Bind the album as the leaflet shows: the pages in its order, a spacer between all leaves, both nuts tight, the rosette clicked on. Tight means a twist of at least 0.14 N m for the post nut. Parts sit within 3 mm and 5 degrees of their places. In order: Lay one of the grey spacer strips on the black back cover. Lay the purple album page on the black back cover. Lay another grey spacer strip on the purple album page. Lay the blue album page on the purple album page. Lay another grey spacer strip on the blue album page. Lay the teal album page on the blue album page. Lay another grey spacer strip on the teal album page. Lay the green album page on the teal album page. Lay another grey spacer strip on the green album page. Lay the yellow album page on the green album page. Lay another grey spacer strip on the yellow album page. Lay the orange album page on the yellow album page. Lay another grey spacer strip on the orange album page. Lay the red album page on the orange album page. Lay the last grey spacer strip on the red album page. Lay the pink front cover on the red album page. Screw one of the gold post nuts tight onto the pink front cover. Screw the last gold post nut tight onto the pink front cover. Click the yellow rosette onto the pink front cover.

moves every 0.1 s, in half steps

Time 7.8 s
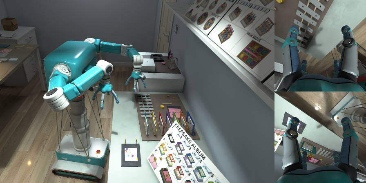C533 R466669489500600500512500599126t500427623i572500623m500572623r428500623e416638441 L511691574500600500488500401126t500573623i573500623m500427623r427500623e489647642

R498498501 L498498501
R498496501 B500500498
B500500493
B500500484
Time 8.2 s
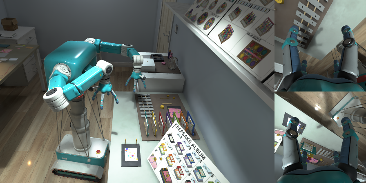C533 R465669489500600500513500599126t500427623i572500623m500572623r428500623e416638441 L511691573499600500487500401126t500573623i573500623m500427623r427500623e489647641

B500500475
B500499467
R497498499 L497496499 B500498461
B500497455
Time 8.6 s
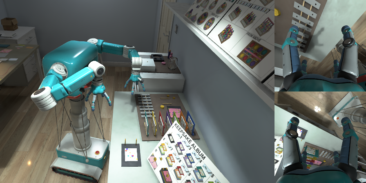C533 R455669483500600500523500597126t500427623i572500623m500572623r428500623e403638441 L509691561500600500477500403126t500573623i573500623m500427623r427500623e494647633

R497498499 L499498498 B500495449
L499496498 B500494443
B500492439
B500490434
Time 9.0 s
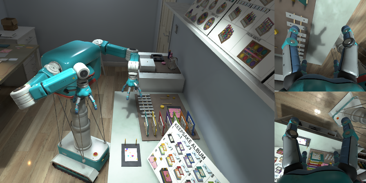C533 R439669476500600500537500593126t500427623i572500623m500572623r428500623e378638443 L505691545500600500462500407126t500573623i573500623m500427623r427500623e500647617

B501487430
R497496500 L497498500 B502485425
B503483425
B503480424
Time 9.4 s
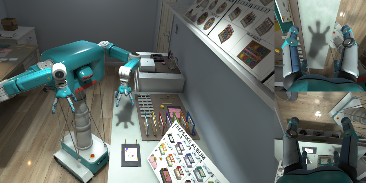C533 R409669470500600500560500580126t500427623i572500623m500572623r428500623e346638452 L491691519500600500439500420126t500573623i573500623m500427623r427500623e505647593

B503478425
B503475425
B503472426
B502469431
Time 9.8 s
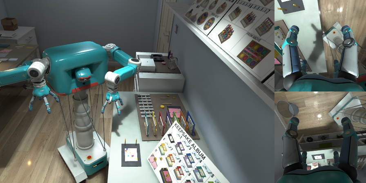C533 R381669470500600500579500562126t500427623i572500623m500572623r428500623e316638470 L473691498500600501421500438126t500573623i573500623m500427623r427500623e506647566

L500496500 B502467434
B502464435
B502461442
R501498498 B501458449
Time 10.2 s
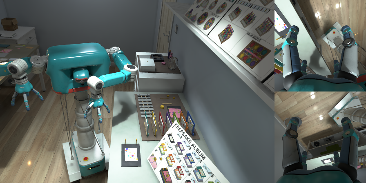C533 R356669477500600500591500541126t500427623i572500623m500572623r428500623e292638492 L452691481500600501409500459126t500573623i573500623m500427623r427500623e499647539

B501456455
B500453461
B499451465
B499449471
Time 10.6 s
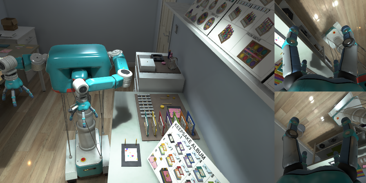C533 R340669485500600500597500524126t500427623i572500623m500572623r428500623e279638512 L435691473500600501403500476126t500573623i573500623m500427623r427500623e491647520

B499447478
L502498500 B498445484
B498444491
R502496502 B497443493
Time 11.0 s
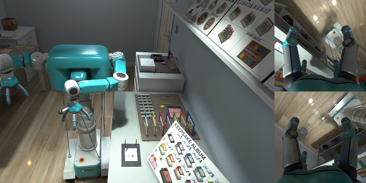C533 R332669490500600500599500515126t500427623i572500623m500572623r428500623e273638524 L425691468500600501401500485126t500573623i573500623m500427623r427500623e485647510

B496441501
hold
B500441501
B509442497
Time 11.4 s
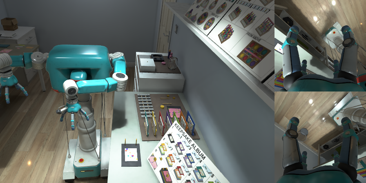C533 R331669490500600500599500513126t500427623i572500623m500572623r428500623e272638525 L423691467500600500401500487126t500573623i573500623m500427623r427500623e484647507

B522442511
R503500490 B533443518
B542444521
B550445522
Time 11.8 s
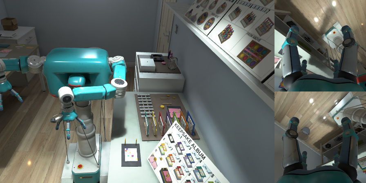C533 R332669472500600500599500512126t500427623i572500623m500572623r428500623e273638512 L424691448500600500401500488126t500573623i573500623m500427623r427500623e485647489

B556446522
L502498500 B559447523
R502498498 B560448523
B558449523
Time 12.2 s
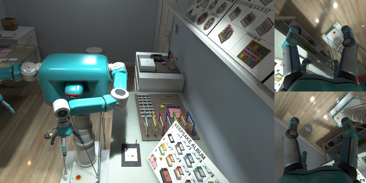C533 R335669445500600500599500512126t500427623i572500623m500572623r428500623e276638485 L428691421500600501401500488126t500573623i573500623m500427623r427500623e488647463

B554450523
B547451523
R500496504 B538451523
B528452524
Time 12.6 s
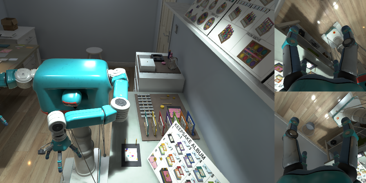C533 R337669425500600500599500512126t500427623i572500623m500572623r428500623e279638464 L430692401500600501401500488126t500573623i573500623m500427623r427500623e490647442

B515452524
B504452526
B498452532
B496453527
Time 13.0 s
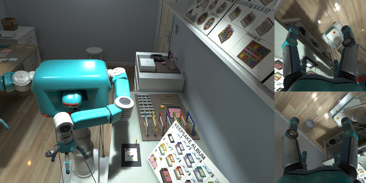C533 R344669418500600500598500520126t500427623i572500623m500572623r428500623e283638451 L439691401500600500402500481126t500573623i573500623m500427623r427500623e495647443

B495456519
B496456533
R502496504 B495457543
L504496502 B494459554
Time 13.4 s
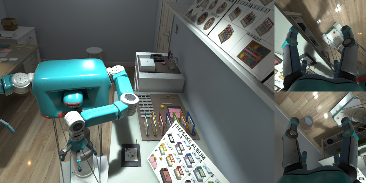C533 R355669410500600500595500531126t500427623i572500623m500572623r428500623e289638438 L451691405500600500405500469126t500573623i573500623m500427623r427500623e501647452

B494461559
R500496500 B494464559
R500496500 B493466564
L502498501 B494469570
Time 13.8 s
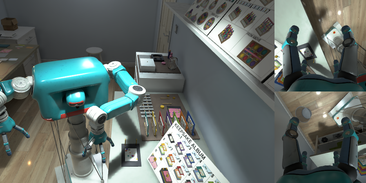C533 R377669401500600500586500551126t500427623i572500623m500572623r428500623e306638415 L472691417500600500414500449126t500573623i573500623m500427623r427500623e511647473

B494472566
B495475570
B495478569
B496480568
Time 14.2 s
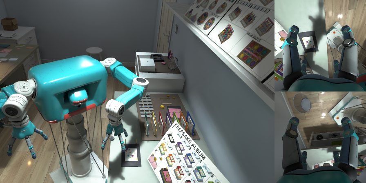C533 R400669397500600500573500568126t500427623i572500623m500572623r428500623e328638395 L489691433500600500426500432126t500573623i573500623m500427623r427500623e515647496

B497483565
B498485559
R499498502 B499487555
B499490548
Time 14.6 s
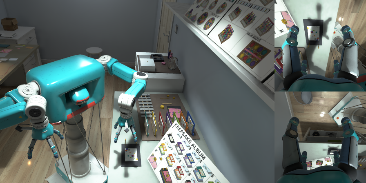C533 R418669398500600500561500579126t500427623i572500623m500572623r428500623e349638383 L500691447500600500439500421126t500573623i573500623m500427623r427500623e516647515

B499491540
B500493528
R497496500 B500494516
R494496500
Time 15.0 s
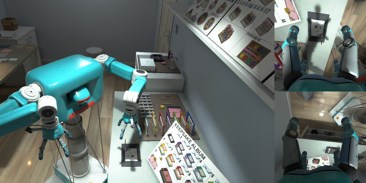C533 R426669398500600500555500583126t500427623i572500623m500572623r428500623e360638378 L504692453500600501444500417126t500573623i573500623m500427623r427500623e515647524

R494496503 L496494501
hold
hold
hold
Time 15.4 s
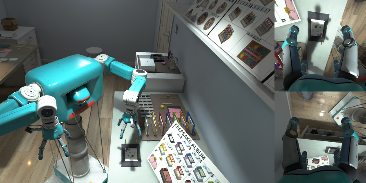C533 R426669398500600500555500583126t500427623i572500623m500572623r428500623e360638378 L504691453500600500444500417126t500573623i573500623m500427623r427500623e514647524

hold
B500500500
R499506501e501512499 L499506501e501502501
R499520501e504532499 L499520501e503510500
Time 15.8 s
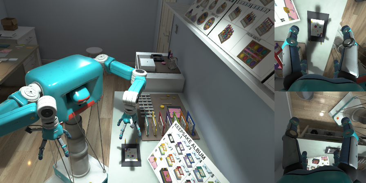C533 R425671399500600500555500583126t500427623i572500623m500572623r428500623e360639378 L504693453500600500444500417126t500573623i573500623m500427623r427500623e514647525

R500536500e506550497 L500536500e504524501
R500546500e504556496 L500546500e506534500
R499550501e503554497 L499550501e506536500
R499546501e503550497 L499544501e506536500
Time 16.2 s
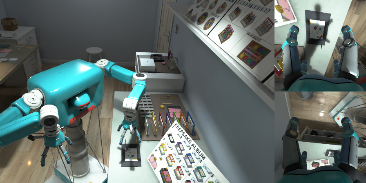C533 R426680398500600500555500583126t500427623i572500623m500572623r428500623e361650377 L504703453500600501444500417126t500573623i573500623m500427623r427500623e515654525

R499540501e503550497 L499538501e506536500
R497530500e506546497 L499530501e506530500
R499516501e506534497 L499516501e504518499
R499500501e507514499 L499500501
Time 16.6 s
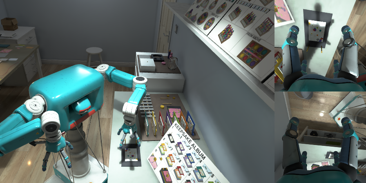C533 R426688398500600500555500583126t500427623i572500623m500572623r428500623e362660377 L504710453500600500444500417126t500573623i573500623m500427623r427500623e517660524

L499494501
hold
hold
hold
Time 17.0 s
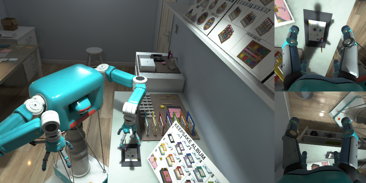C533 R426687398500600500555500583126t500427623i572500623m500572623r428500623e362660377 L504710453500600500444500417126t500573623i573500623m500427623r427500623e517659524

R499500501 L499496501
R499506501e500508500 Le501506501
R499514501e501518499 L499494501e501510499
R499520501e501526499 Le501514496
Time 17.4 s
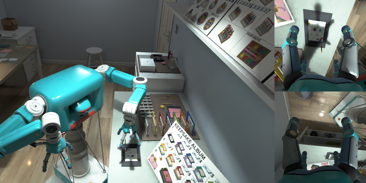C533 R426690398500600500555500583126t500427623i572500623m500572623r428500623e362662376 L504709453500600500444500417126t500573623i573500623m500427623r427500623e517660524

R497524500e501532499 Le503514497
R497530500e503536497 Le503516497
R500532500e503536497 Le503516497
R500534503e503538497 Le503518497
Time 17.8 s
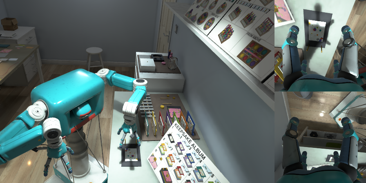C533 R426698398500600500555500583126t500427623i572500623m500572623r428500623e362669376 L504709453500600500444500417126t500573623i573500623m500427623r427500623e517664524

R499536501e503540497 Le503520497
R499532501e501536499 Le501518496
R499528501e500532497 L497496500e501516496
R499522501e501526499 Le500516494
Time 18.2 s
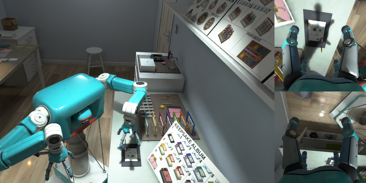C533 R426705398500600500555500583126t500427623i572500623m500572623r428500623e362677375 L504709453500600500444500417126t500573623i573500623m500427623r427500623e518668523

R497516500e499520499
R497508500e499514499 L499498501
R499502501e503506500
hold
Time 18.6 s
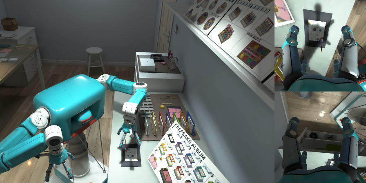C533 R426708398500600500555500583126t500427623i572500623m500572623r428500623e362680375 L504709453500600500444500417126t500573623i573500623m500427623r427500623e518669523

R499498501
hold
L499496501
hold
Li504500498r496500498
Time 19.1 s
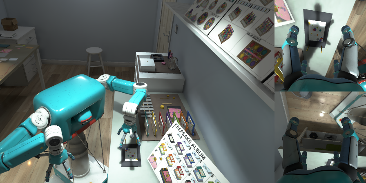C533 R426708398500600500555500583126t500427623i572500623m500572623r428500623e362680375 L504710453500600500444500417126t500573623i573500623m500427623r427500623e518669523

Li512500494r488500494
Li515500492r485500492
Li514500492r486500492
Li511500492r489500492
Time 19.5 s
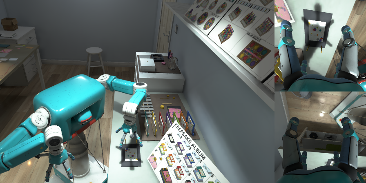C533 R426708398500600500555500583126t500427623i572500623m500572623r428500623e362680375 L504709453500600500444500417126t500573623i588500615m500427623r412500615e518669523

Li509500493r491500493
Li507500494r493500494
hold
R504496504500502500500 L498496507t500495500m500505500
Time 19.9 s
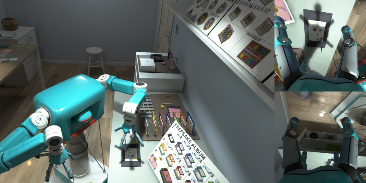C533 R426708398500600500556500583126t500427623i572500623m500572623r428500623e362680375 L504710453500600500444500417126t500572623i596500609m500427623r404500609e518669523

R525494512501514499500 L504494533500496500500t500488500m500512500
R549490519504526496500 L510492560500492500500t500488500m500512500
R560488525506532494500 L515492585500490500500t500490500m500511500
R560488525503534494500 L515492602500488500500t500493500m500511500e539478598
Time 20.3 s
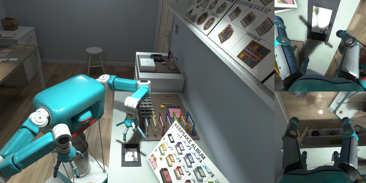C533 R437706403503600503570496571126t500427623i572500623m500572623r428500623e373683374 L507709467500600500449500414103t500558624i596500608m500442624r404500608e524670534

R560486525503534494500 L516488609500486500500t500495500m500511500
R563486525504536493500 L518488611500486500500t500495500m500511500
R565486524506536494500 L519492609501486501500t500494500m500511499
R563486525506536494500 L519494609501486501500t500493500m500511496
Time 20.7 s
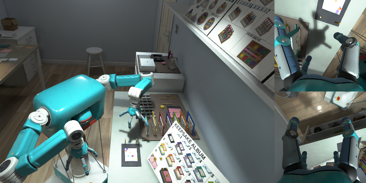C533 R451704408507600505587491549126t500427623i572500623m500572623r428500623e388683374 L511707491500600500459500409083t500551624i596500608m500455623r404500608e530666557

R563486528504536493500 L518496611501486501500t500492499m500512492
R562490529504534493500 L515500613501486501500t500492499m500513489
R562490527504534493500e524428510 L515502613500488500500t500492497m500512491
R563488525504536493500e522426512 L513502612501488499500t500492495m500511495
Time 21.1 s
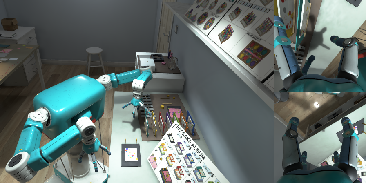C533 R464702413512599506595487528126t500427623i572500623m500572623r428500623e399677377 L514708513500600500467499406060t500543622i596500608m500469613r404500608e529666583

R562484524504536493500e541466516 L514504609501486499500t500490492m500510499
R563490525506534494500 L516508606501486501500t500488491m500506500
R565486524506536494500 L521508608501486501500t500489493m500504500
R562484524504534493500 L518506611500486500500t500492496
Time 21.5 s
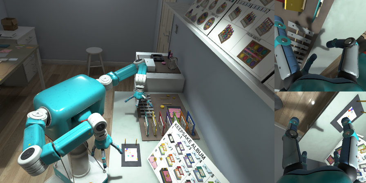C533 R480699419518598505598482497126t500427623i572500623m500572623r428500623e409672381 L519710540500600500479500402036t500527612i596500608m500478612r404500608e518664609

R556486521504530493500 L516510606500488500500t500494499
R546492519503526494500 L515514605501488501500t500495500
R525494512501516496500 L516514606501486501500t500499500m500501499
L516514609500486500500t500497500m500501500
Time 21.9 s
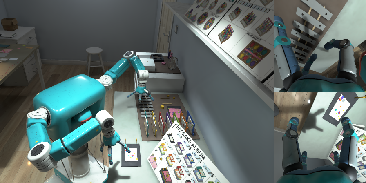C533 R488698422522597504596479482126t500427623i572500623m500572623r428500623e417671385 L522714563499600500488500401030t500523611i596500608m500479611r404500608e497658628

L515514611501486499500t500498500
L516516609501486499500e407476531
R500496500 L519518609500488500500e420484521
L519518606500488500500e433486514
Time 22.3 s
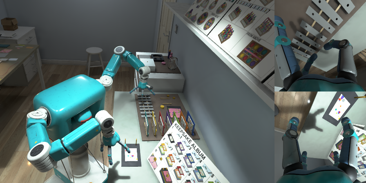C533 R488698422522597504596479482126t500427623i572500623m500572623r428500623e417671385 L526718587499600500498500400028t500521611i596500608m500480611r404500608e476652635

L516520606501486499500e445488509
R499496501 L515524605501486499500
L516528606500488500500
L517530598500488500500
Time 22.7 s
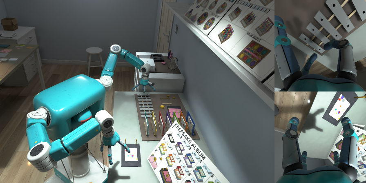C533 R488698422522597504596479482126t500427623i572500623m500572623r428500623e417671385 L530724609499600499508499400027t500521611i596500608m500480611r404500608e466650636

L512538567501492499500
L504540533
L501524510
L499506501
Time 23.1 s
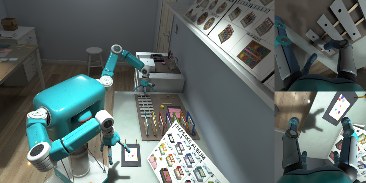C533 R488698422522597504596479482126t500427623i572500623m500572623r428500623e417671385 L531731616500600500510500401027t500521611i596500608m500480611r404500608e467650636

L499498499500498500500
hold
hold
hold
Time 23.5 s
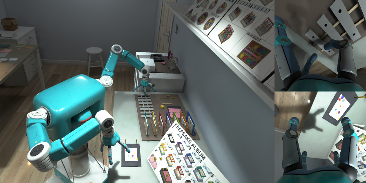C533 R488698422522597504596479482126t500427623i572500623m500572623r428500623e417671385 L531731616500600500511500401027t500521611i596500608m500480611r404500608e467650636

hold
R499494501 L499494501
R499492501
L499494501
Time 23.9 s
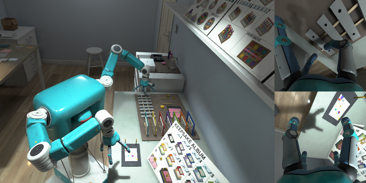C533 R488698422522597504596479482126t500427623i572500623m500572623r428500623e417671385 L531731616500600500511500401027t500521611i596500608m500480611r404500608e467650636

hold
hold
hold
Rt500497499i503500499m500503499r497500499
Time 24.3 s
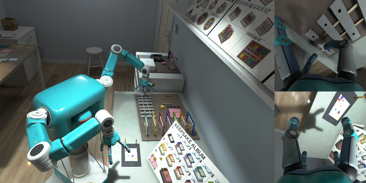C533 R488698422522597504596479482126t500427623i572500623m500572623r428500623e417671385 L531731616500600500511500401027t500521611i596500608m500480611r404500608e467650636

Rt500488494i513500494m500513494r487500494
Rt500477485i524500485m500524485r476500485
Rt500474480i527500479m500527479r473500479
Rt500480483i521500481m500521481r479500481
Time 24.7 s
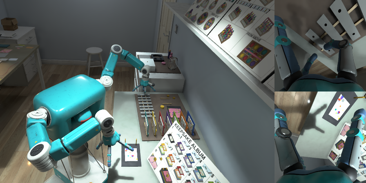C533 R488698422522597504596479482126t500402607i597500608m500597608r403500608e417671385 L531731616500600500511500401027t500521611i596500608m500480611r404500608e467650636

hold
Rt500496495
Rt500498497
hold
L497508497
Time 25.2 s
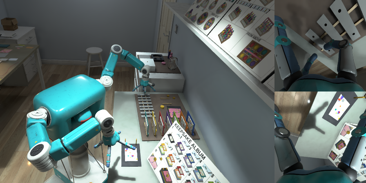C533 R488698422522597504596479482126t500396600i604500600m500604600r396500600e417671385 L531731616500600500511500401027t500521611i596500608m500480611r404500608e467650636

L496524493
L496534490e514510503
L497534494
L499522499
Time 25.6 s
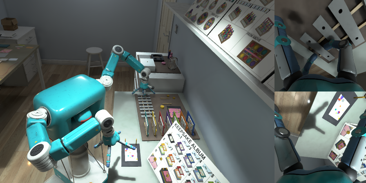C533 R488698422522597504596479482126t500396600i604500600m500604600r396500600e417671385 L531738614499600500511500401027t500521611i596500608m500480611r404500608e470652637

L499508499
Lt500496501m500505500
Lt500491501
Lt500496501m500505500
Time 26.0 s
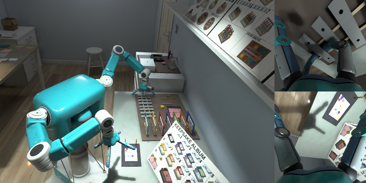C533 R488698422522597504596479482126t500396600i604500600m500604600r396500600e417671385 L531739614500600500511500401020t500516611i596500608m500482612r404500608e470652637

R499496501 Lt500496500m500506499
Lt500500498i499500501m500504497r501500501
Lt500498498i496500503m500506496r504500503
Lt500498498i495500504r505500504
Li495500504m500506497r505500504
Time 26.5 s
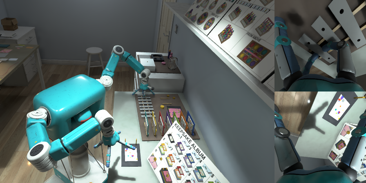C533 R488698422522597504596479482126t500396600i604500600m500604600r396500600e417671385 L531739614500600500511500401017t500515610i594500610m500484611r406500610e470652636

Lt500497499i496500503r504500503
Li496500503r504500503
Li496500503r504500503
L499494501
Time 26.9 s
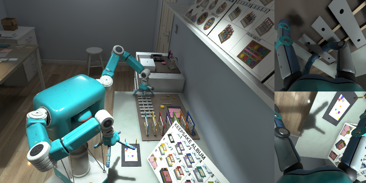C533 R488698422522597504596479482126t500396600i604500600m500604600r396500600e417671385 L531739614500600500511500401017t500515610i589500614m500484611r411500614e470652636

L497470497i496500503r504500503
L495442489
L481426463t500495497i497500502r503500502
L469422439500502500500i496500502m500506497r504500502
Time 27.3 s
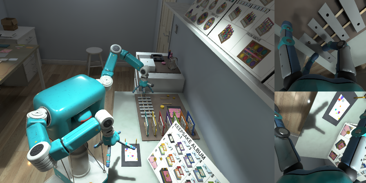C533 R488698422522597504596479482126t500396600i604500600m500604600r396500600e417671385 L528727608500600500511500401017t500515611i585500617m500485611r415500617e466650636

L462424426t500494496i496500502m500507496r504500502
L460428421i495500503m500508496r505500503e489500503
L463428422i495500503r505500503e503506503
L465428420
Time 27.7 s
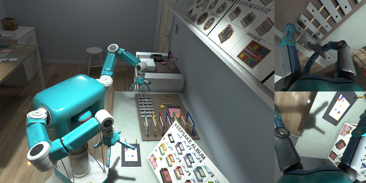C533 R488698422522597504596479482126t500396600i604500600m500604600r396500600e417671385 L521713593500600500510500401017t500515611i580500620m500485611r420500620e463649637

L465434414t500494496i496500502r504500502
L466444410499502501500
L469454405
L474462401
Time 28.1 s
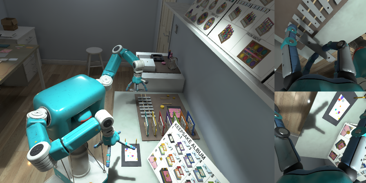C533 R488698422522597504596479482126t500396600i604500600m500604600r396500600e417671385 L513700571500600500509500400017t500515611i577500621m500485611r423500621e474650635

L476470398
L479474398500502500500
L481478396e661562408
L482484392e648556382
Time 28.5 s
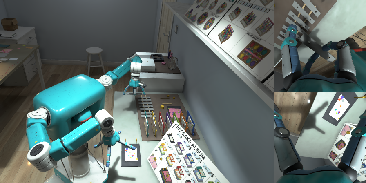C533 R488698422522597504596479482126t500396600i604500600m500604600r396500600e417671385 L509696548500600501508501400017t500515611i576500622m500485611r424500622e506660621

L482492389e620538368
L481498388e590522366
L482506389e559500374
L485514392499502501500e535484389
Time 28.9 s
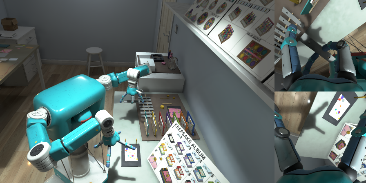C533 R488698422522597504596479482126t500396600i604500600m500604600r396500600e417671385 L505697524500600501508501400017t500515611i576500622m500485611r424500622e526665592

L491522395e523488397
L493532398e519504398
L500542400
L506548403499502499500
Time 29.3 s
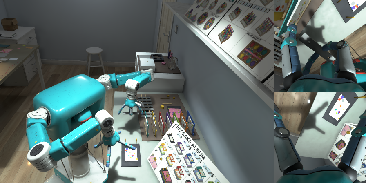C533 R488698422522597504596479482126t500396600i604500600m500604600r396500600e417671385 L505703504499600501508501400017t500515611i576500622m500485611r424500622e531665570

L507552407
L507556407
L507556407
L509556414
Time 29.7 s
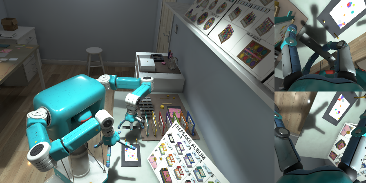C533 R488698422522597504596479482126t500396600i604500600m500604600r396500600e417671385 L507716483500600501507501400017t500515611i576500622m500485611r424500622e530672551

L505554439
L502546468
L500526489
hold
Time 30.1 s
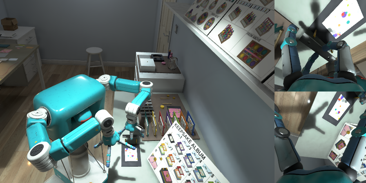C533 R488698422522597504596479482126t500396600i604500600m500604600r396500600e417671385 L507726474500600501507501400017t500515611i576500622m500485611r424500622e529678543

hold
hold
hold
L500496500499502501500
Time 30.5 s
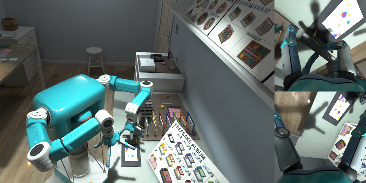C533 R488698422522597504596479482126t500396600i604500600m500604600r396500600e417671385 L507726474500600500507500400017t500515611i576500622m500485611r424500622e529678543

L500498494494502500500
L500500489489502500500
L497502486490500498500
L497502486t500493495i499500500r501500500
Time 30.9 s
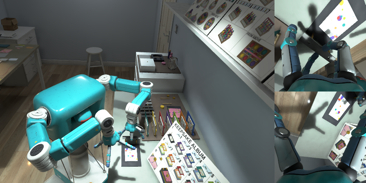C533 R488698422522597504596479482126t500396600i604500600m500604600r396500600e417671385 L508726472500600494506494400017t500515611i576500622m500485611r424500622e529679544

L499500490
L500498497
hold
hold
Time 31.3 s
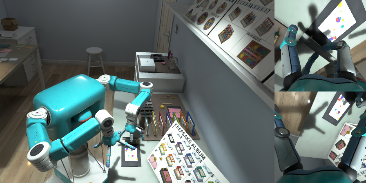C533 R488698422522597504596479482126t500396600i604500600m500604600r396500600e417671385 L508727471500600494506494400016t500514611i575500622m500484612r425500622e529679543

hold
hold
hold
L497498503
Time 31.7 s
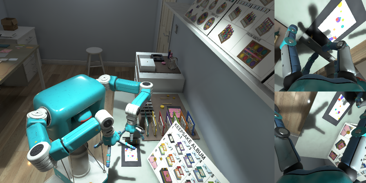C533 R488698422522597504596479482126t500396600i604500600m500604600r396500600e417671385 L508727471500600494506494400016t500514611i575500622m500484612r425500622e529679543

hold
hold
hold
L500498500
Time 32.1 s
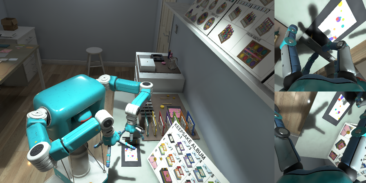C533 R488698422522597504596479482126t500396600i604500600m500604600r396500600e417671385 L508727471500600494506494400016t500514611i575500622m500484612r425500622e529679543

L499500499501502501500
L497500500
L499502501
L500502503
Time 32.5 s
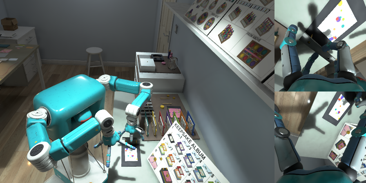C533 R488698422522597504596479482126t500396600i604500600m500604600r396500600e417671385 L508728471499600495505495400016t500514611i575500622m500484612r425500622e529680542

L499504501t500495496m500510494
hold
hold
hold
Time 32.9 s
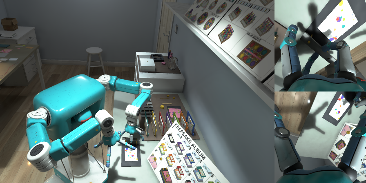C533 R488698422522597504596479482126t500396600i604500600m500604600r396500600e417671385 L508728471499600495505495400016t500514611i575500622m500484612r425500622e529680542

L499512501
L499530501
L499536501
L499534501
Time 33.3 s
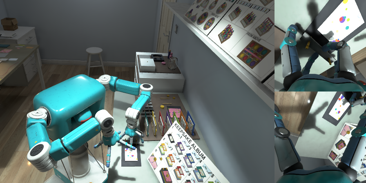C533 R488698422522597504596479482126t500396600i604500600m500604600r396500600e417671385 L508735471499600495505495400016t500515611i575500622m500484612r425500622e529683543

L497534503
L497532503t500496497m500507495
L497518503t500499499m500503498
L499504501t500501500m500499500
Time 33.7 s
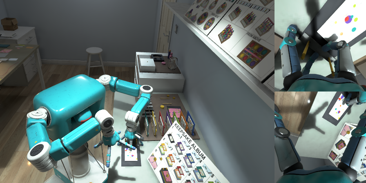C533 R488698422522597504596479482126t500396600i604500600m500604600r396500600e417671385 L507740471500600495505495400017t500515611i576500621m500485612r425500622e529687543

Lt500502500m500497500
Lt500504500m500496500
Lm500496500
Li501500500m500496500r499500499
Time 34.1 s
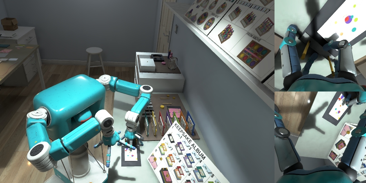C533 R488698422522597504596479482126t500396600i604500600m500604600r396500600e417671385 L507740471500600495505495400023t500518611i576500621m500481612r424500621e529687543

hold
Lr498500499
Lr499500500
Li501500499
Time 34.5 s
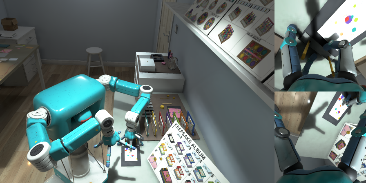C533 R488698422522597504596479482126t500396600i604500600m500604600r396500600e417671385 L507740471500600495505495400027t500519611i577500621m500479612r423500621e529687543

hold
hold
L500470500i519500488m500503499r481500488
L503440500500498500500t500497499i517500490m500506497r483500490
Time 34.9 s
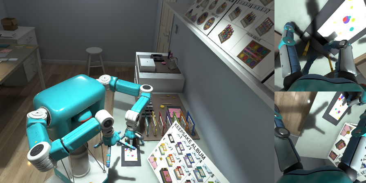C533 R488698422522597504596479482126t500396600i604500600m500604600r396500600e417671385 L508736471500600495505495400026t500519611i587500616m500480611r414500616e529686543

L508416503497496500500t500495498i507500496m500509495r492500495
L517408506494492503500t500495497i496500503m500508495r503500502
L535406513493486507500t500501501i504500496m500499501r496500496
L552412522488478511500t500500501i504500496m500500501r496500497
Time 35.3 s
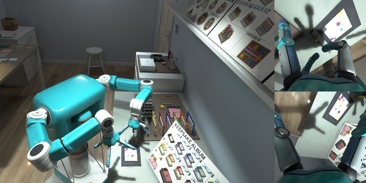C533 R488698422522597504596479482126t500396600i604500600m500604600r396500600e417671385 L513717473497599490514491401016t500516609i591500613m500486608r409500612e530677547

L563420528484472512500t500502503i507500494m500496504r493500495
L567428530483470514500
L566436531484470515500
L564442532484468515500t500501500r499500499
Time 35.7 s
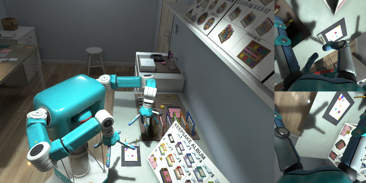C533 R488698422522597504596479482126t500396600i604500600m500604600r396500600e417671385 L528703479490597476537482409020t500517611i596500609m500483611r405500610e532672559

L559450535483468514500
L556456538483470514500
L553464541483470514500
L552468542483468514500
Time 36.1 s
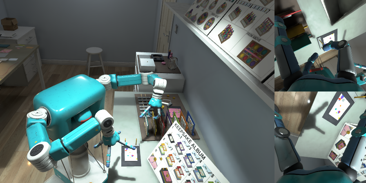C533 R488698422522597504596479482126t500396600i604500600m500604600r396500600e417671385 L540694487487591461560476423021t500517611i596500608m500483611r405500610e532672572

L547472543484470512500
L544476543484470512500
L544482546483468514500
L543486550483470514500
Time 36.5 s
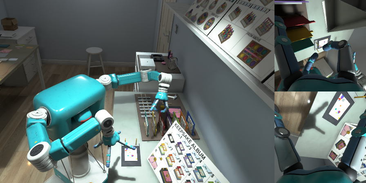C533 R488698422522597504596479482126t500396600i604500600m500604600r396500600e417671385 L551690496489584447578475443021t500517611i596500608m500483611r405500610e530673584

L539492552483470514500
L536496552484468515500
L534502553484470515500e478502560
L534508553483470514500
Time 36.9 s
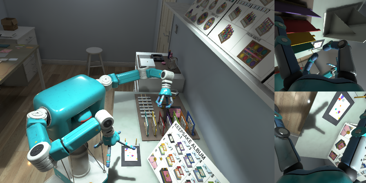C533 R488698422522597504596479482126t500396600i604500600m500604600r396500600e417671385 L559690507493576435591479466021t500517611i596500608m500483611r405500610e526674597

L530514557483468514500
L526518558483470514500
L524524563483470514500
L521532563483470514500
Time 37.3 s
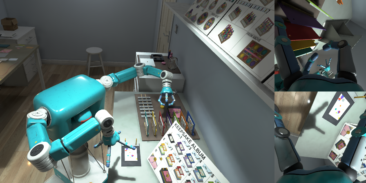C533 R488698422522597504596479482126t500396600i604500600m500604600r396500600e417671385 L565695520502566425599486491021t500517611i596500608m500483611r405500610e519675611

L520536564483468514500
L517540564484470512500
L512546547489480508500
L507548524494490506500
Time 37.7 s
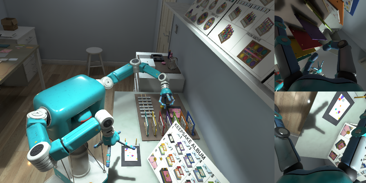C533 R488698422522597504596479482126t500396600i604500600m500604600r396500600e417671385 L569705531512559420599494510021t500517611i596500608m500483611r405500610e509672622

L503530509497496503500
L500506503499498501500
hold
hold
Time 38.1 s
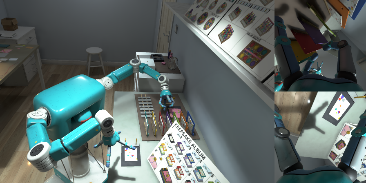C533 R488698422522597504596479482126t500396600i604500600m500604600r396500600e417671385 L569707531512558420599495511021t500517611i596500608m500483611r405500610e509672623

L500514492500502500500
L500532483500504500500
L502536482
L500528486
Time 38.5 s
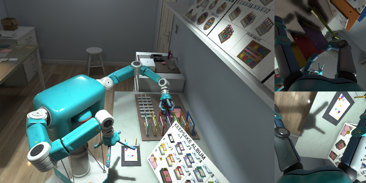C533 R488698422522597504596479482126t500396600i604500600m500604600r396500600e417671385 L570714528511558419599495510021t500517611i596500608m500483611r405500610e511676621

L497514491
hold
L500496500
Lt500496500m500504500
Lt500495500m500505500
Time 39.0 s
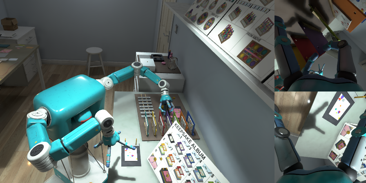C533 R488698422522597504596479482126t500396600i604500600m500604600r396500600e417671385 L570716527511558420599495510019t500517611i596500608m500484611r405500610e512678620

Lt500495500m500505500
Lt500495500m500505500
Lt500495500m500505500
Lt500495500m500505500
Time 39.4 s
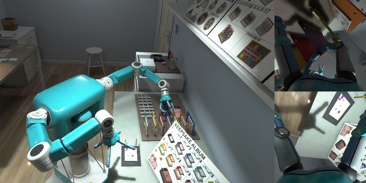C533 R488698422522597504596479482126t500396600i604500600m500604600r396500600e417671385 L570715527511558420599495510007t500510611i596500608m500490612r405500610e512678620

Lt500495500m500506500
Lt500495500m500506500
Lt500497498m500505497r499500499
Lt500493493i497500503m500512489r501500501
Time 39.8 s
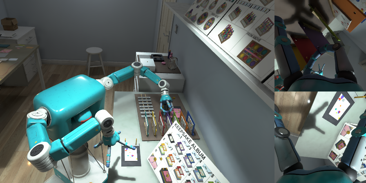C533 R488698422522597504596479482126t500396600i604500600m500604600r396500600e417671385 L570715527511558420599495510000t500506612i596500608m500494613r405500610e512678620

Lt500488488i495500504m500518481r504500503
Lt500488488i495500504m500519481r506500505
Lt500487488i495500504m500520481r506500504
R499494504t500501502i496500504m500496504r504500504 L499492501t500487489i495500504r505500504
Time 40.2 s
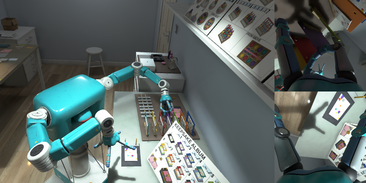C533 R488698422522597504596479482126t500396600i604500600m500604600r396500600e417671385 L570716527511558420599495510000t500505610i591500613m500495611r410500614e512678620

R498478521503508494500t500510508i488500510m500488510r512500510 L500468503i495500504r506500504
R495462541504516487500t500511509 L500438503i494500504r506500504
R492450558506522480500t500512508i491500506m500491506r509500506 L497412503501500501500i494500504r504500502
R492446566507524479500t500501500i499500500m500499500r501500500 L493396498i495500503r503500502
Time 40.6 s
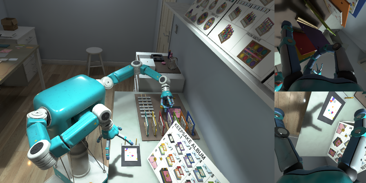C533 R487691429531595504591471472126t500407609i592500611m500592611r408500611e418668386 L570704527510559420599496510000t500505611i585500617m500494611r417500618e512674620

R493450571509526478500t500506504i489500507m500489507r511500507 L485390484506504506500i495500503r503500502
R494458572508528476500t500502502i497500502m500497502r503500502 L471396470510508510500
R494470572508528476500t500504503 L454418452514510517500
R494480572509526478500t500505503i492500504m500492504r508500504 L442440440518512524500i498500501r500500499
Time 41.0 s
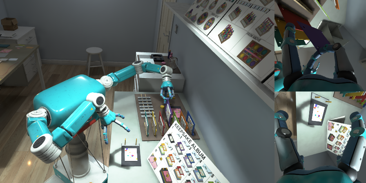C533 R487683445548588501577459452126t500411612i587500614m500587614r413500614e421663390 L564684521502565424600503505000t500505611i580500620m500494611r419500620e517671613

R493492571509526478500t500501501i501500499m500501499r499500499e525476526 L433458434521514527500e542492429
R495500569507526479500 L429468432521516527500t500487488r500500499e538488427
R495512569507526479500 L428476434521516527500i498500501r504500502e535490421
R499524565507526479500 L430484434519516529500e533490416
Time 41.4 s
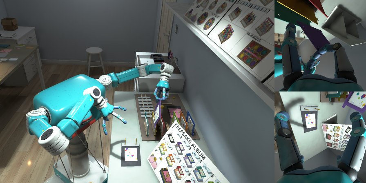C533 R486683460561579495559451436126t500412613i587500614m500587614r413500614e428658397 L548677507479574436597524496000t500505611i579500621m500494611r420500620e526669597

R513532543506518483500 L431490431519516529500
R524536519503508492500 L431494431521516527500
R517524503 L433496431521516527500
R506506500 L436498431521514527500
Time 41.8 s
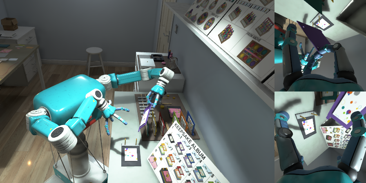C533 R490690465566575491549448430126t500412613i588500613m500588613r412500613e433661401 L533677492456576452589545490000t500505611i578500621m500494611r424500622e531668577

L435504432521514527500
L433512431521516527500
L433520431521516527500
L435524432519514526500
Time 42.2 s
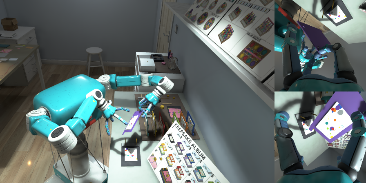C533 R490690465566575492549448430126t500412613i588500613m500588613r412500613e433661401 L519679477436571470576564490000t500505611i578500621m500494611r424500622e531669556

L442522442517512523500
L454516455512508519500
L475508477507504510500
hold
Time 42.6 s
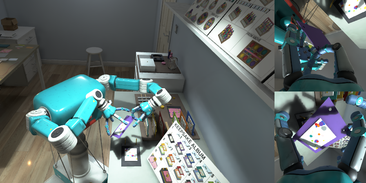C533 R490690465566575492549448430126t500412613i588500613m500588613r412500613e433661401 L509683468426564482566574492000t500505611i578500621m500494611r424500622e528672543

hold
L499498501
hold
hold
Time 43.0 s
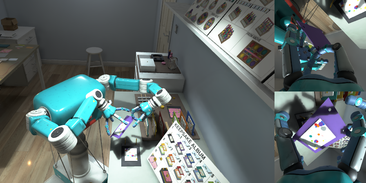C533 R490690465566575492549448430126t500412613i588500613m500588613r412500613e433661401 L509684468426564481566574492000t500505611i578500621m500494611r424500622e528672543

R508512503506502494500
R518526502510504490500
R524530502
R524522502501502496500 L499496501
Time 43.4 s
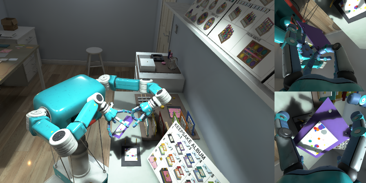C533 R494695465569572494546450427126t500412613i588500613m500588613r412500613e434666401 L509684468426564481566574492000t500505611i578500621m500494611r424500622e528672543

R513512502500500497500
R501502501
hold
Rt500504503i496500503m500496503r504500503
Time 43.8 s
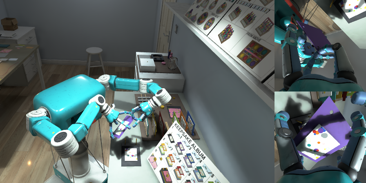C533 R496697465570571494545449427126t500412613i588500613m500588613r412500613e435667401 L509683468426564481566574492000t500505611i578500621m500494611r424500622e528672543

Rt500511508i488500508m500488508r512500508
Rt500511508
Rt500512507i489500507m500489507r511500507
Rt500511504i501500499m500490504r497500498
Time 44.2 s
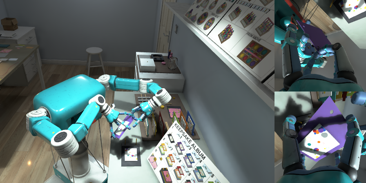C533 R496697465570571494545449427126t500423621i580500619m500577620r419500619e435667401 L509683468426564481567574492000t500505611i578500621m500494611r424500622e528672543

Rt500509502i502500499m500490503r497500498
Rt500506501m500490502
Rt500503500m500492500
Rt500502500m500495500
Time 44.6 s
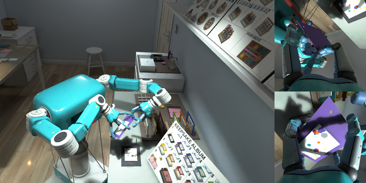C533 R496697465570571494545449427121t500432623i582500618m500566623r416500617e435667401 L509683468426564481567574492000t500505611i578500621m500494611r424500622e528672543

Rt500502500m500496500
Rt500503500m500496500
Ri495500502m500497500r504500502
Rt500501501i489500505m500492501r510500505
Rt500500499i492500505m500499500r508500505
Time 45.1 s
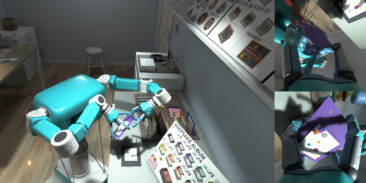C533 R496697465570571494545449427110t500436624i580500619m500560623r418500618e435667401 L509683468426564481566574492000t500505611i578500621m500494611r424500622e528672543

Ri501500500m500501500r499500500
Rt500500499r499500499
Rt500501500
hold
Rt500502500
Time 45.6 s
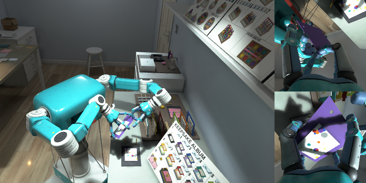C533 R496697465570571494545449427110t500437623i581500619m500561623r417500617e435667401 L509683468426564481566574492000t500505611i578500621m500494611r424500622e528672543

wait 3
Rt500496501i496500502m500499500r501500501
Rt500501501i490500504m500493501r506500503
Rt500506502i484500506m500487501r512500505
Rt500509501i483500506m500484501r514500506
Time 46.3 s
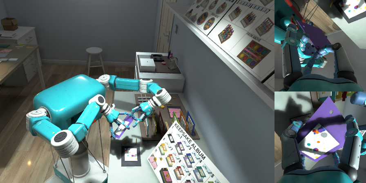C533 R496696465570571494545449427106t500439624i578500620m500558624r418500618e435667401 L509684468426564482567574492000t500505611i578500621m500494611r424500622e528672543

Rm500486501
Rt500505501i484500506r514500506
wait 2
Lt500493494m500511491
R499498501 Lt500500499m500501500
Lt500502500m500499500
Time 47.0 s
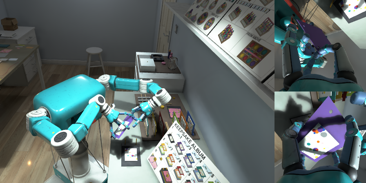C533 R496697465570571494545449427104t500440625i578500620m500557624r419500618e435667401 L509683468426564481567574492000t500505611i578500621m500494611r424500622e528672543

Lt500503500m500497500
Rm500488501 Lt500504499m500496499
Lt500507500i505500497m500492500r494500497
Lt500509500i511500494m500490500r488500493
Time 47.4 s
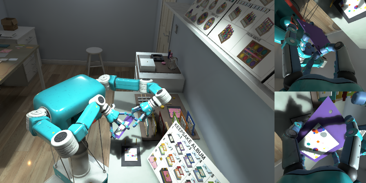C533 R496697465570571494545449427104t500440625i578500620m500557624r419500618e435667401 L509683468426564481566574492007t500510610i579500621m500490611r423500621e528672543

Li511500493r485500490
Li510500493r489500493
Li508500494m500498500r491500493
L507488504i507500494r494500495
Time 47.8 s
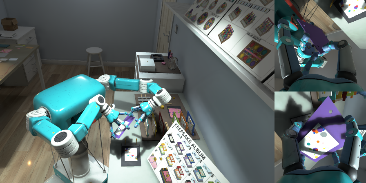C533 R496697465570571494545449427104t500440625i578500620m500557624r419500618e435667401 L509683468426564481566574492021t500517611i591500613m500482611r407500612e528672543

L528470509i505500496
L539456512r498500498
L542454512i503500497r498500498
R497498497499496504500 L532466510i502500498r498500498
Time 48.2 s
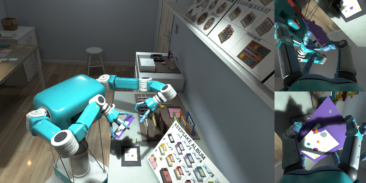C533 R496697465570571494545449427104t500440625i578500620m500557624r419500618e435667401 L517676470426564481566574492022t500517611i595500609m500482611r408500612e526667540

R496500490497488511500 L513484504r496500496
R497508483494480517500 L501494501i502500498
R506518480491474522500
R513524479490472524500
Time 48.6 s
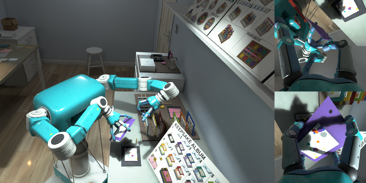C533 R496699462561579499561453436104t500440625i578500620m500557624r419500618e433668398 L519674470426564481566574492022t500517611i595500610m500482611r408500612e526666539

R515526478490472524500
R515526478491472525500
R516526479492472524500
R515526480491472522500
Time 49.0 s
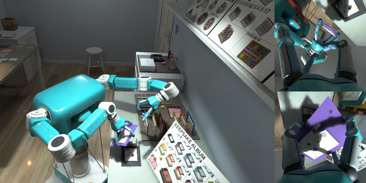C533 R499705458547588505578461452103t500440625i578500620m500557624r419500618e433671397 L519674470426564481566574492022t500517611i595500610m500482611r408500612e526666539

R513526479490472524500
R515526480490472524500
R516526479490472524500
R515524480490472524500
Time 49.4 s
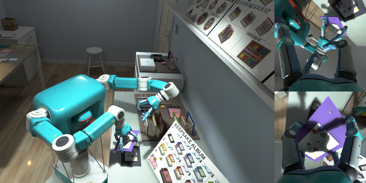C533 R502712454529595506592474473103t500440625i578500620m500557624r419500618e436673400 L519674470426564481566574492022t500517611i595500610m500482611r408500612e526666539

R513524479490472524500
R513526479491472522500
R515526480491472522500
R513530485491476520500
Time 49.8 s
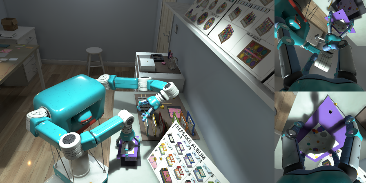C533 R505718449510599504599490494103t500440625i578500620m500556624r419500618e441675406 L519674470426564481566574492022t500517611i595500610m500482611r408500612e526666539

R512538489493482515500
R507532493496490510500i484499506r515499506
R503516497i484499506r515499506
Ri484499506m499488501r515499506
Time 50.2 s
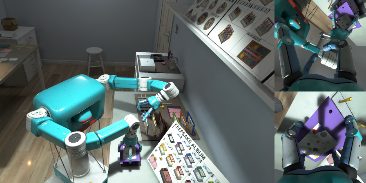C533 R507726446499600500600500506103t500440625i578500620m500556624r419500618e444678410 L519674470426564481566574492022t500517611i595500610m500482611r408500612e526666539

Ri484499506m499488501r515499506
Ri484499506m499488501r515499506
Ri484499506m499488501r515499506 L495502515499504499500t500503500m500497500
Ri484498506m499488501r515499506 L489510538497510494500
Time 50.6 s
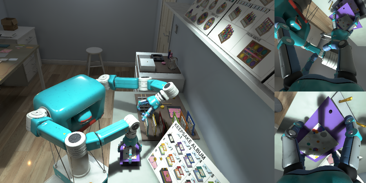C533 R507726446500600500600500506103t500440625i578500620m500556624r419500618e444678410 L518675472426565483567574490024t500519611i595500610m500481611r408500612e526666540

Ri484498506m499488501r515499506 L486518566495516489500
Ri484498506m499488501r515498506 L483524589493522487500
R500496511499498501500i484498505r515498506 L481528599492526486500
R504496530500498506500i484498505r515498506 L483532600490528484500
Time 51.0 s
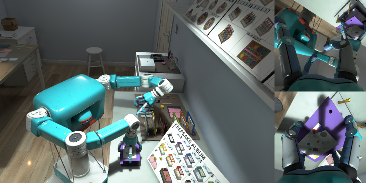C533 R507726447499600500600501506103t500440625i578500620m500556624r419500618e444678411 L515680489430571490571567477027t500520611i595500610m500479611r408500612e531670558

R508496543500498506500i485498505r515498506 L485532600492528483500
R509500547i485498505r515498506e519492537 L490530599493526484500e497502589
R506502535i485498506m499488501r515498507e514494529 L493530599492526483500e487492593
R503500517500500500500i484498506m499488501r515498507 L494530600492528483500e486494592
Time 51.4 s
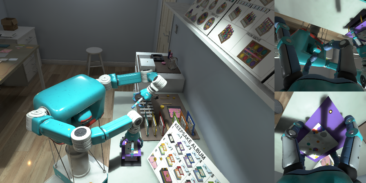C533 R509726456497600500600503507103t500440625i578500620m500556624r419500618e448677418 L513688510438579498572555458027t500520611i595500610m500479611r408500612e531671578

Ri484498506m499488501r515498506 L497534600492528483500
Ri484498506m499488501r515498506 L500534598490528484500
Ri484498506m499488501r515498506 L501534599492530483500
Ri484498506m499488501r515498506 L502534598492530483500
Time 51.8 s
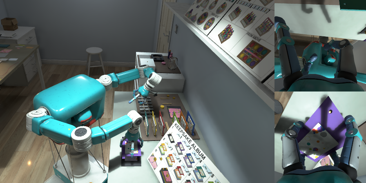C533 R509726456496600500600504507103t500440625i578500620m500556624r419500618e449677418 L514696532449586504567543440027t500520611i595500610m500479611r408500612e526671598

Ri484498506m499488501r515498506 L505534598492528483500
Ri484498506m499488501r515498506 L507536599492528483500
Ri484498506m499488501r515498506 L508536598490530481500
Ri484498506m499488501r515498506 L511536595490530481500
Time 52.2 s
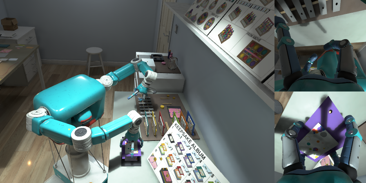C533 R509726456496600500600504507103t500440625i578500620m500556624r419500618e449677418 L516706556464593508556528422027t500520611i595500610m500479611r408500612e512667617

Ri484498506m499488501r515498506 L514536595490530481500
Ri484498506m499488501r515498506 L515534596490530481500
Ri484498506m499488501r515498506 L519534598490530481500e393436539
Ri484498506m499488501r515498506 L527534597490530481500
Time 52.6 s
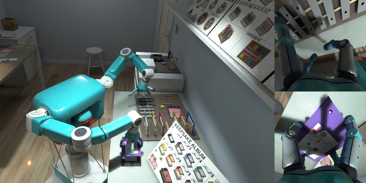C533 R509726456497600500600503507104t500440625i578500620m500556624r419500618e449677418 L520714575477597508542517411027t500520611i595500610m500479611r408500612e490654629

Ri484498506m499488501r515498506 L532534594490530481500
Ri484498506m499488501r515498506 L532534591490530481500
Ri484497506m499488501r515498506 L534536587490530481500
R499496501i484497506m499488501r515498506 L535536588490530481500
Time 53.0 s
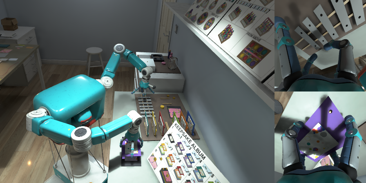C533 R509726456497600500600503507104t500440625i578500620m500556624r419500618e449677418 L529724597493600503520504402027t500520611i595500610m500479611r408500612e475647632

Ri484497506m499488501r515498506 L528540573493524484500
Ri484497506m499488501r515498506 L515544541496514490500
Ri484497506m499488501r515498506 L505536514499506496500
Ri484497506m499489501r515497506 L501516504
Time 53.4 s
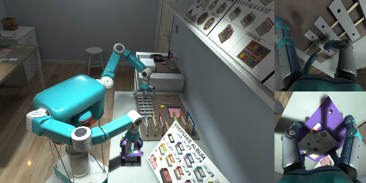C533 R509726456497600500600503507104t500440625i578500620m500556624r419500618e449677418 L532732605500600500511500401027t500520611i595500610m500479611r408500612e473646633

Ri484497506m499489501r515497506
Ri484497506m499488501r515497506
Ri484497506m499488501r515497506
Ri484497506m499488501r515497506 L499504499
R500498497i484497506m499489501r515497506 L497518497
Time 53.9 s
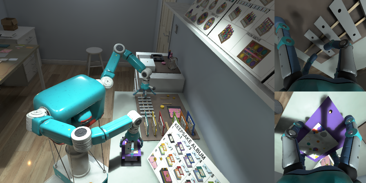C533 R509726456497600500600503507104t500440625i578500620m500557624r419500618e449677418 L532732605500600500511500401027t500520611i595500610m500479611r408500612e473647633

Ri484497506m499489501r515497506 L497528497
R500500500i484497506m499489501r515497506 L497528500
R499500501i484497506m499489501r515497506 L499518501t500495500i502500498m500505500
R499502501i484497506m499489501r515497506
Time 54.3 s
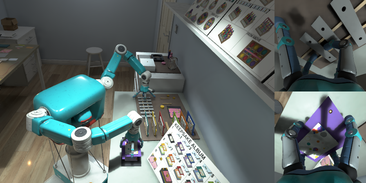C533 R509727456497600500600503507104t500440625i578500620m500557624r419500618e449678418 L532738604500600500511500401027t500520611i595500610m500479611r408500612e476648632

Ri484497506m499489501r515497506 Lt500496501m500505500
R499500501t500506501i484497506m499489501r515497506 Lt500497501i502500498m500505500
Ri484497506m499489501r515497506 Lt500501500m500501499
Ri484497506m499489501r515497506 Lt500499498i501500499m500504497r497500497
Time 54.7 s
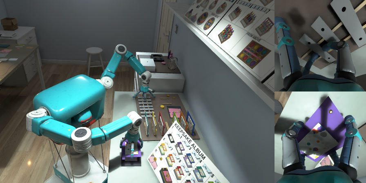C533 R509728456497600500600503507104t500440625i578500620m500557624r419500618e449678418 L532739604500600500511500401018t500515611i594500610m500484612r408500612e476648632

Ri484497506m499488501r515497506 Lt500498498i499500501m500505496r499500499
Ri484497505m499488500r515497505 Li498500502m500505497r501500500
Ri484497505m499489500r515497505 Li497500502
Ri484497506m499489501r515497506 Lr500500499
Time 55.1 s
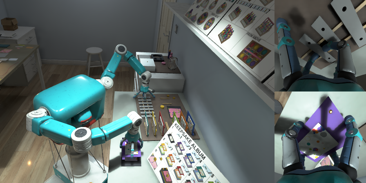C533 R509728456497600500600503507103t500440625i578500620m500556624r419500618e449678418 L532739604500600500511500401017t500516610i592500612m500485610r411500615e476648632

Ri484497506m499489501r515497507 Li498500501r499500499
Ri484497506m499489501r515497507 Li496500503
R500498500i484497505r515497506 Lt500497499i495500504
R500500500i484497506m499489501r515497506
Ri484497506m499489501r515497506 Li498500501
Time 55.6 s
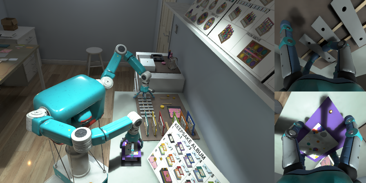C533 R509728456497600500600503507103t500440625i578500620m500557624r419500618e449679418 L532739604500600500511500401017t500515610i587500616m500485610r414500617e476648632

Ri484497506m499489501r515497506 Li501500499m500505498
Ri484497506m499489501r515497506 L499498501
Ri484497506m499489501r515497506 Li499500500
R497504500i484497506m499489501r515497506
R499520499i484497506m499489501r515497506
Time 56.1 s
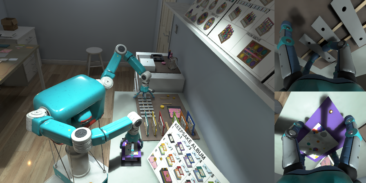C533 R509729456497600500600503507104t500440625i578500620m500557624r419500618e449679418 L532739604500600500511500401017t500516610i585500617m500485611r414500617e476648632

R499530499i484497506m499489501r515497506
R499534501i484497506m499489501r515497506
R499526501t500503500i492498503m500494500r507499503
R499510501t500501500i501500500m500499500r500500501
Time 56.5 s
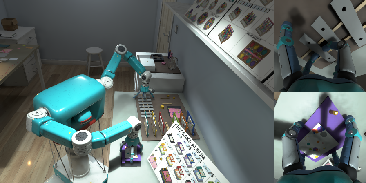C533 R509736456496600500600504507104t500440625i578500620m500557624r419500618e449683418 L532739604500600500511500401017t500515610i585500617m500485611r414500617e476648632

Rt500498500i502500499m500502500r499500499
Rt500497500i503500498m500503500r498500498
Rt500496501i503500498m500503501r497500497
Rt500488497i507500495m500512500r492500494
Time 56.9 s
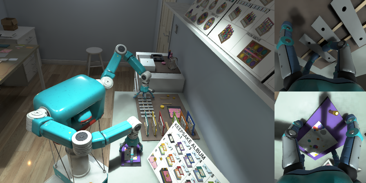C533 R509736456497600500600503507111t500436625i581500618m500560624r417500616e449683418 L532739604500600500511500401017t500516610i585500617m500485611r414500617e476648632

Rt500479490i515500489m500527490r483500488
Rt500479488m500526488
Rt500485491i507500495r493500495
Ri499500500r501500501
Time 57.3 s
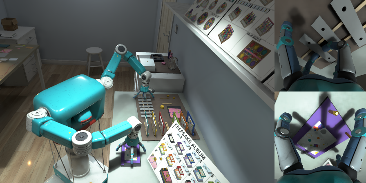C533 R509736456497600500600503507126t500414614i594500609m500586615r401500606e448683418 L532739604500600500511500401017t500516610i585500617m500485611r414500617e476648632

Rt500497498i496500503r505500504
Rr507500505
Rr507500504
hold
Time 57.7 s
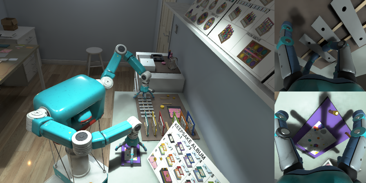C533 R509736456497600500600503507126t500411612i590500612m500589613r409500612e448683418 L532739604500600500511500401017t500516610i585500617m500485611r414500617e476648632

Rr502500501
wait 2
R499470501 L497472497e486500505
R497440500 L493444490
R490418490500502497500 L479430464t500496497
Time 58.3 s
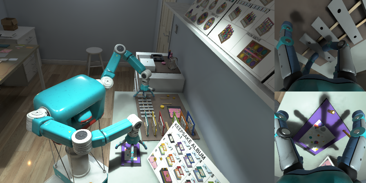C533 R509730456497600500600503507126t500411612i590500612m500589613r410500612e448680418 L531733603500600500511500401017t500516611i585500617m500485611r414500617e473647633

R485414476501506496500 L466432439t500495497i498500501m500506498r498500498
R471422453502512490500e463460444 L458436424500502500500i497500502m500507497r499500499
R454434436503514486500e442466420 L453440420t500494496i496500502m500509495r499500500
R445438423505516485500e427474412 L452442419i496500502r499500499e501492501
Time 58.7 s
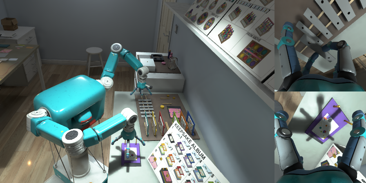C533 R504716448502600501600498501126t500411612i590500612m500589613r410500612e440672406 L524722590500600501510501401017t500515610i583500618m500485612r416500618e469646633

R445438420505518482500e421478418 L456444417i496500503m500510494r499500499e524506502
R448446423506518483500e418486426 L462452414499502501500i497500502r501500501
R450448426505516485500e422488439 L469458410i496500502r504500502
R456456437503514489500e432484455 L469466405
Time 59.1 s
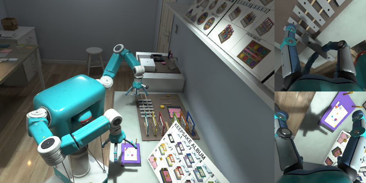C533 R492703429517598504598483487126t500411612i590500612m500589613r410500612e423668390 L514710569500600500509500400017t500515610i578500621m500485612r416500618e479649632

R467464454503510492500e444486468 L471472400
R482478476502506493500e471494484 L475480399t500495497i499500501r503500502
L478486399499502501500r504500502e652584409
L482490398e629564381
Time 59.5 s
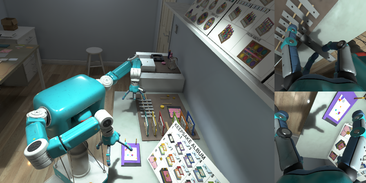C533 R487698423523597504596478481126t500411612i590500612m500589613r410500612e415667385 L509706547500600500508500400017t500515610i576500622m500485612r420500620e510664619

L482490395r501500500e606544368
L482498395500500500500r501500500e580530364
L485504395r502500501e556512377
L486510396500502500500e536500382
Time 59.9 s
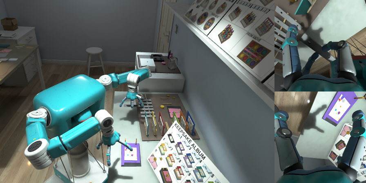C533 R487698423523597504596479481126t500411612i590500612m500589613r410500612e415667385 L506705524500600500508501400017t500515611i576500622m500485612r423500621e528671590

L489514397e526506389
L493520398e515502397
L500526400e506496411
L503530402e502504415
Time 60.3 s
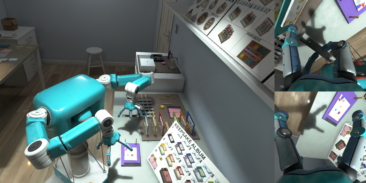C533 R487698423522597504596479481126t500411612i590500612m500589613r410500612e415666385 L505709504499600501507501400017t500515611i576500622m500485612r424500622e532670567

L506538405497502500500e497520416
L509540405
L509540411499502499500
L504540435
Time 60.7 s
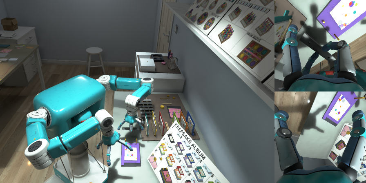C533 R487698423522597504596479481126t500411612i590500612m500589613r410500612e415667385 L506719481499600501506501400017t500515611i576500622m500485612r425500622e530675548

L502540465
L502526484
hold
hold
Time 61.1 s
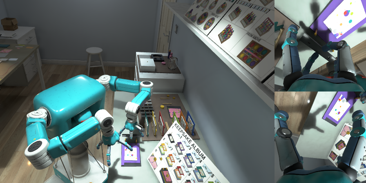C533 R487698423522597504596479481126t500411612i590500612m500589613r410500612e415667385 L507725476500600500506500400017t500515611i576500622m500485612r425500622e530678544

hold
L500498492506498500500
L500498480510498499500
L500500475508500500500
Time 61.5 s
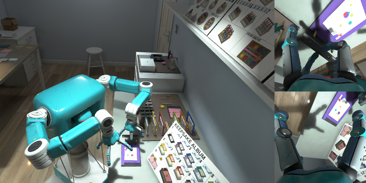C533 R487698423522597504596479481126t500411612i590500612m500589613r410500612e415667385 L507725474500600503507503400017t500515611i576500622m500485612r425500622e528678541

L502502479503500500500
L500502489
hold
hold
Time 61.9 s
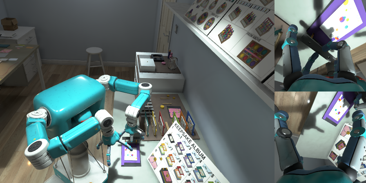C533 R487698423522597504596479481126t500411612i590500612m500589613r410500612e415667385 L508726471500600506507506400017t500515611i576500622m500485612r425500622e527678537

hold
L499498501
L499500501
L499502501t500495497m500510493
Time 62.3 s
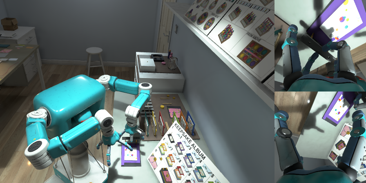C533 R487698423522597504596479481126t500411612i590500612m500589613r410500612e415667385 L508726471500600505507505400017t500515611i576500622m500485612r425500622e527678537

L499502501
L497502500
L499502499
L500500500
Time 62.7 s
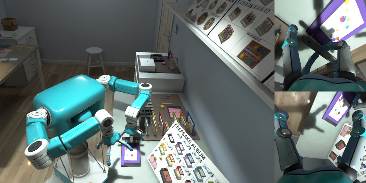C533 R487698423522597504596479481126t500411612i590500612m500589613r410500612e415667385 L507727471500600505507505400017t500515611i576500622m500485612r425500622e527679537

hold
L499498501
hold
hold
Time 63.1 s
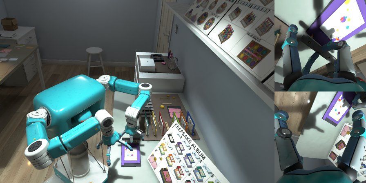C533 R487698423522597504596479481126t500411612i590500612m500589613r410500612e415667385 L508728471500600505507505400017t500515611i576500622m500485612r425500622e527679537

L499500501
hold
L499500501
hold
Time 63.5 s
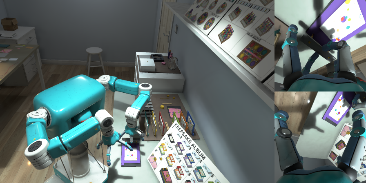C533 R487698423522597504596479481126t500411612i590500612m500589613r410500612e415667385 L508728471500600505507505400017t500515611i576500622m500485612r425500622e527679537

hold
hold
L499512499
L499528499
L499534501
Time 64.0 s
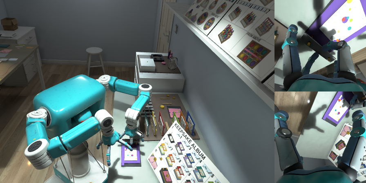C533 R487698423522597504596479481126t500411612i590500612m500589613r410500612e415667385 L508732470500600505507505400017t500515611i576500622m500485612r425500622e527681537

L499532501
L497530500
L497528500t500495497m500507496
L499516501t500498499m500503499
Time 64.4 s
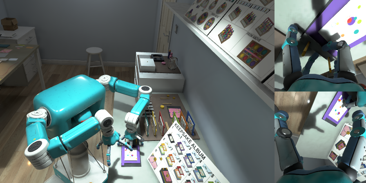C533 R487698423522597504596479481126t500411612i590500612m500589613r410500612e415667385 L507739470500600505507506400017t500515611i576500622m500485612r425500622e527685537

Lt500501500m500499500
Lt500503500m500498500
Lt500504500m500496500
Li508500496m500495500r492500496
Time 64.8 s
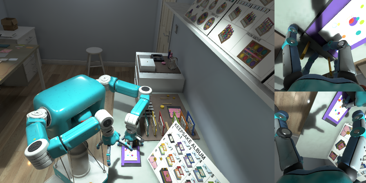C533 R487698423522597504596479481126t500411612i590500612m500589613r410500612e415667385 L507740470500600505507505400021t500518611i576500622m500483612r425500622e527686537

Lt500502500i512500493r488500493
Li512500493r486500491
L499498501i510500493r487500491
Li509500493r490500493
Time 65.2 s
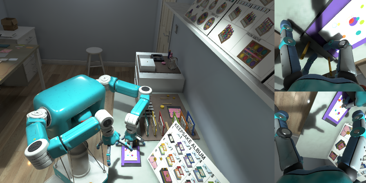C533 R487698423522597504596479481126t500411612i590500612m500589613r410500612e415667385 L507740470500600505507505400026t500520611i588500615m500480612r411500614e527686537

Lr494500495
Li505500495
Lr499500499
L499492501i502500498m500501499
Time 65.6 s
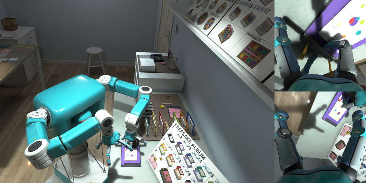C533 R487698423522597504596479481126t500411612i590500612m500589613r410500612e415667385 L507740470500600505507505400026t500520611i594500610m500480612r407500612e527686537

L499470501t500498499i501500500m500504498
L500442503t500495498i499500501m500508496r500500499
L506420506499496501500t500494497i495500504m500509495r504500503
L514412512497494503500t500500501i501500500m500500501r497500497
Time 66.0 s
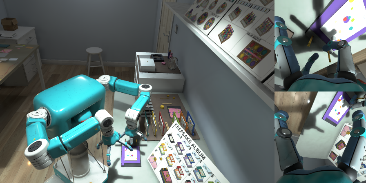C533 R487698423522597504596479481126t500411612i590500612m500589613r410500612e415667385 L508732471500600505507505400018t500517610i595500610m500485609r408500612e528680538

L531412523491486506500t500502502
L550418535489480508500r492500493
L563426542486474511500
L567432544483472511500r497500497
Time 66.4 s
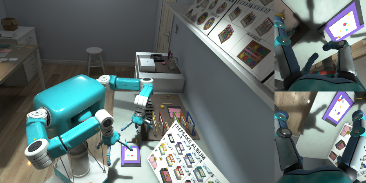C533 R487698423522597504596479481126t500411612i590500612m500589613r410500612e415667385 L518712477494600496522498402020t500517611i596500609m500484611r406500610e530673550

L568438548483470511500r497500497
L571442551483470511500
L571450548483470511500r498500498
L568456548483472511500
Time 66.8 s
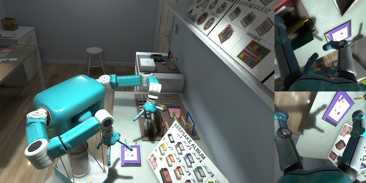C533 R487698423522597504596479481126t500411612i590500612m500589613r410500612e415667385 L532701486488598482541489410021t500518611i596500609m500483611r406500611e532671566

L568462548481472512500
L568468548481470512500r498500498
L567472546484470512500r498500498
L566474545483470511500
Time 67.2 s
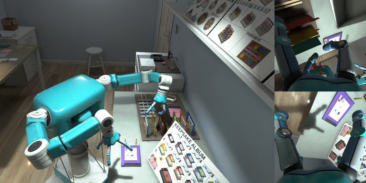C533 R487698423522597504596479481126t500411612i590500612m500589613r410500612e415667385 L549693497485592465564482425021t500518611i596500609m500483611r408500612e531671578

L567480546483470511500r498500498
L570484549483470511500r496500496
L567486549483470511500
L563488548483472511500
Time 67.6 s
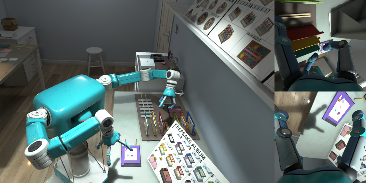C533 R487698423522597504596479481126t500411612i590500612m500589613r410500612e415667385 L564689507487585450580480444021t500518611i596500609m500483611r408500612e530672586

L564494549483472511500
L566500548483470511500
L566506548483470511500
L566510548483470511500
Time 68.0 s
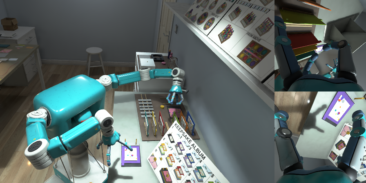C533 R487698423522597504596479481126t500411612i590500612m500589613r410500612e415667385 L578689517492577437592481466021t500518611i596500609m500483611r408500612e529675591

L568514548483470511500
L567522546483470511500
L567528544483470511500
L570530544483470511500
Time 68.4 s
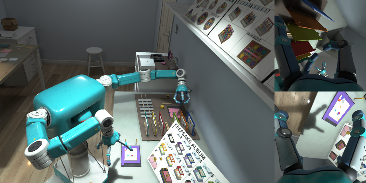C533 R487698423522597504596479481126t500411612i590500612m500589613r410500612e415667385 L594694527501568426599487490021t500518611i596500609m500483611r408500612e529679592

L567532544483472511500
L561540541483472511500
L542544529489480508500
L520544514494490503500
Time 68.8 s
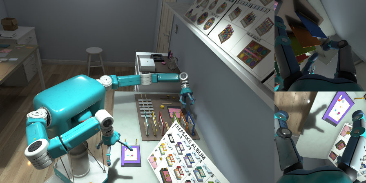C533 R487698423522597504596479481126t500411612i590500612m500589613r410500612e415667385 L606702534510559420599495509021t500518611i596500609m500483611r408500612e530683588

L504526504
hold
L499496501
hold
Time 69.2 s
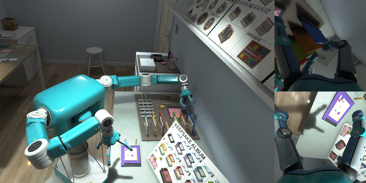C533 R487698423522597504596479481126t500411612i590500612m500589613r410500612e415667385 L608707535512558420599495511021t500518611i596500609m500483611r408500612e530685589

L499500499
L500516492
L503532486500502500500
L503536483
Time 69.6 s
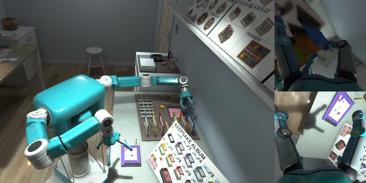C533 R487698423522597504596479481126t500411612i590500612m500589613r410500612e415667385 L608711534511558420599495511021t500518611i596500609m500483611r408500612e531687587

L503530483
L500516492
hold
hold
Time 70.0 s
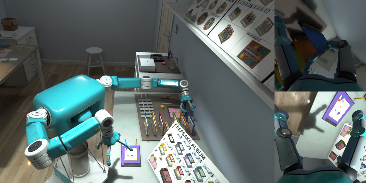C533 R487698423522597504596479481126t500411612i590500612m500589613r410500612e415667385 L609715531511558420599495510021t500518611i596500609m500483611r408500612e531689585

Lt500496500m500504501
Lt500495500
Lt500495500m500505500
Lt500495500m500506500
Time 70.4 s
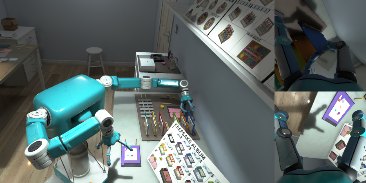C533 R487698423522597504596479481126t500411612i590500612m500589613r410500612e415667385 L609715531511558420599495510013t500513611i596500609m500487612r408500612e531689585

Lt500495500m500506500
Lt500495500m500505500
Lt500495500m500506500
Lt500495500m500506500
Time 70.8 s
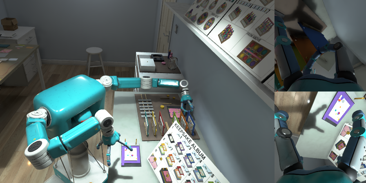C533 R487698423522597504596479481126t500411612i590500612m500589613r410500612e415667385 L609715531511558420599495510001t500507611i596500609m500493612r408500612e531689585

Lt500497498m500505497
Lt500493493i496500503m500512489r498500498
Lt500488488i495500504m500518481r501500501
Lt500487488i495500504m500519481r503500503
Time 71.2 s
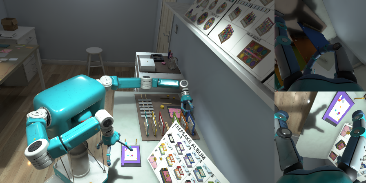C533 R487698423522597504596479481126t500411612i590500612m500589613r410500612e415667385 L609715531511558420599495510000t500506611i593500611m500495611r409500613e531689585

Li495500504m500520481r504500503
R499496504t500501501i498500501m500499501r501500501 L499494501i495500504r504500503
R497490525502508493500t500502501m500496503r504500503 L499470501i494500504r504500503
R496482548505518485500t500501501m500499501r501500501 L499442501i494500504
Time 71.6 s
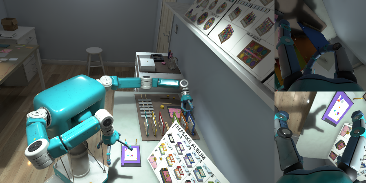C533 R487698425524597504595477479126t500411613i589500613m500588613r411500613e415666386 L609713531511558420599496510000t500505611i588500615m500495611r413500616e531688585

R493476559506524480500 L496416501501500499500t500487488i494500504
R492476564507526479500m500501499 L492402500503502500500i494500503
R492478566509526478500 L480398494504502504500i494500503
R492480566509524478500 L469402485504504507500i494500503
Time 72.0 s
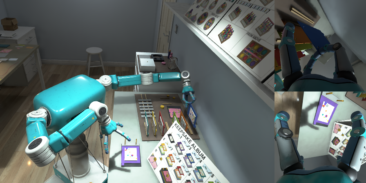C533 R487693438540592503585464460126t500412613i588500613m500588614r412500613e416664387 L607694531510560421599496509000t500505611i580500619m500495611r415500618e531678582

R492478566507524479500 L454412472508506511500
R492476566507526479500 L441424459511508514500
R493476565509526478500 L429440452514510517500i498500501
R493478565509526478500 L420454449514512520500
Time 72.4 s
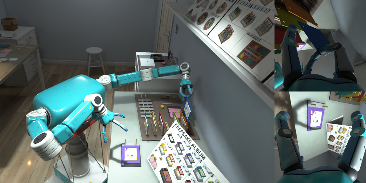C533 R486688452555584499569454443126t500412613i588500613m500588613r412500613e421659392 L595678523499567425600506504000t500505611i577500621m500495611r415500618e530669581

R496480565507526479500 L415462446515512521500
R502486562506524480500 L413466445515512521500
R513506543505518485500 L413474445515512521500
R525522520503510492500 L413480442515512521500
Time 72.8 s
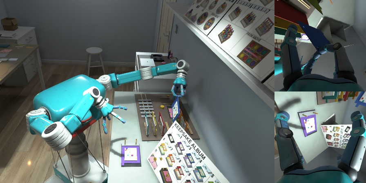C533 R487687464565575492551449431126t500412613i588500613m500588613r412500613e429655400 L576672511481573435597522497000t500505611i576500622m500495611r415500618e530665578

R518518505 L412484440515512521500
L412488440515514521500
R499496501 L412490443515514521500
R499498501 L415496443517512523500
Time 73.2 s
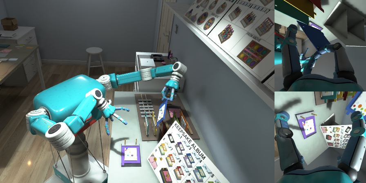C533 R489689465566575491549449430126t500412613i588500613m500588613r412500613e431657401 L556670498464576446592538492000t500505611i576500622m500495611r415500618e530664571

Re499494501 L416502445517512523500
L413506442515512521500
L410510445515512521500
L410516447517512520500
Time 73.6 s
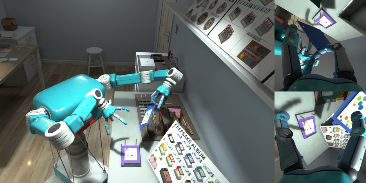C533 R489689465566575491549449430126t500412613i588500613m500588613r412500613e431656401 L537672486447575460584554490000t500505611i576500622m500495611r415500618e530665561

L415522446517512520500
L416526445515512521500
L419530445514510520500
L425532448512510519500
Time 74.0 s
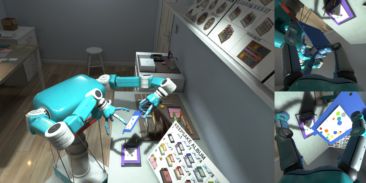C533 R490689465566575491549449430126t500412613i588500613m500588613r412500613e431656401 L521677476434570472575566490000t500505611i576500622m500495611r415500618e530669550

L436528459511510517500
L451520472510506513500
L473508487
L490500496
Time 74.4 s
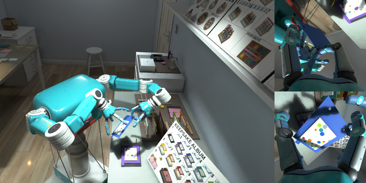C533 R490689465566575491549449430126t500412613i588500613m500588613r412500613e431656401 L508683468426564482566574492000t500505611i576500622m500495611r415500618e528672542

hold
hold
R510512502506502494500
R520528503509502489500
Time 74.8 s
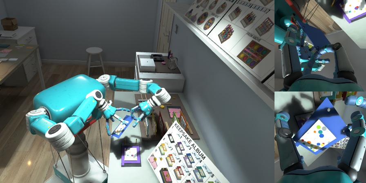C533 R491691465568573493547449428126t500412613i588500613m500588613r412500613e431657401 L508683467426565482567574492000t500505611i576500622m500495611r415500618e528672542

R524532502506502492500
R521524502
R511512500501500499500
hold
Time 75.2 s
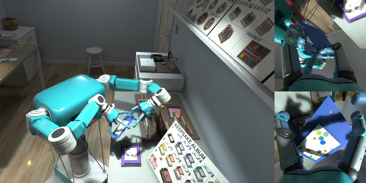C533 R495696465570571494545449427126t500412613i588500613m500588613r412500613e433662400 L508683467426565482567574492000t500505611i576500622m500495611r415500618e528672542

hold
R499498501t500504503i496500503m500496503r506500504
Rt500512508i488500508m500488508r514500509
Rt500512508i488500508m500488508
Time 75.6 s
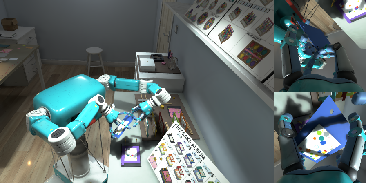C533 R495696465570571494546449427126t500419618i582500618m500582618r419500618e433663400 L508683467426565482567574492000t500505611i576500622m500495611r415500618e528672542

Rt500511507i488500507m500488507r513500506
Rt500509503i499500500m500488504r500500499
Rt500509502m500488502r499500499
R499498501m500489501
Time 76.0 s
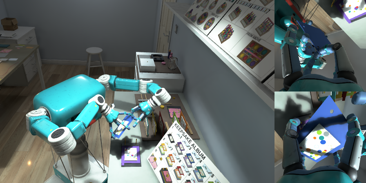C533 R495696465570571494546449427122t500431623i582500618m500567623r418500618e433663400 L508683467426565482567574492000t500505611i576500622m500495611r415500618e528672542

Ri499500500m500495500
Rt500502500i500500501m500495500
Rt500502500i501500500m500496500
Rt500505500
Rt500501501i494500503m500497501r505500503
Rt500501502i489500505m500491502r510500505
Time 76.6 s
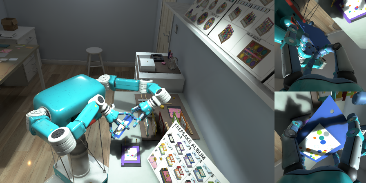C533 R495696465570571494546449427110t500437624i582500618m500560623r418500618e433663400 L508683467426565482567574492000t500505611i576500622m500495611r415500618e528672542

Rt500504502i483500506m500486501r516500506
Rt500506502i484500506m500486501
L499496501
Rr515500506
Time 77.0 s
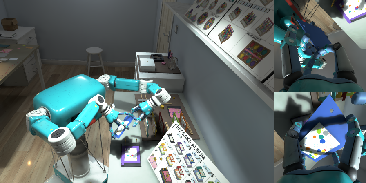C533 R495696465570571494546450427103t500439626i580500618m500556624r421500619e433663400 L508683468426565482567574492000t500505611i576500622m500495611r415500618e528672542

Rt500502500
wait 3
Lt500493495m500511491
Lt500500499m500501500
Lt500502500m500499500
Lt500503500m500497500
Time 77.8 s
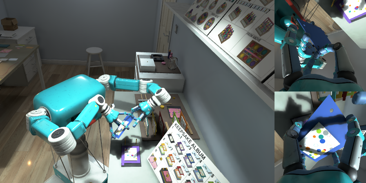C533 R495696465570572494546450427103t500439625i580500618m500556624r421500619e433663400 L508683468426565482567574492000t500507611i576500622m500494612r415500618e528672543

Lt500504499m500496499
Lt500507500i506500497m500491499r497500498
Lt500509500i513500493m500490499r495500496
Rm500490501 Li514500492m500492500
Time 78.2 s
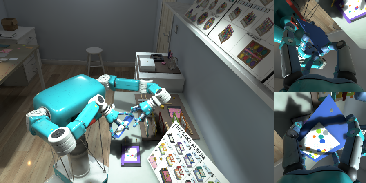C533 R495696465570571494546450427103t500439625i580500618m500555624r421500619e433663400 L508683468426564482567574492016t500515611i584500618m500485611r413500616e528672543

Li512500492r492500493
Li508500493
L508488506500502500500i506500495r491500493
L531474515
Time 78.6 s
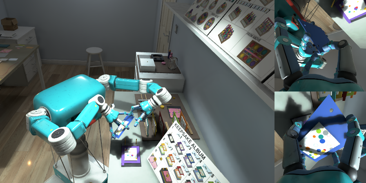C533 R495696465570571494546449427103t500439625i580500618m500555624r421500619e433663400 L510681468426564482566574491022t500518611i594500610m500482611r408500612e528672542

L540476533496508496500t500503500i503500498m500497500
L533496563495518489500r497500497
R499498499499496504500 L522516587492526483500
R497498491497488511500 L517528595490528481500
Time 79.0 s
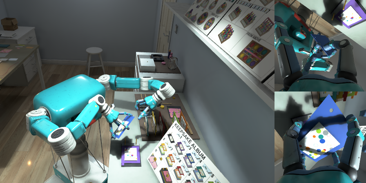C533 R495696465569572495547450427103t500439625i580500618m500555624r421500619e433663400 L516681480429569488570569480027t500520611i596500608m500480611r406500610e530671549

R499506484493480518500e490502493 L512532594490528481500e513496582
R507516479491474522500e489506486 L511534592492530483500r498500498e503480586
R513524479491472522500 L512532594492530483500e500484586
R516526479491472522500 L514532595490530481500r498500498e497494583
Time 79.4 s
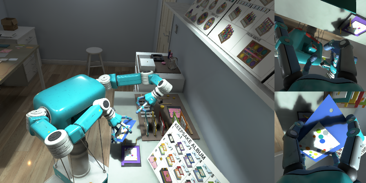C533 R497701460556583502569455443103t500439625i580500618m500555624r421500619e430664397 L520690503438579498572555458028t500521611i596500609m500479611r407500612e532669568

R516528479490472524500 L514534595490530481500e491490583
R516528479490472524500 L512536596490530481500r498500498e486492586
R516524479491474522500 L510534596490530481500r498500498
R516524479490474524500 L510534596490530481500
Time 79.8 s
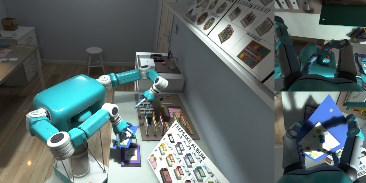C533 R500708456539592506586466461103t500439625i580500618m500555624r421500619e432667398 L523699525451587505567541438028t500521611i596500609m500479611r409500613e529668587

R517524481490472524500 L510532594492530483500r498500498
R516526482490472524500 L510532594492530483500r498500498
R515526480491472522500 L512532594490530481500
R516526479491472522500 L515532596490530481500
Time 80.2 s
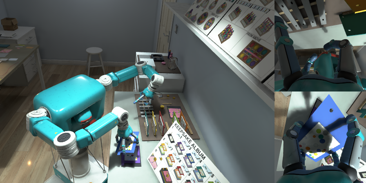C533 R504714451520598505597481483103t500439625i580500618m500555624r421500619e436670402 L526707545464593508555528422028t500521611i596500609m500479611r410500614e521668606

R516526479490472524500 L514530595490530481500r496500497
R517526481490472524500 L510530596490530481500
R514530483491476520500t500503501 L510532596489530483500
R510540487493482515500 L510534596489530483500r497500497
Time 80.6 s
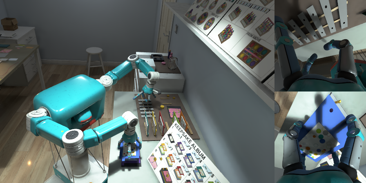C533 R507720447504600502600496501103t500439625i580500618m500555624r421500619e442673408 L529713563477597507542516411028t500521611i596500609m500479611r407500612e505663623

R507534493496490510500i484499506r515499505 L510536596490530481500r497500497
R503512497i484499506r515499505 L510534596490530481500r497500497
Ri484499506r515499505 L510536596490530481500
Ri484499506r515499505 L508538595490528481500
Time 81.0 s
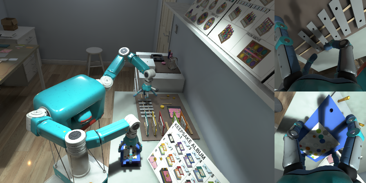C533 R507725446500600500600500506103t500439626i580500619m500555624r421500619e444675411 L532723587494600503520504402028t500521611i596500609m500479611r407500612e485653632

Ri484499506r515499505 L504540576492522486500
Ri484499506r515499506 L501544544497514491500
Ri484499506r515499506 L500536517499506496500
R500498500i484499506r515499506
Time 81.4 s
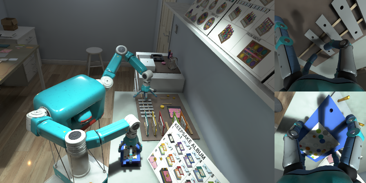C533 R508725446500600500600500505103t500439626i580500619m500555624r421500619e444675411 L533732595499600500511500401028t500521611i596500609m500479611r407500611e478650633

Ri485499506r516499506 L499498501500500500500
Ri485499506r516499506 L499496501
R499496501i485499506r516499506
R500496511499498504500i485499506r516499506 L499504499
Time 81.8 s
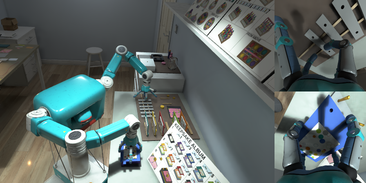C533 R508725446500600500600500505103t500439626i580500619m500555624r421500619e444675411 L533732595499600500511500401028t500521611i596500609m500479611r407500611e478650633

R502498526496498510500i484499506r516499506 L499518496
R506500538496498510500i484499506r516499506 L500528494
R508502543i484499506r516499506 L500530497
R504502530i485499506r516499506 L497520500
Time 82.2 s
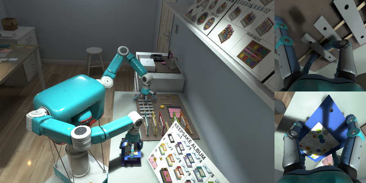C533 R509727454494600498600506507103t500439626i580500619m500555624r421500619e448676418 L533738594499600500511500401028t500521611i596500609m500479611r407500611e481651633

R501500513i485499506r516499506 L497506500500500497500
Ri484499506r516499506 Lt500500501
Ri484498506r516498506
R499496501i484498506r516498506 Lt500493501m500505500
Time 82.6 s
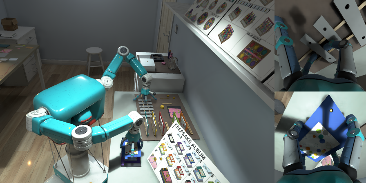C533 R509727455495600498600506507103t500439626i580500619m500555624r421500619e449676419 L533739594500600500511500401027t500520611i596500609m500479611r407500611e481651633

Ri484498506r516498506 Lt500496500
Ri484498506r516498506 Lt500496500m500505500
Ri484498506r516498506 Lt500496500m500505500
Ri484498506r516498506 Lt500500499m500501499
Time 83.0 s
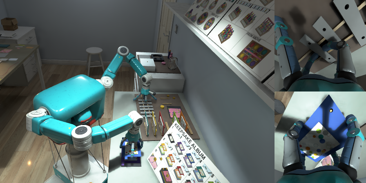C533 R509727455495600498600506507103t500439626i580500619m500555624r421500619e449676419 L533739594500600500511500401018t500515611i596500609m500484612r407500611e481651633

Ri484498506r516498506 Lt500498498i499500501m500504497r498500498
Ri484498506r516498506 Li497500503m500505496r500500499
Ri484498506r517498506 Lt500497498i496500504m500505497r501500501
Ri484498506r517498506 Li496500504r501500501
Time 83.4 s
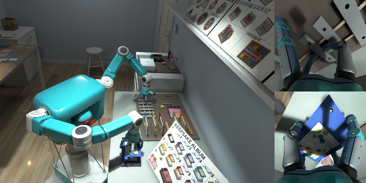C533 R509727455495600498600506507103t500439626i580500619m500555624r421500619e449676419 L533739594500600500511500401017t500515610i593500611m500485610r409500613e481651633

Ri484498506r517498506 Lt500497499i496500503
Ri485498506r517498506 Lr501500500
Ri485498506r517498506 Li498500501
Ri485498506r517498506 Li497500502r501500500
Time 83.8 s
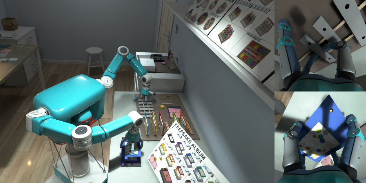C533 R509727455495600498600506507103t500439626i580500619m500555624r421500619e449676419 L533739594500600500511500401017t500515610i589500614m500484610r411500614e481651633

Ri484498506r517498506 Li496500503r504500503
Ri484498506r517498506
Ri484498506r517498506
Ri484498506r517498506
Ri484498506r517498506
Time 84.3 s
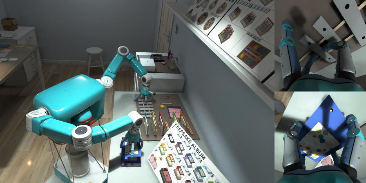C533 R509727455495600498600506507103t500439626i580500619m500555624r421500619e449676419 L533739594500600500511500401017t500515610i586500617m500484610r415500617e481651633

R499498501i484498506m500491500r517498506
Ri484498506r517498506
R499500501i484498506r517498506
R499500501i484498506r517498506
R499502501i484498506r517497506
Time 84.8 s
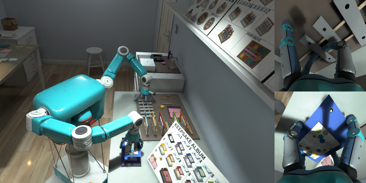C533 R509727455495600498600506507103t500439626i580500619m500555624r421500619e449676419 L533739594500600500511500401017t500515610i586500617m500484610r415500617e481651633

R499502501i484497506r517497506
Ri484497506r517497506
Ri484497506r517497506
Ri484497506r517497506
Ri484497506r517497506
R497504500i484497506m500492501r517497506
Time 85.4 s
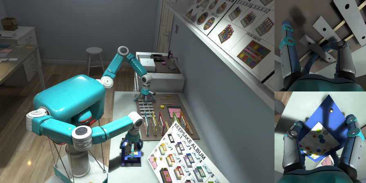C533 R509728455495600498600506507103t500439626i580500619m500555624r421500619e449677419 L533739594500600500511500401017t500515610i586500617m500484610r415500617e481651633

R497522500i484497506r517497506
R499534499i484497506r517497506e501514499
R499540499i484497507r517497506 Le501508504
R499528501t500498500i501499500m500501500r498499500
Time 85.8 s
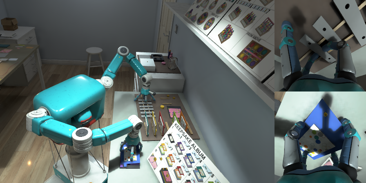C533 R509734454495600498600506507097t500440626i569500623m500550625r432500623e449679419 L533739594500600500511500401017t500515610i586500617m500484610r415500617e481652633

Rt500497500i511500495m500506499r489500496
Rt500496500i513500494m500507499r489500495
Rt500496500i512500494m500504500r489500495
R499500499t500495499i509500495m500505500r492500495
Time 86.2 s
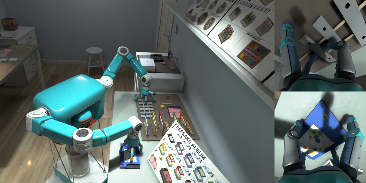C533 R509737455494600497600506507109t500435626i581500618m500557624r422500619e449681419 L533739594500600500511500401017t500515610i586500617m500484610r415500617e481652633

Rt500489495i510500493m500513500r490500493
Rt500479488i517500487m500529489r482500487
Rt500480488i514500490m500527488r485500490
Ri507500495r492500495
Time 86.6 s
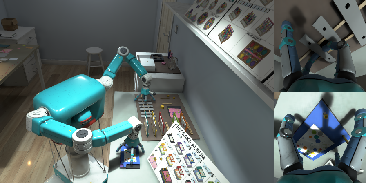C533 R509737455495600498600506507126t500416616i595500609m500581618r408500610e449681419 L533739594500600500511500401017t500515610i586500617m500484610r415500617e481652633

Ri499500500r499500499
Rt500498498i495500504r503500502
Ri494500504r505500503
hold
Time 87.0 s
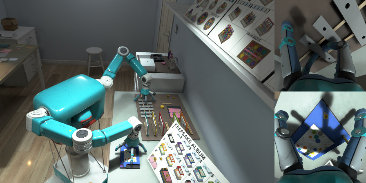C533 R509737455495600498600506507126t500410612i592500611m500589613r409500611e449681419 L533739594500600500511500401017t500515610i586500617m500484610r415500617e481652633

hold
hold
hold
R500470500 L499470496
R499440499 L493442487
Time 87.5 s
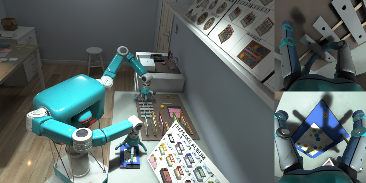C533 R509733455495600498600506507126t500410612i590500612m500589612r410500612e449680419 L533735593500600500511500401017t500515611i586500617m500485610r415500617e480652633

R490416490501502499500 L478428463t500496497m500505498
R482412478503506494500 L463430439
R467422454503510489500 L456432426500502500500t500495496i498500501m500507497r502500501
R450434434505514485500e437466411 L453434426
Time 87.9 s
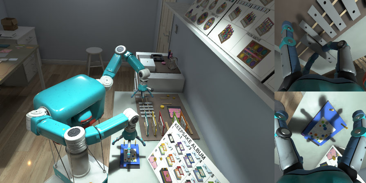C533 R504716447501600500600499501126t500410612i590500612m500589612r410500612e444671411 L525721580500600500510500401017t500515610i585500617m500484611r416500618e478651634

R446440424505518482500e421468409 L452438421t500495497i497500502m500508496r504500502
R448442423505518482500 L455444416i496500502m500509495r504500502
R448442423506516483500 L459452409500502503500i496500502r505500502
R448444426506516483500 L462460403r505500502
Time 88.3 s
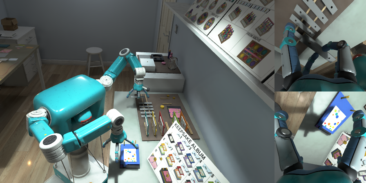C533 R492704430515599503598485488126t500410612i590500612m500589612r410500612e426666393 L516710561500600501509501400017t500515610i580500620m500485611r421500620e489655631

R457454436505514485500 L462468400t500494497i497500502r505500502
R470464451503510489500 L468474400i496500502e623544415
R483478474 L472482396500502500500
L474488395i499500500
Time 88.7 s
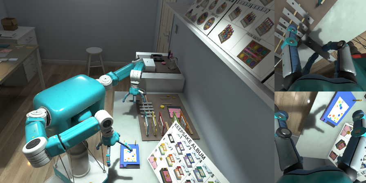C533 R487698422522597504596479482126t500410612i590500612m500589612r410500612e414664385 L510705542500600501508501400017t500515611i577500622m500485612r424500621e515664613

R500498500 L478496394i499500500
L484502391
L488508392497502500500
L489514394
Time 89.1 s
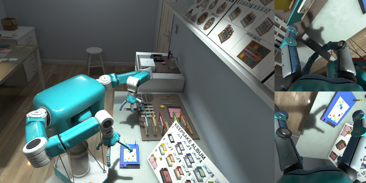C533 R487698422522597504596479482126t500410612i590500612m500589612r410500612e414664385 L506707515499600500507500400017t500515611i576500622m500485612r425500621e530670584

L495522397
L498528397e508516395
L500532397500502500500e500516400
L502534398e495520405
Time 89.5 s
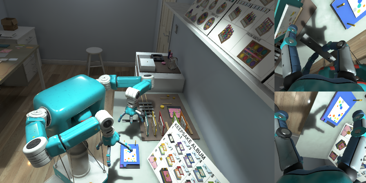C533 R487698422522598504596479482126t500410612i590500612m500589612r410500612e414664385 L506712495499600501507501400017t500515611i576500622m500485612r425500621e532673561

L503540400e489522411
L505542407
L504544435
L503542466
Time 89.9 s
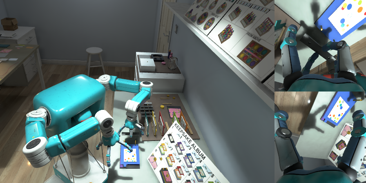C533 R487698422522598504596479482126t500410612i590500612m500589612r410500612e414664385 L507723475499600501506501400017t500515611i576500622m500485612r425500621e529678544

L503524486
L500506497
hold
hold
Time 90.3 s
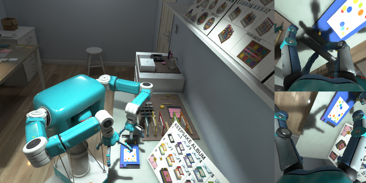C533 R487698422522598504596479482126t500410612i590500612m500589612r410500612e414664385 L507726474499600501506501400017t500515611i576500622m500485612r425500621e529680543

L496498487499500499500
L493498476
L493496481
hold
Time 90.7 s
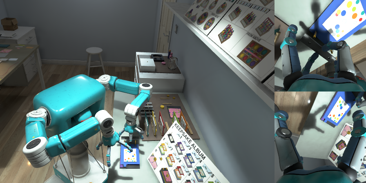C533 R487698422522598504596479482126t500410612i590500612m500589612r410500612e414664385 L506726471500600500506500400017t500515611i576500622m500485612r425500621e528680539

hold
hold
L499498496
L500498489500502500500
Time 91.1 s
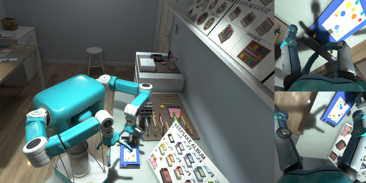C533 R487698422522598504596479482126t500410612i590500612m500589612r410500612e414664385 L506726470500600500506500400017t500515611i576500622m500485612r425500621e528680539

L499500484
L497500486
hold
L499498499
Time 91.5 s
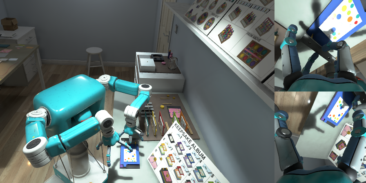C533 R487698422522598504596479482126t500410612i590500612m500589612r410500612e414664385 L506726467500600500505500400017t500515611i576500622m500485612r425500621e527680536

hold
hold
L500500500
L500502500499498499500
L500504500
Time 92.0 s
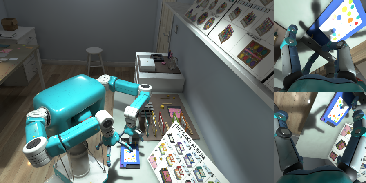C533 R487698422522598504596479482126t500410612i590500612m500589612r410500612e414664385 L507727467500600500506500400017t500515611i576500622m500485612r425500621e527681536

L499502501
L499502501
L499502501
hold
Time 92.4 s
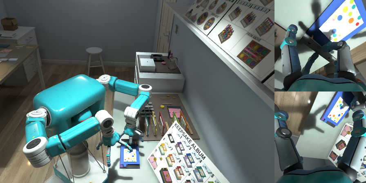C533 R487698422522598504596479482126t500410612i590500612m500589612r410500612e414664385 L507728467500600500506500400017t500515611i576500622m500485612r425500621e527681537

hold
hold
L499518501
L500540500
L500546500
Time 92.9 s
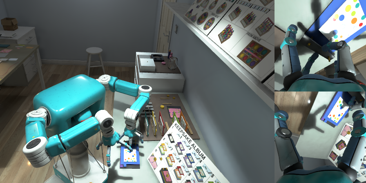C533 R487698422522598504596479482126t500410612i590500612m500589612r410500612e414664385 L507732467501600500506500400017t500515611i576500622m500485612r425500621e527684537

L499540501t500496497m500507496
L499522501t500499499m500502499
Lt500501500m500499500
Lt500502500m500498500
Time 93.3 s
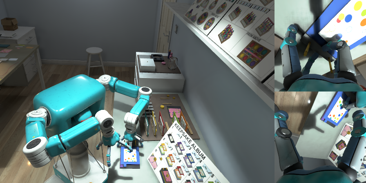C533 R487698422522598504596479482126t500410612i590500612m500589612r410500612e414664385 L507738467500600500506500400017t500515611i576500622m500485612r425500621e527687537

Lt500504500m500496500
Lt500504500i507500497m500496500r493500497
Li512500494r486500493
Li512500493r488500493
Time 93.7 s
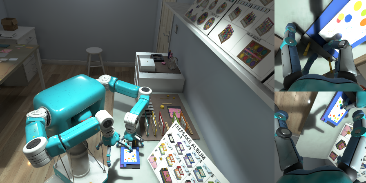C533 R487698422522598504596479482126t500410612i590500612m500589612r410500612e414664385 L507738467500600500506500400025t500519611i582500619m500481612r418500619e527687537

Li509500494r489500493
Li505500496r492500494
Li505500496r493500494
Li505500496
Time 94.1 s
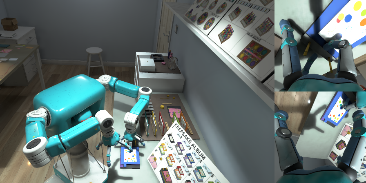C533 R487698422522598504596479482126t500410612i590500612m500589612r410500612e414664385 L507738467500600500506500400026t500520611i589500615m500480612r406500611e527687537

Lr497500497
L497492500i507500494m500501499r497500497
L497470500t500498499i505500496m500504498r497500497
L497442503t500498500i504500496m500502500r497500497
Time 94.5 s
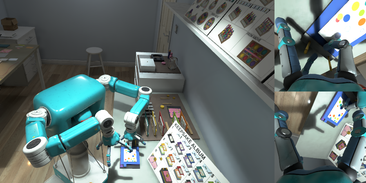C533 R487698422522598504596479482126t500410612i590500612m500589612r410500612e414664385 L507736467501600500506500400024t500519611i594500611m500481611r407500612e527685537

L498420513497496503500t500498499i502500498m500503499r497500497
L500410525494490506500t500496498i499500500m500506497r499500499
L498416544489480508500t500499500i503500498m500501500r496500497
L495430558486472511500t500498500i502500498m500503499r497500497
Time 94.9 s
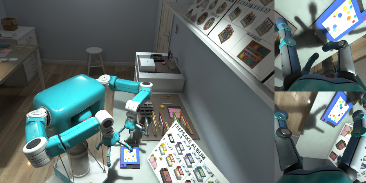C533 R487698422522598504596479482126t500410612i590500612m500589612r410500612e414664385 L506718472497600494514495401016t500516610i592500612m500486609r408500613e529677543

L496442565483470514500t500501502i503500497m500497502
L499450565483470514500t500501501i503500497r497500497
L500456564484470515500i502500498r498500498
L502462562484470515500i504500496r498500498
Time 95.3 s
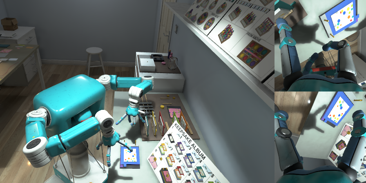C533 R487698422522598504596479482126t500410612i590500612m500589612r410500612e414664385 L506707486490597480538485409020t500517611i592500612m500483611r408500612e532675563

L505464559483470514500
L509466558484470512500
L510470554484472512500
L509476550483472514500
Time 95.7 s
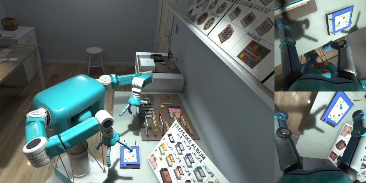C533 R487698422522598504596479482126t500410612i590500612m500589612r410500612e414664385 L508701497487594467556479420020t500517611i592500612m500483611r410500614e531674583

L512478547483470514500
L515478544483470514500
L516482543483470514500
L518488544484470512500
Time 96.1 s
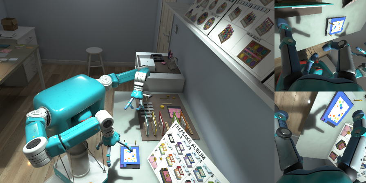C533 R487698422522598504596479482126t500410612i590500612m500589612r410500612e414664385 L511696507487586450577477441020t500517611i592500612m500483611r410500614e524673602

L519492543484470512500
L520492541483470514500
L523494539483470514500
L523496536483470514500
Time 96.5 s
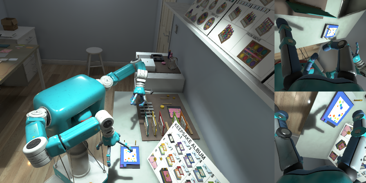C533 R487698422522598504596479482126t500410612i590500612m500589612r410500612e414664385 L515695515491579439589479460020t500517611i592500612m500483611r410500614e510667620

L525502532481470512500
L528506529481470512500
L529512527483470514500
L532514525483470514500
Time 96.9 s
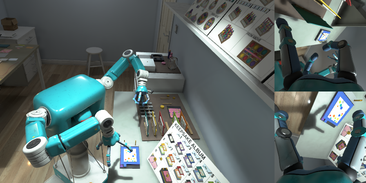C533 R487698422522598504596479482126t500410612i590500612m500589612r410500612e414664385 L522697521499569428597484484020t500517611i592500612m500483611r410500614e494655628

L533518526484470512500
L532522525484472512500
L522534517487478510500
L515542510493486504500
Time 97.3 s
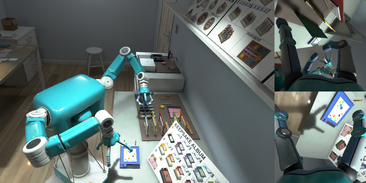C533 R487698422522598504596479482126t500410612i590500612m500589612r410500612e414664385 L529703526510559420599494508020t500517611i592500612m500483611r410500614e488651629

L507528504
hold
L499498501500500500500
hold
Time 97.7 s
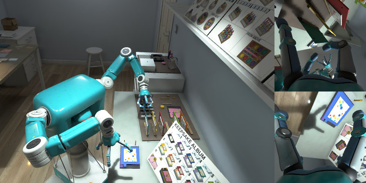C533 R487698422522598504596479482126t500410612i590500612m500589612r410500612e414664385 L530707527512559420599495511020t500517611i592500612m500483611r410500614e490652629

hold
hold
hold
L500514492
L502530484499502501500
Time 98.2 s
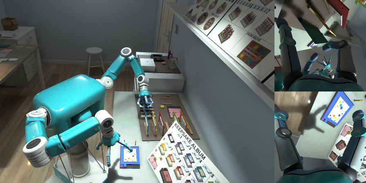C533 R487698422522598504596479482126t500410612i590500612m500589612r410500612e414664385 L531707527512559420599495511020t500517611i592500612m500483611r410500614e491653629

L502536482
L500530486
L499516493
L499502499
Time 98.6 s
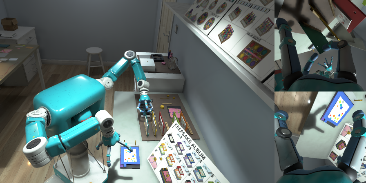C533 R487698422522598504596479482126t500410612i590500612m500589612r410500612e414664385 L531715523510558419599496510020t500517611i592500612m500483611r410500614e497658627

hold
Lt500496500m500504500r494500495
Lt500495500m500505500
Lt500495500m500505500
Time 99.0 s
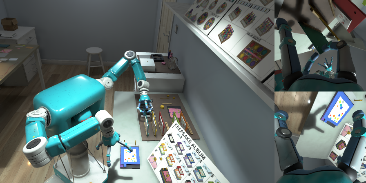C533 R487698422522598504596479482126t500410612i590500612m500589612r410500612e414664385 L531715523511558419599496510015t500514611i592500612m500485611r407500611e497658627

Lt500495500m500505500
Lt500496500m500505500
Lt500495500m500505500
Lt500495500m500505500
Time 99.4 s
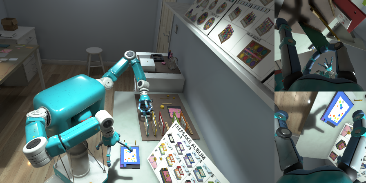C533 R487698422522598504596479482126t500410612i590500612m500589612r410500612e414664385 L531715523511558419599496510005t500509611i592500612m500490611r404500609e497658627

Lt500495500m500505500
Lt500499500m500502500
Lt500495496i503500497m500508493r501500501
Lt500491491i501500500m500516485r503500503
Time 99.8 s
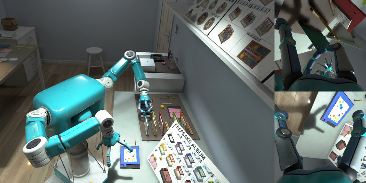C533 R487698422522598504596479482126t500410612i590500612m500589612r410500612e414664385 L531715523511558419599496510000t500505611i592500612m500494611r404500609e497658627

Lt500487487i498500502m500520480r506500505
Li496500503m500519482r507500505
R499496504501502499500t500501501i498500501m500499500r502500501 L499492501t500487489i495500504r506500504
R495490524503510492500t500502501i496500502m500495503r505500503 L500470500i495500504r505500504
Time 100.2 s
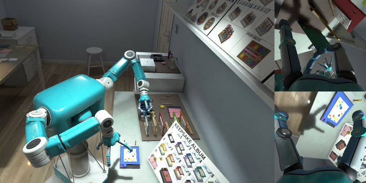C533 R487698423523597504596478480126t500411612i589500612m500589613r411500612e414664385 L531714523510558419599496510000t500505610i588500615m500494610r412500615e496658627

R494482545505516485500t500501501i498500501m500499501r501500501 L500442500i496500503r506500504
R493474559506520480500t500502502i496500503m500496503r504500503 L497416500
R493474565506524477500t500500501i501500500m500501499r499500499 L496398499501502501500e477484505
R495476566506524477500i501500500 L492394486506506506500m500520482r504500502
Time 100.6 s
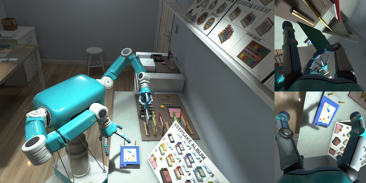C533 R487694433536593503588467466126t500412614i587500614m500586615r414500614e414662386 L531699523510559420599496509000t500504611i585500617m500494611r417500618e492653628

R496476571506524477500r498500499 L488400473510508513500r504500502
R496476571507524479500 L482434459514510520500
R496476571507524479500m500501500 L481464449518512524500r504500502
R495474569506526477500e525466532 L481484443519514526500e616582413
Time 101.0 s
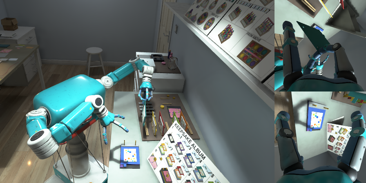C533 R486689450553585499572455448126t500412614i588500613m500588613r412500613e418657390 L527684513493568427599511501000t500504611i585500618m500494611r422500621e509667621

R493474568508526476500 L478492440519514526500
R493476568508524476500 L474494439519514526500t500487488r502500501
R500486564506522480500 L476496437521516527500
R515506541504516487500 L478496437521516527500
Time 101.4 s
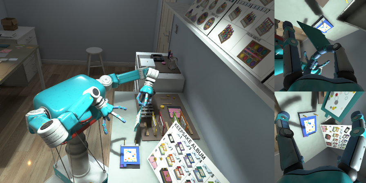C533 R487686464565576492554447434126t500412614i588500613m500588613r412500613e425650399 L521684500471575441595532493000t500505611i585500618m500494611r424500622e526675599

R524522519503508492500 L477494439519514526500
R517518503 L474494439521514524500
L476494437519516526500
L476494437519514526500
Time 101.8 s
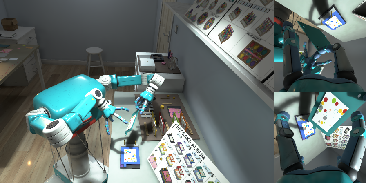C533 R490689465566574491551446433126t500412614i588500613m500588613r412500613e429652402 L516683486450575457585551489000t500505611i585500618m500494611r424500622e532676576

L477494439519514526500
L474494439519514526500
L474496439519514526500
L476496440518514524500
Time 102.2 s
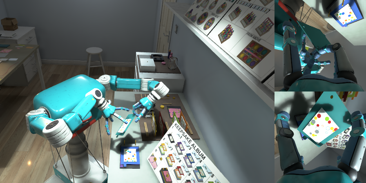C533 R490689465566574491551446433126t500412614i588500613m500588613r412500613e429652402 L511683473432569474573568490000t500504611i585500618m500494611r424500622e531675554

L480496447515512521500
L486496469510506513500
L493496490504502504500
hold
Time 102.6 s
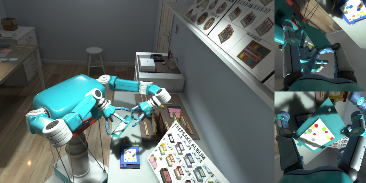C533 R490689465566574491551446433126t500412614i588500613m500588613r412500613e429652402 L508682467425564482566574491000t500504611i585500618m500494611r424500622e528675541

hold
R507514502506502497500
R518532502509502494500 L500498503
R523534500506502494500
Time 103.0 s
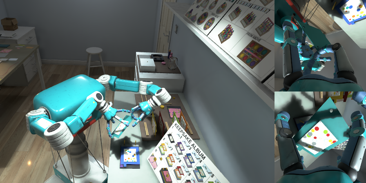C533 R492693465568573493550448431126t500412614i588500613m500588613r412500613e430655401 L508682468426564482566574491000t500504611i585500618m500494611r424500622e528675541

R521524499
R511510500501500499500
hold
R499498501
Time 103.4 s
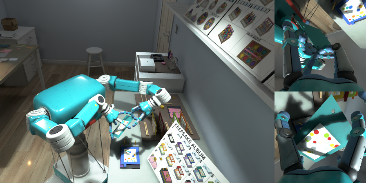C533 R495696465569572494548448429126t500412614i588500613m500588613r412500613e431658401 L508683468426564482566574491000t500504611i585500618m500494611r424500622e528675541

Rt500506504i494500504m500495504r504500503
Rt500514509i487500509m500487509r512500508
Ri487500508m500487508r512500508
Rt500512505i487500506m500485506r513500507
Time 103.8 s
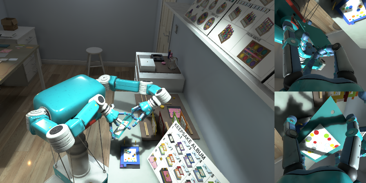C533 R495696465569572494549448430126t500424622i581500619m500577621r419500619e432659401 L508683468426564482566574491000t500505611i585500618m500494611r424500622e528675541

Rt500509502i499500500m500485503r500500499
Rt500507501r500500499
Rm500494501
Rt500502500m500494500r499500500
Rt500502500
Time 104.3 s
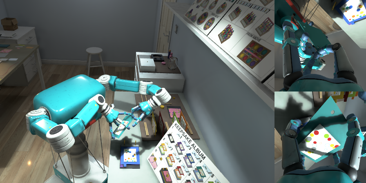C533 R495696465569572494549448430115t500433623i582500618m500562623r417500617e431659401 L508683468426564482566574491000t500504611i585500618m500494611r424500622e528675541

Rt500503500r499500500
Rt500504500i497500501m500499500r503500501
Rt500500502i492500504m500493502r508500504
Rt500503503i486500506m500487502r513500506
Rt500505502i484500506m500485501r515500506
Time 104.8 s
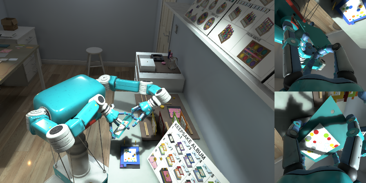C533 R495696465569572494548448429107t500437625i580500619m500557624r420500619e431659401 L508683468426564482566574491000t500504611i585500618m500494611r424500622e528675541

Ri484500506
hold
Rr514500505
hold
Rm500489501
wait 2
Lt500493494m500511492
Lt500500499m500501500
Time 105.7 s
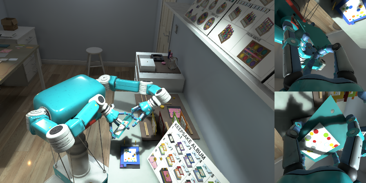C533 R495696465569573494549449429103t500439625i580500619m500556624r420500619e431659401 L508683468426564482566574491000t500505611i585500618m500494611r424500622e528675542

Ri485500506r514500506 Lt500502500m500499500
Lt500503500m500497500
Lt500504500m500496499
Lt500508500i503500498m500492499r494500497
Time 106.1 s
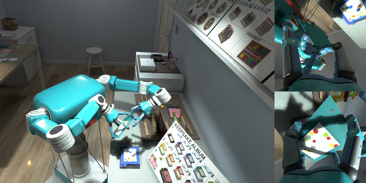C533 R495696465569573494549448429103t500439625i580500619m500555624r420500619e432659401 L508682468426564482566574491003t500508611i585500618m500491612r424500622e528675542

Rt500503501 Lt500510500i505500496m500491500r488500493
Lr485500490
Li509500493m500496500r487500491
Lr491500493
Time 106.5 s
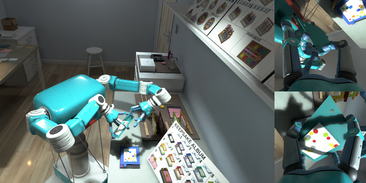C533 R495696465569572494549448430103t500439626i580500619m500555624r420500619e432659401 L508682468426564482566574491021t500517611i588500616m500483611r410500613e528675541

L508488506r494500495
L528472512500502500500
L532474533497508494500t500503500i502500498m500497500
L516496568495518489500
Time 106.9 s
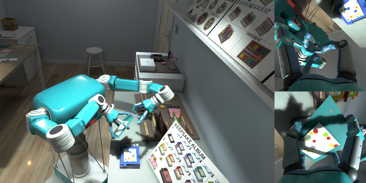C533 R495696465569572494549448430103t500439626i580500619m500555624r420500619e431659401 L512679469426564483566574490022t500518611i595500610m500482611r405500609e528672542

R497498497499496504500 L501518593492524486500i501500499e523510578
R497498491496488510500 L493528599490528484500i503500498e520504592
R500506483493480515500 L487532596490530481500m500499500e512504591
R506518477493474521500 L487534596490530481500i502500498e508498589
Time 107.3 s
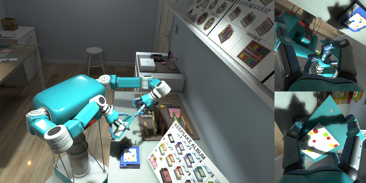C533 R495697463564577497558450436103t500439626i580500619m500555624r420500619e430659399 L512685491432573493572563471027t500521611i595500609m500480611r404500609e532674560

R513522476492472524500 L490532596490530481500e501496588
R515526475491472525500 L494534595492530483500e497504583
R515524475490474524500 L500532595490530481500e491504583
R513526476491474522500 L504532593490530481500e484492585
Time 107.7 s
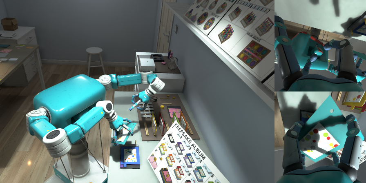C533 R498703457549587504578459453103t500439626i580500619m500555624r420500619e429662397 L512693512442582501571550450028t500521611i596500608m500479611r404500609e531673579

R513526476491472522500 L504532593490530481500e479490584
R515526478490472524500 L504534591492530483500e474496583
R515526478490472524500 L508534589492530483500e469496583
R515524478491472522500 L514532589490528481500
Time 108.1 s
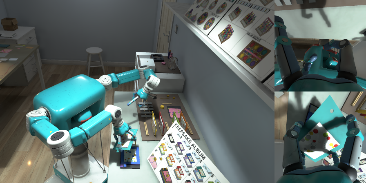C533 R501710452531595506592472473103t500439626i580500619m500555624r420500619e432665398 L514702532455589506563537432028t500521611i596500608m500479611r404500609e526672598

R513524476491474522500i485499506 L514530587490528481500
R513526476490474524500i485499506 L515530585490530481500
R517526475490472524500i485499506r514499506 L520532584490530481500
R517526475491472522500i485499506r514499506 L521534582490530481500
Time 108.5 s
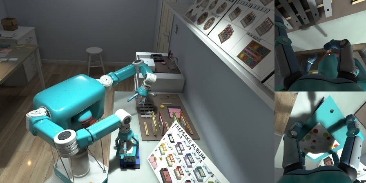C533 R504716447512599504599488494103t500439626i580500619m500555624r420500619e437669403 L518709551469595508551523417028t500521611i596500608m500479611r404500609e514668616

R513532479491476520500i485499506r514499506 L525534581490530481500
R509540483493482515500i485499506r515499506 L528534578490530481500
R506534489494488508500i485499506r515499506 L533534577490530481500
R501514496i485499506r514499506 L534532576490530481500
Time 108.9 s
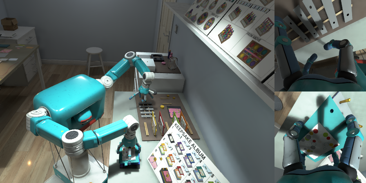C533 R506725443500600500600500509103t500439626i580500619m500555624r420500619e442673408 L525718568484599506533511406028t500521611i596500608m500479611r404500609e497658627

R499500499i485499506r514499506 L533532574490530481500
Ri485499506r514499506 L533534571490530481500
Ri486499505r515499505 L529538559493524484500
Ri486499505r514499505 L518544536496514490500
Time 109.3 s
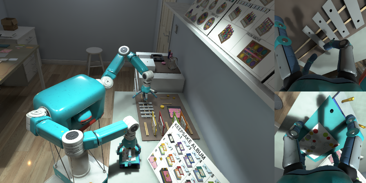C533 R506725442500600499600500509103t500439626i580500619m500555624r420500619e442673408 L532726583497600501514502401028t500521611i596500608m500479611r404500609e484650630

Ri485499505r514499505 L507536516497506494500
Ri485499506r514499505 L501516504
R499494501i485499506r514499505 L499500501500500500500
Ri486499506r514499506
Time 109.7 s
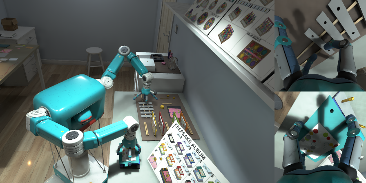C533 R506725442500600499600500509103t500439626i580500619m500555624r420500619e442673408 L533731585500600500511500401028t500521611i596500608m500479611r404500609e484650630

Ri485499506r514499505
Ri485499506r514499505
Ri485499506r514499506
Ri485499506r514499506 L501496499
Ri485498506r514498506
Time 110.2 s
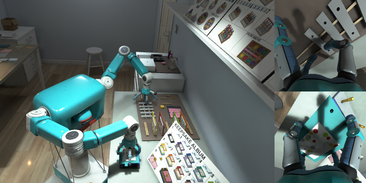C533 R506725443500600499600500509103t500439626i580500619m500555624r420500619e442673408 L534731584499600500511500401028t500521611i596500608m500479611r404500609e485650630

Ri486498506r515498506
Ri486498506r515498506
Ri485498506r515498506
R500496503501500501500i485498506r514498506 L497500500
R503496517498504507500i485498506r514498506 L499514496
R505498534496506513500i485498506r514498506 L500528494
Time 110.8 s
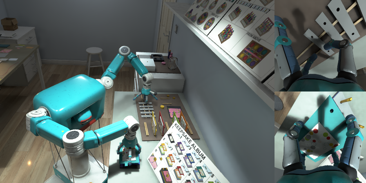C533 R506725444498600500600502508103t500439626i580500619m500555624r420500619e443673410 L533733584499600500512500401028t500521611i596500608m500479611r404500609e486650630

R508500545496504510500i485498505m500491500r515498505 L501532496
R508502543i485498505r514498505 L499526496
R505500526i486498505r514498505 L497514497
R501498510500500500500i486498506r514498506
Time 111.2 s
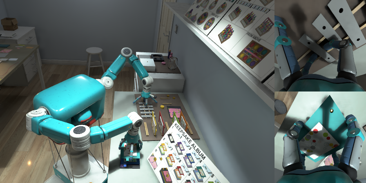C533 R508726452494600498600507506102t500439626i580500619m500555624r420500619e448674417 L534739583499600500511500401028t500520611i596500608m500479611r404500609e489653630

Ri486498506r515498506
Ri485498506r515498506 Lt500496501m500504500
Ri485498506r514498506 Lt500494501m500506500
Ri485498506m499491501r514498506 Lt500498499i498500501m500504498r501500501
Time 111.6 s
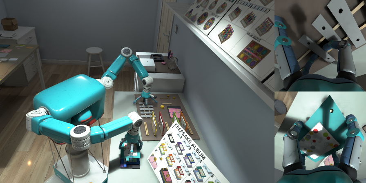C533 R508726452493600498600507506102t500439626i580500619m500555624r420500619e448674418 L534739583499600500511500401022t500517611i596500608m500482611r404500609e489653630

Ri485498506r514498506 Lt500496497i495500504m500507496r503500503
Ri485498506m499491501r515498506 Li495500504r505500504
Ri486498506m499491501r515498506 Lt500497499i496500503m500504499r505500504
Ri486497506m499491501r514497506 Li496500503r505500504
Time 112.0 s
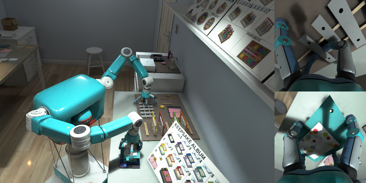C533 R508726452493600498600507506103t500439626i580500619m500555624r420500619e448674418 L534739583499600500511500401018t500516610i592500612m500485609r408500612e489653630

Ri486497506m499491501r514497506 Li496500503r505500504
Ri485497505r514497505 Lr505500504
Ri485497505r514497505 Li497500503r504500503
Ri486497505r514497505 Li496500503
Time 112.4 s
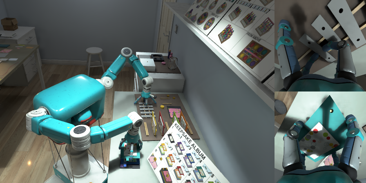C533 R508726452493600498600507506103t500439626i580500619m500555624r420500619e448674418 L534739583499600500511500401018t500516610i588500615m500485610r413500616e489653630

Ri486497506r514497506
Ri486497506r514497506 Li500500499
Ri486497506r514497506 Li500500499
Ri486497506r514497506 Li499500500
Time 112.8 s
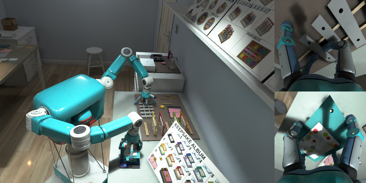C533 R508726452493600498600507506103t500439626i580500619m500555624r420500619e448674418 L534739583499600500511501401018t500516610i585500617m500485610r414500617e489653630

Ri486497505m499491500r514497505
R499498501i486497505m499491500r514497505
R499500501t500504500i486497505m499491500r514497505
R497502500i486497506m499492501r514497506
R497502500i486497506m499492501r514497506
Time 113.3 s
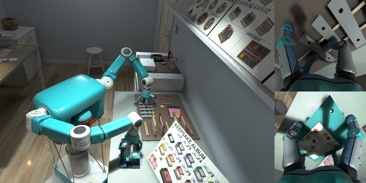C533 R508727452493600498600507506102t500439625i580500619m500555624r420500619e448674417 L534739583499600500511501401018t500516610i584500617m500485610r414500617e489653630

R499502501t500504501i486497506m499492501r514497506
R499502501i485497506m499491501r514497506
Ri486497506m499491501r514497506
Ri486497506m499491501r515497506
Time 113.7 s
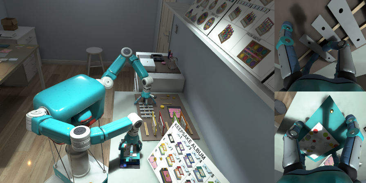C533 R507728452494600498600507506103t500439626i580500619m500555624r420500619e448675417 L534739583499600500511501401018t500516610i584500617m500485610r414500617e489653630

Ri486497505m499491500r514497505
Ri486497505m499491500r514497505
R500498500i486497505m499491500r514497505
R499510501i486497506m499492501r514497506e500498500
R500524503i486497506m499492501r514497506
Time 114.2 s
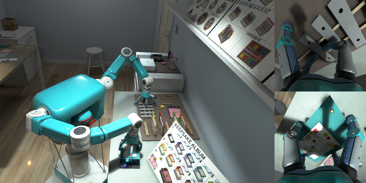C533 R507729452493600498600507506102t500439626i580500619m500555624r420500619e448675417 L534739583499600500511501401018t500516610i584500617m500485610r414500617e489653630

R499526501i486497506m499492501r514497506
R499524501t500503500i490498504m499494500r511498504
R497514500t500501500i497499501m500498500r504499501
Rt500499500i501500499m500501500r499500499
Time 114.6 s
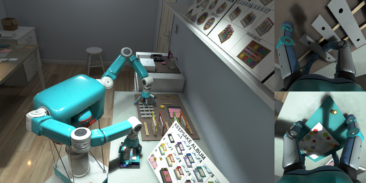C533 R507735452493600498600507506103t500439625i580500619m500556624r420500618e448678417 L534739583499600500511501401018t500516610i584500617m500485610r414500617e489653630

Rt500498501i502500499m500502501r498500499
Rt500496501i503500498m500503501r497500498
Rt500496500i504500497m500504500r496500497
Rt500483492i512500492m500523495r488500492
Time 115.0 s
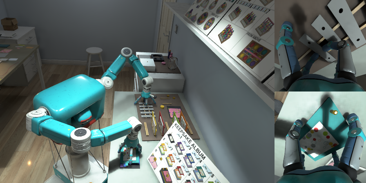C533 R507735452494600498600507506110t500435626i583500617m500558624r417500617e448678417 L534739583499600500511501401018t500516610i584500617m500485610r414500617e489653630

Rt500477487i516500488m500537483r484500489
Rt500479488i512500492m500529486r489500493
Ri503500497m500513491r498500498
Ri497500502m500502498r504500503
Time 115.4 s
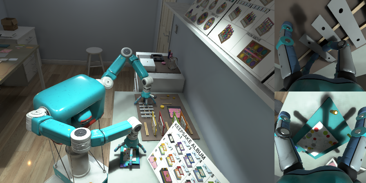C533 R507735452493600498600507506126t500411613i597500607m500591612r403500608e448678417 L534739583499600500511501401018t500516610i584500617m500485610r414500617e489653630

Rt500498498i494500504r507500504
Rt500500499i495500503r505500503
Ri497500502m500499500
Rt500501500
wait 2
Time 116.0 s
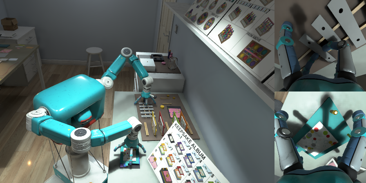C533 R507735452493600498600507506126t500411612i590500612m500589612r410500612e448678417 L534739583499600500511501401018t500516610i584500617m500485610r414500617e489653630

R500470500 L496472499
R497442497 L490448490499502499500
R488422487501502496500 L472442463t500497499m500505497
R476422473502506493500 L456450434t500496498i498500501m500506496
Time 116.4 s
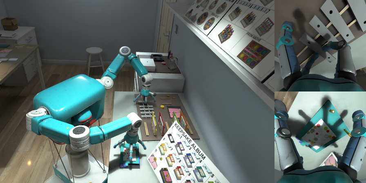C533 R506725451495600498600505506126t500411612i590500612m500589612r410500612e446673415 L531731579500600500511500401017t500516610i584500617m500485610r414500617e486650630

R466428447503512489500 L449458418500502500500i498500502m500507496r502500501
R455436430505516485500e432466418 L446464416t500495497i497500502m500508495r503500502
R449440421506516480500e417466414 L448466411i496500502r504500502
R448442423506516480500e414476422 L451468409500502500500i494500503r504500502
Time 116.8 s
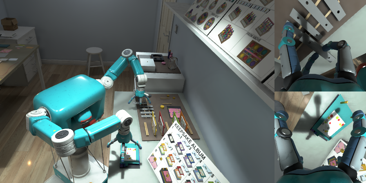C533 R498711437507600501600494495126t500411612i590500612m500589612r410500612e432665399 L520723561500600500510500400017t500516611i581500619m500485610r417500618e495657628

R450444423506518483500e413482433 L458472404t500494497i495500503e607572444
R453448426505518485500 L462478400499502501500i496500502r504500502e612572420
R460454438503514486500 L466482399e605564396
R471466456503510489500 L469486399500502500500r504500502e593554380
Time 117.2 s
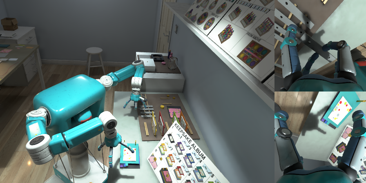C533 R489701423518598503597482484126t500411612i590500612m500589612r410500612e414661386 L512719542500600500508500400017t500515611i576500621m500485610r421500620e518672611

R485480476 L472492396e576540368
L475494393500502500500e558528367
L478496396
L482496395499502501500
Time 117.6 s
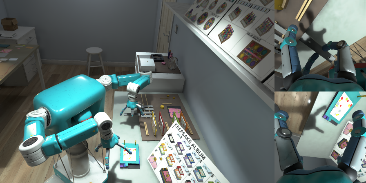C533 R487698418522598503596479480126t500411612i590500612m500589612r410500612e411661385 L507718516500600500507500400017t500515611i575500622m500485610r424500622e531679583

L486498394e512492391
L491502395499502499500e501482394
L495506397499502499500e495494399
L500508397
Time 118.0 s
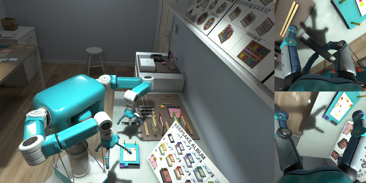C533 R487698418522598503596479481126t500411612i590500612m500589612r410500612e411661385 L505719493500600500505500400017t500515611i575500622m500485610r424500622e532677559

L505510398
L506514405499502499500
L504524432
L502532462
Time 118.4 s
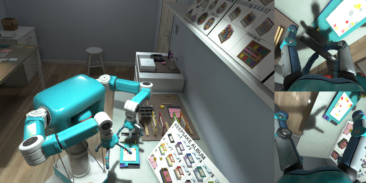C533 R487698418522598503596479481126t500411612i590500612m500589612r410500612e411661385 L506723473500600501504501400017t500515611i575500622m500485610r424500622e529679541

L500522486t500494495m500507496r501500500
hold
hold
hold
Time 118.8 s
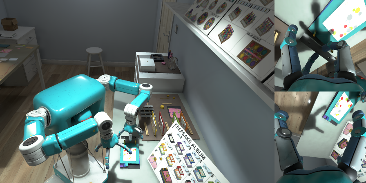C533 R487698418522598503596479481126t500411612i590500612m500589612r410500612e411661385 L506726471500600500504500400017t500515611i575500622m500484611r425500622e528681540

hold
hold
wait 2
L499498501
hold
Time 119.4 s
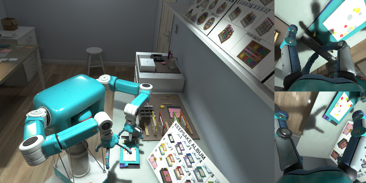C533 R487698418522598503596479481126t500411612i590500612m500589612r410500612e411661385 L506726471500600500504500400017t500515611i575500622m500484611r425500622e528681540

hold
L500496494
L502494484501500499500
L500496480
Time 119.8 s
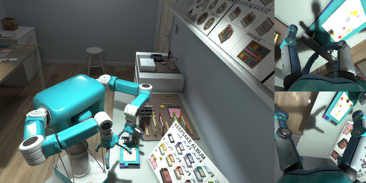C533 R487698418522598503596479481126t500411612i590500612m500589612r410500612e411661385 L506726469500600501505501400017t500515611i575500622m500484611r425500622e528681538

L499500482
L500500489500500500500
hold
hold
hold
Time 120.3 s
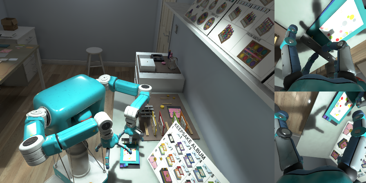C533 R487698418522598503596479481126t500411612i590500612m500589612r410500612e411661385 L507726467500600501505501400017t500515610i575500622m500484611r425500622e527681536

L496498501t500495497m500509495
L496500501
hold
L499502501
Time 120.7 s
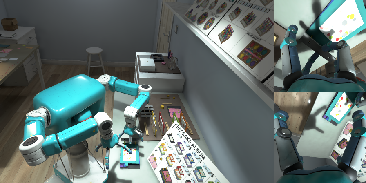C533 R487698418522598503596479481126t500411612i590500612m500589612r410500612e411661385 L506727467500600501505501400017t500515611i575500622m500485611r425500622e527681536

L500502500
L500502500
hold
hold
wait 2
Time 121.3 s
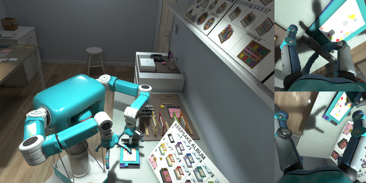C533 R487698418522598503596479481126t500411612i590500612m500589612r410500612e411661385 L506727467500600501505501400017t500515611i575500622m500485611r425500622e527682536

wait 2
L497494500
L497488500
L499484501
L499486504
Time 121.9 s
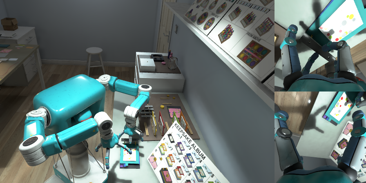C533 R487698418522598503596479481126t500411612i590500612m500589612r410500612e411661385 L506726467500600501505501400017t500515611i575500622m500485611r425500622e527681536

L500492517501498501500
L499500528503498500500
L500502523
hold
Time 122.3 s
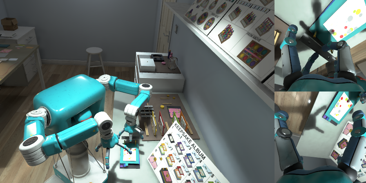C533 R487698418522598503596479481126t500411612i590500612m500589612r410500612e411661385 L506726471500600502505502400017t500515611i575500622m500485611r425500622e528681539

hold
hold
L499496493499504501500
L500496483499508501500
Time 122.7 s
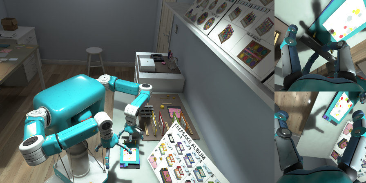C533 R487698418522598503596479481126t500411612i590500612m500589612r410500612e411661385 L506726470500600501503501400017t500515611i575500622m500485611r425500622e528681538

L500498480
L500500483
L499500490
hold
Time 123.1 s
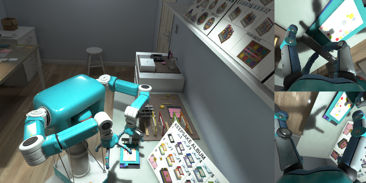C533 R487698418522598503596479481126t500411612i590500612m500589612r410500612e411661385 L507726467500600501502502400017t500515611i575500622m500485611r425500622e526681535

hold
hold
L499500501500502500500
L499502501
L499504501
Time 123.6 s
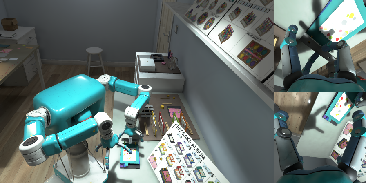C533 R487698418522598503596479481126t500411612i590500612m500589612r410500612e411661385 L507727467500600501501501400017t500515611i575500622m500485611r425500622e526681535

L499502501
L497504500
L497506500
hold
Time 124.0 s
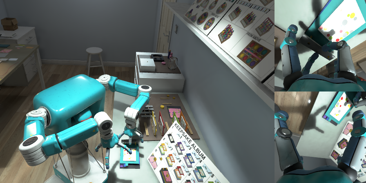C533 R487698418522598503596479481126t500411612i590500612m500589612r410500612e411661385 L506728467500600502501502400017t500515611i575500622m500485611r425500622e526682535

hold
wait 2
L499494501
L499488501
L499486501
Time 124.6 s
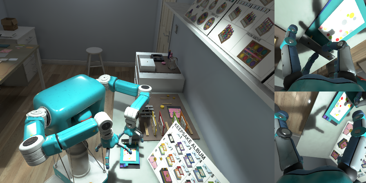C533 R487698418522598503596479481126t500411612i590500612m500589612r410500612e411661385 L506727467500600502501502400017t500515611i575500622m500485611r425500622e526682535

L500486503499500501500t500495497m500509494
L500488508498500507500
L501492516497500514500
L501496518497500517500
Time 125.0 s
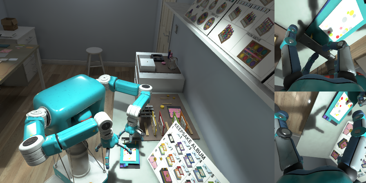C533 R487698418522598503596479481126t500411612i590500612m500589612r410500612e411661385 L507725469493600500501500400017t500515611i575500622m500485611r425500622e527682538

L500498517498498516500
L497498511
L499496504500500503500
L499496501
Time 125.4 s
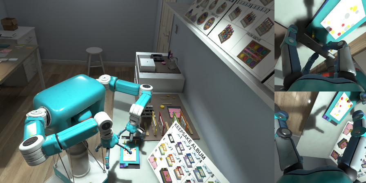C533 R487698418522598503596479481126t500411612i590500612m500589612r410500612e411661385 L506725471487599499502500400017t500515611i575500622m500485611r425500622e529683541

hold
hold
L497500494501496499500
L497502489500494497500
L497502486500496497500
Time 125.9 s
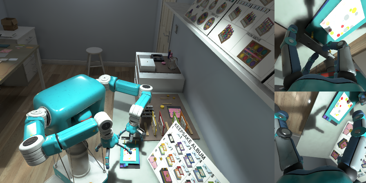C533 R487698418522598503596479481126t500411612i590500612m500589612r410500612e411661385 L506726470487599500503500400017t500515611i575500622m500485611r425500622e528683540

L497502489
L497502491
hold
hold
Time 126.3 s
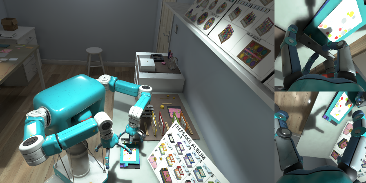C533 R487698418522598503596479481126t500411612i590500612m500589612r410500612e411661385 L506727467488599500504500400017t500515611i575500622m500485611r425500622e527684538

hold
L499496501500498500500
L500498503
L500500503
L500502500
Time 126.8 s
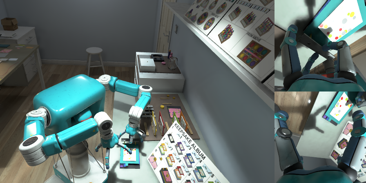C533 R487698418522598503596479481126t500411612i590500612m500589612r410500612e411661385 L506727468488599500505500400017t500515611i575500622m500485611r425500622e528684538

L499502499
L499504501
hold
hold
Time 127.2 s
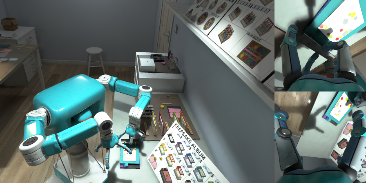C533 R487698418522598503596479481126t500411612i590500612m500589612r410500612e411661385 L506728468488599500505500400017t500515611i575500622m500485611r425500622e528684538

hold
hold
L497514500
L499530499
L499538499
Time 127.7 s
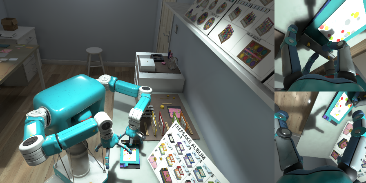C533 R487698418522598503596479481126t500411612i590500612m500589612r410500612e411661385 L506731467488599500505500400017t500515611i575500622m500485611r425500622e528686538

L500534500t500496497m500506496
L499520501t500499499m500502499
Lt500501500m500499500
Lt500502500m500498500
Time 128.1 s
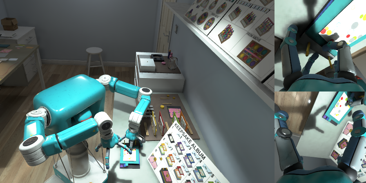C533 R487698418522598503596479481126t500411612i590500612m500589612r410500612e411661385 L506737467488599500505500400017t500516611i575500622m500485611r425500622e527689538

Lt500504500m500496500
Li509500496r491500496
Li512500494r488500494
Li512500493r488500493
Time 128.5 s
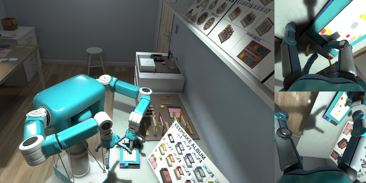C533 R487698418522598503596479481126t500411612i590500612m500589612r410500612e411661385 L506737467488599500505500400024t500519611i582500619m500482611r418500619e527689538

Li510500493r488500491
Li509500493m500499500r491500493
Li508500494r492500494
hold
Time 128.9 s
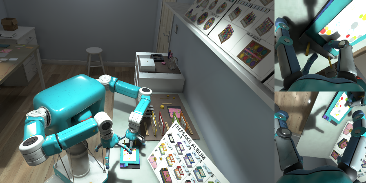C533 R487698418522598503596479481126t500411612i590500612m500589612r410500612e411661385 L506737467488599500505500400025t500520611i593500611m500481611r406500610e527689538

hold
L497470500t500498499m500502499
L497442503t500496498i499500501m500505498r502500501
L505420514496494501500t500499500i500500499m500501500r501500500
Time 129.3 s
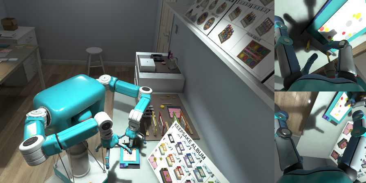C533 R487698418522598503596479481126t500411612i590500612m500589612r410500612e411661385 L506731467488599499505500400022t500518610i596500609m500482610r404500609e528686538

L515414530493486504500t500498499i499500501m500503499r501500500
L522422548490478507500t500501501i501500499m500500501r498500499
L526438561487472510500t500498499i500500499m500503499r499500500
L531448567484470512500t500500501i502500498m500500501r499500500
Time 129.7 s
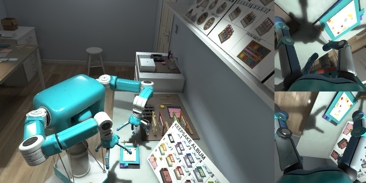C533 R487698418522598504596479481126t500411612i590500612m500589612r410500612e411661385 L511715476485598490521493402019t500517610i594500610m500484610r404500608e531680551

L534452567486470514500i503500498m500499501
L534456564486470514500t500501501
L534460561486468511500i502500498
L539464560486468511500
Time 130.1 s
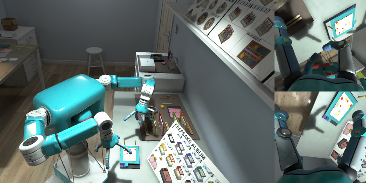C533 R487698418522598504596479481126t500411612i590500612m500589612r410500612e411661385 L518705490480594474544485412020t500517611i596500609m500483611r404500609e533678572

L544466557486470511500
L547470555484470512500
L549476553484468512500
L550480552486468511500
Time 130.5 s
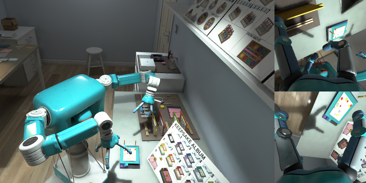C533 R487698418522598504596479481126t500411612i590500612m500589612r410500612e411661385 L529700502479589458565481427020t500517611i596500609m500483611r404500609e529678591

L551482550486470511500
L553484549486470511500
L556488549486470511500
L559490546483468511500
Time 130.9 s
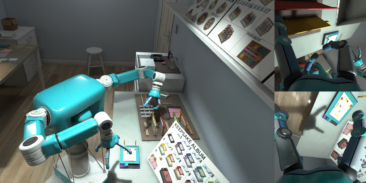C533 R487698418522598504596479481126t500411612i590500612m500589612r410500612e411661385 L541696512483582445582480446020t500517611i596500609m500483611r404500609e523677605

L561494544483468511500
L563496542486468511500
L563498539486470511500
L564502538486470511500
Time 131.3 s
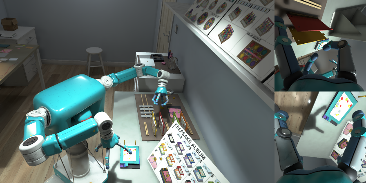C533 R487698418522598504596479481126t500411612i590500612m500589612r410500612e411661385 L555696521491573432594482469020t500517611i596500609m500483611r404500609e518676613

L567506538486468511500
L567510535483468511500
L570512532483468511500
L572516531486468511500
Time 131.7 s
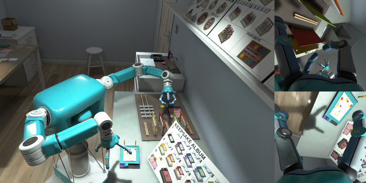C533 R487698418522598503596479481126t500411612i590500612m500589612r410500612e411661385 L571698528503564423599489494020t500517611i596500609m500483611r404500609e516678616

L566522528487472510500
L546532522490480507500
L524540513494488503500
L507526504
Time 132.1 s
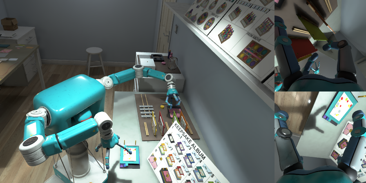C533 R487698418522598503596479481126t500411612i590500612m500589612r410500612e411661385 L581706533512558420599495511020t500517611i596500609m500483611r404500609e516682617

hold
L499496501500500500500
hold
L499500499
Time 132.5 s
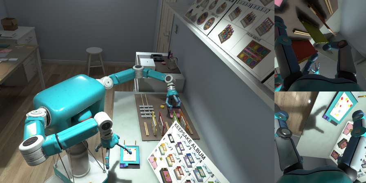C533 R487698418522598503596479481126t500411612i590500612m500589612r410500612e411661385 L582707533512558420599495511020t500517611i596500609m500483611r404500609e516682617

L500514492500502500500
L503530486501502501500
L505534485500502503500
L503530486
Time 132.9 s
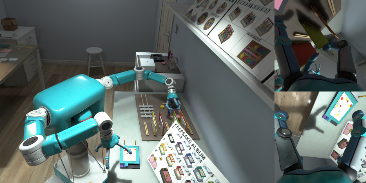C533 R487698418522598503596479481126t500411612i590500612m500589612r410500612e411661385 L582713530510559420599496510020t500517611i596500609m500483611r404500609e518686615

L500518492
hold
hold
Lt500496500m500504500
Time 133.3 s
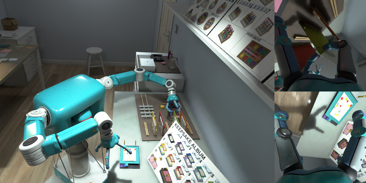C533 R487698418522598503596479481126t500411612i590500612m500589612r410500612e411661385 L583716529510559420599496510020t500517611i596500609m500483611r404500609e518687614

Lt500495500
Lt500495500m500505500
Lt500495500m500505500
Lt500496500m500505500
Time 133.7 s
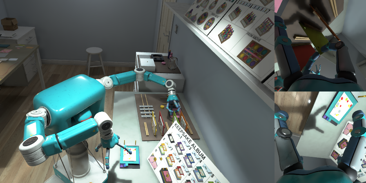C533 R487698418522598503596479481126t500411612i590500612m500589612r410500612e411661385 L583716529510559420599496510008t500511611i596500609m500489611r404500609e518687614

Lt500495500m500505500
Lt500495500m500505500
Lt500495500m500505500
Lt500496500m500505500
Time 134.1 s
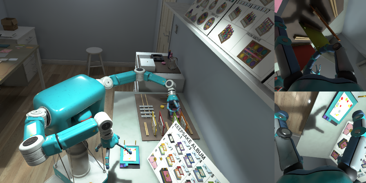C533 R487698418522598503596479481126t500411612i590500612m500589612r410500612e411661385 L583716529510559420599496510000t500506612i596500609m500493612r404500609e518687614

Lt500496496i499500501m500507494
Lt500491491i495500504m500515486r503500502
Lt500487487m500520479r506500505
Lt500488488i495500504m500519481r507500506
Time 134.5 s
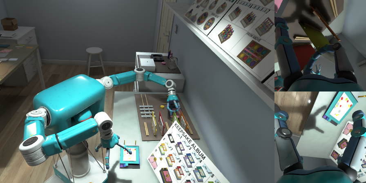C533 R487698418522598503596479481126t500411612i590500612m500589612r410500612e411661385 L583716529510559420599496510000t500505611i592500612m500494611r410500614e518687614

R496494504501502499500t500499499m500502499r499500499 L499492501t500487488i495500504m500520481r505500504
R481490524504510493500 L499470501i495500504r504500502
R464486543506518489500t500499500 L497444503i494500504r503500502
R454480556507524485500 L497420500i494500504r502500501
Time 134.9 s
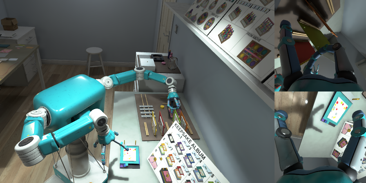C533 R482697424528596504592475471126t500409611i590500612m500591611r410500612e408660384 L583708529510559420599496510000t500505611i586500616m500494611r415500617e518685614

R454478561509526480500 L497406497i494500504r505500503
R462478564512528480500 L487398490503502503500i494500503
R469478566512530480500 L472400483507504507500
R479478568510530482500 L457414467511508514500
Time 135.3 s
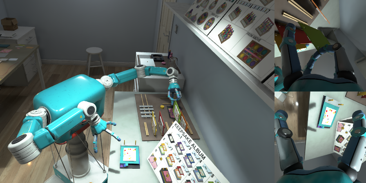C533 R475692438543590503579464450126t500409612i590500612m500591611r410500612e403656383 L579687526506562422600500507000t500505611i579500620m500494611r419500620e520678610

R489478569510528482500 L443434452514512520500i496500502r502500501
R500478566510528482500 L433452439517514523500
R507480565512530480500 L425464434519514523500
R517480561512530480500 L421474432519514526500i498500501r502500501
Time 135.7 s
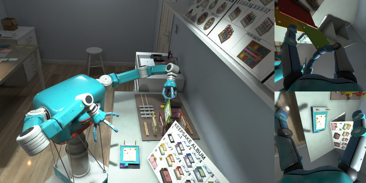C533 R476688452556583499560459431126t500409612i590500612m500591611r410500612e410651388 L563678513487571431599516499000t500505611i576500622m500494611r420500620e526673599

R529478559510530482500e551468548 L421480432519514526500
R543482559510530482500e557470556 L423484432519514526500
R549488553510526482500 L425486434519514526500e515484430
R546506533506518486500 L423490435519516526500
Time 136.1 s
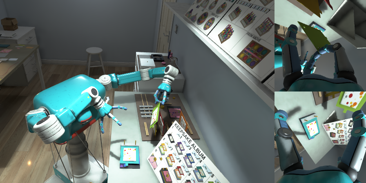C533 R484686463564576493541458419126t500409612i590500612m500591611r410500612e422645400 L548676500468576443594534493000t500505611i576500622m500494611r422500621e530670584

R538520513502508493500 L425494436519516526500
R520518503501502499500 L425502436519514526500
L425504436519514526500
R497496500 L423508438519514526500
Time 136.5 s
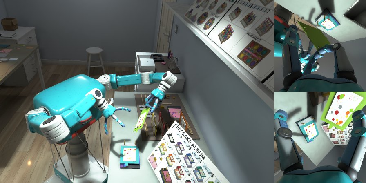C533 R490689464566575492537458417126t500409612i590500612m500591611r410500612e427647402 L532677486448575459584553490000t500505611i576500622m500494611r422500621e532669567

L422514436519514526500
L426520435518514524500
R499498501 L429520438517514523500
L437518449514510520500
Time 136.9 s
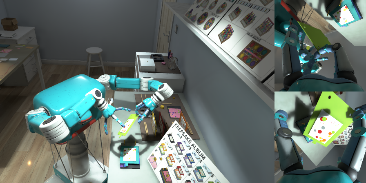C533 R489689464566575492537458417126t500409612i590500612m500591611r410500612e426647402 L513682471430567477570570490000t500505611i576500622m500494611r422500621e530671549

L454512464511508514500
L475506483506504509500
hold
hold
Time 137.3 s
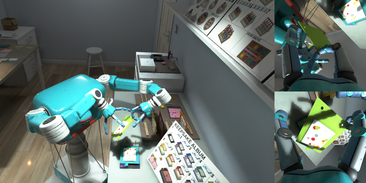C533 R489689464566575492537458417126t500409612i590500612m500591611r410500612e426647402 L509683468426564482566574491000t500505611i576500622m500494611r422500621e528673543

hold
R511516500504502493500
R523532500507504490500
R525538500507504493500
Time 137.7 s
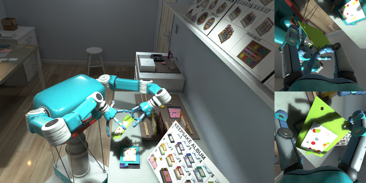C533 R493694464569572493534459415126t500409612i590500612m500591611r410500612e428650401 L509683468426564481566574491000t500505611i576500622m500494611r422500621e528673543

R523528500
R513514502 L499496501
hold
R499498501
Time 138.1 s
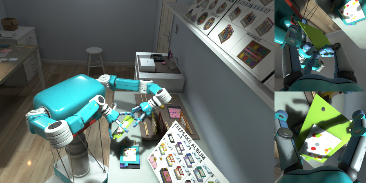C533 R495697464570572493533460414126t500409612i590500612m500591611r410500612e430654402 L509683468426564481566574491000t500505611i576500622m500494611r422500621e528673543

Rt500506504i496500503m500496503r504500503
Rt500514509i488500508m500488508r512500508
Rt500513509i488500508m500488508r512500508
Rt500512507i487500508m500488508r512500508
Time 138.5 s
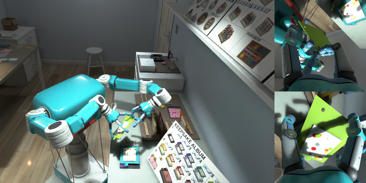C533 R495697464570572493533460414126t500422620i583500617m500581618r417500617e430654402 L509683468426564481566574491000t500505611i576500622m500494611r422500621e528673543

Rt500510504i500500499m500489506r499500499
Rt500509502i501500499m500489504
Rm500488502
Rm500488501
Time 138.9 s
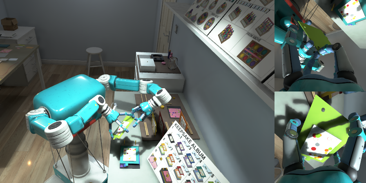C533 R495697464570571493533460414121t500432623i585500616m500567623r416500616e430654401 L509683468426564481566574491000t500505611i576500622m500494611r422500621e528673543

Rt500501500m500495500r499500500
Rt500501500m500495500
Rt500502500r499500500
Rt500505500m500497500
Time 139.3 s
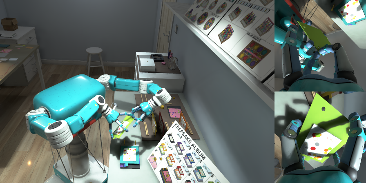C533 R495697464570572493533460414114t500434623i585500616m500561623r415500616e430654402 L509683468426564481566574491000t500505611i576500622m500494611r422500621e528673543

Rt500502501i496500503m500497501r505500503
Rt500502502i490500505m500491502r510500505
Rt500505503i485500507m500486502r515500507
Rt500506502i484500507m500486501r514500506
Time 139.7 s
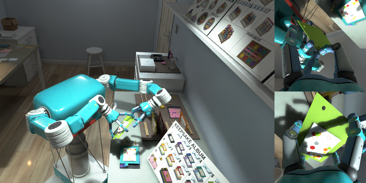C533 R495697464570571493533460414107t500437625i583500617m500557624r420500618e430654402 L509683468426564481566574491000t500505611i576500622m500494611r422500621e528673543

hold
hold
hold
Lt500490492m500516486r501500500
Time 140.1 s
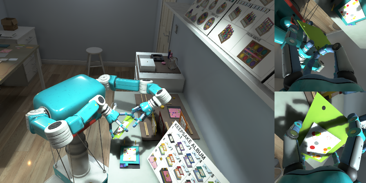C533 R495697464570572494533460414105t500438625i583500617m500556624r420500619e430654401 L509683468426564481566574491000t500505611i576500622m500494611r422500621e528673543

Lt500496498m500506496
Lt500501500m500499500r499500500
Lt500502500m500498500r499500500
Lt500504499m500497499
Lt500504499m500496499
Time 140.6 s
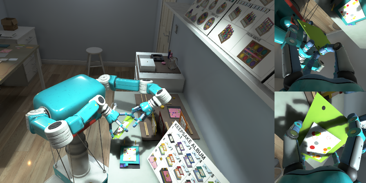C533 R495697464570572493533460414105t500437625i583500617m500556624r420500619e430654401 L509683468426564481566574491002t500507611i576500622m500492611r421500621e528673543

Lt500511500i510500495m500490500r492500495
Lt500509500i512500494r490500494
Ri485499506r512499505 Li514500491r490500493
Rr512499505 Lt500502500i511500492r491500493
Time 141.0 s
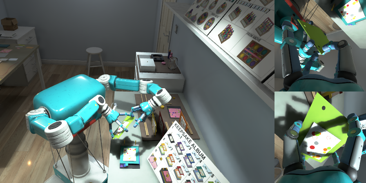C533 R495697464570572493533460414105t500437625i583500617m500556624r420500619e430654401 L509683468426564481566574491020t500517611i587500616m500484611r413500616e528673543

Ri485499506r512499505 L501494501i507500494r492500494
Ri486499506r513499505 L518482507500502500500i506500495r493500494
Ri486499506r513499505 L535472516500504497500t500503500i506500495m500497500
Ri486499506r513499505 L536486540496512490500
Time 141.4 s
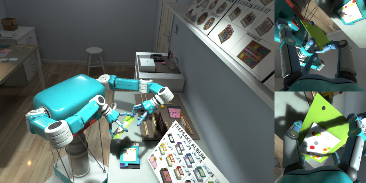C533 R495697464570572493533460414105t500438625i582500617m500556624r420500618e430654402 L513680469426565482567574490023t500518611i592500612m500482611r406500610e528671542

R497498500500498500500i486499506r513499505 L528506567492522486500i503500497r498500498
R497500494498490507500i486499506r513499505 L521522580492528483500i502500498r498500498e517500558
R495502486494484514500i486499506r513499505 L514530578490530481500r498500498e516496565
R498510480491478520500i486499506r513499505 L510530579490530481500
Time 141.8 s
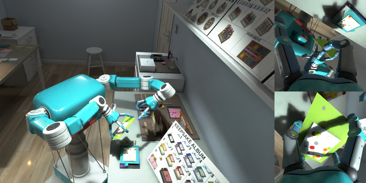C533 R495698463566575496540460418105t500438625i582500617m500556624r420500618e428654400 L519685485432573491572564473027t500521611i596500609m500480611r408500612e531670553

R506520480491474522500i486499506r513499506 L511530584490530481500r498500498e504490574
R512526478492474524500i486499506r513499506 L511532581490530481500r498500498e501478574
R509526475492474524500i486499506r513499506 L510532579490530481500r498500498e499488574
R509524478491472525500i486498506r513498505 L508534578492530483500e497502569
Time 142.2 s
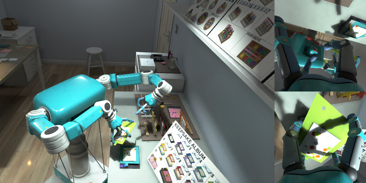C533 R497704458552585503562465430105t500438625i582500617m500556624r419500618e427657397 L521692503442581500571551452027t500521611i596500609m500480611r410500614e531668569

R509524478491472525500i486498506r513498505 L510536577492528483500r496500497
R510522476490474524500i486498506r513498505 L511532575490528481500
R510522476491474522500i486498506r513498505 L510530577490530481500
R510524476491474522500i486498506r513498505 L511530578490530481500r497500497
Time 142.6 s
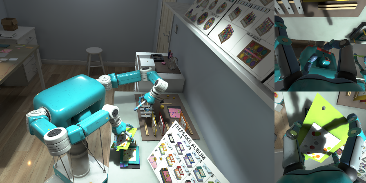C533 R499709453534594506581474447105t500438625i582500617m500556624r420500618e430661398 L524701520454589506565538434028t500521611i596500609m500480611r407500611e530670584

R510526476490472524500i486498506r513498505 L513532577490530481500r497500497
R512524478490472524500i486498506r513498505 L511532578492530483500r497500497
R512524478492474524500i486498506r513498506 L508532581492528483500
R510526476492474524500i486498506r513498506 L510532582490528481500
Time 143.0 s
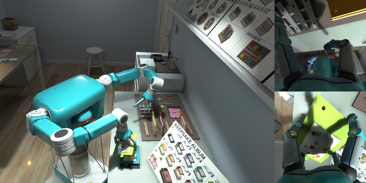C533 R501715448518598505592485464105t500438625i582500617m500556624r420500618e435665401 L527708534466594508554526420028t500521611i596500609m500480611r407500611e524670601

R510528479491474522500i486498506r513498506 L511532581490530481500
R509534483491478517500i486498506r513498505 L511534578490530481500
R504538487493486513500i486498506r513498505 L510536577490528481500
R502524493496494507500i486498506r513498505 L510536579490530481500
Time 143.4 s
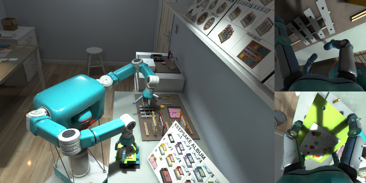C533 R503724443501600501598499482105t500438625i582500617m500556624r420500618e440670406 L530717554483598506536512407028t500521611i596500609m500480611r407500611e512667618

R500506500i486498506r513498505 L511534581490530481500
Ri486498506r513497505 L513534579490528481500
Ri486497506r513497505 L513538574492526483500
Ri486497506r513497506 L509542552495520489500
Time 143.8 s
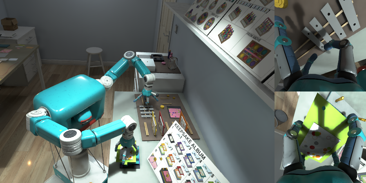C533 R503725443500600500598500482105t500438625i582500617m500556624r420500618e440670406 L533724569496600502518503402028t500521611i596500609m500480611r407500611e495658629

Ri486497506m499490501r513497506 L504542527497510494500
Ri486497506m499490501r513497506 L501526510
Ri486497506m499490501r514497505
Ri486497506m499490501r514497505
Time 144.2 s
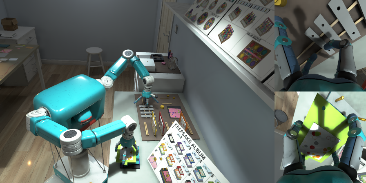C533 R503725443500600500598500482105t500438625i582500617m500556624r420500618e440670406 L534732574500600500512500401028t500521611i596500609m500480611r407500611e493657629

Ri486497506m499490501r513497505
Ri486497506m499490501r513497505
Ri486497506m499490501r513497506
R503498509500498503500i486497506m499490501r513497506 L500504497
R515502524501494507500i486497506m499490501r514497506 L502520493
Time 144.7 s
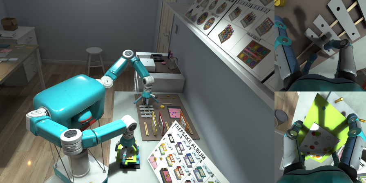C533 R503725444499600500599501483105t500438625i582500617m500556624r419500618e441670407 L534732574500600500512500401028t500521611i596500609m500480611r407500611e493657629

R523504536500494508500i486497506m499490501r514497506 L503530494
R523504539499496504500i486497506m499490501r514497505e526500544 L500530497
R516502529i486497506m499490501r514497505 L497520500499502499500
R507500513i486497506m499490501r514497505
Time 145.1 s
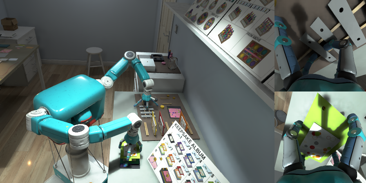C533 R508727451495600500599505486105t500438625i582500617m500556624r420500618e446671416 L535739573500600500511500401027t500520610i596500609m500480611r407500611e496659628

R500498503i486497506m499490501r513497505 L499500501
Ri486497506m499490501r513497506 Lt500501502
Ri486497506m499490501r513497506 Lt500493502m500505500
Ri486497506m499490501r514497506 L499500501501500501500t500491501
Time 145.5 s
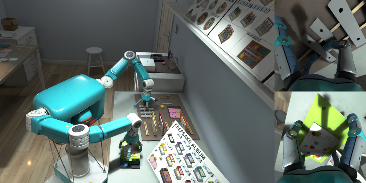C533 R508727451496600500599504486105t500438625i582500617m500556624r420500618e447671416 L535739572500600499511499401021t500517611i596500609m500481611r407500611e496659629

Ri486497506m499490501r514497506 Lt500496501m500505500
Ri486497506m499490501r514497506 Lt500501500m500501499
Ri486497506m499490501r514497506 Lt500500499i499500501m500505497r498500498
Ri486497506m499491501r514497506 Lt500498498i496500504m500506496r500500499
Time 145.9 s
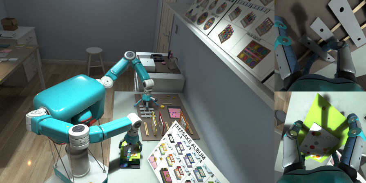C533 R508727451496600500599504486105t500438625i582500617m500556624r420500619e447671416 L535739573500600500511500401018t500515610i596500609m500483611r407500611e496659628

Ri486497506m499491501r514497506 Li495500504r501500501
Ri486497506m499490501r514497505 Li495500504r501500501
Ri486497506m499490501r514497505 Li496500503m500505498r501500501
Ri486497506m499490501r514497505 Li495500503
Ri486497506m499490501r513497505 Li495500503
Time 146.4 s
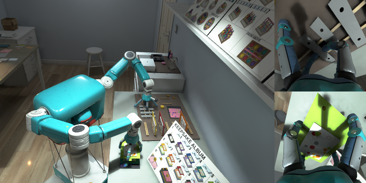C533 R508727451496600500599504486105t500438625i582500617m500556624r420500618e447671416 L535739573500600500511500401017t500515610i588500615m500484611r409500613e496659628

Ri486497506m499491501r513497505
Ri486497506m499491501r513497506 Li498500502r501500501
Ri486497506m499491501r514497506
Ri486497506m499490501r514497506
Ri486497506m499490501r514497506
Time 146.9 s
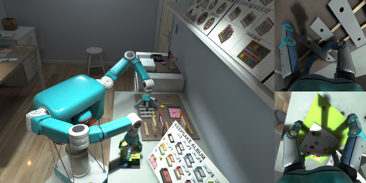C533 R508727451496600500599504486105t500438625i582500617m500556624r420500618e447671416 L535739573500600500511500401017t500515610i586500617m500484611r410500614e496659628

R501496501i486497506m499491501r514497506 Li501500499
R501498501i486497506m499491501r514497506
R499500501i486497506m499491501r514496506
R499502501i486497506m499491501r514496506 Li499500500
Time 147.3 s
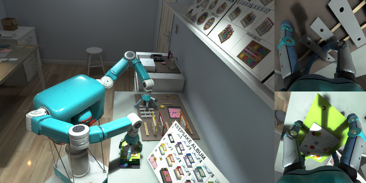C533 R508728451496600500599504486105t500438625i582500617m500556624r420500619e447672416 L535739573500600500511500401017t500515610i586500616m500484611r410500614e496659628

R499502501i486497506m499491501r514496506
R499500501i486497506m499491501r514496506
Ri486497506m499490501r514496505
Ri486497506m499490501r514496505
Ri486496506m499491501r513496505
Ri486496506m499491501r513496505
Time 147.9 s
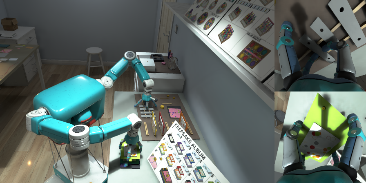C533 R508728451496600500599504486105t500438625i582500617m500556624r420500618e447672416 L535739573500600500511500401017t500515610i585500617m500484611r410500614e496659628

R500502500i486496506m499491501r513496505
R500514500i486496506m499491501r513496506
R501522501i486496506m499491501r514496506
R500522503i486496506m499491500r514496505
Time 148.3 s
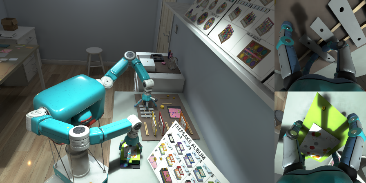C533 R508731451496600500599504486105t500438625i583500617m500556625r419500618e447674416 L535739573500600500511500401017t500515610i585500617m500484611r410500614e496659628

R500520500t500502500i493498504m499496500r507498503
Rt500498500i503500499m500503500r496500498
Rt500497500i507500496m500505500r490500495 Lt500497499i498500501m500506497r501500501
Rt500497500i507500496m500506500r490500495 Lt500496498i497500502m500507496r502500501
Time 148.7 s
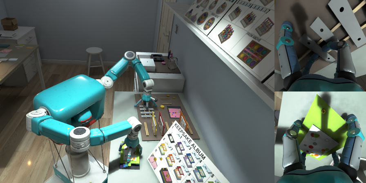C533 R508734451496600500599504486107t500436625i581500618m500556625r424500620e447675416 L535739573500600500511500401017t500515610i585500617m500484611r410500614e496659628

Rt500496499i506500495m500505500r493500495
R499496501t500488495i509500494m500514499r490500494 Li497500502r502500501
Rt500478489i516500488m500528489r483500489 Li496500503m500508495r505500503
Rt500481489i512500492m500525488r488500492 Li495500503r506500504
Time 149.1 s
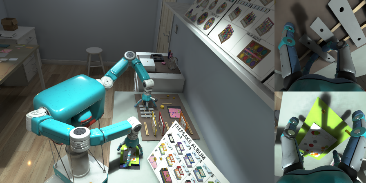C533 R508734451496600500599504486126t500423620i593500610m500572623r409500612e447675416 L535739573500600500511500401017t500514610i581500619m500484611r414500616e496659628

Rt500488492i505500497r496500497
Ri497500502m500508494r504500502 Li497500501r505500503
Ri493500505r503500501
Rt500499499i493500505r501500500 Li497500501
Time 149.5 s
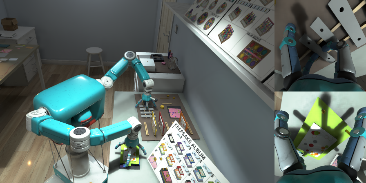C533 R508734451496600500599504486126t500411613i595500609m500589613r409500613e447675416 L535739573500600500511500401017t500514610i579500620m500484611r420500620e496659628

Ri495500503r500500498 Li496500502r502500501
hold
Ri498500501r501500498
Rr500500499
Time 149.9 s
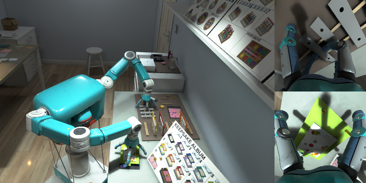C533 R508734451496600500599504486126t500410612i590500612m500589612r410500612e447675416 L535739573500600500511500401017t500515610i579500620m500484611r421500621e496659628

hold
hold
hold
hold
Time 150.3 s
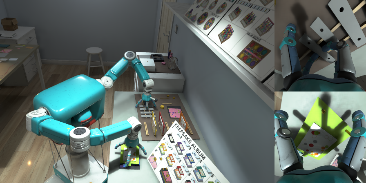C533 R508734451496600500599504486126t500410612i590500612m500589612r410500612e447675416 L535739573500600500511500401017t500515610i579500620m500484611r421500621e496659628

hold
hold
hold
hold
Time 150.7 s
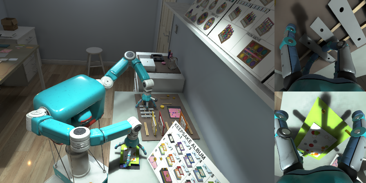C533 R508734451496600500599504486126t500410612i590500612m500589612r410500612e447675416 L535739573500600500511500401017t500515610i579500620m500484611r421500621e496659628

hold
hold
hold
R500470500 L496472499
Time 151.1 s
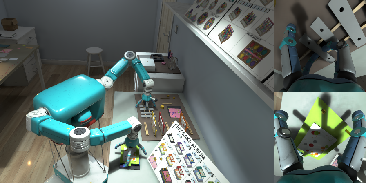C533 R508733451495600500599505486126t500410612i590500612m500589612r410500612e447675416 L535738573500600500511500401017t500515610i578500621m500484611r421500621e496659628

R499442496501500499500 L489450488
R486424483501502496500 L468452461
R471424467502502493500e465452458 L449468433500502500500t500495497r501500500
R461428448502502487500 L439480417
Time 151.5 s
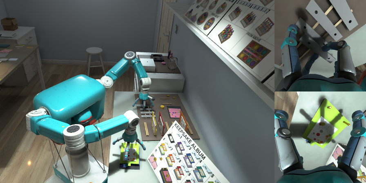C533 R505718446500600501599500485126t500410612i590500612m500589612r410500612e443667411 L527730562500600500510500400017t500515611i576500622m500484610r422500621e497660628

R452438435502502484500 L438484413
R448444428503504483500 L442486408500502500500m500508496r502500501
R449446427503504483500 L451486406e585546429
R450446428502504484500 L458488402499502501500e585544410
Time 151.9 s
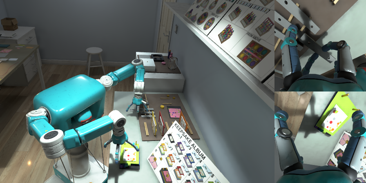C533 R494706431513599502598487482126t500410612i590500612m500589612r410500612e426661395 L516728542500600500509500400017t500515611i576500622m500484611r424500622e513669617

R452446430503502486500 L462488400e580544395
R459456440502502487500 L468490400500502500500e569538381
R470466454502502490500 L471490398e556528377
R483480477 L472488396499502501500
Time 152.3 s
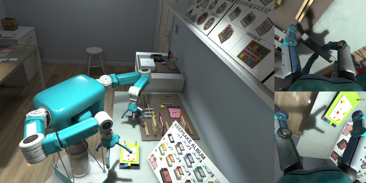C533 R486698419522597504596479480126t500410612i590500612m500589612r410500612e411659386 L509726519500600500507500400017t500515611i576500622m500484611r424500622e529677592

R494490494 L478486396
L485486398499502499500
L488484398499502499500
L492486397500502500500
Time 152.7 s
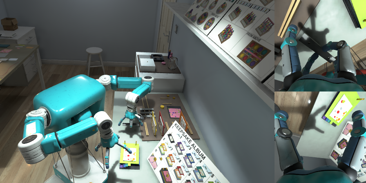C533 R486698419522598504596479481126t500410612i590500612m500589612r410500612e410659385 L506724499499600500506500400017t500515611i576500622m500484611r424500622e533680566

L498488397500502500500
L500488397
L500490402497502500500
L501506429
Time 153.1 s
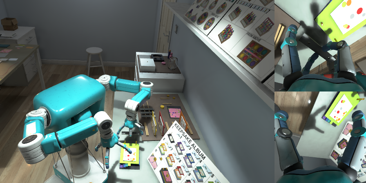C533 R486698419522598504596480481126t500410612i590500612m500589612r410500612e410659385 L506722477499600500505500400017t500515611i576500622m500484611r424500622e530679545

L501520458
L499516482
hold
hold
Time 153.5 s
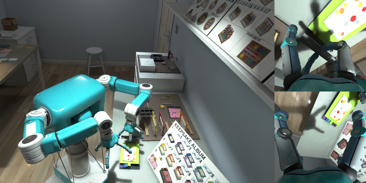C533 R486698419522598504596480481126t500410612i590500612m500589612r410500612e410659385 L506725471499600500505500400017t500515611i576500622m500484611r424500622e528681540

hold
L500498492497502497500
L502500482493502496500t500494496
L503502477494502497500
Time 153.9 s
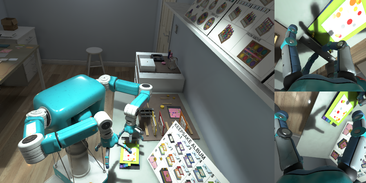C533 R486698419522598504596480481126t500410612i590500612m500589612r410500612e410659385 L507726468501600497504497400017t500515611i576500622m500484611r424500622e528681539

L506502480
L504500487
hold
hold
hold
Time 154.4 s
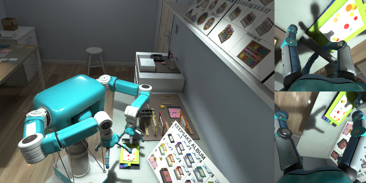C533 R486698419522598504596480481126t500410612i590500612m500589612r410500612e410659385 L507726466501600497503497400017t500515611i576500622m500484611r424500622e527681537

L499500501
L500502500
L500504500
hold
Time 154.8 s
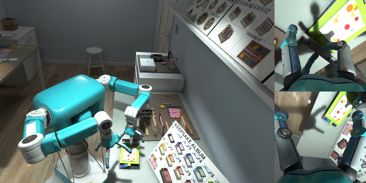C533 R486698419522598504596480481126t500410612i590500612m500589612r410500612e410659385 L508727466501600497503497400017t500515611i576500622m500484611r424500622e527682537

L499502501
L499506501
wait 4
L499500501
L499494501
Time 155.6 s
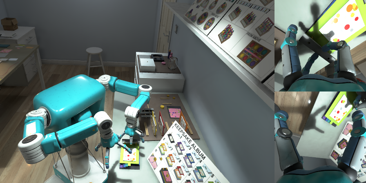C533 R486698419522598504596480481126t500410612i590500612m500589612r410500612e410659385 L508727466501600497503497400017t500515610i576500622m500484611r424500622e527682537

L499490501
L499486504
L495490515501498501500
L494496525506498503500
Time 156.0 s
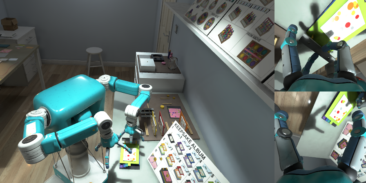C533 R486698419522598504596480481126t500410612i590500612m500589612r410500612e410659385 L507726468500600498504498400017t500514610i576500622m500484611r424500622e527681538

L495500518
L498498507
hold
hold
L499496493
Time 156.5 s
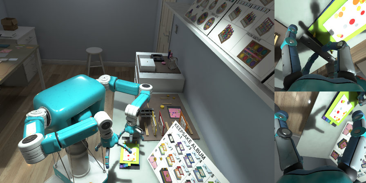C533 R486698419522598504596480481126t500410612i590500612m500589612r410500612e410659385 L507726470500600499504499400017t500514610i576500622m500484611r424500622e528681539

L500496486501502499500
L500498483501504499500
L500502483
hold
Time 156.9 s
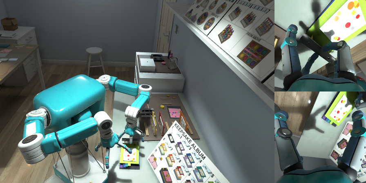C533 R486698419522598504596480481126t500410612i590500612m500589612r410500612e410659385 L507726466500600500502500400017t500514610i576500622m500484611r424500622e527681536

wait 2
L497498500
hold
L496500501
L497502503
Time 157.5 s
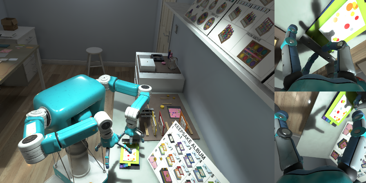C533 R486698419522598504596480481126t500410612i590500612m500589612r410500612e410659385 L507727466500600500502500400017t500514610i576500622m500484611r424500622e526681535

L499504501
L500502500
hold
L499498501
hold
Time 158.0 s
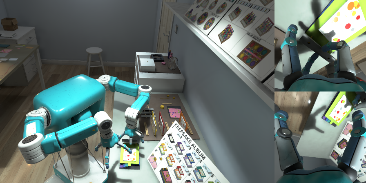C533 R486698419522598504596480481126t500410612i590500612m500589612r410500612e410659385 L507728466500600500502500400017t500514610i576500622m500484611r424500622e526682535

hold
L499500501
L499502501
hold
hold
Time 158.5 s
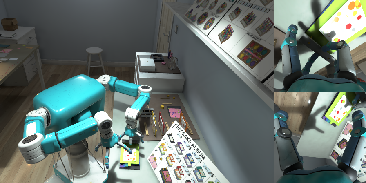C533 R486698419522598504596480481126t500410612i590500612m500589612r410500612e410659385 L507729466500600500502500400017t500514610i576500622m500484611r424500622e527682536

hold
L499512501
L499526501
L499530501
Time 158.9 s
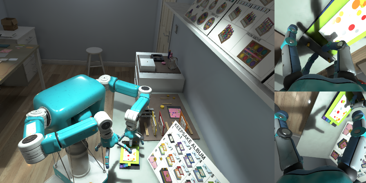C533 R486698419522598504596480481126t500410612i590500612m500589612r410500612e410659385 L507733466500600500502500400017t500514610i576500622m500484611r424500622e527684536

L499526501t500496497m500506497
L497514500t500499499m500502499
Lt500501500m500499500
L499498501t500502500m500498500
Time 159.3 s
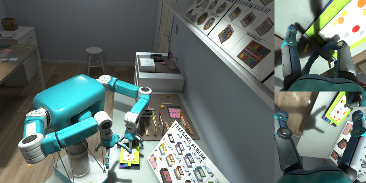C533 R486698419522598504596480481126t500410612i590500612m500589612r410500612e410659385 L507736466500600500502500400017t500515610i576500622m500484611r424500622e527686536

Lt500504500m500496500
Lt500504500i506500497m500497500r494500497
Li512500493r488500493
Lt500502501i514500492r484500490
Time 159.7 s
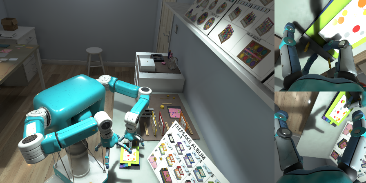C533 R486698419522598504596480481126t500410612i590500612m500589612r410500612e410659385 L507736466500600500502500400025t500519610i583500618m500481611r417500618e527686536

Li513500492
Li510500493r491500493
Lr495500496
hold
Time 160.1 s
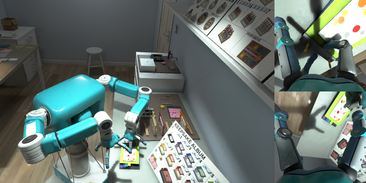C533 R486698419522598504596480481126t500410612i590500612m500589612r410500612e410659385 L507736466500600500502500400025t500519611i594500611m500480611r407500611e527686536

hold
L499468501t500499499i501500499m500502499r498500499
L500440503500498500500t500497498i499500500m500505497r501500501
L501426518496490504500t500494497i496500503m500508495r505500504
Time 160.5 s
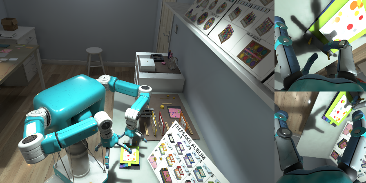C533 R486698419522598504596480481126t500410612i590500612m500589612r410500612e410659385 L507728467500600499504499400021t500518610i594500610m500483609r405500610e527683536

L502430540491482508500t500499501i501500499m500501501r500500499
L506448555486476511500t500500501m500500501
L505468562484472512500t500503502m500497503
L503480564484470512500t500501501r496500497
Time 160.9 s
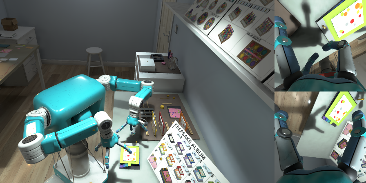C533 R486698419522598504596480481126t500410612i590500612m500589612r410500612e410659385 L508718478493599488523490403020t500517611i595500609m500484610r408500612e531680550

L505484562483470514500i501500499
L509486561483470514500r497500497
L510488560484470512500r497500498
L512488555484470512500
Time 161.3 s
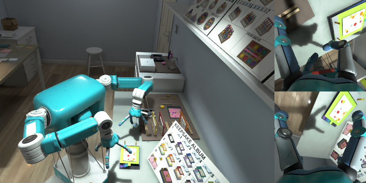C533 R486698419522598504596480481126t500410612i590500612m500589612r410500612e410659385 L510716491488595473546481413021t500517611i596500608m500483611r404500609e533682571

L515486553484470515500
L519484551483470514500
L520484550484470512500
L522484548484470512500e469484591
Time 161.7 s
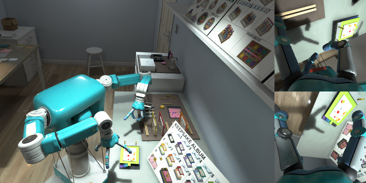C533 R486698419522598504596480481126t500410612i590500612m500589612r410500612e410659385 L515713501486590458566477429021t500517611i596500608m500483611r405500610e529681591

L523484547483470514500r498500498
L523484547483472514500
L527484546484472512500
L530484543484470512500
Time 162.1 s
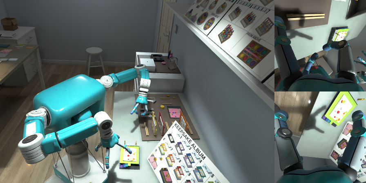C533 R486698419521598504596480481126t500410612i590500612m500589612r410500612e410659385 L521710511489582444582477448021t500517611i596500608m500483611r405500610e520677610

L529486542483470514500
L529486539483470514500
L530484537483470514500
L533482535484470512500
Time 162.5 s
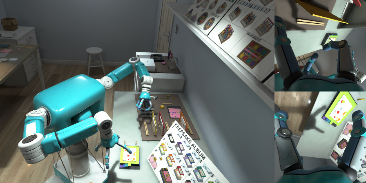C533 R486698419521598504596480481126t500410612i590500612m500589612r410500612e410659385 L528707519495573432594481472021t500517611i596500608m500483611r405500610e508668622

L536482532484470512500
L539484529483470514500
L541484528483470514500
L542484526484470512500
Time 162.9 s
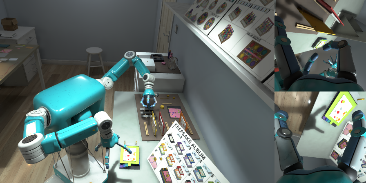C533 R486698419522598504596480481126t500410612i590500612m500589612r410500612e410659385 L537704525504564424599489496021t500517611i596500608m500483611r405500610e498658627

L539490523486472511500
L531510518489478508500
L521526513491486506500
L510520507
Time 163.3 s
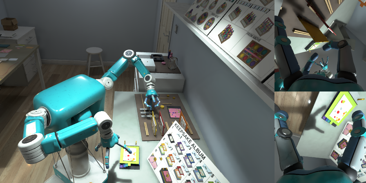C533 R486698419522598504596480481126t500410612i590500612m500589612r410500612e410659385 L543707528512559420599495511021t500517611i596500608m500483611r405500610e495656627

L501506501499498501500
hold
hold
L502512493500502500500
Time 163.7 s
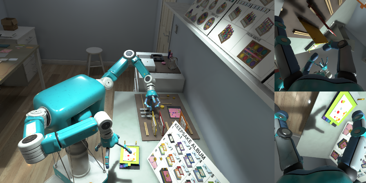C533 R486698419522598504596480481126t500410612i590500612m500589612r410500612e410659385 L543708528512559420599495511021t500517611i596500608m500483611r405500610e496656627

L503528486
L503532486500502500500
L500526486
L500514492
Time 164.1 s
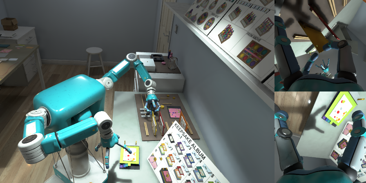C533 R486698419522598504596480481126t500410612i590500612m500589612r410500612e410659385 L544715525510559420599495510021t500517611i596500608m500483611r405500610e501662626

hold
hold
Lt500496500m500504500
L497496500t500495500m500505500
Lt500495500
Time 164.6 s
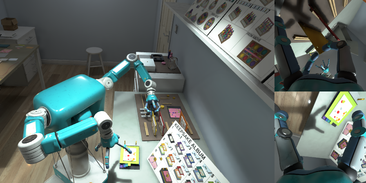C533 R486698419522598504596480481126t500410612i590500612m500589612r410500612e410659385 L544715524511559420599495510015t500514611i596500608m500486611r405500610e501663626

Lt500495500m500505500
L499496501t500495500m500505500
Lt500495500m500505500
Lt500495500m500505500
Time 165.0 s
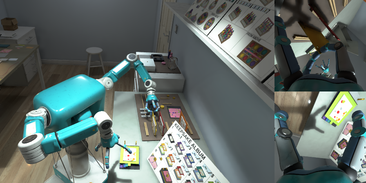C533 R486698419522598504596480481126t500410612i590500612m500589612r410500612e410659385 L544715524511559420599495510004t500508611i596500608m500491611r405500610e501663626

Lt500495500m500505500
Lt500497500
Lt500495495i498500502m500508493r500500499
Lt500491490i496500503m500515485r502500502
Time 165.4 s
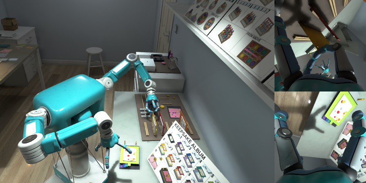C533 R486698419522598504596480481126t500410612i590500612m500589612r410500612e410659385 L544715524511559420599495510000t500505612i596500609m500494612r406500610e501663626

Lt500487487i495500504m500520480r505500504
Lt500488489i495500504m500518482r505500504
R496494504500502497500i499500501m500499501r501500501 L499492501t500487489i495500504m500519482r505500504
R481490521502508493500t500504503i494500504m500494504r506500504 L499468501i495500504r505500504
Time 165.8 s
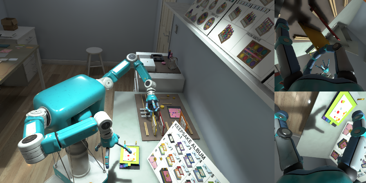C533 R486698419522598504596479480126t500410612i590500612m500589612r410500612e410659385 L544715524511559420599495510000t500505610i591500613m500494610r410500614e501663626

R464484543504514487500t500501500i499500500m500500501r501500500 L499438501500500500500i494500504
R451478564507520482500t500501501m500501500r501500500 L499410501i494500504
R448476578507526479500i502500499m500501499r498500499 L499396499501502501500i494500503
R456476581508528476500 L492394486504504507500i494500503
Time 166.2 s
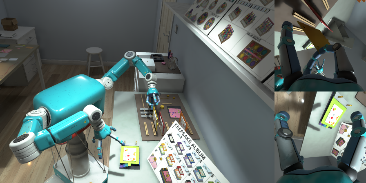C533 R477694431535594503588468465126t500412613i588500613m500589613r412500613e404655384 L544698524510559420599496509000t500505611i584500618m500494611r415500617e498658627

R472476580508528476500 L482404470508508514500i494500503
R487478576509528478500e515466521 L474436456514510520500e579562458
R500478575509526478500 L468468444518512524500i496500502e590562432
R513476574509526478500 L463486436521514527500
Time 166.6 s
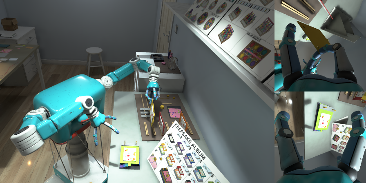C533 R474690448551586499572456447126t500412613i588500613m500588613r411500613e407648388 L538684515495567426600509502000t500505611i578500620m500494611r415500617e512669618

R527478571509528478500 L459492434521516527500
R544480569509528478500 L460494436519516526500
R555484563509526478500 L460494438519514526500
R554504539506516486500 L460494438519514526500
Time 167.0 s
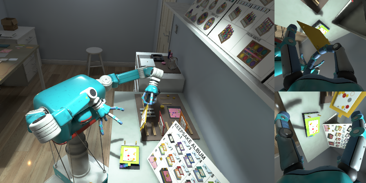C533 R484686463564576493552450431126t500412613i588500613m500588613r411500613e421643400 L529684502473574439595530494000t500505611i576500621m500494611r415500617e526674597

R544524516503508492500 L462492437519516526500
R524520502 L463492433521516527500
L462492434521514527500
R499496501 L460492436519514526500
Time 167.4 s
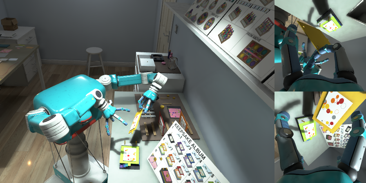C533 R490690465567574491547449428126t500412613i588500613m500588613r411500613e426646403 L522683489454575453588547490000t500505611i576500621m500494611r415500617e532674575

L462494434519514526500
L463498436519514526500
L463502439519514526500
L466500444518514524500
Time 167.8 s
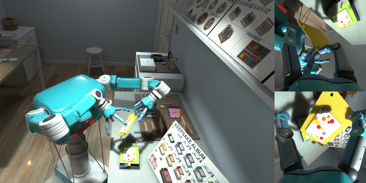C533 R490690465567574491547449428126t500412613i588500613m500588613r411500613e426646403 L513683474433569473573567490000t500505611i576500621m500494611r415500617e531674553

L470498451514512520500
L481498471508506511500
hold
hold
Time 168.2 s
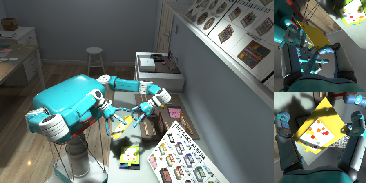C533 R490690465567574491548449428126t500412613i588500613m500588613r411500613e426646403 L508683467425564482566575491000t500505611i576500621m500494611r415500617e528674542

hold
R506514500504502496500e504508499
R514530503507504493500e510518496
R520532503506502494500
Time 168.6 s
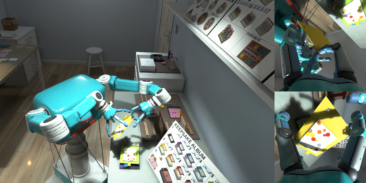C533 R492693465568573492545450426126t500412613i588500613m500588613r411500613e427647403 L508683467425564481566575491000t500505611i576500621m500494611r415500617e528674542

R520524500
R511512500
hold
hold
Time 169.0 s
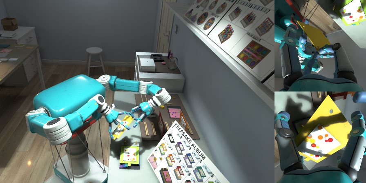C533 R495697465569572493545450426126t500412613i588500613m500588613r411500613e429650403 L508683467425564481566575491000t500505611i576500621m500494611r415500617e528674542

Rt500505503i494500504m500496503r506500504
Rt500513508i486500509m500488508r514500509
Rt500512508r514500509
Rt500510506i487500506m500489507r513500506
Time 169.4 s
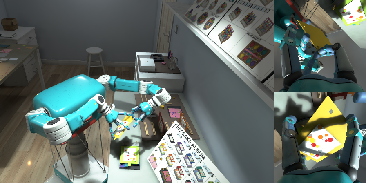C533 R495697465569572493545450426126t500423621i581500619m500578620r419500619e429650403 L508683467425564481566575491000t500505611i576500621m500494611r415500617e528674542

Rt500508503i499500500m500489504r501500500
Rt500508501i500500499m500489502r500500499
Rt500506501m500489501
Rm500494500
Ri501500500m500495500r499500500
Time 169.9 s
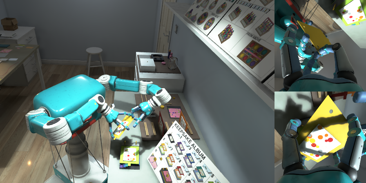C533 R495697465569572493545450426117t500433623i582500617m500564623r418500618e429650403 L508683467425564481566575491000t500505611i576500621m500494611r415500617e528674542

Rt500502500m500496500
Rt500503500
Rt500504501i496500502m500497501r504500502
Rt500502501i490500504m500491501r510500504
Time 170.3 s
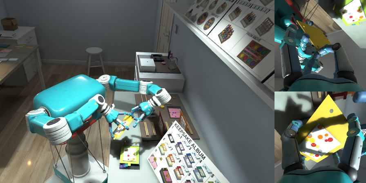C533 R495697465569572493545450426111t500436624i582500618m500560623r419500618e429650403 L508683467425564481566575491000t500505611i576500621m500494611r415500617e528674542

Rt500505502i485500506m500486501r516500506
Rt500506502i484500507m500484501r516500507
Ri484500507r515500506
Rr515500506
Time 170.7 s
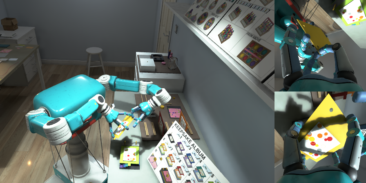C533 R495697465569572493545450426103t500439626i581500618m500556624r421500620e429650403 L508683467425564481566574491000t500505611i576500621m500494611r415500617e528675542

Rm500488501
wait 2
Rt500503500 Lt500493495m500511492
Lt500500499m500501500
Lt500502500m500499500
R499498501500500500500 Lt500503500m500497500
R499496501 Lt500504499m500496499
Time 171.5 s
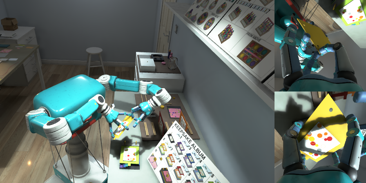C533 R495697465569572493545451425103t500439625i581500618m500555624r421500620e429650402 L508683467425564481566575491002t500507611i576500621m500492611r415500617e528675542

R499496501 Lt500508500i506500497m500492500r497500498
Lt500510500i513500493m500491500r494500496
Li514500492r492500494
Li513500491r493500495
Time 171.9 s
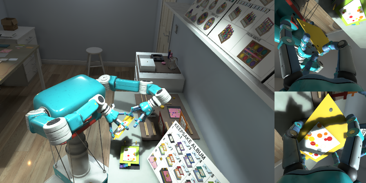C533 R495697465569572493545450425103t500439625i581500618m500555624r421500620e429650402 L508683467425564481566575491020t500517611i589500615m500484611r409500613e528674542

Lr494500495
L508488506i506500495r497500497
L528472512500502500500r497500497
L533476535497508494500t500503500m500497500r497500497
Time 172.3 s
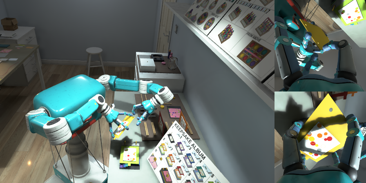C533 R495697465569572493545450425103t500439625i581500618m500555624r421500620e429650403 L512680469425564482566574490022t500518611i596500609m500482611r408500612e528673541

L520500564493518487500r497500497
R497498497499496504500 L507520585492526483500
R496498490497488511500 L497526589490530481500e517500578
R499506482494482517500 L491530586490530481500m500499500e513498579
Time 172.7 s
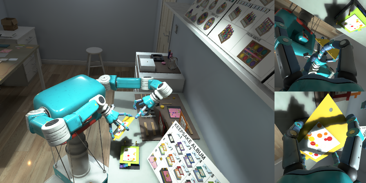C533 R494697463565576496552452429103t500439625i581500618m500555624r421500620e428651401 L514685487432572491571564472027t500521611i596500609m500480611r408500612e531673554

R508516476493476521500 L491532586492530483500e508496578
R513524473492474524500 L496534585492530483500e504496576
R512526472492474524500 L497534581490530481500e502502571
R512524475492474524500 L500532578490530481500e494498569
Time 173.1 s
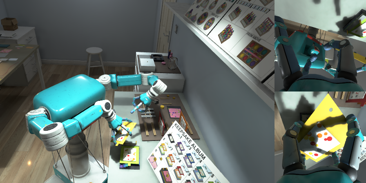C533 R497703458551586503572459444103t500439625i581500618m500555624r421500620e426654398 L513693505441581500571552452028t500521611i596500609m500479611r408500612e532673570

R513524476491474522500 L504532579490530481500e490488573
R515526475490474524500 L507532577490528481500e487490570
R515526475491474525500i484499506 L509532575492528483500
R515524475492474524500i484499506 L510532574492530483500
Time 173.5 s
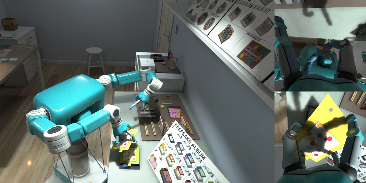C533 R500709452533594505588471461103t500439625i581500618m500555624r421500619e429658398 L516701522453588506564539434028t500521611i596500609m500479611r408500612e530671586

R516524473491474522500i484499506r515499506 L511534572490530481500
R515526475491472522500i485499506r515499506 L513534571490530481500
R515526475490474524500i485499506r515499506 L516532568490528481500
R515526475490474524500i485499506r515499506 L519530563490528481500
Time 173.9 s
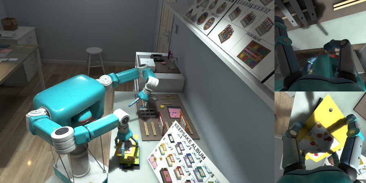C533 R503715447517598504596484479103t500439625i581500618m500555624r421500619e434663402 L519708535466594508554526420028t500521611i596500609m500479611r408500612e524672601

R515526475492474524500i485499506r515499506 L523530564490530481500
R512530480494478520500i485499506r515499506 L526532564490530481500
R509536486494484514500i485499506r515499506 L529532561490528481500
R504532493496490510500i485499506r515499506 L530532560490528481500
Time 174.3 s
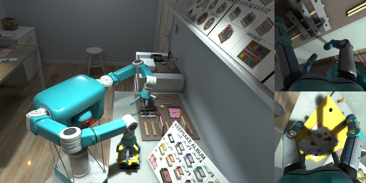C533 R505724442501600501600499497103t500439625i581500618m500555624r421500620e440668407 L526716550482598506536512407028t500521611i596500609m500479611r408500612e515670615

Ri485499506r515499506 L533534557490530481500
Ri485499506r515499506 L536534557490530481500
Ri485499506r515499506 L537534556490530481500
Ri485499506r515499506 L532538544493524484500
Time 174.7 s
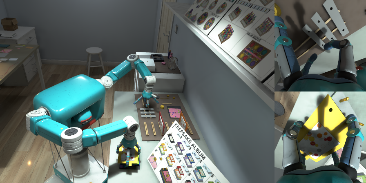C533 R505725442500600500600500498103t500439625i581500618m500555624r421500620e441669408 L534725562497600502516502401028t500521611i596500609m500479611r408500612e504663624

Ri485499506r515499506 L518544527496514490500
Ri485499506r515499506 L507538513499506496500
Ri485499506r515499506 L501516504
Ri485499506r515499506
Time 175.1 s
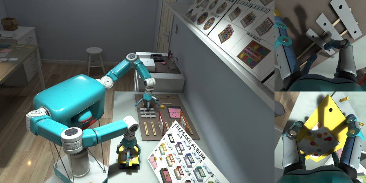C533 R505725442500600500600500498103t500439625i581500618m500555624r421500620e441669408 L536731564499600501511501401028t500521611i596500609m500479611r408500612e501662626

Ri485499506r515499506 L497496500
Ri485498506r515498505
R501498510499498501500i485498506m499489500r515498505 L499506499
R508502526497496506500i485498506m499489500r515498505 L499520493
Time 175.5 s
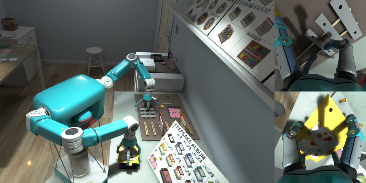C533 R506725443499600500600501498103t500439625i581500618m500555624r421500619e441669408 L536733564500600501511501401028t500521611i596500609m500479611r408500612e502663626

R512506538497496508500t500504501i485498506m499489501r515498506e528500543 L499530490
R512508541i485498506m499490501r515498506 L499532493
R508506531i485498506m499490501r515498506 L497522497
R504500516i485498506m499489501r515498506 L497508500499500499500
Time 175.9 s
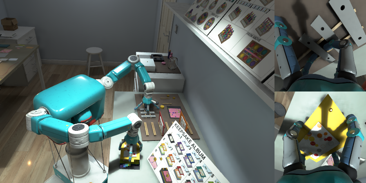C533 R508727450496600499600504500103t500439625i580500618m500555624r421500619e446670416 L536739562500600500511500401027t500520610i596500609m500479611r408500612e504666625

Ri485498506m499489501r515498506
Ri485498506m499489501r515498506 Lt500501502
Ri485498506m499489501r515498506 Lt500493502m500505500r496500496
Ri486498506m499489501r515498506 Lt500491501
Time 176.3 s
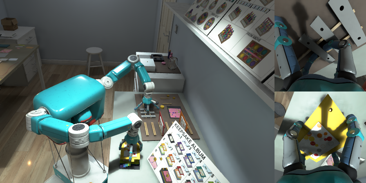C533 R508727451496600499600504500103t500439625i580500618m500555624r421500619e446670416 L536739562500600500511500401022t500517611i596500609m500481611r408500612e504666625

Ri486498506m499489501r515498506 L497500503501500501500t500496501m500505500
Ri485498506m499489501r515498506 Lt500501500m500501500
Ri485498506m499490500r515498505 Lt500500498i499500501m500504497r496500497
Ri485498506m499490500r515498505 L499500501t500498498i496500503m500506496r498500499
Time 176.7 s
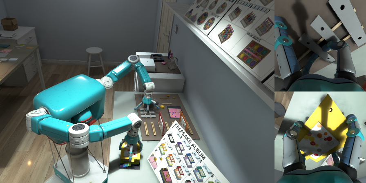C533 R508727451496600499600504500103t500439625i581500618m500555624r421500620e446670416 L536739562500600500511500401018t500515611i596500609m500483611r407500612e504666625

Ri485498506m499490501r515498506 Li495500504r501500500
Ri485498506m499490501r515498506 Li495500504m500505498r503500502
Ri485498506m499490501r515498506 Li495500504r502500502
Ri485498506m499489501r515498506 Li495500504
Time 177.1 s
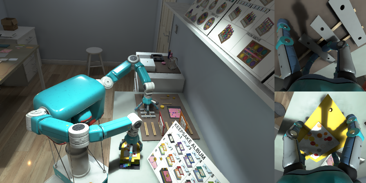C533 R508727451496600499600504500103t500439625i581500618m500555624r421500619e446670416 L536739562500600500511500401017t500515610i590500614m500484611r411500615e504666625

Ri485498506m499490501r515498506 Li495500503r499500499
Ri485498506m499490501r515498506
Ri485498506m499490501r515498506
Ri485498506m499490501r515498506
Ri485498506m499490500r515498506
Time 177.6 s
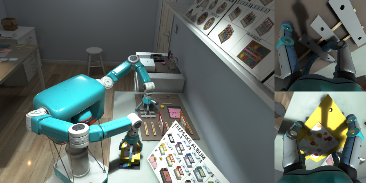C533 R508727451496600499600504500103t500439625i581500618m500555624r421500620e446670416 L536739562500600500511500401017t500515610i585500616m500484611r414500616e504666625

Ri485498506m499490500r515498505
Ri485498506m499490500r515498505
Ri485498506m499490501r515497506
Ri485497506m499490501r515497506
Ri485497506m499490501r515497506
R500498500i485497506m499490501r515497506
Ri485497506m499490501r515497506
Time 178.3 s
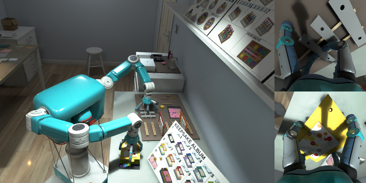C533 R508727451496600499600504500103t500439625i581500618m500555624r421500620e446670416 L536739562500600500511500401017t500515610i585500616m500484611r414500617e504666625

R499500501i485497506m499490501r515497506
R499502501i485497506m499490501r515497506
R499504501i485497506m499490501r515497506
Ri485497506m499490501r515497506
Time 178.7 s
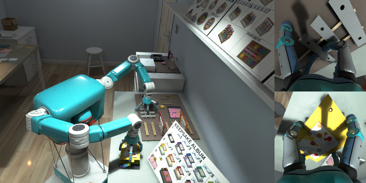C533 R508728451496600499600504500103t500439625i581500618m500555624r421500620e447671416 L536739562500600500511500401017t500515610i585500616m500484611r414500617e504666625

Ri485497506m499490500r515497505
Ri485497506m499490500r515497505
Ri485497506m499490500r515497505
Ri485497506m499491501r515497506
Ri485497506m499491501r515497506
Rt500505501i485497506m499491501r515497506
Ri486497506m499490501r516497506
Ri486497506m499490501r516497506
Ri485497506m499490501r516497506
Ri485497506m499490501r516497506
Ri485497506m499490501r516497506
R499498501i485497506m499490501r516497506
R499508501i485497506m499490500r516497506
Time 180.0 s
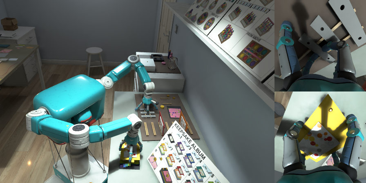C533 R508728451496600499600504500103t500439626i581500618m500556624r421500619e447671416 L536739562500600500511500401017t500515610i585500616m500484611r414500617e504666625

R497520500t500504500i488498505m499492500r513498505
R497518500t500501500i496499502m500497500r505499502
Rt500499500i499500500m500501500r499500499
Rt500497501i501500500m500502501r498500499
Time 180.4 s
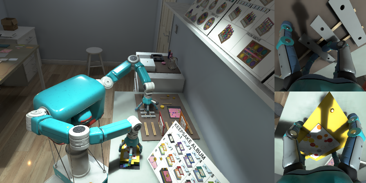C533 R508732451496600499600504500104t500439625i583500617m500557624r420500619e447673416 L536739562500600500511500401017t500515610i585500616m500484611r414500617e504666625

Rt500496501i501500499m500503501r497500498
Rt500496500i503500498m500504501r496500498
Rt500484493i510500493m500519496r489500493
Rt500476487i516500488m500529488r484500488
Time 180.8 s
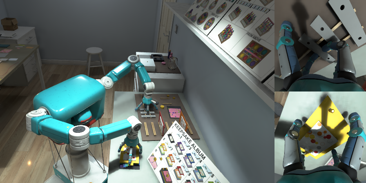C533 R508732451496600499600504500114t500434626i585500616m500561625r416500617e447673416 L536739562500600500511500401017t500515610i585500616m500484611r414500617e504666625

Rt500479488i511500492r489500492
Rt500488492i503500497m500515491r497500497
Rt500495496i497500502r503500502
Ri495500504r506500504
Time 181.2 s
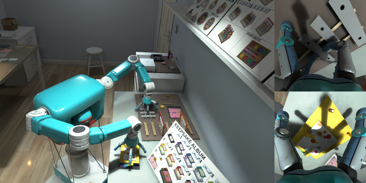C533 R508732450496600499600504500126t500410612i594500609m500588613r406500610e447673416 L536739562500600500511500401017t500515610i585500616m500484611r414500617e504666625

Rt500500499i496500503
Rt500501500m500501499
hold
hold
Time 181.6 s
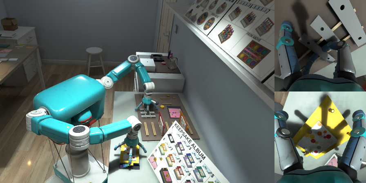C533 R508732450496600499600504500126t500410612i590500612m500589612r410500612e447673416 L536739562500600500511500401017t500515610i585500616m500484611r414500617e504666625

R500472500i499500500 L497472497
R497446497 L495450486
R486428480501504496500 L485452453500502500500t500497499i499500501m500505497
R474426461503508492500e460456453 L473468420t500496498i497500502m500506496r498500498
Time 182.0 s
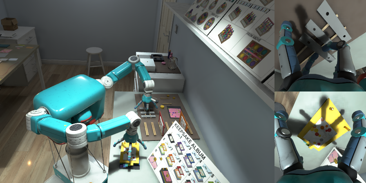C533 R506721448498600499600502498126t500410612i589500612m500590612r410500612e445668414 L534731555499600500510500401017t500515611i585500617m500484611r414500617e506667623

R460434444504510487500e443458432 L469478402500504500500t500495498i496500503m500507496r499500499
R450442434505512485500e428466422 L466482399t500494497i494500503m500508495r499500500
R448446428503514483500 L465484403500502500500i495500503r499500499
R450446426503514483500 L466486405500504500500t500494496i496500502r499500499e560532409
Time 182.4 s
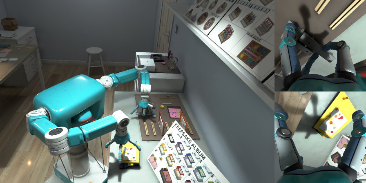C533 R496709433510599502599490488126t500410612i589500612m500590612r410500612e430660398 L527728534499600500508500400017t500514612i579500620m500484611r415500617e521678608

R450446428505512485500 L466484405i496500502r501500501
R450448431503512486500 L465482400500504500500r504500502
R459458446503512489500 L468484398
R470468460503508492500 L471488398499504499500
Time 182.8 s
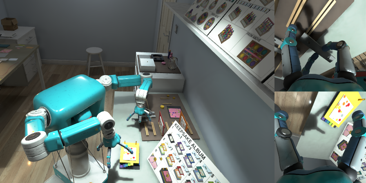C533 R488700420520598503596481480126t500410612i589500612m500590612r410500612e413657387 L521726514499600501506501400017t500514612i576500622m500484611r418500619e531683585

R483480480501504496500 L472488399m500508496r503500502
L472486396500502500500r504500502
R499496501500500500500 L469486396499504501500
L466486399i499500500r501500500e489478397
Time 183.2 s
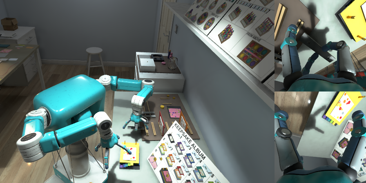C533 R486698418522598503595479478126t500410612i589500612m500590612r410500612e409657386 L515723492499600500503501400017t500514611i576500622m500484611r422500621e533684560

L464486402499502499500r501500500e482468401
L466488407499504499500r502500501e476476406
L477506433
L487520460
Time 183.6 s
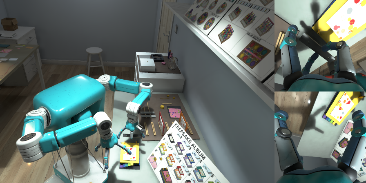C533 R486698418522598503595479478126t500410612i589500612m500590612r410500612e409656386 L508723472499600501501501400017t500514611i575500622m500484611r424500622e529679541

L495518483
hold
L499498501
hold
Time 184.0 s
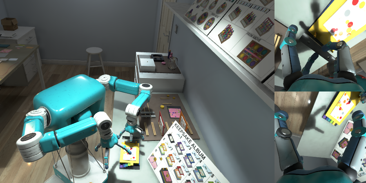C533 R486698418522598503595479478126t500410612i589500612m500590612r410500612e409656386 L507725470499600500501500400017t500514611i575500622m500484611r424500622e528681539

L499496501
L499498493499498499500
L496500484497498497500
L495502483
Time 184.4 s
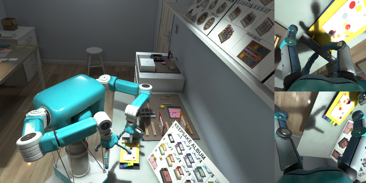C533 R486698418522598503595479478126t500410612i589500612m500590612r410500612e409656386 L507726468500600499502499400017t500514611i575500622m500484611r424500622e527681538

L495502486
L496500490
L497498497
hold
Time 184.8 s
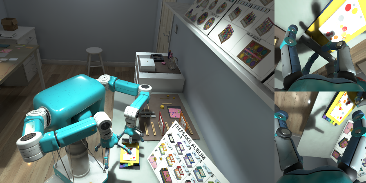C533 R486698418522598503595479478126t500410612i589500612m500590612r410500612e409656386 L507726466501600499502499400017t500514611i575500622m500484611r424500622e527681536

hold
L499500501
L497502500499500501500
L497502500
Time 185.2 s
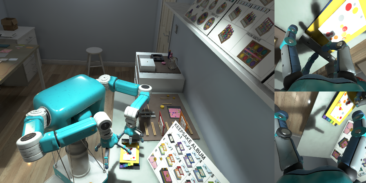C533 R486698418522598503595479478126t500410612i589500612m500590612r410500612e409656386 L507727466500600498502498400017t500514611i575500622m500484611r424500622e527681536

L499500501
L499502501
L499504501
L499504501
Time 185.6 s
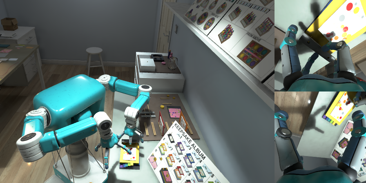C533 R486698418522598503595479478126t500410612i589500612m500590612r410500612e409656386 L507728466500600498502498400017t500514611i575500622m500484611r424500622e527682536

L499500501
hold
hold
L499508501
L499520501
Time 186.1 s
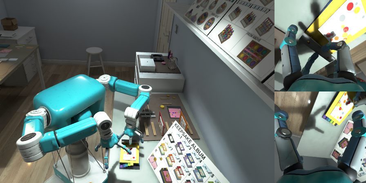C533 R486698418522598503595479478126t500410612i589500612m500590612r410500612e409656386 L507729466500600498502498400017t500514611i575500622m500484611r424500622e527683536

L499524501
L497528503t500496497m500506497
L497528503t500498500m500503500
Lt500501502m500500502
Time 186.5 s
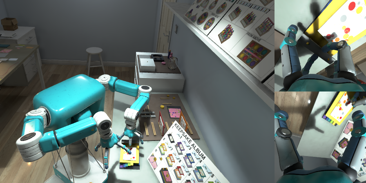C533 R486698418522598503595479478126t500410612i589500612m500590612r410500612e409657386 L506732466500600498502498400016t500514608i575500622m500484610r425500622e527684537

Lt500503502m500498501
Lt500506501i509500496m500496501r491500495
Lt500505501i513500493r488500493
Li510500494
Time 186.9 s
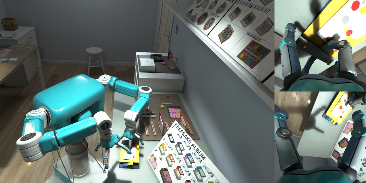C533 R486698418522598503595479478126t500410612i589500612m500590612r410500612e409656386 L506734466500600498502498400023t500518611i582500619m500482611r418500619e527685537

Li506500496m500499500
R499498501 Li504500497r496500497
L499482501t500498499i510500493m500502499r490500493
L501456504t500496498i506500496m500505497r494500496
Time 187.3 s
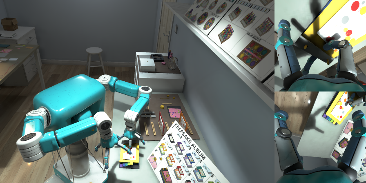C533 R486698418522598503595479478126t500410612i589500612m500590612r410500612e409656386 L506732466500600498502498400025t500519611i590500613m500481611r410500614e527685537

L511432512497494503500t500499500i506500495m500501500r494500495
L528422520493486507500t500498499i500500499m500504498r499500499
L545428532489478508500t500496498i496500503m500506497r503500502
L556438541486472511500t500500501i502500499m500500501r498500499
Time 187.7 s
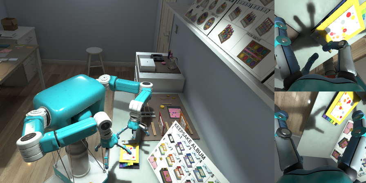C533 R486698418522598503595479478126t500410612i589500612m500590612r410500612e409656386 L512718470496600493512493401017t500516609i593500611m500485609r406500610e529678544

L561446546484470512500m500497503
L563452551483470514500m500496503
L561458552483470514500i501500499
L561462552483470514500
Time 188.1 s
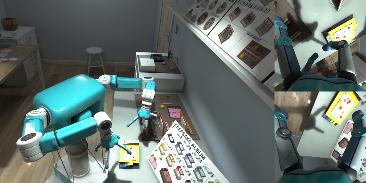C533 R486698418522598504595479478126t500410612i589500612m500590612r410500612e409657386 L524708479490598481532485407020t500517611i596500609m500483611r404500609e532677561

L563464551484470512500
L561468549486470514500
L560472551483470514500
L560478551483470514500
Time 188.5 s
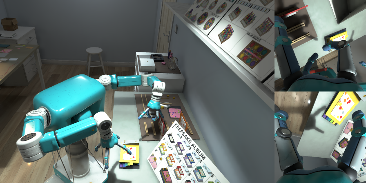C533 R486698418522598504595479478126t500410612i589500612m500590612r410500612e409657386 L539701491486592464557478421020t500517611i596500609m500483611r404500609e532677577

L560480551484470512500
L560480551484470512500
L560482551483470514500
L561484552483470514500
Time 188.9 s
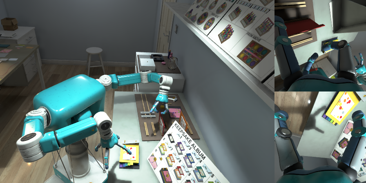C533 R486698418522598503595479478126t500410612i589500612m500590612r410500612e409657386 L553697502487585450575476439020t500517611i596500609m500483611r404500609e530678589

L560486551484470512500
L560490548484470512500
L560496548483470514500
L560502551483470514500
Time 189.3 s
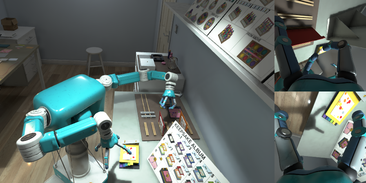C533 R486698418522598503595479478126t500410612i589500612m500590612r410500612e409657386 L565695511491578439588477458020t500517611i596500609m500483611r404500609e527679597

L560504551484468512500
L559506549484470512500
L560508548484470512500
L560512548483470514500
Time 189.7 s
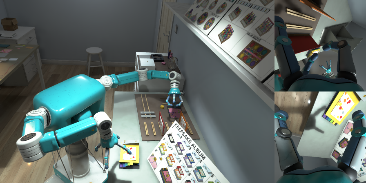C533 R486698418522598503595479478126t500410612i589500612m500590612r410500612e409657386 L580697522500568427598484485020t500517611i596500609m500483611r404500609e525681603

L559514549483470514500
L558520552484470512500
L549528545487474510500
L528540526491484506500
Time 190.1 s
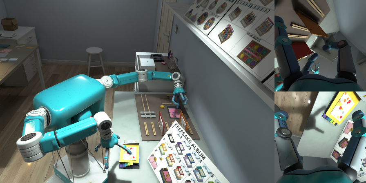C533 R486698418522598503595479478126t500410612i589500612m500590612r410500612e409657386 L593702532510560420599493508020t500517611i596500609m500483611r404500609e523685605

L511536512497492503500
L501518504
hold
L499496501500500500500
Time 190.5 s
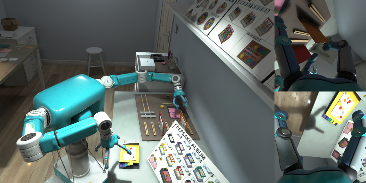C533 R486698418522598503595479478126t500410612i589500612m500590612r410500612e409657386 L595707534512559420599495511020t500517611i596500609m500483611r404500609e523687606

L499496501
L499508496
L502526487500502500500
L503536483499504501500
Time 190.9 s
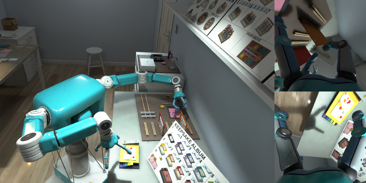C533 R486698418522598503595479478126t500410612i589500612m500590612r410500612e409656386 L595711532511559420599495510020t500517611i596500609m500483611r404500609e523689605

L503534483
L502522487
hold
hold
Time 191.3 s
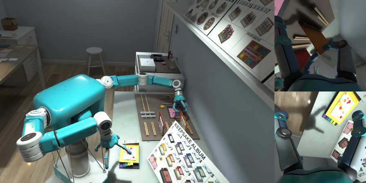C533 R486698418522598503595479478126t500410612i589500612m500590612r410500612e409657386 L596716530510558419599496510020t500517611i596500609m500483611r404500609e524692603

L499496501t500496500m500504500
Lt500495500m500505500
Lt500495500m500505500
Lt500495500m500505500
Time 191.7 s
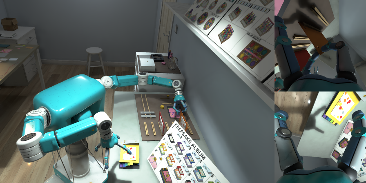C533 R486698418522598503595479478126t500410612i589500612m500590612r410500612e409656386 L596716530510558419599496510012t500513611i596500609m500487611r404500609e524692603

Lt500496500m500505500
Lt500495500m500505500
Lt500495500m500505500
Lt500495500m500505500
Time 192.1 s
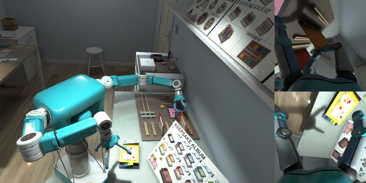C533 R486698418522598503595479478126t500410612i589500612m500590612r410500612e409657386 L596716530510558419599496510000t500506611i596500609m500493612r404500609e524692603

Lt500499499m500502499
Lt500495496i498500502m500509493r502500502
Lt500490490i495500504m500516485r505500504
Lt500487488m500519481
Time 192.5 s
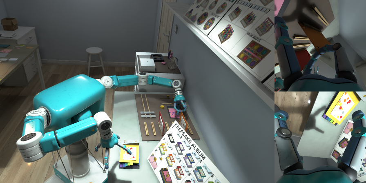C533 R486698418522598503595479478126t500410612i589500612m500590612r410500612e409657386 L596716530510558419599496510000t500505610i595500610m500494611r406500610e524692603

Li495500504r505500504
R496496504t500499499 L499492501t500487489i495500504m500519482r505500504
R483492522502506493500t500502501i495500503m500495503r505500503 L499468501i495500504r505500504
R468484545504514487500t500501502i499500501m500499501r501500501 L499438501i494500504r506500504
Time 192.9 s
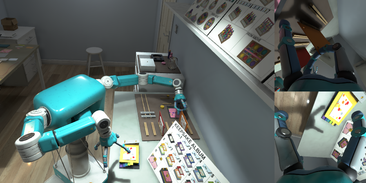C533 R484697421525597504594477475126t500411612i588500613m500588613r412500613e408656385 L596711530510558419599496509000t500505611i588500616m500494611r412500616e524691603

R452478563505520482500t500502502i496500503m500496503r504500503 L494410500i494500504r505500503
R448476575506524477500t500500501i501500500m500501500r499500500e463472499 L490396496501500501500
R458478580508526476500r499500499e476468507 L478396488506504506500i495500503r504500502
R472480580509526478500 L461404477510506510500r505500503
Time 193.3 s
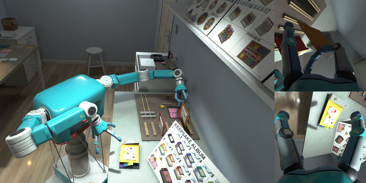C533 R475693437541591502583463457126t500411613i588500614m500588614r412500614e401651385 L592690528507561421600498508000t500505611i582500619m500494611r418500619e526682600

R486478580509526478500 L441428459512508516500
R497474581509526478500 L425454445515512521500
R513474579508526476500 L419474439518514524500
R527478577508526476500 L416482436518514524500
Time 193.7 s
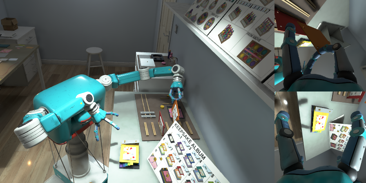C533 R477688454557582497565453441126t500411613i588500614m500588614r412500613e408644391 L576682516490570429599514500000t500505611i580500620m500494611r421500621e528675594

R542482576508526476500 L413486436518514524500
R554488567507524479500 L413486436518514524500
R552506542506516486500e553494546 L412488435519514526500
R542522515 L411490433519514526500
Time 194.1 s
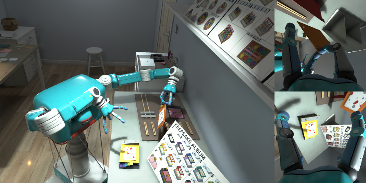C533 R488688465566575491549449430126t500411613i588500614m500588614r412500613e422640404 L557680502470575442594533493000t500505611i580500620m500494611r421500621e530672584

R523516500500502497500 L412490432518514524500
L414494433518514524500
L414496433519514526500
L412500435519514526500
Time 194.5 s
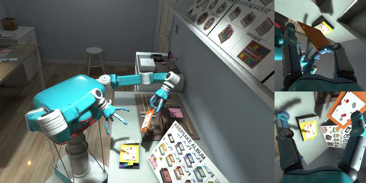C533 R490689465566574491549448430126t500411613i588500614m500588614r412500613e424641405 L540680490452576455587549490000t500505611i580500620m500494611r421500621e532671569

L413502436518514524500
L412504440518514524500
L411504439518514524500
L415506440518514524500
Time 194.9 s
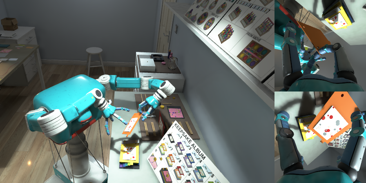C533 R490689465566574491549448430126t500411613i588500614m500588614r412500613e424641405 L518681474433569474573567490000t500505611i580500620m500494611r421500621e531672553

L430506451514512520500
R499498501 L448506464510508516500
L471502481506504509500
hold
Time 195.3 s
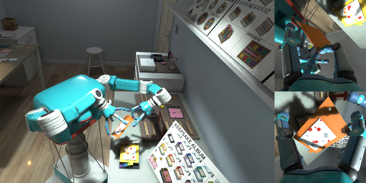C533 R490690465566574491549448430126t500411613i588500614m500588614r412500613e424641405 L509683468425564482566574491000t500505611i580500620m500494611r421500621e528674542

hold
hold
R510512502506502494500
R520524503509504492500
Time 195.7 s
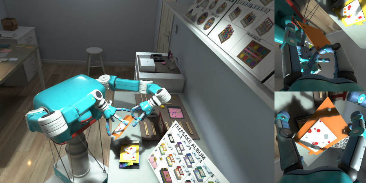C533 R491691465567574492547449429126t500411613i588500614m500588614r412500613e425642404 L509683468425564482566574491000t500505611i580500620m500494611r421500621e528674542

R524528502507504493500 L500498500
R523522500
R513512499
hold
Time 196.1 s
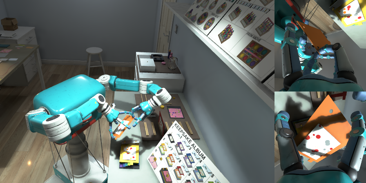C533 R495696465569572493545450426126t500411613i588500614m500588614r412500613e428647404 L509683468426564482566574491000t500505611i580500620m500494611r421500621e528674542

hold
Rt500507505i494500504m500494504r504500503
Rt500515509i486500509m500486509r512500508
Rt500515509m500486509r512500508
Rt500512505i487500506m500486506r512500507
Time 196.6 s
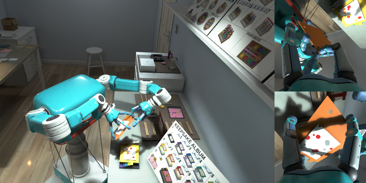C533 R495696465569572493545450426126t500425622i580500619m500577621r419500618e428647404 L509683468426564482566574491000t500505611i580500620m500494611r421500621e528674542

Rt500508502i499500500m500486503r499500500
Rt500506500m500488501r499500499
Rt500503500m500490500
Rt500502500m500496500
Rt500502500i499500500m500497500
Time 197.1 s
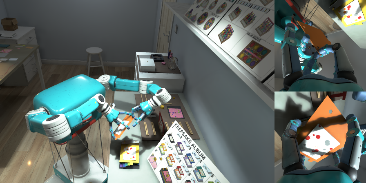C533 R495696465569572493545450426115t500433623i581500618m500561623r417500617e428647404 L509683468426564482566574491000t500505611i580500620m500494611r421500621e528674542

Rt500503500
Rt500504501i498500501r502500501
Rt500500502i493500504m500493501r508500504
Rt500504503i487500506m500487502r513500506
Rt500505502i484500506m500485501r515500506
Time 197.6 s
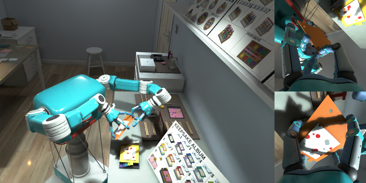C533 R495696465569572493545450426106t500437626i580500619m500557624r420500619e428647404 L509683468426564482566574491000t500505611i580500620m500494611r421500621e528674542

Rm500486501
hold
Ri485500506r514500506
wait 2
Rr514500505 Lt500493494m500511492
Lt500501500m500501500
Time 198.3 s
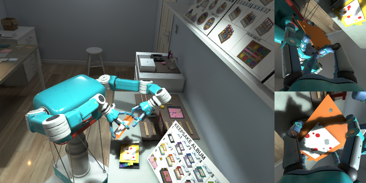C533 R495696465569572493545450426104t500439626i580500619m500556624r421500619e428647404 L509683468426564482566574491000t500505611i580500620m500494611r421500621e528674542

Lt500502500m500499500
Lt500503500m500497500
Lt500503499m500496499
Lt500508500i505500497m500492499r495500497
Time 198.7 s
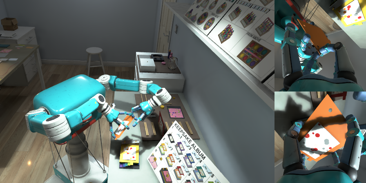C533 R495696465569572493545450426104t500438626i580500619m500556624r420500619e428647404 L509683468426564482566574491003t500508611i580500620m500491611r421500621e528674542

Rm500489501 Lt500510500i510500494m500491500r490500494
Li510500493r490500493
Li508500494r491500494
Li507500494r493500494
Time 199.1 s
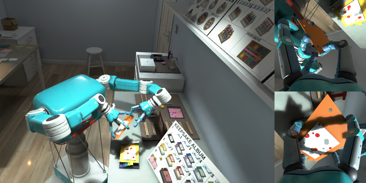C533 R495696465569572493545450426104t500438626i580500619m500555624r421500619e428647404 L509683468425564482566574491021t500517611i590500614m500483611r412500615e528674542

L507488504i506500495r493500494
L525472512
L531474532497508494500t500503501m500497500r498500498
Rm500490500 L520498558493518487500
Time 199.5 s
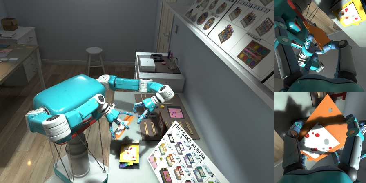C533 R495696465569572493545450426104t500438626i580500619m500555624r421500619e428647404 L514679473427566484568572487024t500519611i595500609m500481611r409500613e528671543

R497498497499494504500 L508520578492526483500i501500499r498500498
R494500491497488511500 L501530582492530483500t500501500e516504568
R496506482494482517500t500504501i485499506 L496530579490530481500e513496571
R503516475493476521500i485499506m500490501 L493532576490530481500r496500497e510496571
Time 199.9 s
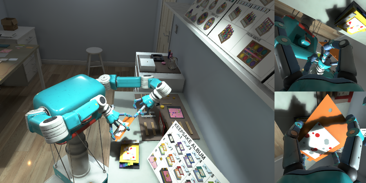C533 R495697462563578497557452433103t500438626i580500619m500555624r420500619e426647402 L514686490434575494572561467027t500520611i596500608m500480611r410500614e531672557

R509524475492474524500i485499506r514499505e495514489 L497534575492530483500e503492567
R513526473491474525500i485499506r514499505e500518489 L500532572492530483500e502494565
R512524475492474524500t500503500i485499506r513499505 L502528571490528481500r497500497e499500562
R510526473492472524500i485499506r513499505 L503532569490528481500r497500497e496496559
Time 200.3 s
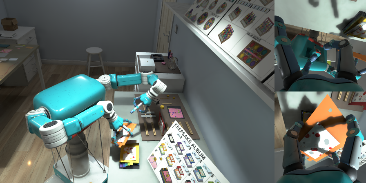C533 R497704457547588504577461449104t500438626i580500619m500555624r421500619e426651399 L515694506444583502570548448027t500521611i596500608m500480611r407500611e532671571

R512528472490472524500i485499506r514499506 L507536568490530481500r497500497e492494564
R512528472490474524500i485499506r514499506 L512536567490530481500e490498559
R512528475491474525500i485499506r514499506 L514536564492530483500e489502558
R510526476492474524500i485499506r514499506 L516532560492530483500e488506556
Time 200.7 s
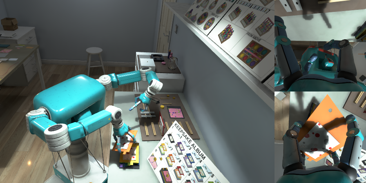C533 R500711451529596505591474468104t500438625i580500619m500555624r420500619e429656399 L518703520457590507562535430027t500521611i596500608m500480611r407500611e530670585

R509526475491474522500i485499506r514499505 L517530558490528481500
R510528473490474524500i485499506r514499505 L520532558490528481500
R512526475490474524500i485499506r514499505 L523532558490530481500
R510526473491474522500i485499506r514499505 L524532557490530481500
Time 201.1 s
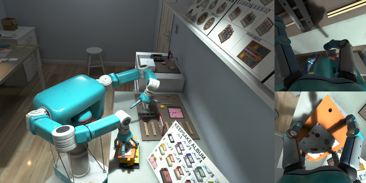C533 R502718445510599503599490489104t500438625i580500619m500555624r420500619e435661403 L523711533472596508548521415027t500521611i596500608m500480611r407500611e526672597

R508530476493476521500i485499506r514499506 L526532553490528481500
R505538485495482515500i485499506r514499506 L530532549490528481500
R503534492497490508500i485498506r514498506 L532534547492530483500
R501516496497496503500i486498506r514498506 L533536546492530483500
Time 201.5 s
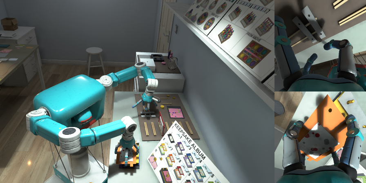C533 R503725441500600500600500500104t500438625i580500619m500555624r420500619e439667406 L530719543486599506531510405027t500521611i596500608m500480611r407500611e520672609

Ri486498506r514498505 L533536546490528481500
Ri485498506r514498505 L536536546490528481500
Ri485498506r513498505 L530540537492524486500
Ri485498506r513498505 L518544524494514491500
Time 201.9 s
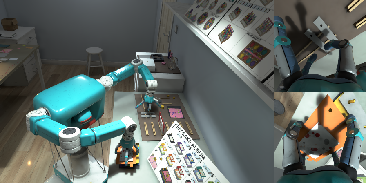C533 R503725441500600500600500500104t500438625i580500619m500555624r420500619e439667406 L538728552498600501513501401027t500521611i596500608m500480611r407500611e513670618

Ri485498506r513498505 L507534513497506494500
Ri485498506r513498505
Ri485498506r513498505 L499500501
Rt500504501i485498506r513498505 L499496501500500500500
Ri486498506r513498506
Ri486498506r513498506
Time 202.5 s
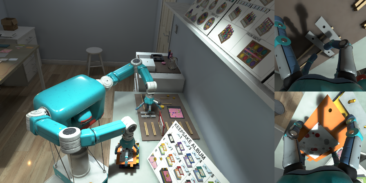C533 R503725441500600500600500500103t500439626i580500619m500555624r420500619e439667406 L538731553500600500511500401027t500521611i596500608m500480611r407500611e511670619

R503496511500500503500i486498505r514498505 L496504499
R512498530496502507500i486498505r514498505 L493520498
R520498544496502507500i486498505r513498505e533496552 L493530498
R523500550i486498505r513498505 L494532500
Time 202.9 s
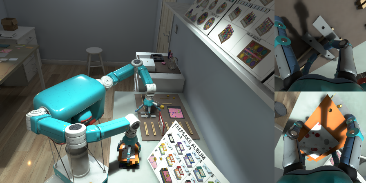C533 R505726447496600498600504499103t500439626i580500619m500555624r420500619e444667413 L538736552500600500512500401027t500521611i596500608m500480611r407500611e512671619

R516500537i486498505r513498505 L496522501500502500500
R507500519i486498505r513498505 L499510501
R503494503500500500500i486498505r513498505
R500496500i486498506r514498506 L499500501t500501501
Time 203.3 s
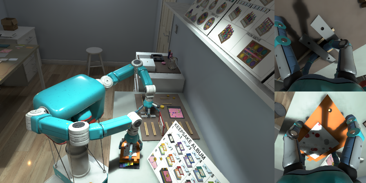C533 R508726451496600498600504499103t500439626i579500619m500555624r420500619e447668418 L537739552500600500511500401027t500520610i596500608m500480611r407500611e512672619

Ri486497506r514497506 Lt500496501m500505500
Ri486497506r514497506
Ri486497506r513497505 Lt500496501m500505500
Ri486497506r513497505 Lt500496501m500505500
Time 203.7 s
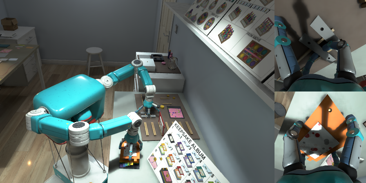C533 R508726451496600498600504499103t500439626i580500619m500555624r420500619e447668417 L537739552500600500511500401019t500516611i596500608m500484612r407500611e512672619

Ri486497506r513497505 Lt500501500m500501499
Ri486497506r513497505 Lt500499498i499500501m500504497r498500498
Ri486497506r513497505 Lt500498498i496500503m500506496r500500499
Ri486497506r513497505 Lt500497498i495500504r501500501
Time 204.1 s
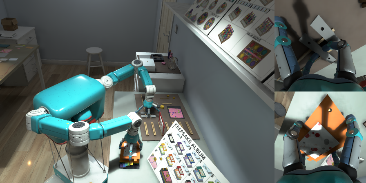C533 R508726451496600498600504499103t500439626i580500619m500555624r420500619e447668417 L537739552500600500511500401017t500516610i595500609m500485611r408500612e512672619

Ri486497505r513497505 Lt500497499i495500504r501500501
Ri486497505r513497505 Li496500503
Ri486497505r513497505 Li496500503r501500500
Ri486497505m499491501r513497505 Li496500503
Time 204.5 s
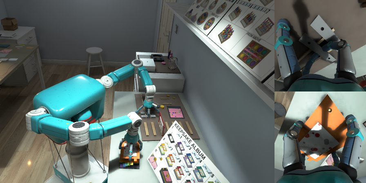C533 R508726451496600498600504499103t500439626i579500619m500555624r420500619e447668417 L537739552500600500511500401017t500516610i589500614m500485611r410500614e512672619

Ri487497505m499491501r513497505
Ri487497505r513497505 Li496500503r504500503
Ri487497506m499490501r513497505
Ri487497506m499490501r513497505
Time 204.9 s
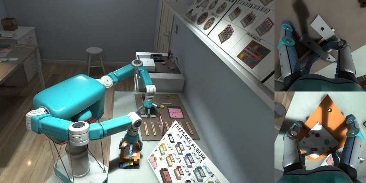C533 R508726451496600498600504499104t500439626i580500619m500556624r421500619e447668417 L537739552500600500511500401017t500516610i585500617m500485611r413500616e512672619

Ri486497506r513497505
Ri486497506r513497505
R499498501i486497505m499491500r513497505
R499500501i486497505m499491500r513497505
R499502501t500505501i486497505m499491500r513497505
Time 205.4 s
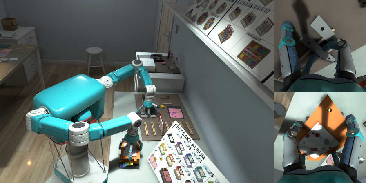C533 R508727451496600498600504499103t500439626i580500619m500555624r420500619e447668417 L537739552500600500511500401017t500516610i585500617m500485611r415500617e512672619

R499502501i487497505m499491501r513497505
R499502501i487497505m499491501r513497505
R499502501i487497505m499491501r513497505
Ri487497505r513497505
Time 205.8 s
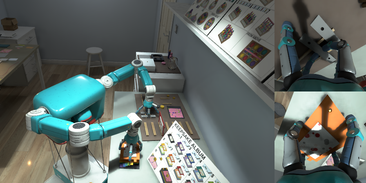C533 R508728452496600498600504499103t500439626i580500619m500556624r420500619e447668417 L537739552500600500511500401017t500516610i585500617m500485611r415500617e512672619

Ri487497505r514497505
Ri487497505r514497505
Ri487497505r513497505
R500500500i487497505r513497505
R500510500i487497505r514497505
R500514500t500502500i493499503m500495500r507499503
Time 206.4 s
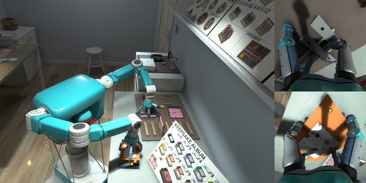C533 R508729451496600498600504499103t500439626i580500619m500556624r421500619e447669417 L537739552500600500511500401017t500516610i585500617m500485611r415500617e512672619

Rt500501500i499500500m500500501r499500500
Rt500498500i505500497m500503500r492500496
Rt500497501i507500497m500504500r492500496
Rt500496500i507500496m500504500r493500496
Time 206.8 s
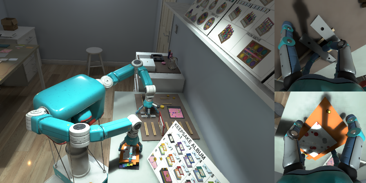C533 R508730451496600498600504499109t500436626i582500618m500558624r419500618e447670417 L537739552500600500511500401017t500516610i585500617m500485611r415500617e512672619

Rt500488496i509500494m500512500r491500494
Rt500478489i517500488m500529489r482500488
Rt500478488i513500491m500527488r486500490
Rt500485490i506500495r494500495
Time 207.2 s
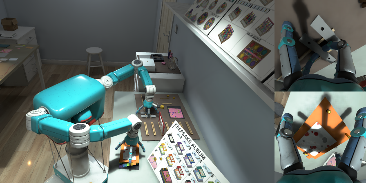C533 R508730451496600498600504499126t500414616i596500608m500584616r402500607e447670417 L537739552500600500511500401017t500516610i585500617m500485611r415500617e512672619

Ri498500501m500509494r503500502
Ri495500503r503500501
Ri495500503r502500500
Rr500500499
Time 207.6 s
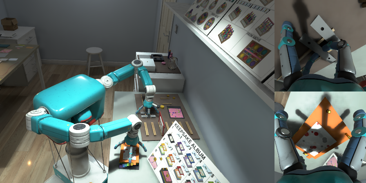C533 R508730451496600498600504499126t500410612i591500611m500589612r410500614e447670417 L537739552500600500511500401017t500516610i585500617m500485611r415500617e512672619

Rr499500498
Rr498500497
Rr497500496
Rr497500496
Rr497500496
Rr497500496
Rr497500496
Rr497500496
Rr497500496 Lt500497498m500504498
Rr497500496
Rr497500496
Rr497500496
Rr497500496
Rr497500496
Rr497500496
Rr497500496
Rr497500496
Rr497500496
Rr497500496
Rr497500496
Rr497500496
Rr496500496
Rr496500496
Rr496500496
Rr496500496
Rr496500496
Rr496500496
Rr496500496
Rr497500496
Rr497500496
Rr497500496
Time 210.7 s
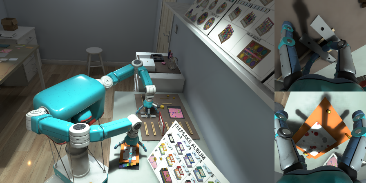C533 R508730451496600498600504499126t500410612i590500612m500589612r412500615e447670417 L537739552500600500511500401017t500516610i585500617m500485611r415500617e512672619

Rr496500496
Rr496500496
Rr496500496
Rr496500496
Rr496500496
Rr496500496
Rr496500496
Rr497500496
Rr497500496
Rr497500496
Rr496500496
R497484500r496500496 L497484500
R497460500r496500496 L497458497
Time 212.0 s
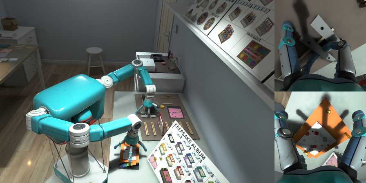C533 R508730451496600498600504499126t500410612i590500612m500589612r412500615e447670417 L537738552499600500511500401017t500516610i585500617m500485611r415500617e512672619

R489440488500502497500r496500496 L489448472
R475434468503506492500r496500496 L474458436500502500500t500496498i498500501m500506498
R464438446504510487500r496500496e445458434 L462474409500504500500i497500502m500506497r502500501
R459440434503512486500r496500496 L459482400500504500500t500495497i496500502m500508496
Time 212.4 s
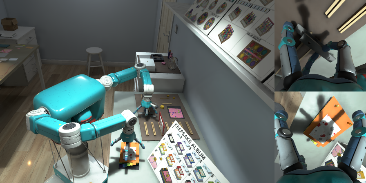C533 R502715443503600500600497494126t500410612i590500612m500589612r412500615e440662409 L532730537499600500509500400017t500515610i583500618m500485612r416500618e519675611

R453444431505512485500r496500496 L459484403500504500500i495500502m500509495r503500502
R449446430505512485500r497500496 L461484402i496500502r504500502
R448452428505514485500r497500496 L461486402500502500500t500494497i496500502r504500502
R449454433505514485500r497500496 L461488402499504499500
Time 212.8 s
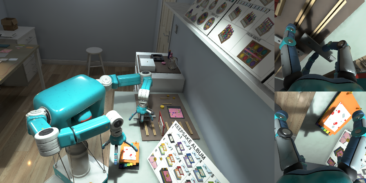C533 R493706429514599502598487485126t500410612i590500612m500589612r412500615e422657393 L524727518499600501507501400017t500515610i578500620m500485612r420500620e530682590

R456458440504512487500r496500496e424484459 L464486402499504499500i497500501r503500502
R467464451504508490500r496500496 L462486400500504500500i498500501m500509494r504500502
R479476470502504493500r496500496 L461486399500504500500
R490488487500502497500r496500496 L462482397499504499500r501500500
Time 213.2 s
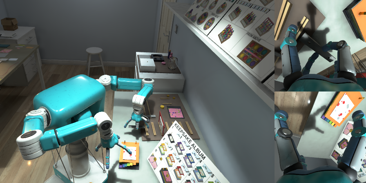C533 R486699419522597504595479478126t500410612i590500612m500589612r412500615e409654386 L516725496500600501504501400017t500515611i576500622m500485612r423500622e533683565

Rr496500496 L462482400497504500500r501500500
Rr496500496 L462486403499504501500
Rr496500496 L466498419
R497498500r497500496 L476514446
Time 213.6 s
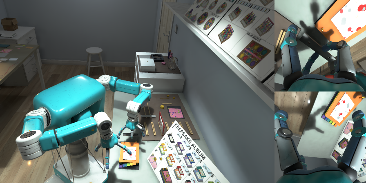C533 R486698418522597504595479478126t500410612i590500612m500589612r412500615e409654386 L508723474499600501501501400017t500515611i576500622m500485612r424500622e529682543

Rr497500496 L488518473499502499500
Rr497500496 L496510490
Rr496500496
Rr496500496
Rr496500496
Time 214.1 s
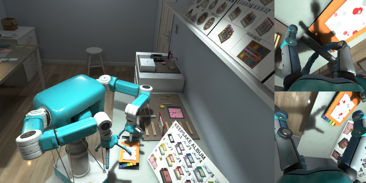C533 R486698418522597504595479478126t500410612i590500612m500589612r412500615e408654386 L507726471500600500500500400017t500515611i576500622m500485612r424500622e528684540

Rr496500496 L499496499503500500500
Rr496500496 L499496493507500499500
Rr496500496 L499496493507500499500
Rr496500496
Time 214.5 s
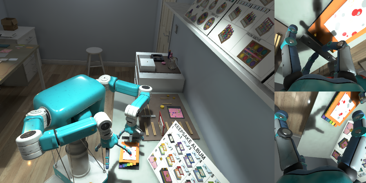C533 R486699418522597504595479478126t500410612i590500612m500589612r412500615e408654386 L507726470500600504500504400017t500515611i576500622m500485612r424500622e527683537

Rr496500496 L499498501
Rr497500496
Rr497500496
Rr497500496
Rr496500496 L499496499
Rr496500496 L499496493503500500500
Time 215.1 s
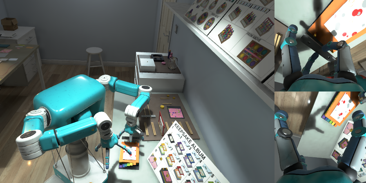C533 R486698418522597504595479478126t500410612i590500612m500589612r412500615e408654386 L507726470500600504500504400017t500515611i576500622m500485612r424500622e527683537

Rr496500496 L499498484503502500500
Rr496500496 L498502480
Rr496500496 L499502482
Rr496500496 L499500490
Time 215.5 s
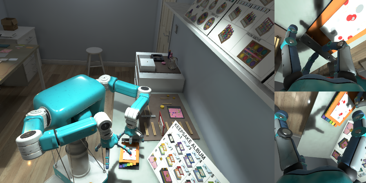C533 R486699418522597504595479478126t500410612i590500612m500589612r412500615e408654386 L507726466500600506500506400017t500515611i576500622m500485612r424500622e525683533

Rr496500496
Rr497500496
Rr497500496
Rr497500496
Rr496500496 L499498501t500495497m500510493
Rr496500496 L497498503
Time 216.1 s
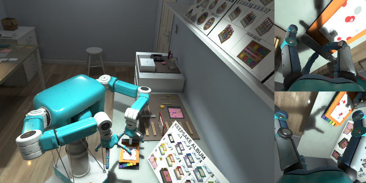C533 R486698418522597504595479478126t500410612i590500612m500589612r412500615e408654386 L507727466500600505500505400017t500515611i576500622m500485612r424500622e525683532

Rr496500496 L497500503
Rr496500496 L499502501
Rr496500496 L499502501
Rr496500496 L497504500
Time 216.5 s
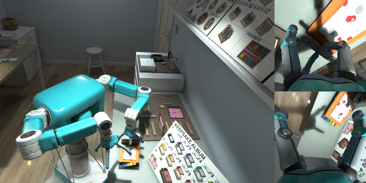C533 R486699418522597504595479478126t500410612i590500612m500589612r412500615e408654386 L507727466500600505500505400017t500515611i576500622m500485611r424500622e525684533

Rr496500496
Rr496500496
Rr497500496
Rr497500496
Rr497500496
Rr496500496
Rr496500496 L500502500
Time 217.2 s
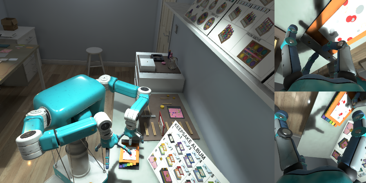C533 R486698418522597504595479478126t500410612i590500612m500589612r412500615e408654386 L507728466500600505500505400017t500515611i576500622m500485611r424500622e525684533

Rr496500496 L500518500
Rr496500496 L500526500t500497498m500506497
Rr496500496 Lt500499500m500501500
Rr496500496 Lt500501500m500499500
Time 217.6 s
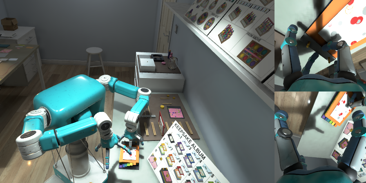C533 R486699418522597504595479478126t500410612i590500612m500589612r412500615e408654386 L507732466500600506500506400017t500515611i576500622m500485612r424500622e525686533

Rr496500496 Lt500503500m500497500
Rr497500496 L499498501t500505500m500496500
Rr497500496 Li507500497m500496500r493500497
Rr497500496 Lt500502500i512500494r487500493
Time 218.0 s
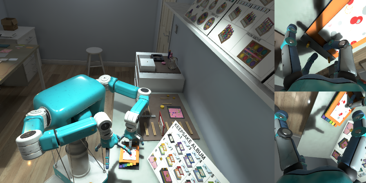C533 R486699418522597504595479478126t500410612i590500612m500589612r412500615e408654386 L507732466500600505500505400025t500520611i579500620m500481612r421500620e525686533

Rr496500496 Li514500491r484500490
Rr496500496 Li512500491r487500491
Rr496500496 Lr491500493
Rr496500496 Li506500495
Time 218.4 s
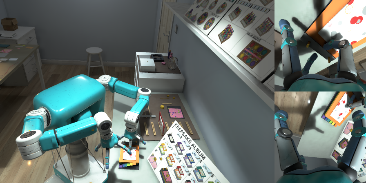C533 R486698418522597504595479478126t500410612i590500612m500589612r412500615e408654386 L507732466500600505500505400026t500520611i589500614m500480612r406500611e525686533

Rr496500496 Li506500495
Rr496500496 Lr498500498
Rr496500496 L499486501t500499499i505500495m500502499r499500499
Rr496500496 L499460501499500501500t500497498i503500497m500505497r501500501e500472500
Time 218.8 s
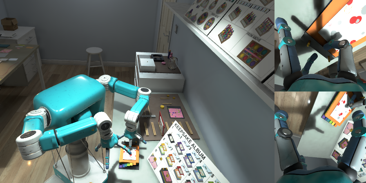C533 R486699418522597504595479478126t500410612i590500612m500589612r412500615e408654386 L507730466500600505500505400025t500520611i593500612m500481611r404500609e525686533

Rr497500496 L503440511497494503500t500499499i504500497m500501499r499500500e507450519
Rr497500496 L506442535490482507500t500498499i503500498m500504498r501500501e519454548
Rr497500496 L510456557486474511500t500496498i501500500m500506497r503500503
Rr496500496 L513470562484472512500t500495498i496500503m500507496r506500505
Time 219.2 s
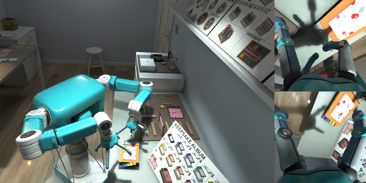C533 R486698418522597504595479478126t500410612i590500612m500589612r412500615e408654386 L508720472495600498511499401018t500517609i594500610m500485609r406500610e529678543

Rr496500496 L512482564484470512500t500501502i502500498m500498502r498500498
Rr496500496 L513486562484470512500t500502503
Rr496500496 L516486563483470514500i507500494
Rr496500496 L520484558483470514500e504514593
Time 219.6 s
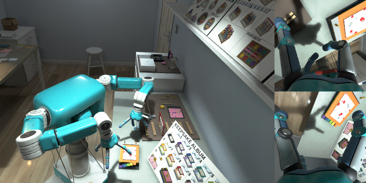C533 R486698418522597504595479478126t500410612i590500612m500589612r412500615e408654386 L512717487487597482536488408019t500517611i594500610m500484611r404500609e533679564

Rr496500496 L522484557484468512500i503500497e498516593
Rr496500496 L524484554484468512500i501500499
Rr497500496 L526486553484470512500
Rr497500496 L526484550484470512500
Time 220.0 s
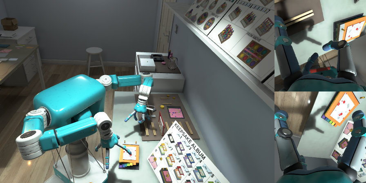C533 R486699418522597504595479478126t500410612i590500612m500589612r412500615e408654386 L518714498484593467558481421020t500517612i596500608m500483611r404500609e531681584

Rr497500496 L527484549484470512500
Rr496500496 L530484549481470512500
Rr496500496 L532484547481470512500
Rr496500496 L533484546484470512500
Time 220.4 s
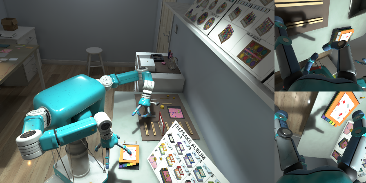C533 R486698418522597504595479478126t500410612i590500612m500589612r412500615e408654386 L525711508485586451576479439020t500517612i596500608m500483611r404500608e524680603

Rr496500496 L535484544484470512500
Rr496500496 L536484540483470511500
Rr496500496 L539482540483470511500
Rr496500496 L540484539483470514500
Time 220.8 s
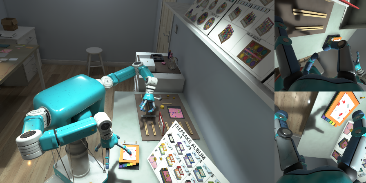C533 R486699418522597504595479478126t500410612i590500612m500589612r412500615e408654386 L532708516490579439588480458020t500517612i596500608m500483611r404500608e515674616

Rr496500496 L543484536483470514500
Rr497500496 L545484535483468511500
Rr497500496 L547484535483468511500
Rr497500496 L549484531484470512500
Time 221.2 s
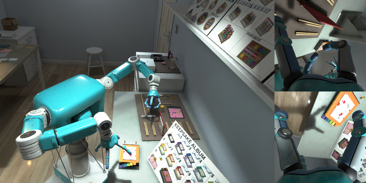C533 R486699418522597504595479478126t500410612i590500612m500589612r412500615e408654386 L544705524499568427598486486020t500517612i596500608m500483611r404500608e506667624

Rr496500496 L552484528484470512500
Rr496500496 L553488526484470512500
Rr496500496 L546496525484472510500
Rr496500496 L532516519489480508500
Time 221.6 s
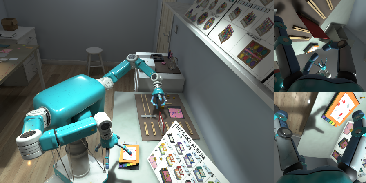C533 R486699418522597504595479478126t500410612i590500612m500589612r412500615e408654386 L555704529510560421599494508020t500517612i596500608m500483611r404500608e502664626

Rr496500496 L517526509493490504500
Rr496500496 L507516504
Rr496500496 L500502503500498500500
Rr497500496
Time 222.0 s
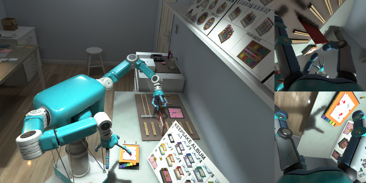C533 R486699418522597504595479478126t500410612i590500612m500589612r412500615e408654386 L556707530512559420599495511020t500517612i596500608m500483611r404500608e502664626

Rr497500496
Rr497500496
Rr496500496
Rr496500496 L499494499
Rr496500496
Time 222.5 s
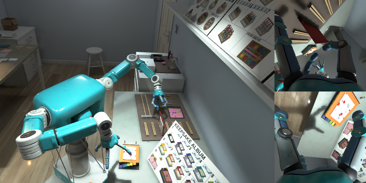C533 R486699418522597504595479478126t500410612i590500612m500589612r412500615e408654386 L556707530512559420599495511020t500517612i596500608m500483611r404500608e502664626

Rr496500496
Rr496500496
R499496501r496500496
Rr496500496
Rr496500496 L497510494500502500500
Rr497500496 L499528487
Rr497500496 L500534483499502501500
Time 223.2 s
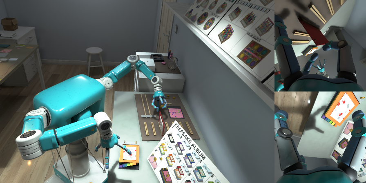C533 R486699418522597504595479478126t500410612i590500612m500589612r412500615e408654386 L556710528511559420599495510020t500517612i596500608m500483611r404500608e504667625

Rr497500496 L503530483
Rr496500496 L502518490
Rr496500496
Rr496500496 L497498500
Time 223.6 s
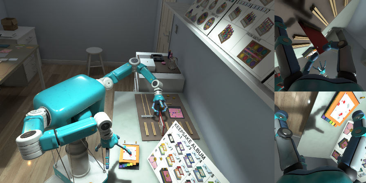C533 R486699418522597504595479478126t500410612i590500612m500589612r412500615e409654386 L557715526510558419599496510020t500517612i596500608m500483611r404500608e506671625

Rr496500496 Lt500497499m500502500
Rr496500496 Lt500495499m500505500
Rr496500496 Lt500495500
Rr496500496 Lt500496500m500505500
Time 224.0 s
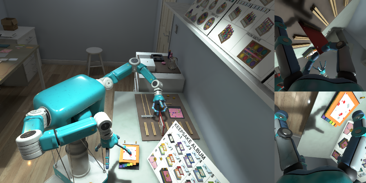C533 R486699418522597504595479478126t500410612i590500612m500589612r412500615e409654386 L557715526510558419599496510012t500513611i596500608m500487611r404500608e507671625

Rr497500496 Lt500496500m500505500
Rr497500496 Lt500495500m500505500
Rr497500496 Lm500505500
Rr496500496 Lt500495500m500505500
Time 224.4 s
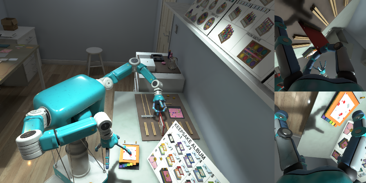C533 R486699418522597504595479478126t500410612i590500612m500589612r412500615e409654386 L557715526510558419599496510002t500508611i596500608m500492611r404500608e507671625

Rr496500496 Lt500495500m500505500
Rr496500496 Lt500496497i499500501m500506495r501500501
Rr496500496 Lt500492492i496500504m500514487r505500504
Rr496500496 Lt500488487i495500504m500520479
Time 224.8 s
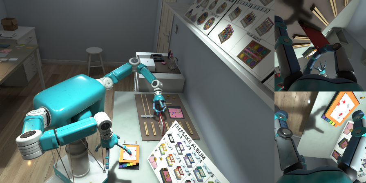C533 R486699418522597504595479478126t500410612i590500612m500589612r412500615e409654386 L557715526510558419599496510000t500505611i595500609m500494611r405500610e507671625

Rr496500496 Li495500504m500519482r505500504
R497496503t500502501i499500501m500499501r491500492 L499494501t500487489i495500504m500520482r505500504
R484492518501506496500r493500494 L497474500i495500504r505500504
R468484539503512489500i499500501r495500495 L497446500i495500504r506500504
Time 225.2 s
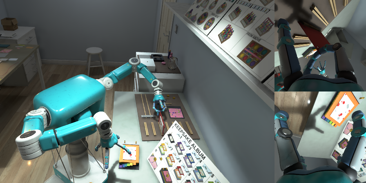C533 R485698420523597504595478476126t500411613i589500612m500589613r409500613e408654386 L557714526510558419599496510000t500505611i590500614m500494611r411500614e506671625

R455478560505518482500r497500497 L496416501i494500504m500520481r506500504
R448476575506524477500 L494398500501502501500t500487488i496500503r506500504
R455476580508526476500 L488394487506504506500r506500503
R466474580509526478500t500501501i497500502m500497502r488500488e491468514 L479400470508506511500
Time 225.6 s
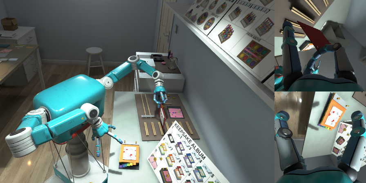C533 R477695432536593502587467463126t500412613i589500613m500588613r410500614e401650385 L556697525509559420600497509000t500505611i585500618m500495611r417500618e506667624

R484474579509526478500t500504502i492500504m500492504r491500492e509462524 L467428454514510517500r504500502e553522454
R499472576509526478500t500500501i500500499m500500499r492500492 L456458443518514522500r505500502
R513474574509526478500t500499499i502500498m500503498r503500501 L450480434519514526500
R527476574508526476500t500498499i504500498r505500503 L449492433521514527500
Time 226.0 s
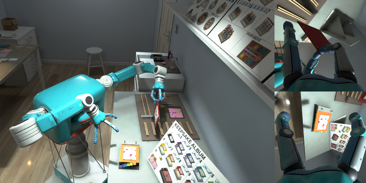C533 R475689451554584498569455443126t500413614i586500614m500586614r404500609e406642392 L546684513491569429599513500000t500505611i584500618m500495611r424500621e519672611

R541480571506526477500m500502499r503500501 L449494435521516527500
R551484567507524479500i501500500r499500498 L447494437521516527500
R550502546506518483500r497500496 L446494435521514527500
R542518521r497500496 L446494435519514526500
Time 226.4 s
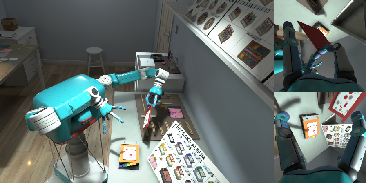C533 R486687464565575492550449431126t500412613i588500613m500588613r410500614e420638404 L535684499468576443594534493000t500505611i584500618m500495611r425500622e529673591

R524518505501502496500r494500494 L446494433519516526500
R508506500t500503502i495500503m500495503r489500490e504500504 L449496433521516527500
Rt500500499i499500500m500501500r486500487e497494503 L449496435521514527500
R499494501500500500500t500499500i501500500r497500497 L447494437519514526500
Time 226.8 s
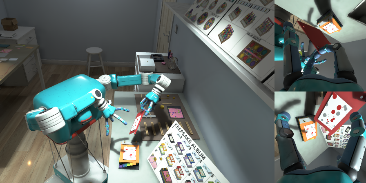C533 R489689465566574491549448430126t500413614i586500615m500586615r403500607e422638405 L523683485447575459584553489000t500505611i584500618m500495611r425500622e532673570

Rm500502499r506500504 L447494437519514526500
R499498501r507500505 L447494437521514527500
Rr502500501 L452496444518512524500
Rr498500497 L460496453514512520500
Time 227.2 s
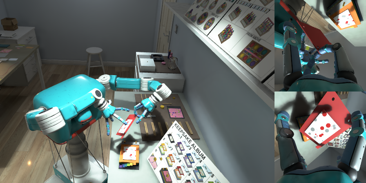C533 R490689465566574491549448430126t500411613i589500613m500588614r410500614e422638405 L513683473432569475572568490000t500505611i584500618m500495611r425500622e530673549

Rr496500496 L475496471510508513500
Rr496500496 L487496490
Rt500503501i500500499m500496502r488500488
Rt500501500i502500498m500500499r486500487
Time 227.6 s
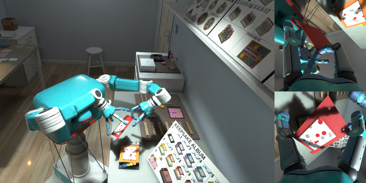C533 R489689465566574491549448430126t500412614i588500614m500587614r409500613e422638405 L508683468425564482566574491000t500505611i584500618m500494611r425500622e528673542

Rt500500499i500500499m500501499r496500495
Rr503500501
Ri499500501r506500504 L500498503
Rr502500500
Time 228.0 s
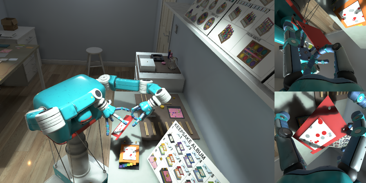C533 R489689465566574491549448430126t500412613i588500613m500588613r408500612e422638405 L508683468426564482566574491000t500505611i584500618m500495611r425500622e528673542

Rr498500497
Rr497500496
Rr497500496
Rr494500494
Rt500502502i495500503m500495503r489500490
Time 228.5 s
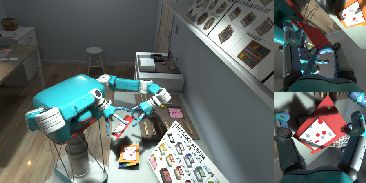C533 R489689465566574491549448430126t500412613i588500613m500588613r409500613e422639405 L508683468426564482566574491000t500505611i584500618m500495611r425500622e528673543

Rt500505503i490500505m500490505r493500494
Rt500508505i487500507m500487507r499500499
R506508503503502497500t500507504i489500505m500490505
R517524506507502493500t500495497i508500495m500508495r495500495
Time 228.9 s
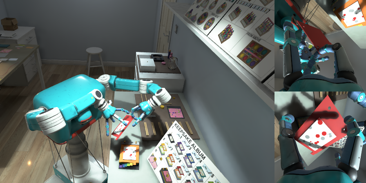C533 R491691465567574492548449428126t500419618i576500620m500576619r406500610e423639405 L508683468426564482566574491000t500505611i584500618m500495611r425500622e528673543

R523532506509502492500m500511494r504500502 L500498500
R524528502i511500494
R516516502
R507504502m500502499r505500502
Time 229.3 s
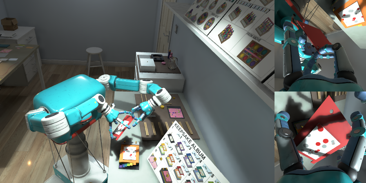C533 R495696466569572494546450427126t500412613i588500613m500587614r409500612e427644405 L509683468426564482566574491000t500505611i584500618m500494611r425500622e528673542

hold
Rt500502501i498500501m500498501r499500499
Rt500510507i490500507m500490507r506500505
Rt500512508i488500508m500488508r512500508
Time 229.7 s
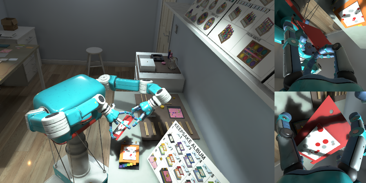C533 R495696466569572494546450427126t500414615i585500615m500585615r411500613e427644405 L509683468426564482566574491000t500505611i584500618m500494611r425500622e528673542

Rt500511507i489500507m500489507
Rt500510505i493500503m500488505r513500507
Rt500508503i501500499m500489503r500500499
Rt500507501m500491501r499500499
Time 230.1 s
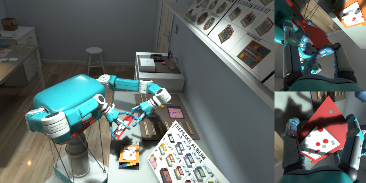C533 R495696465569572494546450427126t500429623i581500618m500569623r418500618e427644405 L509683468426564482566574491000t500505611i584500618m500494611r425500622e528673542

Rt500505501m500493501
Rt500503500m500494500
Rt500502500m500494500r499500500
Rt500503500
Rt500507500
Rt500500501i494500503m500495501r507500503
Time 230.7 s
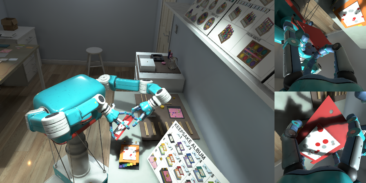C533 R495696465569572494546450427110t500437624i582500618m500560623r416500617e427644405 L509683468426564482566574491000t500505611i584500618m500495611r425500622e528673542

Rt500502502i489500505m500489502r512500506
Rt500504502i485500506m500485501r516500506
Rm500486501r514500506
hold
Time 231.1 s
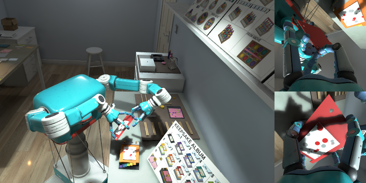C533 R495696465569572494546450426103t500439625i580500619m500556624r420500619e427644405 L509683468426564482566574491000t500505611i584500618m500494611r425500622e528673542

Ri485500506
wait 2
Rr514500506 Lt500491493m500514488
Lt500498499m500504498
Lt500501500m500499500
Lt500503500m500498500
Lt500504499m500497499
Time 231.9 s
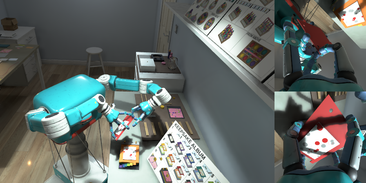C533 R495696465569572494546450426103t500439625i580500619m500555624r420500619e427644405 L509683468426564482566574491000t500507611i584500618m500493612r425500622e528673542

Ri486500506 Lt500505499i502500499m500495499r497500499
Lt500510500i506500496m500490500r488500494
Rm500490501 Li505500497m500491500r486500492
Li509500493r487500492
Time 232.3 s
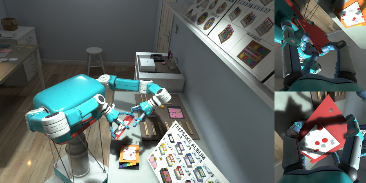C533 R495696466569572494546450427103t500439625i580500619m500555624r420500619e427644405 L509683468426564482566574491014t500514611i586500617m500487611r418500619e528673542

Lr489500492
Rr514500505 L504492504
L520478512i504500496r495500496
L532472525497506497500t500503500m500497500
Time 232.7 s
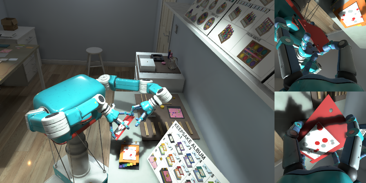C533 R495696466569572494546450427103t500439625i580500619m500555624r420500619e427644405 L511681469426564482566574491022t500518611i594500611m500482611r405500610e528672542

Rr513500505 L525490549495516489500
R497498500499498501500 L510512568492524483500
R496498493497492508500 L499524574492528483500
R497502483495484515500 L494528572492530483500e513502560
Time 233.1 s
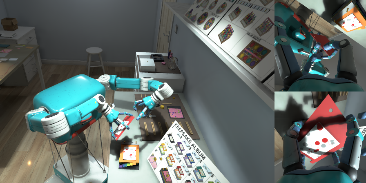C533 R495697465568573494547450428103t500439625i580500619m500555624r420500619e426644404 L514682480429570488571568479027t500521611i596500609m500480611r404500609e530672551

R505514476493478521500 L496532568490530481500e510496562
R512524475492476524500e496510490 L499532568490530481500e505490562
R513526473492474524500e500518489 L503532567492530483500e502490559
R512524472492474524500 L506532564492530483500e500494555
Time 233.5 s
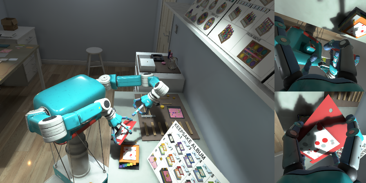C533 R497702460554584501568457441103t500439625i580500619m500555624r420500619e425647401 L514690497439579499572554456027t500521611i596500608m500480611r404500609e532670564

R513524471491474525500 L509534561490530481500e498494558
R515524475491474522500 L510534560490528481500e496496557
R512526475491474522500 L513532557490528481500e496504551
R512526475491474522500r514499506 L515532555490530481500e495506549
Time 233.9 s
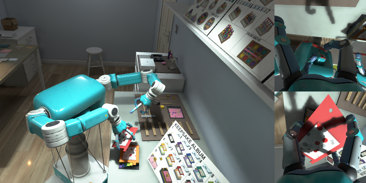C533 R500708453538592505585467459103t500439625i580500619m500555624r420500619e428652400 L517699510451587505567541437027t500521611i596500608m500479611r404500609e531670576

R515528475491474525500 L516534554492530483500
R515526475491474525500 L517534553492528483500
R513526473490474524500i487499505 L517534550490528481500
R512526475491474522500i487499505r514499505 L519534548490530481500
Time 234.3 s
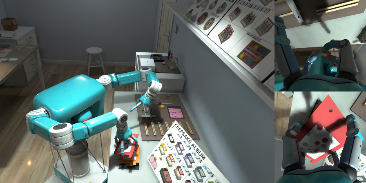C533 R502715448519598504596483478103t500439625i580500619m500555624r420500619e433658403 L522707521465593508556527421027t500521611i596500608m500479611r404500609e529672587

R513526473491474522500i487499505r514499505 L522534548490530481500
R512530475491478522500i487499505r514499505 L525534546489528483500
R507536482494482517500 L529534544489528483500
R504536490497488511500r514499506 L533534543490530481500
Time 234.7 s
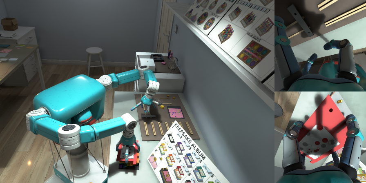C533 R505722443502600501600498496103t500439625i580500619m500555624r420500619e439664407 L528715531479598506539514409027t500521611i596500608m500479611r404500609e526673598

R502520493r514499506 L536532540492530483500
Ri486499506r514499506 L537532539492528483500
R499496501499500499500r514499506 L536536537490528481500
Ri487499505r514499505 L531540532492526483500
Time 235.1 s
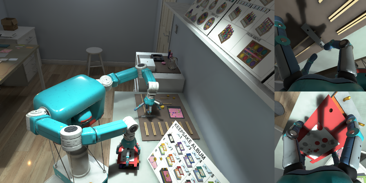C533 R505725442500600500600500498103t500439625i580500619m500555624r420500619e440666408 L536723539494600503519504402027t500521611i596500608m500479611r404500609e521674608

Ri487499505r514499505 L521544522495518489500
Ri487499505r514499505 L510540510497508494500
Ri486499506r514499506 L503522503
Ri486499506r514499506 L499504501499500499500
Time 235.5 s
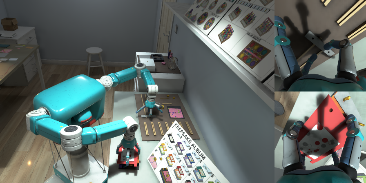C533 R505725442500600500600500498103t500439625i580500619m500555624r420500619e440666408 L540732542499600501511501401027t500521611i596500608m500479611r404500609e519675611

Ri486499506r514499506 L499498501
Ri487499505r514499505
R500498506500500503500i487499505r514499505 L499502501
R504500521498498507500i487499505r514499505 L496514499
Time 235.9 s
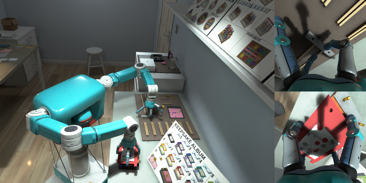C533 R505725442500600500600500498103t500439625i580500619m500555624r420500619e441666409 L540732542500600500511500401027t500521611i596500608m500479611r404500609e519675612

R509500536497498508500i487499505r514499505 L493526498
R512502544499498504500i487499506r514499506 L493530498
R509504538i486499506r514499506e519500531 L496524499
R504502521500500500500i486499506r514499506 L497510500
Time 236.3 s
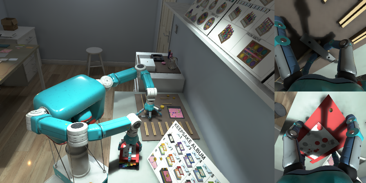C533 R507726450496600499600504499103t500439625i580500619m500555624r420500619e446667416 L539738541499600500511500401027t500521611i596500608m500479611r404500609e519678611

Ri486499505r514499505 L499500501
Ri487499505r514499505
Ri487498505r514498505 Lt500494500m500505500
Ri487498505r514498505
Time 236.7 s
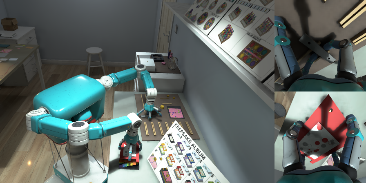C533 R507727451495600499600505499103t500439625i580500619m500555624r420500619e446666417 L539739542500600500511500401026t500519611i596500608m500480611r404500609e519678611

Ri487498506r514498506 Lm500505500
Ri487498506r514498506 Lt500496500m500505500
Ri487498506r514498506 Lt500500499m500502498
R499496501i487498505m501490500r514498505 Lt500498498i499500502m500505496r502500501
Ri487498505m501490500r514498505 Lt500496496i496500503m500508494r505500504
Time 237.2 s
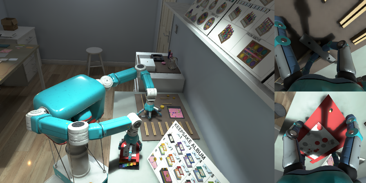C533 R507727451495600499600505499103t500439625i580500619m500555624r420500619e446666417 L539739542500600500511500401017t500515611i596500609m500484610r405500610e519678611

Ri487498505m501490501r514498506 Lt500497498i495500504m500504498r505500504
Rt500504501i487498505m501491501r514498506 Li495500504m500504498r505500504
Ri487498505m501491501r514498506 Li496500503r505500504
Ri487498505m501490501r514498506 Li496500503m500505498r505500504
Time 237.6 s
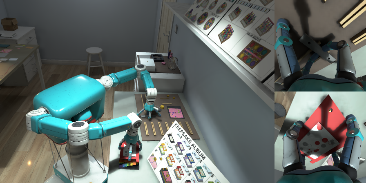C533 R507726451495600499600505499103t500439625i580500619m500555624r420500619e446666417 L539739542500600500511500401017t500515610i590500613m500484610r410500614e519678611

Ri487498505m501490501r514498506 Li496500503r504500503
Ri487498505m501490500r514498505
Ri487498505m501490500r514498505 Li496500503r501500500
R499498499i487498505m501490500r514498505
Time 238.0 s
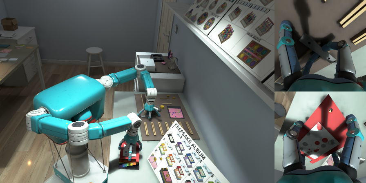C533 R507727451495600499600505499103t500439625i580500619m500555624r420500619e446666417 L539739542500600500511500401017t500515611i586500616m500485611r414500617e519678611

R500500497i487498505m501491500r514498505
R500500497i487498505m501491500r514498505 Lr501500501
R500502500i487498506m501491501r514498506
R499502501i487498506m501491501r514498506
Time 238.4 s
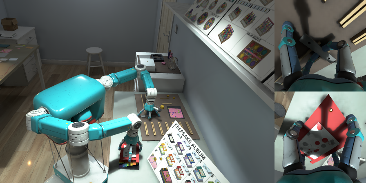C533 R508728450495600499600505499103t500439625i580500619m500555624r420500619e446667417 L539739542500600500511500401017t500515611i584500617m500485611r415500617e519678611

R499502501i486498506m501491501r514498506
Ri486498505m501490500r514498505
Ri487498505m501490501r514498505
Ri487498505m501491501r514498505
Ri487497505m501491500r514497505
R500496500i487497505m501491500r514497505
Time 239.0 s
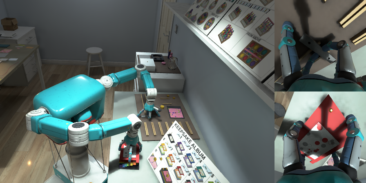C533 R507728450495600499600505499103t500439625i580500619m500555624r420500619e446667417 L539739542500600500511500401017t500515611i584500617m500485611r415500617e519678611

R500500500i487497505m501491500r514497505
Rt500503501i491498504m501494501r509498504
R499500501t500501500i498500501m500499500r502500501
Rt500499500i501500499m500501500r499500499
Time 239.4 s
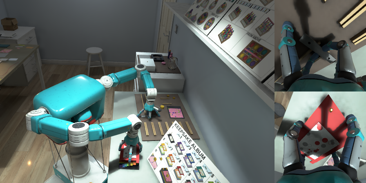C533 R508729450495600499600505499104t500438626i580500618m500555624r420500618e446668417 L539739542500600500511500401017t500515611i584500617m500485611r415500617e519678611

Rt500497500i502500498m500502500r498500498
Rt500496501i503500498m500503501r497500498
Rt500492498i506500496m500507500r494500496
Rt500481491i514500491m500524494r485500490
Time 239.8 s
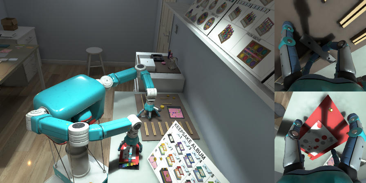C533 R508729450495600499600505499113t500433626i584500616m500560624r416500616e446668417 L539739542500600500511500401017t500515610i584500617m500485611r415500617e519678611

Rt500479488i515500490m500529489r483500489
Rt500483490i509500494m500524489r489500493
Rt500491494i501500499r498500499
Ri495500503r505500504
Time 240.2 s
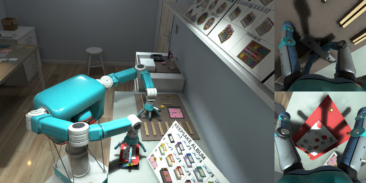C533 R508729450495600499600505499126t500412614i596500608m500587614r401500606e446668417 L539739542500600500511500401017t500515610i584500617m500485611r415500617e519678611

Rt500499498i494500504m500502498r507500505
Rt500500499i495500503r507500504
hold
hold
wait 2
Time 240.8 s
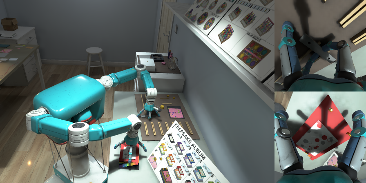C533 R508729450495600499600505499126t500411612i590500612m500589612r411500612e446668417 L539739542500600500511500401017t500515610i584500617m500485611r415500617e519678611

R499472499 L497474497
R494448494501502499500t500503503i496500503m500496503r504500503 L493454487
R481436474502506493500t500511508i488500508m500488508r512500508 L480452459500502500500t500496498
R468442453503508489500t500512508i488500508m500488508r512500508 L466468430500504500500i498500501m500506497
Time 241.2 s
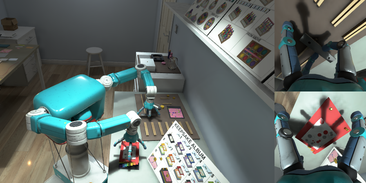C533 R506720448498600500600502497126t500414615i586500615m500586615r414500615e443663413 L537732537500600500511500401017t500515611i584500618m500485611r415500617e521677608

R459446437503512486500t500513508i487500508m500489508r512500508e433462428 L462478412500506500500t500495497i497500501m500507496r502500501
R452446433503514486500t500511505i488500505m500489505r511500505e425464428 L461480410t500494496i496500502m500509495r503500501
R449446433505512485500t500508503i488500503m500488503r512500503e421470432 L459482412500504500500i495500503r504500502
R449450433505512485500t500507501i489500502m500487502r511500502 L459484412500504500500i495500503r505500502
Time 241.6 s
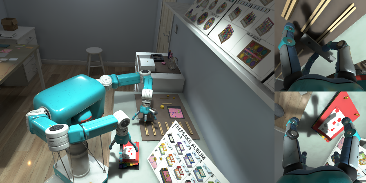C533 R497709433509600502599491488126t500429623i570500623m500571623r429500623e427656398 L529728518499600500507500400017t500515611i580500619m500485611r418500619e530681590

R450452434503514486500i487500500m500487500r513500500 L461486410500504500500r506500503
R454450438503514486500t500504500i488500500m500488500r512500500 L458484410499504499500
R463458450503510489500t500506500i489500500m500489500r511500500 L456482412499506499500
R472470463503506492500t500510500i488500500m500488500r512500500 L459482412
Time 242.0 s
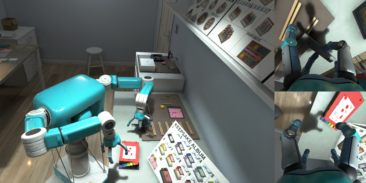C533 R488700420520598503596481478107t500436624i556500623m500556623r444500623e411653388 L520725498500600500504500400017t500515611i577500622m500485611r424500621e533683569

R486482480501504496500t500510500i488500500m500488500r512500500 L459484412500504500500
R494492494t500509500i489500500m500488500r512500500 L459484412500504500500
Rt500508500i488500500m500488500r512500500 L461484413500504500500
Rt500509500i488500500m500488500r512500500 L462488417497504500500
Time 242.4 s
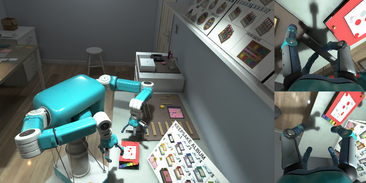C533 R486698417522597504595479477084t500446624i544500623m500544623r456500623e408653386 L512723481500600501501501400017t500515611i577500622m500485611r424500622e530681547

Rt500509500i488500500m500488500r512500500 L470504440497504500500
Rt500510500i488500500m500488500r512500500 L482520467
Rt500510500i487500500m500488500r512500500 L490516487
Rt500512500i487500500m500487500r513500500
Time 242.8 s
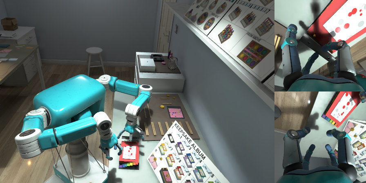C533 R486698417522598504595479477056t500459624i529500624m500529623r471500623e408653387 L507725470499600500499500400017t500515611i577500622m500485611r424500622e528683538

Rt500513500i487500500m500487500r513500500 L499498501
Rt500513500i488500500m500488500r512500500
Rt500514499i494500499m500494499r506500499
Rt500514499i495500499m500495499r505500499
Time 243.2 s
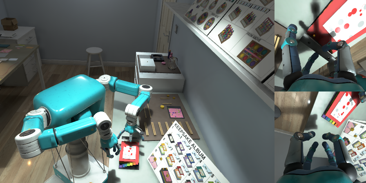C533 R486698417522597504595479477027t500475624i516500624m500516624r484500624e408653387 L507725470499600500499500400017t500515611i577500622m500485611r424500622e528683538

Rt500505500i496500499m500496499r504500499
Rt500503498i491500497m500491497r509500497
Rt500503500i499500500m500499500r501500500
Rt500505498i497500498m500497498r503500498 L499498499503500500500
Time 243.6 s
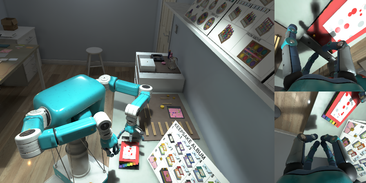C533 R486698417522597504595479477013t500483622i510500622m500510622r490500622e408653387 L507725470499600500499500400017t500515611i577500622m500485611r424500622e528683538

Rt500503501i504500502m500504502r497500502 L499500493506500497500
Rt500500499i499500500m500499500r501500500 L497502486506500497500
Rt500502499i495500498m500495498r506500498 L499504484
Rt500501501i502500501m500502501r498500501 L499502487
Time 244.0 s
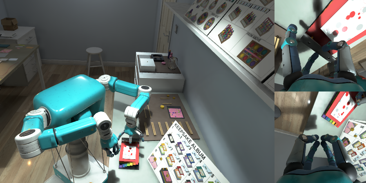C533 R486698417522597504595479477012t500486622i511500622m500511622r489500622e408653387 L507726467500600503499503400017t500515611i577500622m500485611r424500622e526683535

hold
L499498499
hold
Ri501500500m500501500r499500500
Lt500495497i499500500m500509494
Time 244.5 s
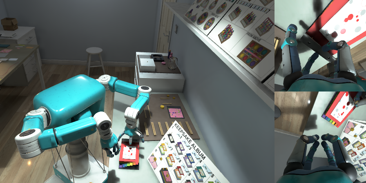C533 R486698417522597504595479477013t500487623i513500623m500513623r487500623e408653387 L507726466501600503499503400017t500515611i577500622m500485611r424500622e526683534

L497498500
L499500499
hold
L499502501
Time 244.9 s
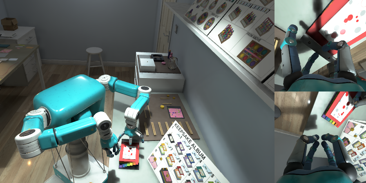C533 R486698417522597504595479477013t500487623i513500623m500513623r487500623e408653387 L507727466501600503499503400017t500515611i576500622m500485611r424500622e526683534

L499504501
L499504501
hold
hold
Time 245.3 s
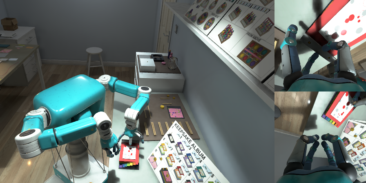C533 R486698417522597504595479477013t500487623i513500623m500513623r487500623e408653387 L507728466501600503499503400017t500515611i576500622m500485611r424500622e526683534

hold
hold
L499506501
L499516501t500496498m500507496
L499512501t500499499m500502499
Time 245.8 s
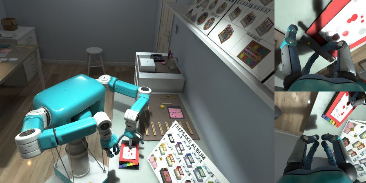C533 R486698417522597504595479477013t500487623i513500623m500513623r487500623e408653387 L507731466500600503499503400017t500515611i576500622m500485611r424500622e526685534

Lt500501500m500499500
Lt500502500m500497500
Lt500504500m500496500
Li508500496m500496500r492500496
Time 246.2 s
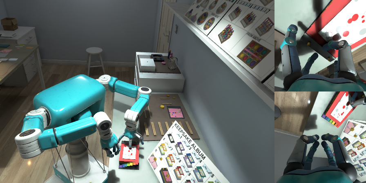C533 R486698417522597504595479477013t500487623i513500623m500513623r487500623e408653387 L507731466500600503499503400022t500518611i576500622m500482611r424500622e526685534

Li512500494r487500493
Li512500493r486500492
Li511500492r489500492
Li508500493r492500494
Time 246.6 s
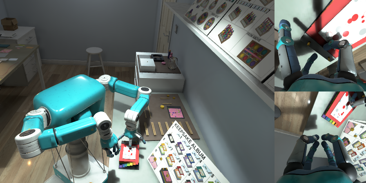C533 R486698417522597504595479477013t500487623i513500623m500513623r487500623e408653387 L507731466500600503499503400025t500519611i588500615m500480611r409500613e526685534

Li508500494r497500497
Lr497500497
Lr496500497
L499492501
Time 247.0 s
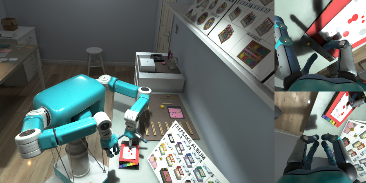C533 R486698417522597504595479477013t500487623i513500623m500513623r487500623e408653387 L507730466500600503499503400026t500520611i596500609m500480611r405500610e526685534

L501470504500498500500t500498499m500504498r499500499
L508448511500494500500t500498500m500502500r499500499
L532454536500482500500t500498499m500503499r501500500
L554474562499470499500t500501501m500499501r499500499
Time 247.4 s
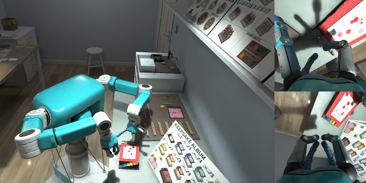C533 R486698417522597504595479477013t500487623i513500623m500513623r487500623e408653387 L512722471500600503509503400021t500518611i596500609m500483610r405500609e527681537

L567494575500464500500t500500501m500500501
L568502576500464500500
L566504578500464500500
L566504578500462500500
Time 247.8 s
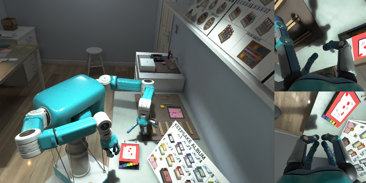C533 R486698417522597504595479477013t500487623i513500623m500513623r487500623e408653386 L527723488500600502536502407022t500518612i596500609m500482611r404500608e532681556

L569504578499462499500
L572500575499462499500
L572500578500462500500
L571502579500462500500
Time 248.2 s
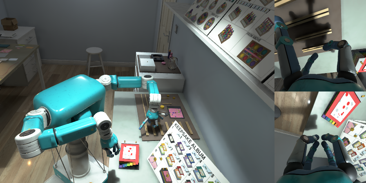C533 R486698417522597504595479477013t500487623i513500623m500513623r487500623e408653387 L543724505499600501561501421022t500518612i596500609m500482611r404500608e533681573

L572504578500462500500
L572504575500462500500
L571502573499464499500
L569502575499464499500
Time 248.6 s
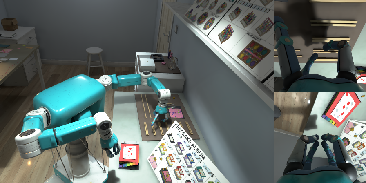C533 R486698417522597504595479477013t500487623i513500623m500513623r487500623e408653387 L559725521499600500581501441022t500518612i596500609m500483611r404500608e531680586

L568502576500462500500
L568502576501462499500
L568502576500462497500
L568502576499462499500
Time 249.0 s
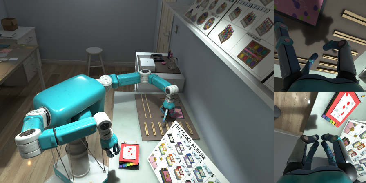C533 R486698417522597504595479477013t500487623i513500623m500513623r487500623e408653387 L572726535499600500593501463022t500518612i596500609m500483611r404500608e529680593

L569502578500462500500
L571504576500462500500
L571502576500464497500
L565504570500466497500
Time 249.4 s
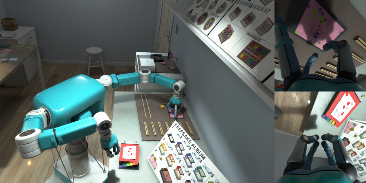C533 R486698417522597504595479477013t500487623i513500623m500513623r487500623e408653387 L590728554500600499600500494022t500518612i596500609m500483611r404500608e528681594

L546520550500474500500
L524536527500486500500
L508528511
hold
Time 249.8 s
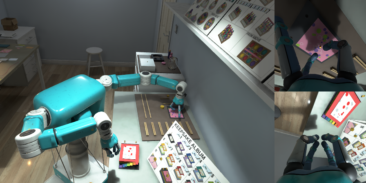C533 R486698417522598504595479477013t500487623i513500623m500513623r487500623e408653387 L595734560499600499600501504022t500518612i596500609m500483611r404500608e529683591

hold
hold
L496512499
L493526496501500499500
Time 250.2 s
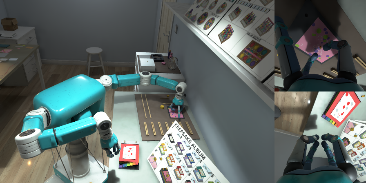C533 R486698417522597504595479477013t500487623i513500623m500513623r487500623e408653387 L594736559500600499600500504022t500518612i596500609m500483611r404500608e529684592

L493528496
L496520499
hold
L500500500
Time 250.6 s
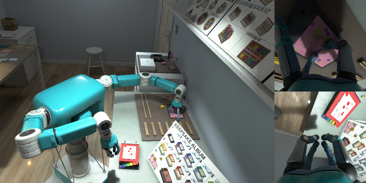C533 R486698417522597504595479477013t500487623i513500623m500513623r487500623e408653387 L594740559500600500600500504022t500518612i596500609m500483611r404500608e529686592

Lt500495500m500504500
Lm500505500
Lt500495500m500505500
Lt500495500m500505500
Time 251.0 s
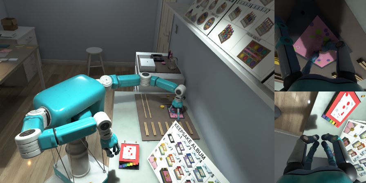C533 R486698417522597504595479477013t500487623i513500623m500513623r487500623e408653387 L594740559500600500600500504012t500512612i596500609m500487611r404500608e529686592

Lt500495500m500505500
Lt500495500m500506500
Lt500495500m500506500
Lt500498499m500506499
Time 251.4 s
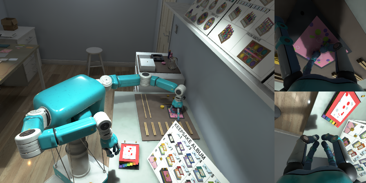C533 R486698417522597504595479477013t500487623i513500623m500513623r487500623e408653387 L594740559500600500600500504002t500508612i596500609m500492613r404500608e529686592

Lt500496496m500506495r501500501
L499498501t500492492i497500503m500512489r504500503
L499494501t500489490i494500505m500516485r505500504
L499486501i494500505r505500504
L499478501t500489491i494500504r505500504
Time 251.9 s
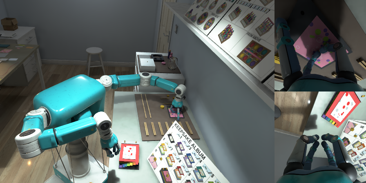C533 R486698417522598504595479477013t500487623i513500623m500513623r487500623e408653387 L594739559500600500600500504001t500507611i592500613m500493611r408500612e529685592

L499474501i495500504r505500504
L499468501i494500504r506500504
L499468501i494500504r506500504
L499478501i496500503r506500504
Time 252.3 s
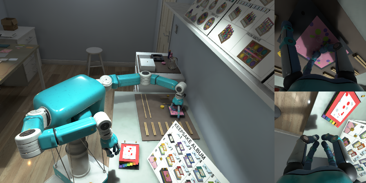C533 R486698417522597504595479477013t500487623i513500623m500513623r487500623e408653387 L594733559500600500600500504001t500507611i585500617m500493611r414500616e529683592

Lt500489492i496500502r506500503
Lr506500503
Li499500500r506500503
L497494497i497500501
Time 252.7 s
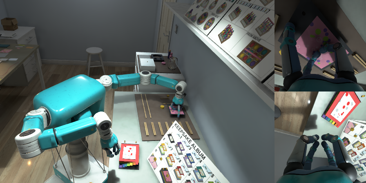C533 R486698417522597504595479477013t500487623i513500623m500513623r487500623e408653387 L594732559500600500600500504001t500507611i581500619m500492611r420500620e529683592

L486484488i496500502m500517485r504500502
L471474475
L446474455i496500502
L426480438500502500500e491484522
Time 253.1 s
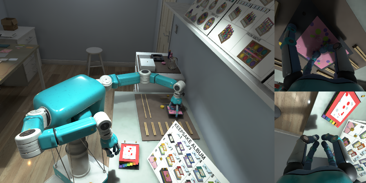C533 R486698417522598504595479477013t500487623i513500623m500513623r487500623e408653387 L587729553500600500600500504001t500507611i578500621m500492612r425500622e528681595

Re499496501 L419486431503502500500e494486511
L419488428
L419490428
L421492426
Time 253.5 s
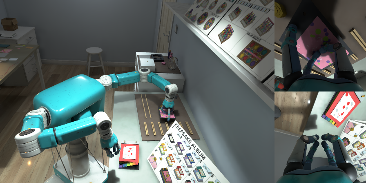C533 R486698417522597504595479477013t500487623i513500623m500513623r487500623e408652387 L570727537501600501600499503001t500507611i576500622m500492612r425500622e528679595

L425492422501502501500
L428492419
L429494418501500501500
L432494418501500501500
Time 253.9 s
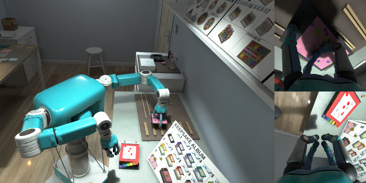C533 R486698417522598504595479477013t500487623i513500623m500513623r487500623e408652387 L554726520500600503600500502001t500507611i576500622m500492612r425500622e531680587

L435494418
L438492415
L439490414501502501500
L444488410
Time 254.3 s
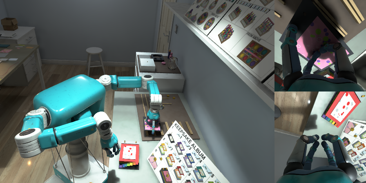C533 R486698417522598504595479477013t500487623i513500623m500513623r487500623e408652387 L541725501500600504600500502001t500507611i576500622m500492612r425500622e533681571

L447488407
L449490407501500499500
L451490409
L452488407500502500500
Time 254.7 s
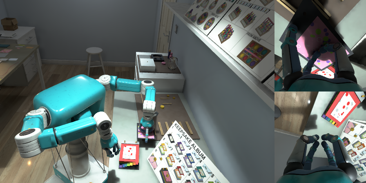C533 R486698417522597504595479477013t500487623i513500623m500513623r487500623e408652387 L530723481500600505600500501001t500507611i576500622m500492612r425500622e531681550

L455490407
L456492406500500500500
L458492402501500499500
L461492402501502499500
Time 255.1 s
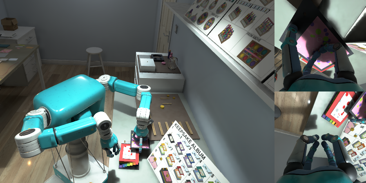C533 R486698417522598503595479477013t500487623i513500623m500513623r487500623e408652387 L521722460500600506600500501001t500507611i576500622m500492612r425500622e523679528

L464492402
L466494407500500500500
L474508433
L484520460
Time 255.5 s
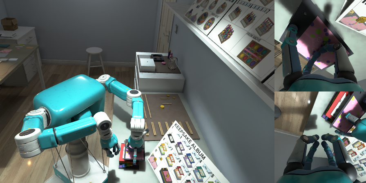C533 R486698417522597504595479477013t500487623i513500623m500513623r487500623e408652387 L513722441499600507600501500001t500507611i576500622m500492612r425500622e507677509

L493516484
hold
hold
hold
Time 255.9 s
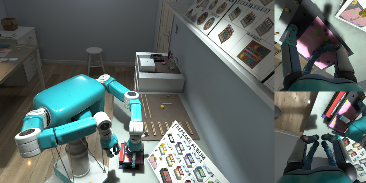C533 R486698417522597504595479477013t500487623i513500623m500513623r487500623e408652387 L513725439500600507600500500001t500507611i576500622m500492612r425500622e504678507

L494500508506500497500
L487502518510500496500
L475502535
L469504549503500500500
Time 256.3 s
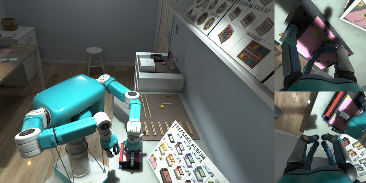C533 R486698417522597504595479477013t500487623i513500623m500513623r487500623e408652387 L511725441501599511600499500001t500507611i576500622m500492612r425500622e507678509

L478502538
hold
hold
hold
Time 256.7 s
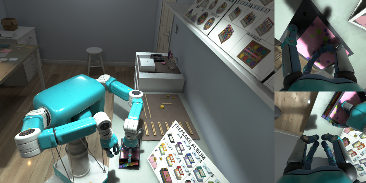C533 R486698417522597504595479477013t500487623i513500623m500513623r487500623e408652387 L507726447501599511600499500001t500507611i576500622m500492612r425500622e511679513

L499498501
L497498500501500499500
L497500500
L497502500
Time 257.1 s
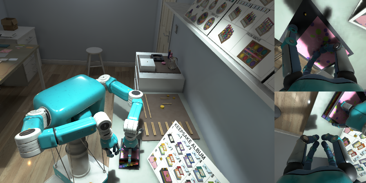C533 R486698417522597504595479477013t500487623i513500623m500513623r487500623e408652387 L507726447502599512600498500001t500507611i576500622m500492612r425500622e511679512

L499504501
L499502501
hold
hold
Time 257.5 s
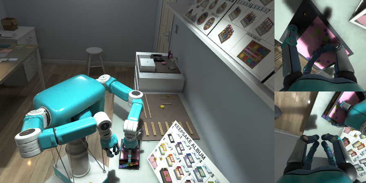C533 R486698417522597504595479477013t500487623i513500623m500513623r487500623e408652387 L507727447502599512600498500001t500507611i576500622m500492612r425500622e511680512

L499504501
L500510500t500492494m500513489
Lt500497498m500505497
L499500501t500501500m500499500
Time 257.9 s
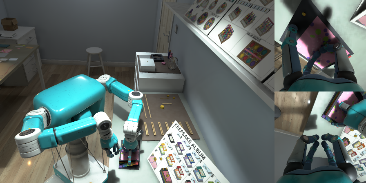C533 R486698417522597504595479477013t500487623i513500623m500513623r487500623e408652387 L507729447502599512600498500001t500507611i576500622m500492612r425500622e511681512

Lt500502500m500498500
Lt500504500m500496500
Lt500505500m500495500
Lt500510500i510500495m500490500r490500495
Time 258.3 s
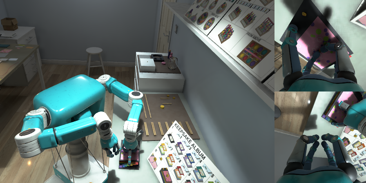C533 R486698417522597504595479477013t500487623i513500623m500513623r487500623e408652387 L507729447502599512600498500008t500511611i576500622m500489611r425500622e511681512

Li513500492r488500494
Li513500492m500494500r488500493
Li510500493r489500492
Li509500493r490500493
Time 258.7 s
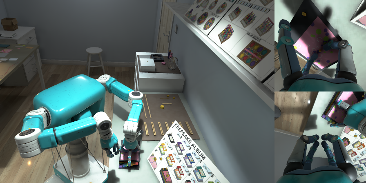C533 R486698417522597504595479477013t500487623i513500623m500513623r487500623e408652387 L507729447502599512600498500023t500519611i590500614m500481611r412500615e511681512

hold
Lr496500496
Lr498500498
Li501500499
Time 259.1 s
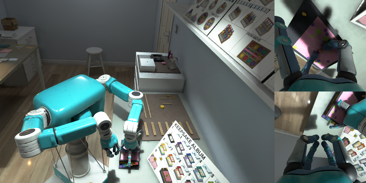C533 R486698417522597504595479477013t500487623i513500623m500513623r487500623e408652387 L507729447502599512600498500024t500519611i595500609m500481611r405500609e511681512

L499494501
L499482501
L500466503497500500500
L505454511493500501500
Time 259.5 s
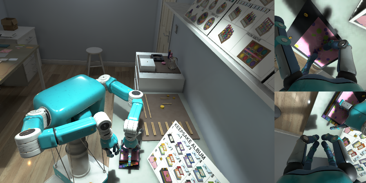C533 R486698417522597504595479477013t500487623i513500623m500513623r487500623e408652387 L507726447501599511600499500024t500519611i596500609m500481611r404500608e511679513

L511450520487500501500
L511454523484500501500
L508464520486502503500
L504480510491502503500
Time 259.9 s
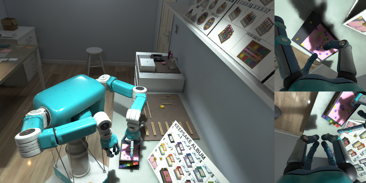C533 R486698417522597504595479477013t500487623i513500623m500513623r487500623e408652387 L510717451500600501600500500024t500519611i596500608m500481611r404500608e518676521

L501492504
hold
hold
hold
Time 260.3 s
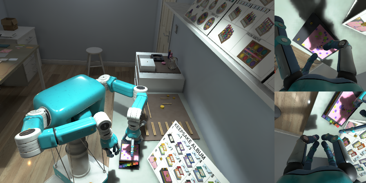C533 R486698417522597504595479477013t500487623i513500623m500513623r487500623e408652387 L510716451500600500600500499024t500519611i596500608m500481611r404500608e518676522

Lt500506505i497500503m500494505r503500503
Lt500519512i490500508m500477513r510500508
Lt500539513i482500512m500461513r518500512
Lt500543507i480500512m500455506r520500512
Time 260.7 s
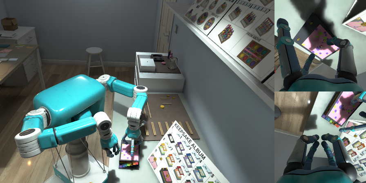C533 R486698417522597504595479477013t500487623i513500623m500513623r487500623e408652387 L510716451500600500600500499063t500538623i588500615m500461624r412500615e518676522

Lt500533500i485500508m500469500r515500508
Lt500518497m500481497
Lt500508498
hold
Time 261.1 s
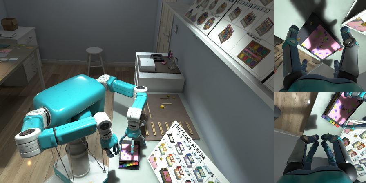C533 R486698417522597504595479477013t500487623i513500623m500513623r487500623e408652387 L510716451500600500600500499126t500572623i573500623m500429624r427500623e518676522

L500498506t500496500i495500500m500504499r505500500
L509498527499502499500t500487500i488500500m500512500r512500500
L523498553500504500500i489500500m500512500r512500500
L535502577500508500500t500491500i489500500m500511500r511500500
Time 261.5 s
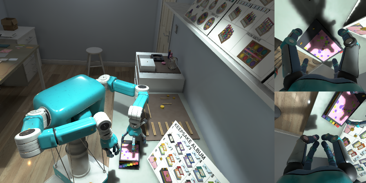C533 R486698417522597504595479477013t500487623i513500623m500513623r487500623e408652387 L512716457500600500600500498110t500562624i563500624m500438623r437500623e522676527

L541504591500510500500t500494500i489500500m500511500r511500500
L543504597500510500500t500495500i489500500m500511500r511500500
L543504597500512500500t500495500i489500500m500511500r511500500
L542504598501512501500t500494500i489500500m500511500r511500500
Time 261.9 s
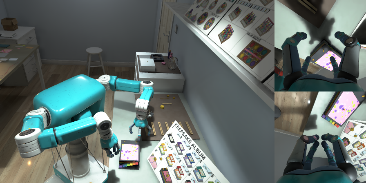C533 R486698417522597504595479477013t500487623i513500623m500513623r487500623e408652387 L521718475500600499600500491093t500555624i552500624m500449623r448500623e531678548

L542504598501510501500t500493500i489500500m500512500r511500500
L541502597500510500500t500492500i489500500m500512500r512500500
L538500597500510500500t500491500i488500500m500512500r512500500
L539502598500510500500t500492500i487500500m500512500r512500500
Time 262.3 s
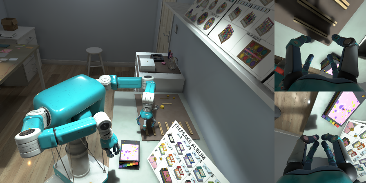C533 R486698417522597504595479477013t500487623i513500623m500513623r487500623e408652387 L531719499500600499598500482068t500545624i538500624m500464624r463500624e533679570

L542502598500512500500t500489500i487500500m500512500r513500500
L542504598503512500500t500488500i494500500m500506500r506500500
L542502596503510500500t500487499i494500499m500505499r506500499
L542502596500510500500t500492499i497500499r503500499
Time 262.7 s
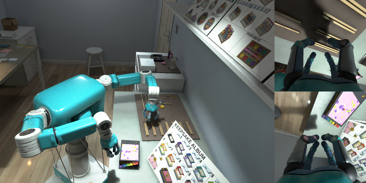C533 R486698417522597504595479477013t500487623i513500623m500513623r487500623e408652387 L541720520500600500596500474044t500532624i527500624m500474623r473500623e529678590

L542500598500510500500t500495498i489500497m500511497r511500497
L542500598500510500500t500497500i498500500m500502500r502500500
L545500598500510500500t500497500i496500499m500504499r504500499
L545502598500512500500t500490497i488500495m500511495r512500495
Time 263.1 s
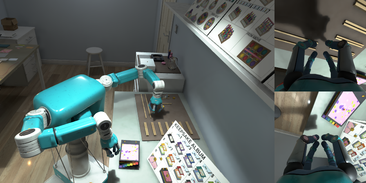C533 R486698417522597504595479477013t500487623i513500623m500513623r487500623e408652387 L550721541499600499594500466033t500526623i521500622m500479622r479500622e521675607

L543504600501512499500t500500501i501500500m500499500r499500500
L542502601501510499500t500500501i505500502m500495502r495500502
L541500600500510500500
L542500598500510500500m500495502
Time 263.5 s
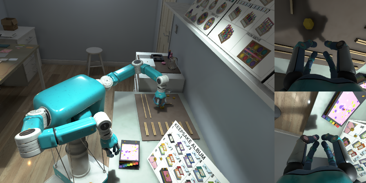C533 R486698417522597504595479477013t500487623i513500623m500513623r487500623e408652387 L560722563499600500591500459032t500524623i522500623m500479622r478500623e513671618

L545500598500512500500
L544500597500512500500
L542502598500510497500
L541502600501510499500
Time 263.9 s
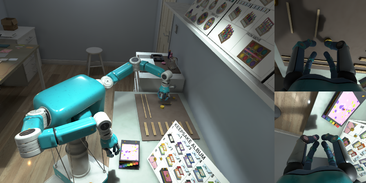C533 R486698417522597504595479477013t500487623i513500623m500513623r487500623e408652387 L570723584500600499587500451033t500524623i523500623m500477623r477500623e508668622

L539502601500512500500
L543502600500512500500
L546502600501510499500
L546504594501510499500
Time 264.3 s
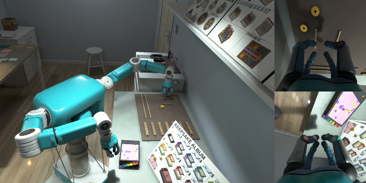C533 R486698417522597504595479477013t500487623i513500623m500513623r487500623e408652387 L578724603499600499584500445033t500524623i523500623m500477623r477500623e509670622

L544506588500510500500
L529520561500508500500
L512532533501504499500e509512492
L504522513
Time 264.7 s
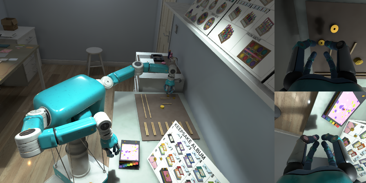C533 R486698417522597504595479477013t500487623i513500623m500513623r487500623e408652387 L586728619499600499580500440033t500524623i523500623m500477623r477500623e513676618

L500504503
hold
hold
hold
hold
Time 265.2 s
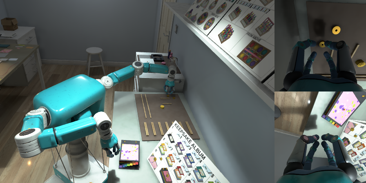C533 R486698417522597504595479477013t500487623i513500623m500513623r487500623e408652387 L586730620500600500580500440033t500524623i523500623m500477623r477500623e513676618

L499512493
L500526486
L500530489500502500500
L499526496
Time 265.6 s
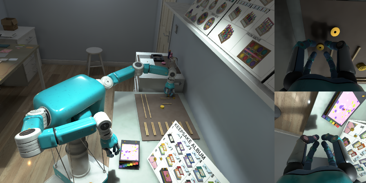C533 R486698417522598504595479477013t500487623i513500623m500513623r487500623e408652387 L586735618500600500580500440033t500524623i523500623m500477623r477500623e514677618

L499514499
hold
Lt500496500i496500500m500504500r504500500
Lt500488500i488500500m500512500r512500500
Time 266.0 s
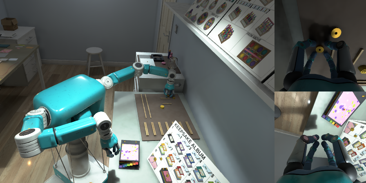C533 R486698417522597504595479477013t500487623i513500623m500513623r487500623e408652387 L586737618500600500580500440032t500523623i523500623m500477623r477500623e514678618

Lt500488500i488500500m500512500r512500500
Lt500496499i494500498m500506498r506500498
Lt500491494i485500491m500516491r515500491
Lt500483488i474500482m500526482r525500482
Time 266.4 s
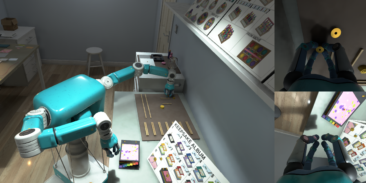C533 R486698417522597504595479477013t500487623i513500623m500513623r487500623e408652387 L586737618500600500580500440017t500515623i516500623m500484623r485500623e514678618

L499498501t500480487i470500479m500530479r528500480
hold
hold
L496470496500498500500m500528480
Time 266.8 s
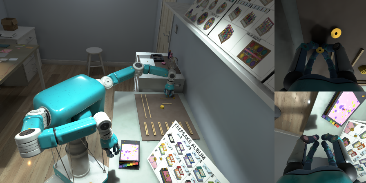C533 R486698417522597504595479477013t500487623i513500623m500513623r487500623e408652387 L586738618500600500580500439014t500514622i514500622m500486622r486500622e514678618

L490446484500494500500
L475450451500486500500
L462472417500478500500
L455484404500472500500
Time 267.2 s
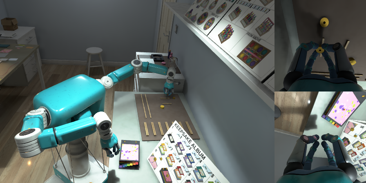C533 R486698417522597504595479477013t500487623i513500623m500513623r487500623e408652387 L582730607500600500585500448014t500514622i514500622m500486622r486500622e510672621

L455486404500470500500
L456486403499470501500
L455488402497472500500
L455490402499472499500
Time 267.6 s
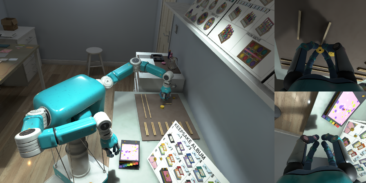C533 R486698417522598504595479477013t500487623i513500623m500513623r487500623e408652387 L573728589500600500594500465014t500514622i514500622m500486622r486500622e509670622

L454490403500470500500
L455490402499470501500
L455490402499470501500
L455490402500470500500e532514467
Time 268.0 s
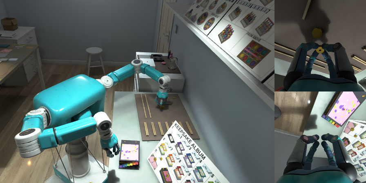C533 R486698417522598504595479477013t500487623i513500623m500513623r487500623e408652387 L563726567500600500599500486014t500514622i514500622m500486622r486500622e513672618

L454488400500470500500e536512457
L452488399499470501500
L454490400499472501500
L454490400500472500500
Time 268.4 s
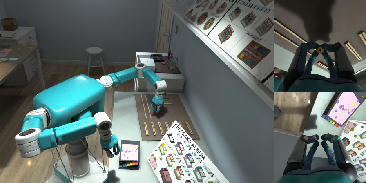C533 R486698417522598504595479477013t500487623i513500623m500513623r487500623e408652387 L552725542500600500599500511014t500514622i514500622m500486622r486500622e521676608

L454490400500470500500
L455490402500470500500
L456490403499470501500
L456488403499470501500
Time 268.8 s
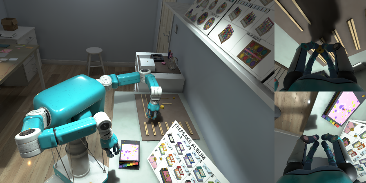C533 R486698417522597504595479477013t500487623i513500623m500513623r487500623e408652387 L544723523500600500596500529014t500514622i514500622m500486622r486500622e529679591

L456488403500472500500
L456490403499472499500
L456490403499470499500
L454490403500470500500
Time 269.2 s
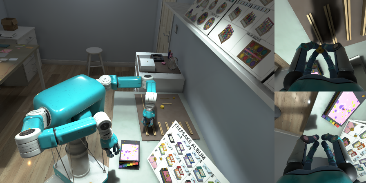C533 R486698417522597503595479477013t500487623i513500623m500513623r487500623e408652387 L533721499500600500585500552014t500514622i514500622m500486622r486500622e533681570

L454488400500472500500
L455488399499472499500
L455488399499472499500
L456488403499472501500t500481487i473501481m500527481r527501481
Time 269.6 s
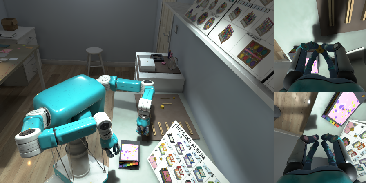C533 R486698417522598503595479477013t500487623i513500623m500513623r487500623e408652387 L524720477500600500572500569014t500514622i514500622m500486622r486500622e530679547

L461494407499472501500
L470510432499480499500
L478520460499488499500
L490514484i473501481r527501481
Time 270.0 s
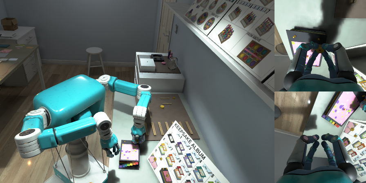C533 R486698417522597504595479477013t500487623i513500623m500513623r487500623e408652387 L517722461500600500561500579014t500513621i514500622m500486622r486500622e525680532

L497504497i473501481r527501481
Li473501481r527501481
Li473501481r527501481
Li473501481r527501481
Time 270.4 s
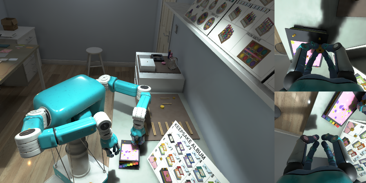C533 R486698417522597504595479477013t500487623i513500623m500513623r487500623e408652387 L517723461500600499560500580014t500513621i514500622m500486622r486500622e525680532

L496500513i473501481r527501481
L494502525i473501481r527501481
L494504528i473501481r527501481
L495502524i473501481r527501481
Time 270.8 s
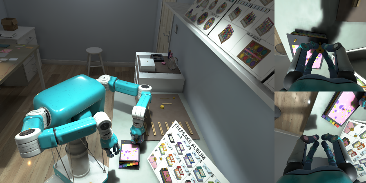C533 R486698417522597504595479477013t500487623i513500623m500513623r487500623e408652387 L516723465500600499560500580014t500513621i514500622m500486622r486500622e527681536

L496500513i473501481r527501481
L497498506i473501481r527501481
Li473501481r527501481
Li473501481r527501481
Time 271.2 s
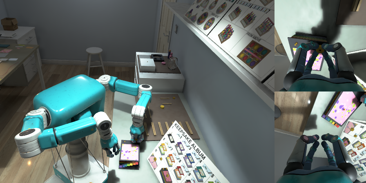C533 R486698417522597504595479477013t500487623i513500623m500513623r487500623e408652387 L516724466500600499561501580014t500513621i514500622m500486622r486500622e527681537

Li473501481r527502481
Li473502481r527502481
L500498500501498499500i473502481r527502481
L500500500i473502481r527502481
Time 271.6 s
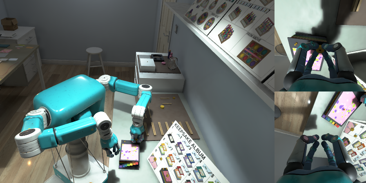C533 R486698417522597504595479477013t500487623i513500623m500513623r487500623e408652387 L516724467500600499560500580014t500513621i514500622m500486622r486500622e527681537

L499502501500500500500i473502481r527502481
L499504501i473502481r527502481
L499504501i473502481r527502481
Li473502481m500528481r527502481
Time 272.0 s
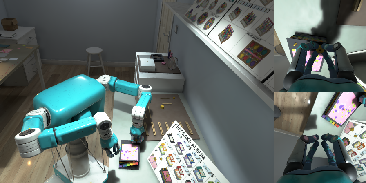C533 R486698417522597504595479477013t500487623i513500623m500513623r487500623e408652387 L516725466500600500560500580014t500513621i514500622m500486622r486500622e527682537

Li473502481r527502481
Li473502481r527502481
Li473502481r527502481
Li473502481r527502481
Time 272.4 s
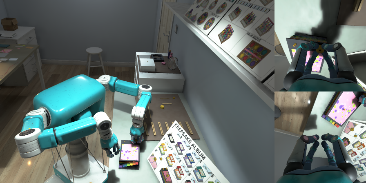C533 R486698417522597504595479477013t500487623i513500623m500513623r487500623e408652387 L516726466500600500560500580014t500513621i514500622m500486622r486500622e527682537

R497500503 L499498501i473502481r527502481
R493514513503494497500 L499500501i473502481r527502481
R488534522507488496500 L499504501500508500500i473502481r527502481
R485552534511482495500 L499502501500544500500i473502481r527502481
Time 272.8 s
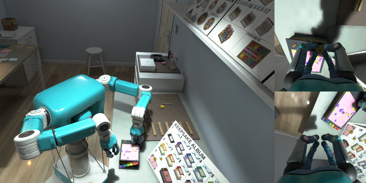C533 R485702420523597507596478480013t500487623i513500623m500513623r487500623e406655385 L516726466500600500562500579014t500513621i514500622m500486622r486500622e527682537

R484564541514478492500 L499500501500584500500i473502481r527502481
R479568545516476490500 L499498501500604500500i473502481r527502481
R478568546516476490500e489542483 L499496501500606500500i473502481r527502481
R482568545514476492500e492538486 L497496503500608500500i473502481r527502481
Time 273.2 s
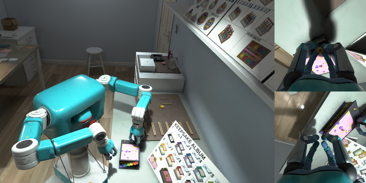C533 R481717429527594522596474494013t500487623i513500623m500513623r487500623e404664381 L516726466500600500598500520014t500513621i514500622m500486622r486500622e527682537

R487564541513478493500 L497498503500608500500i473502481r528502481
R498554530510486496500 L499496501500608500500t500481488i473502481r528502481
R511540514506492497500 L499496501500608500500i473502481r528502481
R517524506 L499496501499608499500i473502481r528502481
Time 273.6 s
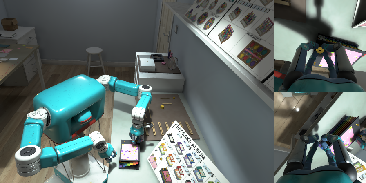C533 R480728436527591531596471503013t500487623i513500623m500513623r487500623e406671380 L516726467499600500588501452014t500513621i514500622m500486622r486500622e527683537

R517510503 L499496501499608499500i473502481r528502481
R517504500 L499496501500608500500i473502481r528502481
R516504499 L499496501500608500500i473502481r528502481
R508502500 L499496501500608500500i473502481r528502481
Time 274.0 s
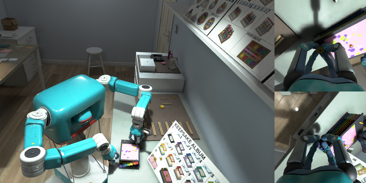C533 R485731436527591532595470504013t500487623i513500623m500513623r487500623e409673381 L516726466500600500516500401014t500513621i514500622m500486622r486500622e527683537

R503498500 L499498501500606500500i473502481r528502481
L497498500500608500500i473502481r528502481
L499496499500608500500i473502481r528502481
L500496500500608500500i473502481r528502481
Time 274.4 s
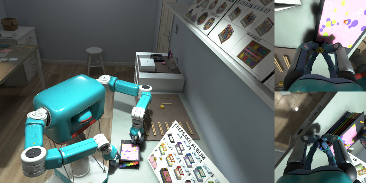C533 R485731436527591532595470504013t500487623i513500623m500513623r487500623e409673381 L516726466500600501448500415014t500513621i514500622m500486622r486500622e527682537

L499496501499608501500i473502481r528502481
L499498501499606501500i473502481r528502480
L499498501500608500500i473502481r528502481
L499498501500608500500i473502481r528502481
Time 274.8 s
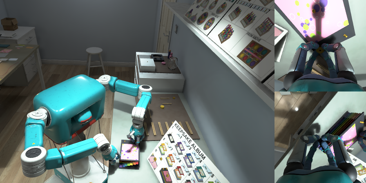C533 R485731436527591532595470504013t500487623i513500623m500513623r487500623e409673381 L516727466500600500401500488014t500513621i514500622m500486622r486500622e527683537

L499498501500608500500i473502481r528502481
L499498501500608500500i473502481r528502480
L499498501500608500500i473502481m499528481r528502480
L499498501500608500500i473502481m499528481r528502480
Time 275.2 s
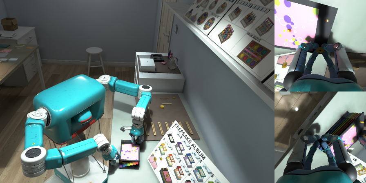C533 R485731436527591532595470504013t500487623i513500623m500513623r487500623e409673381 L516727466500600500417500556014t500513621i514500622m500486622r486500622e527683537

L499498501500608500500i473502481m499528481r528502480
L499498501500606500500i473502481m499528481r528502480
L499498501500600500500i473502481m499528481r528502480
L499498501500562500500i473502481m499528481r528502480
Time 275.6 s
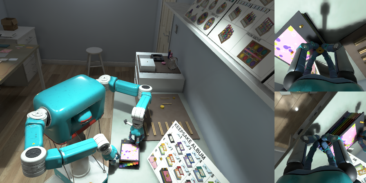C533 R485731436527591532595470504013t500487623i513500623m500513623r487500623e409673381 L516727467500600500491500600014t500513621i514500622m500486622r486500622e527683537

L499498501500522500500i473502481m499528481r528502480
Li473502481m499528481r528502480
Li473503481m499528481r528503480
Lt500486491i478502486m499522486r522502486
L499496501t500495497i492501496m500508496r508501496
L499494501t500501500i501500500m500499500r499500500
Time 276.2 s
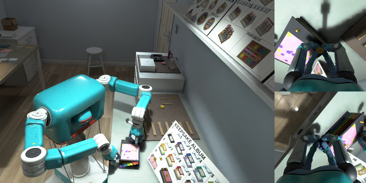C533 R485731436527591532595470504013t500487623i513500623m500513623r487500623e409673381 L516727467500600500500500600015t500514622i514500622m500485622r486500622e527683537

L499492501t500502500i502500500m500498500r498500500
L500492500500494500500t500503500i503500500m500497500r497500500
L500494500500456500500t500504500i503500500m500497500r497500500
L499496501500414500500t500505500i506500500m500495500r495500500
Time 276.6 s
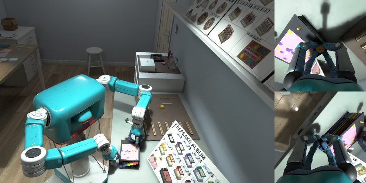C533 R485731436527591532595470504013t500487623i513500623m500513623r487500623e409673381 L516726467500600500487500599022t500518622i518500622m500482622r482500622e527682537

L499496501499394499500t500505501i505500501r495500501
L499496501499390499500m500496501
L497498500500390500500t500502501
R499498501 L497498500500390500500i501500500
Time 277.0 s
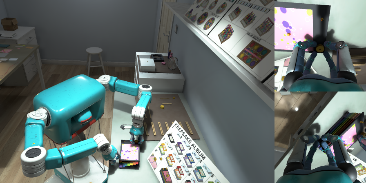C533 R485731436527591532595470504013t500487623i513500623m500513623r487500623e409673381 L516726467500600500419500559031t500522623i522500623m500477623r478500623e527682537

L497498500500390500500i501500500r499500500
L500496500500390500500
L500498500500392500500
L499498501500390500500
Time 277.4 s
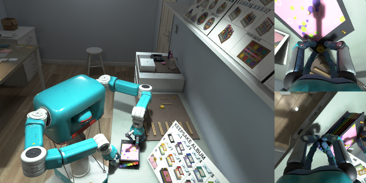C533 R485732436527591532595470504013t500487623i513500623m500513623r487500623e409674381 L516726466500600500402500482032t500523623i523500623m500477623r477500623e527682537

L499498501500390500500
L499496501500390500500
L499496501500390500500
L497496503500392500500
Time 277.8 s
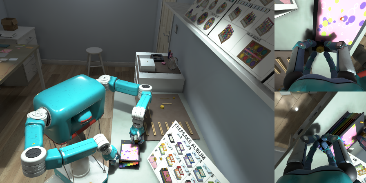C533 R485732436527591532595470504013t500487623i513500623m500513623r487500623e409674381 L516726466499600500447500415032t500523623i523500623m500477623r477500623e527681537

L499498501500392500500
L499498501500390500500
L499498501501390499500
L499496501501390499500e499506496
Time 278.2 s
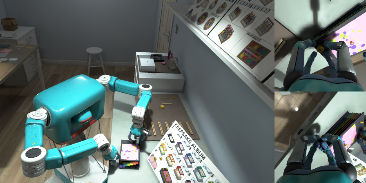C533 R485732436527591532595470504013t500487623i513500623m500513623r487500623e409674381 L516726467499600500525500403032t500523623i523500623m500477623r477500623e527681538

L497496500500390500500
L499498501500392500500
L499498501499390499500
L499498501499390499500
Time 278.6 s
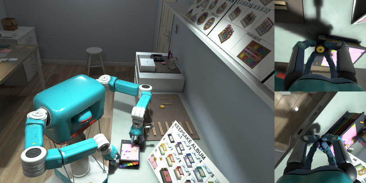C533 R485732436527591532595470504013t500487623i513500623m500513623r487500623e409673381 L516726467499600500583500444032t500523623i523500623m500477623r477500623e527682538

L499498501500390500500
L499496501501392501500
L497496500500390500500
L497496500500390500500
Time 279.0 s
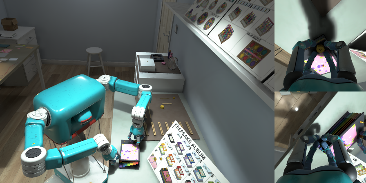C533 R485732436527591532595470504013t500487623i513500623m500513623r487500623e409674381 L516726467500600500595500532032t500523623i523500623m500477623r477500623e527681538

L500496500500390500500
L500496500500398500500
L497500500500438500500
L497504500500478500500
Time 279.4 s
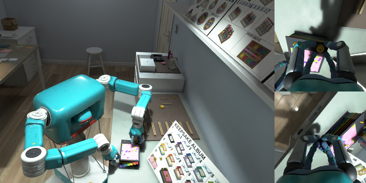C533 R485732436527591532595470504013t500487623i513500623m500513623r487500623e409674381 L516726466500600500554500584032t500523623i523500623m500477623r477500623e527681537

L499502501500496500500
hold
hold
Lt500496500i496500500m500504500r504500500
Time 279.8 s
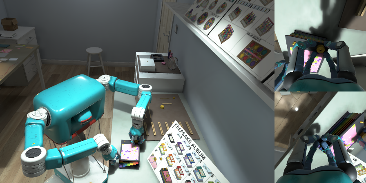C533 R485732436527591532595470504013t500487623i513500623m500513623r487500623e409674381 L516727466500600500552500585032t500523623i523500623m500477623r477500623e527681537

Lt500492500i492500500m500508500r508500500
Lt500494498i491500497m500509497r509500497
Lt500487493i480500489m500521489r521500489
Lt500480488i471500481m500529481r529500481
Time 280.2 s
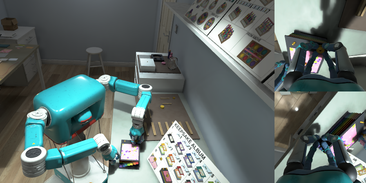C533 R485732436527591532595470504013t500487623i513500623m500513623r487500623e409674381 L516727467500600500552500585015t500515621i514500621m500486621r485500621e527681537

Lt500485493i480500489m500520489r521500488
L499494501500508500500t500487494i481500490m500518490r519500489
L499496501500546500500t500487493i481500489m500519489r520500488
L499496501500586500500t500486492i480500488m500520488r521500488
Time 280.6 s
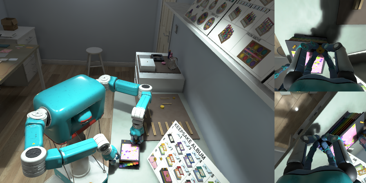C533 R485731436527591532595470504013t500487623i513500623m500513623r487500623e409673381 L516727467500600500571500571015t500514622i514500621m500486621r486500621e527681537

L499496501500606500500m500521487r521500487
L499496501500608500500t500485491i479500487r522500486
L500496500500610500500m500522487r523500486
L500496500500610500500i478500486m500522486
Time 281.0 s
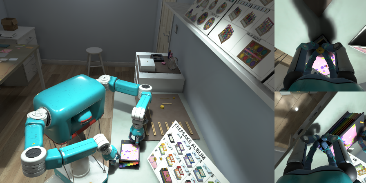C533 R485731436527591532595470504013t500487623i513500623m500513623r487500623e409673381 L516727467500600500600500497014t500514622i514500621m500486621r486500621e527682537

L497496500499610499500t500484490i477500485m500523485r523500485
L497496500499608499500t500483490i476500484m500524484r525500484
L499496501500610500500t500482489i475500483m500525483r525500483
L499496501500610500500r526500483
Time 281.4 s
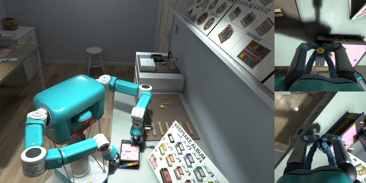C533 R485732436527591532595470504013t500487623i513500623m500513623r487500623e409673381 L516727466500600500574500433014t500514622i514500621m500486621r486500621e527682537

L499496501500610500500t500482488i474500482m500526482r526500482
L499496501500610500500t500481488r527500481
L497496500500610500500
L497496500500610500500
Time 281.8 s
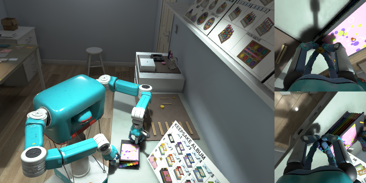C533 R485732436527591532595470504013t500487623i513500623m500513623r487500623e409673381 L516727466500600500491500400014t500514621i514500621m500486621r486500621e527682537

L499496501500610500500
L499496501500610500500
L499496501500608500500
L500496503500610500500
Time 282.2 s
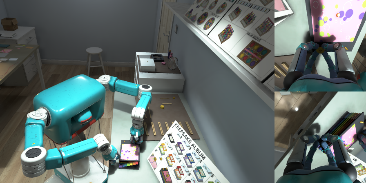C533 R485732436527591532595470504013t500487623i513500623m500513623r487500623e409673381 L516727466500600500421500439014t500514621i514500621m500486621r486500621e527682537

L500496503500610500500
L499496501500610500500
L499496501500608500500
L499496501500608500500
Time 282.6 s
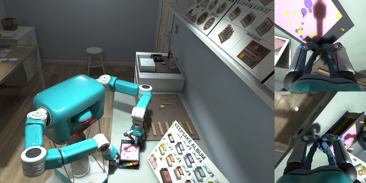C533 R485732436527591532595470504013t500487623i513500623m500513623r487500623e409673381 L516727466500600500400500506014t500514621i514500621m500486621r486500621e527682537

L499496501500610500500
L499496501500610500500
L499496501500608500500
L499496501500610500500
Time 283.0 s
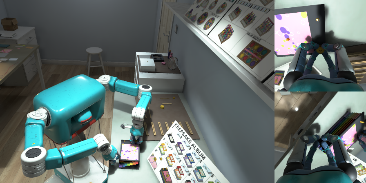C533 R485732436527591532595470504013t500487623i513500623m500513623r487500623e409673381 L516727466500600500436500577014t500514621i514500621m500486621r486500621e527682537

L499496501500610500500
L499496501500602500500
L499496501500564500500
L499496501499524499500
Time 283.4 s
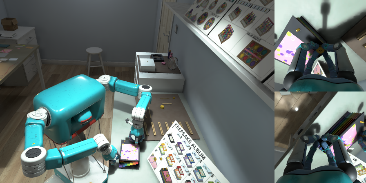C533 R485732436527591532595470504013t500487623i513500623m500513623r487500623e409673381 L516727467500600500500500600014t500514621i514500621m500486621r486500621e527682537

hold
L499496501500500500500
Lt500486491i479501487m500521487r521501487
Lt500495497i492500496m500508496r508500496
L499494501t500501500i501500500m500499500r499500500
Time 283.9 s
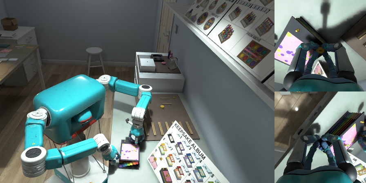C533 R485732436527591532595470504013t500487623i513500623m500513623r487500623e409673381 L516727467500600500501500600015t500515621i514500621m500486621r486500621e527682537

L499492501t500502500i502500500m500498500r498500500
L500490500500492500500t500503500i503500500m500497500r497500500
L500492500500454500500t500503500i503500500m500497500r497500500
L497494500500414500500
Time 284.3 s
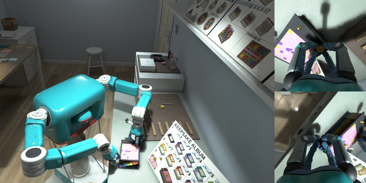C533 R485731436527591532595470504013t500487623i513500623m500513623r487500623e409673381 L516726466500600500486500599021t500518622i517500622m500483621r482500622e527682537

L499496501500396500500i502500500m500498500r498500500
L499498501500390500500t500502501i503500501m500497501r497500501
L499498501500390500500t500503501i503500501m500496501r497500501
L499498501500392500500t500503501i503500501r497500501
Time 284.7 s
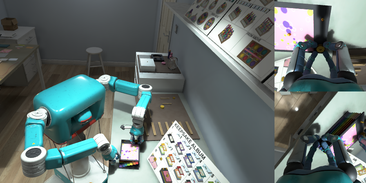C533 R485732436527591532595470504013t500487623i513500623m500513623r487500623e409674381 L516726466500600500419500559027t500520622i520500622m500480622r479500622e527682537

L499498501500390500500i503500501m500497501
L499498501500390500500
L499496501500392500500t500501500r499500500
L499496501500390500500
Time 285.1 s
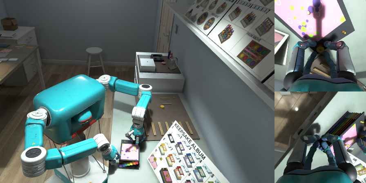C533 R485732436527591532595470504013t500487623i513500623m500513623r487500623e409674381 L516726466499600500402499482031t500522623i523500623m500477623r478500623e527681538

L499496501501390499500
L499496501501392499500
L499496501500390500500
L499498501499390499500
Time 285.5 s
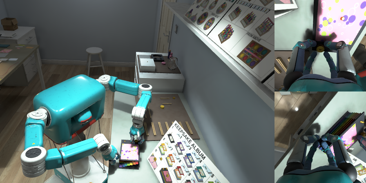C533 R485732436527591532595470504013t500487623i513500623m500513623r487500623e409674381 L516726466500600501438500422032t500523623i523500623m500477623r477500623e527681538

L499498501499390499500e500508500
L497498500500390500500
L497498500500390500500
L499498501500390500500
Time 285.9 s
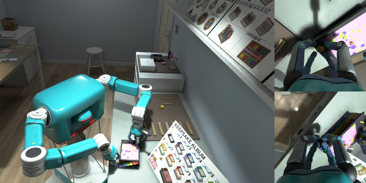C533 R485731436527591532595470504013t500487623i513500623m500513623r487500623e409673381 L516726466500600500515500401032t500523623i523500623m500477623r477500623e527681537

L499496501500390500500
L499496501500390500500
L499498501500390500500
L499498501500390500500
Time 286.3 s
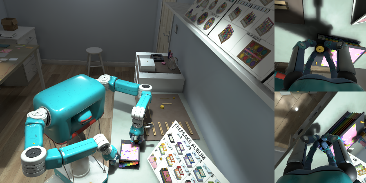C533 R485732436527591532595470504013t500487623i513500623m500513623r487500623e409673381 L516726467500600500583500444032t500523623i523500623m500477623r477500623e527681538

L500496500500390500500
L500496500500392500500
L499498501500392500500
L499498501500390500500
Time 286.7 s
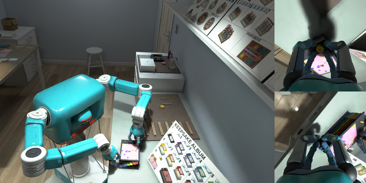C533 R485732436527591532595470504013t500487623i513500623m500513623r487500623e409673381 L516726467500600500595500532032t500523623i523500623m500477623r477500623e527681538

L499496501500390500500
L497496500500398500500
L499500501500436500500
L499504501
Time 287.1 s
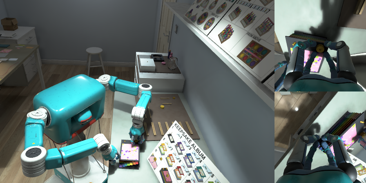C533 R485731436527591532595470504013t500487623i513500623m500513623r487500623e409673381 L516726467500600500553500585032t500523623i523500623m500477623r477500623e527681538

hold
L499500501500500500500
Lt500496500i496500500m500504500r503500500
Lt500491500i492500500m500508500r508500500
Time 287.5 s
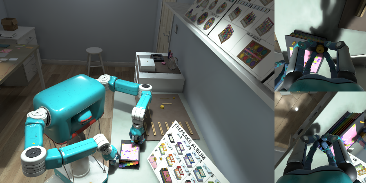C533 R485731436527591532595470504013t500487623i513500623m500513623r487500623e409673381 L516727467500600500552500586031t500522623i522500623m500478623r478500623e527681538

Lt500494498i491500497m500509497r509500497
Lt500487494i479500490m500521490r520500490
Lt500480488i471500481m500529481r529500481
Lt500480488i471500481m500529481r529500481
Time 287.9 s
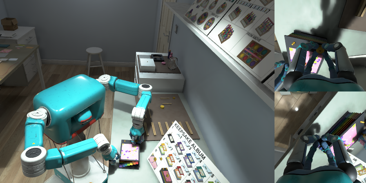C533 R485732436527591532595470504013t500487623i513500623m500513623r487500623e409673381 L516727467500600500552500586015t500514621i514500621m500486621r486500621e527681538

L499496501500508500500
L497496500500546500500r527500482
L499496499500586500500i473500481
L497496500500606500500
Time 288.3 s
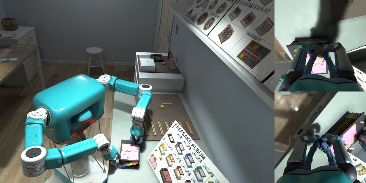C533 R485732436527591532595470504013t500487623i513500623m500513623r487500623e409673381 L516727467500600500577500564011t500513621i512500621m500488620r488500620e527681537

L497496500500610500500i475500483m500524483r525500483
L497496500499610499500
L499496501499610499500
L499496501500610500500
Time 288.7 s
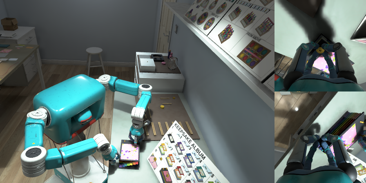C533 R485731436527591532595470504013t500487623i513500623m500513623r487500623e409673381 L516727467500600500597500477013t500514621i513500621m500487621r486500621e527681538

L499496501500610500500
L499496501500610500500i473500481m500526482r527500481
L499496501500610500500
L499496501500610500500
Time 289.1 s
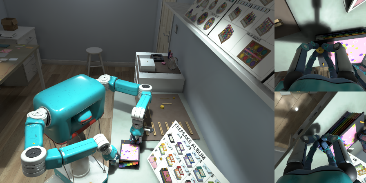C533 R485732436527591532595470504013t500487623i513500623m500513623r487500623e409673381 L516727466500600500558500419014t500514621i513500622m500486621r486500622e527681538

L499496501500608500500
L500496500500608500500
L500496500500610500500
L499496501500610500500
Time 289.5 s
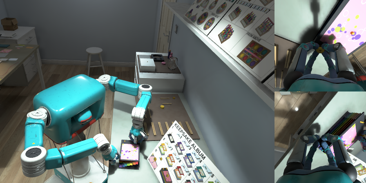C533 R485732436527591532595470504013t500487623i513500623m500513623r487500623e409673381 L516727466500600500481500402014t500514621i513500622m500486621r486500622e527681537

L499496501500610500500
L499496501499610501500
L499496501499608501500
L499496501500608500500
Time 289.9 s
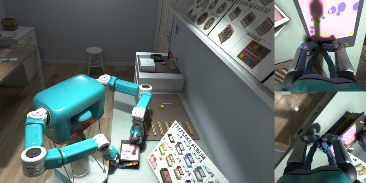C533 R485732436527591532595470504013t500487623i513500623m500513623r487500623e409673381 L516727466499600500415500447014t500514621i513500622m500486621r486500622e527682538

L499496501500610500500
L499496501500610500500
L499496501500610500500i473501480r527501480
L499496501500610500500
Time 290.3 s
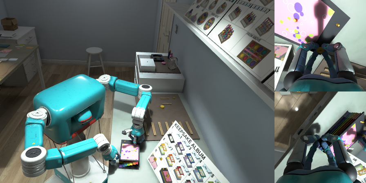C533 R485732436527591532595470504013t500487623i513500623m500513623r487500623e409673381 L516727466500600500407500536014t500514621i513500622m500486621r486500622e527682537

L499496501500610500500
L499498501500608500500i473501480r527501480
L499498501500610500500i473501480r527501480
L499496501500610500500i473501481r527501480
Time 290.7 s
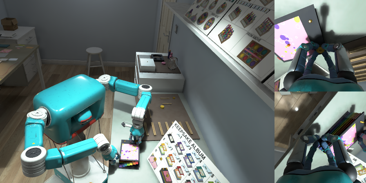C533 R485731436527591532595470504013t500487623i513500623m500513623r487500623e409673381 L516727466500600500462500593014t500514621i513500622m500486621r486500621e527682537

L499498501500602500500i473501481r527501480
L499498501500564500500i473501481r527501480
L499496501500524500500i473502481m499526482r527501480
Li473502481m499526482r527502480
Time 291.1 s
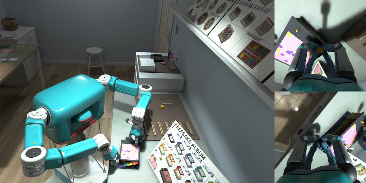C533 R485732436527591532595470504013t500487623i513500623m500513623r487500623e409673381 L516727467500600500501500600014t500514621i513500622m500486621r486500621e527682537

Li473502481m499526482r527502480
Lt500486492i479501486m499521487r522501486
Lt500495497i492501496m500508496r508501496
L499494501t500501500i501500500m500499500r499500500
L499492501t500502500i502500500m500498500r498500500
L499492501500492500500t500503500i503500500m500497500r497500500
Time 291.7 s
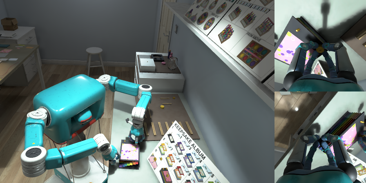C533 R485732436527591532595470504013t500487623i513500623m500513623r487500623e409673381 L516726467500600500500500600019t500516622i516500622m500484622r484500622e527682537

L500494500500454500500t500504500i503500500m500497500r497500500
L500496500500414500500t500503500
L499498501500394500500t500501500i503500500m500498500r497500500
L499496501500392500500t500501500i503500500m500498500
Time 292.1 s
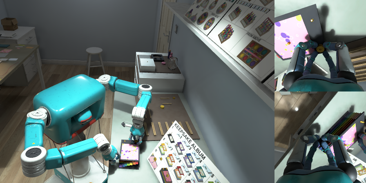C533 R485732436527591532595470504013t500487623i513500623m500513623r487500623e409673381 L516726467500600500441500580025t500519622i519500622m500481622r481500622e527681537

L499496501500390500500t500502501i503500501m500497501r497500501
L499498501500390500500t500503501i503500501m500497501r497500501
L499498501500390500500m500497501
L499498501500392500500
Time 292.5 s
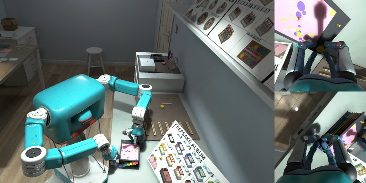C533 R485732436527591532595470504013t500487623i513500623m500513623r487500623e409673381 L516726466500600500401500511030t500522623i522500623m500478623r478500623e527681538

L499496501500392500500i501500500
L497496500500390500500t500501500r499500500
L497496500500390500500i501500500m500499500
L500496500500390500500
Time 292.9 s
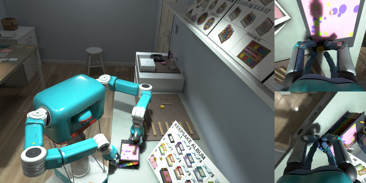C533 R485732436527591532595470504013t500487623i513500623m500513623r487500623e409673381 L516726466499600500424500435032t500523623i523500623m500477623r477500623e527681538

L500496500501390499500
L499496501501392499500
L499498501500392500500
L499498501499390499500e501508501
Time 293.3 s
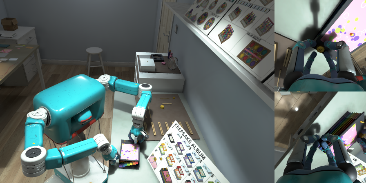C533 R485732436527591532595470504013t500487623i513500623m500513623r487500623e409673381 L516726466500600500496500400033t500523623i523500623m500477623r477500623e527680538

L499498501500390500500
L497498500500392500500
L499496501500390500500
L499496501500390500500
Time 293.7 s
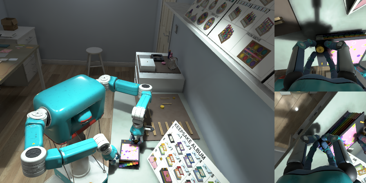C533 R485731436527591532595470504013t500487623i513500623m500513623r487500623e409673381 L516726467500600500570500429033t500523623i523500623m500477623r477500623e527681538

L499496501500392500500
L497496500500392500500
L497496500500390500500
L499498499500390500500
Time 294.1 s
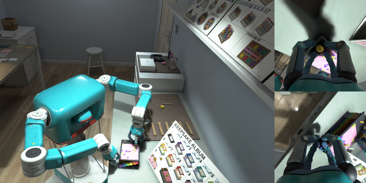C533 R485731436527591532595470504013t500487623i513500623m500513623r487500623e409674381 L516726466500600500600500503033t500523623i523500623m500477623r477500623e527680538

L500498500500390500500
L499498501500390500500
L499498501500390500500
L499498501500398500500
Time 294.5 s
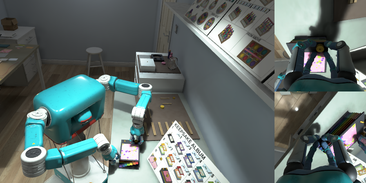C533 R485732436527591532595470504013t500487623i513500623m500513623r487500623e409674381 L516726466500600500573500568033t500523623i523500623m500477623r477500623e527680538

L501500501500438500500
L500502503500478500500
hold
hold
Lt500497500i496500500m500504500r504500500
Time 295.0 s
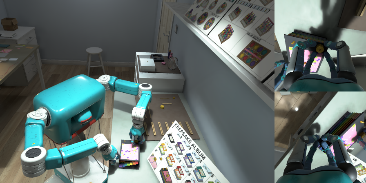C533 R485732436527591532595470504013t500487623i513500623m500513623r487500623e409674381 L516727467500600500552500586033t500523623i523500623m500477623r477500623e527680538

Lt500490500i490500500m500510500r510500500
Lt500495498i492500497m500508497r508500497
Lt500487494i480500490m500520490r520500490
Lt500481488i471500481m500529481r528500481
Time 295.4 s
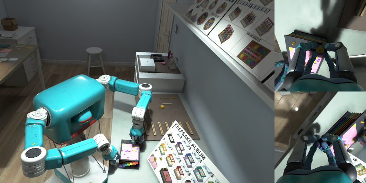C533 R485732436527591532595470504013t500487623i513500623m500513623r487500623e409674381 L516727467500600500552500586016t500515621i515500621m500485621r486500621e527680538

Lt500482490i473500483m500526484r525500484
L499496499500506500500t500487494i480500489m500519490r519500490
L499496499500544500500
L497496500500586500500
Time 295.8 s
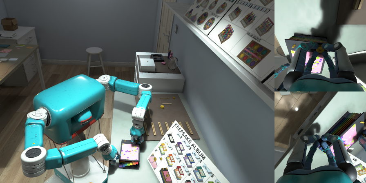C533 R485731436527591532595470504013t500487623i513500623m500513623r487500623e409674381 L516727466500600500570500572015t500515622i515500622m500486621r486500621e527680537

L499496501500606500500m500519489
L499496501500608500500
L499498501500608500500
L499498501499610499500
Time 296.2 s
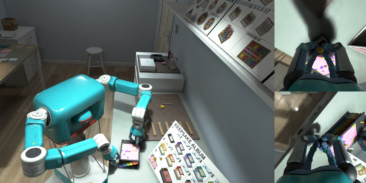C533 R485731436527591532595470504013t500487623i513500623m500513623r487500623e409674381 L516727466500600500600500498015t500514622i515500622m500486621r486500621e527681537

L499498501500610500500
L499498501500610500500
L499498501500610500500
L499498501500610500500
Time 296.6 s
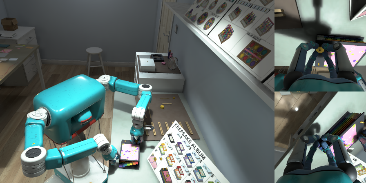C533 R485731436527591532595470504013t500487623i513500623m500513623r487500623e409674381 L516727466500600500567500426015t500514622i515500622m500486621r486500622e527681538

L499496501500610500500
L499496501500610500500
L497496500500610500500
L497496500500610500500
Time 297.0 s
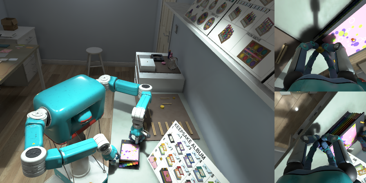C533 R485731436527591532595470504013t500487623i513500623m500513623r487500623e409674381 L516727466500600500491500400015t500514622i515500622m500486622r486500622e527681538

L497496500500608500500
L499496501500610500500
L499496501500610500500
L500496500500610500500
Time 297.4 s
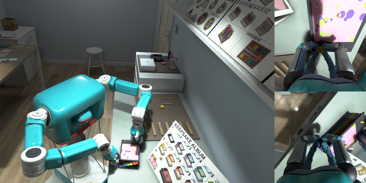C533 R485731436527591532595470504013t500487623i513500623m500513623r487500623e409674381 L516727466500600500421500438015t500514622i515500622m500486622r486500622e527681538

L499496499500610500500
L497494500500610500500
L499494501500610500500
L499496501500610500500
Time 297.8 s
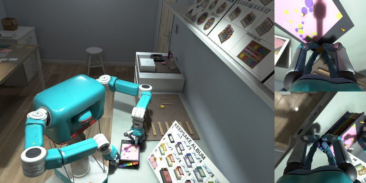C533 R485731436527591532595470504013t500487623i513500623m500513623r487500623e409674381 L516727466500600500401500516015t500514622i515500622m500486621r486500622e527682537

L499496501500610500500
L499496501500608500500
L499496501500610500500
L499496501500610500500t500487492i480501489r519501488
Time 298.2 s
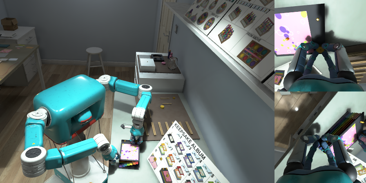C533 R485731436527591532595470504013t500487623i513500623m500513623r487500623e409673381 L516727466500600500444500583015t500514622i515500622m500486621r486500622e527682537

L499496501500608500500
L499496501500602500500
L499496501500564500500
Rm500501500 L499496501500524500500i480501489r519501489
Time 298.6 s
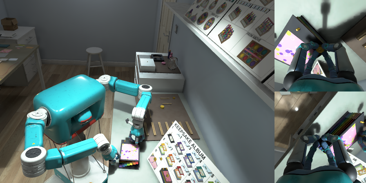C533 R485731436527591532595470504013t500487623i513500623m500513623r487500623e409673381 L516727466500600500498500600015t500514621i515500622m500486622r486500621e527682537

Li480501489r519501489
Li480501488r519501489
Lt500490495i485501492m500515492r515501492
L499494501t500497499i495500498m500505498r505500498
Lt500501500i501500500m500499500r499500500
L499492501t500502500i502500500m500498500r498500500
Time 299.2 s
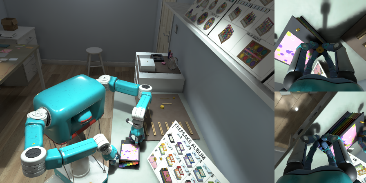C533 R485731436527591532595470504013t500487623i513500623m500513623r487500623e409674381 L516727467500600500500500600018t500516622i516500623m500484622r484500622e527682537

Rm500501501 L500492503500492500500t500503500i503500500m500497500r497500500
L500492503500454500500t500504500i503500500m500497500r497500500
L499496501500414500500t500502500
L499498501500394500500
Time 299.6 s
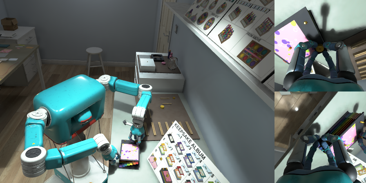C533 R485731436527591532595470504014t500487623i513500623m500514624r487500623e409674381 L516726467500600500458500591025t500519622i519500623m500481622r481500622e527681538

L499498501500390500500t500502500i503500500m500497500r497500500
L499498501500392500500t500503500i503500500r497500500
Rm500499500 L497498500500392500500t500503501m500497501r497500501
L499496499500390500500t500502501i502500501r497500501
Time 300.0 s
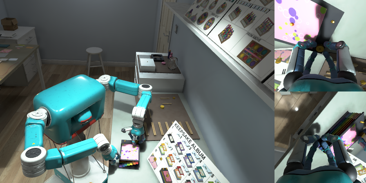C533 R485731436527591532595470504013t500487623i513500623m500513624r487500623e409674381 L516726467500600500405500532030t500522623i522500623m500478623r478500623e527681538

L500496500500390500500m500498501
L499498501500390500500
L499498501500390500500
L499496501500392500500
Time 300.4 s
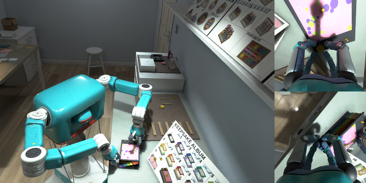C533 R485731436527591532595470504013t500487623i513500623m500513624r487500623e409674381 L516726466500600500412500452032t500523623i523500623m500477623r477500623e527681538

L499496501500390500500
L497496500500390500500
L497496500500390500500
L499498501500390500500
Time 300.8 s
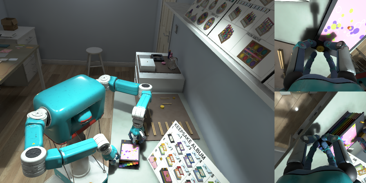C533 R485731436527591532595470504013t500487623i513500623m500513624r487500623e409674381 L516726466499600500476500403032t500523623i523500623m500477623r477500623e527680538

L499498501501390499500
L499498501501392499500
L499498501500392500500
L500496500499390499500
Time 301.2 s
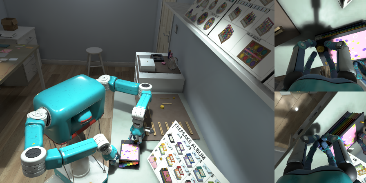C533 R485732436527591532595470504012t500487623i513500623m500513623r487500623e409674381 L516726467499600500554500416032t500523623i523500623m500477623r477500623e527680538

L500496500500390500500
Rm500501500 L497498500500390500500e500508500
L499498501500390500500
L499498501500390500500
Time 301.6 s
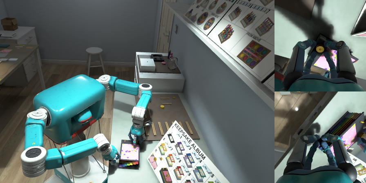C533 R485731436527591532595470504013t500487623i513500623m500513623r487500623e409673381 L516726467500600500599500483032t500523623i523500623m500477623r477500623e527680538

L499496501500390500500
L499496501500392500500
L499498501500392500500
L500498500500390500500
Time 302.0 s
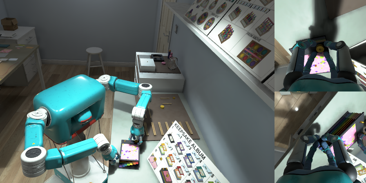C533 R485732436527591532595470504013t500487623i513500623m500513623r487500623e409673381 L516726467500600500580500560032t500523623i523500623m500477623r477500623e527680538

L500498500500398500500
L499500501500436500500
L499502501500478500500
L499502501500496500500
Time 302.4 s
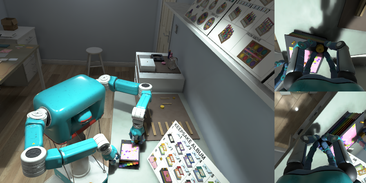C533 R485731436527591532595470504013t500487623i513500623m500513623r487500623e409673381 L516727467500600500551500586032t500523623i523500623m500477623r477500623e527679538

hold
Lt500492500i494500500m500509500r508500500
Lt500490500m500510500r510500500
Lt500495500i494500500m500505500r505500500
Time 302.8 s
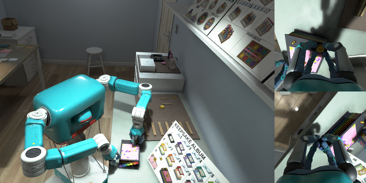C533 R485731436527591532595470504013t500487623i513500623m500513623r487500623e409673381 L516727466500600499551500586020t500516624i519500624m500483624r483500624e527680538

Li494500500m500505500r506500500
L499500501t500495498i493500497m500507497r506500497
Lt500487494i484500491m500517491r517500491
Lt500481489i476500484m500526483r525500483
Lt500481489i476500484r525500484
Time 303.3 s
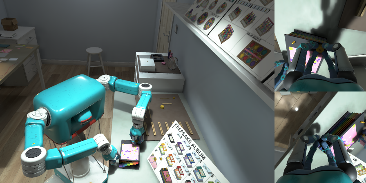C533 R485732436527591532595470504013t500487623i513500623m500513623r487500623e409674381 L516727466500600500551500586016t500515623i516500623m500485623r486500623e527680538

L499498501500524500500t500482489r524500485
L499498501500566500500t500481489i475500484m500526483r525500484
L499498501500596500500t500484490i475500484m500522486r521500486
L499498501500606500500i475500484
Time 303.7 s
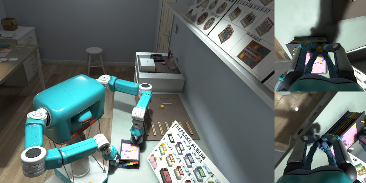C533 R485731436527591532595470504013t500487623i513500623m500513623r487500623e409673381 L516727466500600500582500558011t500513622i515500622m500488621r489500621e527680538

L500498503500608500500
L500498503499606499500m500521486r520500487
L500498503499606499500
L499498501500608500500t500481488i473501482m501522485r521501486
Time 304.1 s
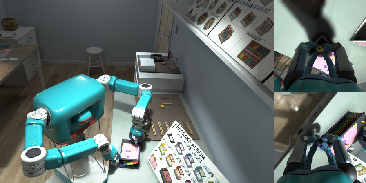C533 R485731436527591532595470504013t500487623i513500623m500513623r487500623e409673381 L516727467500600500600500492013t500514622i517500623m500488621r489500621e527680538

L500498500500608500500i472501482m501523485r521501486
L500498500500606500500i471501481m501523485r522501486
L500498500500606500500t500479487i470501480m501523484r522501485
L497498500500606500500i470501480m502524484r522501485
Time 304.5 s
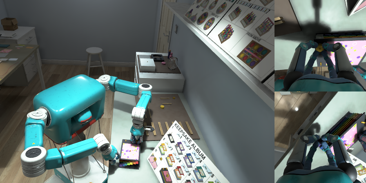C533 R485731436527591532595470504013t500487623i513500623m500513623r487500623e409673381 L516727467500600500556500417013t500515623i517500623m500488622r489500621e527681538

L497498500499608501500i470501480m502524484r522501485
L497498500499608501500i470502480m502524484r522502485
L497498500500608500500i470502480m502524484r522502485
L497498500500608500500i470502479m502524484r522502485
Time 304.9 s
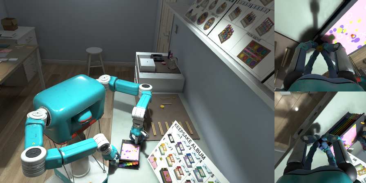C533 R485731436527591532595470504013t500487623i513500623m500513623r487500623e409673381 L516727467500600500480500402013t500515623i517500623m500488621r489500621e528681538

L496498499500608500500t501478486i470502479m503524484r522502485
L496498499500608500500t501478486i470502479m503524484r522502485
Rm500501500 L496498499501608499500t501478486i469502479m503524484r522502485
L496498499501608499500t501478486i469502479m503524484r522503485
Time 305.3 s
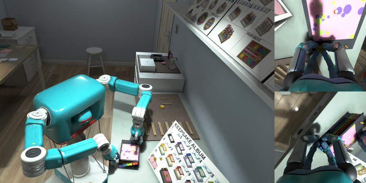C533 R485731436527591532595470504012t500487623i513500623m500512623r487500623e409673381 L516727467500600500416500446013t500515623i517500623m500488622r489500621e528681538

L496498499501608501500t501478486i469503479m503524484r522503485
Rm500502501 L496498501501608501500t501478486i469503479m504524484r521503486
Rm500503501 L496498501500608500500t501478486i469503479m504523484r521503486
L496498501500608500500t501478486i469503479m504523484r521503486
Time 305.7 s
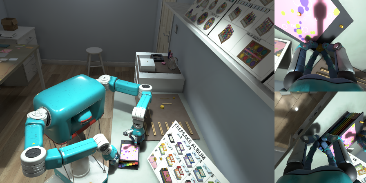C533 R485731436527591532595470504011t500487623i513500623m500512622r487500623e409673381 L516727467500600500403500523013t500515623i517500623m500488622r489500621e527682538

L496498501500584500500t501478486i469503479m504523484r521503486
Rm500504501 L496498501501542499500t501478486i469503479m504523485r521503487
Lt501478486i469503479m504523485r520503487
Rm500504502 Lt501478486i469503479m504523485r520503487
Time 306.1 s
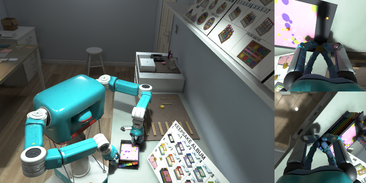C533 R485731436527591532595470504012t500487623i513500623m500512622r487500623e409673381 L516727467500600500418500558014t500515623i517500623m500488622r489500621e527682538

Rm500504502 Lt501478486i469503479m504523485r520504487
Rm500504502 L499496501t501488494i483502491m503512493r511502494
Rm500504502 Lt500501500i499500500m500501500r501500500
L497492503t500501500i501500500m500499500r499500500
L499490501t500502500i502500500m500498500r498500500
Rm500504501 L497490500500480500500t500503499i503500499m500497499r497500499
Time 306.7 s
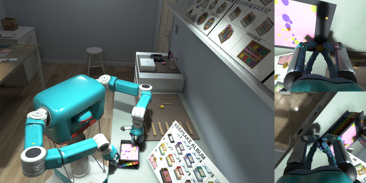C533 R485731436527591532595470504013t500487623i513500623m500514624r487500623e409673381 L516726467500600500418500558019t500518623i520500623m500485623r487500622e527681538

L499492499500442500500t500505500i505500500m500493500r492500500
L500496500500416500500t500505500i504500500m500493501r492500501
Rm500502501 L499498501500408500500t500503500i502500500m500494501r493500501
L499498501500408500500t500501500r496500501
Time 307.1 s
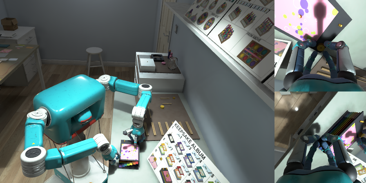C533 R485731436527591532595470504014t500487623i513500623m500515624r487500623e409673381 L516726466500600501401500516029t500523623i523500623m500480623r480500622e527681537

Rm500502500 L500496500500408500500m500498500
Rm500501500 L500498500500408500500
L499498501499406499500
L499498501499406499500r499500500
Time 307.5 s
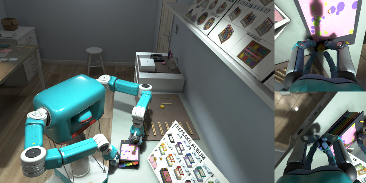C533 R485731436527591532595470504014t500487623i513500623m500514623r487500623e409673381 L516726466500600500419500442032t500523623i523500623m500477623r478500623e527680538

L499496501500406500500
L499498501500428500500
Rm500501500 L500502500500466500500
L501504501
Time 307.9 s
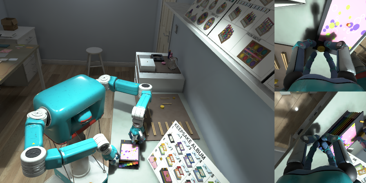C533 R485731436527591532595470504014t500487623i513500623m500514623r487500623e409673381 L516726466500600500456500410032t500523623i523500623m500477623r477500623e527680538

hold
Rm500500501 L499498501
Lt500496500i497500500m500503500r504500500
Lt500490500i489500500m500510500r511500500
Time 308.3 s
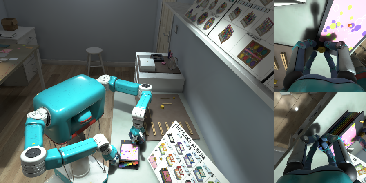C533 R485731436527591532595470504014t500487623i513500623m500514624r487500623e409673381 L516727466500600500457500410029t500521623i522500623m500479623r478500623e527681538

Lt500494498i492500497m500508497r508500497
Lt500498500i498500500m500502500r501500500
L499498501500506500500t500498500i498500500m500502500r504500499
L499498501500544500500t500489495i487500494m500513494r516500493
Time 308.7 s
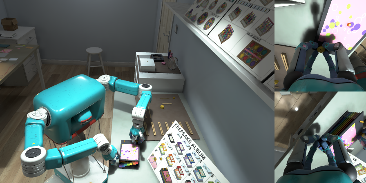C533 R485731436527591532595470504014t500487623i513500623m500514624r487500623e409673381 L516727466500600500455500411020t500517623i517500622m500483622r481500623e527681538

Rm500500499 L499498501500586500500t500481489i475500485m500525485r528500484
L501498501500604500500t500479487i475500483m500525483r529500481
Rm500500499 L500496500500608500500t500485491i482500489m500519488r522500487
L499496501500610500500t500487493i482500489m500518489r520500487
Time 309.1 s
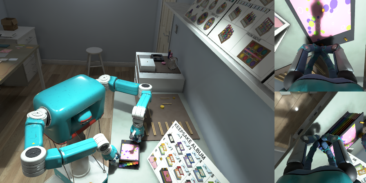C533 R485731436527591532595470504013t500487623i513500623m500513623r487500623e409673381 L516726466500600500404500471000t500505617i505500617m500495617r495500617e527680538

L499508501500602500500m500512493r514500491
L497504500500564500500t500492496i486500491m500514492r514500491
Rm500501501 Lt500488493i482500488m500517489r518500488
Lt500507504i505500505m500495505r495500505
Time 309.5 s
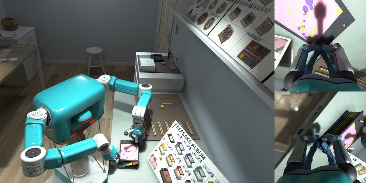C533 R485731436527591532595470504012t500487623i513500623m500512622r487500623e409673381 L516725466500600500400500509004t500510620i507500619m500492618r494500617e527680538

Lt500501501i500500501m500500502r499500503
Lt500499500i499500500m500503500r500500501
Lt500497499i496500498m500506497r504500498
Lt500497499i495500498m500506497r505500498
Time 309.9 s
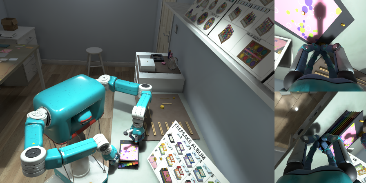C533 R485731436527591532595470504012t500487623i513500623m500512623r487500623e409674381 L516725466500600500400500509006t500510620i509500620m500491621r492500620e527680538

Lt500496499i494500497m500506497r506500497
L499508501m500507496
L497502503t500499500i498500498m500503498r502500498
L496496501t500508502i508500502m500494501r492500502
L493496501500500500500t500513503i515500503m500487503r485500503
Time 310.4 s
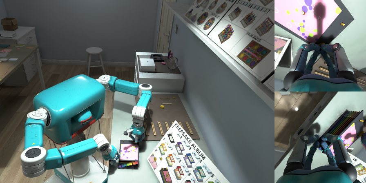C533 R485732436527591532595470504012t500487623i513500623m500512623r487500623e409674381 L516725466500600500400500509010t500512621i511500621m500489621r489500621e527680538

L487496501500492500500t500514503m500486503r485500503
L490498501500454500500t500510502i510500502
L496498501500414500500t500504500
L499498501500396500500
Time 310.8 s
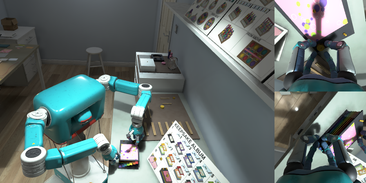C533 R485731436527591532595470504013t500487623i513500623m500513623r487500623e409673381 L514725467499600500406500467034t500524623i523500623m500477623r477500623e527680537

L499498501500392500500
L499496501500392500500
L500496500501390499500
L500496500501390499500
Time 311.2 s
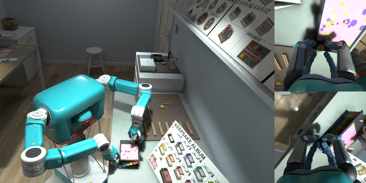C533 R485731436527591532595470504013t500487623i513500623m500513623r487500623e409673381 L515725467499600501459500409034t500524623i523500623m500476623r476500623e527680537

L499498501499392499500
L499498501499392499500
L499498501500392500500
L497496500500392500500
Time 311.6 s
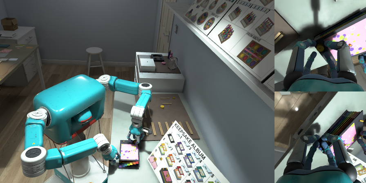C533 R485731436527591532595470504013t500487623i513500623m500513623r487500623e409673381 L515725467500600500538500408034t500524623i523500623m500476623r476500623e527679538

L499496501500398500500
L499496501500436500500
hold
hold
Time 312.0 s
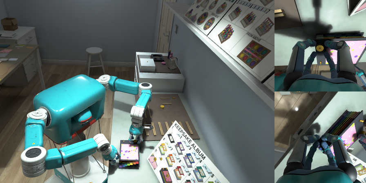C533 R485731436527591532595470504013t500487623i513500623m500513623r487500623e409673381 L515725467500600500570500429034t500524623i523500623m500476623r476500623e527678538

hold
L499504501
L499508501
L499506501
L499502501
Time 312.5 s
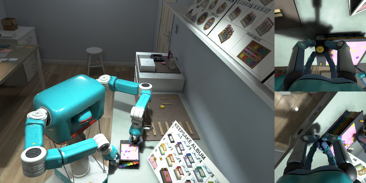C533 R485732436527591532595470504013t500487623i513500623m500513623r487500623e409673381 L515726467500600500570500429034t500524623i523500623m500476623r476500623e527679538

hold
Lt500492500i491500500m500509500r508500500
L499498501t500494500i495500499m500505499r505500499
Lt500491496i485500493m500515493r514500494
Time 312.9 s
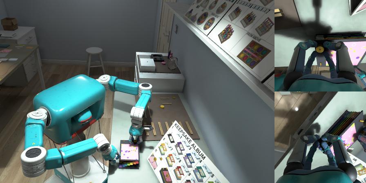C533 R485731436527591532595470504013t500487623i513500623m500513623r487500623e409673381 L515727467500600500570500429024t500519623i519500623m500481623r480500623e527679538

Lt500496500i494500500m500506500r505500500
Li502500501m500498501
Lt500497499i494500497m500506497r505500498
Lt500488492i480500487m500519487r518500488
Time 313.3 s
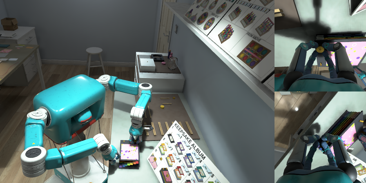C533 R485731436527591532595470504013t500487623i513500623m500513623r487500623e409673381 L515727467500600500570500429019t500516623i516500623m500484622r484500623e527679538

Lt500484489i474500483m500525483r524500483
L499496501500520500500t500488494i481500489m500519489r518500489
L499496501500556500500t500487492i479500486m500521487r520500487
L499496501500584500500t500486492i477500485m500522486r521500486
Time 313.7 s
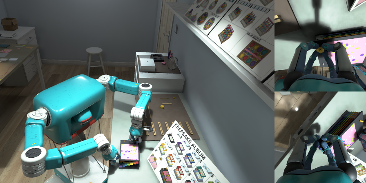C533 R485732436527591532595470504013t500487623i513500623m500513623r487500623e409673381 L515727467500600500561500421015t500515621i514500621m500486621r486500621e527680538

L497496500500592500500t500485491m500522486r523500485
L497496500500592500500t500483489i474500482m500525483r525500483
L499496501500594500500
L499496501500574500500
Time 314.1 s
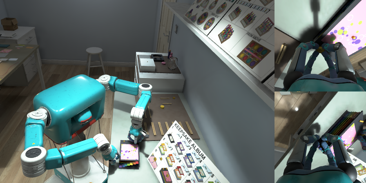C533 R485731436527591532595470504013t500487623i513500623m500513623r487500623e409673381 L515727467500600500498500400014t500514621i514500621m500487620r486500620e527680538

L499496501500536500500
hold
hold
L497496500500540500500
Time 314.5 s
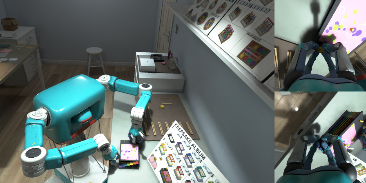C533 R485731436527591532595470504013t500487623i513500623m500513623r487500623e409673381 L515727467500600500474500403014t500514621i514500621m500487620r486500620e527680538

L497496500500578500500
L497496500500592500500
L499496501499594501500
Rm500501501 L499496501499594501500
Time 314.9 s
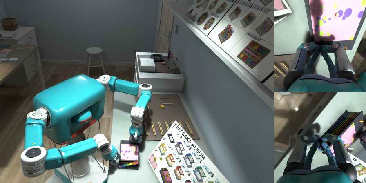C533 R485731436527591532595470504013t500487623i513500623m500513623r487500623e409673381 L514726467500600500428500431000t500506616i506500617m500495616r494500616e527680538

Rm500501500 L500500500500502500500t500491495i482500488m500517489r517500489
hold
Lt500490495
Li487500491
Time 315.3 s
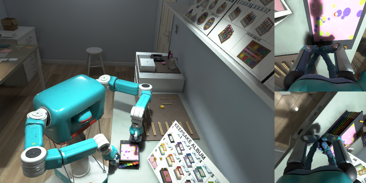C533 R485732436527591532595470504013t500487623i513500623m500513623r487500623e409674381 L515726466500600500427500432001t500508617i500500614m500493617r494500617e527680538

R499496501 Lm500520487r517500488
Lt500489495r518500487
Li489500491r519500485
Lt500506506i517500510m500494506r497500504
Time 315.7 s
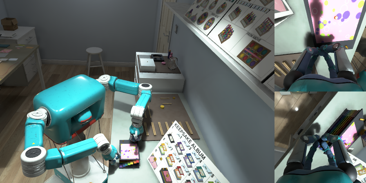C533 R485731436527591532595470504013t500487623i513500623m500513623r487500623e409673381 L515725466500600500427500432000t500507618i491500607m500495617r487500620e527680538

Lt500507505i520500515m500492505r499500502
Lt500503501i514500514m500498501r504500498
Lt500498499i511500510m500503499r507500497
Lt500496498i499500501m500506498r506500498
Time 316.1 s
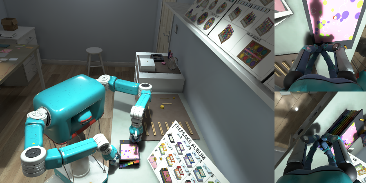C533 R485731436527591532595470504013t500487623i513500623m500513623r487500623e409673381 L514725466500600500427500432009t500512621i505500619m500489621r491500620e527680537

Li498500499m500507497
Lt500497498i496500497m500506497r504500498
Lt500495497i494500496m500509496r506500497
Lt500495497i493500496m500509496r507500496
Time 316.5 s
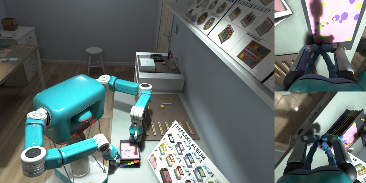C533 R485731436527591532595470504013t500487623i513500623m500513623r487500623e409674381 L514725466500600500427500432003t500510620i505500619m500493619r493500619e527680537

Lt500495498m500508497r507500497
Li493500496m500508496
L499496501t500500499i498500498m500503498r502500498
L499492501t500508502i509500502m500492502r491500502
L497490508t500515503i518500504m500483504r483500504
L494492514t500513503i517500504m500484503r484500504
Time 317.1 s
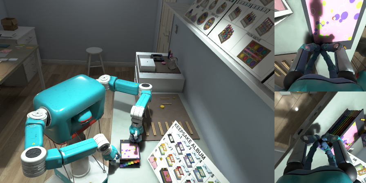C533 R485731436527591532595470504013t500487623i513500623m500513623r487500623e409673381 L514725467500600500427500432014t500515622i511500621m500487621r487500621e527679538

L496498513
L497500506i506500501
hold
hold
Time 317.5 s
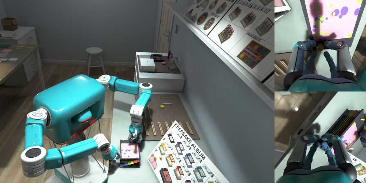C533 R485731436527591532595470504013t500487623i513500623m500513623r487500623e409673381 L514725469500600500427500432033t500523623i523500623m500477623r477500623e528680539

hold
L500504500
L500508500
L500508500
L499504501
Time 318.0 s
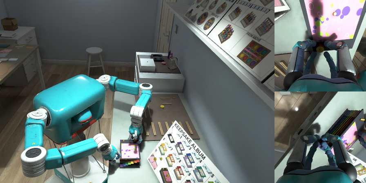C533 R485731436527591532595470504013t500487623i513500623m500513623r487500623e409673381 L514727468500600500427500432033t500523623i524500623m500476623r477500623e528680539

L499502501
hold
Lt500496500i496500500m500504500r504500500
Lt500489500i489500500m500511500r511500500
Lt500491497i487500495m500512495r513500495
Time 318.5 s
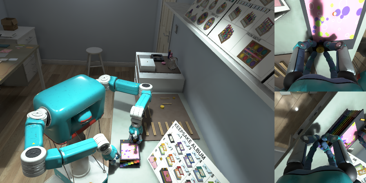C533 R485731436527591532595470504013t500487623i513500623m500513623r487500623e409673381 L514727468500600500427500432026t500520623i521500623m500480623r480500623e528681539

Lt500483491i475500486m500524487r525500486
Lt500478486i469500478m500531479r531500478
Li473500481m500526482r527500481
Lt500482489i474500482
Lm500526482
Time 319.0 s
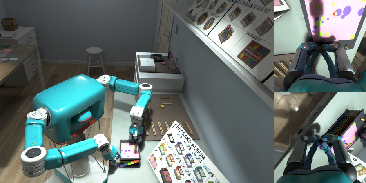C533 R485731436527591532595470504013t500487623i513500623m500513623r487500623e409673381 L514727468500600500427500431012t500513621i513500620m500487620r487500621e528681539

hold
L499498501500504500500i473500481
L499498501500524500500
L499498501500540500500
L499498501500530500500
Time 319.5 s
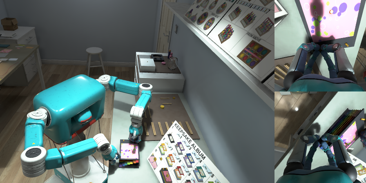C533 R485731436527591532595470504013t500487623i513500623m500513623r487500623e409673381 L514726468500600499418500443003t500509619i508500619m500492619r492500619e528680539

Li478500484m500522484r523500483
L501508501500502500500i486500490m500518489r518500488
L499506501t500487493m500518490r517500489
Lt500486492i489500493m500520489r519500487
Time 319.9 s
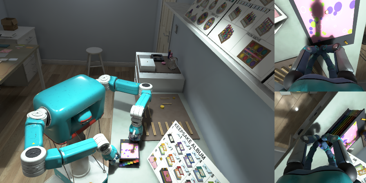C533 R485731436527591532595470504013t500487623i513500623m500513623r487500623e409673381 L514726469500600499415500448001t500508618i499500614m500493616r494500618e528680540

Li489500492m500519488r519500486
Lt500489495i491500492m500519489r519500486
Lt500488494i497500497m500519489r523500486
Lt500491495i500500501m500515491r521500488
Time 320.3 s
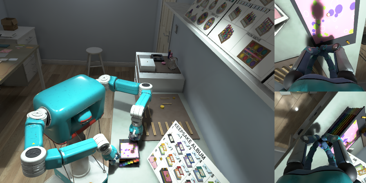C533 R485732436527591532595470504013t500487623i513500623m500513623r487500623e409674381 L514725468500600499415500448003t500508619i494500609m500492618r486500621e528680539

Lt500493497i505500505m500512494r520500490
Lt500493496i504500504m500513492r520500489
Lt500492495i503500504m500514491r521500488
Lt500491495i501500504m500516491r522500488
L499514501500500500500t500495498i506500508m500510495r516500493
Lt500499500i511500511m500504499r510500497
Lt500503502i515500513m500498501r504500500
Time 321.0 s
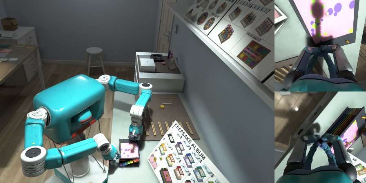C533 R485731436527591532595470504013t500487623i513500623m500513623r487500623e409674381 L514725468500600499414500448000t500507619i494500608m500493619r488500620e528680539

L500506500t500505502i517500513m500496501r502500500
L499498501t500510503i522500515m500491503r496500502
L497494497t500513503i527500515m500486504r489500503
L494496494t500512502i528500514m500486503r487500502
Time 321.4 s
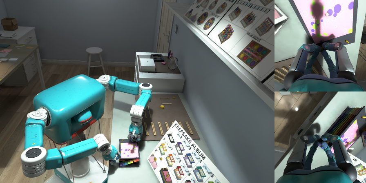C533 R485732436527591532595470504013t500487623i513500623m500513623r487500623e409674381 L514725468500600500414500448022t500519623i512500620m500483622r484500622e528680539

L493498493r489500502
L496502496i508500502r492500501
Lr493500501
L500502500
Lr494500502
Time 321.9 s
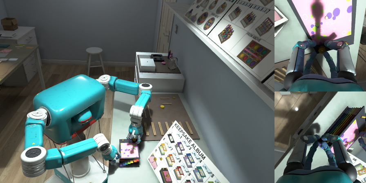C533 R485731436527591532595470504013t500487623i513500623m500513623r487500623e409673381 L513725467500600500414500448034t500524623i523500623m500476623r478500622e527680538

Lr494500503
Lr494500503
L496500510r493500503
L493500521
L493504521r496500502
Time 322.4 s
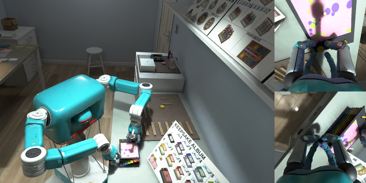C533 R485731436527591532595470504013t500487623i513500623m500513623r487500623e409673381 L513725469500600500414500448034t500524623i523500623m500476623r473500624e528680540

L496506510r502500499
L499508501r504500499
L500508500
L499504501
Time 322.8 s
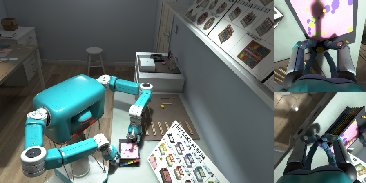C533 R485731436527591532595470504013t500487623i513500623m500513623r487500623e409673381 L513727470500600499414500448034t500524623i523500623m500476623r475500624e529681541

hold
hold
Lt500496500i495500500m500504500r506500499
Lt500491500i491500500m500509500r510500499
Lt500495498i492500497m500507497r508500497
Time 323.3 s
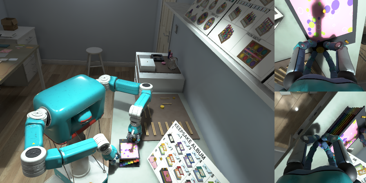C533 R485731436527591532595470504013t500487623i513500623m500513623r487500623e409673381 L513727470500600499415500448027t500520623i521500623m500479623r480500623e529681541

Lt500491496i484500493m500514494r514500494
Lt500489494i481500490m500517491r518500491
Lt500490496i484500493m500515493
Lr515500493
hold
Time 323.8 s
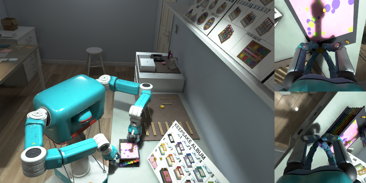C533 R485731436527591532595470504013t500487623i513500623m500513623r487500623e409673381 L513727470500600500415500448016t500515621i515500621m500485621r485500621e529681541

hold
L497498500500504500500
L497498500500524500500
L499498501500542500500
L499500501500532500500
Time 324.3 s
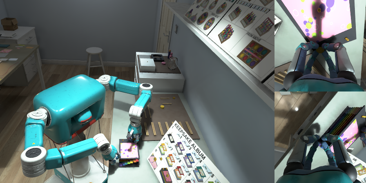C533 R485731436527591532595470504013t500487623i513500623m500513623r487500623e409673381 L512727470500600500407500462016t500515621i515500622m500485621r485500622e529681541

hold
hold
L499498501500524500500
L497498500500542500500
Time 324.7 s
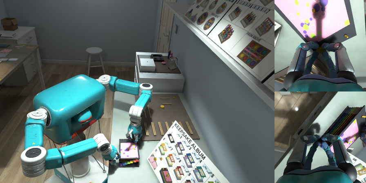C533 R485731436527591532595470504013t500487623i513500623m500513623r487500623e409673381 L512727470500600499404500473016t500515621i515500622m500485621r485500622e529681541

L497498500500532500500
hold
hold
L499500501500524500500
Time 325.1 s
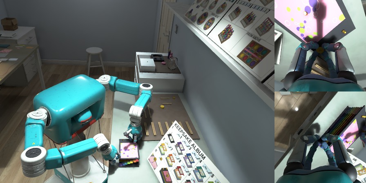C533 R485731436527591532595470504013t500487623i513500623m500513623r487500623e409673381 L512727470500600499401500487016t500515621i515500622m500485621r485500622e529681541

L499500501500544500500
L499500501500532500500
L499498501501512499500
hold
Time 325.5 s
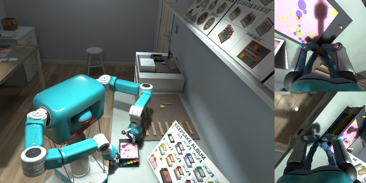C533 R485731436527591532595470504013t500487623i513500623m500513623r487500623e409673381 L512727470500600500400500508014t500514621i513500621m500486621r487500621e528681541

hold
hold
hold
hold
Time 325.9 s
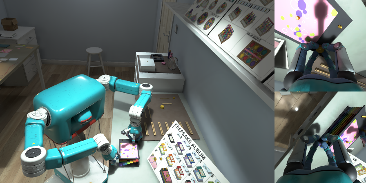C533 R485731436527591532595470504013t500487623i513500623m500513623r487500623e409673381 L512727470500600500400500508016t500515621i514500622m500485621r485500622e528681540

L499500501i484500492r516500492
hold
hold
hold
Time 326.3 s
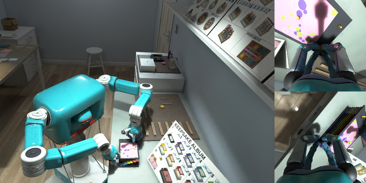C533 R485731436527591532595470504013t500487623i513500623m500513623r487500623e409673381 L512726470500600500400500508008t500510619i512500621m500489619r488500621e528681540

L499502501500524500500t500493497m500512495r513500493
L499512501501542501500
L501512501501532501500m500504498
Lt500495498m500502500r512500494
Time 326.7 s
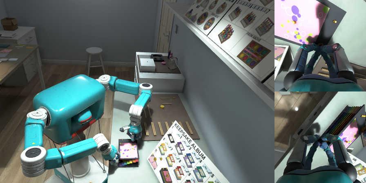C533 R485731436527591532595470504013t500487623i513500623m500513623r487500623e409673381 L512726470500600499404500528000t500508618i508500618m500496617r492500618e528681540

Li491500496m500503499r509500496
Lm500506497r511500495
Lr511500495
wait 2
L500502503t500497498i490500495m500507496r510500495
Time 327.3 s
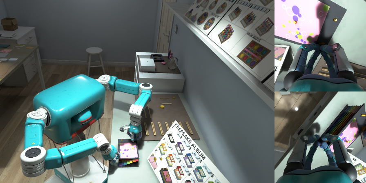C533 R485731436527591532595470504013t500487623i513500623m500513623r487500623e409673381 L512725470500600499404500529003t500509619i509500620m500492619r491500620e528681540

L499492504t500503501i499500499m500499500r501500499
L493492504t500511503i510500503m500489503r490500503
L489494503499492499500t500514503i516500504m500484504r484500504
L491496503499454499500t500511503
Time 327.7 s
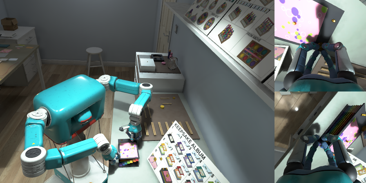C533 R485731436527591532595470504013t500487623i513500623m500513623r487500623e409673381 L511725470500600500404500527020t500518622i515500621m500485621r485500621e528680540

L497496500500412500500t500506501m500492502r491500502
L500496500500394500500
L499498501500390500500
L499498501500388500500
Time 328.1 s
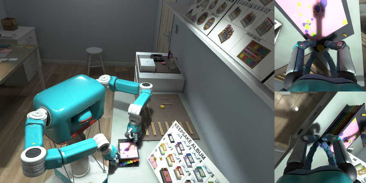C533 R485731436527591532595470504013t500487623i513500623m500513623r487500623e409673381 L511725470500600500410500456033t500524623i523500623m500477623r477500623e528680541

L499498501500390500500
L499498501500390500500
L499498501500390500500
L500498500500388500500
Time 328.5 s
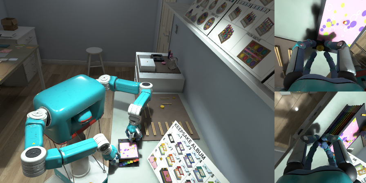C533 R485731436527591532595470504013t500487623i513500623m500513623r487500623e409673381 L511725470500600500471500404033t500524623i523500623m500477623r476500623e528679541

L500498500500388500500
L499496501500390500500
L499496501500390500500
L499496501501390499500
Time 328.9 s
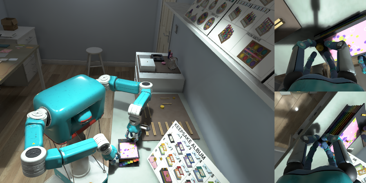C533 R485731436527591532595470504013t500487623i513500623m500513623r487500623e409673381 L511725470500600500542500409033t500524623i523500623m500477623r476500623e528678541

L499496501501390499500
L497498500500390500500
L499498501500396500500
L499500501500436500500
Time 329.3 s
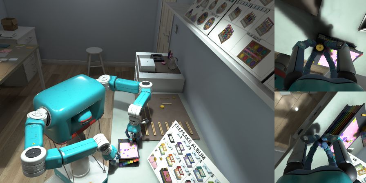C533 R485731436527591532595470504013t500487623i513500623m500513623r487500623e409673381 L511725471500600500598500478033t500524623i523500623m500477623r476500623e528677540

L497500500500476500500
hold
L500498500
hold
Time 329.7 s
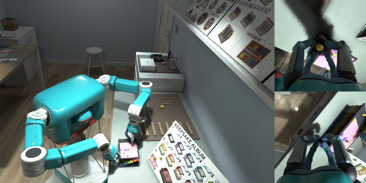C533 R485731436527591532595470504013t500487623i513500623m500513623r487500623e409673381 L511725470500600501599500489033t500524623i523500623m500477623r476500623e528677540

L499498501
hold
hold
L499496504
hold
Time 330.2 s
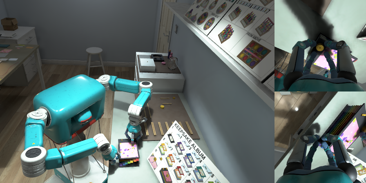C533 R485731436527591532595470504013t500487623i513500623m500513623r487500623e409673381 L511725471500600500599500488033t500524623i523500623m500477623r476500623e528677540

L497500503
L499504501
L499506501
L499504501
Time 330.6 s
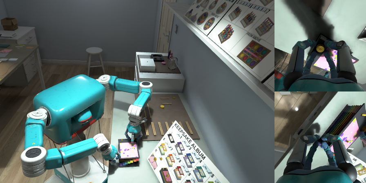C533 R485731436527591532595470504013t500487623i513500623m500513623r487500623e409673381 L511726471500600501599500488033t500524623i523500623m500477623r476500623e528678541

hold
hold
Lt500496500i496500500m500504500r505500500
Lt500489500i489500500m500510500r511500500
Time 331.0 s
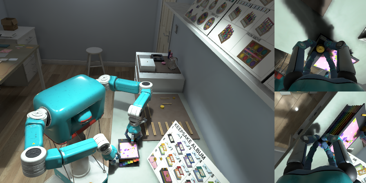C533 R485731436527591532595470504013t500487623i513500623m500513623r487500623e409673381 L511727471500600500599500488030t500522623i522500623m500478623r478500623e528678541

Lt500497499i495500498m500505498r506500498
Lt500492497i488500495m500513495r513500495
Lt500488494i482500491m500518491r518500490
Li483500492m500517492r517500491
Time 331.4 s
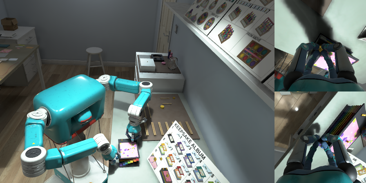C533 R485731436527591532595470504013t500487623i513500623m500513623r487500623e409673381 L511726471500600500599500488008t500511620i512500621m500489620r488500621e528678541

Li487500494r513500494
hold
Lm500508496
Li494500497m500506498
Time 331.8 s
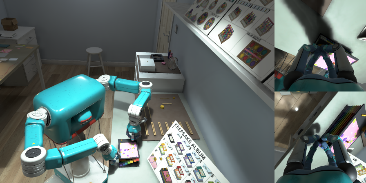C533 R485731436527591532595470504013t500487623i513500623m500513623r487500623e409674381 L511726471500600500599500488001t500510619i506500618m500495617r494500618e528677541

Lt500495498i493500497m500507497r508500496
L499504501
hold
Lt500494497i492500496
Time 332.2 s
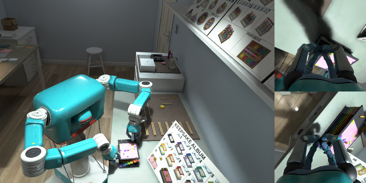C533 R485731436527591532595470504013t500487623i513500623m500513623r487500623e409674381 L511725471500600500599500488003t500509620i510500620m500492619r490500620e528677541

Li488500494m500510495r513500493
hold
Lt500496498
Lt500498499i492500496m500505498r511500495
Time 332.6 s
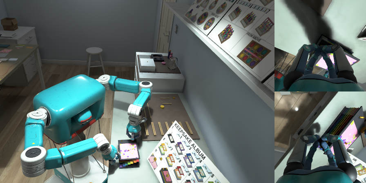C533 R485731436527591532595470504013t500487623i513500623m500513623r487500623e409674381 L511726471500600500599500488000t500507619i507500619m500495618r493500619e528677541

Lt500497499i493500496m500505497r508500496
Li487500493m500510494r513500493
L501510501500502500500t500495498m500511494r514500494
L501510501500512500500
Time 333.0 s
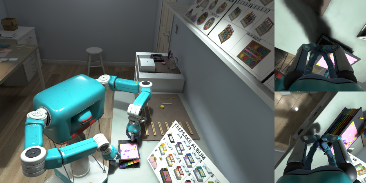C533 R485731436527591532595470504013t500487623i513500623m500513623r487500623e409674381 L511725471500600499599500486002t500508620i510500621m500492620r490500620e528677541

L501508501503520500500r513500494
L501508501503514500500t500495497
hold
hold
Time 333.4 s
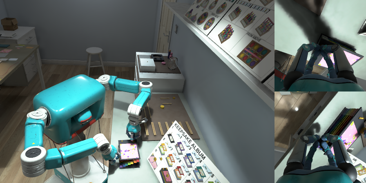C533 R485731436527591532595470504013t500487623i513500623m500513623r487500623e409674381 L511725471500600500598500478002t500508620i510500621m500492620r490500620e528677541

L500510503501512501500
L500510503501522501500i486500493r513500494
L500510503503518500500
Li486500492
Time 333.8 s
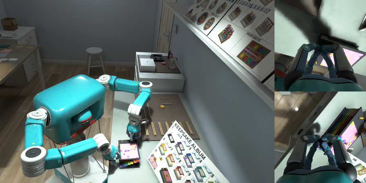C533 R485731436527591532595470504013t500487623i513500623m500513623r487500623e409674381 L511725471500600500595500468003t500508620i510500621m500492620r490500620e528677541

hold
hold
L499502501t500496498i489500494m500509495r511500496
L499496501t500504501i498500498m500500499r501500500
L500496494500500500500t500512503i510500501m500489502r490500503
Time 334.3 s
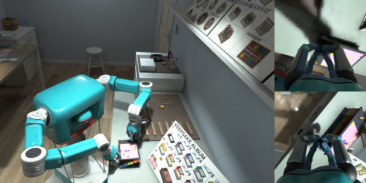C533 R485732436527591532595470504013t500487623i513500623m500513623r487500623e409674381 L511725471500600501595500468005t500510620i510500621m500491620r490500620e528677540

L502498490t500515503i514500502m500485503r486500503
L502500490r485500503
hold
hold
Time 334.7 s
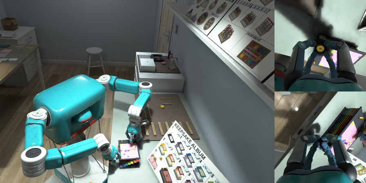C533 R485731436527591532595470504013t500487623i513500623m500513623r487500623e409673381 L511726469500600500595500468032t500523623i523500623m500478623r476500623e528677539

Lr499500500
Lm500499500
Lr501500500
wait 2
L499498499
L499504499
L497510500
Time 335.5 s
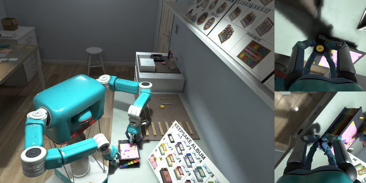C533 R485731436527591532595470504013t500487623i513500623m500513623r487500623e409673381 L511725469500600500595500468034t500524623i524500623m500476623r476500623e528678539

L499510501
L499504501
L499504501
Lt500496500i496500500m500504500r503500501
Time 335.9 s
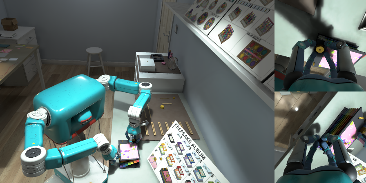C533 R485731436527591532595470504013t500487623i513500623m500513623r487500623e409673381 L511727469500600500595500468033t500524623i524500623m500477623r477500623e528678539

Lt500489500i489500500m500511500r511500501
Lt500496499i494500498m500506498r505500499
Lt500492497i487500495m500513495r512500495
Lt500489494i482500490m500517491r518500491
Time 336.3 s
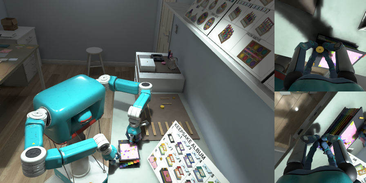C533 R485731436527591532595470504013t500487623i513500623m500513623r487500623e409673381 L511727469500600500595500468017t500516622i516500622m500485621r485500621e528678539

L500502503i483500492m500515493r515500493
hold
Li487500494
Lt500493497
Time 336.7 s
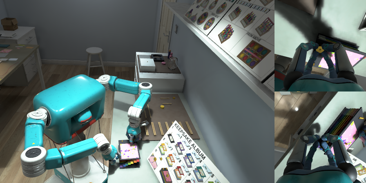C533 R485731436527591532595470504013t500487623i513500623m500513623r487500623e409673381 L511727469500600500595500468011t500513621i514500621m500488620r489500620e528678539

hold
Li486500493
Lm500508496r507500497
hold
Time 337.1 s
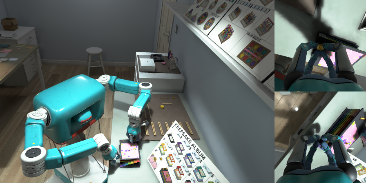C533 R485731436527591532595470504013t500487623i513500623m500513623r487500623e409673381 L511727469500600500595500468009t500516622i515500622m500493618r492500618e528678539

L500504503t500490495
L500506503i484500492
Lm500505498
L499506501
hold
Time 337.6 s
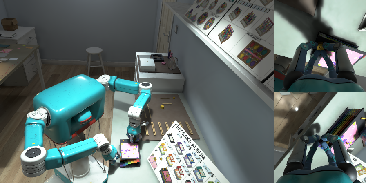C533 R485731436527591532595470504013t500487623i513500623m500513623r487500623e409673381 L511727469500600500595500468009t500516622i515500622m500493618r493500618e528678539

hold
hold
Lt500489495
hold
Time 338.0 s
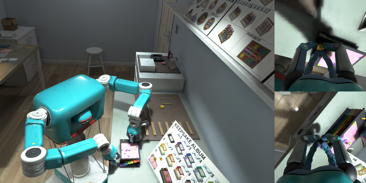C533 R485732436527591532595470504013t500487623i513500623m500513623r487500623e409674381 L512727469500600500595500468009t500516622i515500622m500493618r493500618e528678539

hold
hold
Lm500506497
hold
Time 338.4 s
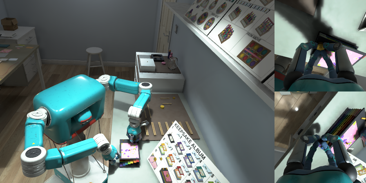C533 R485732436527591532595470504013t500487623i513500623m500513623r487500623e409674381 L512727469500600500595500468009t500516623i515500622m500493618r492500618e528678539

hold
hold
hold
hold
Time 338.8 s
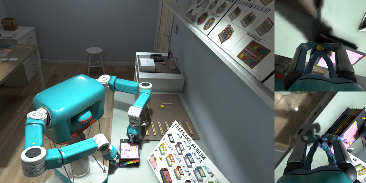C533 R485731436527591532595470504013t500487623i513500623m500513623r487500623e409674381 L511727469500600500595500468009t500516623i515500622m500493618r493500618e528678539

hold
hold
hold
hold
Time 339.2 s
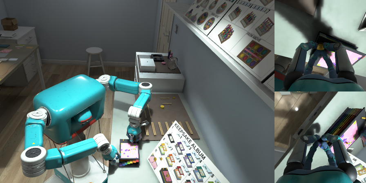C533 R485731436527591532595470504013t500487623i513500623m500513623r487500623e409673381 L511727469500600500595500468009t500516623i515500622m500493618r493500618e528678539

hold
hold
hold
hold
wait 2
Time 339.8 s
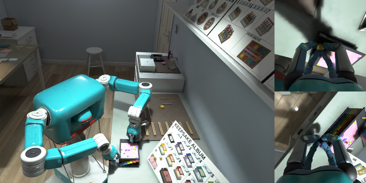C533 R485731436527591532595470504014t500487623i513500623m500514623r487500623e409673381 L511727469500600500595500468009t500516623i516500622m500493618r493500618e528678539

hold
hold
Rm500499500
hold
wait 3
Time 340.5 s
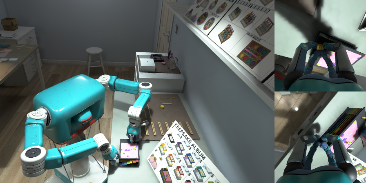C533 R485731436527591532595470504013t500487623i513500623m500514623r487500623e409673381 L511727469500600500595500468009t500516623i516500622m500493618r493500618e528678539

hold
hold
hold
hold
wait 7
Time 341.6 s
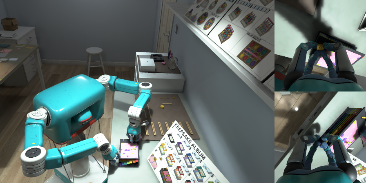C533 R485731436527591532595470504013t500487623i513500623m500514623r487500623e409673381 L511727469500600500595500468009t500516623i516500622m500493618r493500618e528678539

hold
hold
hold
hold
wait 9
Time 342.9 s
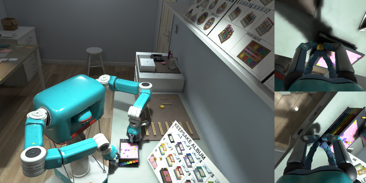C533 R485731436527591532595470504013t500487623i513500623m500514623r487500623e409673381 L511727469500600500595500468009t500516623i516500622m500493618r493500618e528678539

hold
hold
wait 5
R493498498 L499502501t500491496i486500494m500503499r503500499
R487498498 L499498501t500496498i495500498m500498501r498500501
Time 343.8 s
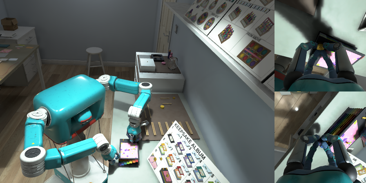C533 R484732436527591532595470504013t500487623i513500623m500513623r487500623e409673381 L511727469500600500595500468010t500516623i516500623m500493618r492500618e528678539

R484498498 L500490500t500502500i502500500m500493503r494500503
R484496498 L499482499t500507500i507500500m500487503r487500503
R489496500 L497482500t500507500i508500500m500487503r487500503
Lt500506500m500490502r490500502
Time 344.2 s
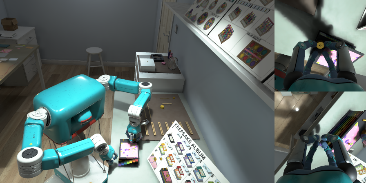C533 R482731435527591532595470504013t500487623i513500623m500513623r487500623e406673380 L511725469500600500595500468028t500523623i522500623m500481621r481500622e528677539

Lt500502501i503500501m500494502
Lr497500501
Lm500498501
hold
L499496499t500500499
L499494499
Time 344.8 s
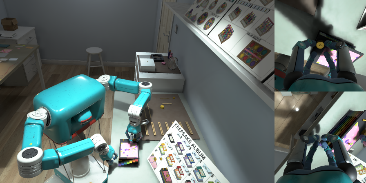C533 R482731435527591532595470504013t500487623i513500623m500513623r487500623e406673380 L511725469500600500595500468033t500524624i524500623m500477623r477500623e527677539

hold
hold
hold
L505476511
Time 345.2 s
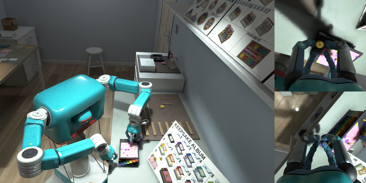C533 R482731435527591532595470504013t500487623i513500623m500513623r487500623e406673380 L511724469500600500595500468034t500524623i524500623m500477623r477500623e527677539

L514460526
L530470554
L547490577
L556498590500498500500
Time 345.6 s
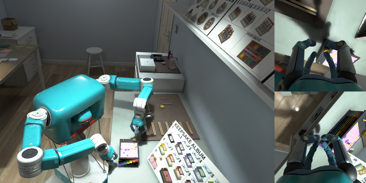C533 R482731435527591532595470504013t500487623i513500623m500513623r487500623e406673380 L518719479500600500595500468034t500524623i524500623m500477623r477500623e531674550

L556498593
L555500594
L553502596
L553502596
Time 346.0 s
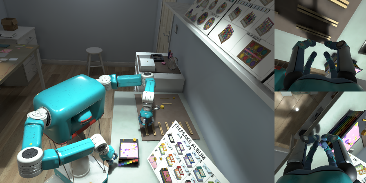C533 R482731435527591532595470504013t500487623i513500623m500513623r487500623e406673380 L532720502500600500595500468034t500524623i524500623m500477623r477500623e532675571

L551500593
L551500590
L555500592
L554500590500498500500
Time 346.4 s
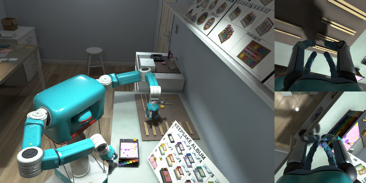C533 R482731435527591532595470504013t500487623i513500623m500513623r487500623e406673380 L544721522500600500595500469034t500524623i524500623m500477623r477500623e529674590

L551500590e472488569
L551502590e469484563
L552502591
L556502593
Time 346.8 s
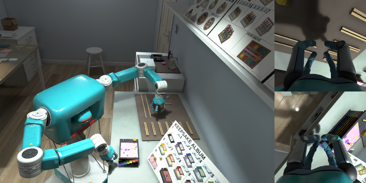C533 R482732435527591532595470504013t500487623i513500623m500513623r487500623e406673380 L554721539500600500595500469034t500524623i524500623m500477623r477500623e522672605

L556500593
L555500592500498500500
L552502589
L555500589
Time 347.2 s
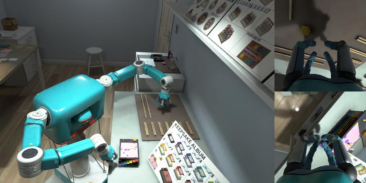C533 R482732435527591532595470504013t500487623i513500623m500513623r487500623e406673380 L566723559500600499595500470034t500524623i524500623m500477623r477500623e517671613

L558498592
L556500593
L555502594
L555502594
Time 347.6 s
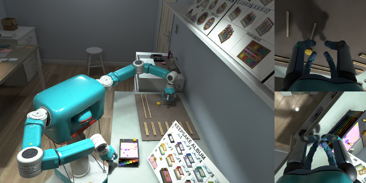C533 R482731435527591532595470504013t500487623i513500623m500513623r487500623e406673380 L580723582500600499595500470034t500524623i524500623m500477623r477500623e515671615

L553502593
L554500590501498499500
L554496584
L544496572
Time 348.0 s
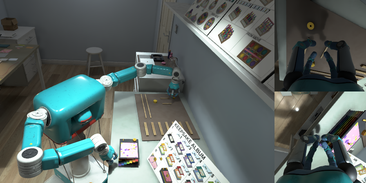C533 R482732435527591532595470504013t500487623i513500623m500513623r487500623e406673380 L592724601500600499596500471034t500524623i524500623m500477623r477500623e519675611

L533500557
L529500553
L523510544
L515528530
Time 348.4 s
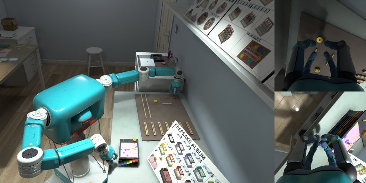C533 R482732435527591532595470504013t500487623i513500623m500513623r487500623e406673380 L598727611500600499596500471034t500524623i524500623m500477623r477500623e526678600

L508530517
hold
L500500503
hold
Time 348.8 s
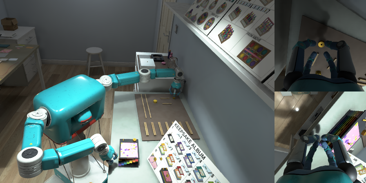C533 R482731435527591532595470504013t500487623i513500623m500513623r487500623e406673380 L598730612500600500596500471034t500524623i524500623m500477623r477500623e527680596

hold
L499512496
L497526491499500501500
L497532494
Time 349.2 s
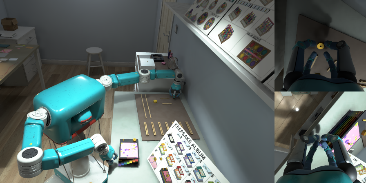C533 R482731435527591532595470504013t500487623i513500623m500513623r487500623e406673380 L598734611500600499596500471034t500524623i524500623m500477623r477500623e527682597

L497530497
L497514500
L499502501
hold
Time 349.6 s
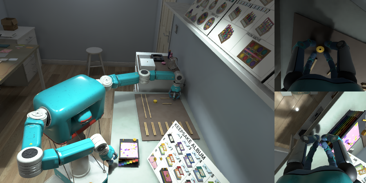C533 R482731435527591532595470504013t500487623i513500623m500513623r487500623e406673380 L598737611500600499596500471034t500524623i524500623m500477623r477500623e527684599

Lt500497500i495500500m500504500r503500500
R499496501 Lt500489500i488500500m500512500r511500500
Lt500489500i488500500r511500500
Lt500495500i497500499m500504499r504500499
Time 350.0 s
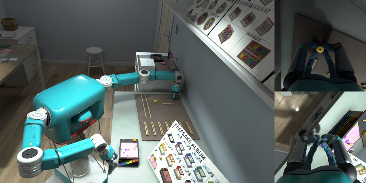C533 R482731435527591532595470504013t500487623i513500623m500513623r487500623e406673380 L598737611500600500596500471017t500516623i516500624m500484624r484500624e527684598

Lt500494496i489500494m500511494r510500494
Lt500486491i477500485m500523485r522500486
Lt500479486i469500478m500531478r530500479
Lt500480487m500529479
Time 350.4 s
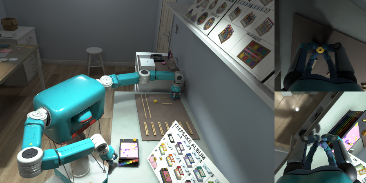C533 R482731435527591532595470504013t500487623i513500623m500513623r487500623e406673380 L598738611499600499596500471014t500514622i514500622m500486622r486500621e527684598

Lr528500480
hold
Lr528500481
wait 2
L494470497
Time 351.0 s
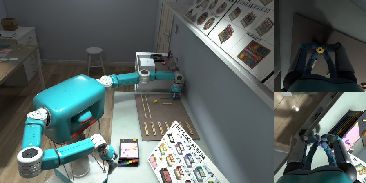C533 R482731435527591532595470504013t500487623i513500623m500513623r487500623e406673380 L598737611499600499596501471014t500514621i514500622m500486622r486500622e527684598

L492446491500498500500
L481452477501494499500
L470478457500492500500
L463488450500490500500
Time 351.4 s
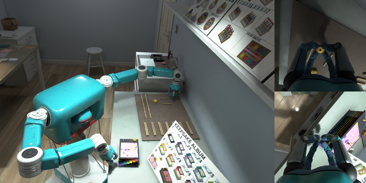C533 R482731435527591532595470504013t500487623i513500623m500513623r487500623e406673380 L593730604500600500597500475014t500514621i514500622m500486622r486500622e522679607

L456488437500488500500e470472540
L446486421499488501500
L438488413499486501500
L438488413500484500500
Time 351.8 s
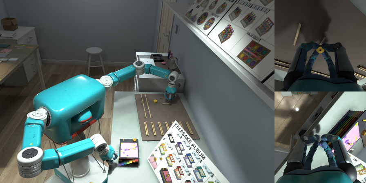C533 R482731435527591532595470504013t500487623i513500623m500513623r487500623e406673380 L582728587500600500599500485014t500514621i514500622m500487622r486500622e516673615

L438488413500484500500
L438490413499486501500
L435492413499486501500
L432490412499484501500
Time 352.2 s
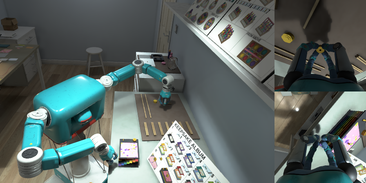C533 R482731435527591532595470504013t500487623i513500623m500513623r487500623e406673380 L568727567500600500600500496014t500514621i514500622m500487622r486500622e514671616

L435488413499484501500
L438490413500484500500
L436492414500486500500e520498472
L435492413499486501500e525502465
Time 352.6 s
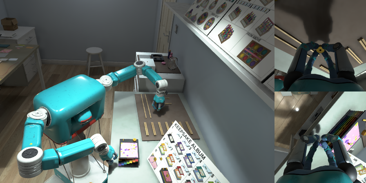C533 R482731435527591532595470504013t500487623i513500623m500513623r487500623e406673380 L554725548500600500600500507014t500514621i514500622m500487622r486500622e518671612

L435490413499484501500
L436492414500484500500
L436490414500484500500
L438492413500484500500
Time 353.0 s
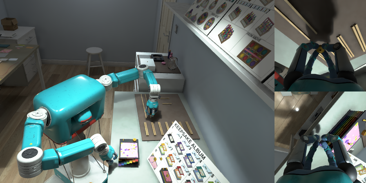C533 R482731435527591532595470504013t500487623i513500623m500513623r487500623e406673380 L540724529500600500598500519014t500514621i514500622m500487622r486500622e524673601

L438492413500486500500
L439490414499486501500
L438488415499484501500
L436488417499484501500e518498415
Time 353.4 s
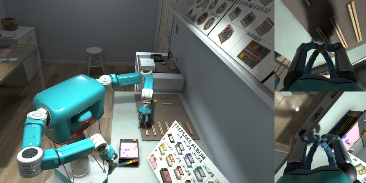C533 R482731435527591532595470504013t500487623i513500623m500513623r487500623e406673380 L529723512499600500596501529014t500514621i514500622m500487622r486500622e531676584

L436490417500486500500e513494410
L436490414500486500500i472500480
L438490413500484500500
L439488414499484499500
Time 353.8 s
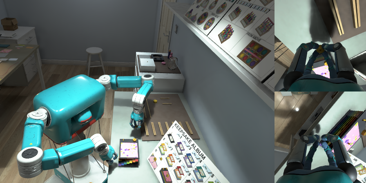C533 R482731435527591532595470504013t500487623i513500623m500513623r487500623e406673380 L515721493499600500592500539014t500514621i514500622m500487622r486500622e532675563

L438486413499484499500
L439488411499486501500
L439490414499486501500
L439492420500486500500
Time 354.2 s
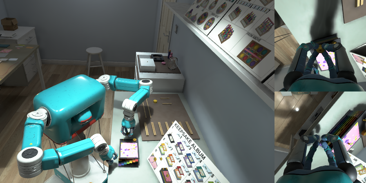C533 R482731435527591532595470504013t500487623i513500623m500513623r487500623e406673380 L501719472499600500586501551014t500514621i514500622m500487622r486500622e528673541

L453504440499488499500
L470520463
L486518483499498501500
L494506494
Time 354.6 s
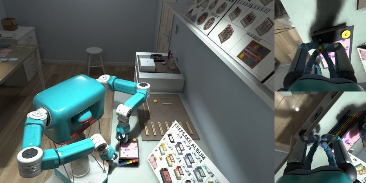C533 R482731435527591532595470504013t500487623i513500623m500513623r487500623e406673380 L495722465499600500584501554014t500514621i514500622m500487622r486500622e524674531

hold
L500496503499500499500
hold
L499498501
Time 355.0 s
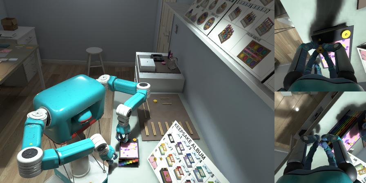C533 R482731435527591532595470504013t500487623i513500623m500513623r487500623e406673380 L495722464500600499584501554014t500514621i514500622m500487622r486500622e524674531

L498500510
L502502520
L504502524
L502502523
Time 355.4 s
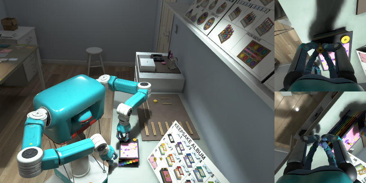C533 R482731435527591532595470504013t500487623i513500623m500513623r487500623e406673380 L496723468500600499584501554014t500514621i514500622m500487622r486500622e525675534

L501500516501500499500
hold
hold
L497500500
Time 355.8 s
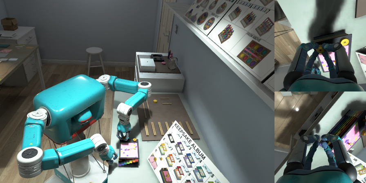C533 R482731435527591532595470504013t500487623i513500623m500513623r487500623e406673380 L496724470500600500584500554014t500514621i514500622m500487622r486500622e526675535

L496502499
L496502499
L497502500
L499504501
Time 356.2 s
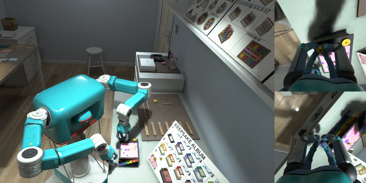C533 R482731435527591532595470504013t500487623i513500623m500513623r487500623e406673380 L496725469500600500584500554014t500514621i514500622m500487622r486500622e526676535

L500506500
Li475501483m500525482r525501482
Lt500483489i473500481m500526481r527500481
Li474500480
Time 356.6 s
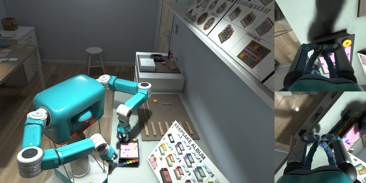C533 R482731435527591532595470504013t500487623i513500623m500513623r487500623e406673380 L496726469500600500584500554008t500511620i511500621m500489621r489500621e526676535

L499498501m500526480
hold
R503498506 L499500501
R507498510 L499500501499506501500
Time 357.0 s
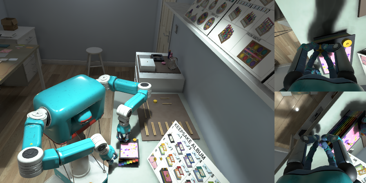C533 R482731436527591532595470504013t500487623i513500623m500513623r487500623e407673380 L496726469500600500584500554010t500512621i512500621m500488621r488500621e526676535

R510496513 L499500501499542501500
R510496513 L499500501500584500500
L499500501501604499500
L499500501500606500500
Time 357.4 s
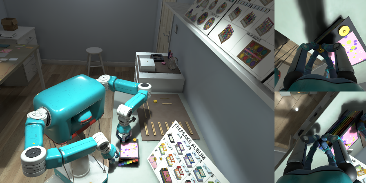C533 R484731438527591532595470504013t500487623i513500623m500513623r487500623e409673381 L496726469500600500600500496012t500513621i513500621m500487621r487500622e526677535

L499500501500606500500
L499502501500606500500t500481488i471500479m500528480r528500479
L497502500500606500500
L497502500500606500500
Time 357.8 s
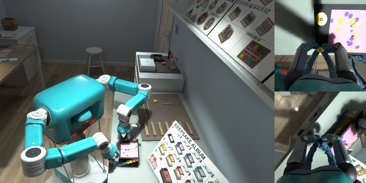C533 R484731438527591532595470504013t500487623i513500623m500513623r487500623e409673381 L496726469499600500568501427014t500514622i513500622m500487621r486500622e526679535

L499502501500608500500
L499502501500608500500
L497502500500608500500
L497500500499608499500
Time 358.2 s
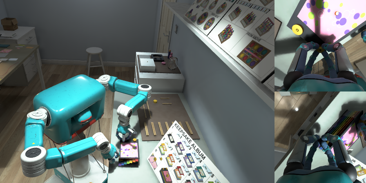C533 R484731438527591532595470504013t500487623i513500623m500513623r487500623e409673381 L496726469499600500495500400014t500514621i513500622m500487622r486500622e526680535

L497502500499608499500
L497502500500606500500
L497500500500608500500
L497500500500606500500
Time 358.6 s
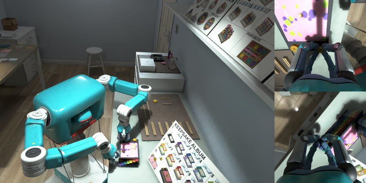C533 R484731438527591532595470504013t500487623i513500623m500513623r487500623e409673381 L496726469500600500425500434014t500514621i513500622m500487622r486500622e526681534

L497500500500606500500
L497502500500608500500
L497502500500608500500
L497500500500608500500
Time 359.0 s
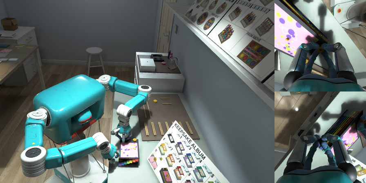C533 R484731438527591532595470504013t500487623i513500623m500513623r487500623e409673381 L496726469500600500400500507014t500514621i513500622m500487622r486500622e526681534

L499500501500606500500
L499500501500606500500
L499502501500608500500
L499502501500608500500
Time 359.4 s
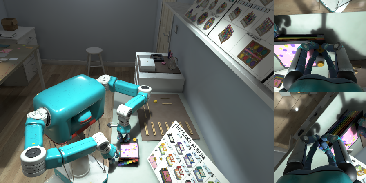C533 R484731438527591532595470504013t500487623i513500623m500513623r487500623e409673381 L496726469500600499435501576014t500514622i513500622m500487622r486500622e526682534

L499500501501606499500
L499500501501606499500
L499502501500608500500
L499502501500600500500
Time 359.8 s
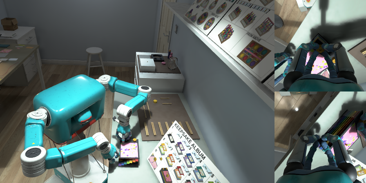C533 R484731438527591532595470504013t500487623i513500623m500513623r487500623e409673381 L496726469500600499508501600014t500514622i513500622m500487622r486500622e526683534

L499500501500564500500
hold
hold
hold
Lt500489494i484500491m500516491r517500490
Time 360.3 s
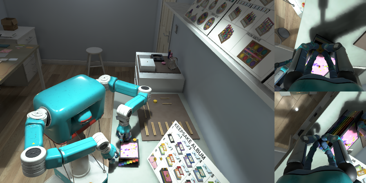C533 R484731438527591532595470504013t500487623i513500623m500513623r487500623e409673381 L496726469500600499526501597014t500514622i513500622m500487622r486500622e526683534

L499498501t500499500i499500500m500501500r501500500
Lt500501500i501500500m500499500r499500500
L500496503500494500500t500503500i502500500m500498500r498500500
L499496501500456500500t500503499i503500499m500497499r497500499
L499498501500414500500t500506500i506500500m500495500r494500500
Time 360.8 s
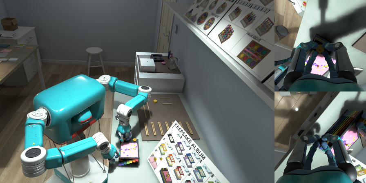C533 R484731438527591532595470504013t500487623i513500623m500513623r487500623e409673381 L496726469500600499513501599020t500517622i517500622m500483622r483500622e526683534

L499498501500394500500i506500500m500493500r494500500
L499496501500390500500t500504501i505500501m500495501r495500501
L499496501500392500500t500502501
L500496500500392500500
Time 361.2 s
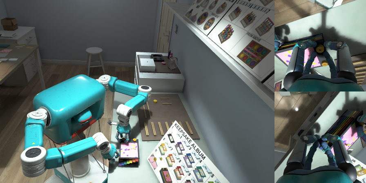C533 R484731438527591532595470504013t500487623i513500623m500513623r487500623e409673381 L496726469501600500437501578031t500522623i522500623m500478623r478500623e526682534

L500496500500392500500
L497498500500392500500
L499498501500390500500
L499498501500390500500
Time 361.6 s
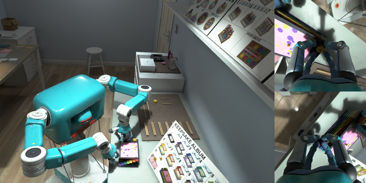C533 R484731438527591532595470504013t500487623i513500623m500513623r487500623e409673381 L496726469500600500400500508032t500523623i523500623m500477623r477500623e526681534

L499498501500390500500
L499498501500392500500
L499496501500390500500
L499496501500392500500
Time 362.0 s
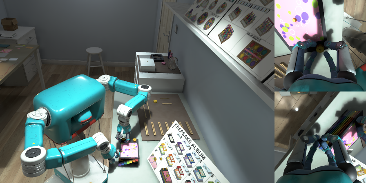C533 R484731438527591532595470504013t500487623i513500623m500513623r487500623e409673381 L496726469500600501426500432032t500523623i523500623m500477623r477500623e526680534

L500498500500390500500
L500498500500392500500
L497498500499392499500
L499498501499392499500
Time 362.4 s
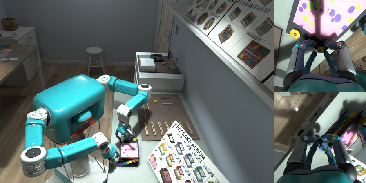C533 R484731438527591532595470504013t500487623i513500623m500513623r487500623e409673381 L496726469499600500499500400032t500523623i523500623m500477623r477500623e526679535

L499498501500390500500
L499496501501392501500
L497496500500392500500
L499496501500390500500
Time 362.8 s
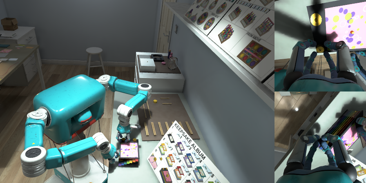C533 R484731438527591532595470504013t500487623i513500623m500513623r487500623e409673381 L496726469499600500572500431032t500523623i523500623m500477623r477500623e526678535

L499498501500392500500
L499498501500390500500
L499498501500390500500
L499496501500392500500
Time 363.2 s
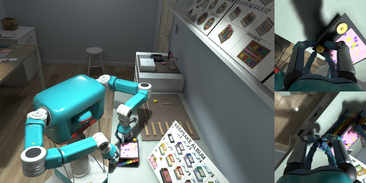C533 R484731438527591532595470504013t500487623i513500623m500513623r487500623e409673381 L496726469500600499600500506032t500523623i523500623m500477623r477500623e526677535

L499496501500392500500
L499498501500398500500
L499502501500436500500
L499504501
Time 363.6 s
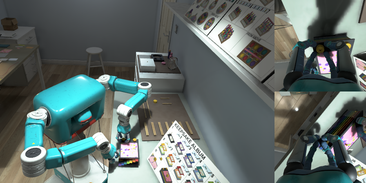C533 R484731438527591532595470504013t500487623i513500623m500513623r487500623e409673381 L496726469500600499574500567032t500523623i523500623m500477623r477500623e526676535

hold
L499498499500500500500
Lt500496500i497500500m500503500r504500500
L499498501t500491500i492500500m500508500r508500500
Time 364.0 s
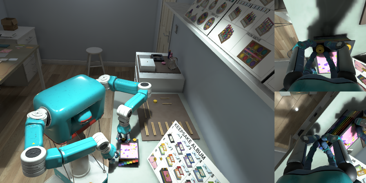C533 R484731438527591532595470504013t500487623i513500623m500513623r487500623e409673381 L496727469500600499573501568032t500523623i523500623m500477623r477500623e526676535

Lt500494498i491500497m500509497r509500497
Lt500487493i479500490m500520490r521500489
Lt500480488i471500481m500529481r530500481
Lt500482490i474500484m500526484r525500484
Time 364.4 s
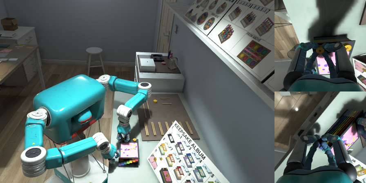C533 R484731438527591532595470504013t500487623i513500623m500513623r487500623e409673381 L496727469500600499573500568015t500514621i515500621m500486621r486500621e526676535

L499496501500508500500t500487494i480500489m500519490r519500490
L500496500500546500500
L500496500500586500500m500519489r519500489
L499496501500604500500
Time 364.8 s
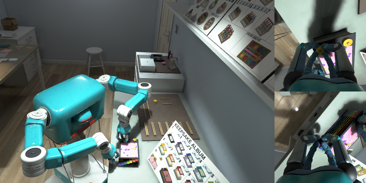C533 R484731438527591532595470504013t500487623i513500623m500513623r487500623e409673381 L496727469500600500592501540015t500514622i515500622m500486621r486500621e526677535

L499496501500608500500
L499496501500610500500
L499496501500610500500
L497498500500610500500
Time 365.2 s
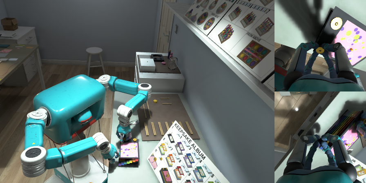C533 R484731438527591532595470504013t500487623i513500623m500513623r487500623e409673381 L496727469499600500592501461015t500514622i515500622m500486621r486500621e526678535

L497498500499610499500
L497498500499610499500
L500498500500610500500i481500489
L500498500500608500500t500488493i480500488
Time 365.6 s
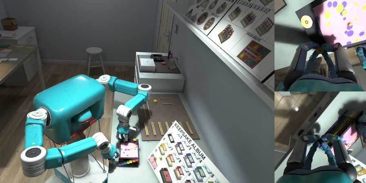C533 R484731438527591532595470504013t500487623i513500623m500513623r487500623e409673381 L496727469500600500544500410013t500513621i514500621m500487621r487500621e526680535

L500498500500610500500t500487492i479500487m500521488r520500488
L499496501500610500500t500489493i481500488m500518489r518500489
L499496501500608500500i481500489
L499498501500608500500t500488493
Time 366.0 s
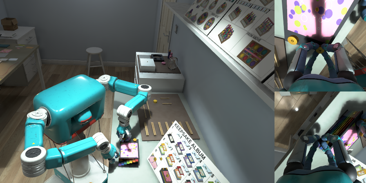C533 R484731438527591532595470504013t500487623i513500623m500513623r487500623e409673381 L496727469500600500455500411012t500513621i513500621m500487621r487500621e526680535

L497498500500610500500i480500488
L497498500500610500500
L497498500500610500500
L497498500500610500500t500485491i476500484m500523485r524500485
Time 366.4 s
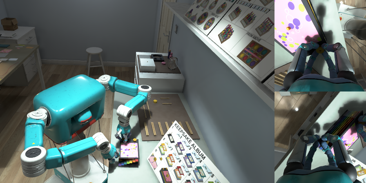C533 R484731438527591532595470504013t500487623i513500623m500513623r487500623e409673381 L496727469500600500404501473014t500514622i514500622m500486621r486500621e526681534

L497498500500610500500t500482489i474500481m500526482r526500482
L499498501500610500500t500481487i471500479m500529480r529500479
L499498501500608500500
L499498501500610500500
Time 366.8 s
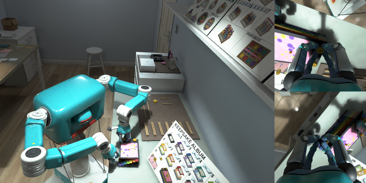C533 R484731438527591532595470504013t500487623i513500623m500513623r487500623e409673381 L496727469500600500409500542014t500513622i514500622m500486621r486500621e526682534

L499498501500610500500t500486492i478500486m500522487r522500486
L499498501500610500500t500487493i479500487m500521488r521500487
L499498501500610500500
L497498503500610500500
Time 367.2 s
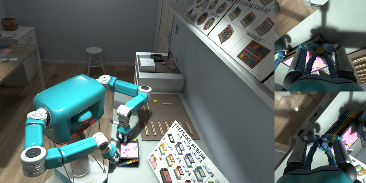C533 R484731438527591532595470504013t500487623i513500623m500513623r487500623e409673381 L496727469500600499479501598014t500514622i514500622m500486622r486500622e526683535

L497498503501602499500t500485492i478500486m500522486r522500486
L499498501501564499500t500483490i475500483m500525483r525500483
Lt500481488i472500480m500528480r528500480
Lt500483489i474500482m500526483r526500482
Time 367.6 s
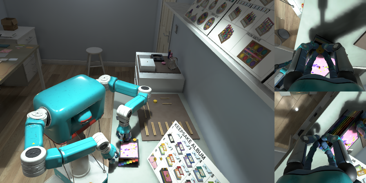C533 R484731438527591532595470504013t500487623i513500623m500513623r487500623e409673381 L496727469500600500528500596014t500514622i514500622m500486621r486500621e526683534

L499498501500500500500t500487492i479500487m500521487r521500487
Lt500490494i484500491m500516491r516500491
L497496500t500496498i494500497m500506497r506500497
L497494500t500501500i501500500m500499500r499500500
L499492501t500502500i502500500m500498500r498500500
L499492501500492500500t500503500i503500500m500497500r498500500
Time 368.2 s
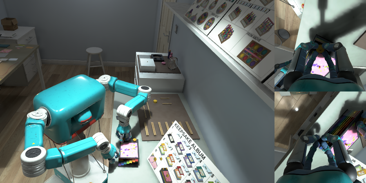C533 R484731438527591532595470504013t500487623i513500623m500513623r487500623e409673381 L496726469500600500527500596018t500516622i516500622m500484622r484500622e526683534

L499494501500454500500t500504500i504500500m500496500r496500500
L499496501499414499500t500505501i506500501m500495501r495500501
L499496501499396499500t500505501m500495501r495500501
L500496500500392500500i504500501r496500501
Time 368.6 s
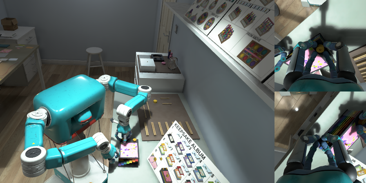C533 R484731438527591532595470504013t500487623i513500623m500513623r487500623e409673381 L496726469501600500465500594029t500521623i521500623m500479622r480500623e526682534

L500498500500390500500
L499498501500390500500t500501500r498500500
L499498501500390500500i501500500m500499500
L499496501500390500500r499500500
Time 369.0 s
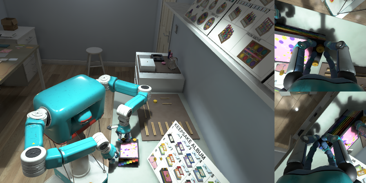C533 R484731438527591532595470504013t500487623i513500623m500513623r487500623e409673381 L496726469500600500412500548031t500523623i523500623m500478623r478500623e526681534

L499496501500390500500
L499496501499390499500
L499498501499392499500
L499498501500392500500
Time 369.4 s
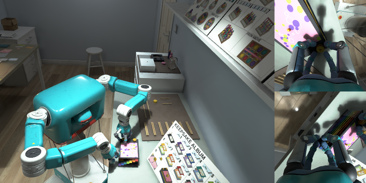C533 R484731438527591532595470504013t500487623i513500623m500513623r487500623e409673381 L496726469500600500409501459032t500523623i523500623m500477623r477500623e526680534

L499498501500390500500
L499498501500390500500
L497498500500392500500
L497498500500392500500
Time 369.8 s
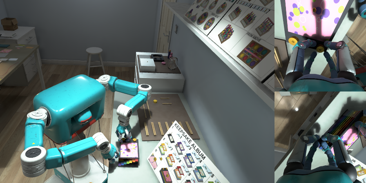C533 R484731438527591532595470504013t500487623i513500623m500513623r487500623e409673381 L496726469500600501459500409032t500523623i523500623m500477623r477500623e526680534

L499496501500390500500
L499496501500390500500
L499496501500390500500
L500496500500390500500
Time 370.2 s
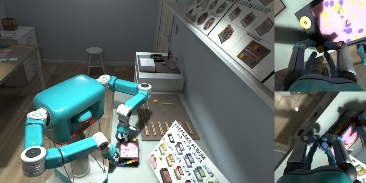C533 R484731438527591532595470504013t500487623i513500623m500513623r487500623e409673381 L496726469499600500548501412032t500523623i523500623m500477623r477500623e526678535

L500498500500390500500
L499498501500392500500
L499496501501392499500
L499496501501392499500
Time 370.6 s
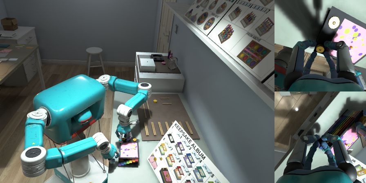C533 R484731438527591532595470504013t500487623i513500623m500513623r487500623e409673381 L496726469499600500594501465032t500523623i523500623m500477623r477500623e526677535

L499498501500390500500
L499498501500390500500
L499498501500390500500e499484501
L497498500500398500500
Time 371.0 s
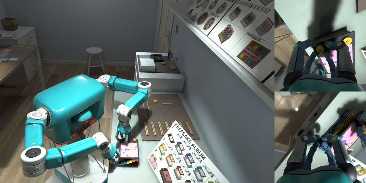C533 R484731438527591532595470504013t500487623i513500623m500513623r487500623e409673381 L496726469500600500585500553032t500523623i523500623m500477623r477500623e526675535

L497500500500436500500
L500504500
L500502500500496500500
hold
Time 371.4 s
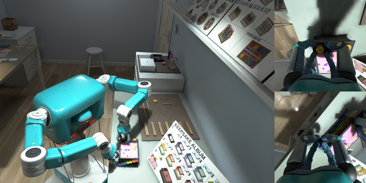C533 R484731438527591532595470504013t500487623i513500623m500513623r487500623e409673381 L496727469500600500573500568032t500523623i523500623m500477623r477500623e526674535

hold
Lt500496500i496500500m500503500r503500500
Lt500490500i490500500m500510500r510500500
Lt500495498i491500497m500508497r508500497
Lt500487493i480500489m500520490r520500490
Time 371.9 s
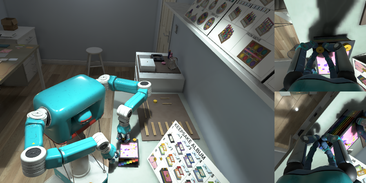C533 R484731438527591532595470504013t500487623i513500623m500513623r487500623e409673381 L496727469500600500573500568019t500516623i517500623m500483622r483500623e526674535

Lt500480487i471500480m500528481r529500481
Lt500482491i475500484m500525485r525500485
L499496501499508499500r523500486
L499496501499546499500
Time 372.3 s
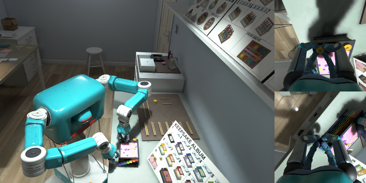C533 R484731438527591532595470504013t500487623i513500623m500513623r487500623e409673381 L496727469500600499578500563014t500514622i515500621m500486621r486500621e526674535

L499496501500586500500t500486492i479500488m500519489r519500489
L499496501500604500500
L499496501500608500500
L499496501500610500500
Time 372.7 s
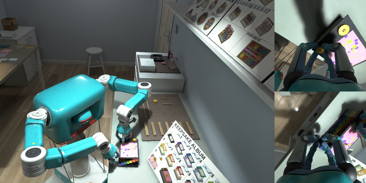C533 R484731438527591532595470504013t500487623i513500623m500513623r487500623e409673381 L496727469500600500600500501015t500514622i515500622m500486621r486500621e526676535

L500498500500610500500
L500498500500610500500
L499496501500610500500
L499496501500610500500i479500487m500520488r519500488
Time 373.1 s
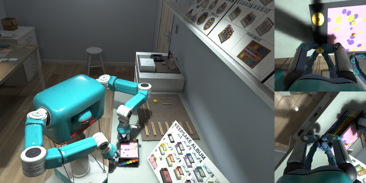C533 R484731438527591532595470504013t500487623i513500623m500513623r487500623e409673381 L496727469499600500561501421012t500513621i513500621m500487621r487500621e526677535

L497496500500610500500t500488493i480500489m500519489r518500489
L497496500500610500500
L500498500499608501500
L500498500499608501500
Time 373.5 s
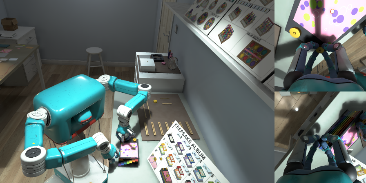C533 R484731438527591532595470504013t500487623i513500623m500513623r487500623e409673381 L496727469499600501484500401014t500514622i514500622m500486622r486500621e526679535

L499498501499610499500
L499498501499610499500i479500487
L499498501500610500500
L499498501500610500500
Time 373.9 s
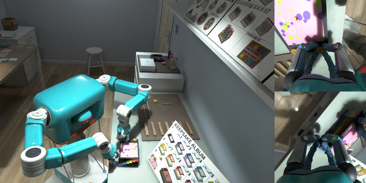C533 R484731438527591532595470504013t500487623i513500623m500513623r487500623e409673381 L496727469500600500423500436014t500514622i514500622m500486622r486500621e526680535

L499498501500610500500
L499498501500608500500
L499496501500610500500
L499496501500610500500
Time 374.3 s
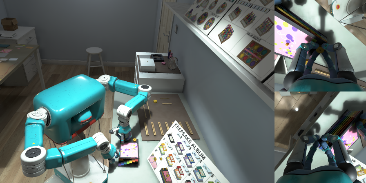C533 R484731438527591532595470504013t500487623i513500623m500513623r487500623e409673381 L496727469500600500401500513014t500514622i514500622m500486622r486500621e526681535

L497496500500610500500
L497496500500610500500
L499496501500608500500
L499496501500610500500
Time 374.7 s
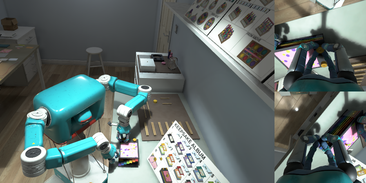C533 R484731438527591532595470504013t500487623i513500623m500513623r487500623e409673381 L496727469500600500442500581014t500514622i514500622m500486622r486500621e526682535

L499496501501610499500
L499496501500608500500
L500500500500602500500t500487492i479500486m500520487r520500487
L500508500500564500500t500487492i477500484m500522485r523500485
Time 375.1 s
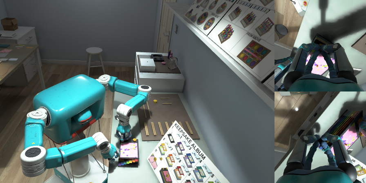C533 R484731438527591532595470504013t500487623i513500623m500513623r487500623e409673381 L496726469500600499518501598006t500510619i511500620m500490620r489500620e526682534

L500508500500522500500t500485490i475500481m500524482r525500482
hold
L500510500501500499500t500488492i481500486m500519486r519500486
L500506503t500491496i484500490m500517489r516500490
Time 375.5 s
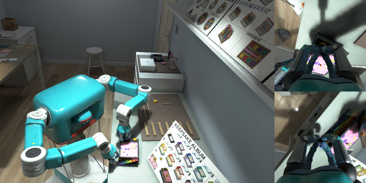C533 R484731438527591532595470504012t500487623i513500623m500513623r487500623e409673381 L496726469501600499528501596000t500504616i502500615m500496617r497500616e526682534

Lt500490495i484500490m500518488r516500489
Lt500510507i510500507m500492506r491500507
L500504503t500518506i519500506m500483505r482500506
L500500506t500518506i519500506m500483504r481500506
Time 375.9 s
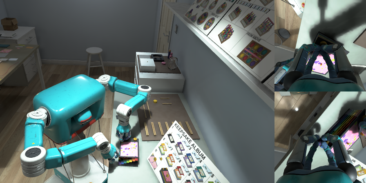C533 R484731438527591532595470504012t500487623i513500623m500513623r487500623e409673381 L496725469501600499528501596012t500511619i511500620m500485622r490500620e526681534

L501500504t500517504i517500504r483500504
L500500503t500515505r488500503
L499502501500482500500i504500500r496500500
L499500501500440500500t500504501i501500500r499500500
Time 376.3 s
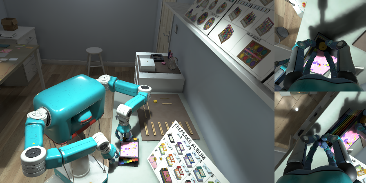C533 R484731438527591532595470504012t500487623i513500623m500513623r487500623e409673381 L496726469501600500517500599037t500527624i524500623m500477623r476500623e526681534

L499498501500406500500t500498500
L499496501500392500500t500497499
L499496501500390500500
L500496503500392500500
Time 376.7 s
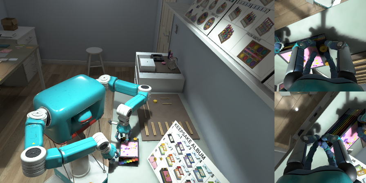C533 R484731438527591532595470504012t500487623i513500623m500513623r487500623e409673381 L496725469500600500442500581034t500524623i524500623m500476623r476500623e526681534

L500496503499390499500
L499496501499390499500
L497498500500390500500
L499498501500390500500
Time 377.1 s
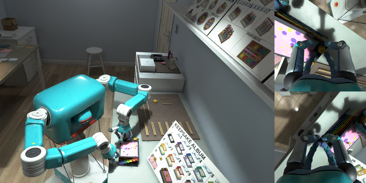C533 R484731438527591532595470504012t500487623i513500623m500513623r487500623e409673381 L496725469500600501401500512034t500524623i524500623m500476623r476500623e526680534

L499496501500390500500
L500496500500392500500
L499496499499390499500
L497498500499390499500
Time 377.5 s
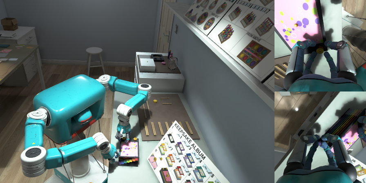C533 R484731438527591532595470504012t500487623i513500623m500513623r487500623e409673381 L496725469500600501424501436034t500524623i524500623m500476623r476500623e526679534

L499498501500390500500
L499498501500392500500
L499498501500390500500
L499498501500390500500
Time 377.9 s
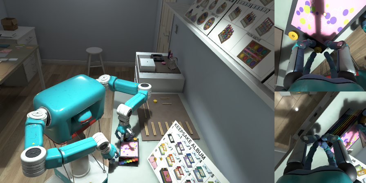C533 R484731438527591532595470504012t500487623i513500623m500513623r487500623e409673381 L496725469500600501485501401035t500524623i524500623m500476623r476500623e526678535

L499498501500390500500
L499498501500392500500
L499498501500390500500
L499496501500390500500e499482501
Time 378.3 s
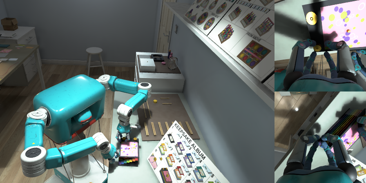C533 R484731438527591532595470504012t500487623i513500623m500513623r487500623e409673381 L496726469499600500570501428035t500524623i524500623m500476623r476500623e526676535

L497496500500392500500
L497496500500392500500
L497498500500390500500
L499498501501390499500i499500500
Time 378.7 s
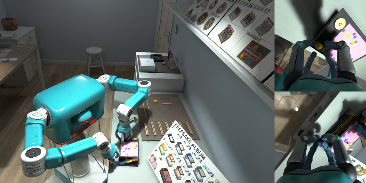C533 R484731438527591532595470504012t500487623i513500623m500513623r487500623e409673381 L496725469499600500600501502035t500524623i525500623m500476623r476500623e526673535

L499498501501390499500
L500496500500390500500
L500498500500408500500
L499500501500450500500
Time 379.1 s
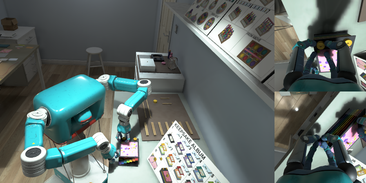C533 R484731438527591532595470504012t500487623i513500623m500513623r487500623e409673381 L496725469500600500577500563035t500524623i524500623m500476623r476500623e525671535

hold
L499498501500498500500
hold
hold
L501498510t500498500i498500500m500502500r503500500
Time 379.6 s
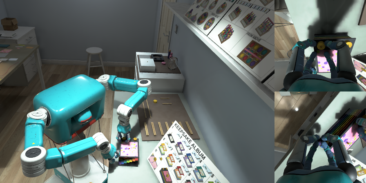C533 R484731438527591532595470504012t500487623i513500623m500513623r487500623e409673381 L496726469500600500573500569035t500524623i524500623m500476623r476500623e525671535

L503498517t500496499i494500498m500507498r506500498
L503500511t500497500i497500500m500504500r503500500
L501500504t500495498i492500497m500509497r508500497
L499502501t500487494i482500491m500518491r518500491
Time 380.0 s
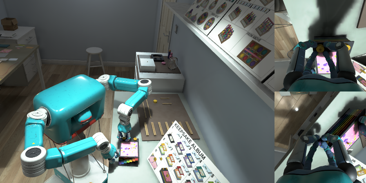C533 R484731438527591532595470504012t500487623i513500623m500513623r487500623e409673381 L497726471500600500573500569027t500521623i520500623m500480623r480500623e526671537

L499504501t500497501i497500501m500503501r503500501
Lt500503502i504500502m500497502r496500502
Lt500497498i492500496m500509496r509500496
Lt500484491i477500486m500524485r524500486
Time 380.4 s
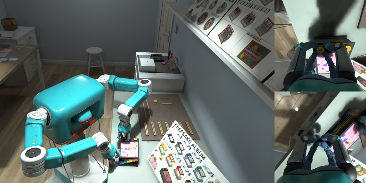C533 R484731438527591532595470504012t500487623i513500623m500513623r487500623e409673381 L497727471500600500573500569019t500517622i516500622m500485622r484500622e526672537

Lt500479488i470500480m500530479r530500480
Li472500481m500528481
Li473500482
hold
hold
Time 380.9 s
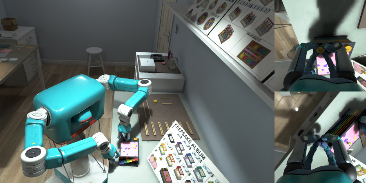C533 R484731438527591532595470504012t500487623i513500623m500513623r487500623e409673381 L497727471500600500573500569014t500515621i514500621m500487621r486500621e526672537

L500496503500546500500i473500481
L501496501500590500500
L500496500500606500500
L497496500499608499500
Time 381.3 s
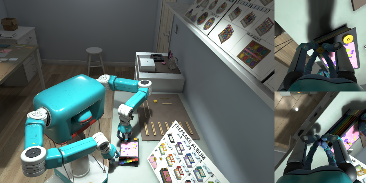C533 R484731438527591532595470504012t500487623i513500623m500513623r487500623e409673381 L497727471500600500598500522014t500515621i514500621m500487621r486500621e526673537

L497496500499610499500
L497496500500610500500
L497496500500610500500
L499496501500608500500
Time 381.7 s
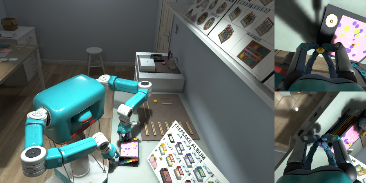C533 R484731438527591532595470504012t500487623i513500623m500513623r487500623e409673381 L497727471500600500583500444014t500515621i514500621m500487621r486500621e527675537

L499496501500608500500
L499496501500610500500
L499496501500610500500
L497498500500608500500
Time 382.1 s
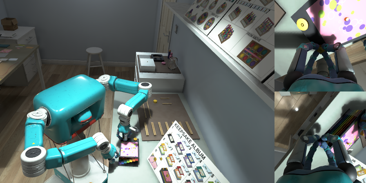C533 R484731438527591532595470504012t500487623i513500623m500513623r487500623e409673381 L497727471500600500516501401011t500513621i512500620m500489621r488500620e527677537

L497498500500610500500
L499498501500610500500
L499498501500610500500
L499498501500610500500
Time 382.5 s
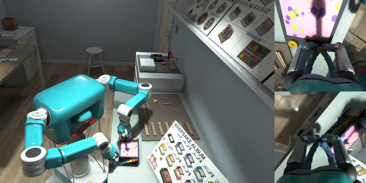C533 R484731438527591532595470504012t500487623i513500623m500513623r487500623e409673381 L497727471500600501438500421013t500514621i513500621m500488621r487500621e527679537

L499498501500610500500
L499498501500608500500
L499498501500608500500
L497498503500610500500
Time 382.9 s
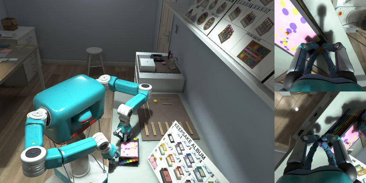C533 R484731438527591532595470504012t500487623i513500623m500513623r487500623e409673381 L497727471500600500400500491014t500515621i514500621m500487622r487500621e527680537

L497498503500610500500
L499498501500610500500t500484490i474500482m500525481
L499502501500608500500
L500504500500502500500t500490494i481500487m500520485r517500488
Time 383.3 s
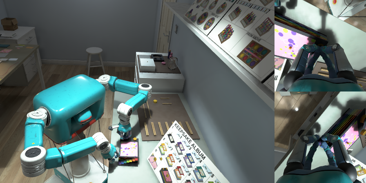C533 R484731438527591532595470504012t500487623i513500623m500513623r487500623e409673381 L497726471501600499406501533000t500506616i504500616m500495616r496500615e527680537

Li483500489m500519488r516500490
Lm500519487
Li483500488
Lt500489493i482500486m500520484r517500488
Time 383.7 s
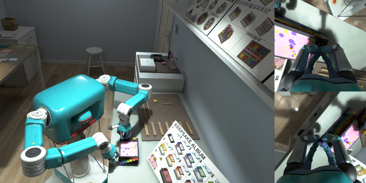C533 R484731438527591532595470504012t500487623i513500623m500513623r487500623e409673381 L496725471501600500406501535000t500506618i504500617m500495618r497500616e527680537

L500500500m500521484
L500500500i481500485
L499498501i480500485
L499496501m500521484
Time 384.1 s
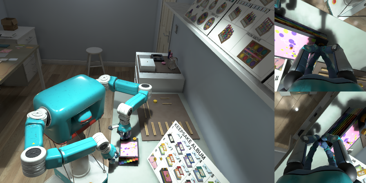C533 R484731438527591532595470504012t500487623i513500623m500513623r487500623e409673381 L496725471500600500406500535000t500505617i504500617m500496618r498500616e527680537

L499494501t500494496i487500491m500515489r511500492
L499492501t500505502i502500500m500499499r496500502
L500494503t500516505i516500505m500485504r482500506
L501496504500498500500t500516504i518500504m500483503r480500506
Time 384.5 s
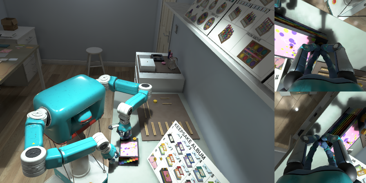C533 R484731438527591532595470504012t500487623i513500623m500513623r487500623e409673381 L497725471501600500406501534014t500515621i512500620m500487621r489500620e527679537

L500498503500466500500t500513503i515500504m500486503r483500505
L499500501500424500500i510500502
L499498501499402499500t500502501
L500496500499398499500
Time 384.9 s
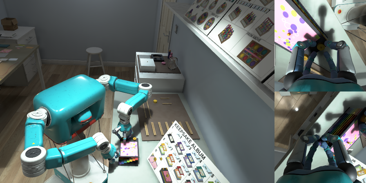C533 R484731438527591532595470504012t500487623i513500623m500513623r487500623e409673381 L497725472501600500401501488034t500524623i523500623m500477623r477500623e527679537

L500496500500398500500
L499498501500398500500
L499498501500398500500
L499496501500398500500
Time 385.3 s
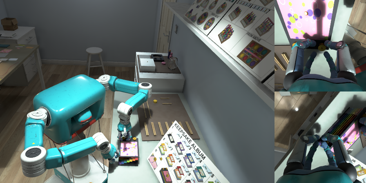C533 R484731438527591532595470504012t500487623i513500623m500513623r487500623e409673381 L497725472501600501444501417034t500524624i524500623m500476623r477500623e527678537

L499496501500396500500
L499496501500396500500
L499496501500398500500
L499496499500398500500
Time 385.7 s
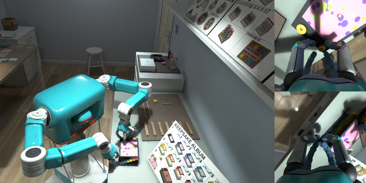C533 R484731438527591532595470504012t500487623i513500623m500513623r487500623e409673381 L497725472500600501518501402034t500524624i524500623m500476623r477500623e527676537

L499498499500398500500
L499498501500396500500
L500496503500398500500
L499496501500398500500
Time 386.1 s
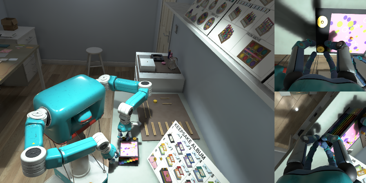C533 R484731438527591532595470504012t500487623i513500623m500513623r487500623e409673381 L497725472499600501575501434034t500524624i524500623m500476623r477500623e527675537

L497498500500396500500
L499498501501398499500
L499498501501398499500
L499496501500396500500
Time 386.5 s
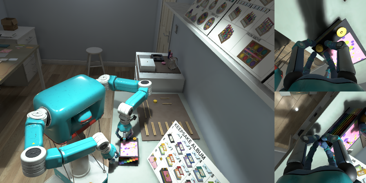C533 R484731438527591532595470504012t500487623i513500623m500513623r487500623e409673381 L497725472499600500599501515034t500524624i524500623m500476623r477500623e526673537

L499496501500396500500
L499498501500400500500
L499500501500432500500
hold
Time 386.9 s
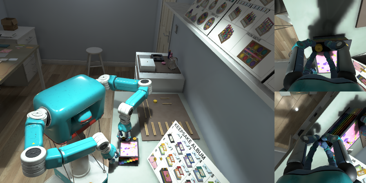C533 R484731438527591532595470504012t500487623i513500623m500513623r487500623e409673381 L497725472499600500574501567034t500524624i524500623m500476623r477500623e526672538

L499498501500496500500
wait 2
L494500500t500498499i499500500m500502499r502500499
L492502497t500493497i493500497m500508497r508500497
L493502498t500496500i497500500m500503500r503500500
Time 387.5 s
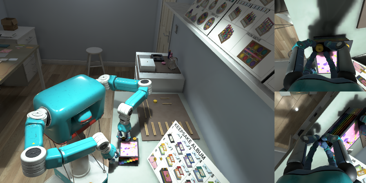C533 R484731438527591532595470504012t500487623i513500623m500513623r487500623e409673381 L496726472499600500573501568030t500522623i523500622m500479622r479500622e526672537

L497502500t500495499i493500498m500507498r507500498
L499504501t500488495i483500493m500517492r517500492
L500504500t500499500i499500500m500501500r501500500
Lt500504502i504500503m500496503r495500503
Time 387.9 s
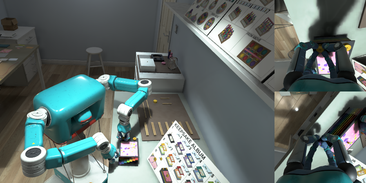C533 R484731438527591532595470504012t500487623i513500623m500513623r487500623e409673381 L496727471499600500573501568017t500515621i516500621m500485621r485500621e526672537

Lt500505502i505500503m500494503r494500503
Li503500502
Li501500501m500498501
Lr499500500
L496500501t500499500i499500500
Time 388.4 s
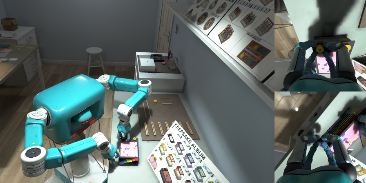C533 R484731438527591532595470504012t500487623i513500623m500513623r487500623e409673381 L496727471499600500573501568027t500520623i521500624m500480624r480500623e526673537

Lt500496500i494500499m500505500r504500500
Lt500495500i493500499m500506499r505500500
Lt500495500m500506500r505500500
Lt500499500i499500500
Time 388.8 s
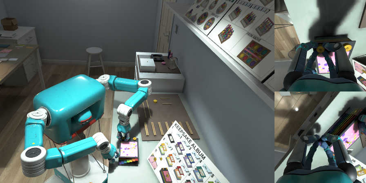C533 R484731438527591532595470504012t500487623i513500623m500513623r487500623e409673381 L496727471499600500573501568019t500517624i516500624m500484623r484500623e526673537

Lt500491495i487500493m500511494r512500494
Lt500483490i476500485m500521486r522500486
Lt500482489i474500483m500522485r524500484
Lt500486492i479500487m500518489r519500489
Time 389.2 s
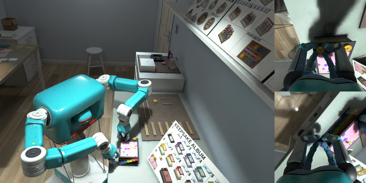C533 R484731438527591532595470504012t500487623i513500623m500513623r487500623e409673381 L496727471499600500573501568015t500515622i514500622m500487622r486500622e526673537

Lt500486492i478500487r519500488
Lm500518489
Lt500485492i478501487r520501488
L499496501500506500500i478501487r520501488
L499498501500544500500
L499498501500586500500e500500500
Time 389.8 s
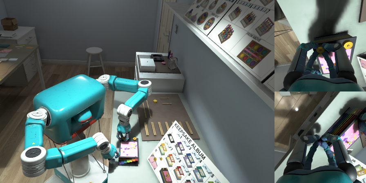C533 R484731438527591532595470504012t500487623i513500623m500513623r487500623e409673381 L496727471499600500582501557015t500515622i514500622m500487622r486500622e526673537

L500498500500606500500
L500498500500602500500i478501487r520501488
L500498500499564501500i478501486m501519489r520501488
Lt500484490i475501483m501522486r523501485
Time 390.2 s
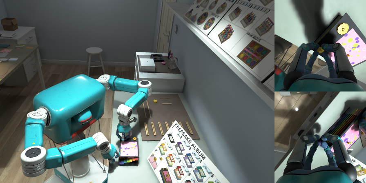C533 R484731438527591532595470504012t500487623i513500623m500513623r487500623e409673381 L496727471499600501600501495011t500512621i512500621m500488621r488500621e526674537

Lt500484490i475501483m501522486r523501485
Lt500482488i473501480m501525483r526501482
L497496500499508499500t500483489i474501481m501524484r524501483
L497498500499546499500t500481488i472501479m501526482r526501481
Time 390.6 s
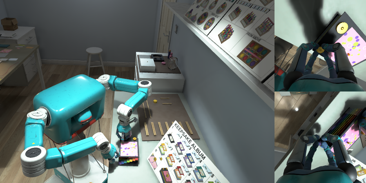C533 R484731438527591532595470504012t500487623i513500623m500513623r487500623e409673381 L496727471499600500599501486013t500513622i513500622m500487622r487500621e526674537

L497498500500586500500t500483490i475501483m501523485r523502485
L497498500500604500500t500487492i479502487m501518489r518502489
L497498500500602500500i479502487m501518489r519502489
L497498500500564500500t500484490i476502484m501522486r522502486
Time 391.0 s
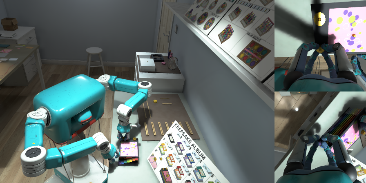C533 R484731438527591532595470504012t500487623i513500623m500513623r487500623e409673381 L496727471499600501566501425009t500511620i511500621m500489621r488500621e526675536

L499498501500524500500t500484490i475502483m501522485r523502484
L499498501t500486492i477500485m500522485r522500485
Lt500488494i480500488m500519488r519500488
L499498501500506500500t500490495i482500490m500517490r517500490
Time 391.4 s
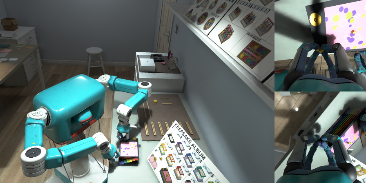C533 R484731438527591532595470504012t500487623i513500623m500513623r487500623e409673381 L496727471499600501562501422010t500512621i512500621m500489621r488500621e526676536

L499498501500546500500t500491495i484500491m500515492r515500492
L499500501500586500500t500489494i483500490m500516491r516500491
L499500501500606500500t500488493i481500488m500517489r517500489
L499500501500610500500m500519488r519500488
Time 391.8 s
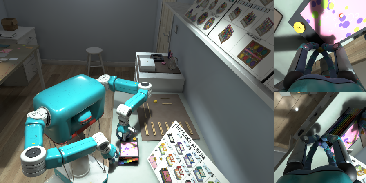C533 R484731438527591532595470504012t500487623i513500623m500513623r487500623e409673381 L496727471500600501515501401012t500513622i513500622m500487622r487500622e526677536

L499502501500610500500
L497502503500604500500i481500489m500518489r518500489
L497502503500566500500
hold
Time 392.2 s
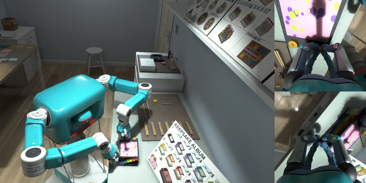C533 R484731438527591532595470504012t500487623i513500623m500513623r487500623e409673381 L496727471500600501447501415009t500511621i512500621m500489621r489500621e527678536

L499500501500504500500t500491495i483500490m500515491r515500491
hold
Lr514500492
Li484500491m500514492
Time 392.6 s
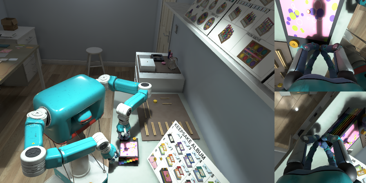C533 R484731438527591532595470504012t500487623i513500623m500513623r487500623e409673381 L495726471501600500447500415006t500510620i511500621m500489620r489500620e527678536

Li485500491r513500493
L499506501t500498499i491500495m500508496r507500497
L500502503t500507502i504500500m500496501r489500505
L500502503t500513503i513500502m500488503r480500507
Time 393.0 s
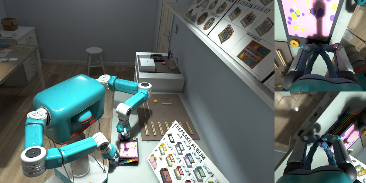C533 R484732438527591532595470504012t500487623i513500623m500513623r487500623e409673381 L496725471501600500447501415009t500512620i508500619m500489620r493500618e526677536

L500502500500492500500t500513503i516500504m500486503r481500506
L500500500500454500500t500513504i516500505r485500505
L499500501500414500500t500505501m500495501r485500505
L497502500500394500500t500501500i503500501r486500505
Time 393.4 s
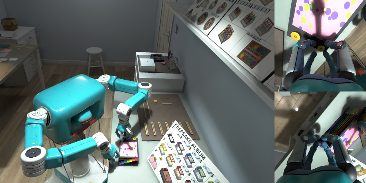C533 R484731438527591532595470504012t500487623i513500623m500513623r487500623e409673381 L496726471500600501487501401034t500525623i524500624m500477623r477500623e526677536

L497498500500390500500t500499500r494500502
L499496501500390500500t500499500r501500500
L499496501500390500500
L500496500500390500500
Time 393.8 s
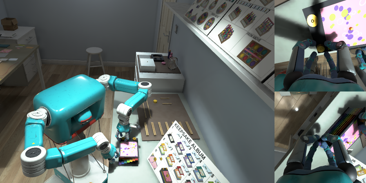C533 R484731438527591532595470504012t500487623i513500623m500513623r487500623e409673381 L496726471499600501564501423033t500524623i524500624m500477623r476500624e526676536

L500496500500390500500
L499496501500390500500e499484501
L499496501500392500500
L497496500500392500500
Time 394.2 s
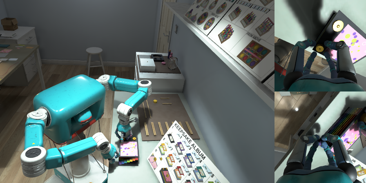C533 R484731438527591532595470504012t500487623i513500623m500513623r487500623e409673381 L496726471499600500599501484033t500524623i524500624m500477623r476500624e526673537

L499498501500390500500t500499500i498500500r502500500
L499498501500390500500t500496498i493500497m500506498r507500497
L499498501500398500500t500496500i496500500m500503500r504500500
L499500501500436500500t500497499i496500498m500504498r504500498
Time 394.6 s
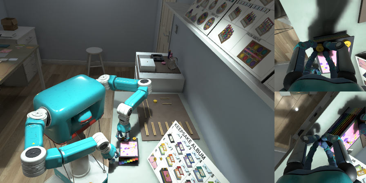C533 R484731438527591532595470504012t500487623i513500623m500513623r487500623e409673381 L496726471499600499580501560027t500521622i520500622m500480622r480500622e526671537

L499504501t500494497i491500496m500509496r509500496
L499506501500496500500t500499499i498500499m500502499r503500499
L500504500t500496499i493500498m500506498r507500498
L500502500t500493497i487500495m500512495r512500495
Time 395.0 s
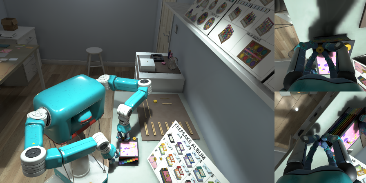C533 R484731438527591532595470504012t500487623i513500623m500513623r487500623e409673381 L496727471499600499574501568019t500516621i517500621m500484621r485500621e526671537

Lt500490496i484500492m500515493r515500493
Lt500494497i487500494m500511495r511500495
Lt500497499i491500496m500507497r507500497
Lt500499500i495500498m500504499r503500499
Lt500501500i496500498m500502499r502500499
L500498503t500499500i495500498m500503499r503500499
Lt500494498i489500495m500510496r510500495
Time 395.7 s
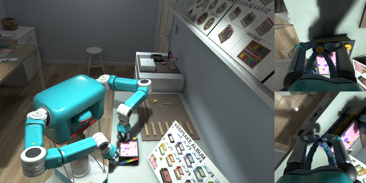C533 R484731438527591532595470504012t500487623i513500623m500513623r487500623e409673381 L496727471499600499574501568018t500516621i516500621m500484621r485500621e526671537

L499498501500508500500t500491496i485500492m500514493r514500492
L499498501500546500500i485500492
L499498501500588500500
L499498501500606500500
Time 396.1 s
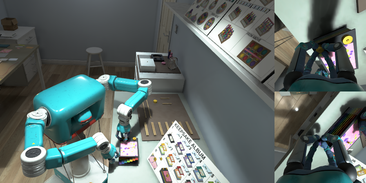C533 R484731438527591532595470504012t500487623i513500623m500513623r487500623e409673381 L496727471499600500595501530016t500515621i515500621m500485621r486500621e526672537

L499498501500610500500
L499498501500612500500
L499498501499612499500
L499498501499610499500
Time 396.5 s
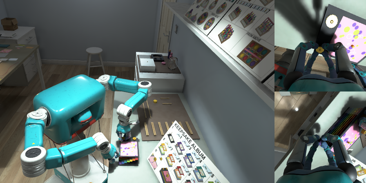C533 R484731438527591532595470504012t500487623i513500623m500513623r487500623e409673381 L496727471499600500587501450016t500515621i515500621m500485621r486500621e526675537

L499496501500610500500
L499496501500612500500
L499496501500610500500
L499496501500610500500
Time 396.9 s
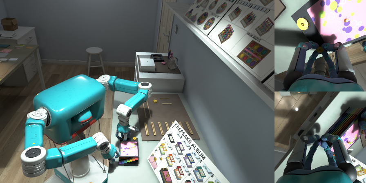C533 R484731438527591532595470504012t500487623i513500623m500513623r487500623e409673381 L496727471500600501532501405016t500515621i515500621m500485621r486500621e526676536

L499496501500612500500
L499496501499612499500
L500498500499610499500
L500498500500610500500
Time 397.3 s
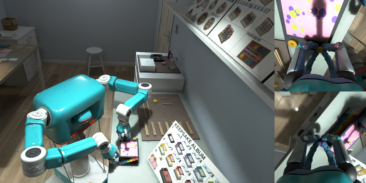C533 R484731438527591532595470504012t500487623i513500623m500513623r487500623e409673381 L496727471501600500443501418016t500515621i515500621m500485621r486500621e527678536

L497496500501612501500
L497498500500610500500
L497498500499610501500
L499502501500612500500t500495498i487500494m500512494r512500494
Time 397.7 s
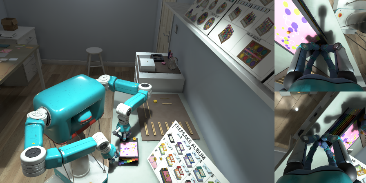C533 R484731438527591532595470504012t500487623i513500623m500513623r487500623e409673381 L495726471501600499401501487008t500510619i512500619m500489619r489500619e527679536

L500506503501612501500
L500506503503610500500
L499506501501610499500
L499506501500610500500
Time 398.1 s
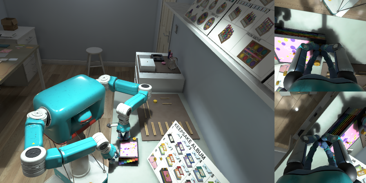C533 R484731438527591532595470504012t500487623i513500623m500513623r487500623e409673381 L495726471501600499423501564008t500510619i512500620m500488620r489500620e527680536

L500508503501604501500
L500508503501566501500
L500508503501524499500t500495497i487500493m500512493r513500493
hold
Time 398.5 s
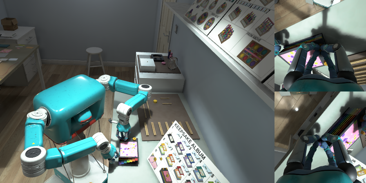C533 R484731438527591532595470504012t500487623i513500623m500513623r487500623e409673381 L495726471500600499454501589007t500510619i511500620m500489620r489500620e527681536

hold
L500506503501498501500t500495498m500508496
Lr509500496
hold
hold
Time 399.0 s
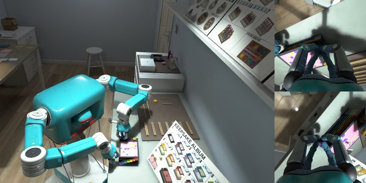C533 R484731438527591532595470504012t500487623i513500623m500513623r487500623e409673381 L495726471500600499454501589000t500508618i507500618m500495617r493500618e527681536

L500502500t500499500i494500497m500503499r506500497
L501496501t500507502i504500501m500493503r496500501
L500494500t500514504i513500504m500484506r486500504
Lt500515504i515500504m500483506r485500504
L497496500500470500500i513500504r486500504
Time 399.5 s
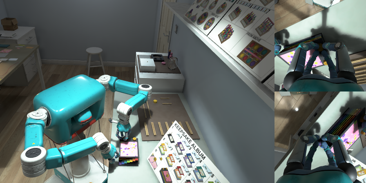C533 R484731438527591532595470504012t500487623i513500623m500513623r487500623e409673381 L496725471500600499454501589017t500517621i514500620m500487620r486500620e527681536

L499498499500430500500m500493502r493500502e499492499
L500496500500408500500t500501501i503500501
L499496501500404500500
L499496501500404500500
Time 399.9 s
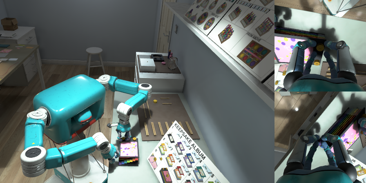C533 R484731438527591532595470504012t500487623i513500623m500513623r487500623e409673381 L495725471500600500412500547033t500524623i523500623m500477623r477500623e527679536

L500496500499402499500
L499498501499402499500
L499498501500402500500t500498500i498500500m500502500r502500500
L499498501500402500500t500496498i495500498m500505498r505500498
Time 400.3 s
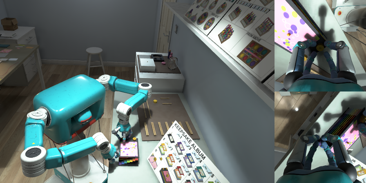C533 R484731438527591532595470504012t500487623i513500623m500513623r487500623e409673381 L496725471501600500403501475032t500523623i523500623m500477623r477500623e527678536

L497498500500404500500t500499500i499500500m500501500r501500500
L497500500500432500500t500498499i496500499m500504499r503500499
L499502501500470500500t500494498i491500497m500509497r509500497
L500504503t500500501i500500501m500500501r499500500
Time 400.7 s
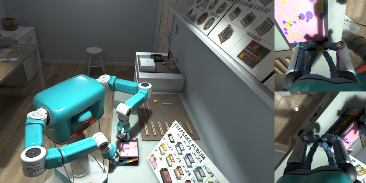C533 R484731438527591532595470504012t500487623i513500623m500513623r487500623e409673381 L496726471501600500426501432023t500519622i518500622m500482622r481500622e526677536

L500504503t500499500i498500499m500502499r502500499
L499504501t500502502i504500502m500496502r496500502
hold
hold
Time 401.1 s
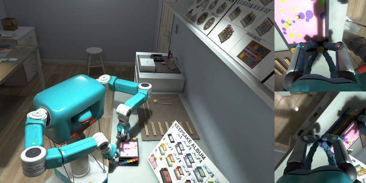C533 R484731438527591532595470504012t500487623i513500623m500513623r487500623e409673381 L496727471501600500426501432024t500519623i519500623m500482623r481500623e527678536

Lt500501500
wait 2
L497500500t500498500i498500500m500502500r501500500
L497502500t500495500i495500500m500505500r505500500
L499500501500502500500i495500500
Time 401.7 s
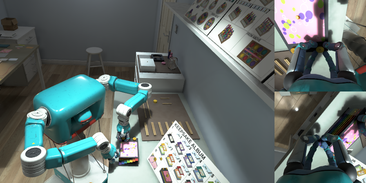C533 R484731438527591532595470504012t500487623i513500623m500513623r487500623e409673381 L495727471501600500426501432023t500518623i518500623m500482623r481500623e526678536

L500500503500532500500t500495500i495500500m500505500r505500500
L499502501500576500500t500499499i498500499m500503499r502500499
L499502501500602500500t500494496i491500495m500510495r509500495
L497502503501610499500t500489494i484500491m500516491r515500491
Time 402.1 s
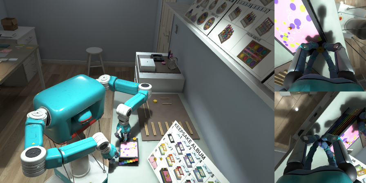C533 R484731438527591532595470504012t500487623i513500623m500513623r487500623e409673381 L496727471501600500404501473017t500516623i515500623m500485623r484500623e527679536

L496500501500580500500t500487493i481500489m500519489r518500490
L497500500501536501500
hold
hold
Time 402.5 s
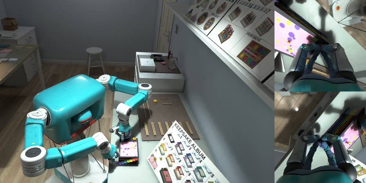C533 R484731438527591532595470504012t500487623i513500623m500512623r487500623e409673381 L495726471500600499400500508006t500509620i511500621m500490621r489500620e527679536

Li486500492
hold
L499506501t500496498i489500494m500511494r509500495
L500496503t500506503i505500502m500496502r494500503
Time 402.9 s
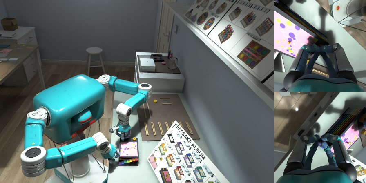C533 R484731438527591532595470504012t500487623i513500623m500512623r487500623e409673381 L495726471501600500400501508001t500508618i505500617m500494618r495500617e527679536

L497496503t500514505i516500506m500486505r484500506
L497498503t500513503i517500505m500486504r484500505
L499498501499468499500t500513503
L500500500500426497500t500506501i507500501m500493501
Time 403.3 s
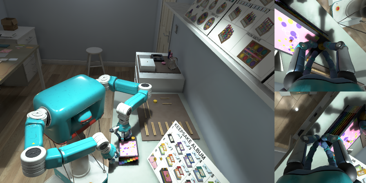C533 R484731438527591532595470504012t500487623i513500623m500512623r487500623e409673381 L495725471500600500400500505025t500520622i519500622m500482622r481500622e527679536

L500498500500402500500e497486497
L499496501500396500500r499500500
L499496501500394500500
L499496501500394500500
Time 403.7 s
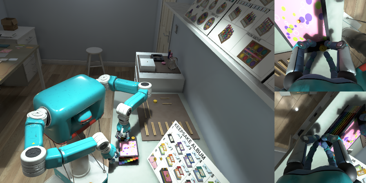C533 R484731438527591532595470504012t500487623i513500623m500513623r487500623e409673381 L495725471500600501428501430033t500524623i523500623m500477623r477500623e526676536

L500496500500394500500
L499498501500396500500
L499498501500396500500
L499498501500394500500
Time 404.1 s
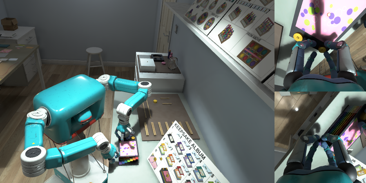C533 R484731438527591532595470504012t500487623i513500623m500513623r487500623e409673381 L496725471500600501499501400033t500524623i523500623m500477623r477500623e526675536

L497498500501394499500
L497498500501396499500
L500496500499396499500
L501496501499394499500
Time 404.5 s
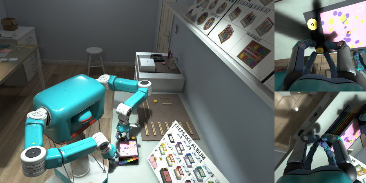C533 R484731438527591532595470504012t500487623i513500623m500513623r487500623e409673381 L496725471500600501570501429033t500524623i523500623m500477623r477500623e526673536

L499498501500394500500
L499498501500396500500
L499496501500396500500
L499496501500394500500t500499500i499500500r502500500
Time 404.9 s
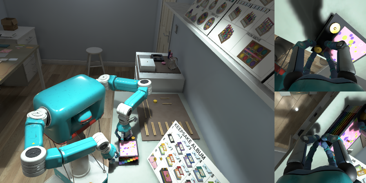C533 R484731438527591532595470504012t500487623i513500623m500513623r487500623e409673381 L496725471500600500599501489034t500524623i523500623m500476623r477500623e526671537

L497498500500394500500t500498500i497500499m500503499r504500499
L499498501500396500500t500494498i490500496m500510496r510500496e496482501
L499500501500426500500t500497500i498500500m500503500r502500500
L499502501500468500500t500497499i496500499m500504499r505500499
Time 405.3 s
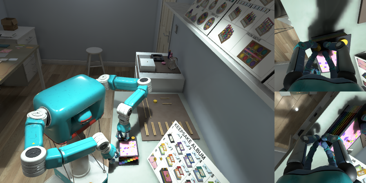C533 R484731438527591532595470504012t500487623i513500623m500513623r487500623e409673381 L495725471499600500577501564024t500519622i519500621m500482621r483500621e525668537

L499506501t500497499i494500498m500505499r506500498
L499508501500500500500
hold
Lt500499500i495500499r501500500
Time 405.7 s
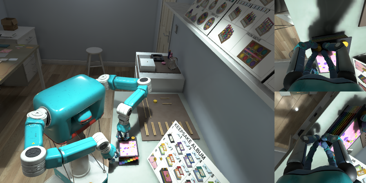C533 R484731438527591532595470504012t500487623i513500623m500513623r487500623e409673381 L495726471499600499575501566021t500517621i518500621m500482621r488500620e525668537

hold
hold
L499498499t500504502i503500502m500497502r492500503
L499490499t500505502i505500503m500495503r490500503
L500490500i506500503m500494503
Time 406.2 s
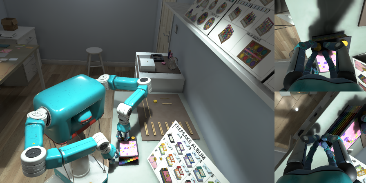C533 R484732438527591532595470504012t500487623i513500623m500513623r487500623e409673381 L495725471499600500575501566027t500520623i521500623m500480623r481500622e525668537

L499492501m500497501
L491496503i501500500
L486498503i499500499m500501499
L489498503
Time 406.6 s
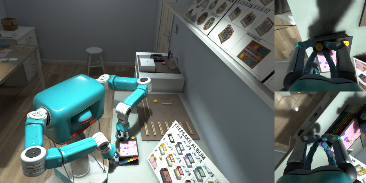C533 R484731438527591532595470504012t500487623i513500623m500513623r487500623e409673381 L494725471499600500575501566029t500521623i522500623m500478623r478500623e525667537

hold
hold
hold
L500502500
L499508501
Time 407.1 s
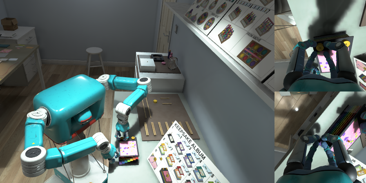C533 R484731438527591532595470504012t500487623i513500623m500513623r487500623e409673381 L494725471499600500575501566029t500521623i522500623m500479623r478500623e525668537

L497510500
L497508503t500496500i496500500m500504500r504500500
L499506501t500495500i495500500m500505500r505500500
L499504501t500495500i495500500m500505500
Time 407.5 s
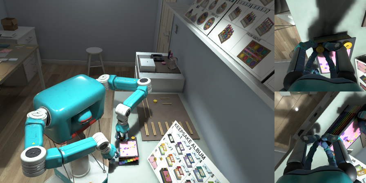C533 R484731438527591532595470504012t500487623i513500623m500513623r487500623e409673381 L494727471500600499575501566022t500517623i519500623m500482623r481500623e525669536

L499504501t500495500i495500500m500505500r505500500
Lt500498500i495500500m500505500r505500500
Lt500500499i499500500r505500500
Lt500493496i490500495m500509495r508500496
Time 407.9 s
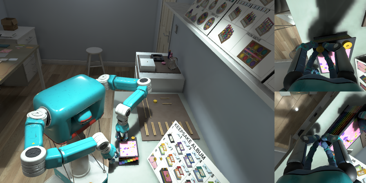C533 R484731438527591532595470504012t500487623i513500623m500513623r487500623e409673381 L493727471500600499575501566018t500516624i516500624m500484624r485500623e525669536

Lt500486493i481500489m500518490r516500490
Lt500482490i475500484m500524485r522500485
L499504501500506500500
L499502501500538500500
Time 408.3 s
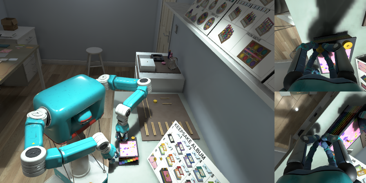C533 R484731438527591532595470504012t500487623i513500623m500513623r487500623e409673381 L493727471499600499578501562014t500514622i515500622m500486622r486500622e525669536

L499502501500568500500r521500487
L499502501500552500500
L499502501500522500500
hold
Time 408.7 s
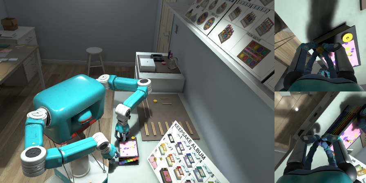C533 R484731438527591532595470504012t500487623i513500623m500513623r487500623e409673381 L493727471499600500593501537014t500514622i515500622m500486622r486500622e526670536

hold
L499502501500516500500
L499500501500534500500
L499500501500554500500
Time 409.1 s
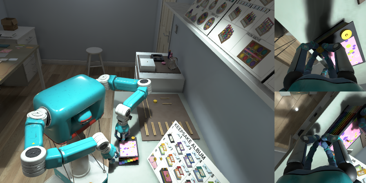C533 R484731438527591532595470504012t500487623i513500623m500513623r487500623e409673381 L494727471499600500598501521014t500514622i515500622m500486622r486500622e526670536

L499500501500564500500
L499500501500544500500r520500487
hold
hold
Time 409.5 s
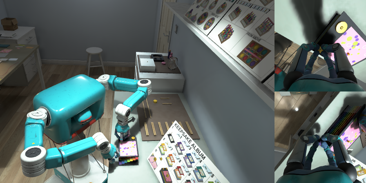C533 R484731438527591532595470504012t500487623i513500623m500513623r487500623e409673381 L494727471499600500600501496008t500511621i511500621m500489621r489500621e526671536

hold
hold
Li481500488
L500506503
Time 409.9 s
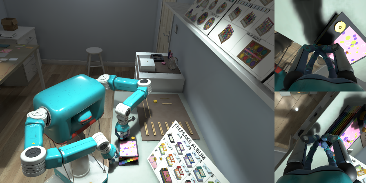C533 R484731438527591532595470504012t500487623i513500623m500512623r487500623e409673381 L494726471499600499600501496000t500508619i503500616m500494617r496500616e526671536

R500498500 L499500501500500500500t500493496i491500494m500512493r509500495
L501498499t500502501i503500502m500499501r497500502
Lt500509505i511500506m500491505r489500506
L503500500t500509506i511500506m500491505r489500506
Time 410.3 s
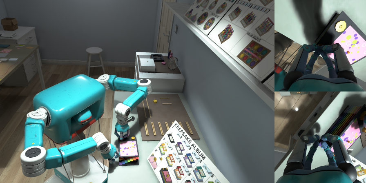C533 R484732438527591532595470504012t500487623i513500623m500513623r487500623e409673381 L493726471499600499600501496001t500508618i507500619m500493619r492500619e526671536

Lt500510506i510500505m500490505
L500502500t500517505i516500504m500483504r485500504
L500500500t500518505i516500504m500483504r484500504
L499496501t500507501i517500504m500484504r483500504
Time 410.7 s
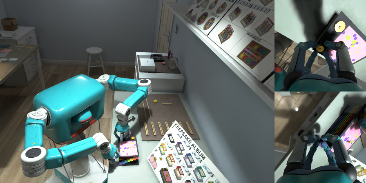C533 R484732438527591532595470504012t500487623i513500623m500513623r487500623e409673381 L494726471499600500600501496034t500525625i522500623m500477624r478500624e526671536

Lt500499499i505500501m500497501r496500501
L499492501i499500499m500503499r502500499
L501496499i496500499
L503496497500488500500r503500499
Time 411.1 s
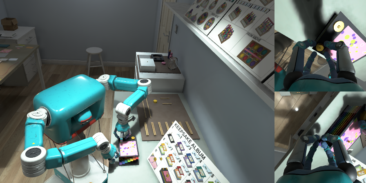C533 R484731438527591532595470504012t500487623i513500623m500513623r487500623e409673381 L494725471499600499600501497031t500522623i523500623m500477623r477500623e526670536

L500498500500450500500
L499498501500414500500
L499496501500400500500
L497498500500410500500
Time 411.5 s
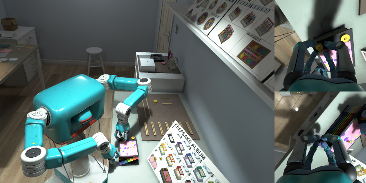C533 R484731438527591532595470504012t500487623i513500623m500513623r487500623e409673381 L494725471499600499588501547031t500522623i522500623m500478623r478500623e525669536

L497498500500448500500
hold
L499498501500498500500
L499498501
hold
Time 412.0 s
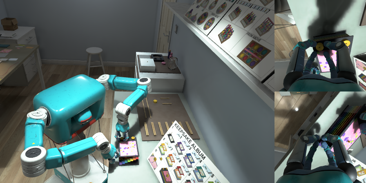C533 R484731438527591532595470504012t500487623i513500623m500513623r487500623e409673381 L494725471500600499575501567031t500522623i522500623m500478623r478500623e525668536

L499498501
L500504503
L500510503
L500510503
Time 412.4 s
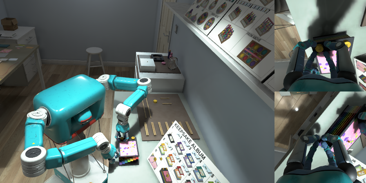C533 R484731438527591532595470504012t500487623i513500623m500513623r487500623e409673381 L494727471500600499575501567031t500522623i522500623m500478623r478500623e525669537

L499510501t500495500i495500500m500505500r505500500
L499508501
L499508501t500495500i495500500m500505500
Lt500494500i494500500m500505500r505500500
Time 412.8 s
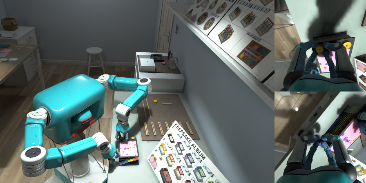C533 R484731438527591532595470504012t500487623i513500623m500513623r487500623e409673381 L494727471500600498575501567024t500518623i518500623m500481623r481500623e525669537

Li497500500m500505500r505500500
Li498500499
Lt500493495i487500493m500512494r511500494
Lt500487492i479500488m500520488r517500489
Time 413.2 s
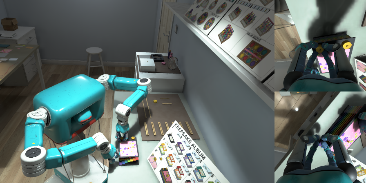C533 R484732438527591532595470504012t500487623i513500623m500513623r487500623e409673381 L494727471500600499575501567017t500515623i517500623m500484623r486500623e525669537

Lt500486491i478500487m500521487r518500488
L501506501500514500500t500487492i474500483m500525484r523500484
L501506501501554499500t500486492
L501504501501578499500r523500485
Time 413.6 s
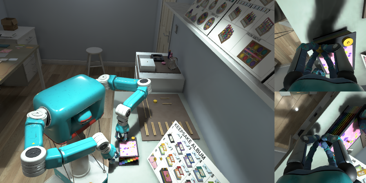C533 R484732438527591532595470504012t500487623i513500623m500513623r487500623e409673381 L494728471499600499585501553009t500510620i512500621m500488621r489500620e526670536

L499504501500554500500t500486492i477500486
L496502501
Rm500505502 Lt500486491
Li478500486
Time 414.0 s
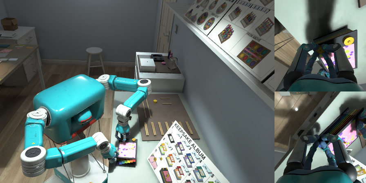C533 R484731438527591532595470504008t500487623i513500623m500508620r487500623e409673381 L494728471500600499594501534008t500511621i510500620m500489620r489500620e526671536

Rm500506503
hold
hold
hold
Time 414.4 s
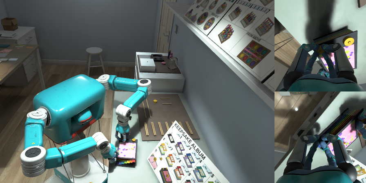C533 R484731438527591532595470504007t500487623i513500623m500507620r487500623e409673381 L494728471500600499594501534008t500511621i510500620m500490620r488500620e526671536

hold
Rm500507503
hold
hold
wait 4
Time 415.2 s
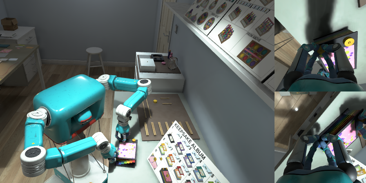C533 R484731438527591532595470504006t500487623i513500623m500506620r487500623e409673381 L494728471500600499594501534008t500511621i509500620m500490620r488500621e526671536

hold
Li480500486
hold
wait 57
L497500503t500487492i482500488m500518488r520500487
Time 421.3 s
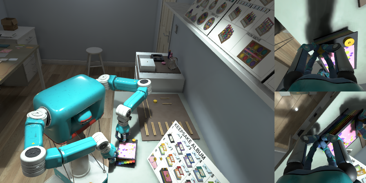C533 R484731438527591532595470504006t500487623i513500623m500506620r487500623e409673381 L494728471500600499594501534008t500511620i509500620m500490620r488500621e526671536

L500498503t500496498i493500496m500507496r509500495
L499494504t500507502i507500502m500494502r496500501
L496488504t500510503i512500503m500490503r491500503
L494482503t500509502m500491503r492500502
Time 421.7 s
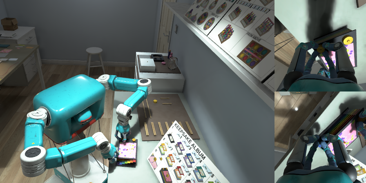C533 R484731438528591532595470504009t500487623i513500623m500509621r487500623e409673381 L495727471499600499594501533020t500517622i515500622m500484622r483500622e526670537

L497480503
hold
L499492501
hold
Rm500501500 L499496499
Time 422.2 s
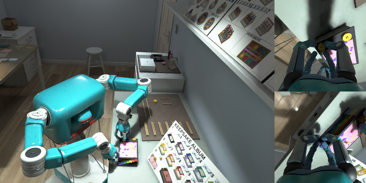C533 R484731438527591532595470504013t500487623i513500623m500513623r487500623e409673381 L494724471499600499595501531030t500522623i522500623m500478623r478500623e526669537

hold
hold
L523494500500496500500
L544492499500488500500
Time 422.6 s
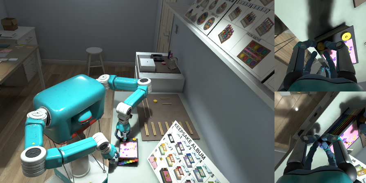C533 R484731438527591532595470504013t500487623i513500623m500513623r487500623e409673381 L496724471499600499595501532030t500522623i522500623m500478623r478500623e526669537

L548494501500478500500
L540496501500470500500
L537498501500466500500
L537498501501466499500
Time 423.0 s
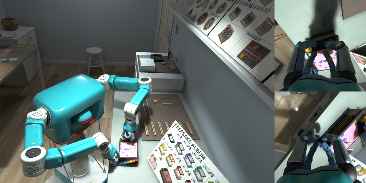C533 R484731438527591532595470504013t500487623i513500623m500513623r487500623e409673381 L506723471499600499586501551030t500522623i522500623m500478623r478500623e527669540

L537504501501474499500
L534506501499486499500
L523506500
hold
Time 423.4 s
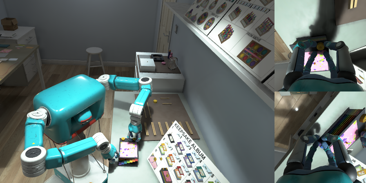C533 R484731438527591532595470504013t500487623i513500623m500514623r487500623e409673381 L513725471500600499579501562030t500522623i522500623m500478623r478500623e528670542

L499498501500500500500
hold
hold
L499502501
L497508503
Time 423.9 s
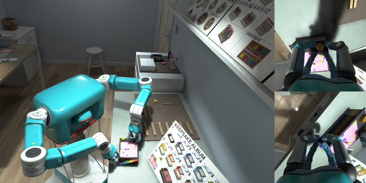C533 R484731438527591532595470504013t500487623i513500623m500514623r487500623e409673381 L513725471500600499579501562030t500522623i522500623m500478623r478500623e528670542

L497510503
L499508501t500496500i496500500m500505500r504500500
L499506501t500495500r505500500
L499508501t500495500i495500500m500505500r505500500
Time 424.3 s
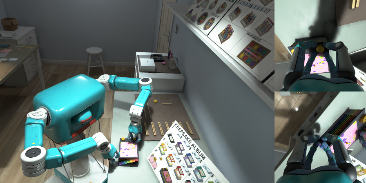C533 R484731438527591532595470504013t500487623i513500623m500514623r487500623e409673381 L513727471500600498579501562024t500519623i520500623m500481623r481500623e528671542

Lt500495500i495500500m500505500r505500500
Lt500495500i495500500m500505500r505500500
Lt500499500i499500500m500501500r501500500
Lt500492496i489500494m500512494r511500494
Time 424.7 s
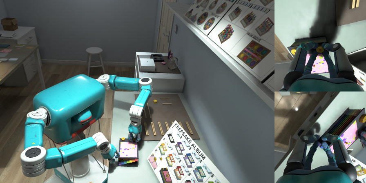C533 R484731438527591532595470504013t500487623i513500623m500514623r487500623e409673381 L513727471500600498579501562016t500515623i516500623m500485623r485500623e528671542

Lt500485492i479500488m500521488r521500488
Lt500482490i475500485m500525484r525500485
Lt500484490i476500485m500524484r524500485
Lt500485491i478500486r523500485
Lt500486492i480500487m500522486r521500486
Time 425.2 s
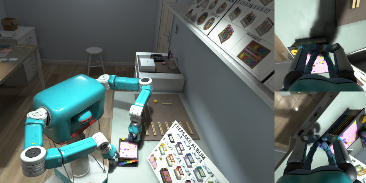C533 R484731438527591532595470504013t500487623i513500623m500513623r487500623e409673381 L513727471500600498579501562008t500510621i511500621m500488621r488500622e528671542

Lt500488492i481500488m500521487r520500487
L500508503501518499500t500488493i482500489m500520488r519500488
L500508503501546499500t500489494i483500490m500519489r519500489
L500508503501546499500
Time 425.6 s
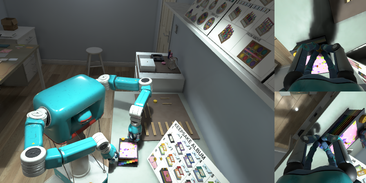C533 R484731438527591532595470504013t500487623i513500623m500513623r487500623e409673381 L513727471500600498587501549009t500511621i511500621m500488622r488500621e528671542

Rm500500501 L499508501503524500500t500488493i482500489m500520488r519500488
Lt500488493m500519488
L497508503501506501500t500489493i483500490m500518489r518500489
Rm500503501 Lt500489494i484500491
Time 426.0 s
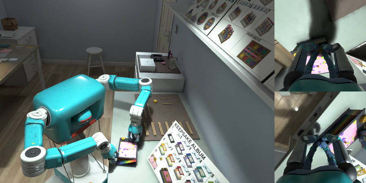C533 R484731438527591532595470504010t500487623i513500623m500510622r487500623e409673381 L513727470499600499591501541009t500511621i511500621m500489622r488500622e528672542

hold
Lt500488493i483500490m500519488r519500488
hold
Lm500519489r519500489
hold
Lm500519488r520500488
hold
Li484500490
L499506501t500494497i491500495m500512494r513500493
L500504500t500504500i503500500m500499499r500500498
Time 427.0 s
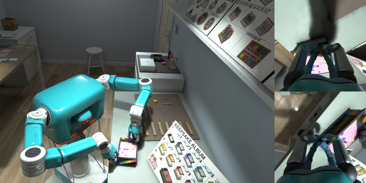C533 R484731438527591532595470504010t500487623i513500623m500510622r487500623e409673381 L513727470499600499591501541010t500512621i511500621m500488621r487500622e528672542

L500500500t500510502i510500503m500491502r492500501
L499494501t500510502i510500503m500490502r491500502
L499486501i507500502r493500502
L497476500t500503501m500496501
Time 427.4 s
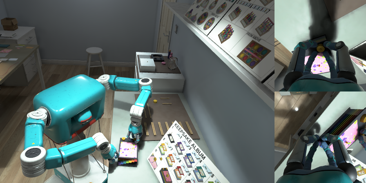C533 R484731437527591532595470504012t500487623i513500623m500512622r487500623e409673381 L513726470499600499592501539029t500522623i521500623m500479623r479500623e528671541

L497480500
hold
hold
R477480500 L505476511t500504500i505500500m500495500r495500500
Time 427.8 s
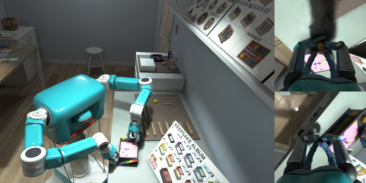C533 R484731438527591532595470504013t500487623i513500623m500513623r487500623e409673381 L513724471499600499592501539030t500522623i522500623m500478623r478500623e528670541

R458460494 L514460526t500506500i506500500m500494500r494500500
R454438478 L527468551
R458424462 L542490579
R463416453 L551502593i502500500m500498500
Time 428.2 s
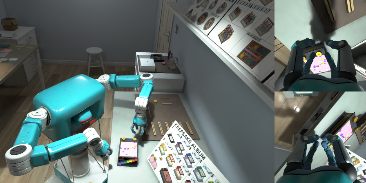C533 R474717431527591532595470504013t500487623i513500623m500513623r487500623e398668378 L521719483499600499592501539042t500528623i527500623m500473623r473500623e530668553

R461414451 L549504594r499500500
R463414450e443466499 L546502591
R467418451 L546500591
R471430461 L546500591
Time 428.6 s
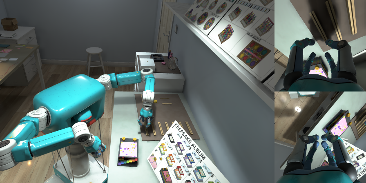C533 R467700421527591532595470504013t500487623i513500623m500513623r487500623e386661378 L531720504499600499592501539043t500528623i528500623m500472623r472500623e531668574

R477448470 L546502591501500499500
R488470484 L548502593
L546502594e474492580
L548502593e470490576
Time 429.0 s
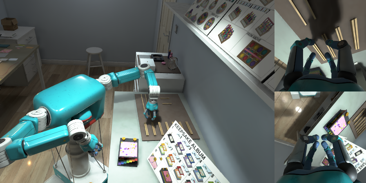C533 R464695418527591532595470504013t500487623i513500623m500513623r487500623e382659378 L542721524500600499592500539043t500528623i528500623m500472623r472500623e527668593

L549500591
L551498593
L551498593
L551498593
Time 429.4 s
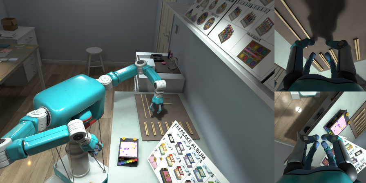C533 R464695418527591532595470504013t500487623i513500623m500513623r487500623e382659378 L553722544500600499592501539043t500528623i528500623m500472623r472500623e520667607

L551498593
L551500593
L548502593
L546504591
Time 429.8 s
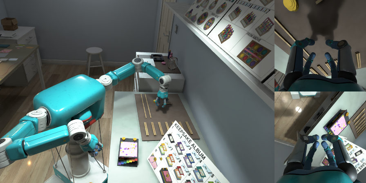C533 R465695418527591532595470504013t500487623i513500623m500513623r487500623e382659378 L564723564500600499592501539043t500528623i528500623m500472623r472500623e514666615

L545508584
L530522557
L515532527
L504522510
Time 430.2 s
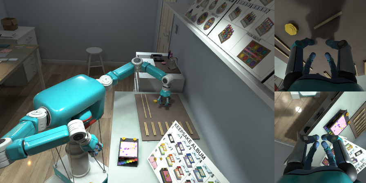C533 R465695418527591532595470504013t500487623i513500623m500513623r487500623e382659378 L570728574500600499592501539043t500528623i528500623m500472623r472500623e512667618

L500506503
hold
hold
L483496519
L464496540
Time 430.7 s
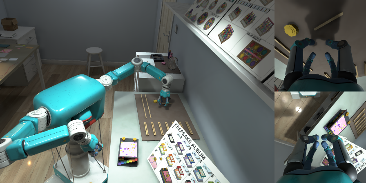C533 R465695418527591532595470504013t500487623i513500623m500513623r487500623e382659378 L569729576500600500592500539043t500528623i528500623m500472623r472500623e511667619

L449492557
L444490563
L449494557
L461496543
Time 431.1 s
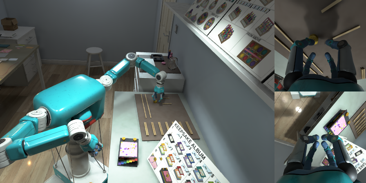C533 R464695418527591532595470504013t500487623i513500623m500513623r487500623e382659378 L558728589500600499592500539043t500528623i528500623m500472623r472500623e498661628

L478496526
hold
hold
hold
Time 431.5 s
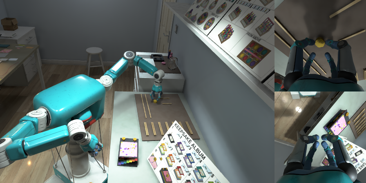C533 R465695418527591532595470504013t500487623i513500623m500513623r487500623e382659378 L555728592500600499592500539043t500528623i528500623m500472623r472500623e495660629

hold
L497516500
L494532500
L496536501
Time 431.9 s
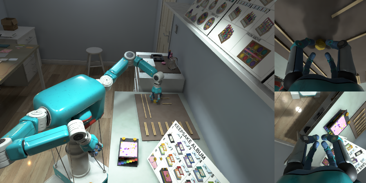C533 R465695418527591532595470504013t500487623i513500623m500513623r487500623e382659378 L555732592500600499592500539043t500528623i528500623m500472623r472500623e496660629

L497530503
L499516501
L499502501
hold
Lt500495500i495500500m500505500r505500500
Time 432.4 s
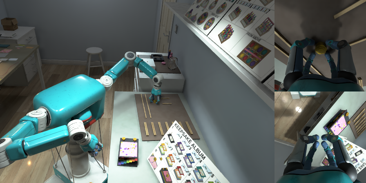C533 R464695418527591532595470504013t500487623i513500623m500513623r487500623e382659378 L555736592500600499592500539043t500528623i528500623m500472623r472500623e496661629

Lt500487500i487500500m500513500r513500500
Lt500487500
Lt500488499i487500499m500513499r513500499
Lt500495497i493500496m500509496r508500496
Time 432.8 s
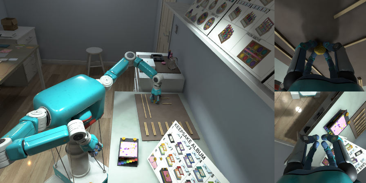C533 R464695418527591532595470504013t500487623i513500623m500513623r487500623e382659378 L555736592500600499592500539026t500518625i520500625m500479625r480500625e496661629

Lt500486491i480500488m500521487r520500488
Lt500478485i470500478m500531477r530500478
Lt500477485i469500478m500532477r531500478
Lt500478486i470500480m500531479
hold
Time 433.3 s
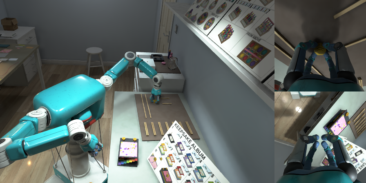C533 R464695418527591532595470504013t500487623i513500623m500513623r487500623e382659378 L555736592500600499592500539023t500517623i518500623m500481623r482500623e496661629

hold
L499470496
L495448486
R497496500 L482456453
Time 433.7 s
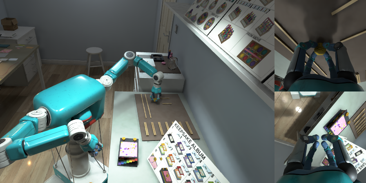C533 R464695418527591532595470504013t500487623i513500623m500513623r487500623e382659378 L554730589500600499592500539023t500517623i518500623m500481623r482500623e495660629

L470476417
L466484402
L464486402
L462488403
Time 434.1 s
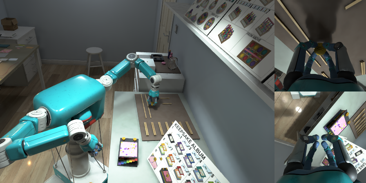C533 R464695418527591532595470504013t500487623i513500623m500513623r487500623e382659378 L547727568500600500592500539023t500517623i518500623m500481623r482500623e501662626

L464488402e547512463
L464490402
L464488405
L464492405
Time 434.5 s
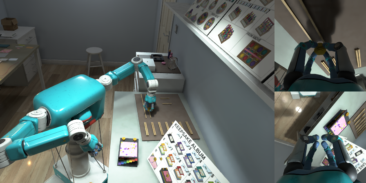C533 R464695418527591532595470504013t500487623i513500623m500513623r487500623e382659378 L539726547500600500592500539023t500517623i518500623m500481623r482500623e512665616

L465492403
L465488400
L465486400
L464486399
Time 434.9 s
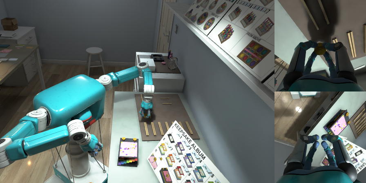C533 R464695418527591532595470504013t500487623i513500623m500513623r487500623e382659378 L531724525500600500592500539023t500517623i518500623m500481623r482500623e524668600

L464486399e537504400
L464488399e529498397
L462490400
L461490402
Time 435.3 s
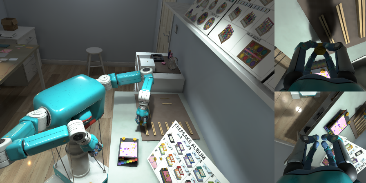C533 R464695418527591532595470504013t500487623i513500623m500513623r487500623e382659378 L523722503500600500592500539023t500517623i518500623m500481623r482500623e531669578

L462488403
L462488403
L464488402
L464488402
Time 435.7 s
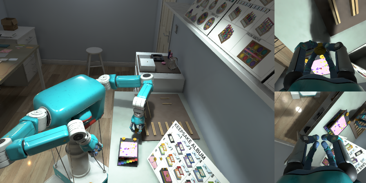C533 R464695418527591532595470504013t500487623i513500623m500513623r487500623e382659378 L516720481500600500592500539023t500518623i518500623m500481623r481500623e531669555

L462488403
L462490403
L462490400
L464492402
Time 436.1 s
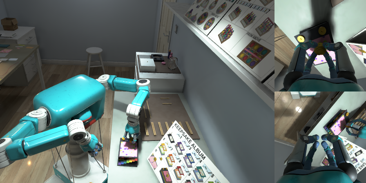C533 R464695418527591532595470504013t500487623i513500623m500513623r487500623e382659378 L508718459500600500592500539023t500518623i518500623m500481623r481500623e523669533

L465496409
L473508434
L482520461
L493514484
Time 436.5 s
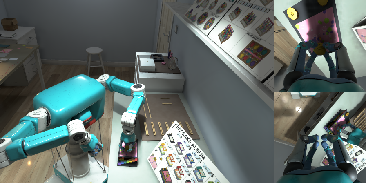C533 R464695418527591532595470504013t500487623i513500623m500513623r487500623e382659378 L503721447500600500592500539023t500518623i518500623m500481623r481500623e515670518

hold
hold
hold
L504500513
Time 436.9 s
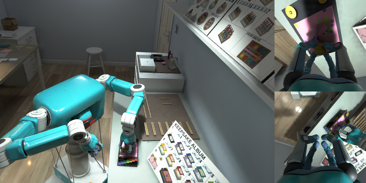C533 R464695418527591532595470504013t500487623i513500623m500513623r487500623e382659378 L503721446500600500592500539023t500518623i518500623m500481623r481500623e514671518

L507500524
L508500528
L507500524
L504500516
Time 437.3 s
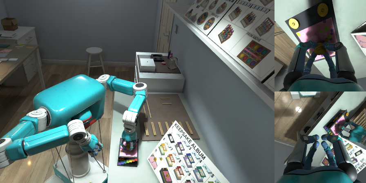C533 R464695418527591532595470504013t500487623i513500623m500513623r487500623e382659378 L505722452500600499592500539023t500518623i518500623m500481623r481500623e518671523

hold
hold
hold
L500498500
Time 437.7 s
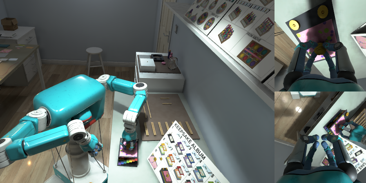C533 R464695418527591532595470504013t500487623i513500623m500513623r487500623e382659378 L505722452500600499592500539023t500518623i518500623m500481623r481500623e519671523

hold
L500502500
L500504500
L500504500
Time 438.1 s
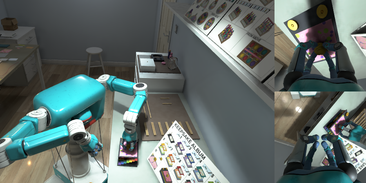C533 R464695418527591532595470504013t500487623i513500623m500513623r487500623e382659378 L505723452500600499592500539023t500518623i518500623m500481623r481500623e519671523

L500504500
hold
hold
hold
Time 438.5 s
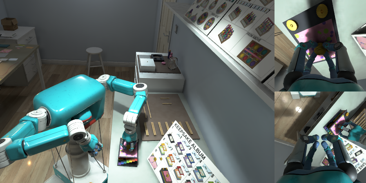C533 R464695418527591532595470504013t500487623i513500623m500513623r487500623e382659378 L505724452500600499592500539023t500517623i518500623m500481623r482500623e519672523

L499492501
L499488501
L499484501
L497484500
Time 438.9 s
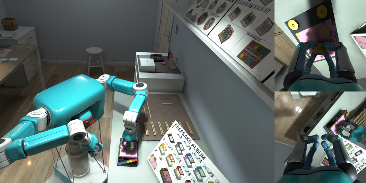C533 R464695418527591532595470504013t500487623i513500623m500513623r487500623e382659378 L505723452500600500592500539023t500518623i518500623m500481623r481500623e518671523

L495490489
L490496479
L489498474
L489498477
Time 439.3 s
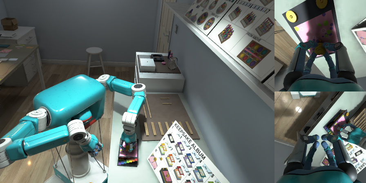C533 R464695418527591532595470504013t500487623i513500623m500513623r487500623e382659378 L504722448500600500592500539023t500518623i518500623m500481623r481500623e516671520

L493498487
hold
hold
hold
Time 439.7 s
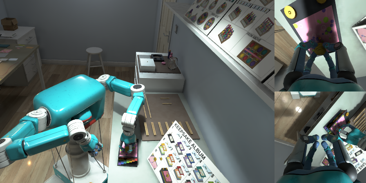C533 R464695418527591532595470504013t500487623i513500623m500513623r487500623e382659378 L503722446500600500592500539023t500518623i518500623m500481623r481500623e514671518

L503500511
L505504523
L508506528
L507504527i471500481m499531479
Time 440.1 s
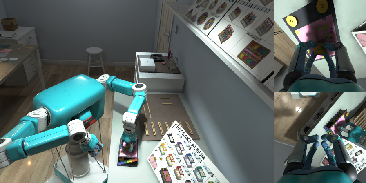C533 R464695418527591532595470504013t500487623i513500623m500513623r487500623e382659378 L504723450500600499592500539023t500518623i518500623m500481623r481500623e517671521

L503500517m499531479
Lm499531479
Lm499531479
L499498501m499531479
Lm499531479
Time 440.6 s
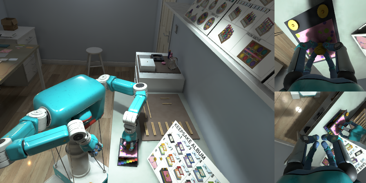C533 R464695418527591532595470504013t500487623i513500623m500513623r487500623e382659378 L505723452500600499592500539023t500518623i518500623m500481623r481500623e519671523

Lm499531479
L499500501m499531479
L499502501m499531479
L499502501m499531479
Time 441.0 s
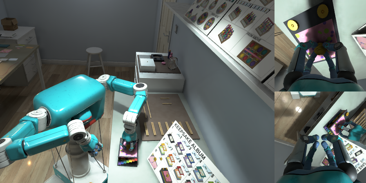C533 R464695418527591532595470504013t500487623i513500623m500513623r487500623e382659378 L505724452500600499592500539023t500518623i518500623m500481623r481500623e519672523

L499502501m499531479
L499502501m499531479
Lm498531479
Lm498531479
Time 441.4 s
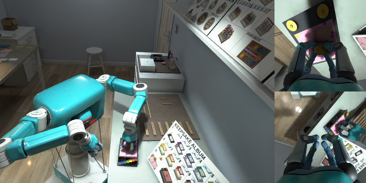C533 R464695418527591532595470504013t500487623i513500623m500513623r487500623e382659378 L505725452500600499592500539023t500518623i518500623m500481623r481500623e519672523

L500498500m498531479
Lm498531479
L499500501m498531479
L499504501m498531479
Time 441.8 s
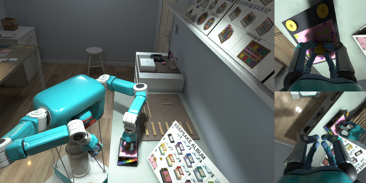C533 R464695418527591532595470504013t500487623i513500623m500513623r487500623e382659378 L505725452500600499592500539023t500518623i518500623m500481623r481500623e519672523

L499510501m498531479
L500512503m498531480
L500514503m498531480
Lm498531480
Lm498531480
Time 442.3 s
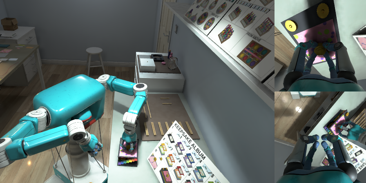C533 R464695418527591532595470504013t500487623i513500623m500513623r487500623e382659378 L505726452500600499592501539023t500518622i518500622m500481622r482500622e519672524

L500510500m498531480
L500508500m498531480
L500504500m498531480
L499502501m498531480
Lm498531480
Lm498531480
L500502500m498531480
Lm498531480
Lm498531480
L499500501m498531480
L499496501m498531480
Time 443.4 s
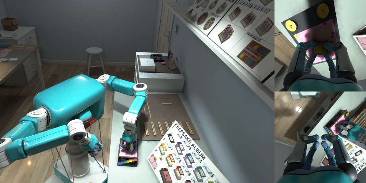C533 R464695418527591532595470504013t500487623i513500623m500513623r487500623e382659378 L505725452500600499592500539023t500518622i518500622m500481622r482500622e519672523

Lm498531480
L500494500m498531480
Lm498531480
L499494501m498531480
Lm498531480
L499494501m498531480
Lm498531480
L499492501m498531480
L499490501m498531480
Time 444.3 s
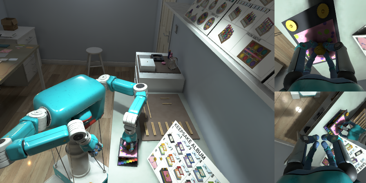C533 R464695418527591532595470504013t500487623i513500623m500513623r487500623e382659378 L505725452500600499592500539023t500518622i518500623m500481623r482500622e519672523

L499488501m498531480
Lm498531480
L499492501m498531480
Lm498531480
Lm498531480
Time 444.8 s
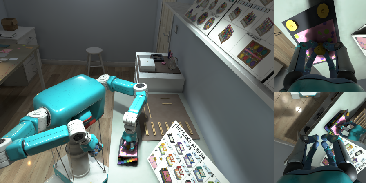C533 R464695418527591532595470504013t500487623i513500623m500513623r487500623e382659378 L505724452500600499592501539023t500518622i518500623m500481623r482500622e519672524

Lm498531480
Lm498531480
L497498500m498531480
L497504500i471501481m498531480
L499506501i471501481m498531480r530501481
L499502504t500483491i477501487m498524486r524501487
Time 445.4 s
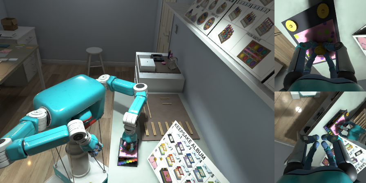C533 R464695418527591532595470504013t500487623i513500623m500513623r487500623e382659378 L505725452500600499592501539023t500518622i518500623m500481623r482500622e519672523

L499502504t500494497i492500496m499509496r509500496
L499502501t500501500i501500500m500499500r499500500
Lt500502500i502500500m500498500r498500500
Lt500503500i503500500m500497500r497500500
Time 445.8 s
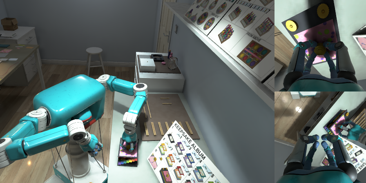C533 R464695418527591532595470504013t500487623i513500623m500513623r487500623e382659378 L505725452500600499592500539028t500520623i521500623m500478623r479500623e519672523

Lt500504500i503500500m500496500r497500500
Lt500508500i508500500m500492500r492500500
Lm500494500r494500500
Li505500500
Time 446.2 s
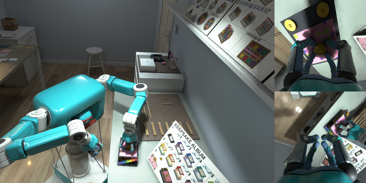C533 R464695418527591532595470504013t500487623i513500623m500513623r487500623e382659378 L505726452500600499592500539041t500527623i527500623m500473623r473500623e519673523

hold
hold
hold
hold
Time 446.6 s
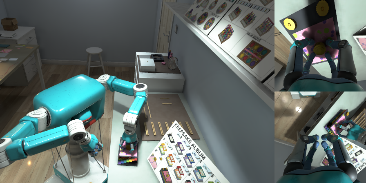C533 R464695418527591532595470504013t500487623i513500623m500513623r487500623e382659378 L505726452500600499592500539044t500529623i529500623m500471623r472500623e519673523

hold
hold
hold
hold
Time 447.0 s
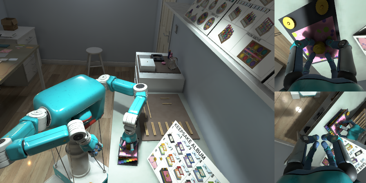C533 R464695418527591532595470504013t500487623i513500623m500513623r487500623e382659378 L505726452500600499592500539044t500529623i529500623m500471623r472500623e519673523

L499492501
L499468504
L501440510
L502422531
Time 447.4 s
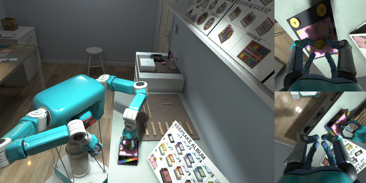C533 R464695418527591532595470504013t500487623i513500623m500513623r487500623e382659378 L505718454500600499592500539044t500529623i529500623m500471623r472500623e519669524

L505416554
L507416568
L506422569
L503436561
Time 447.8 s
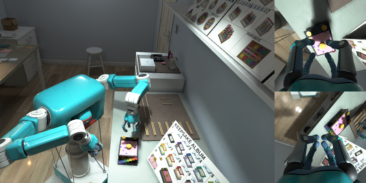C533 R464695418527591532595470504013t500487623i513500623m500513623r487500623e382659378 L507702466500600499592500539044t500529623i529500623m500471623r472500623e523660536

L501452547
L500472525
hold
hold
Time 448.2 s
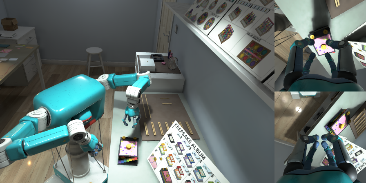C533 R464695418527591532595470504013t500487623i513500623m500513623r487500623e382659378 L507696472500600499592500539044t500529623i529500623m500471623r472500623e524657542

hold
Rt500496500i504500500m500504500r496500500
Rt500488500i512500500m500512500r488500500
Rt500481500i520500500m500520500r480500500
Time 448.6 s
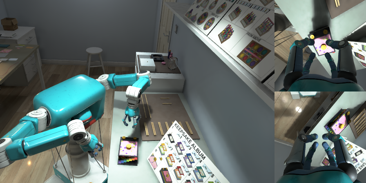C533 R464695418527591532595470504026t500479624i519500623m500519623r481500623e382659378 L507696472500600499592500539044t500529623i529500623m500471623r472500623e524657541

Rt500481500i520500500m500520500r480500500
hold
hold
hold
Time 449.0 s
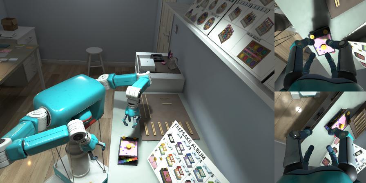C533 R464695418527591532595470504059t500464624i536500623m500536623r464500623e382659378 L507696472500600499592500539044t500529623i529500623m500471623r472500623e524657541

hold
hold
hold
hold
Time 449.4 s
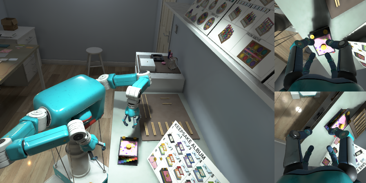C533 R464695418527591532595470504059t500463624i536500623m500536623r464500623e382659378 L507696472500600499592500539044t500529623i529500623m500471623r472500623e524657541

hold
hold
hold
hold
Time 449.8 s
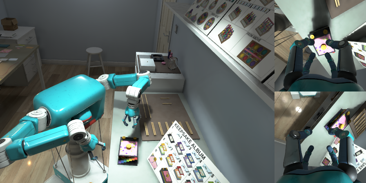C533 R464695418527591532595470504060t500463624i536500623m500536623r464500623e382659378 L507696472500600499592500539044t500529623i529500623m500471623r472500623e524657541

done
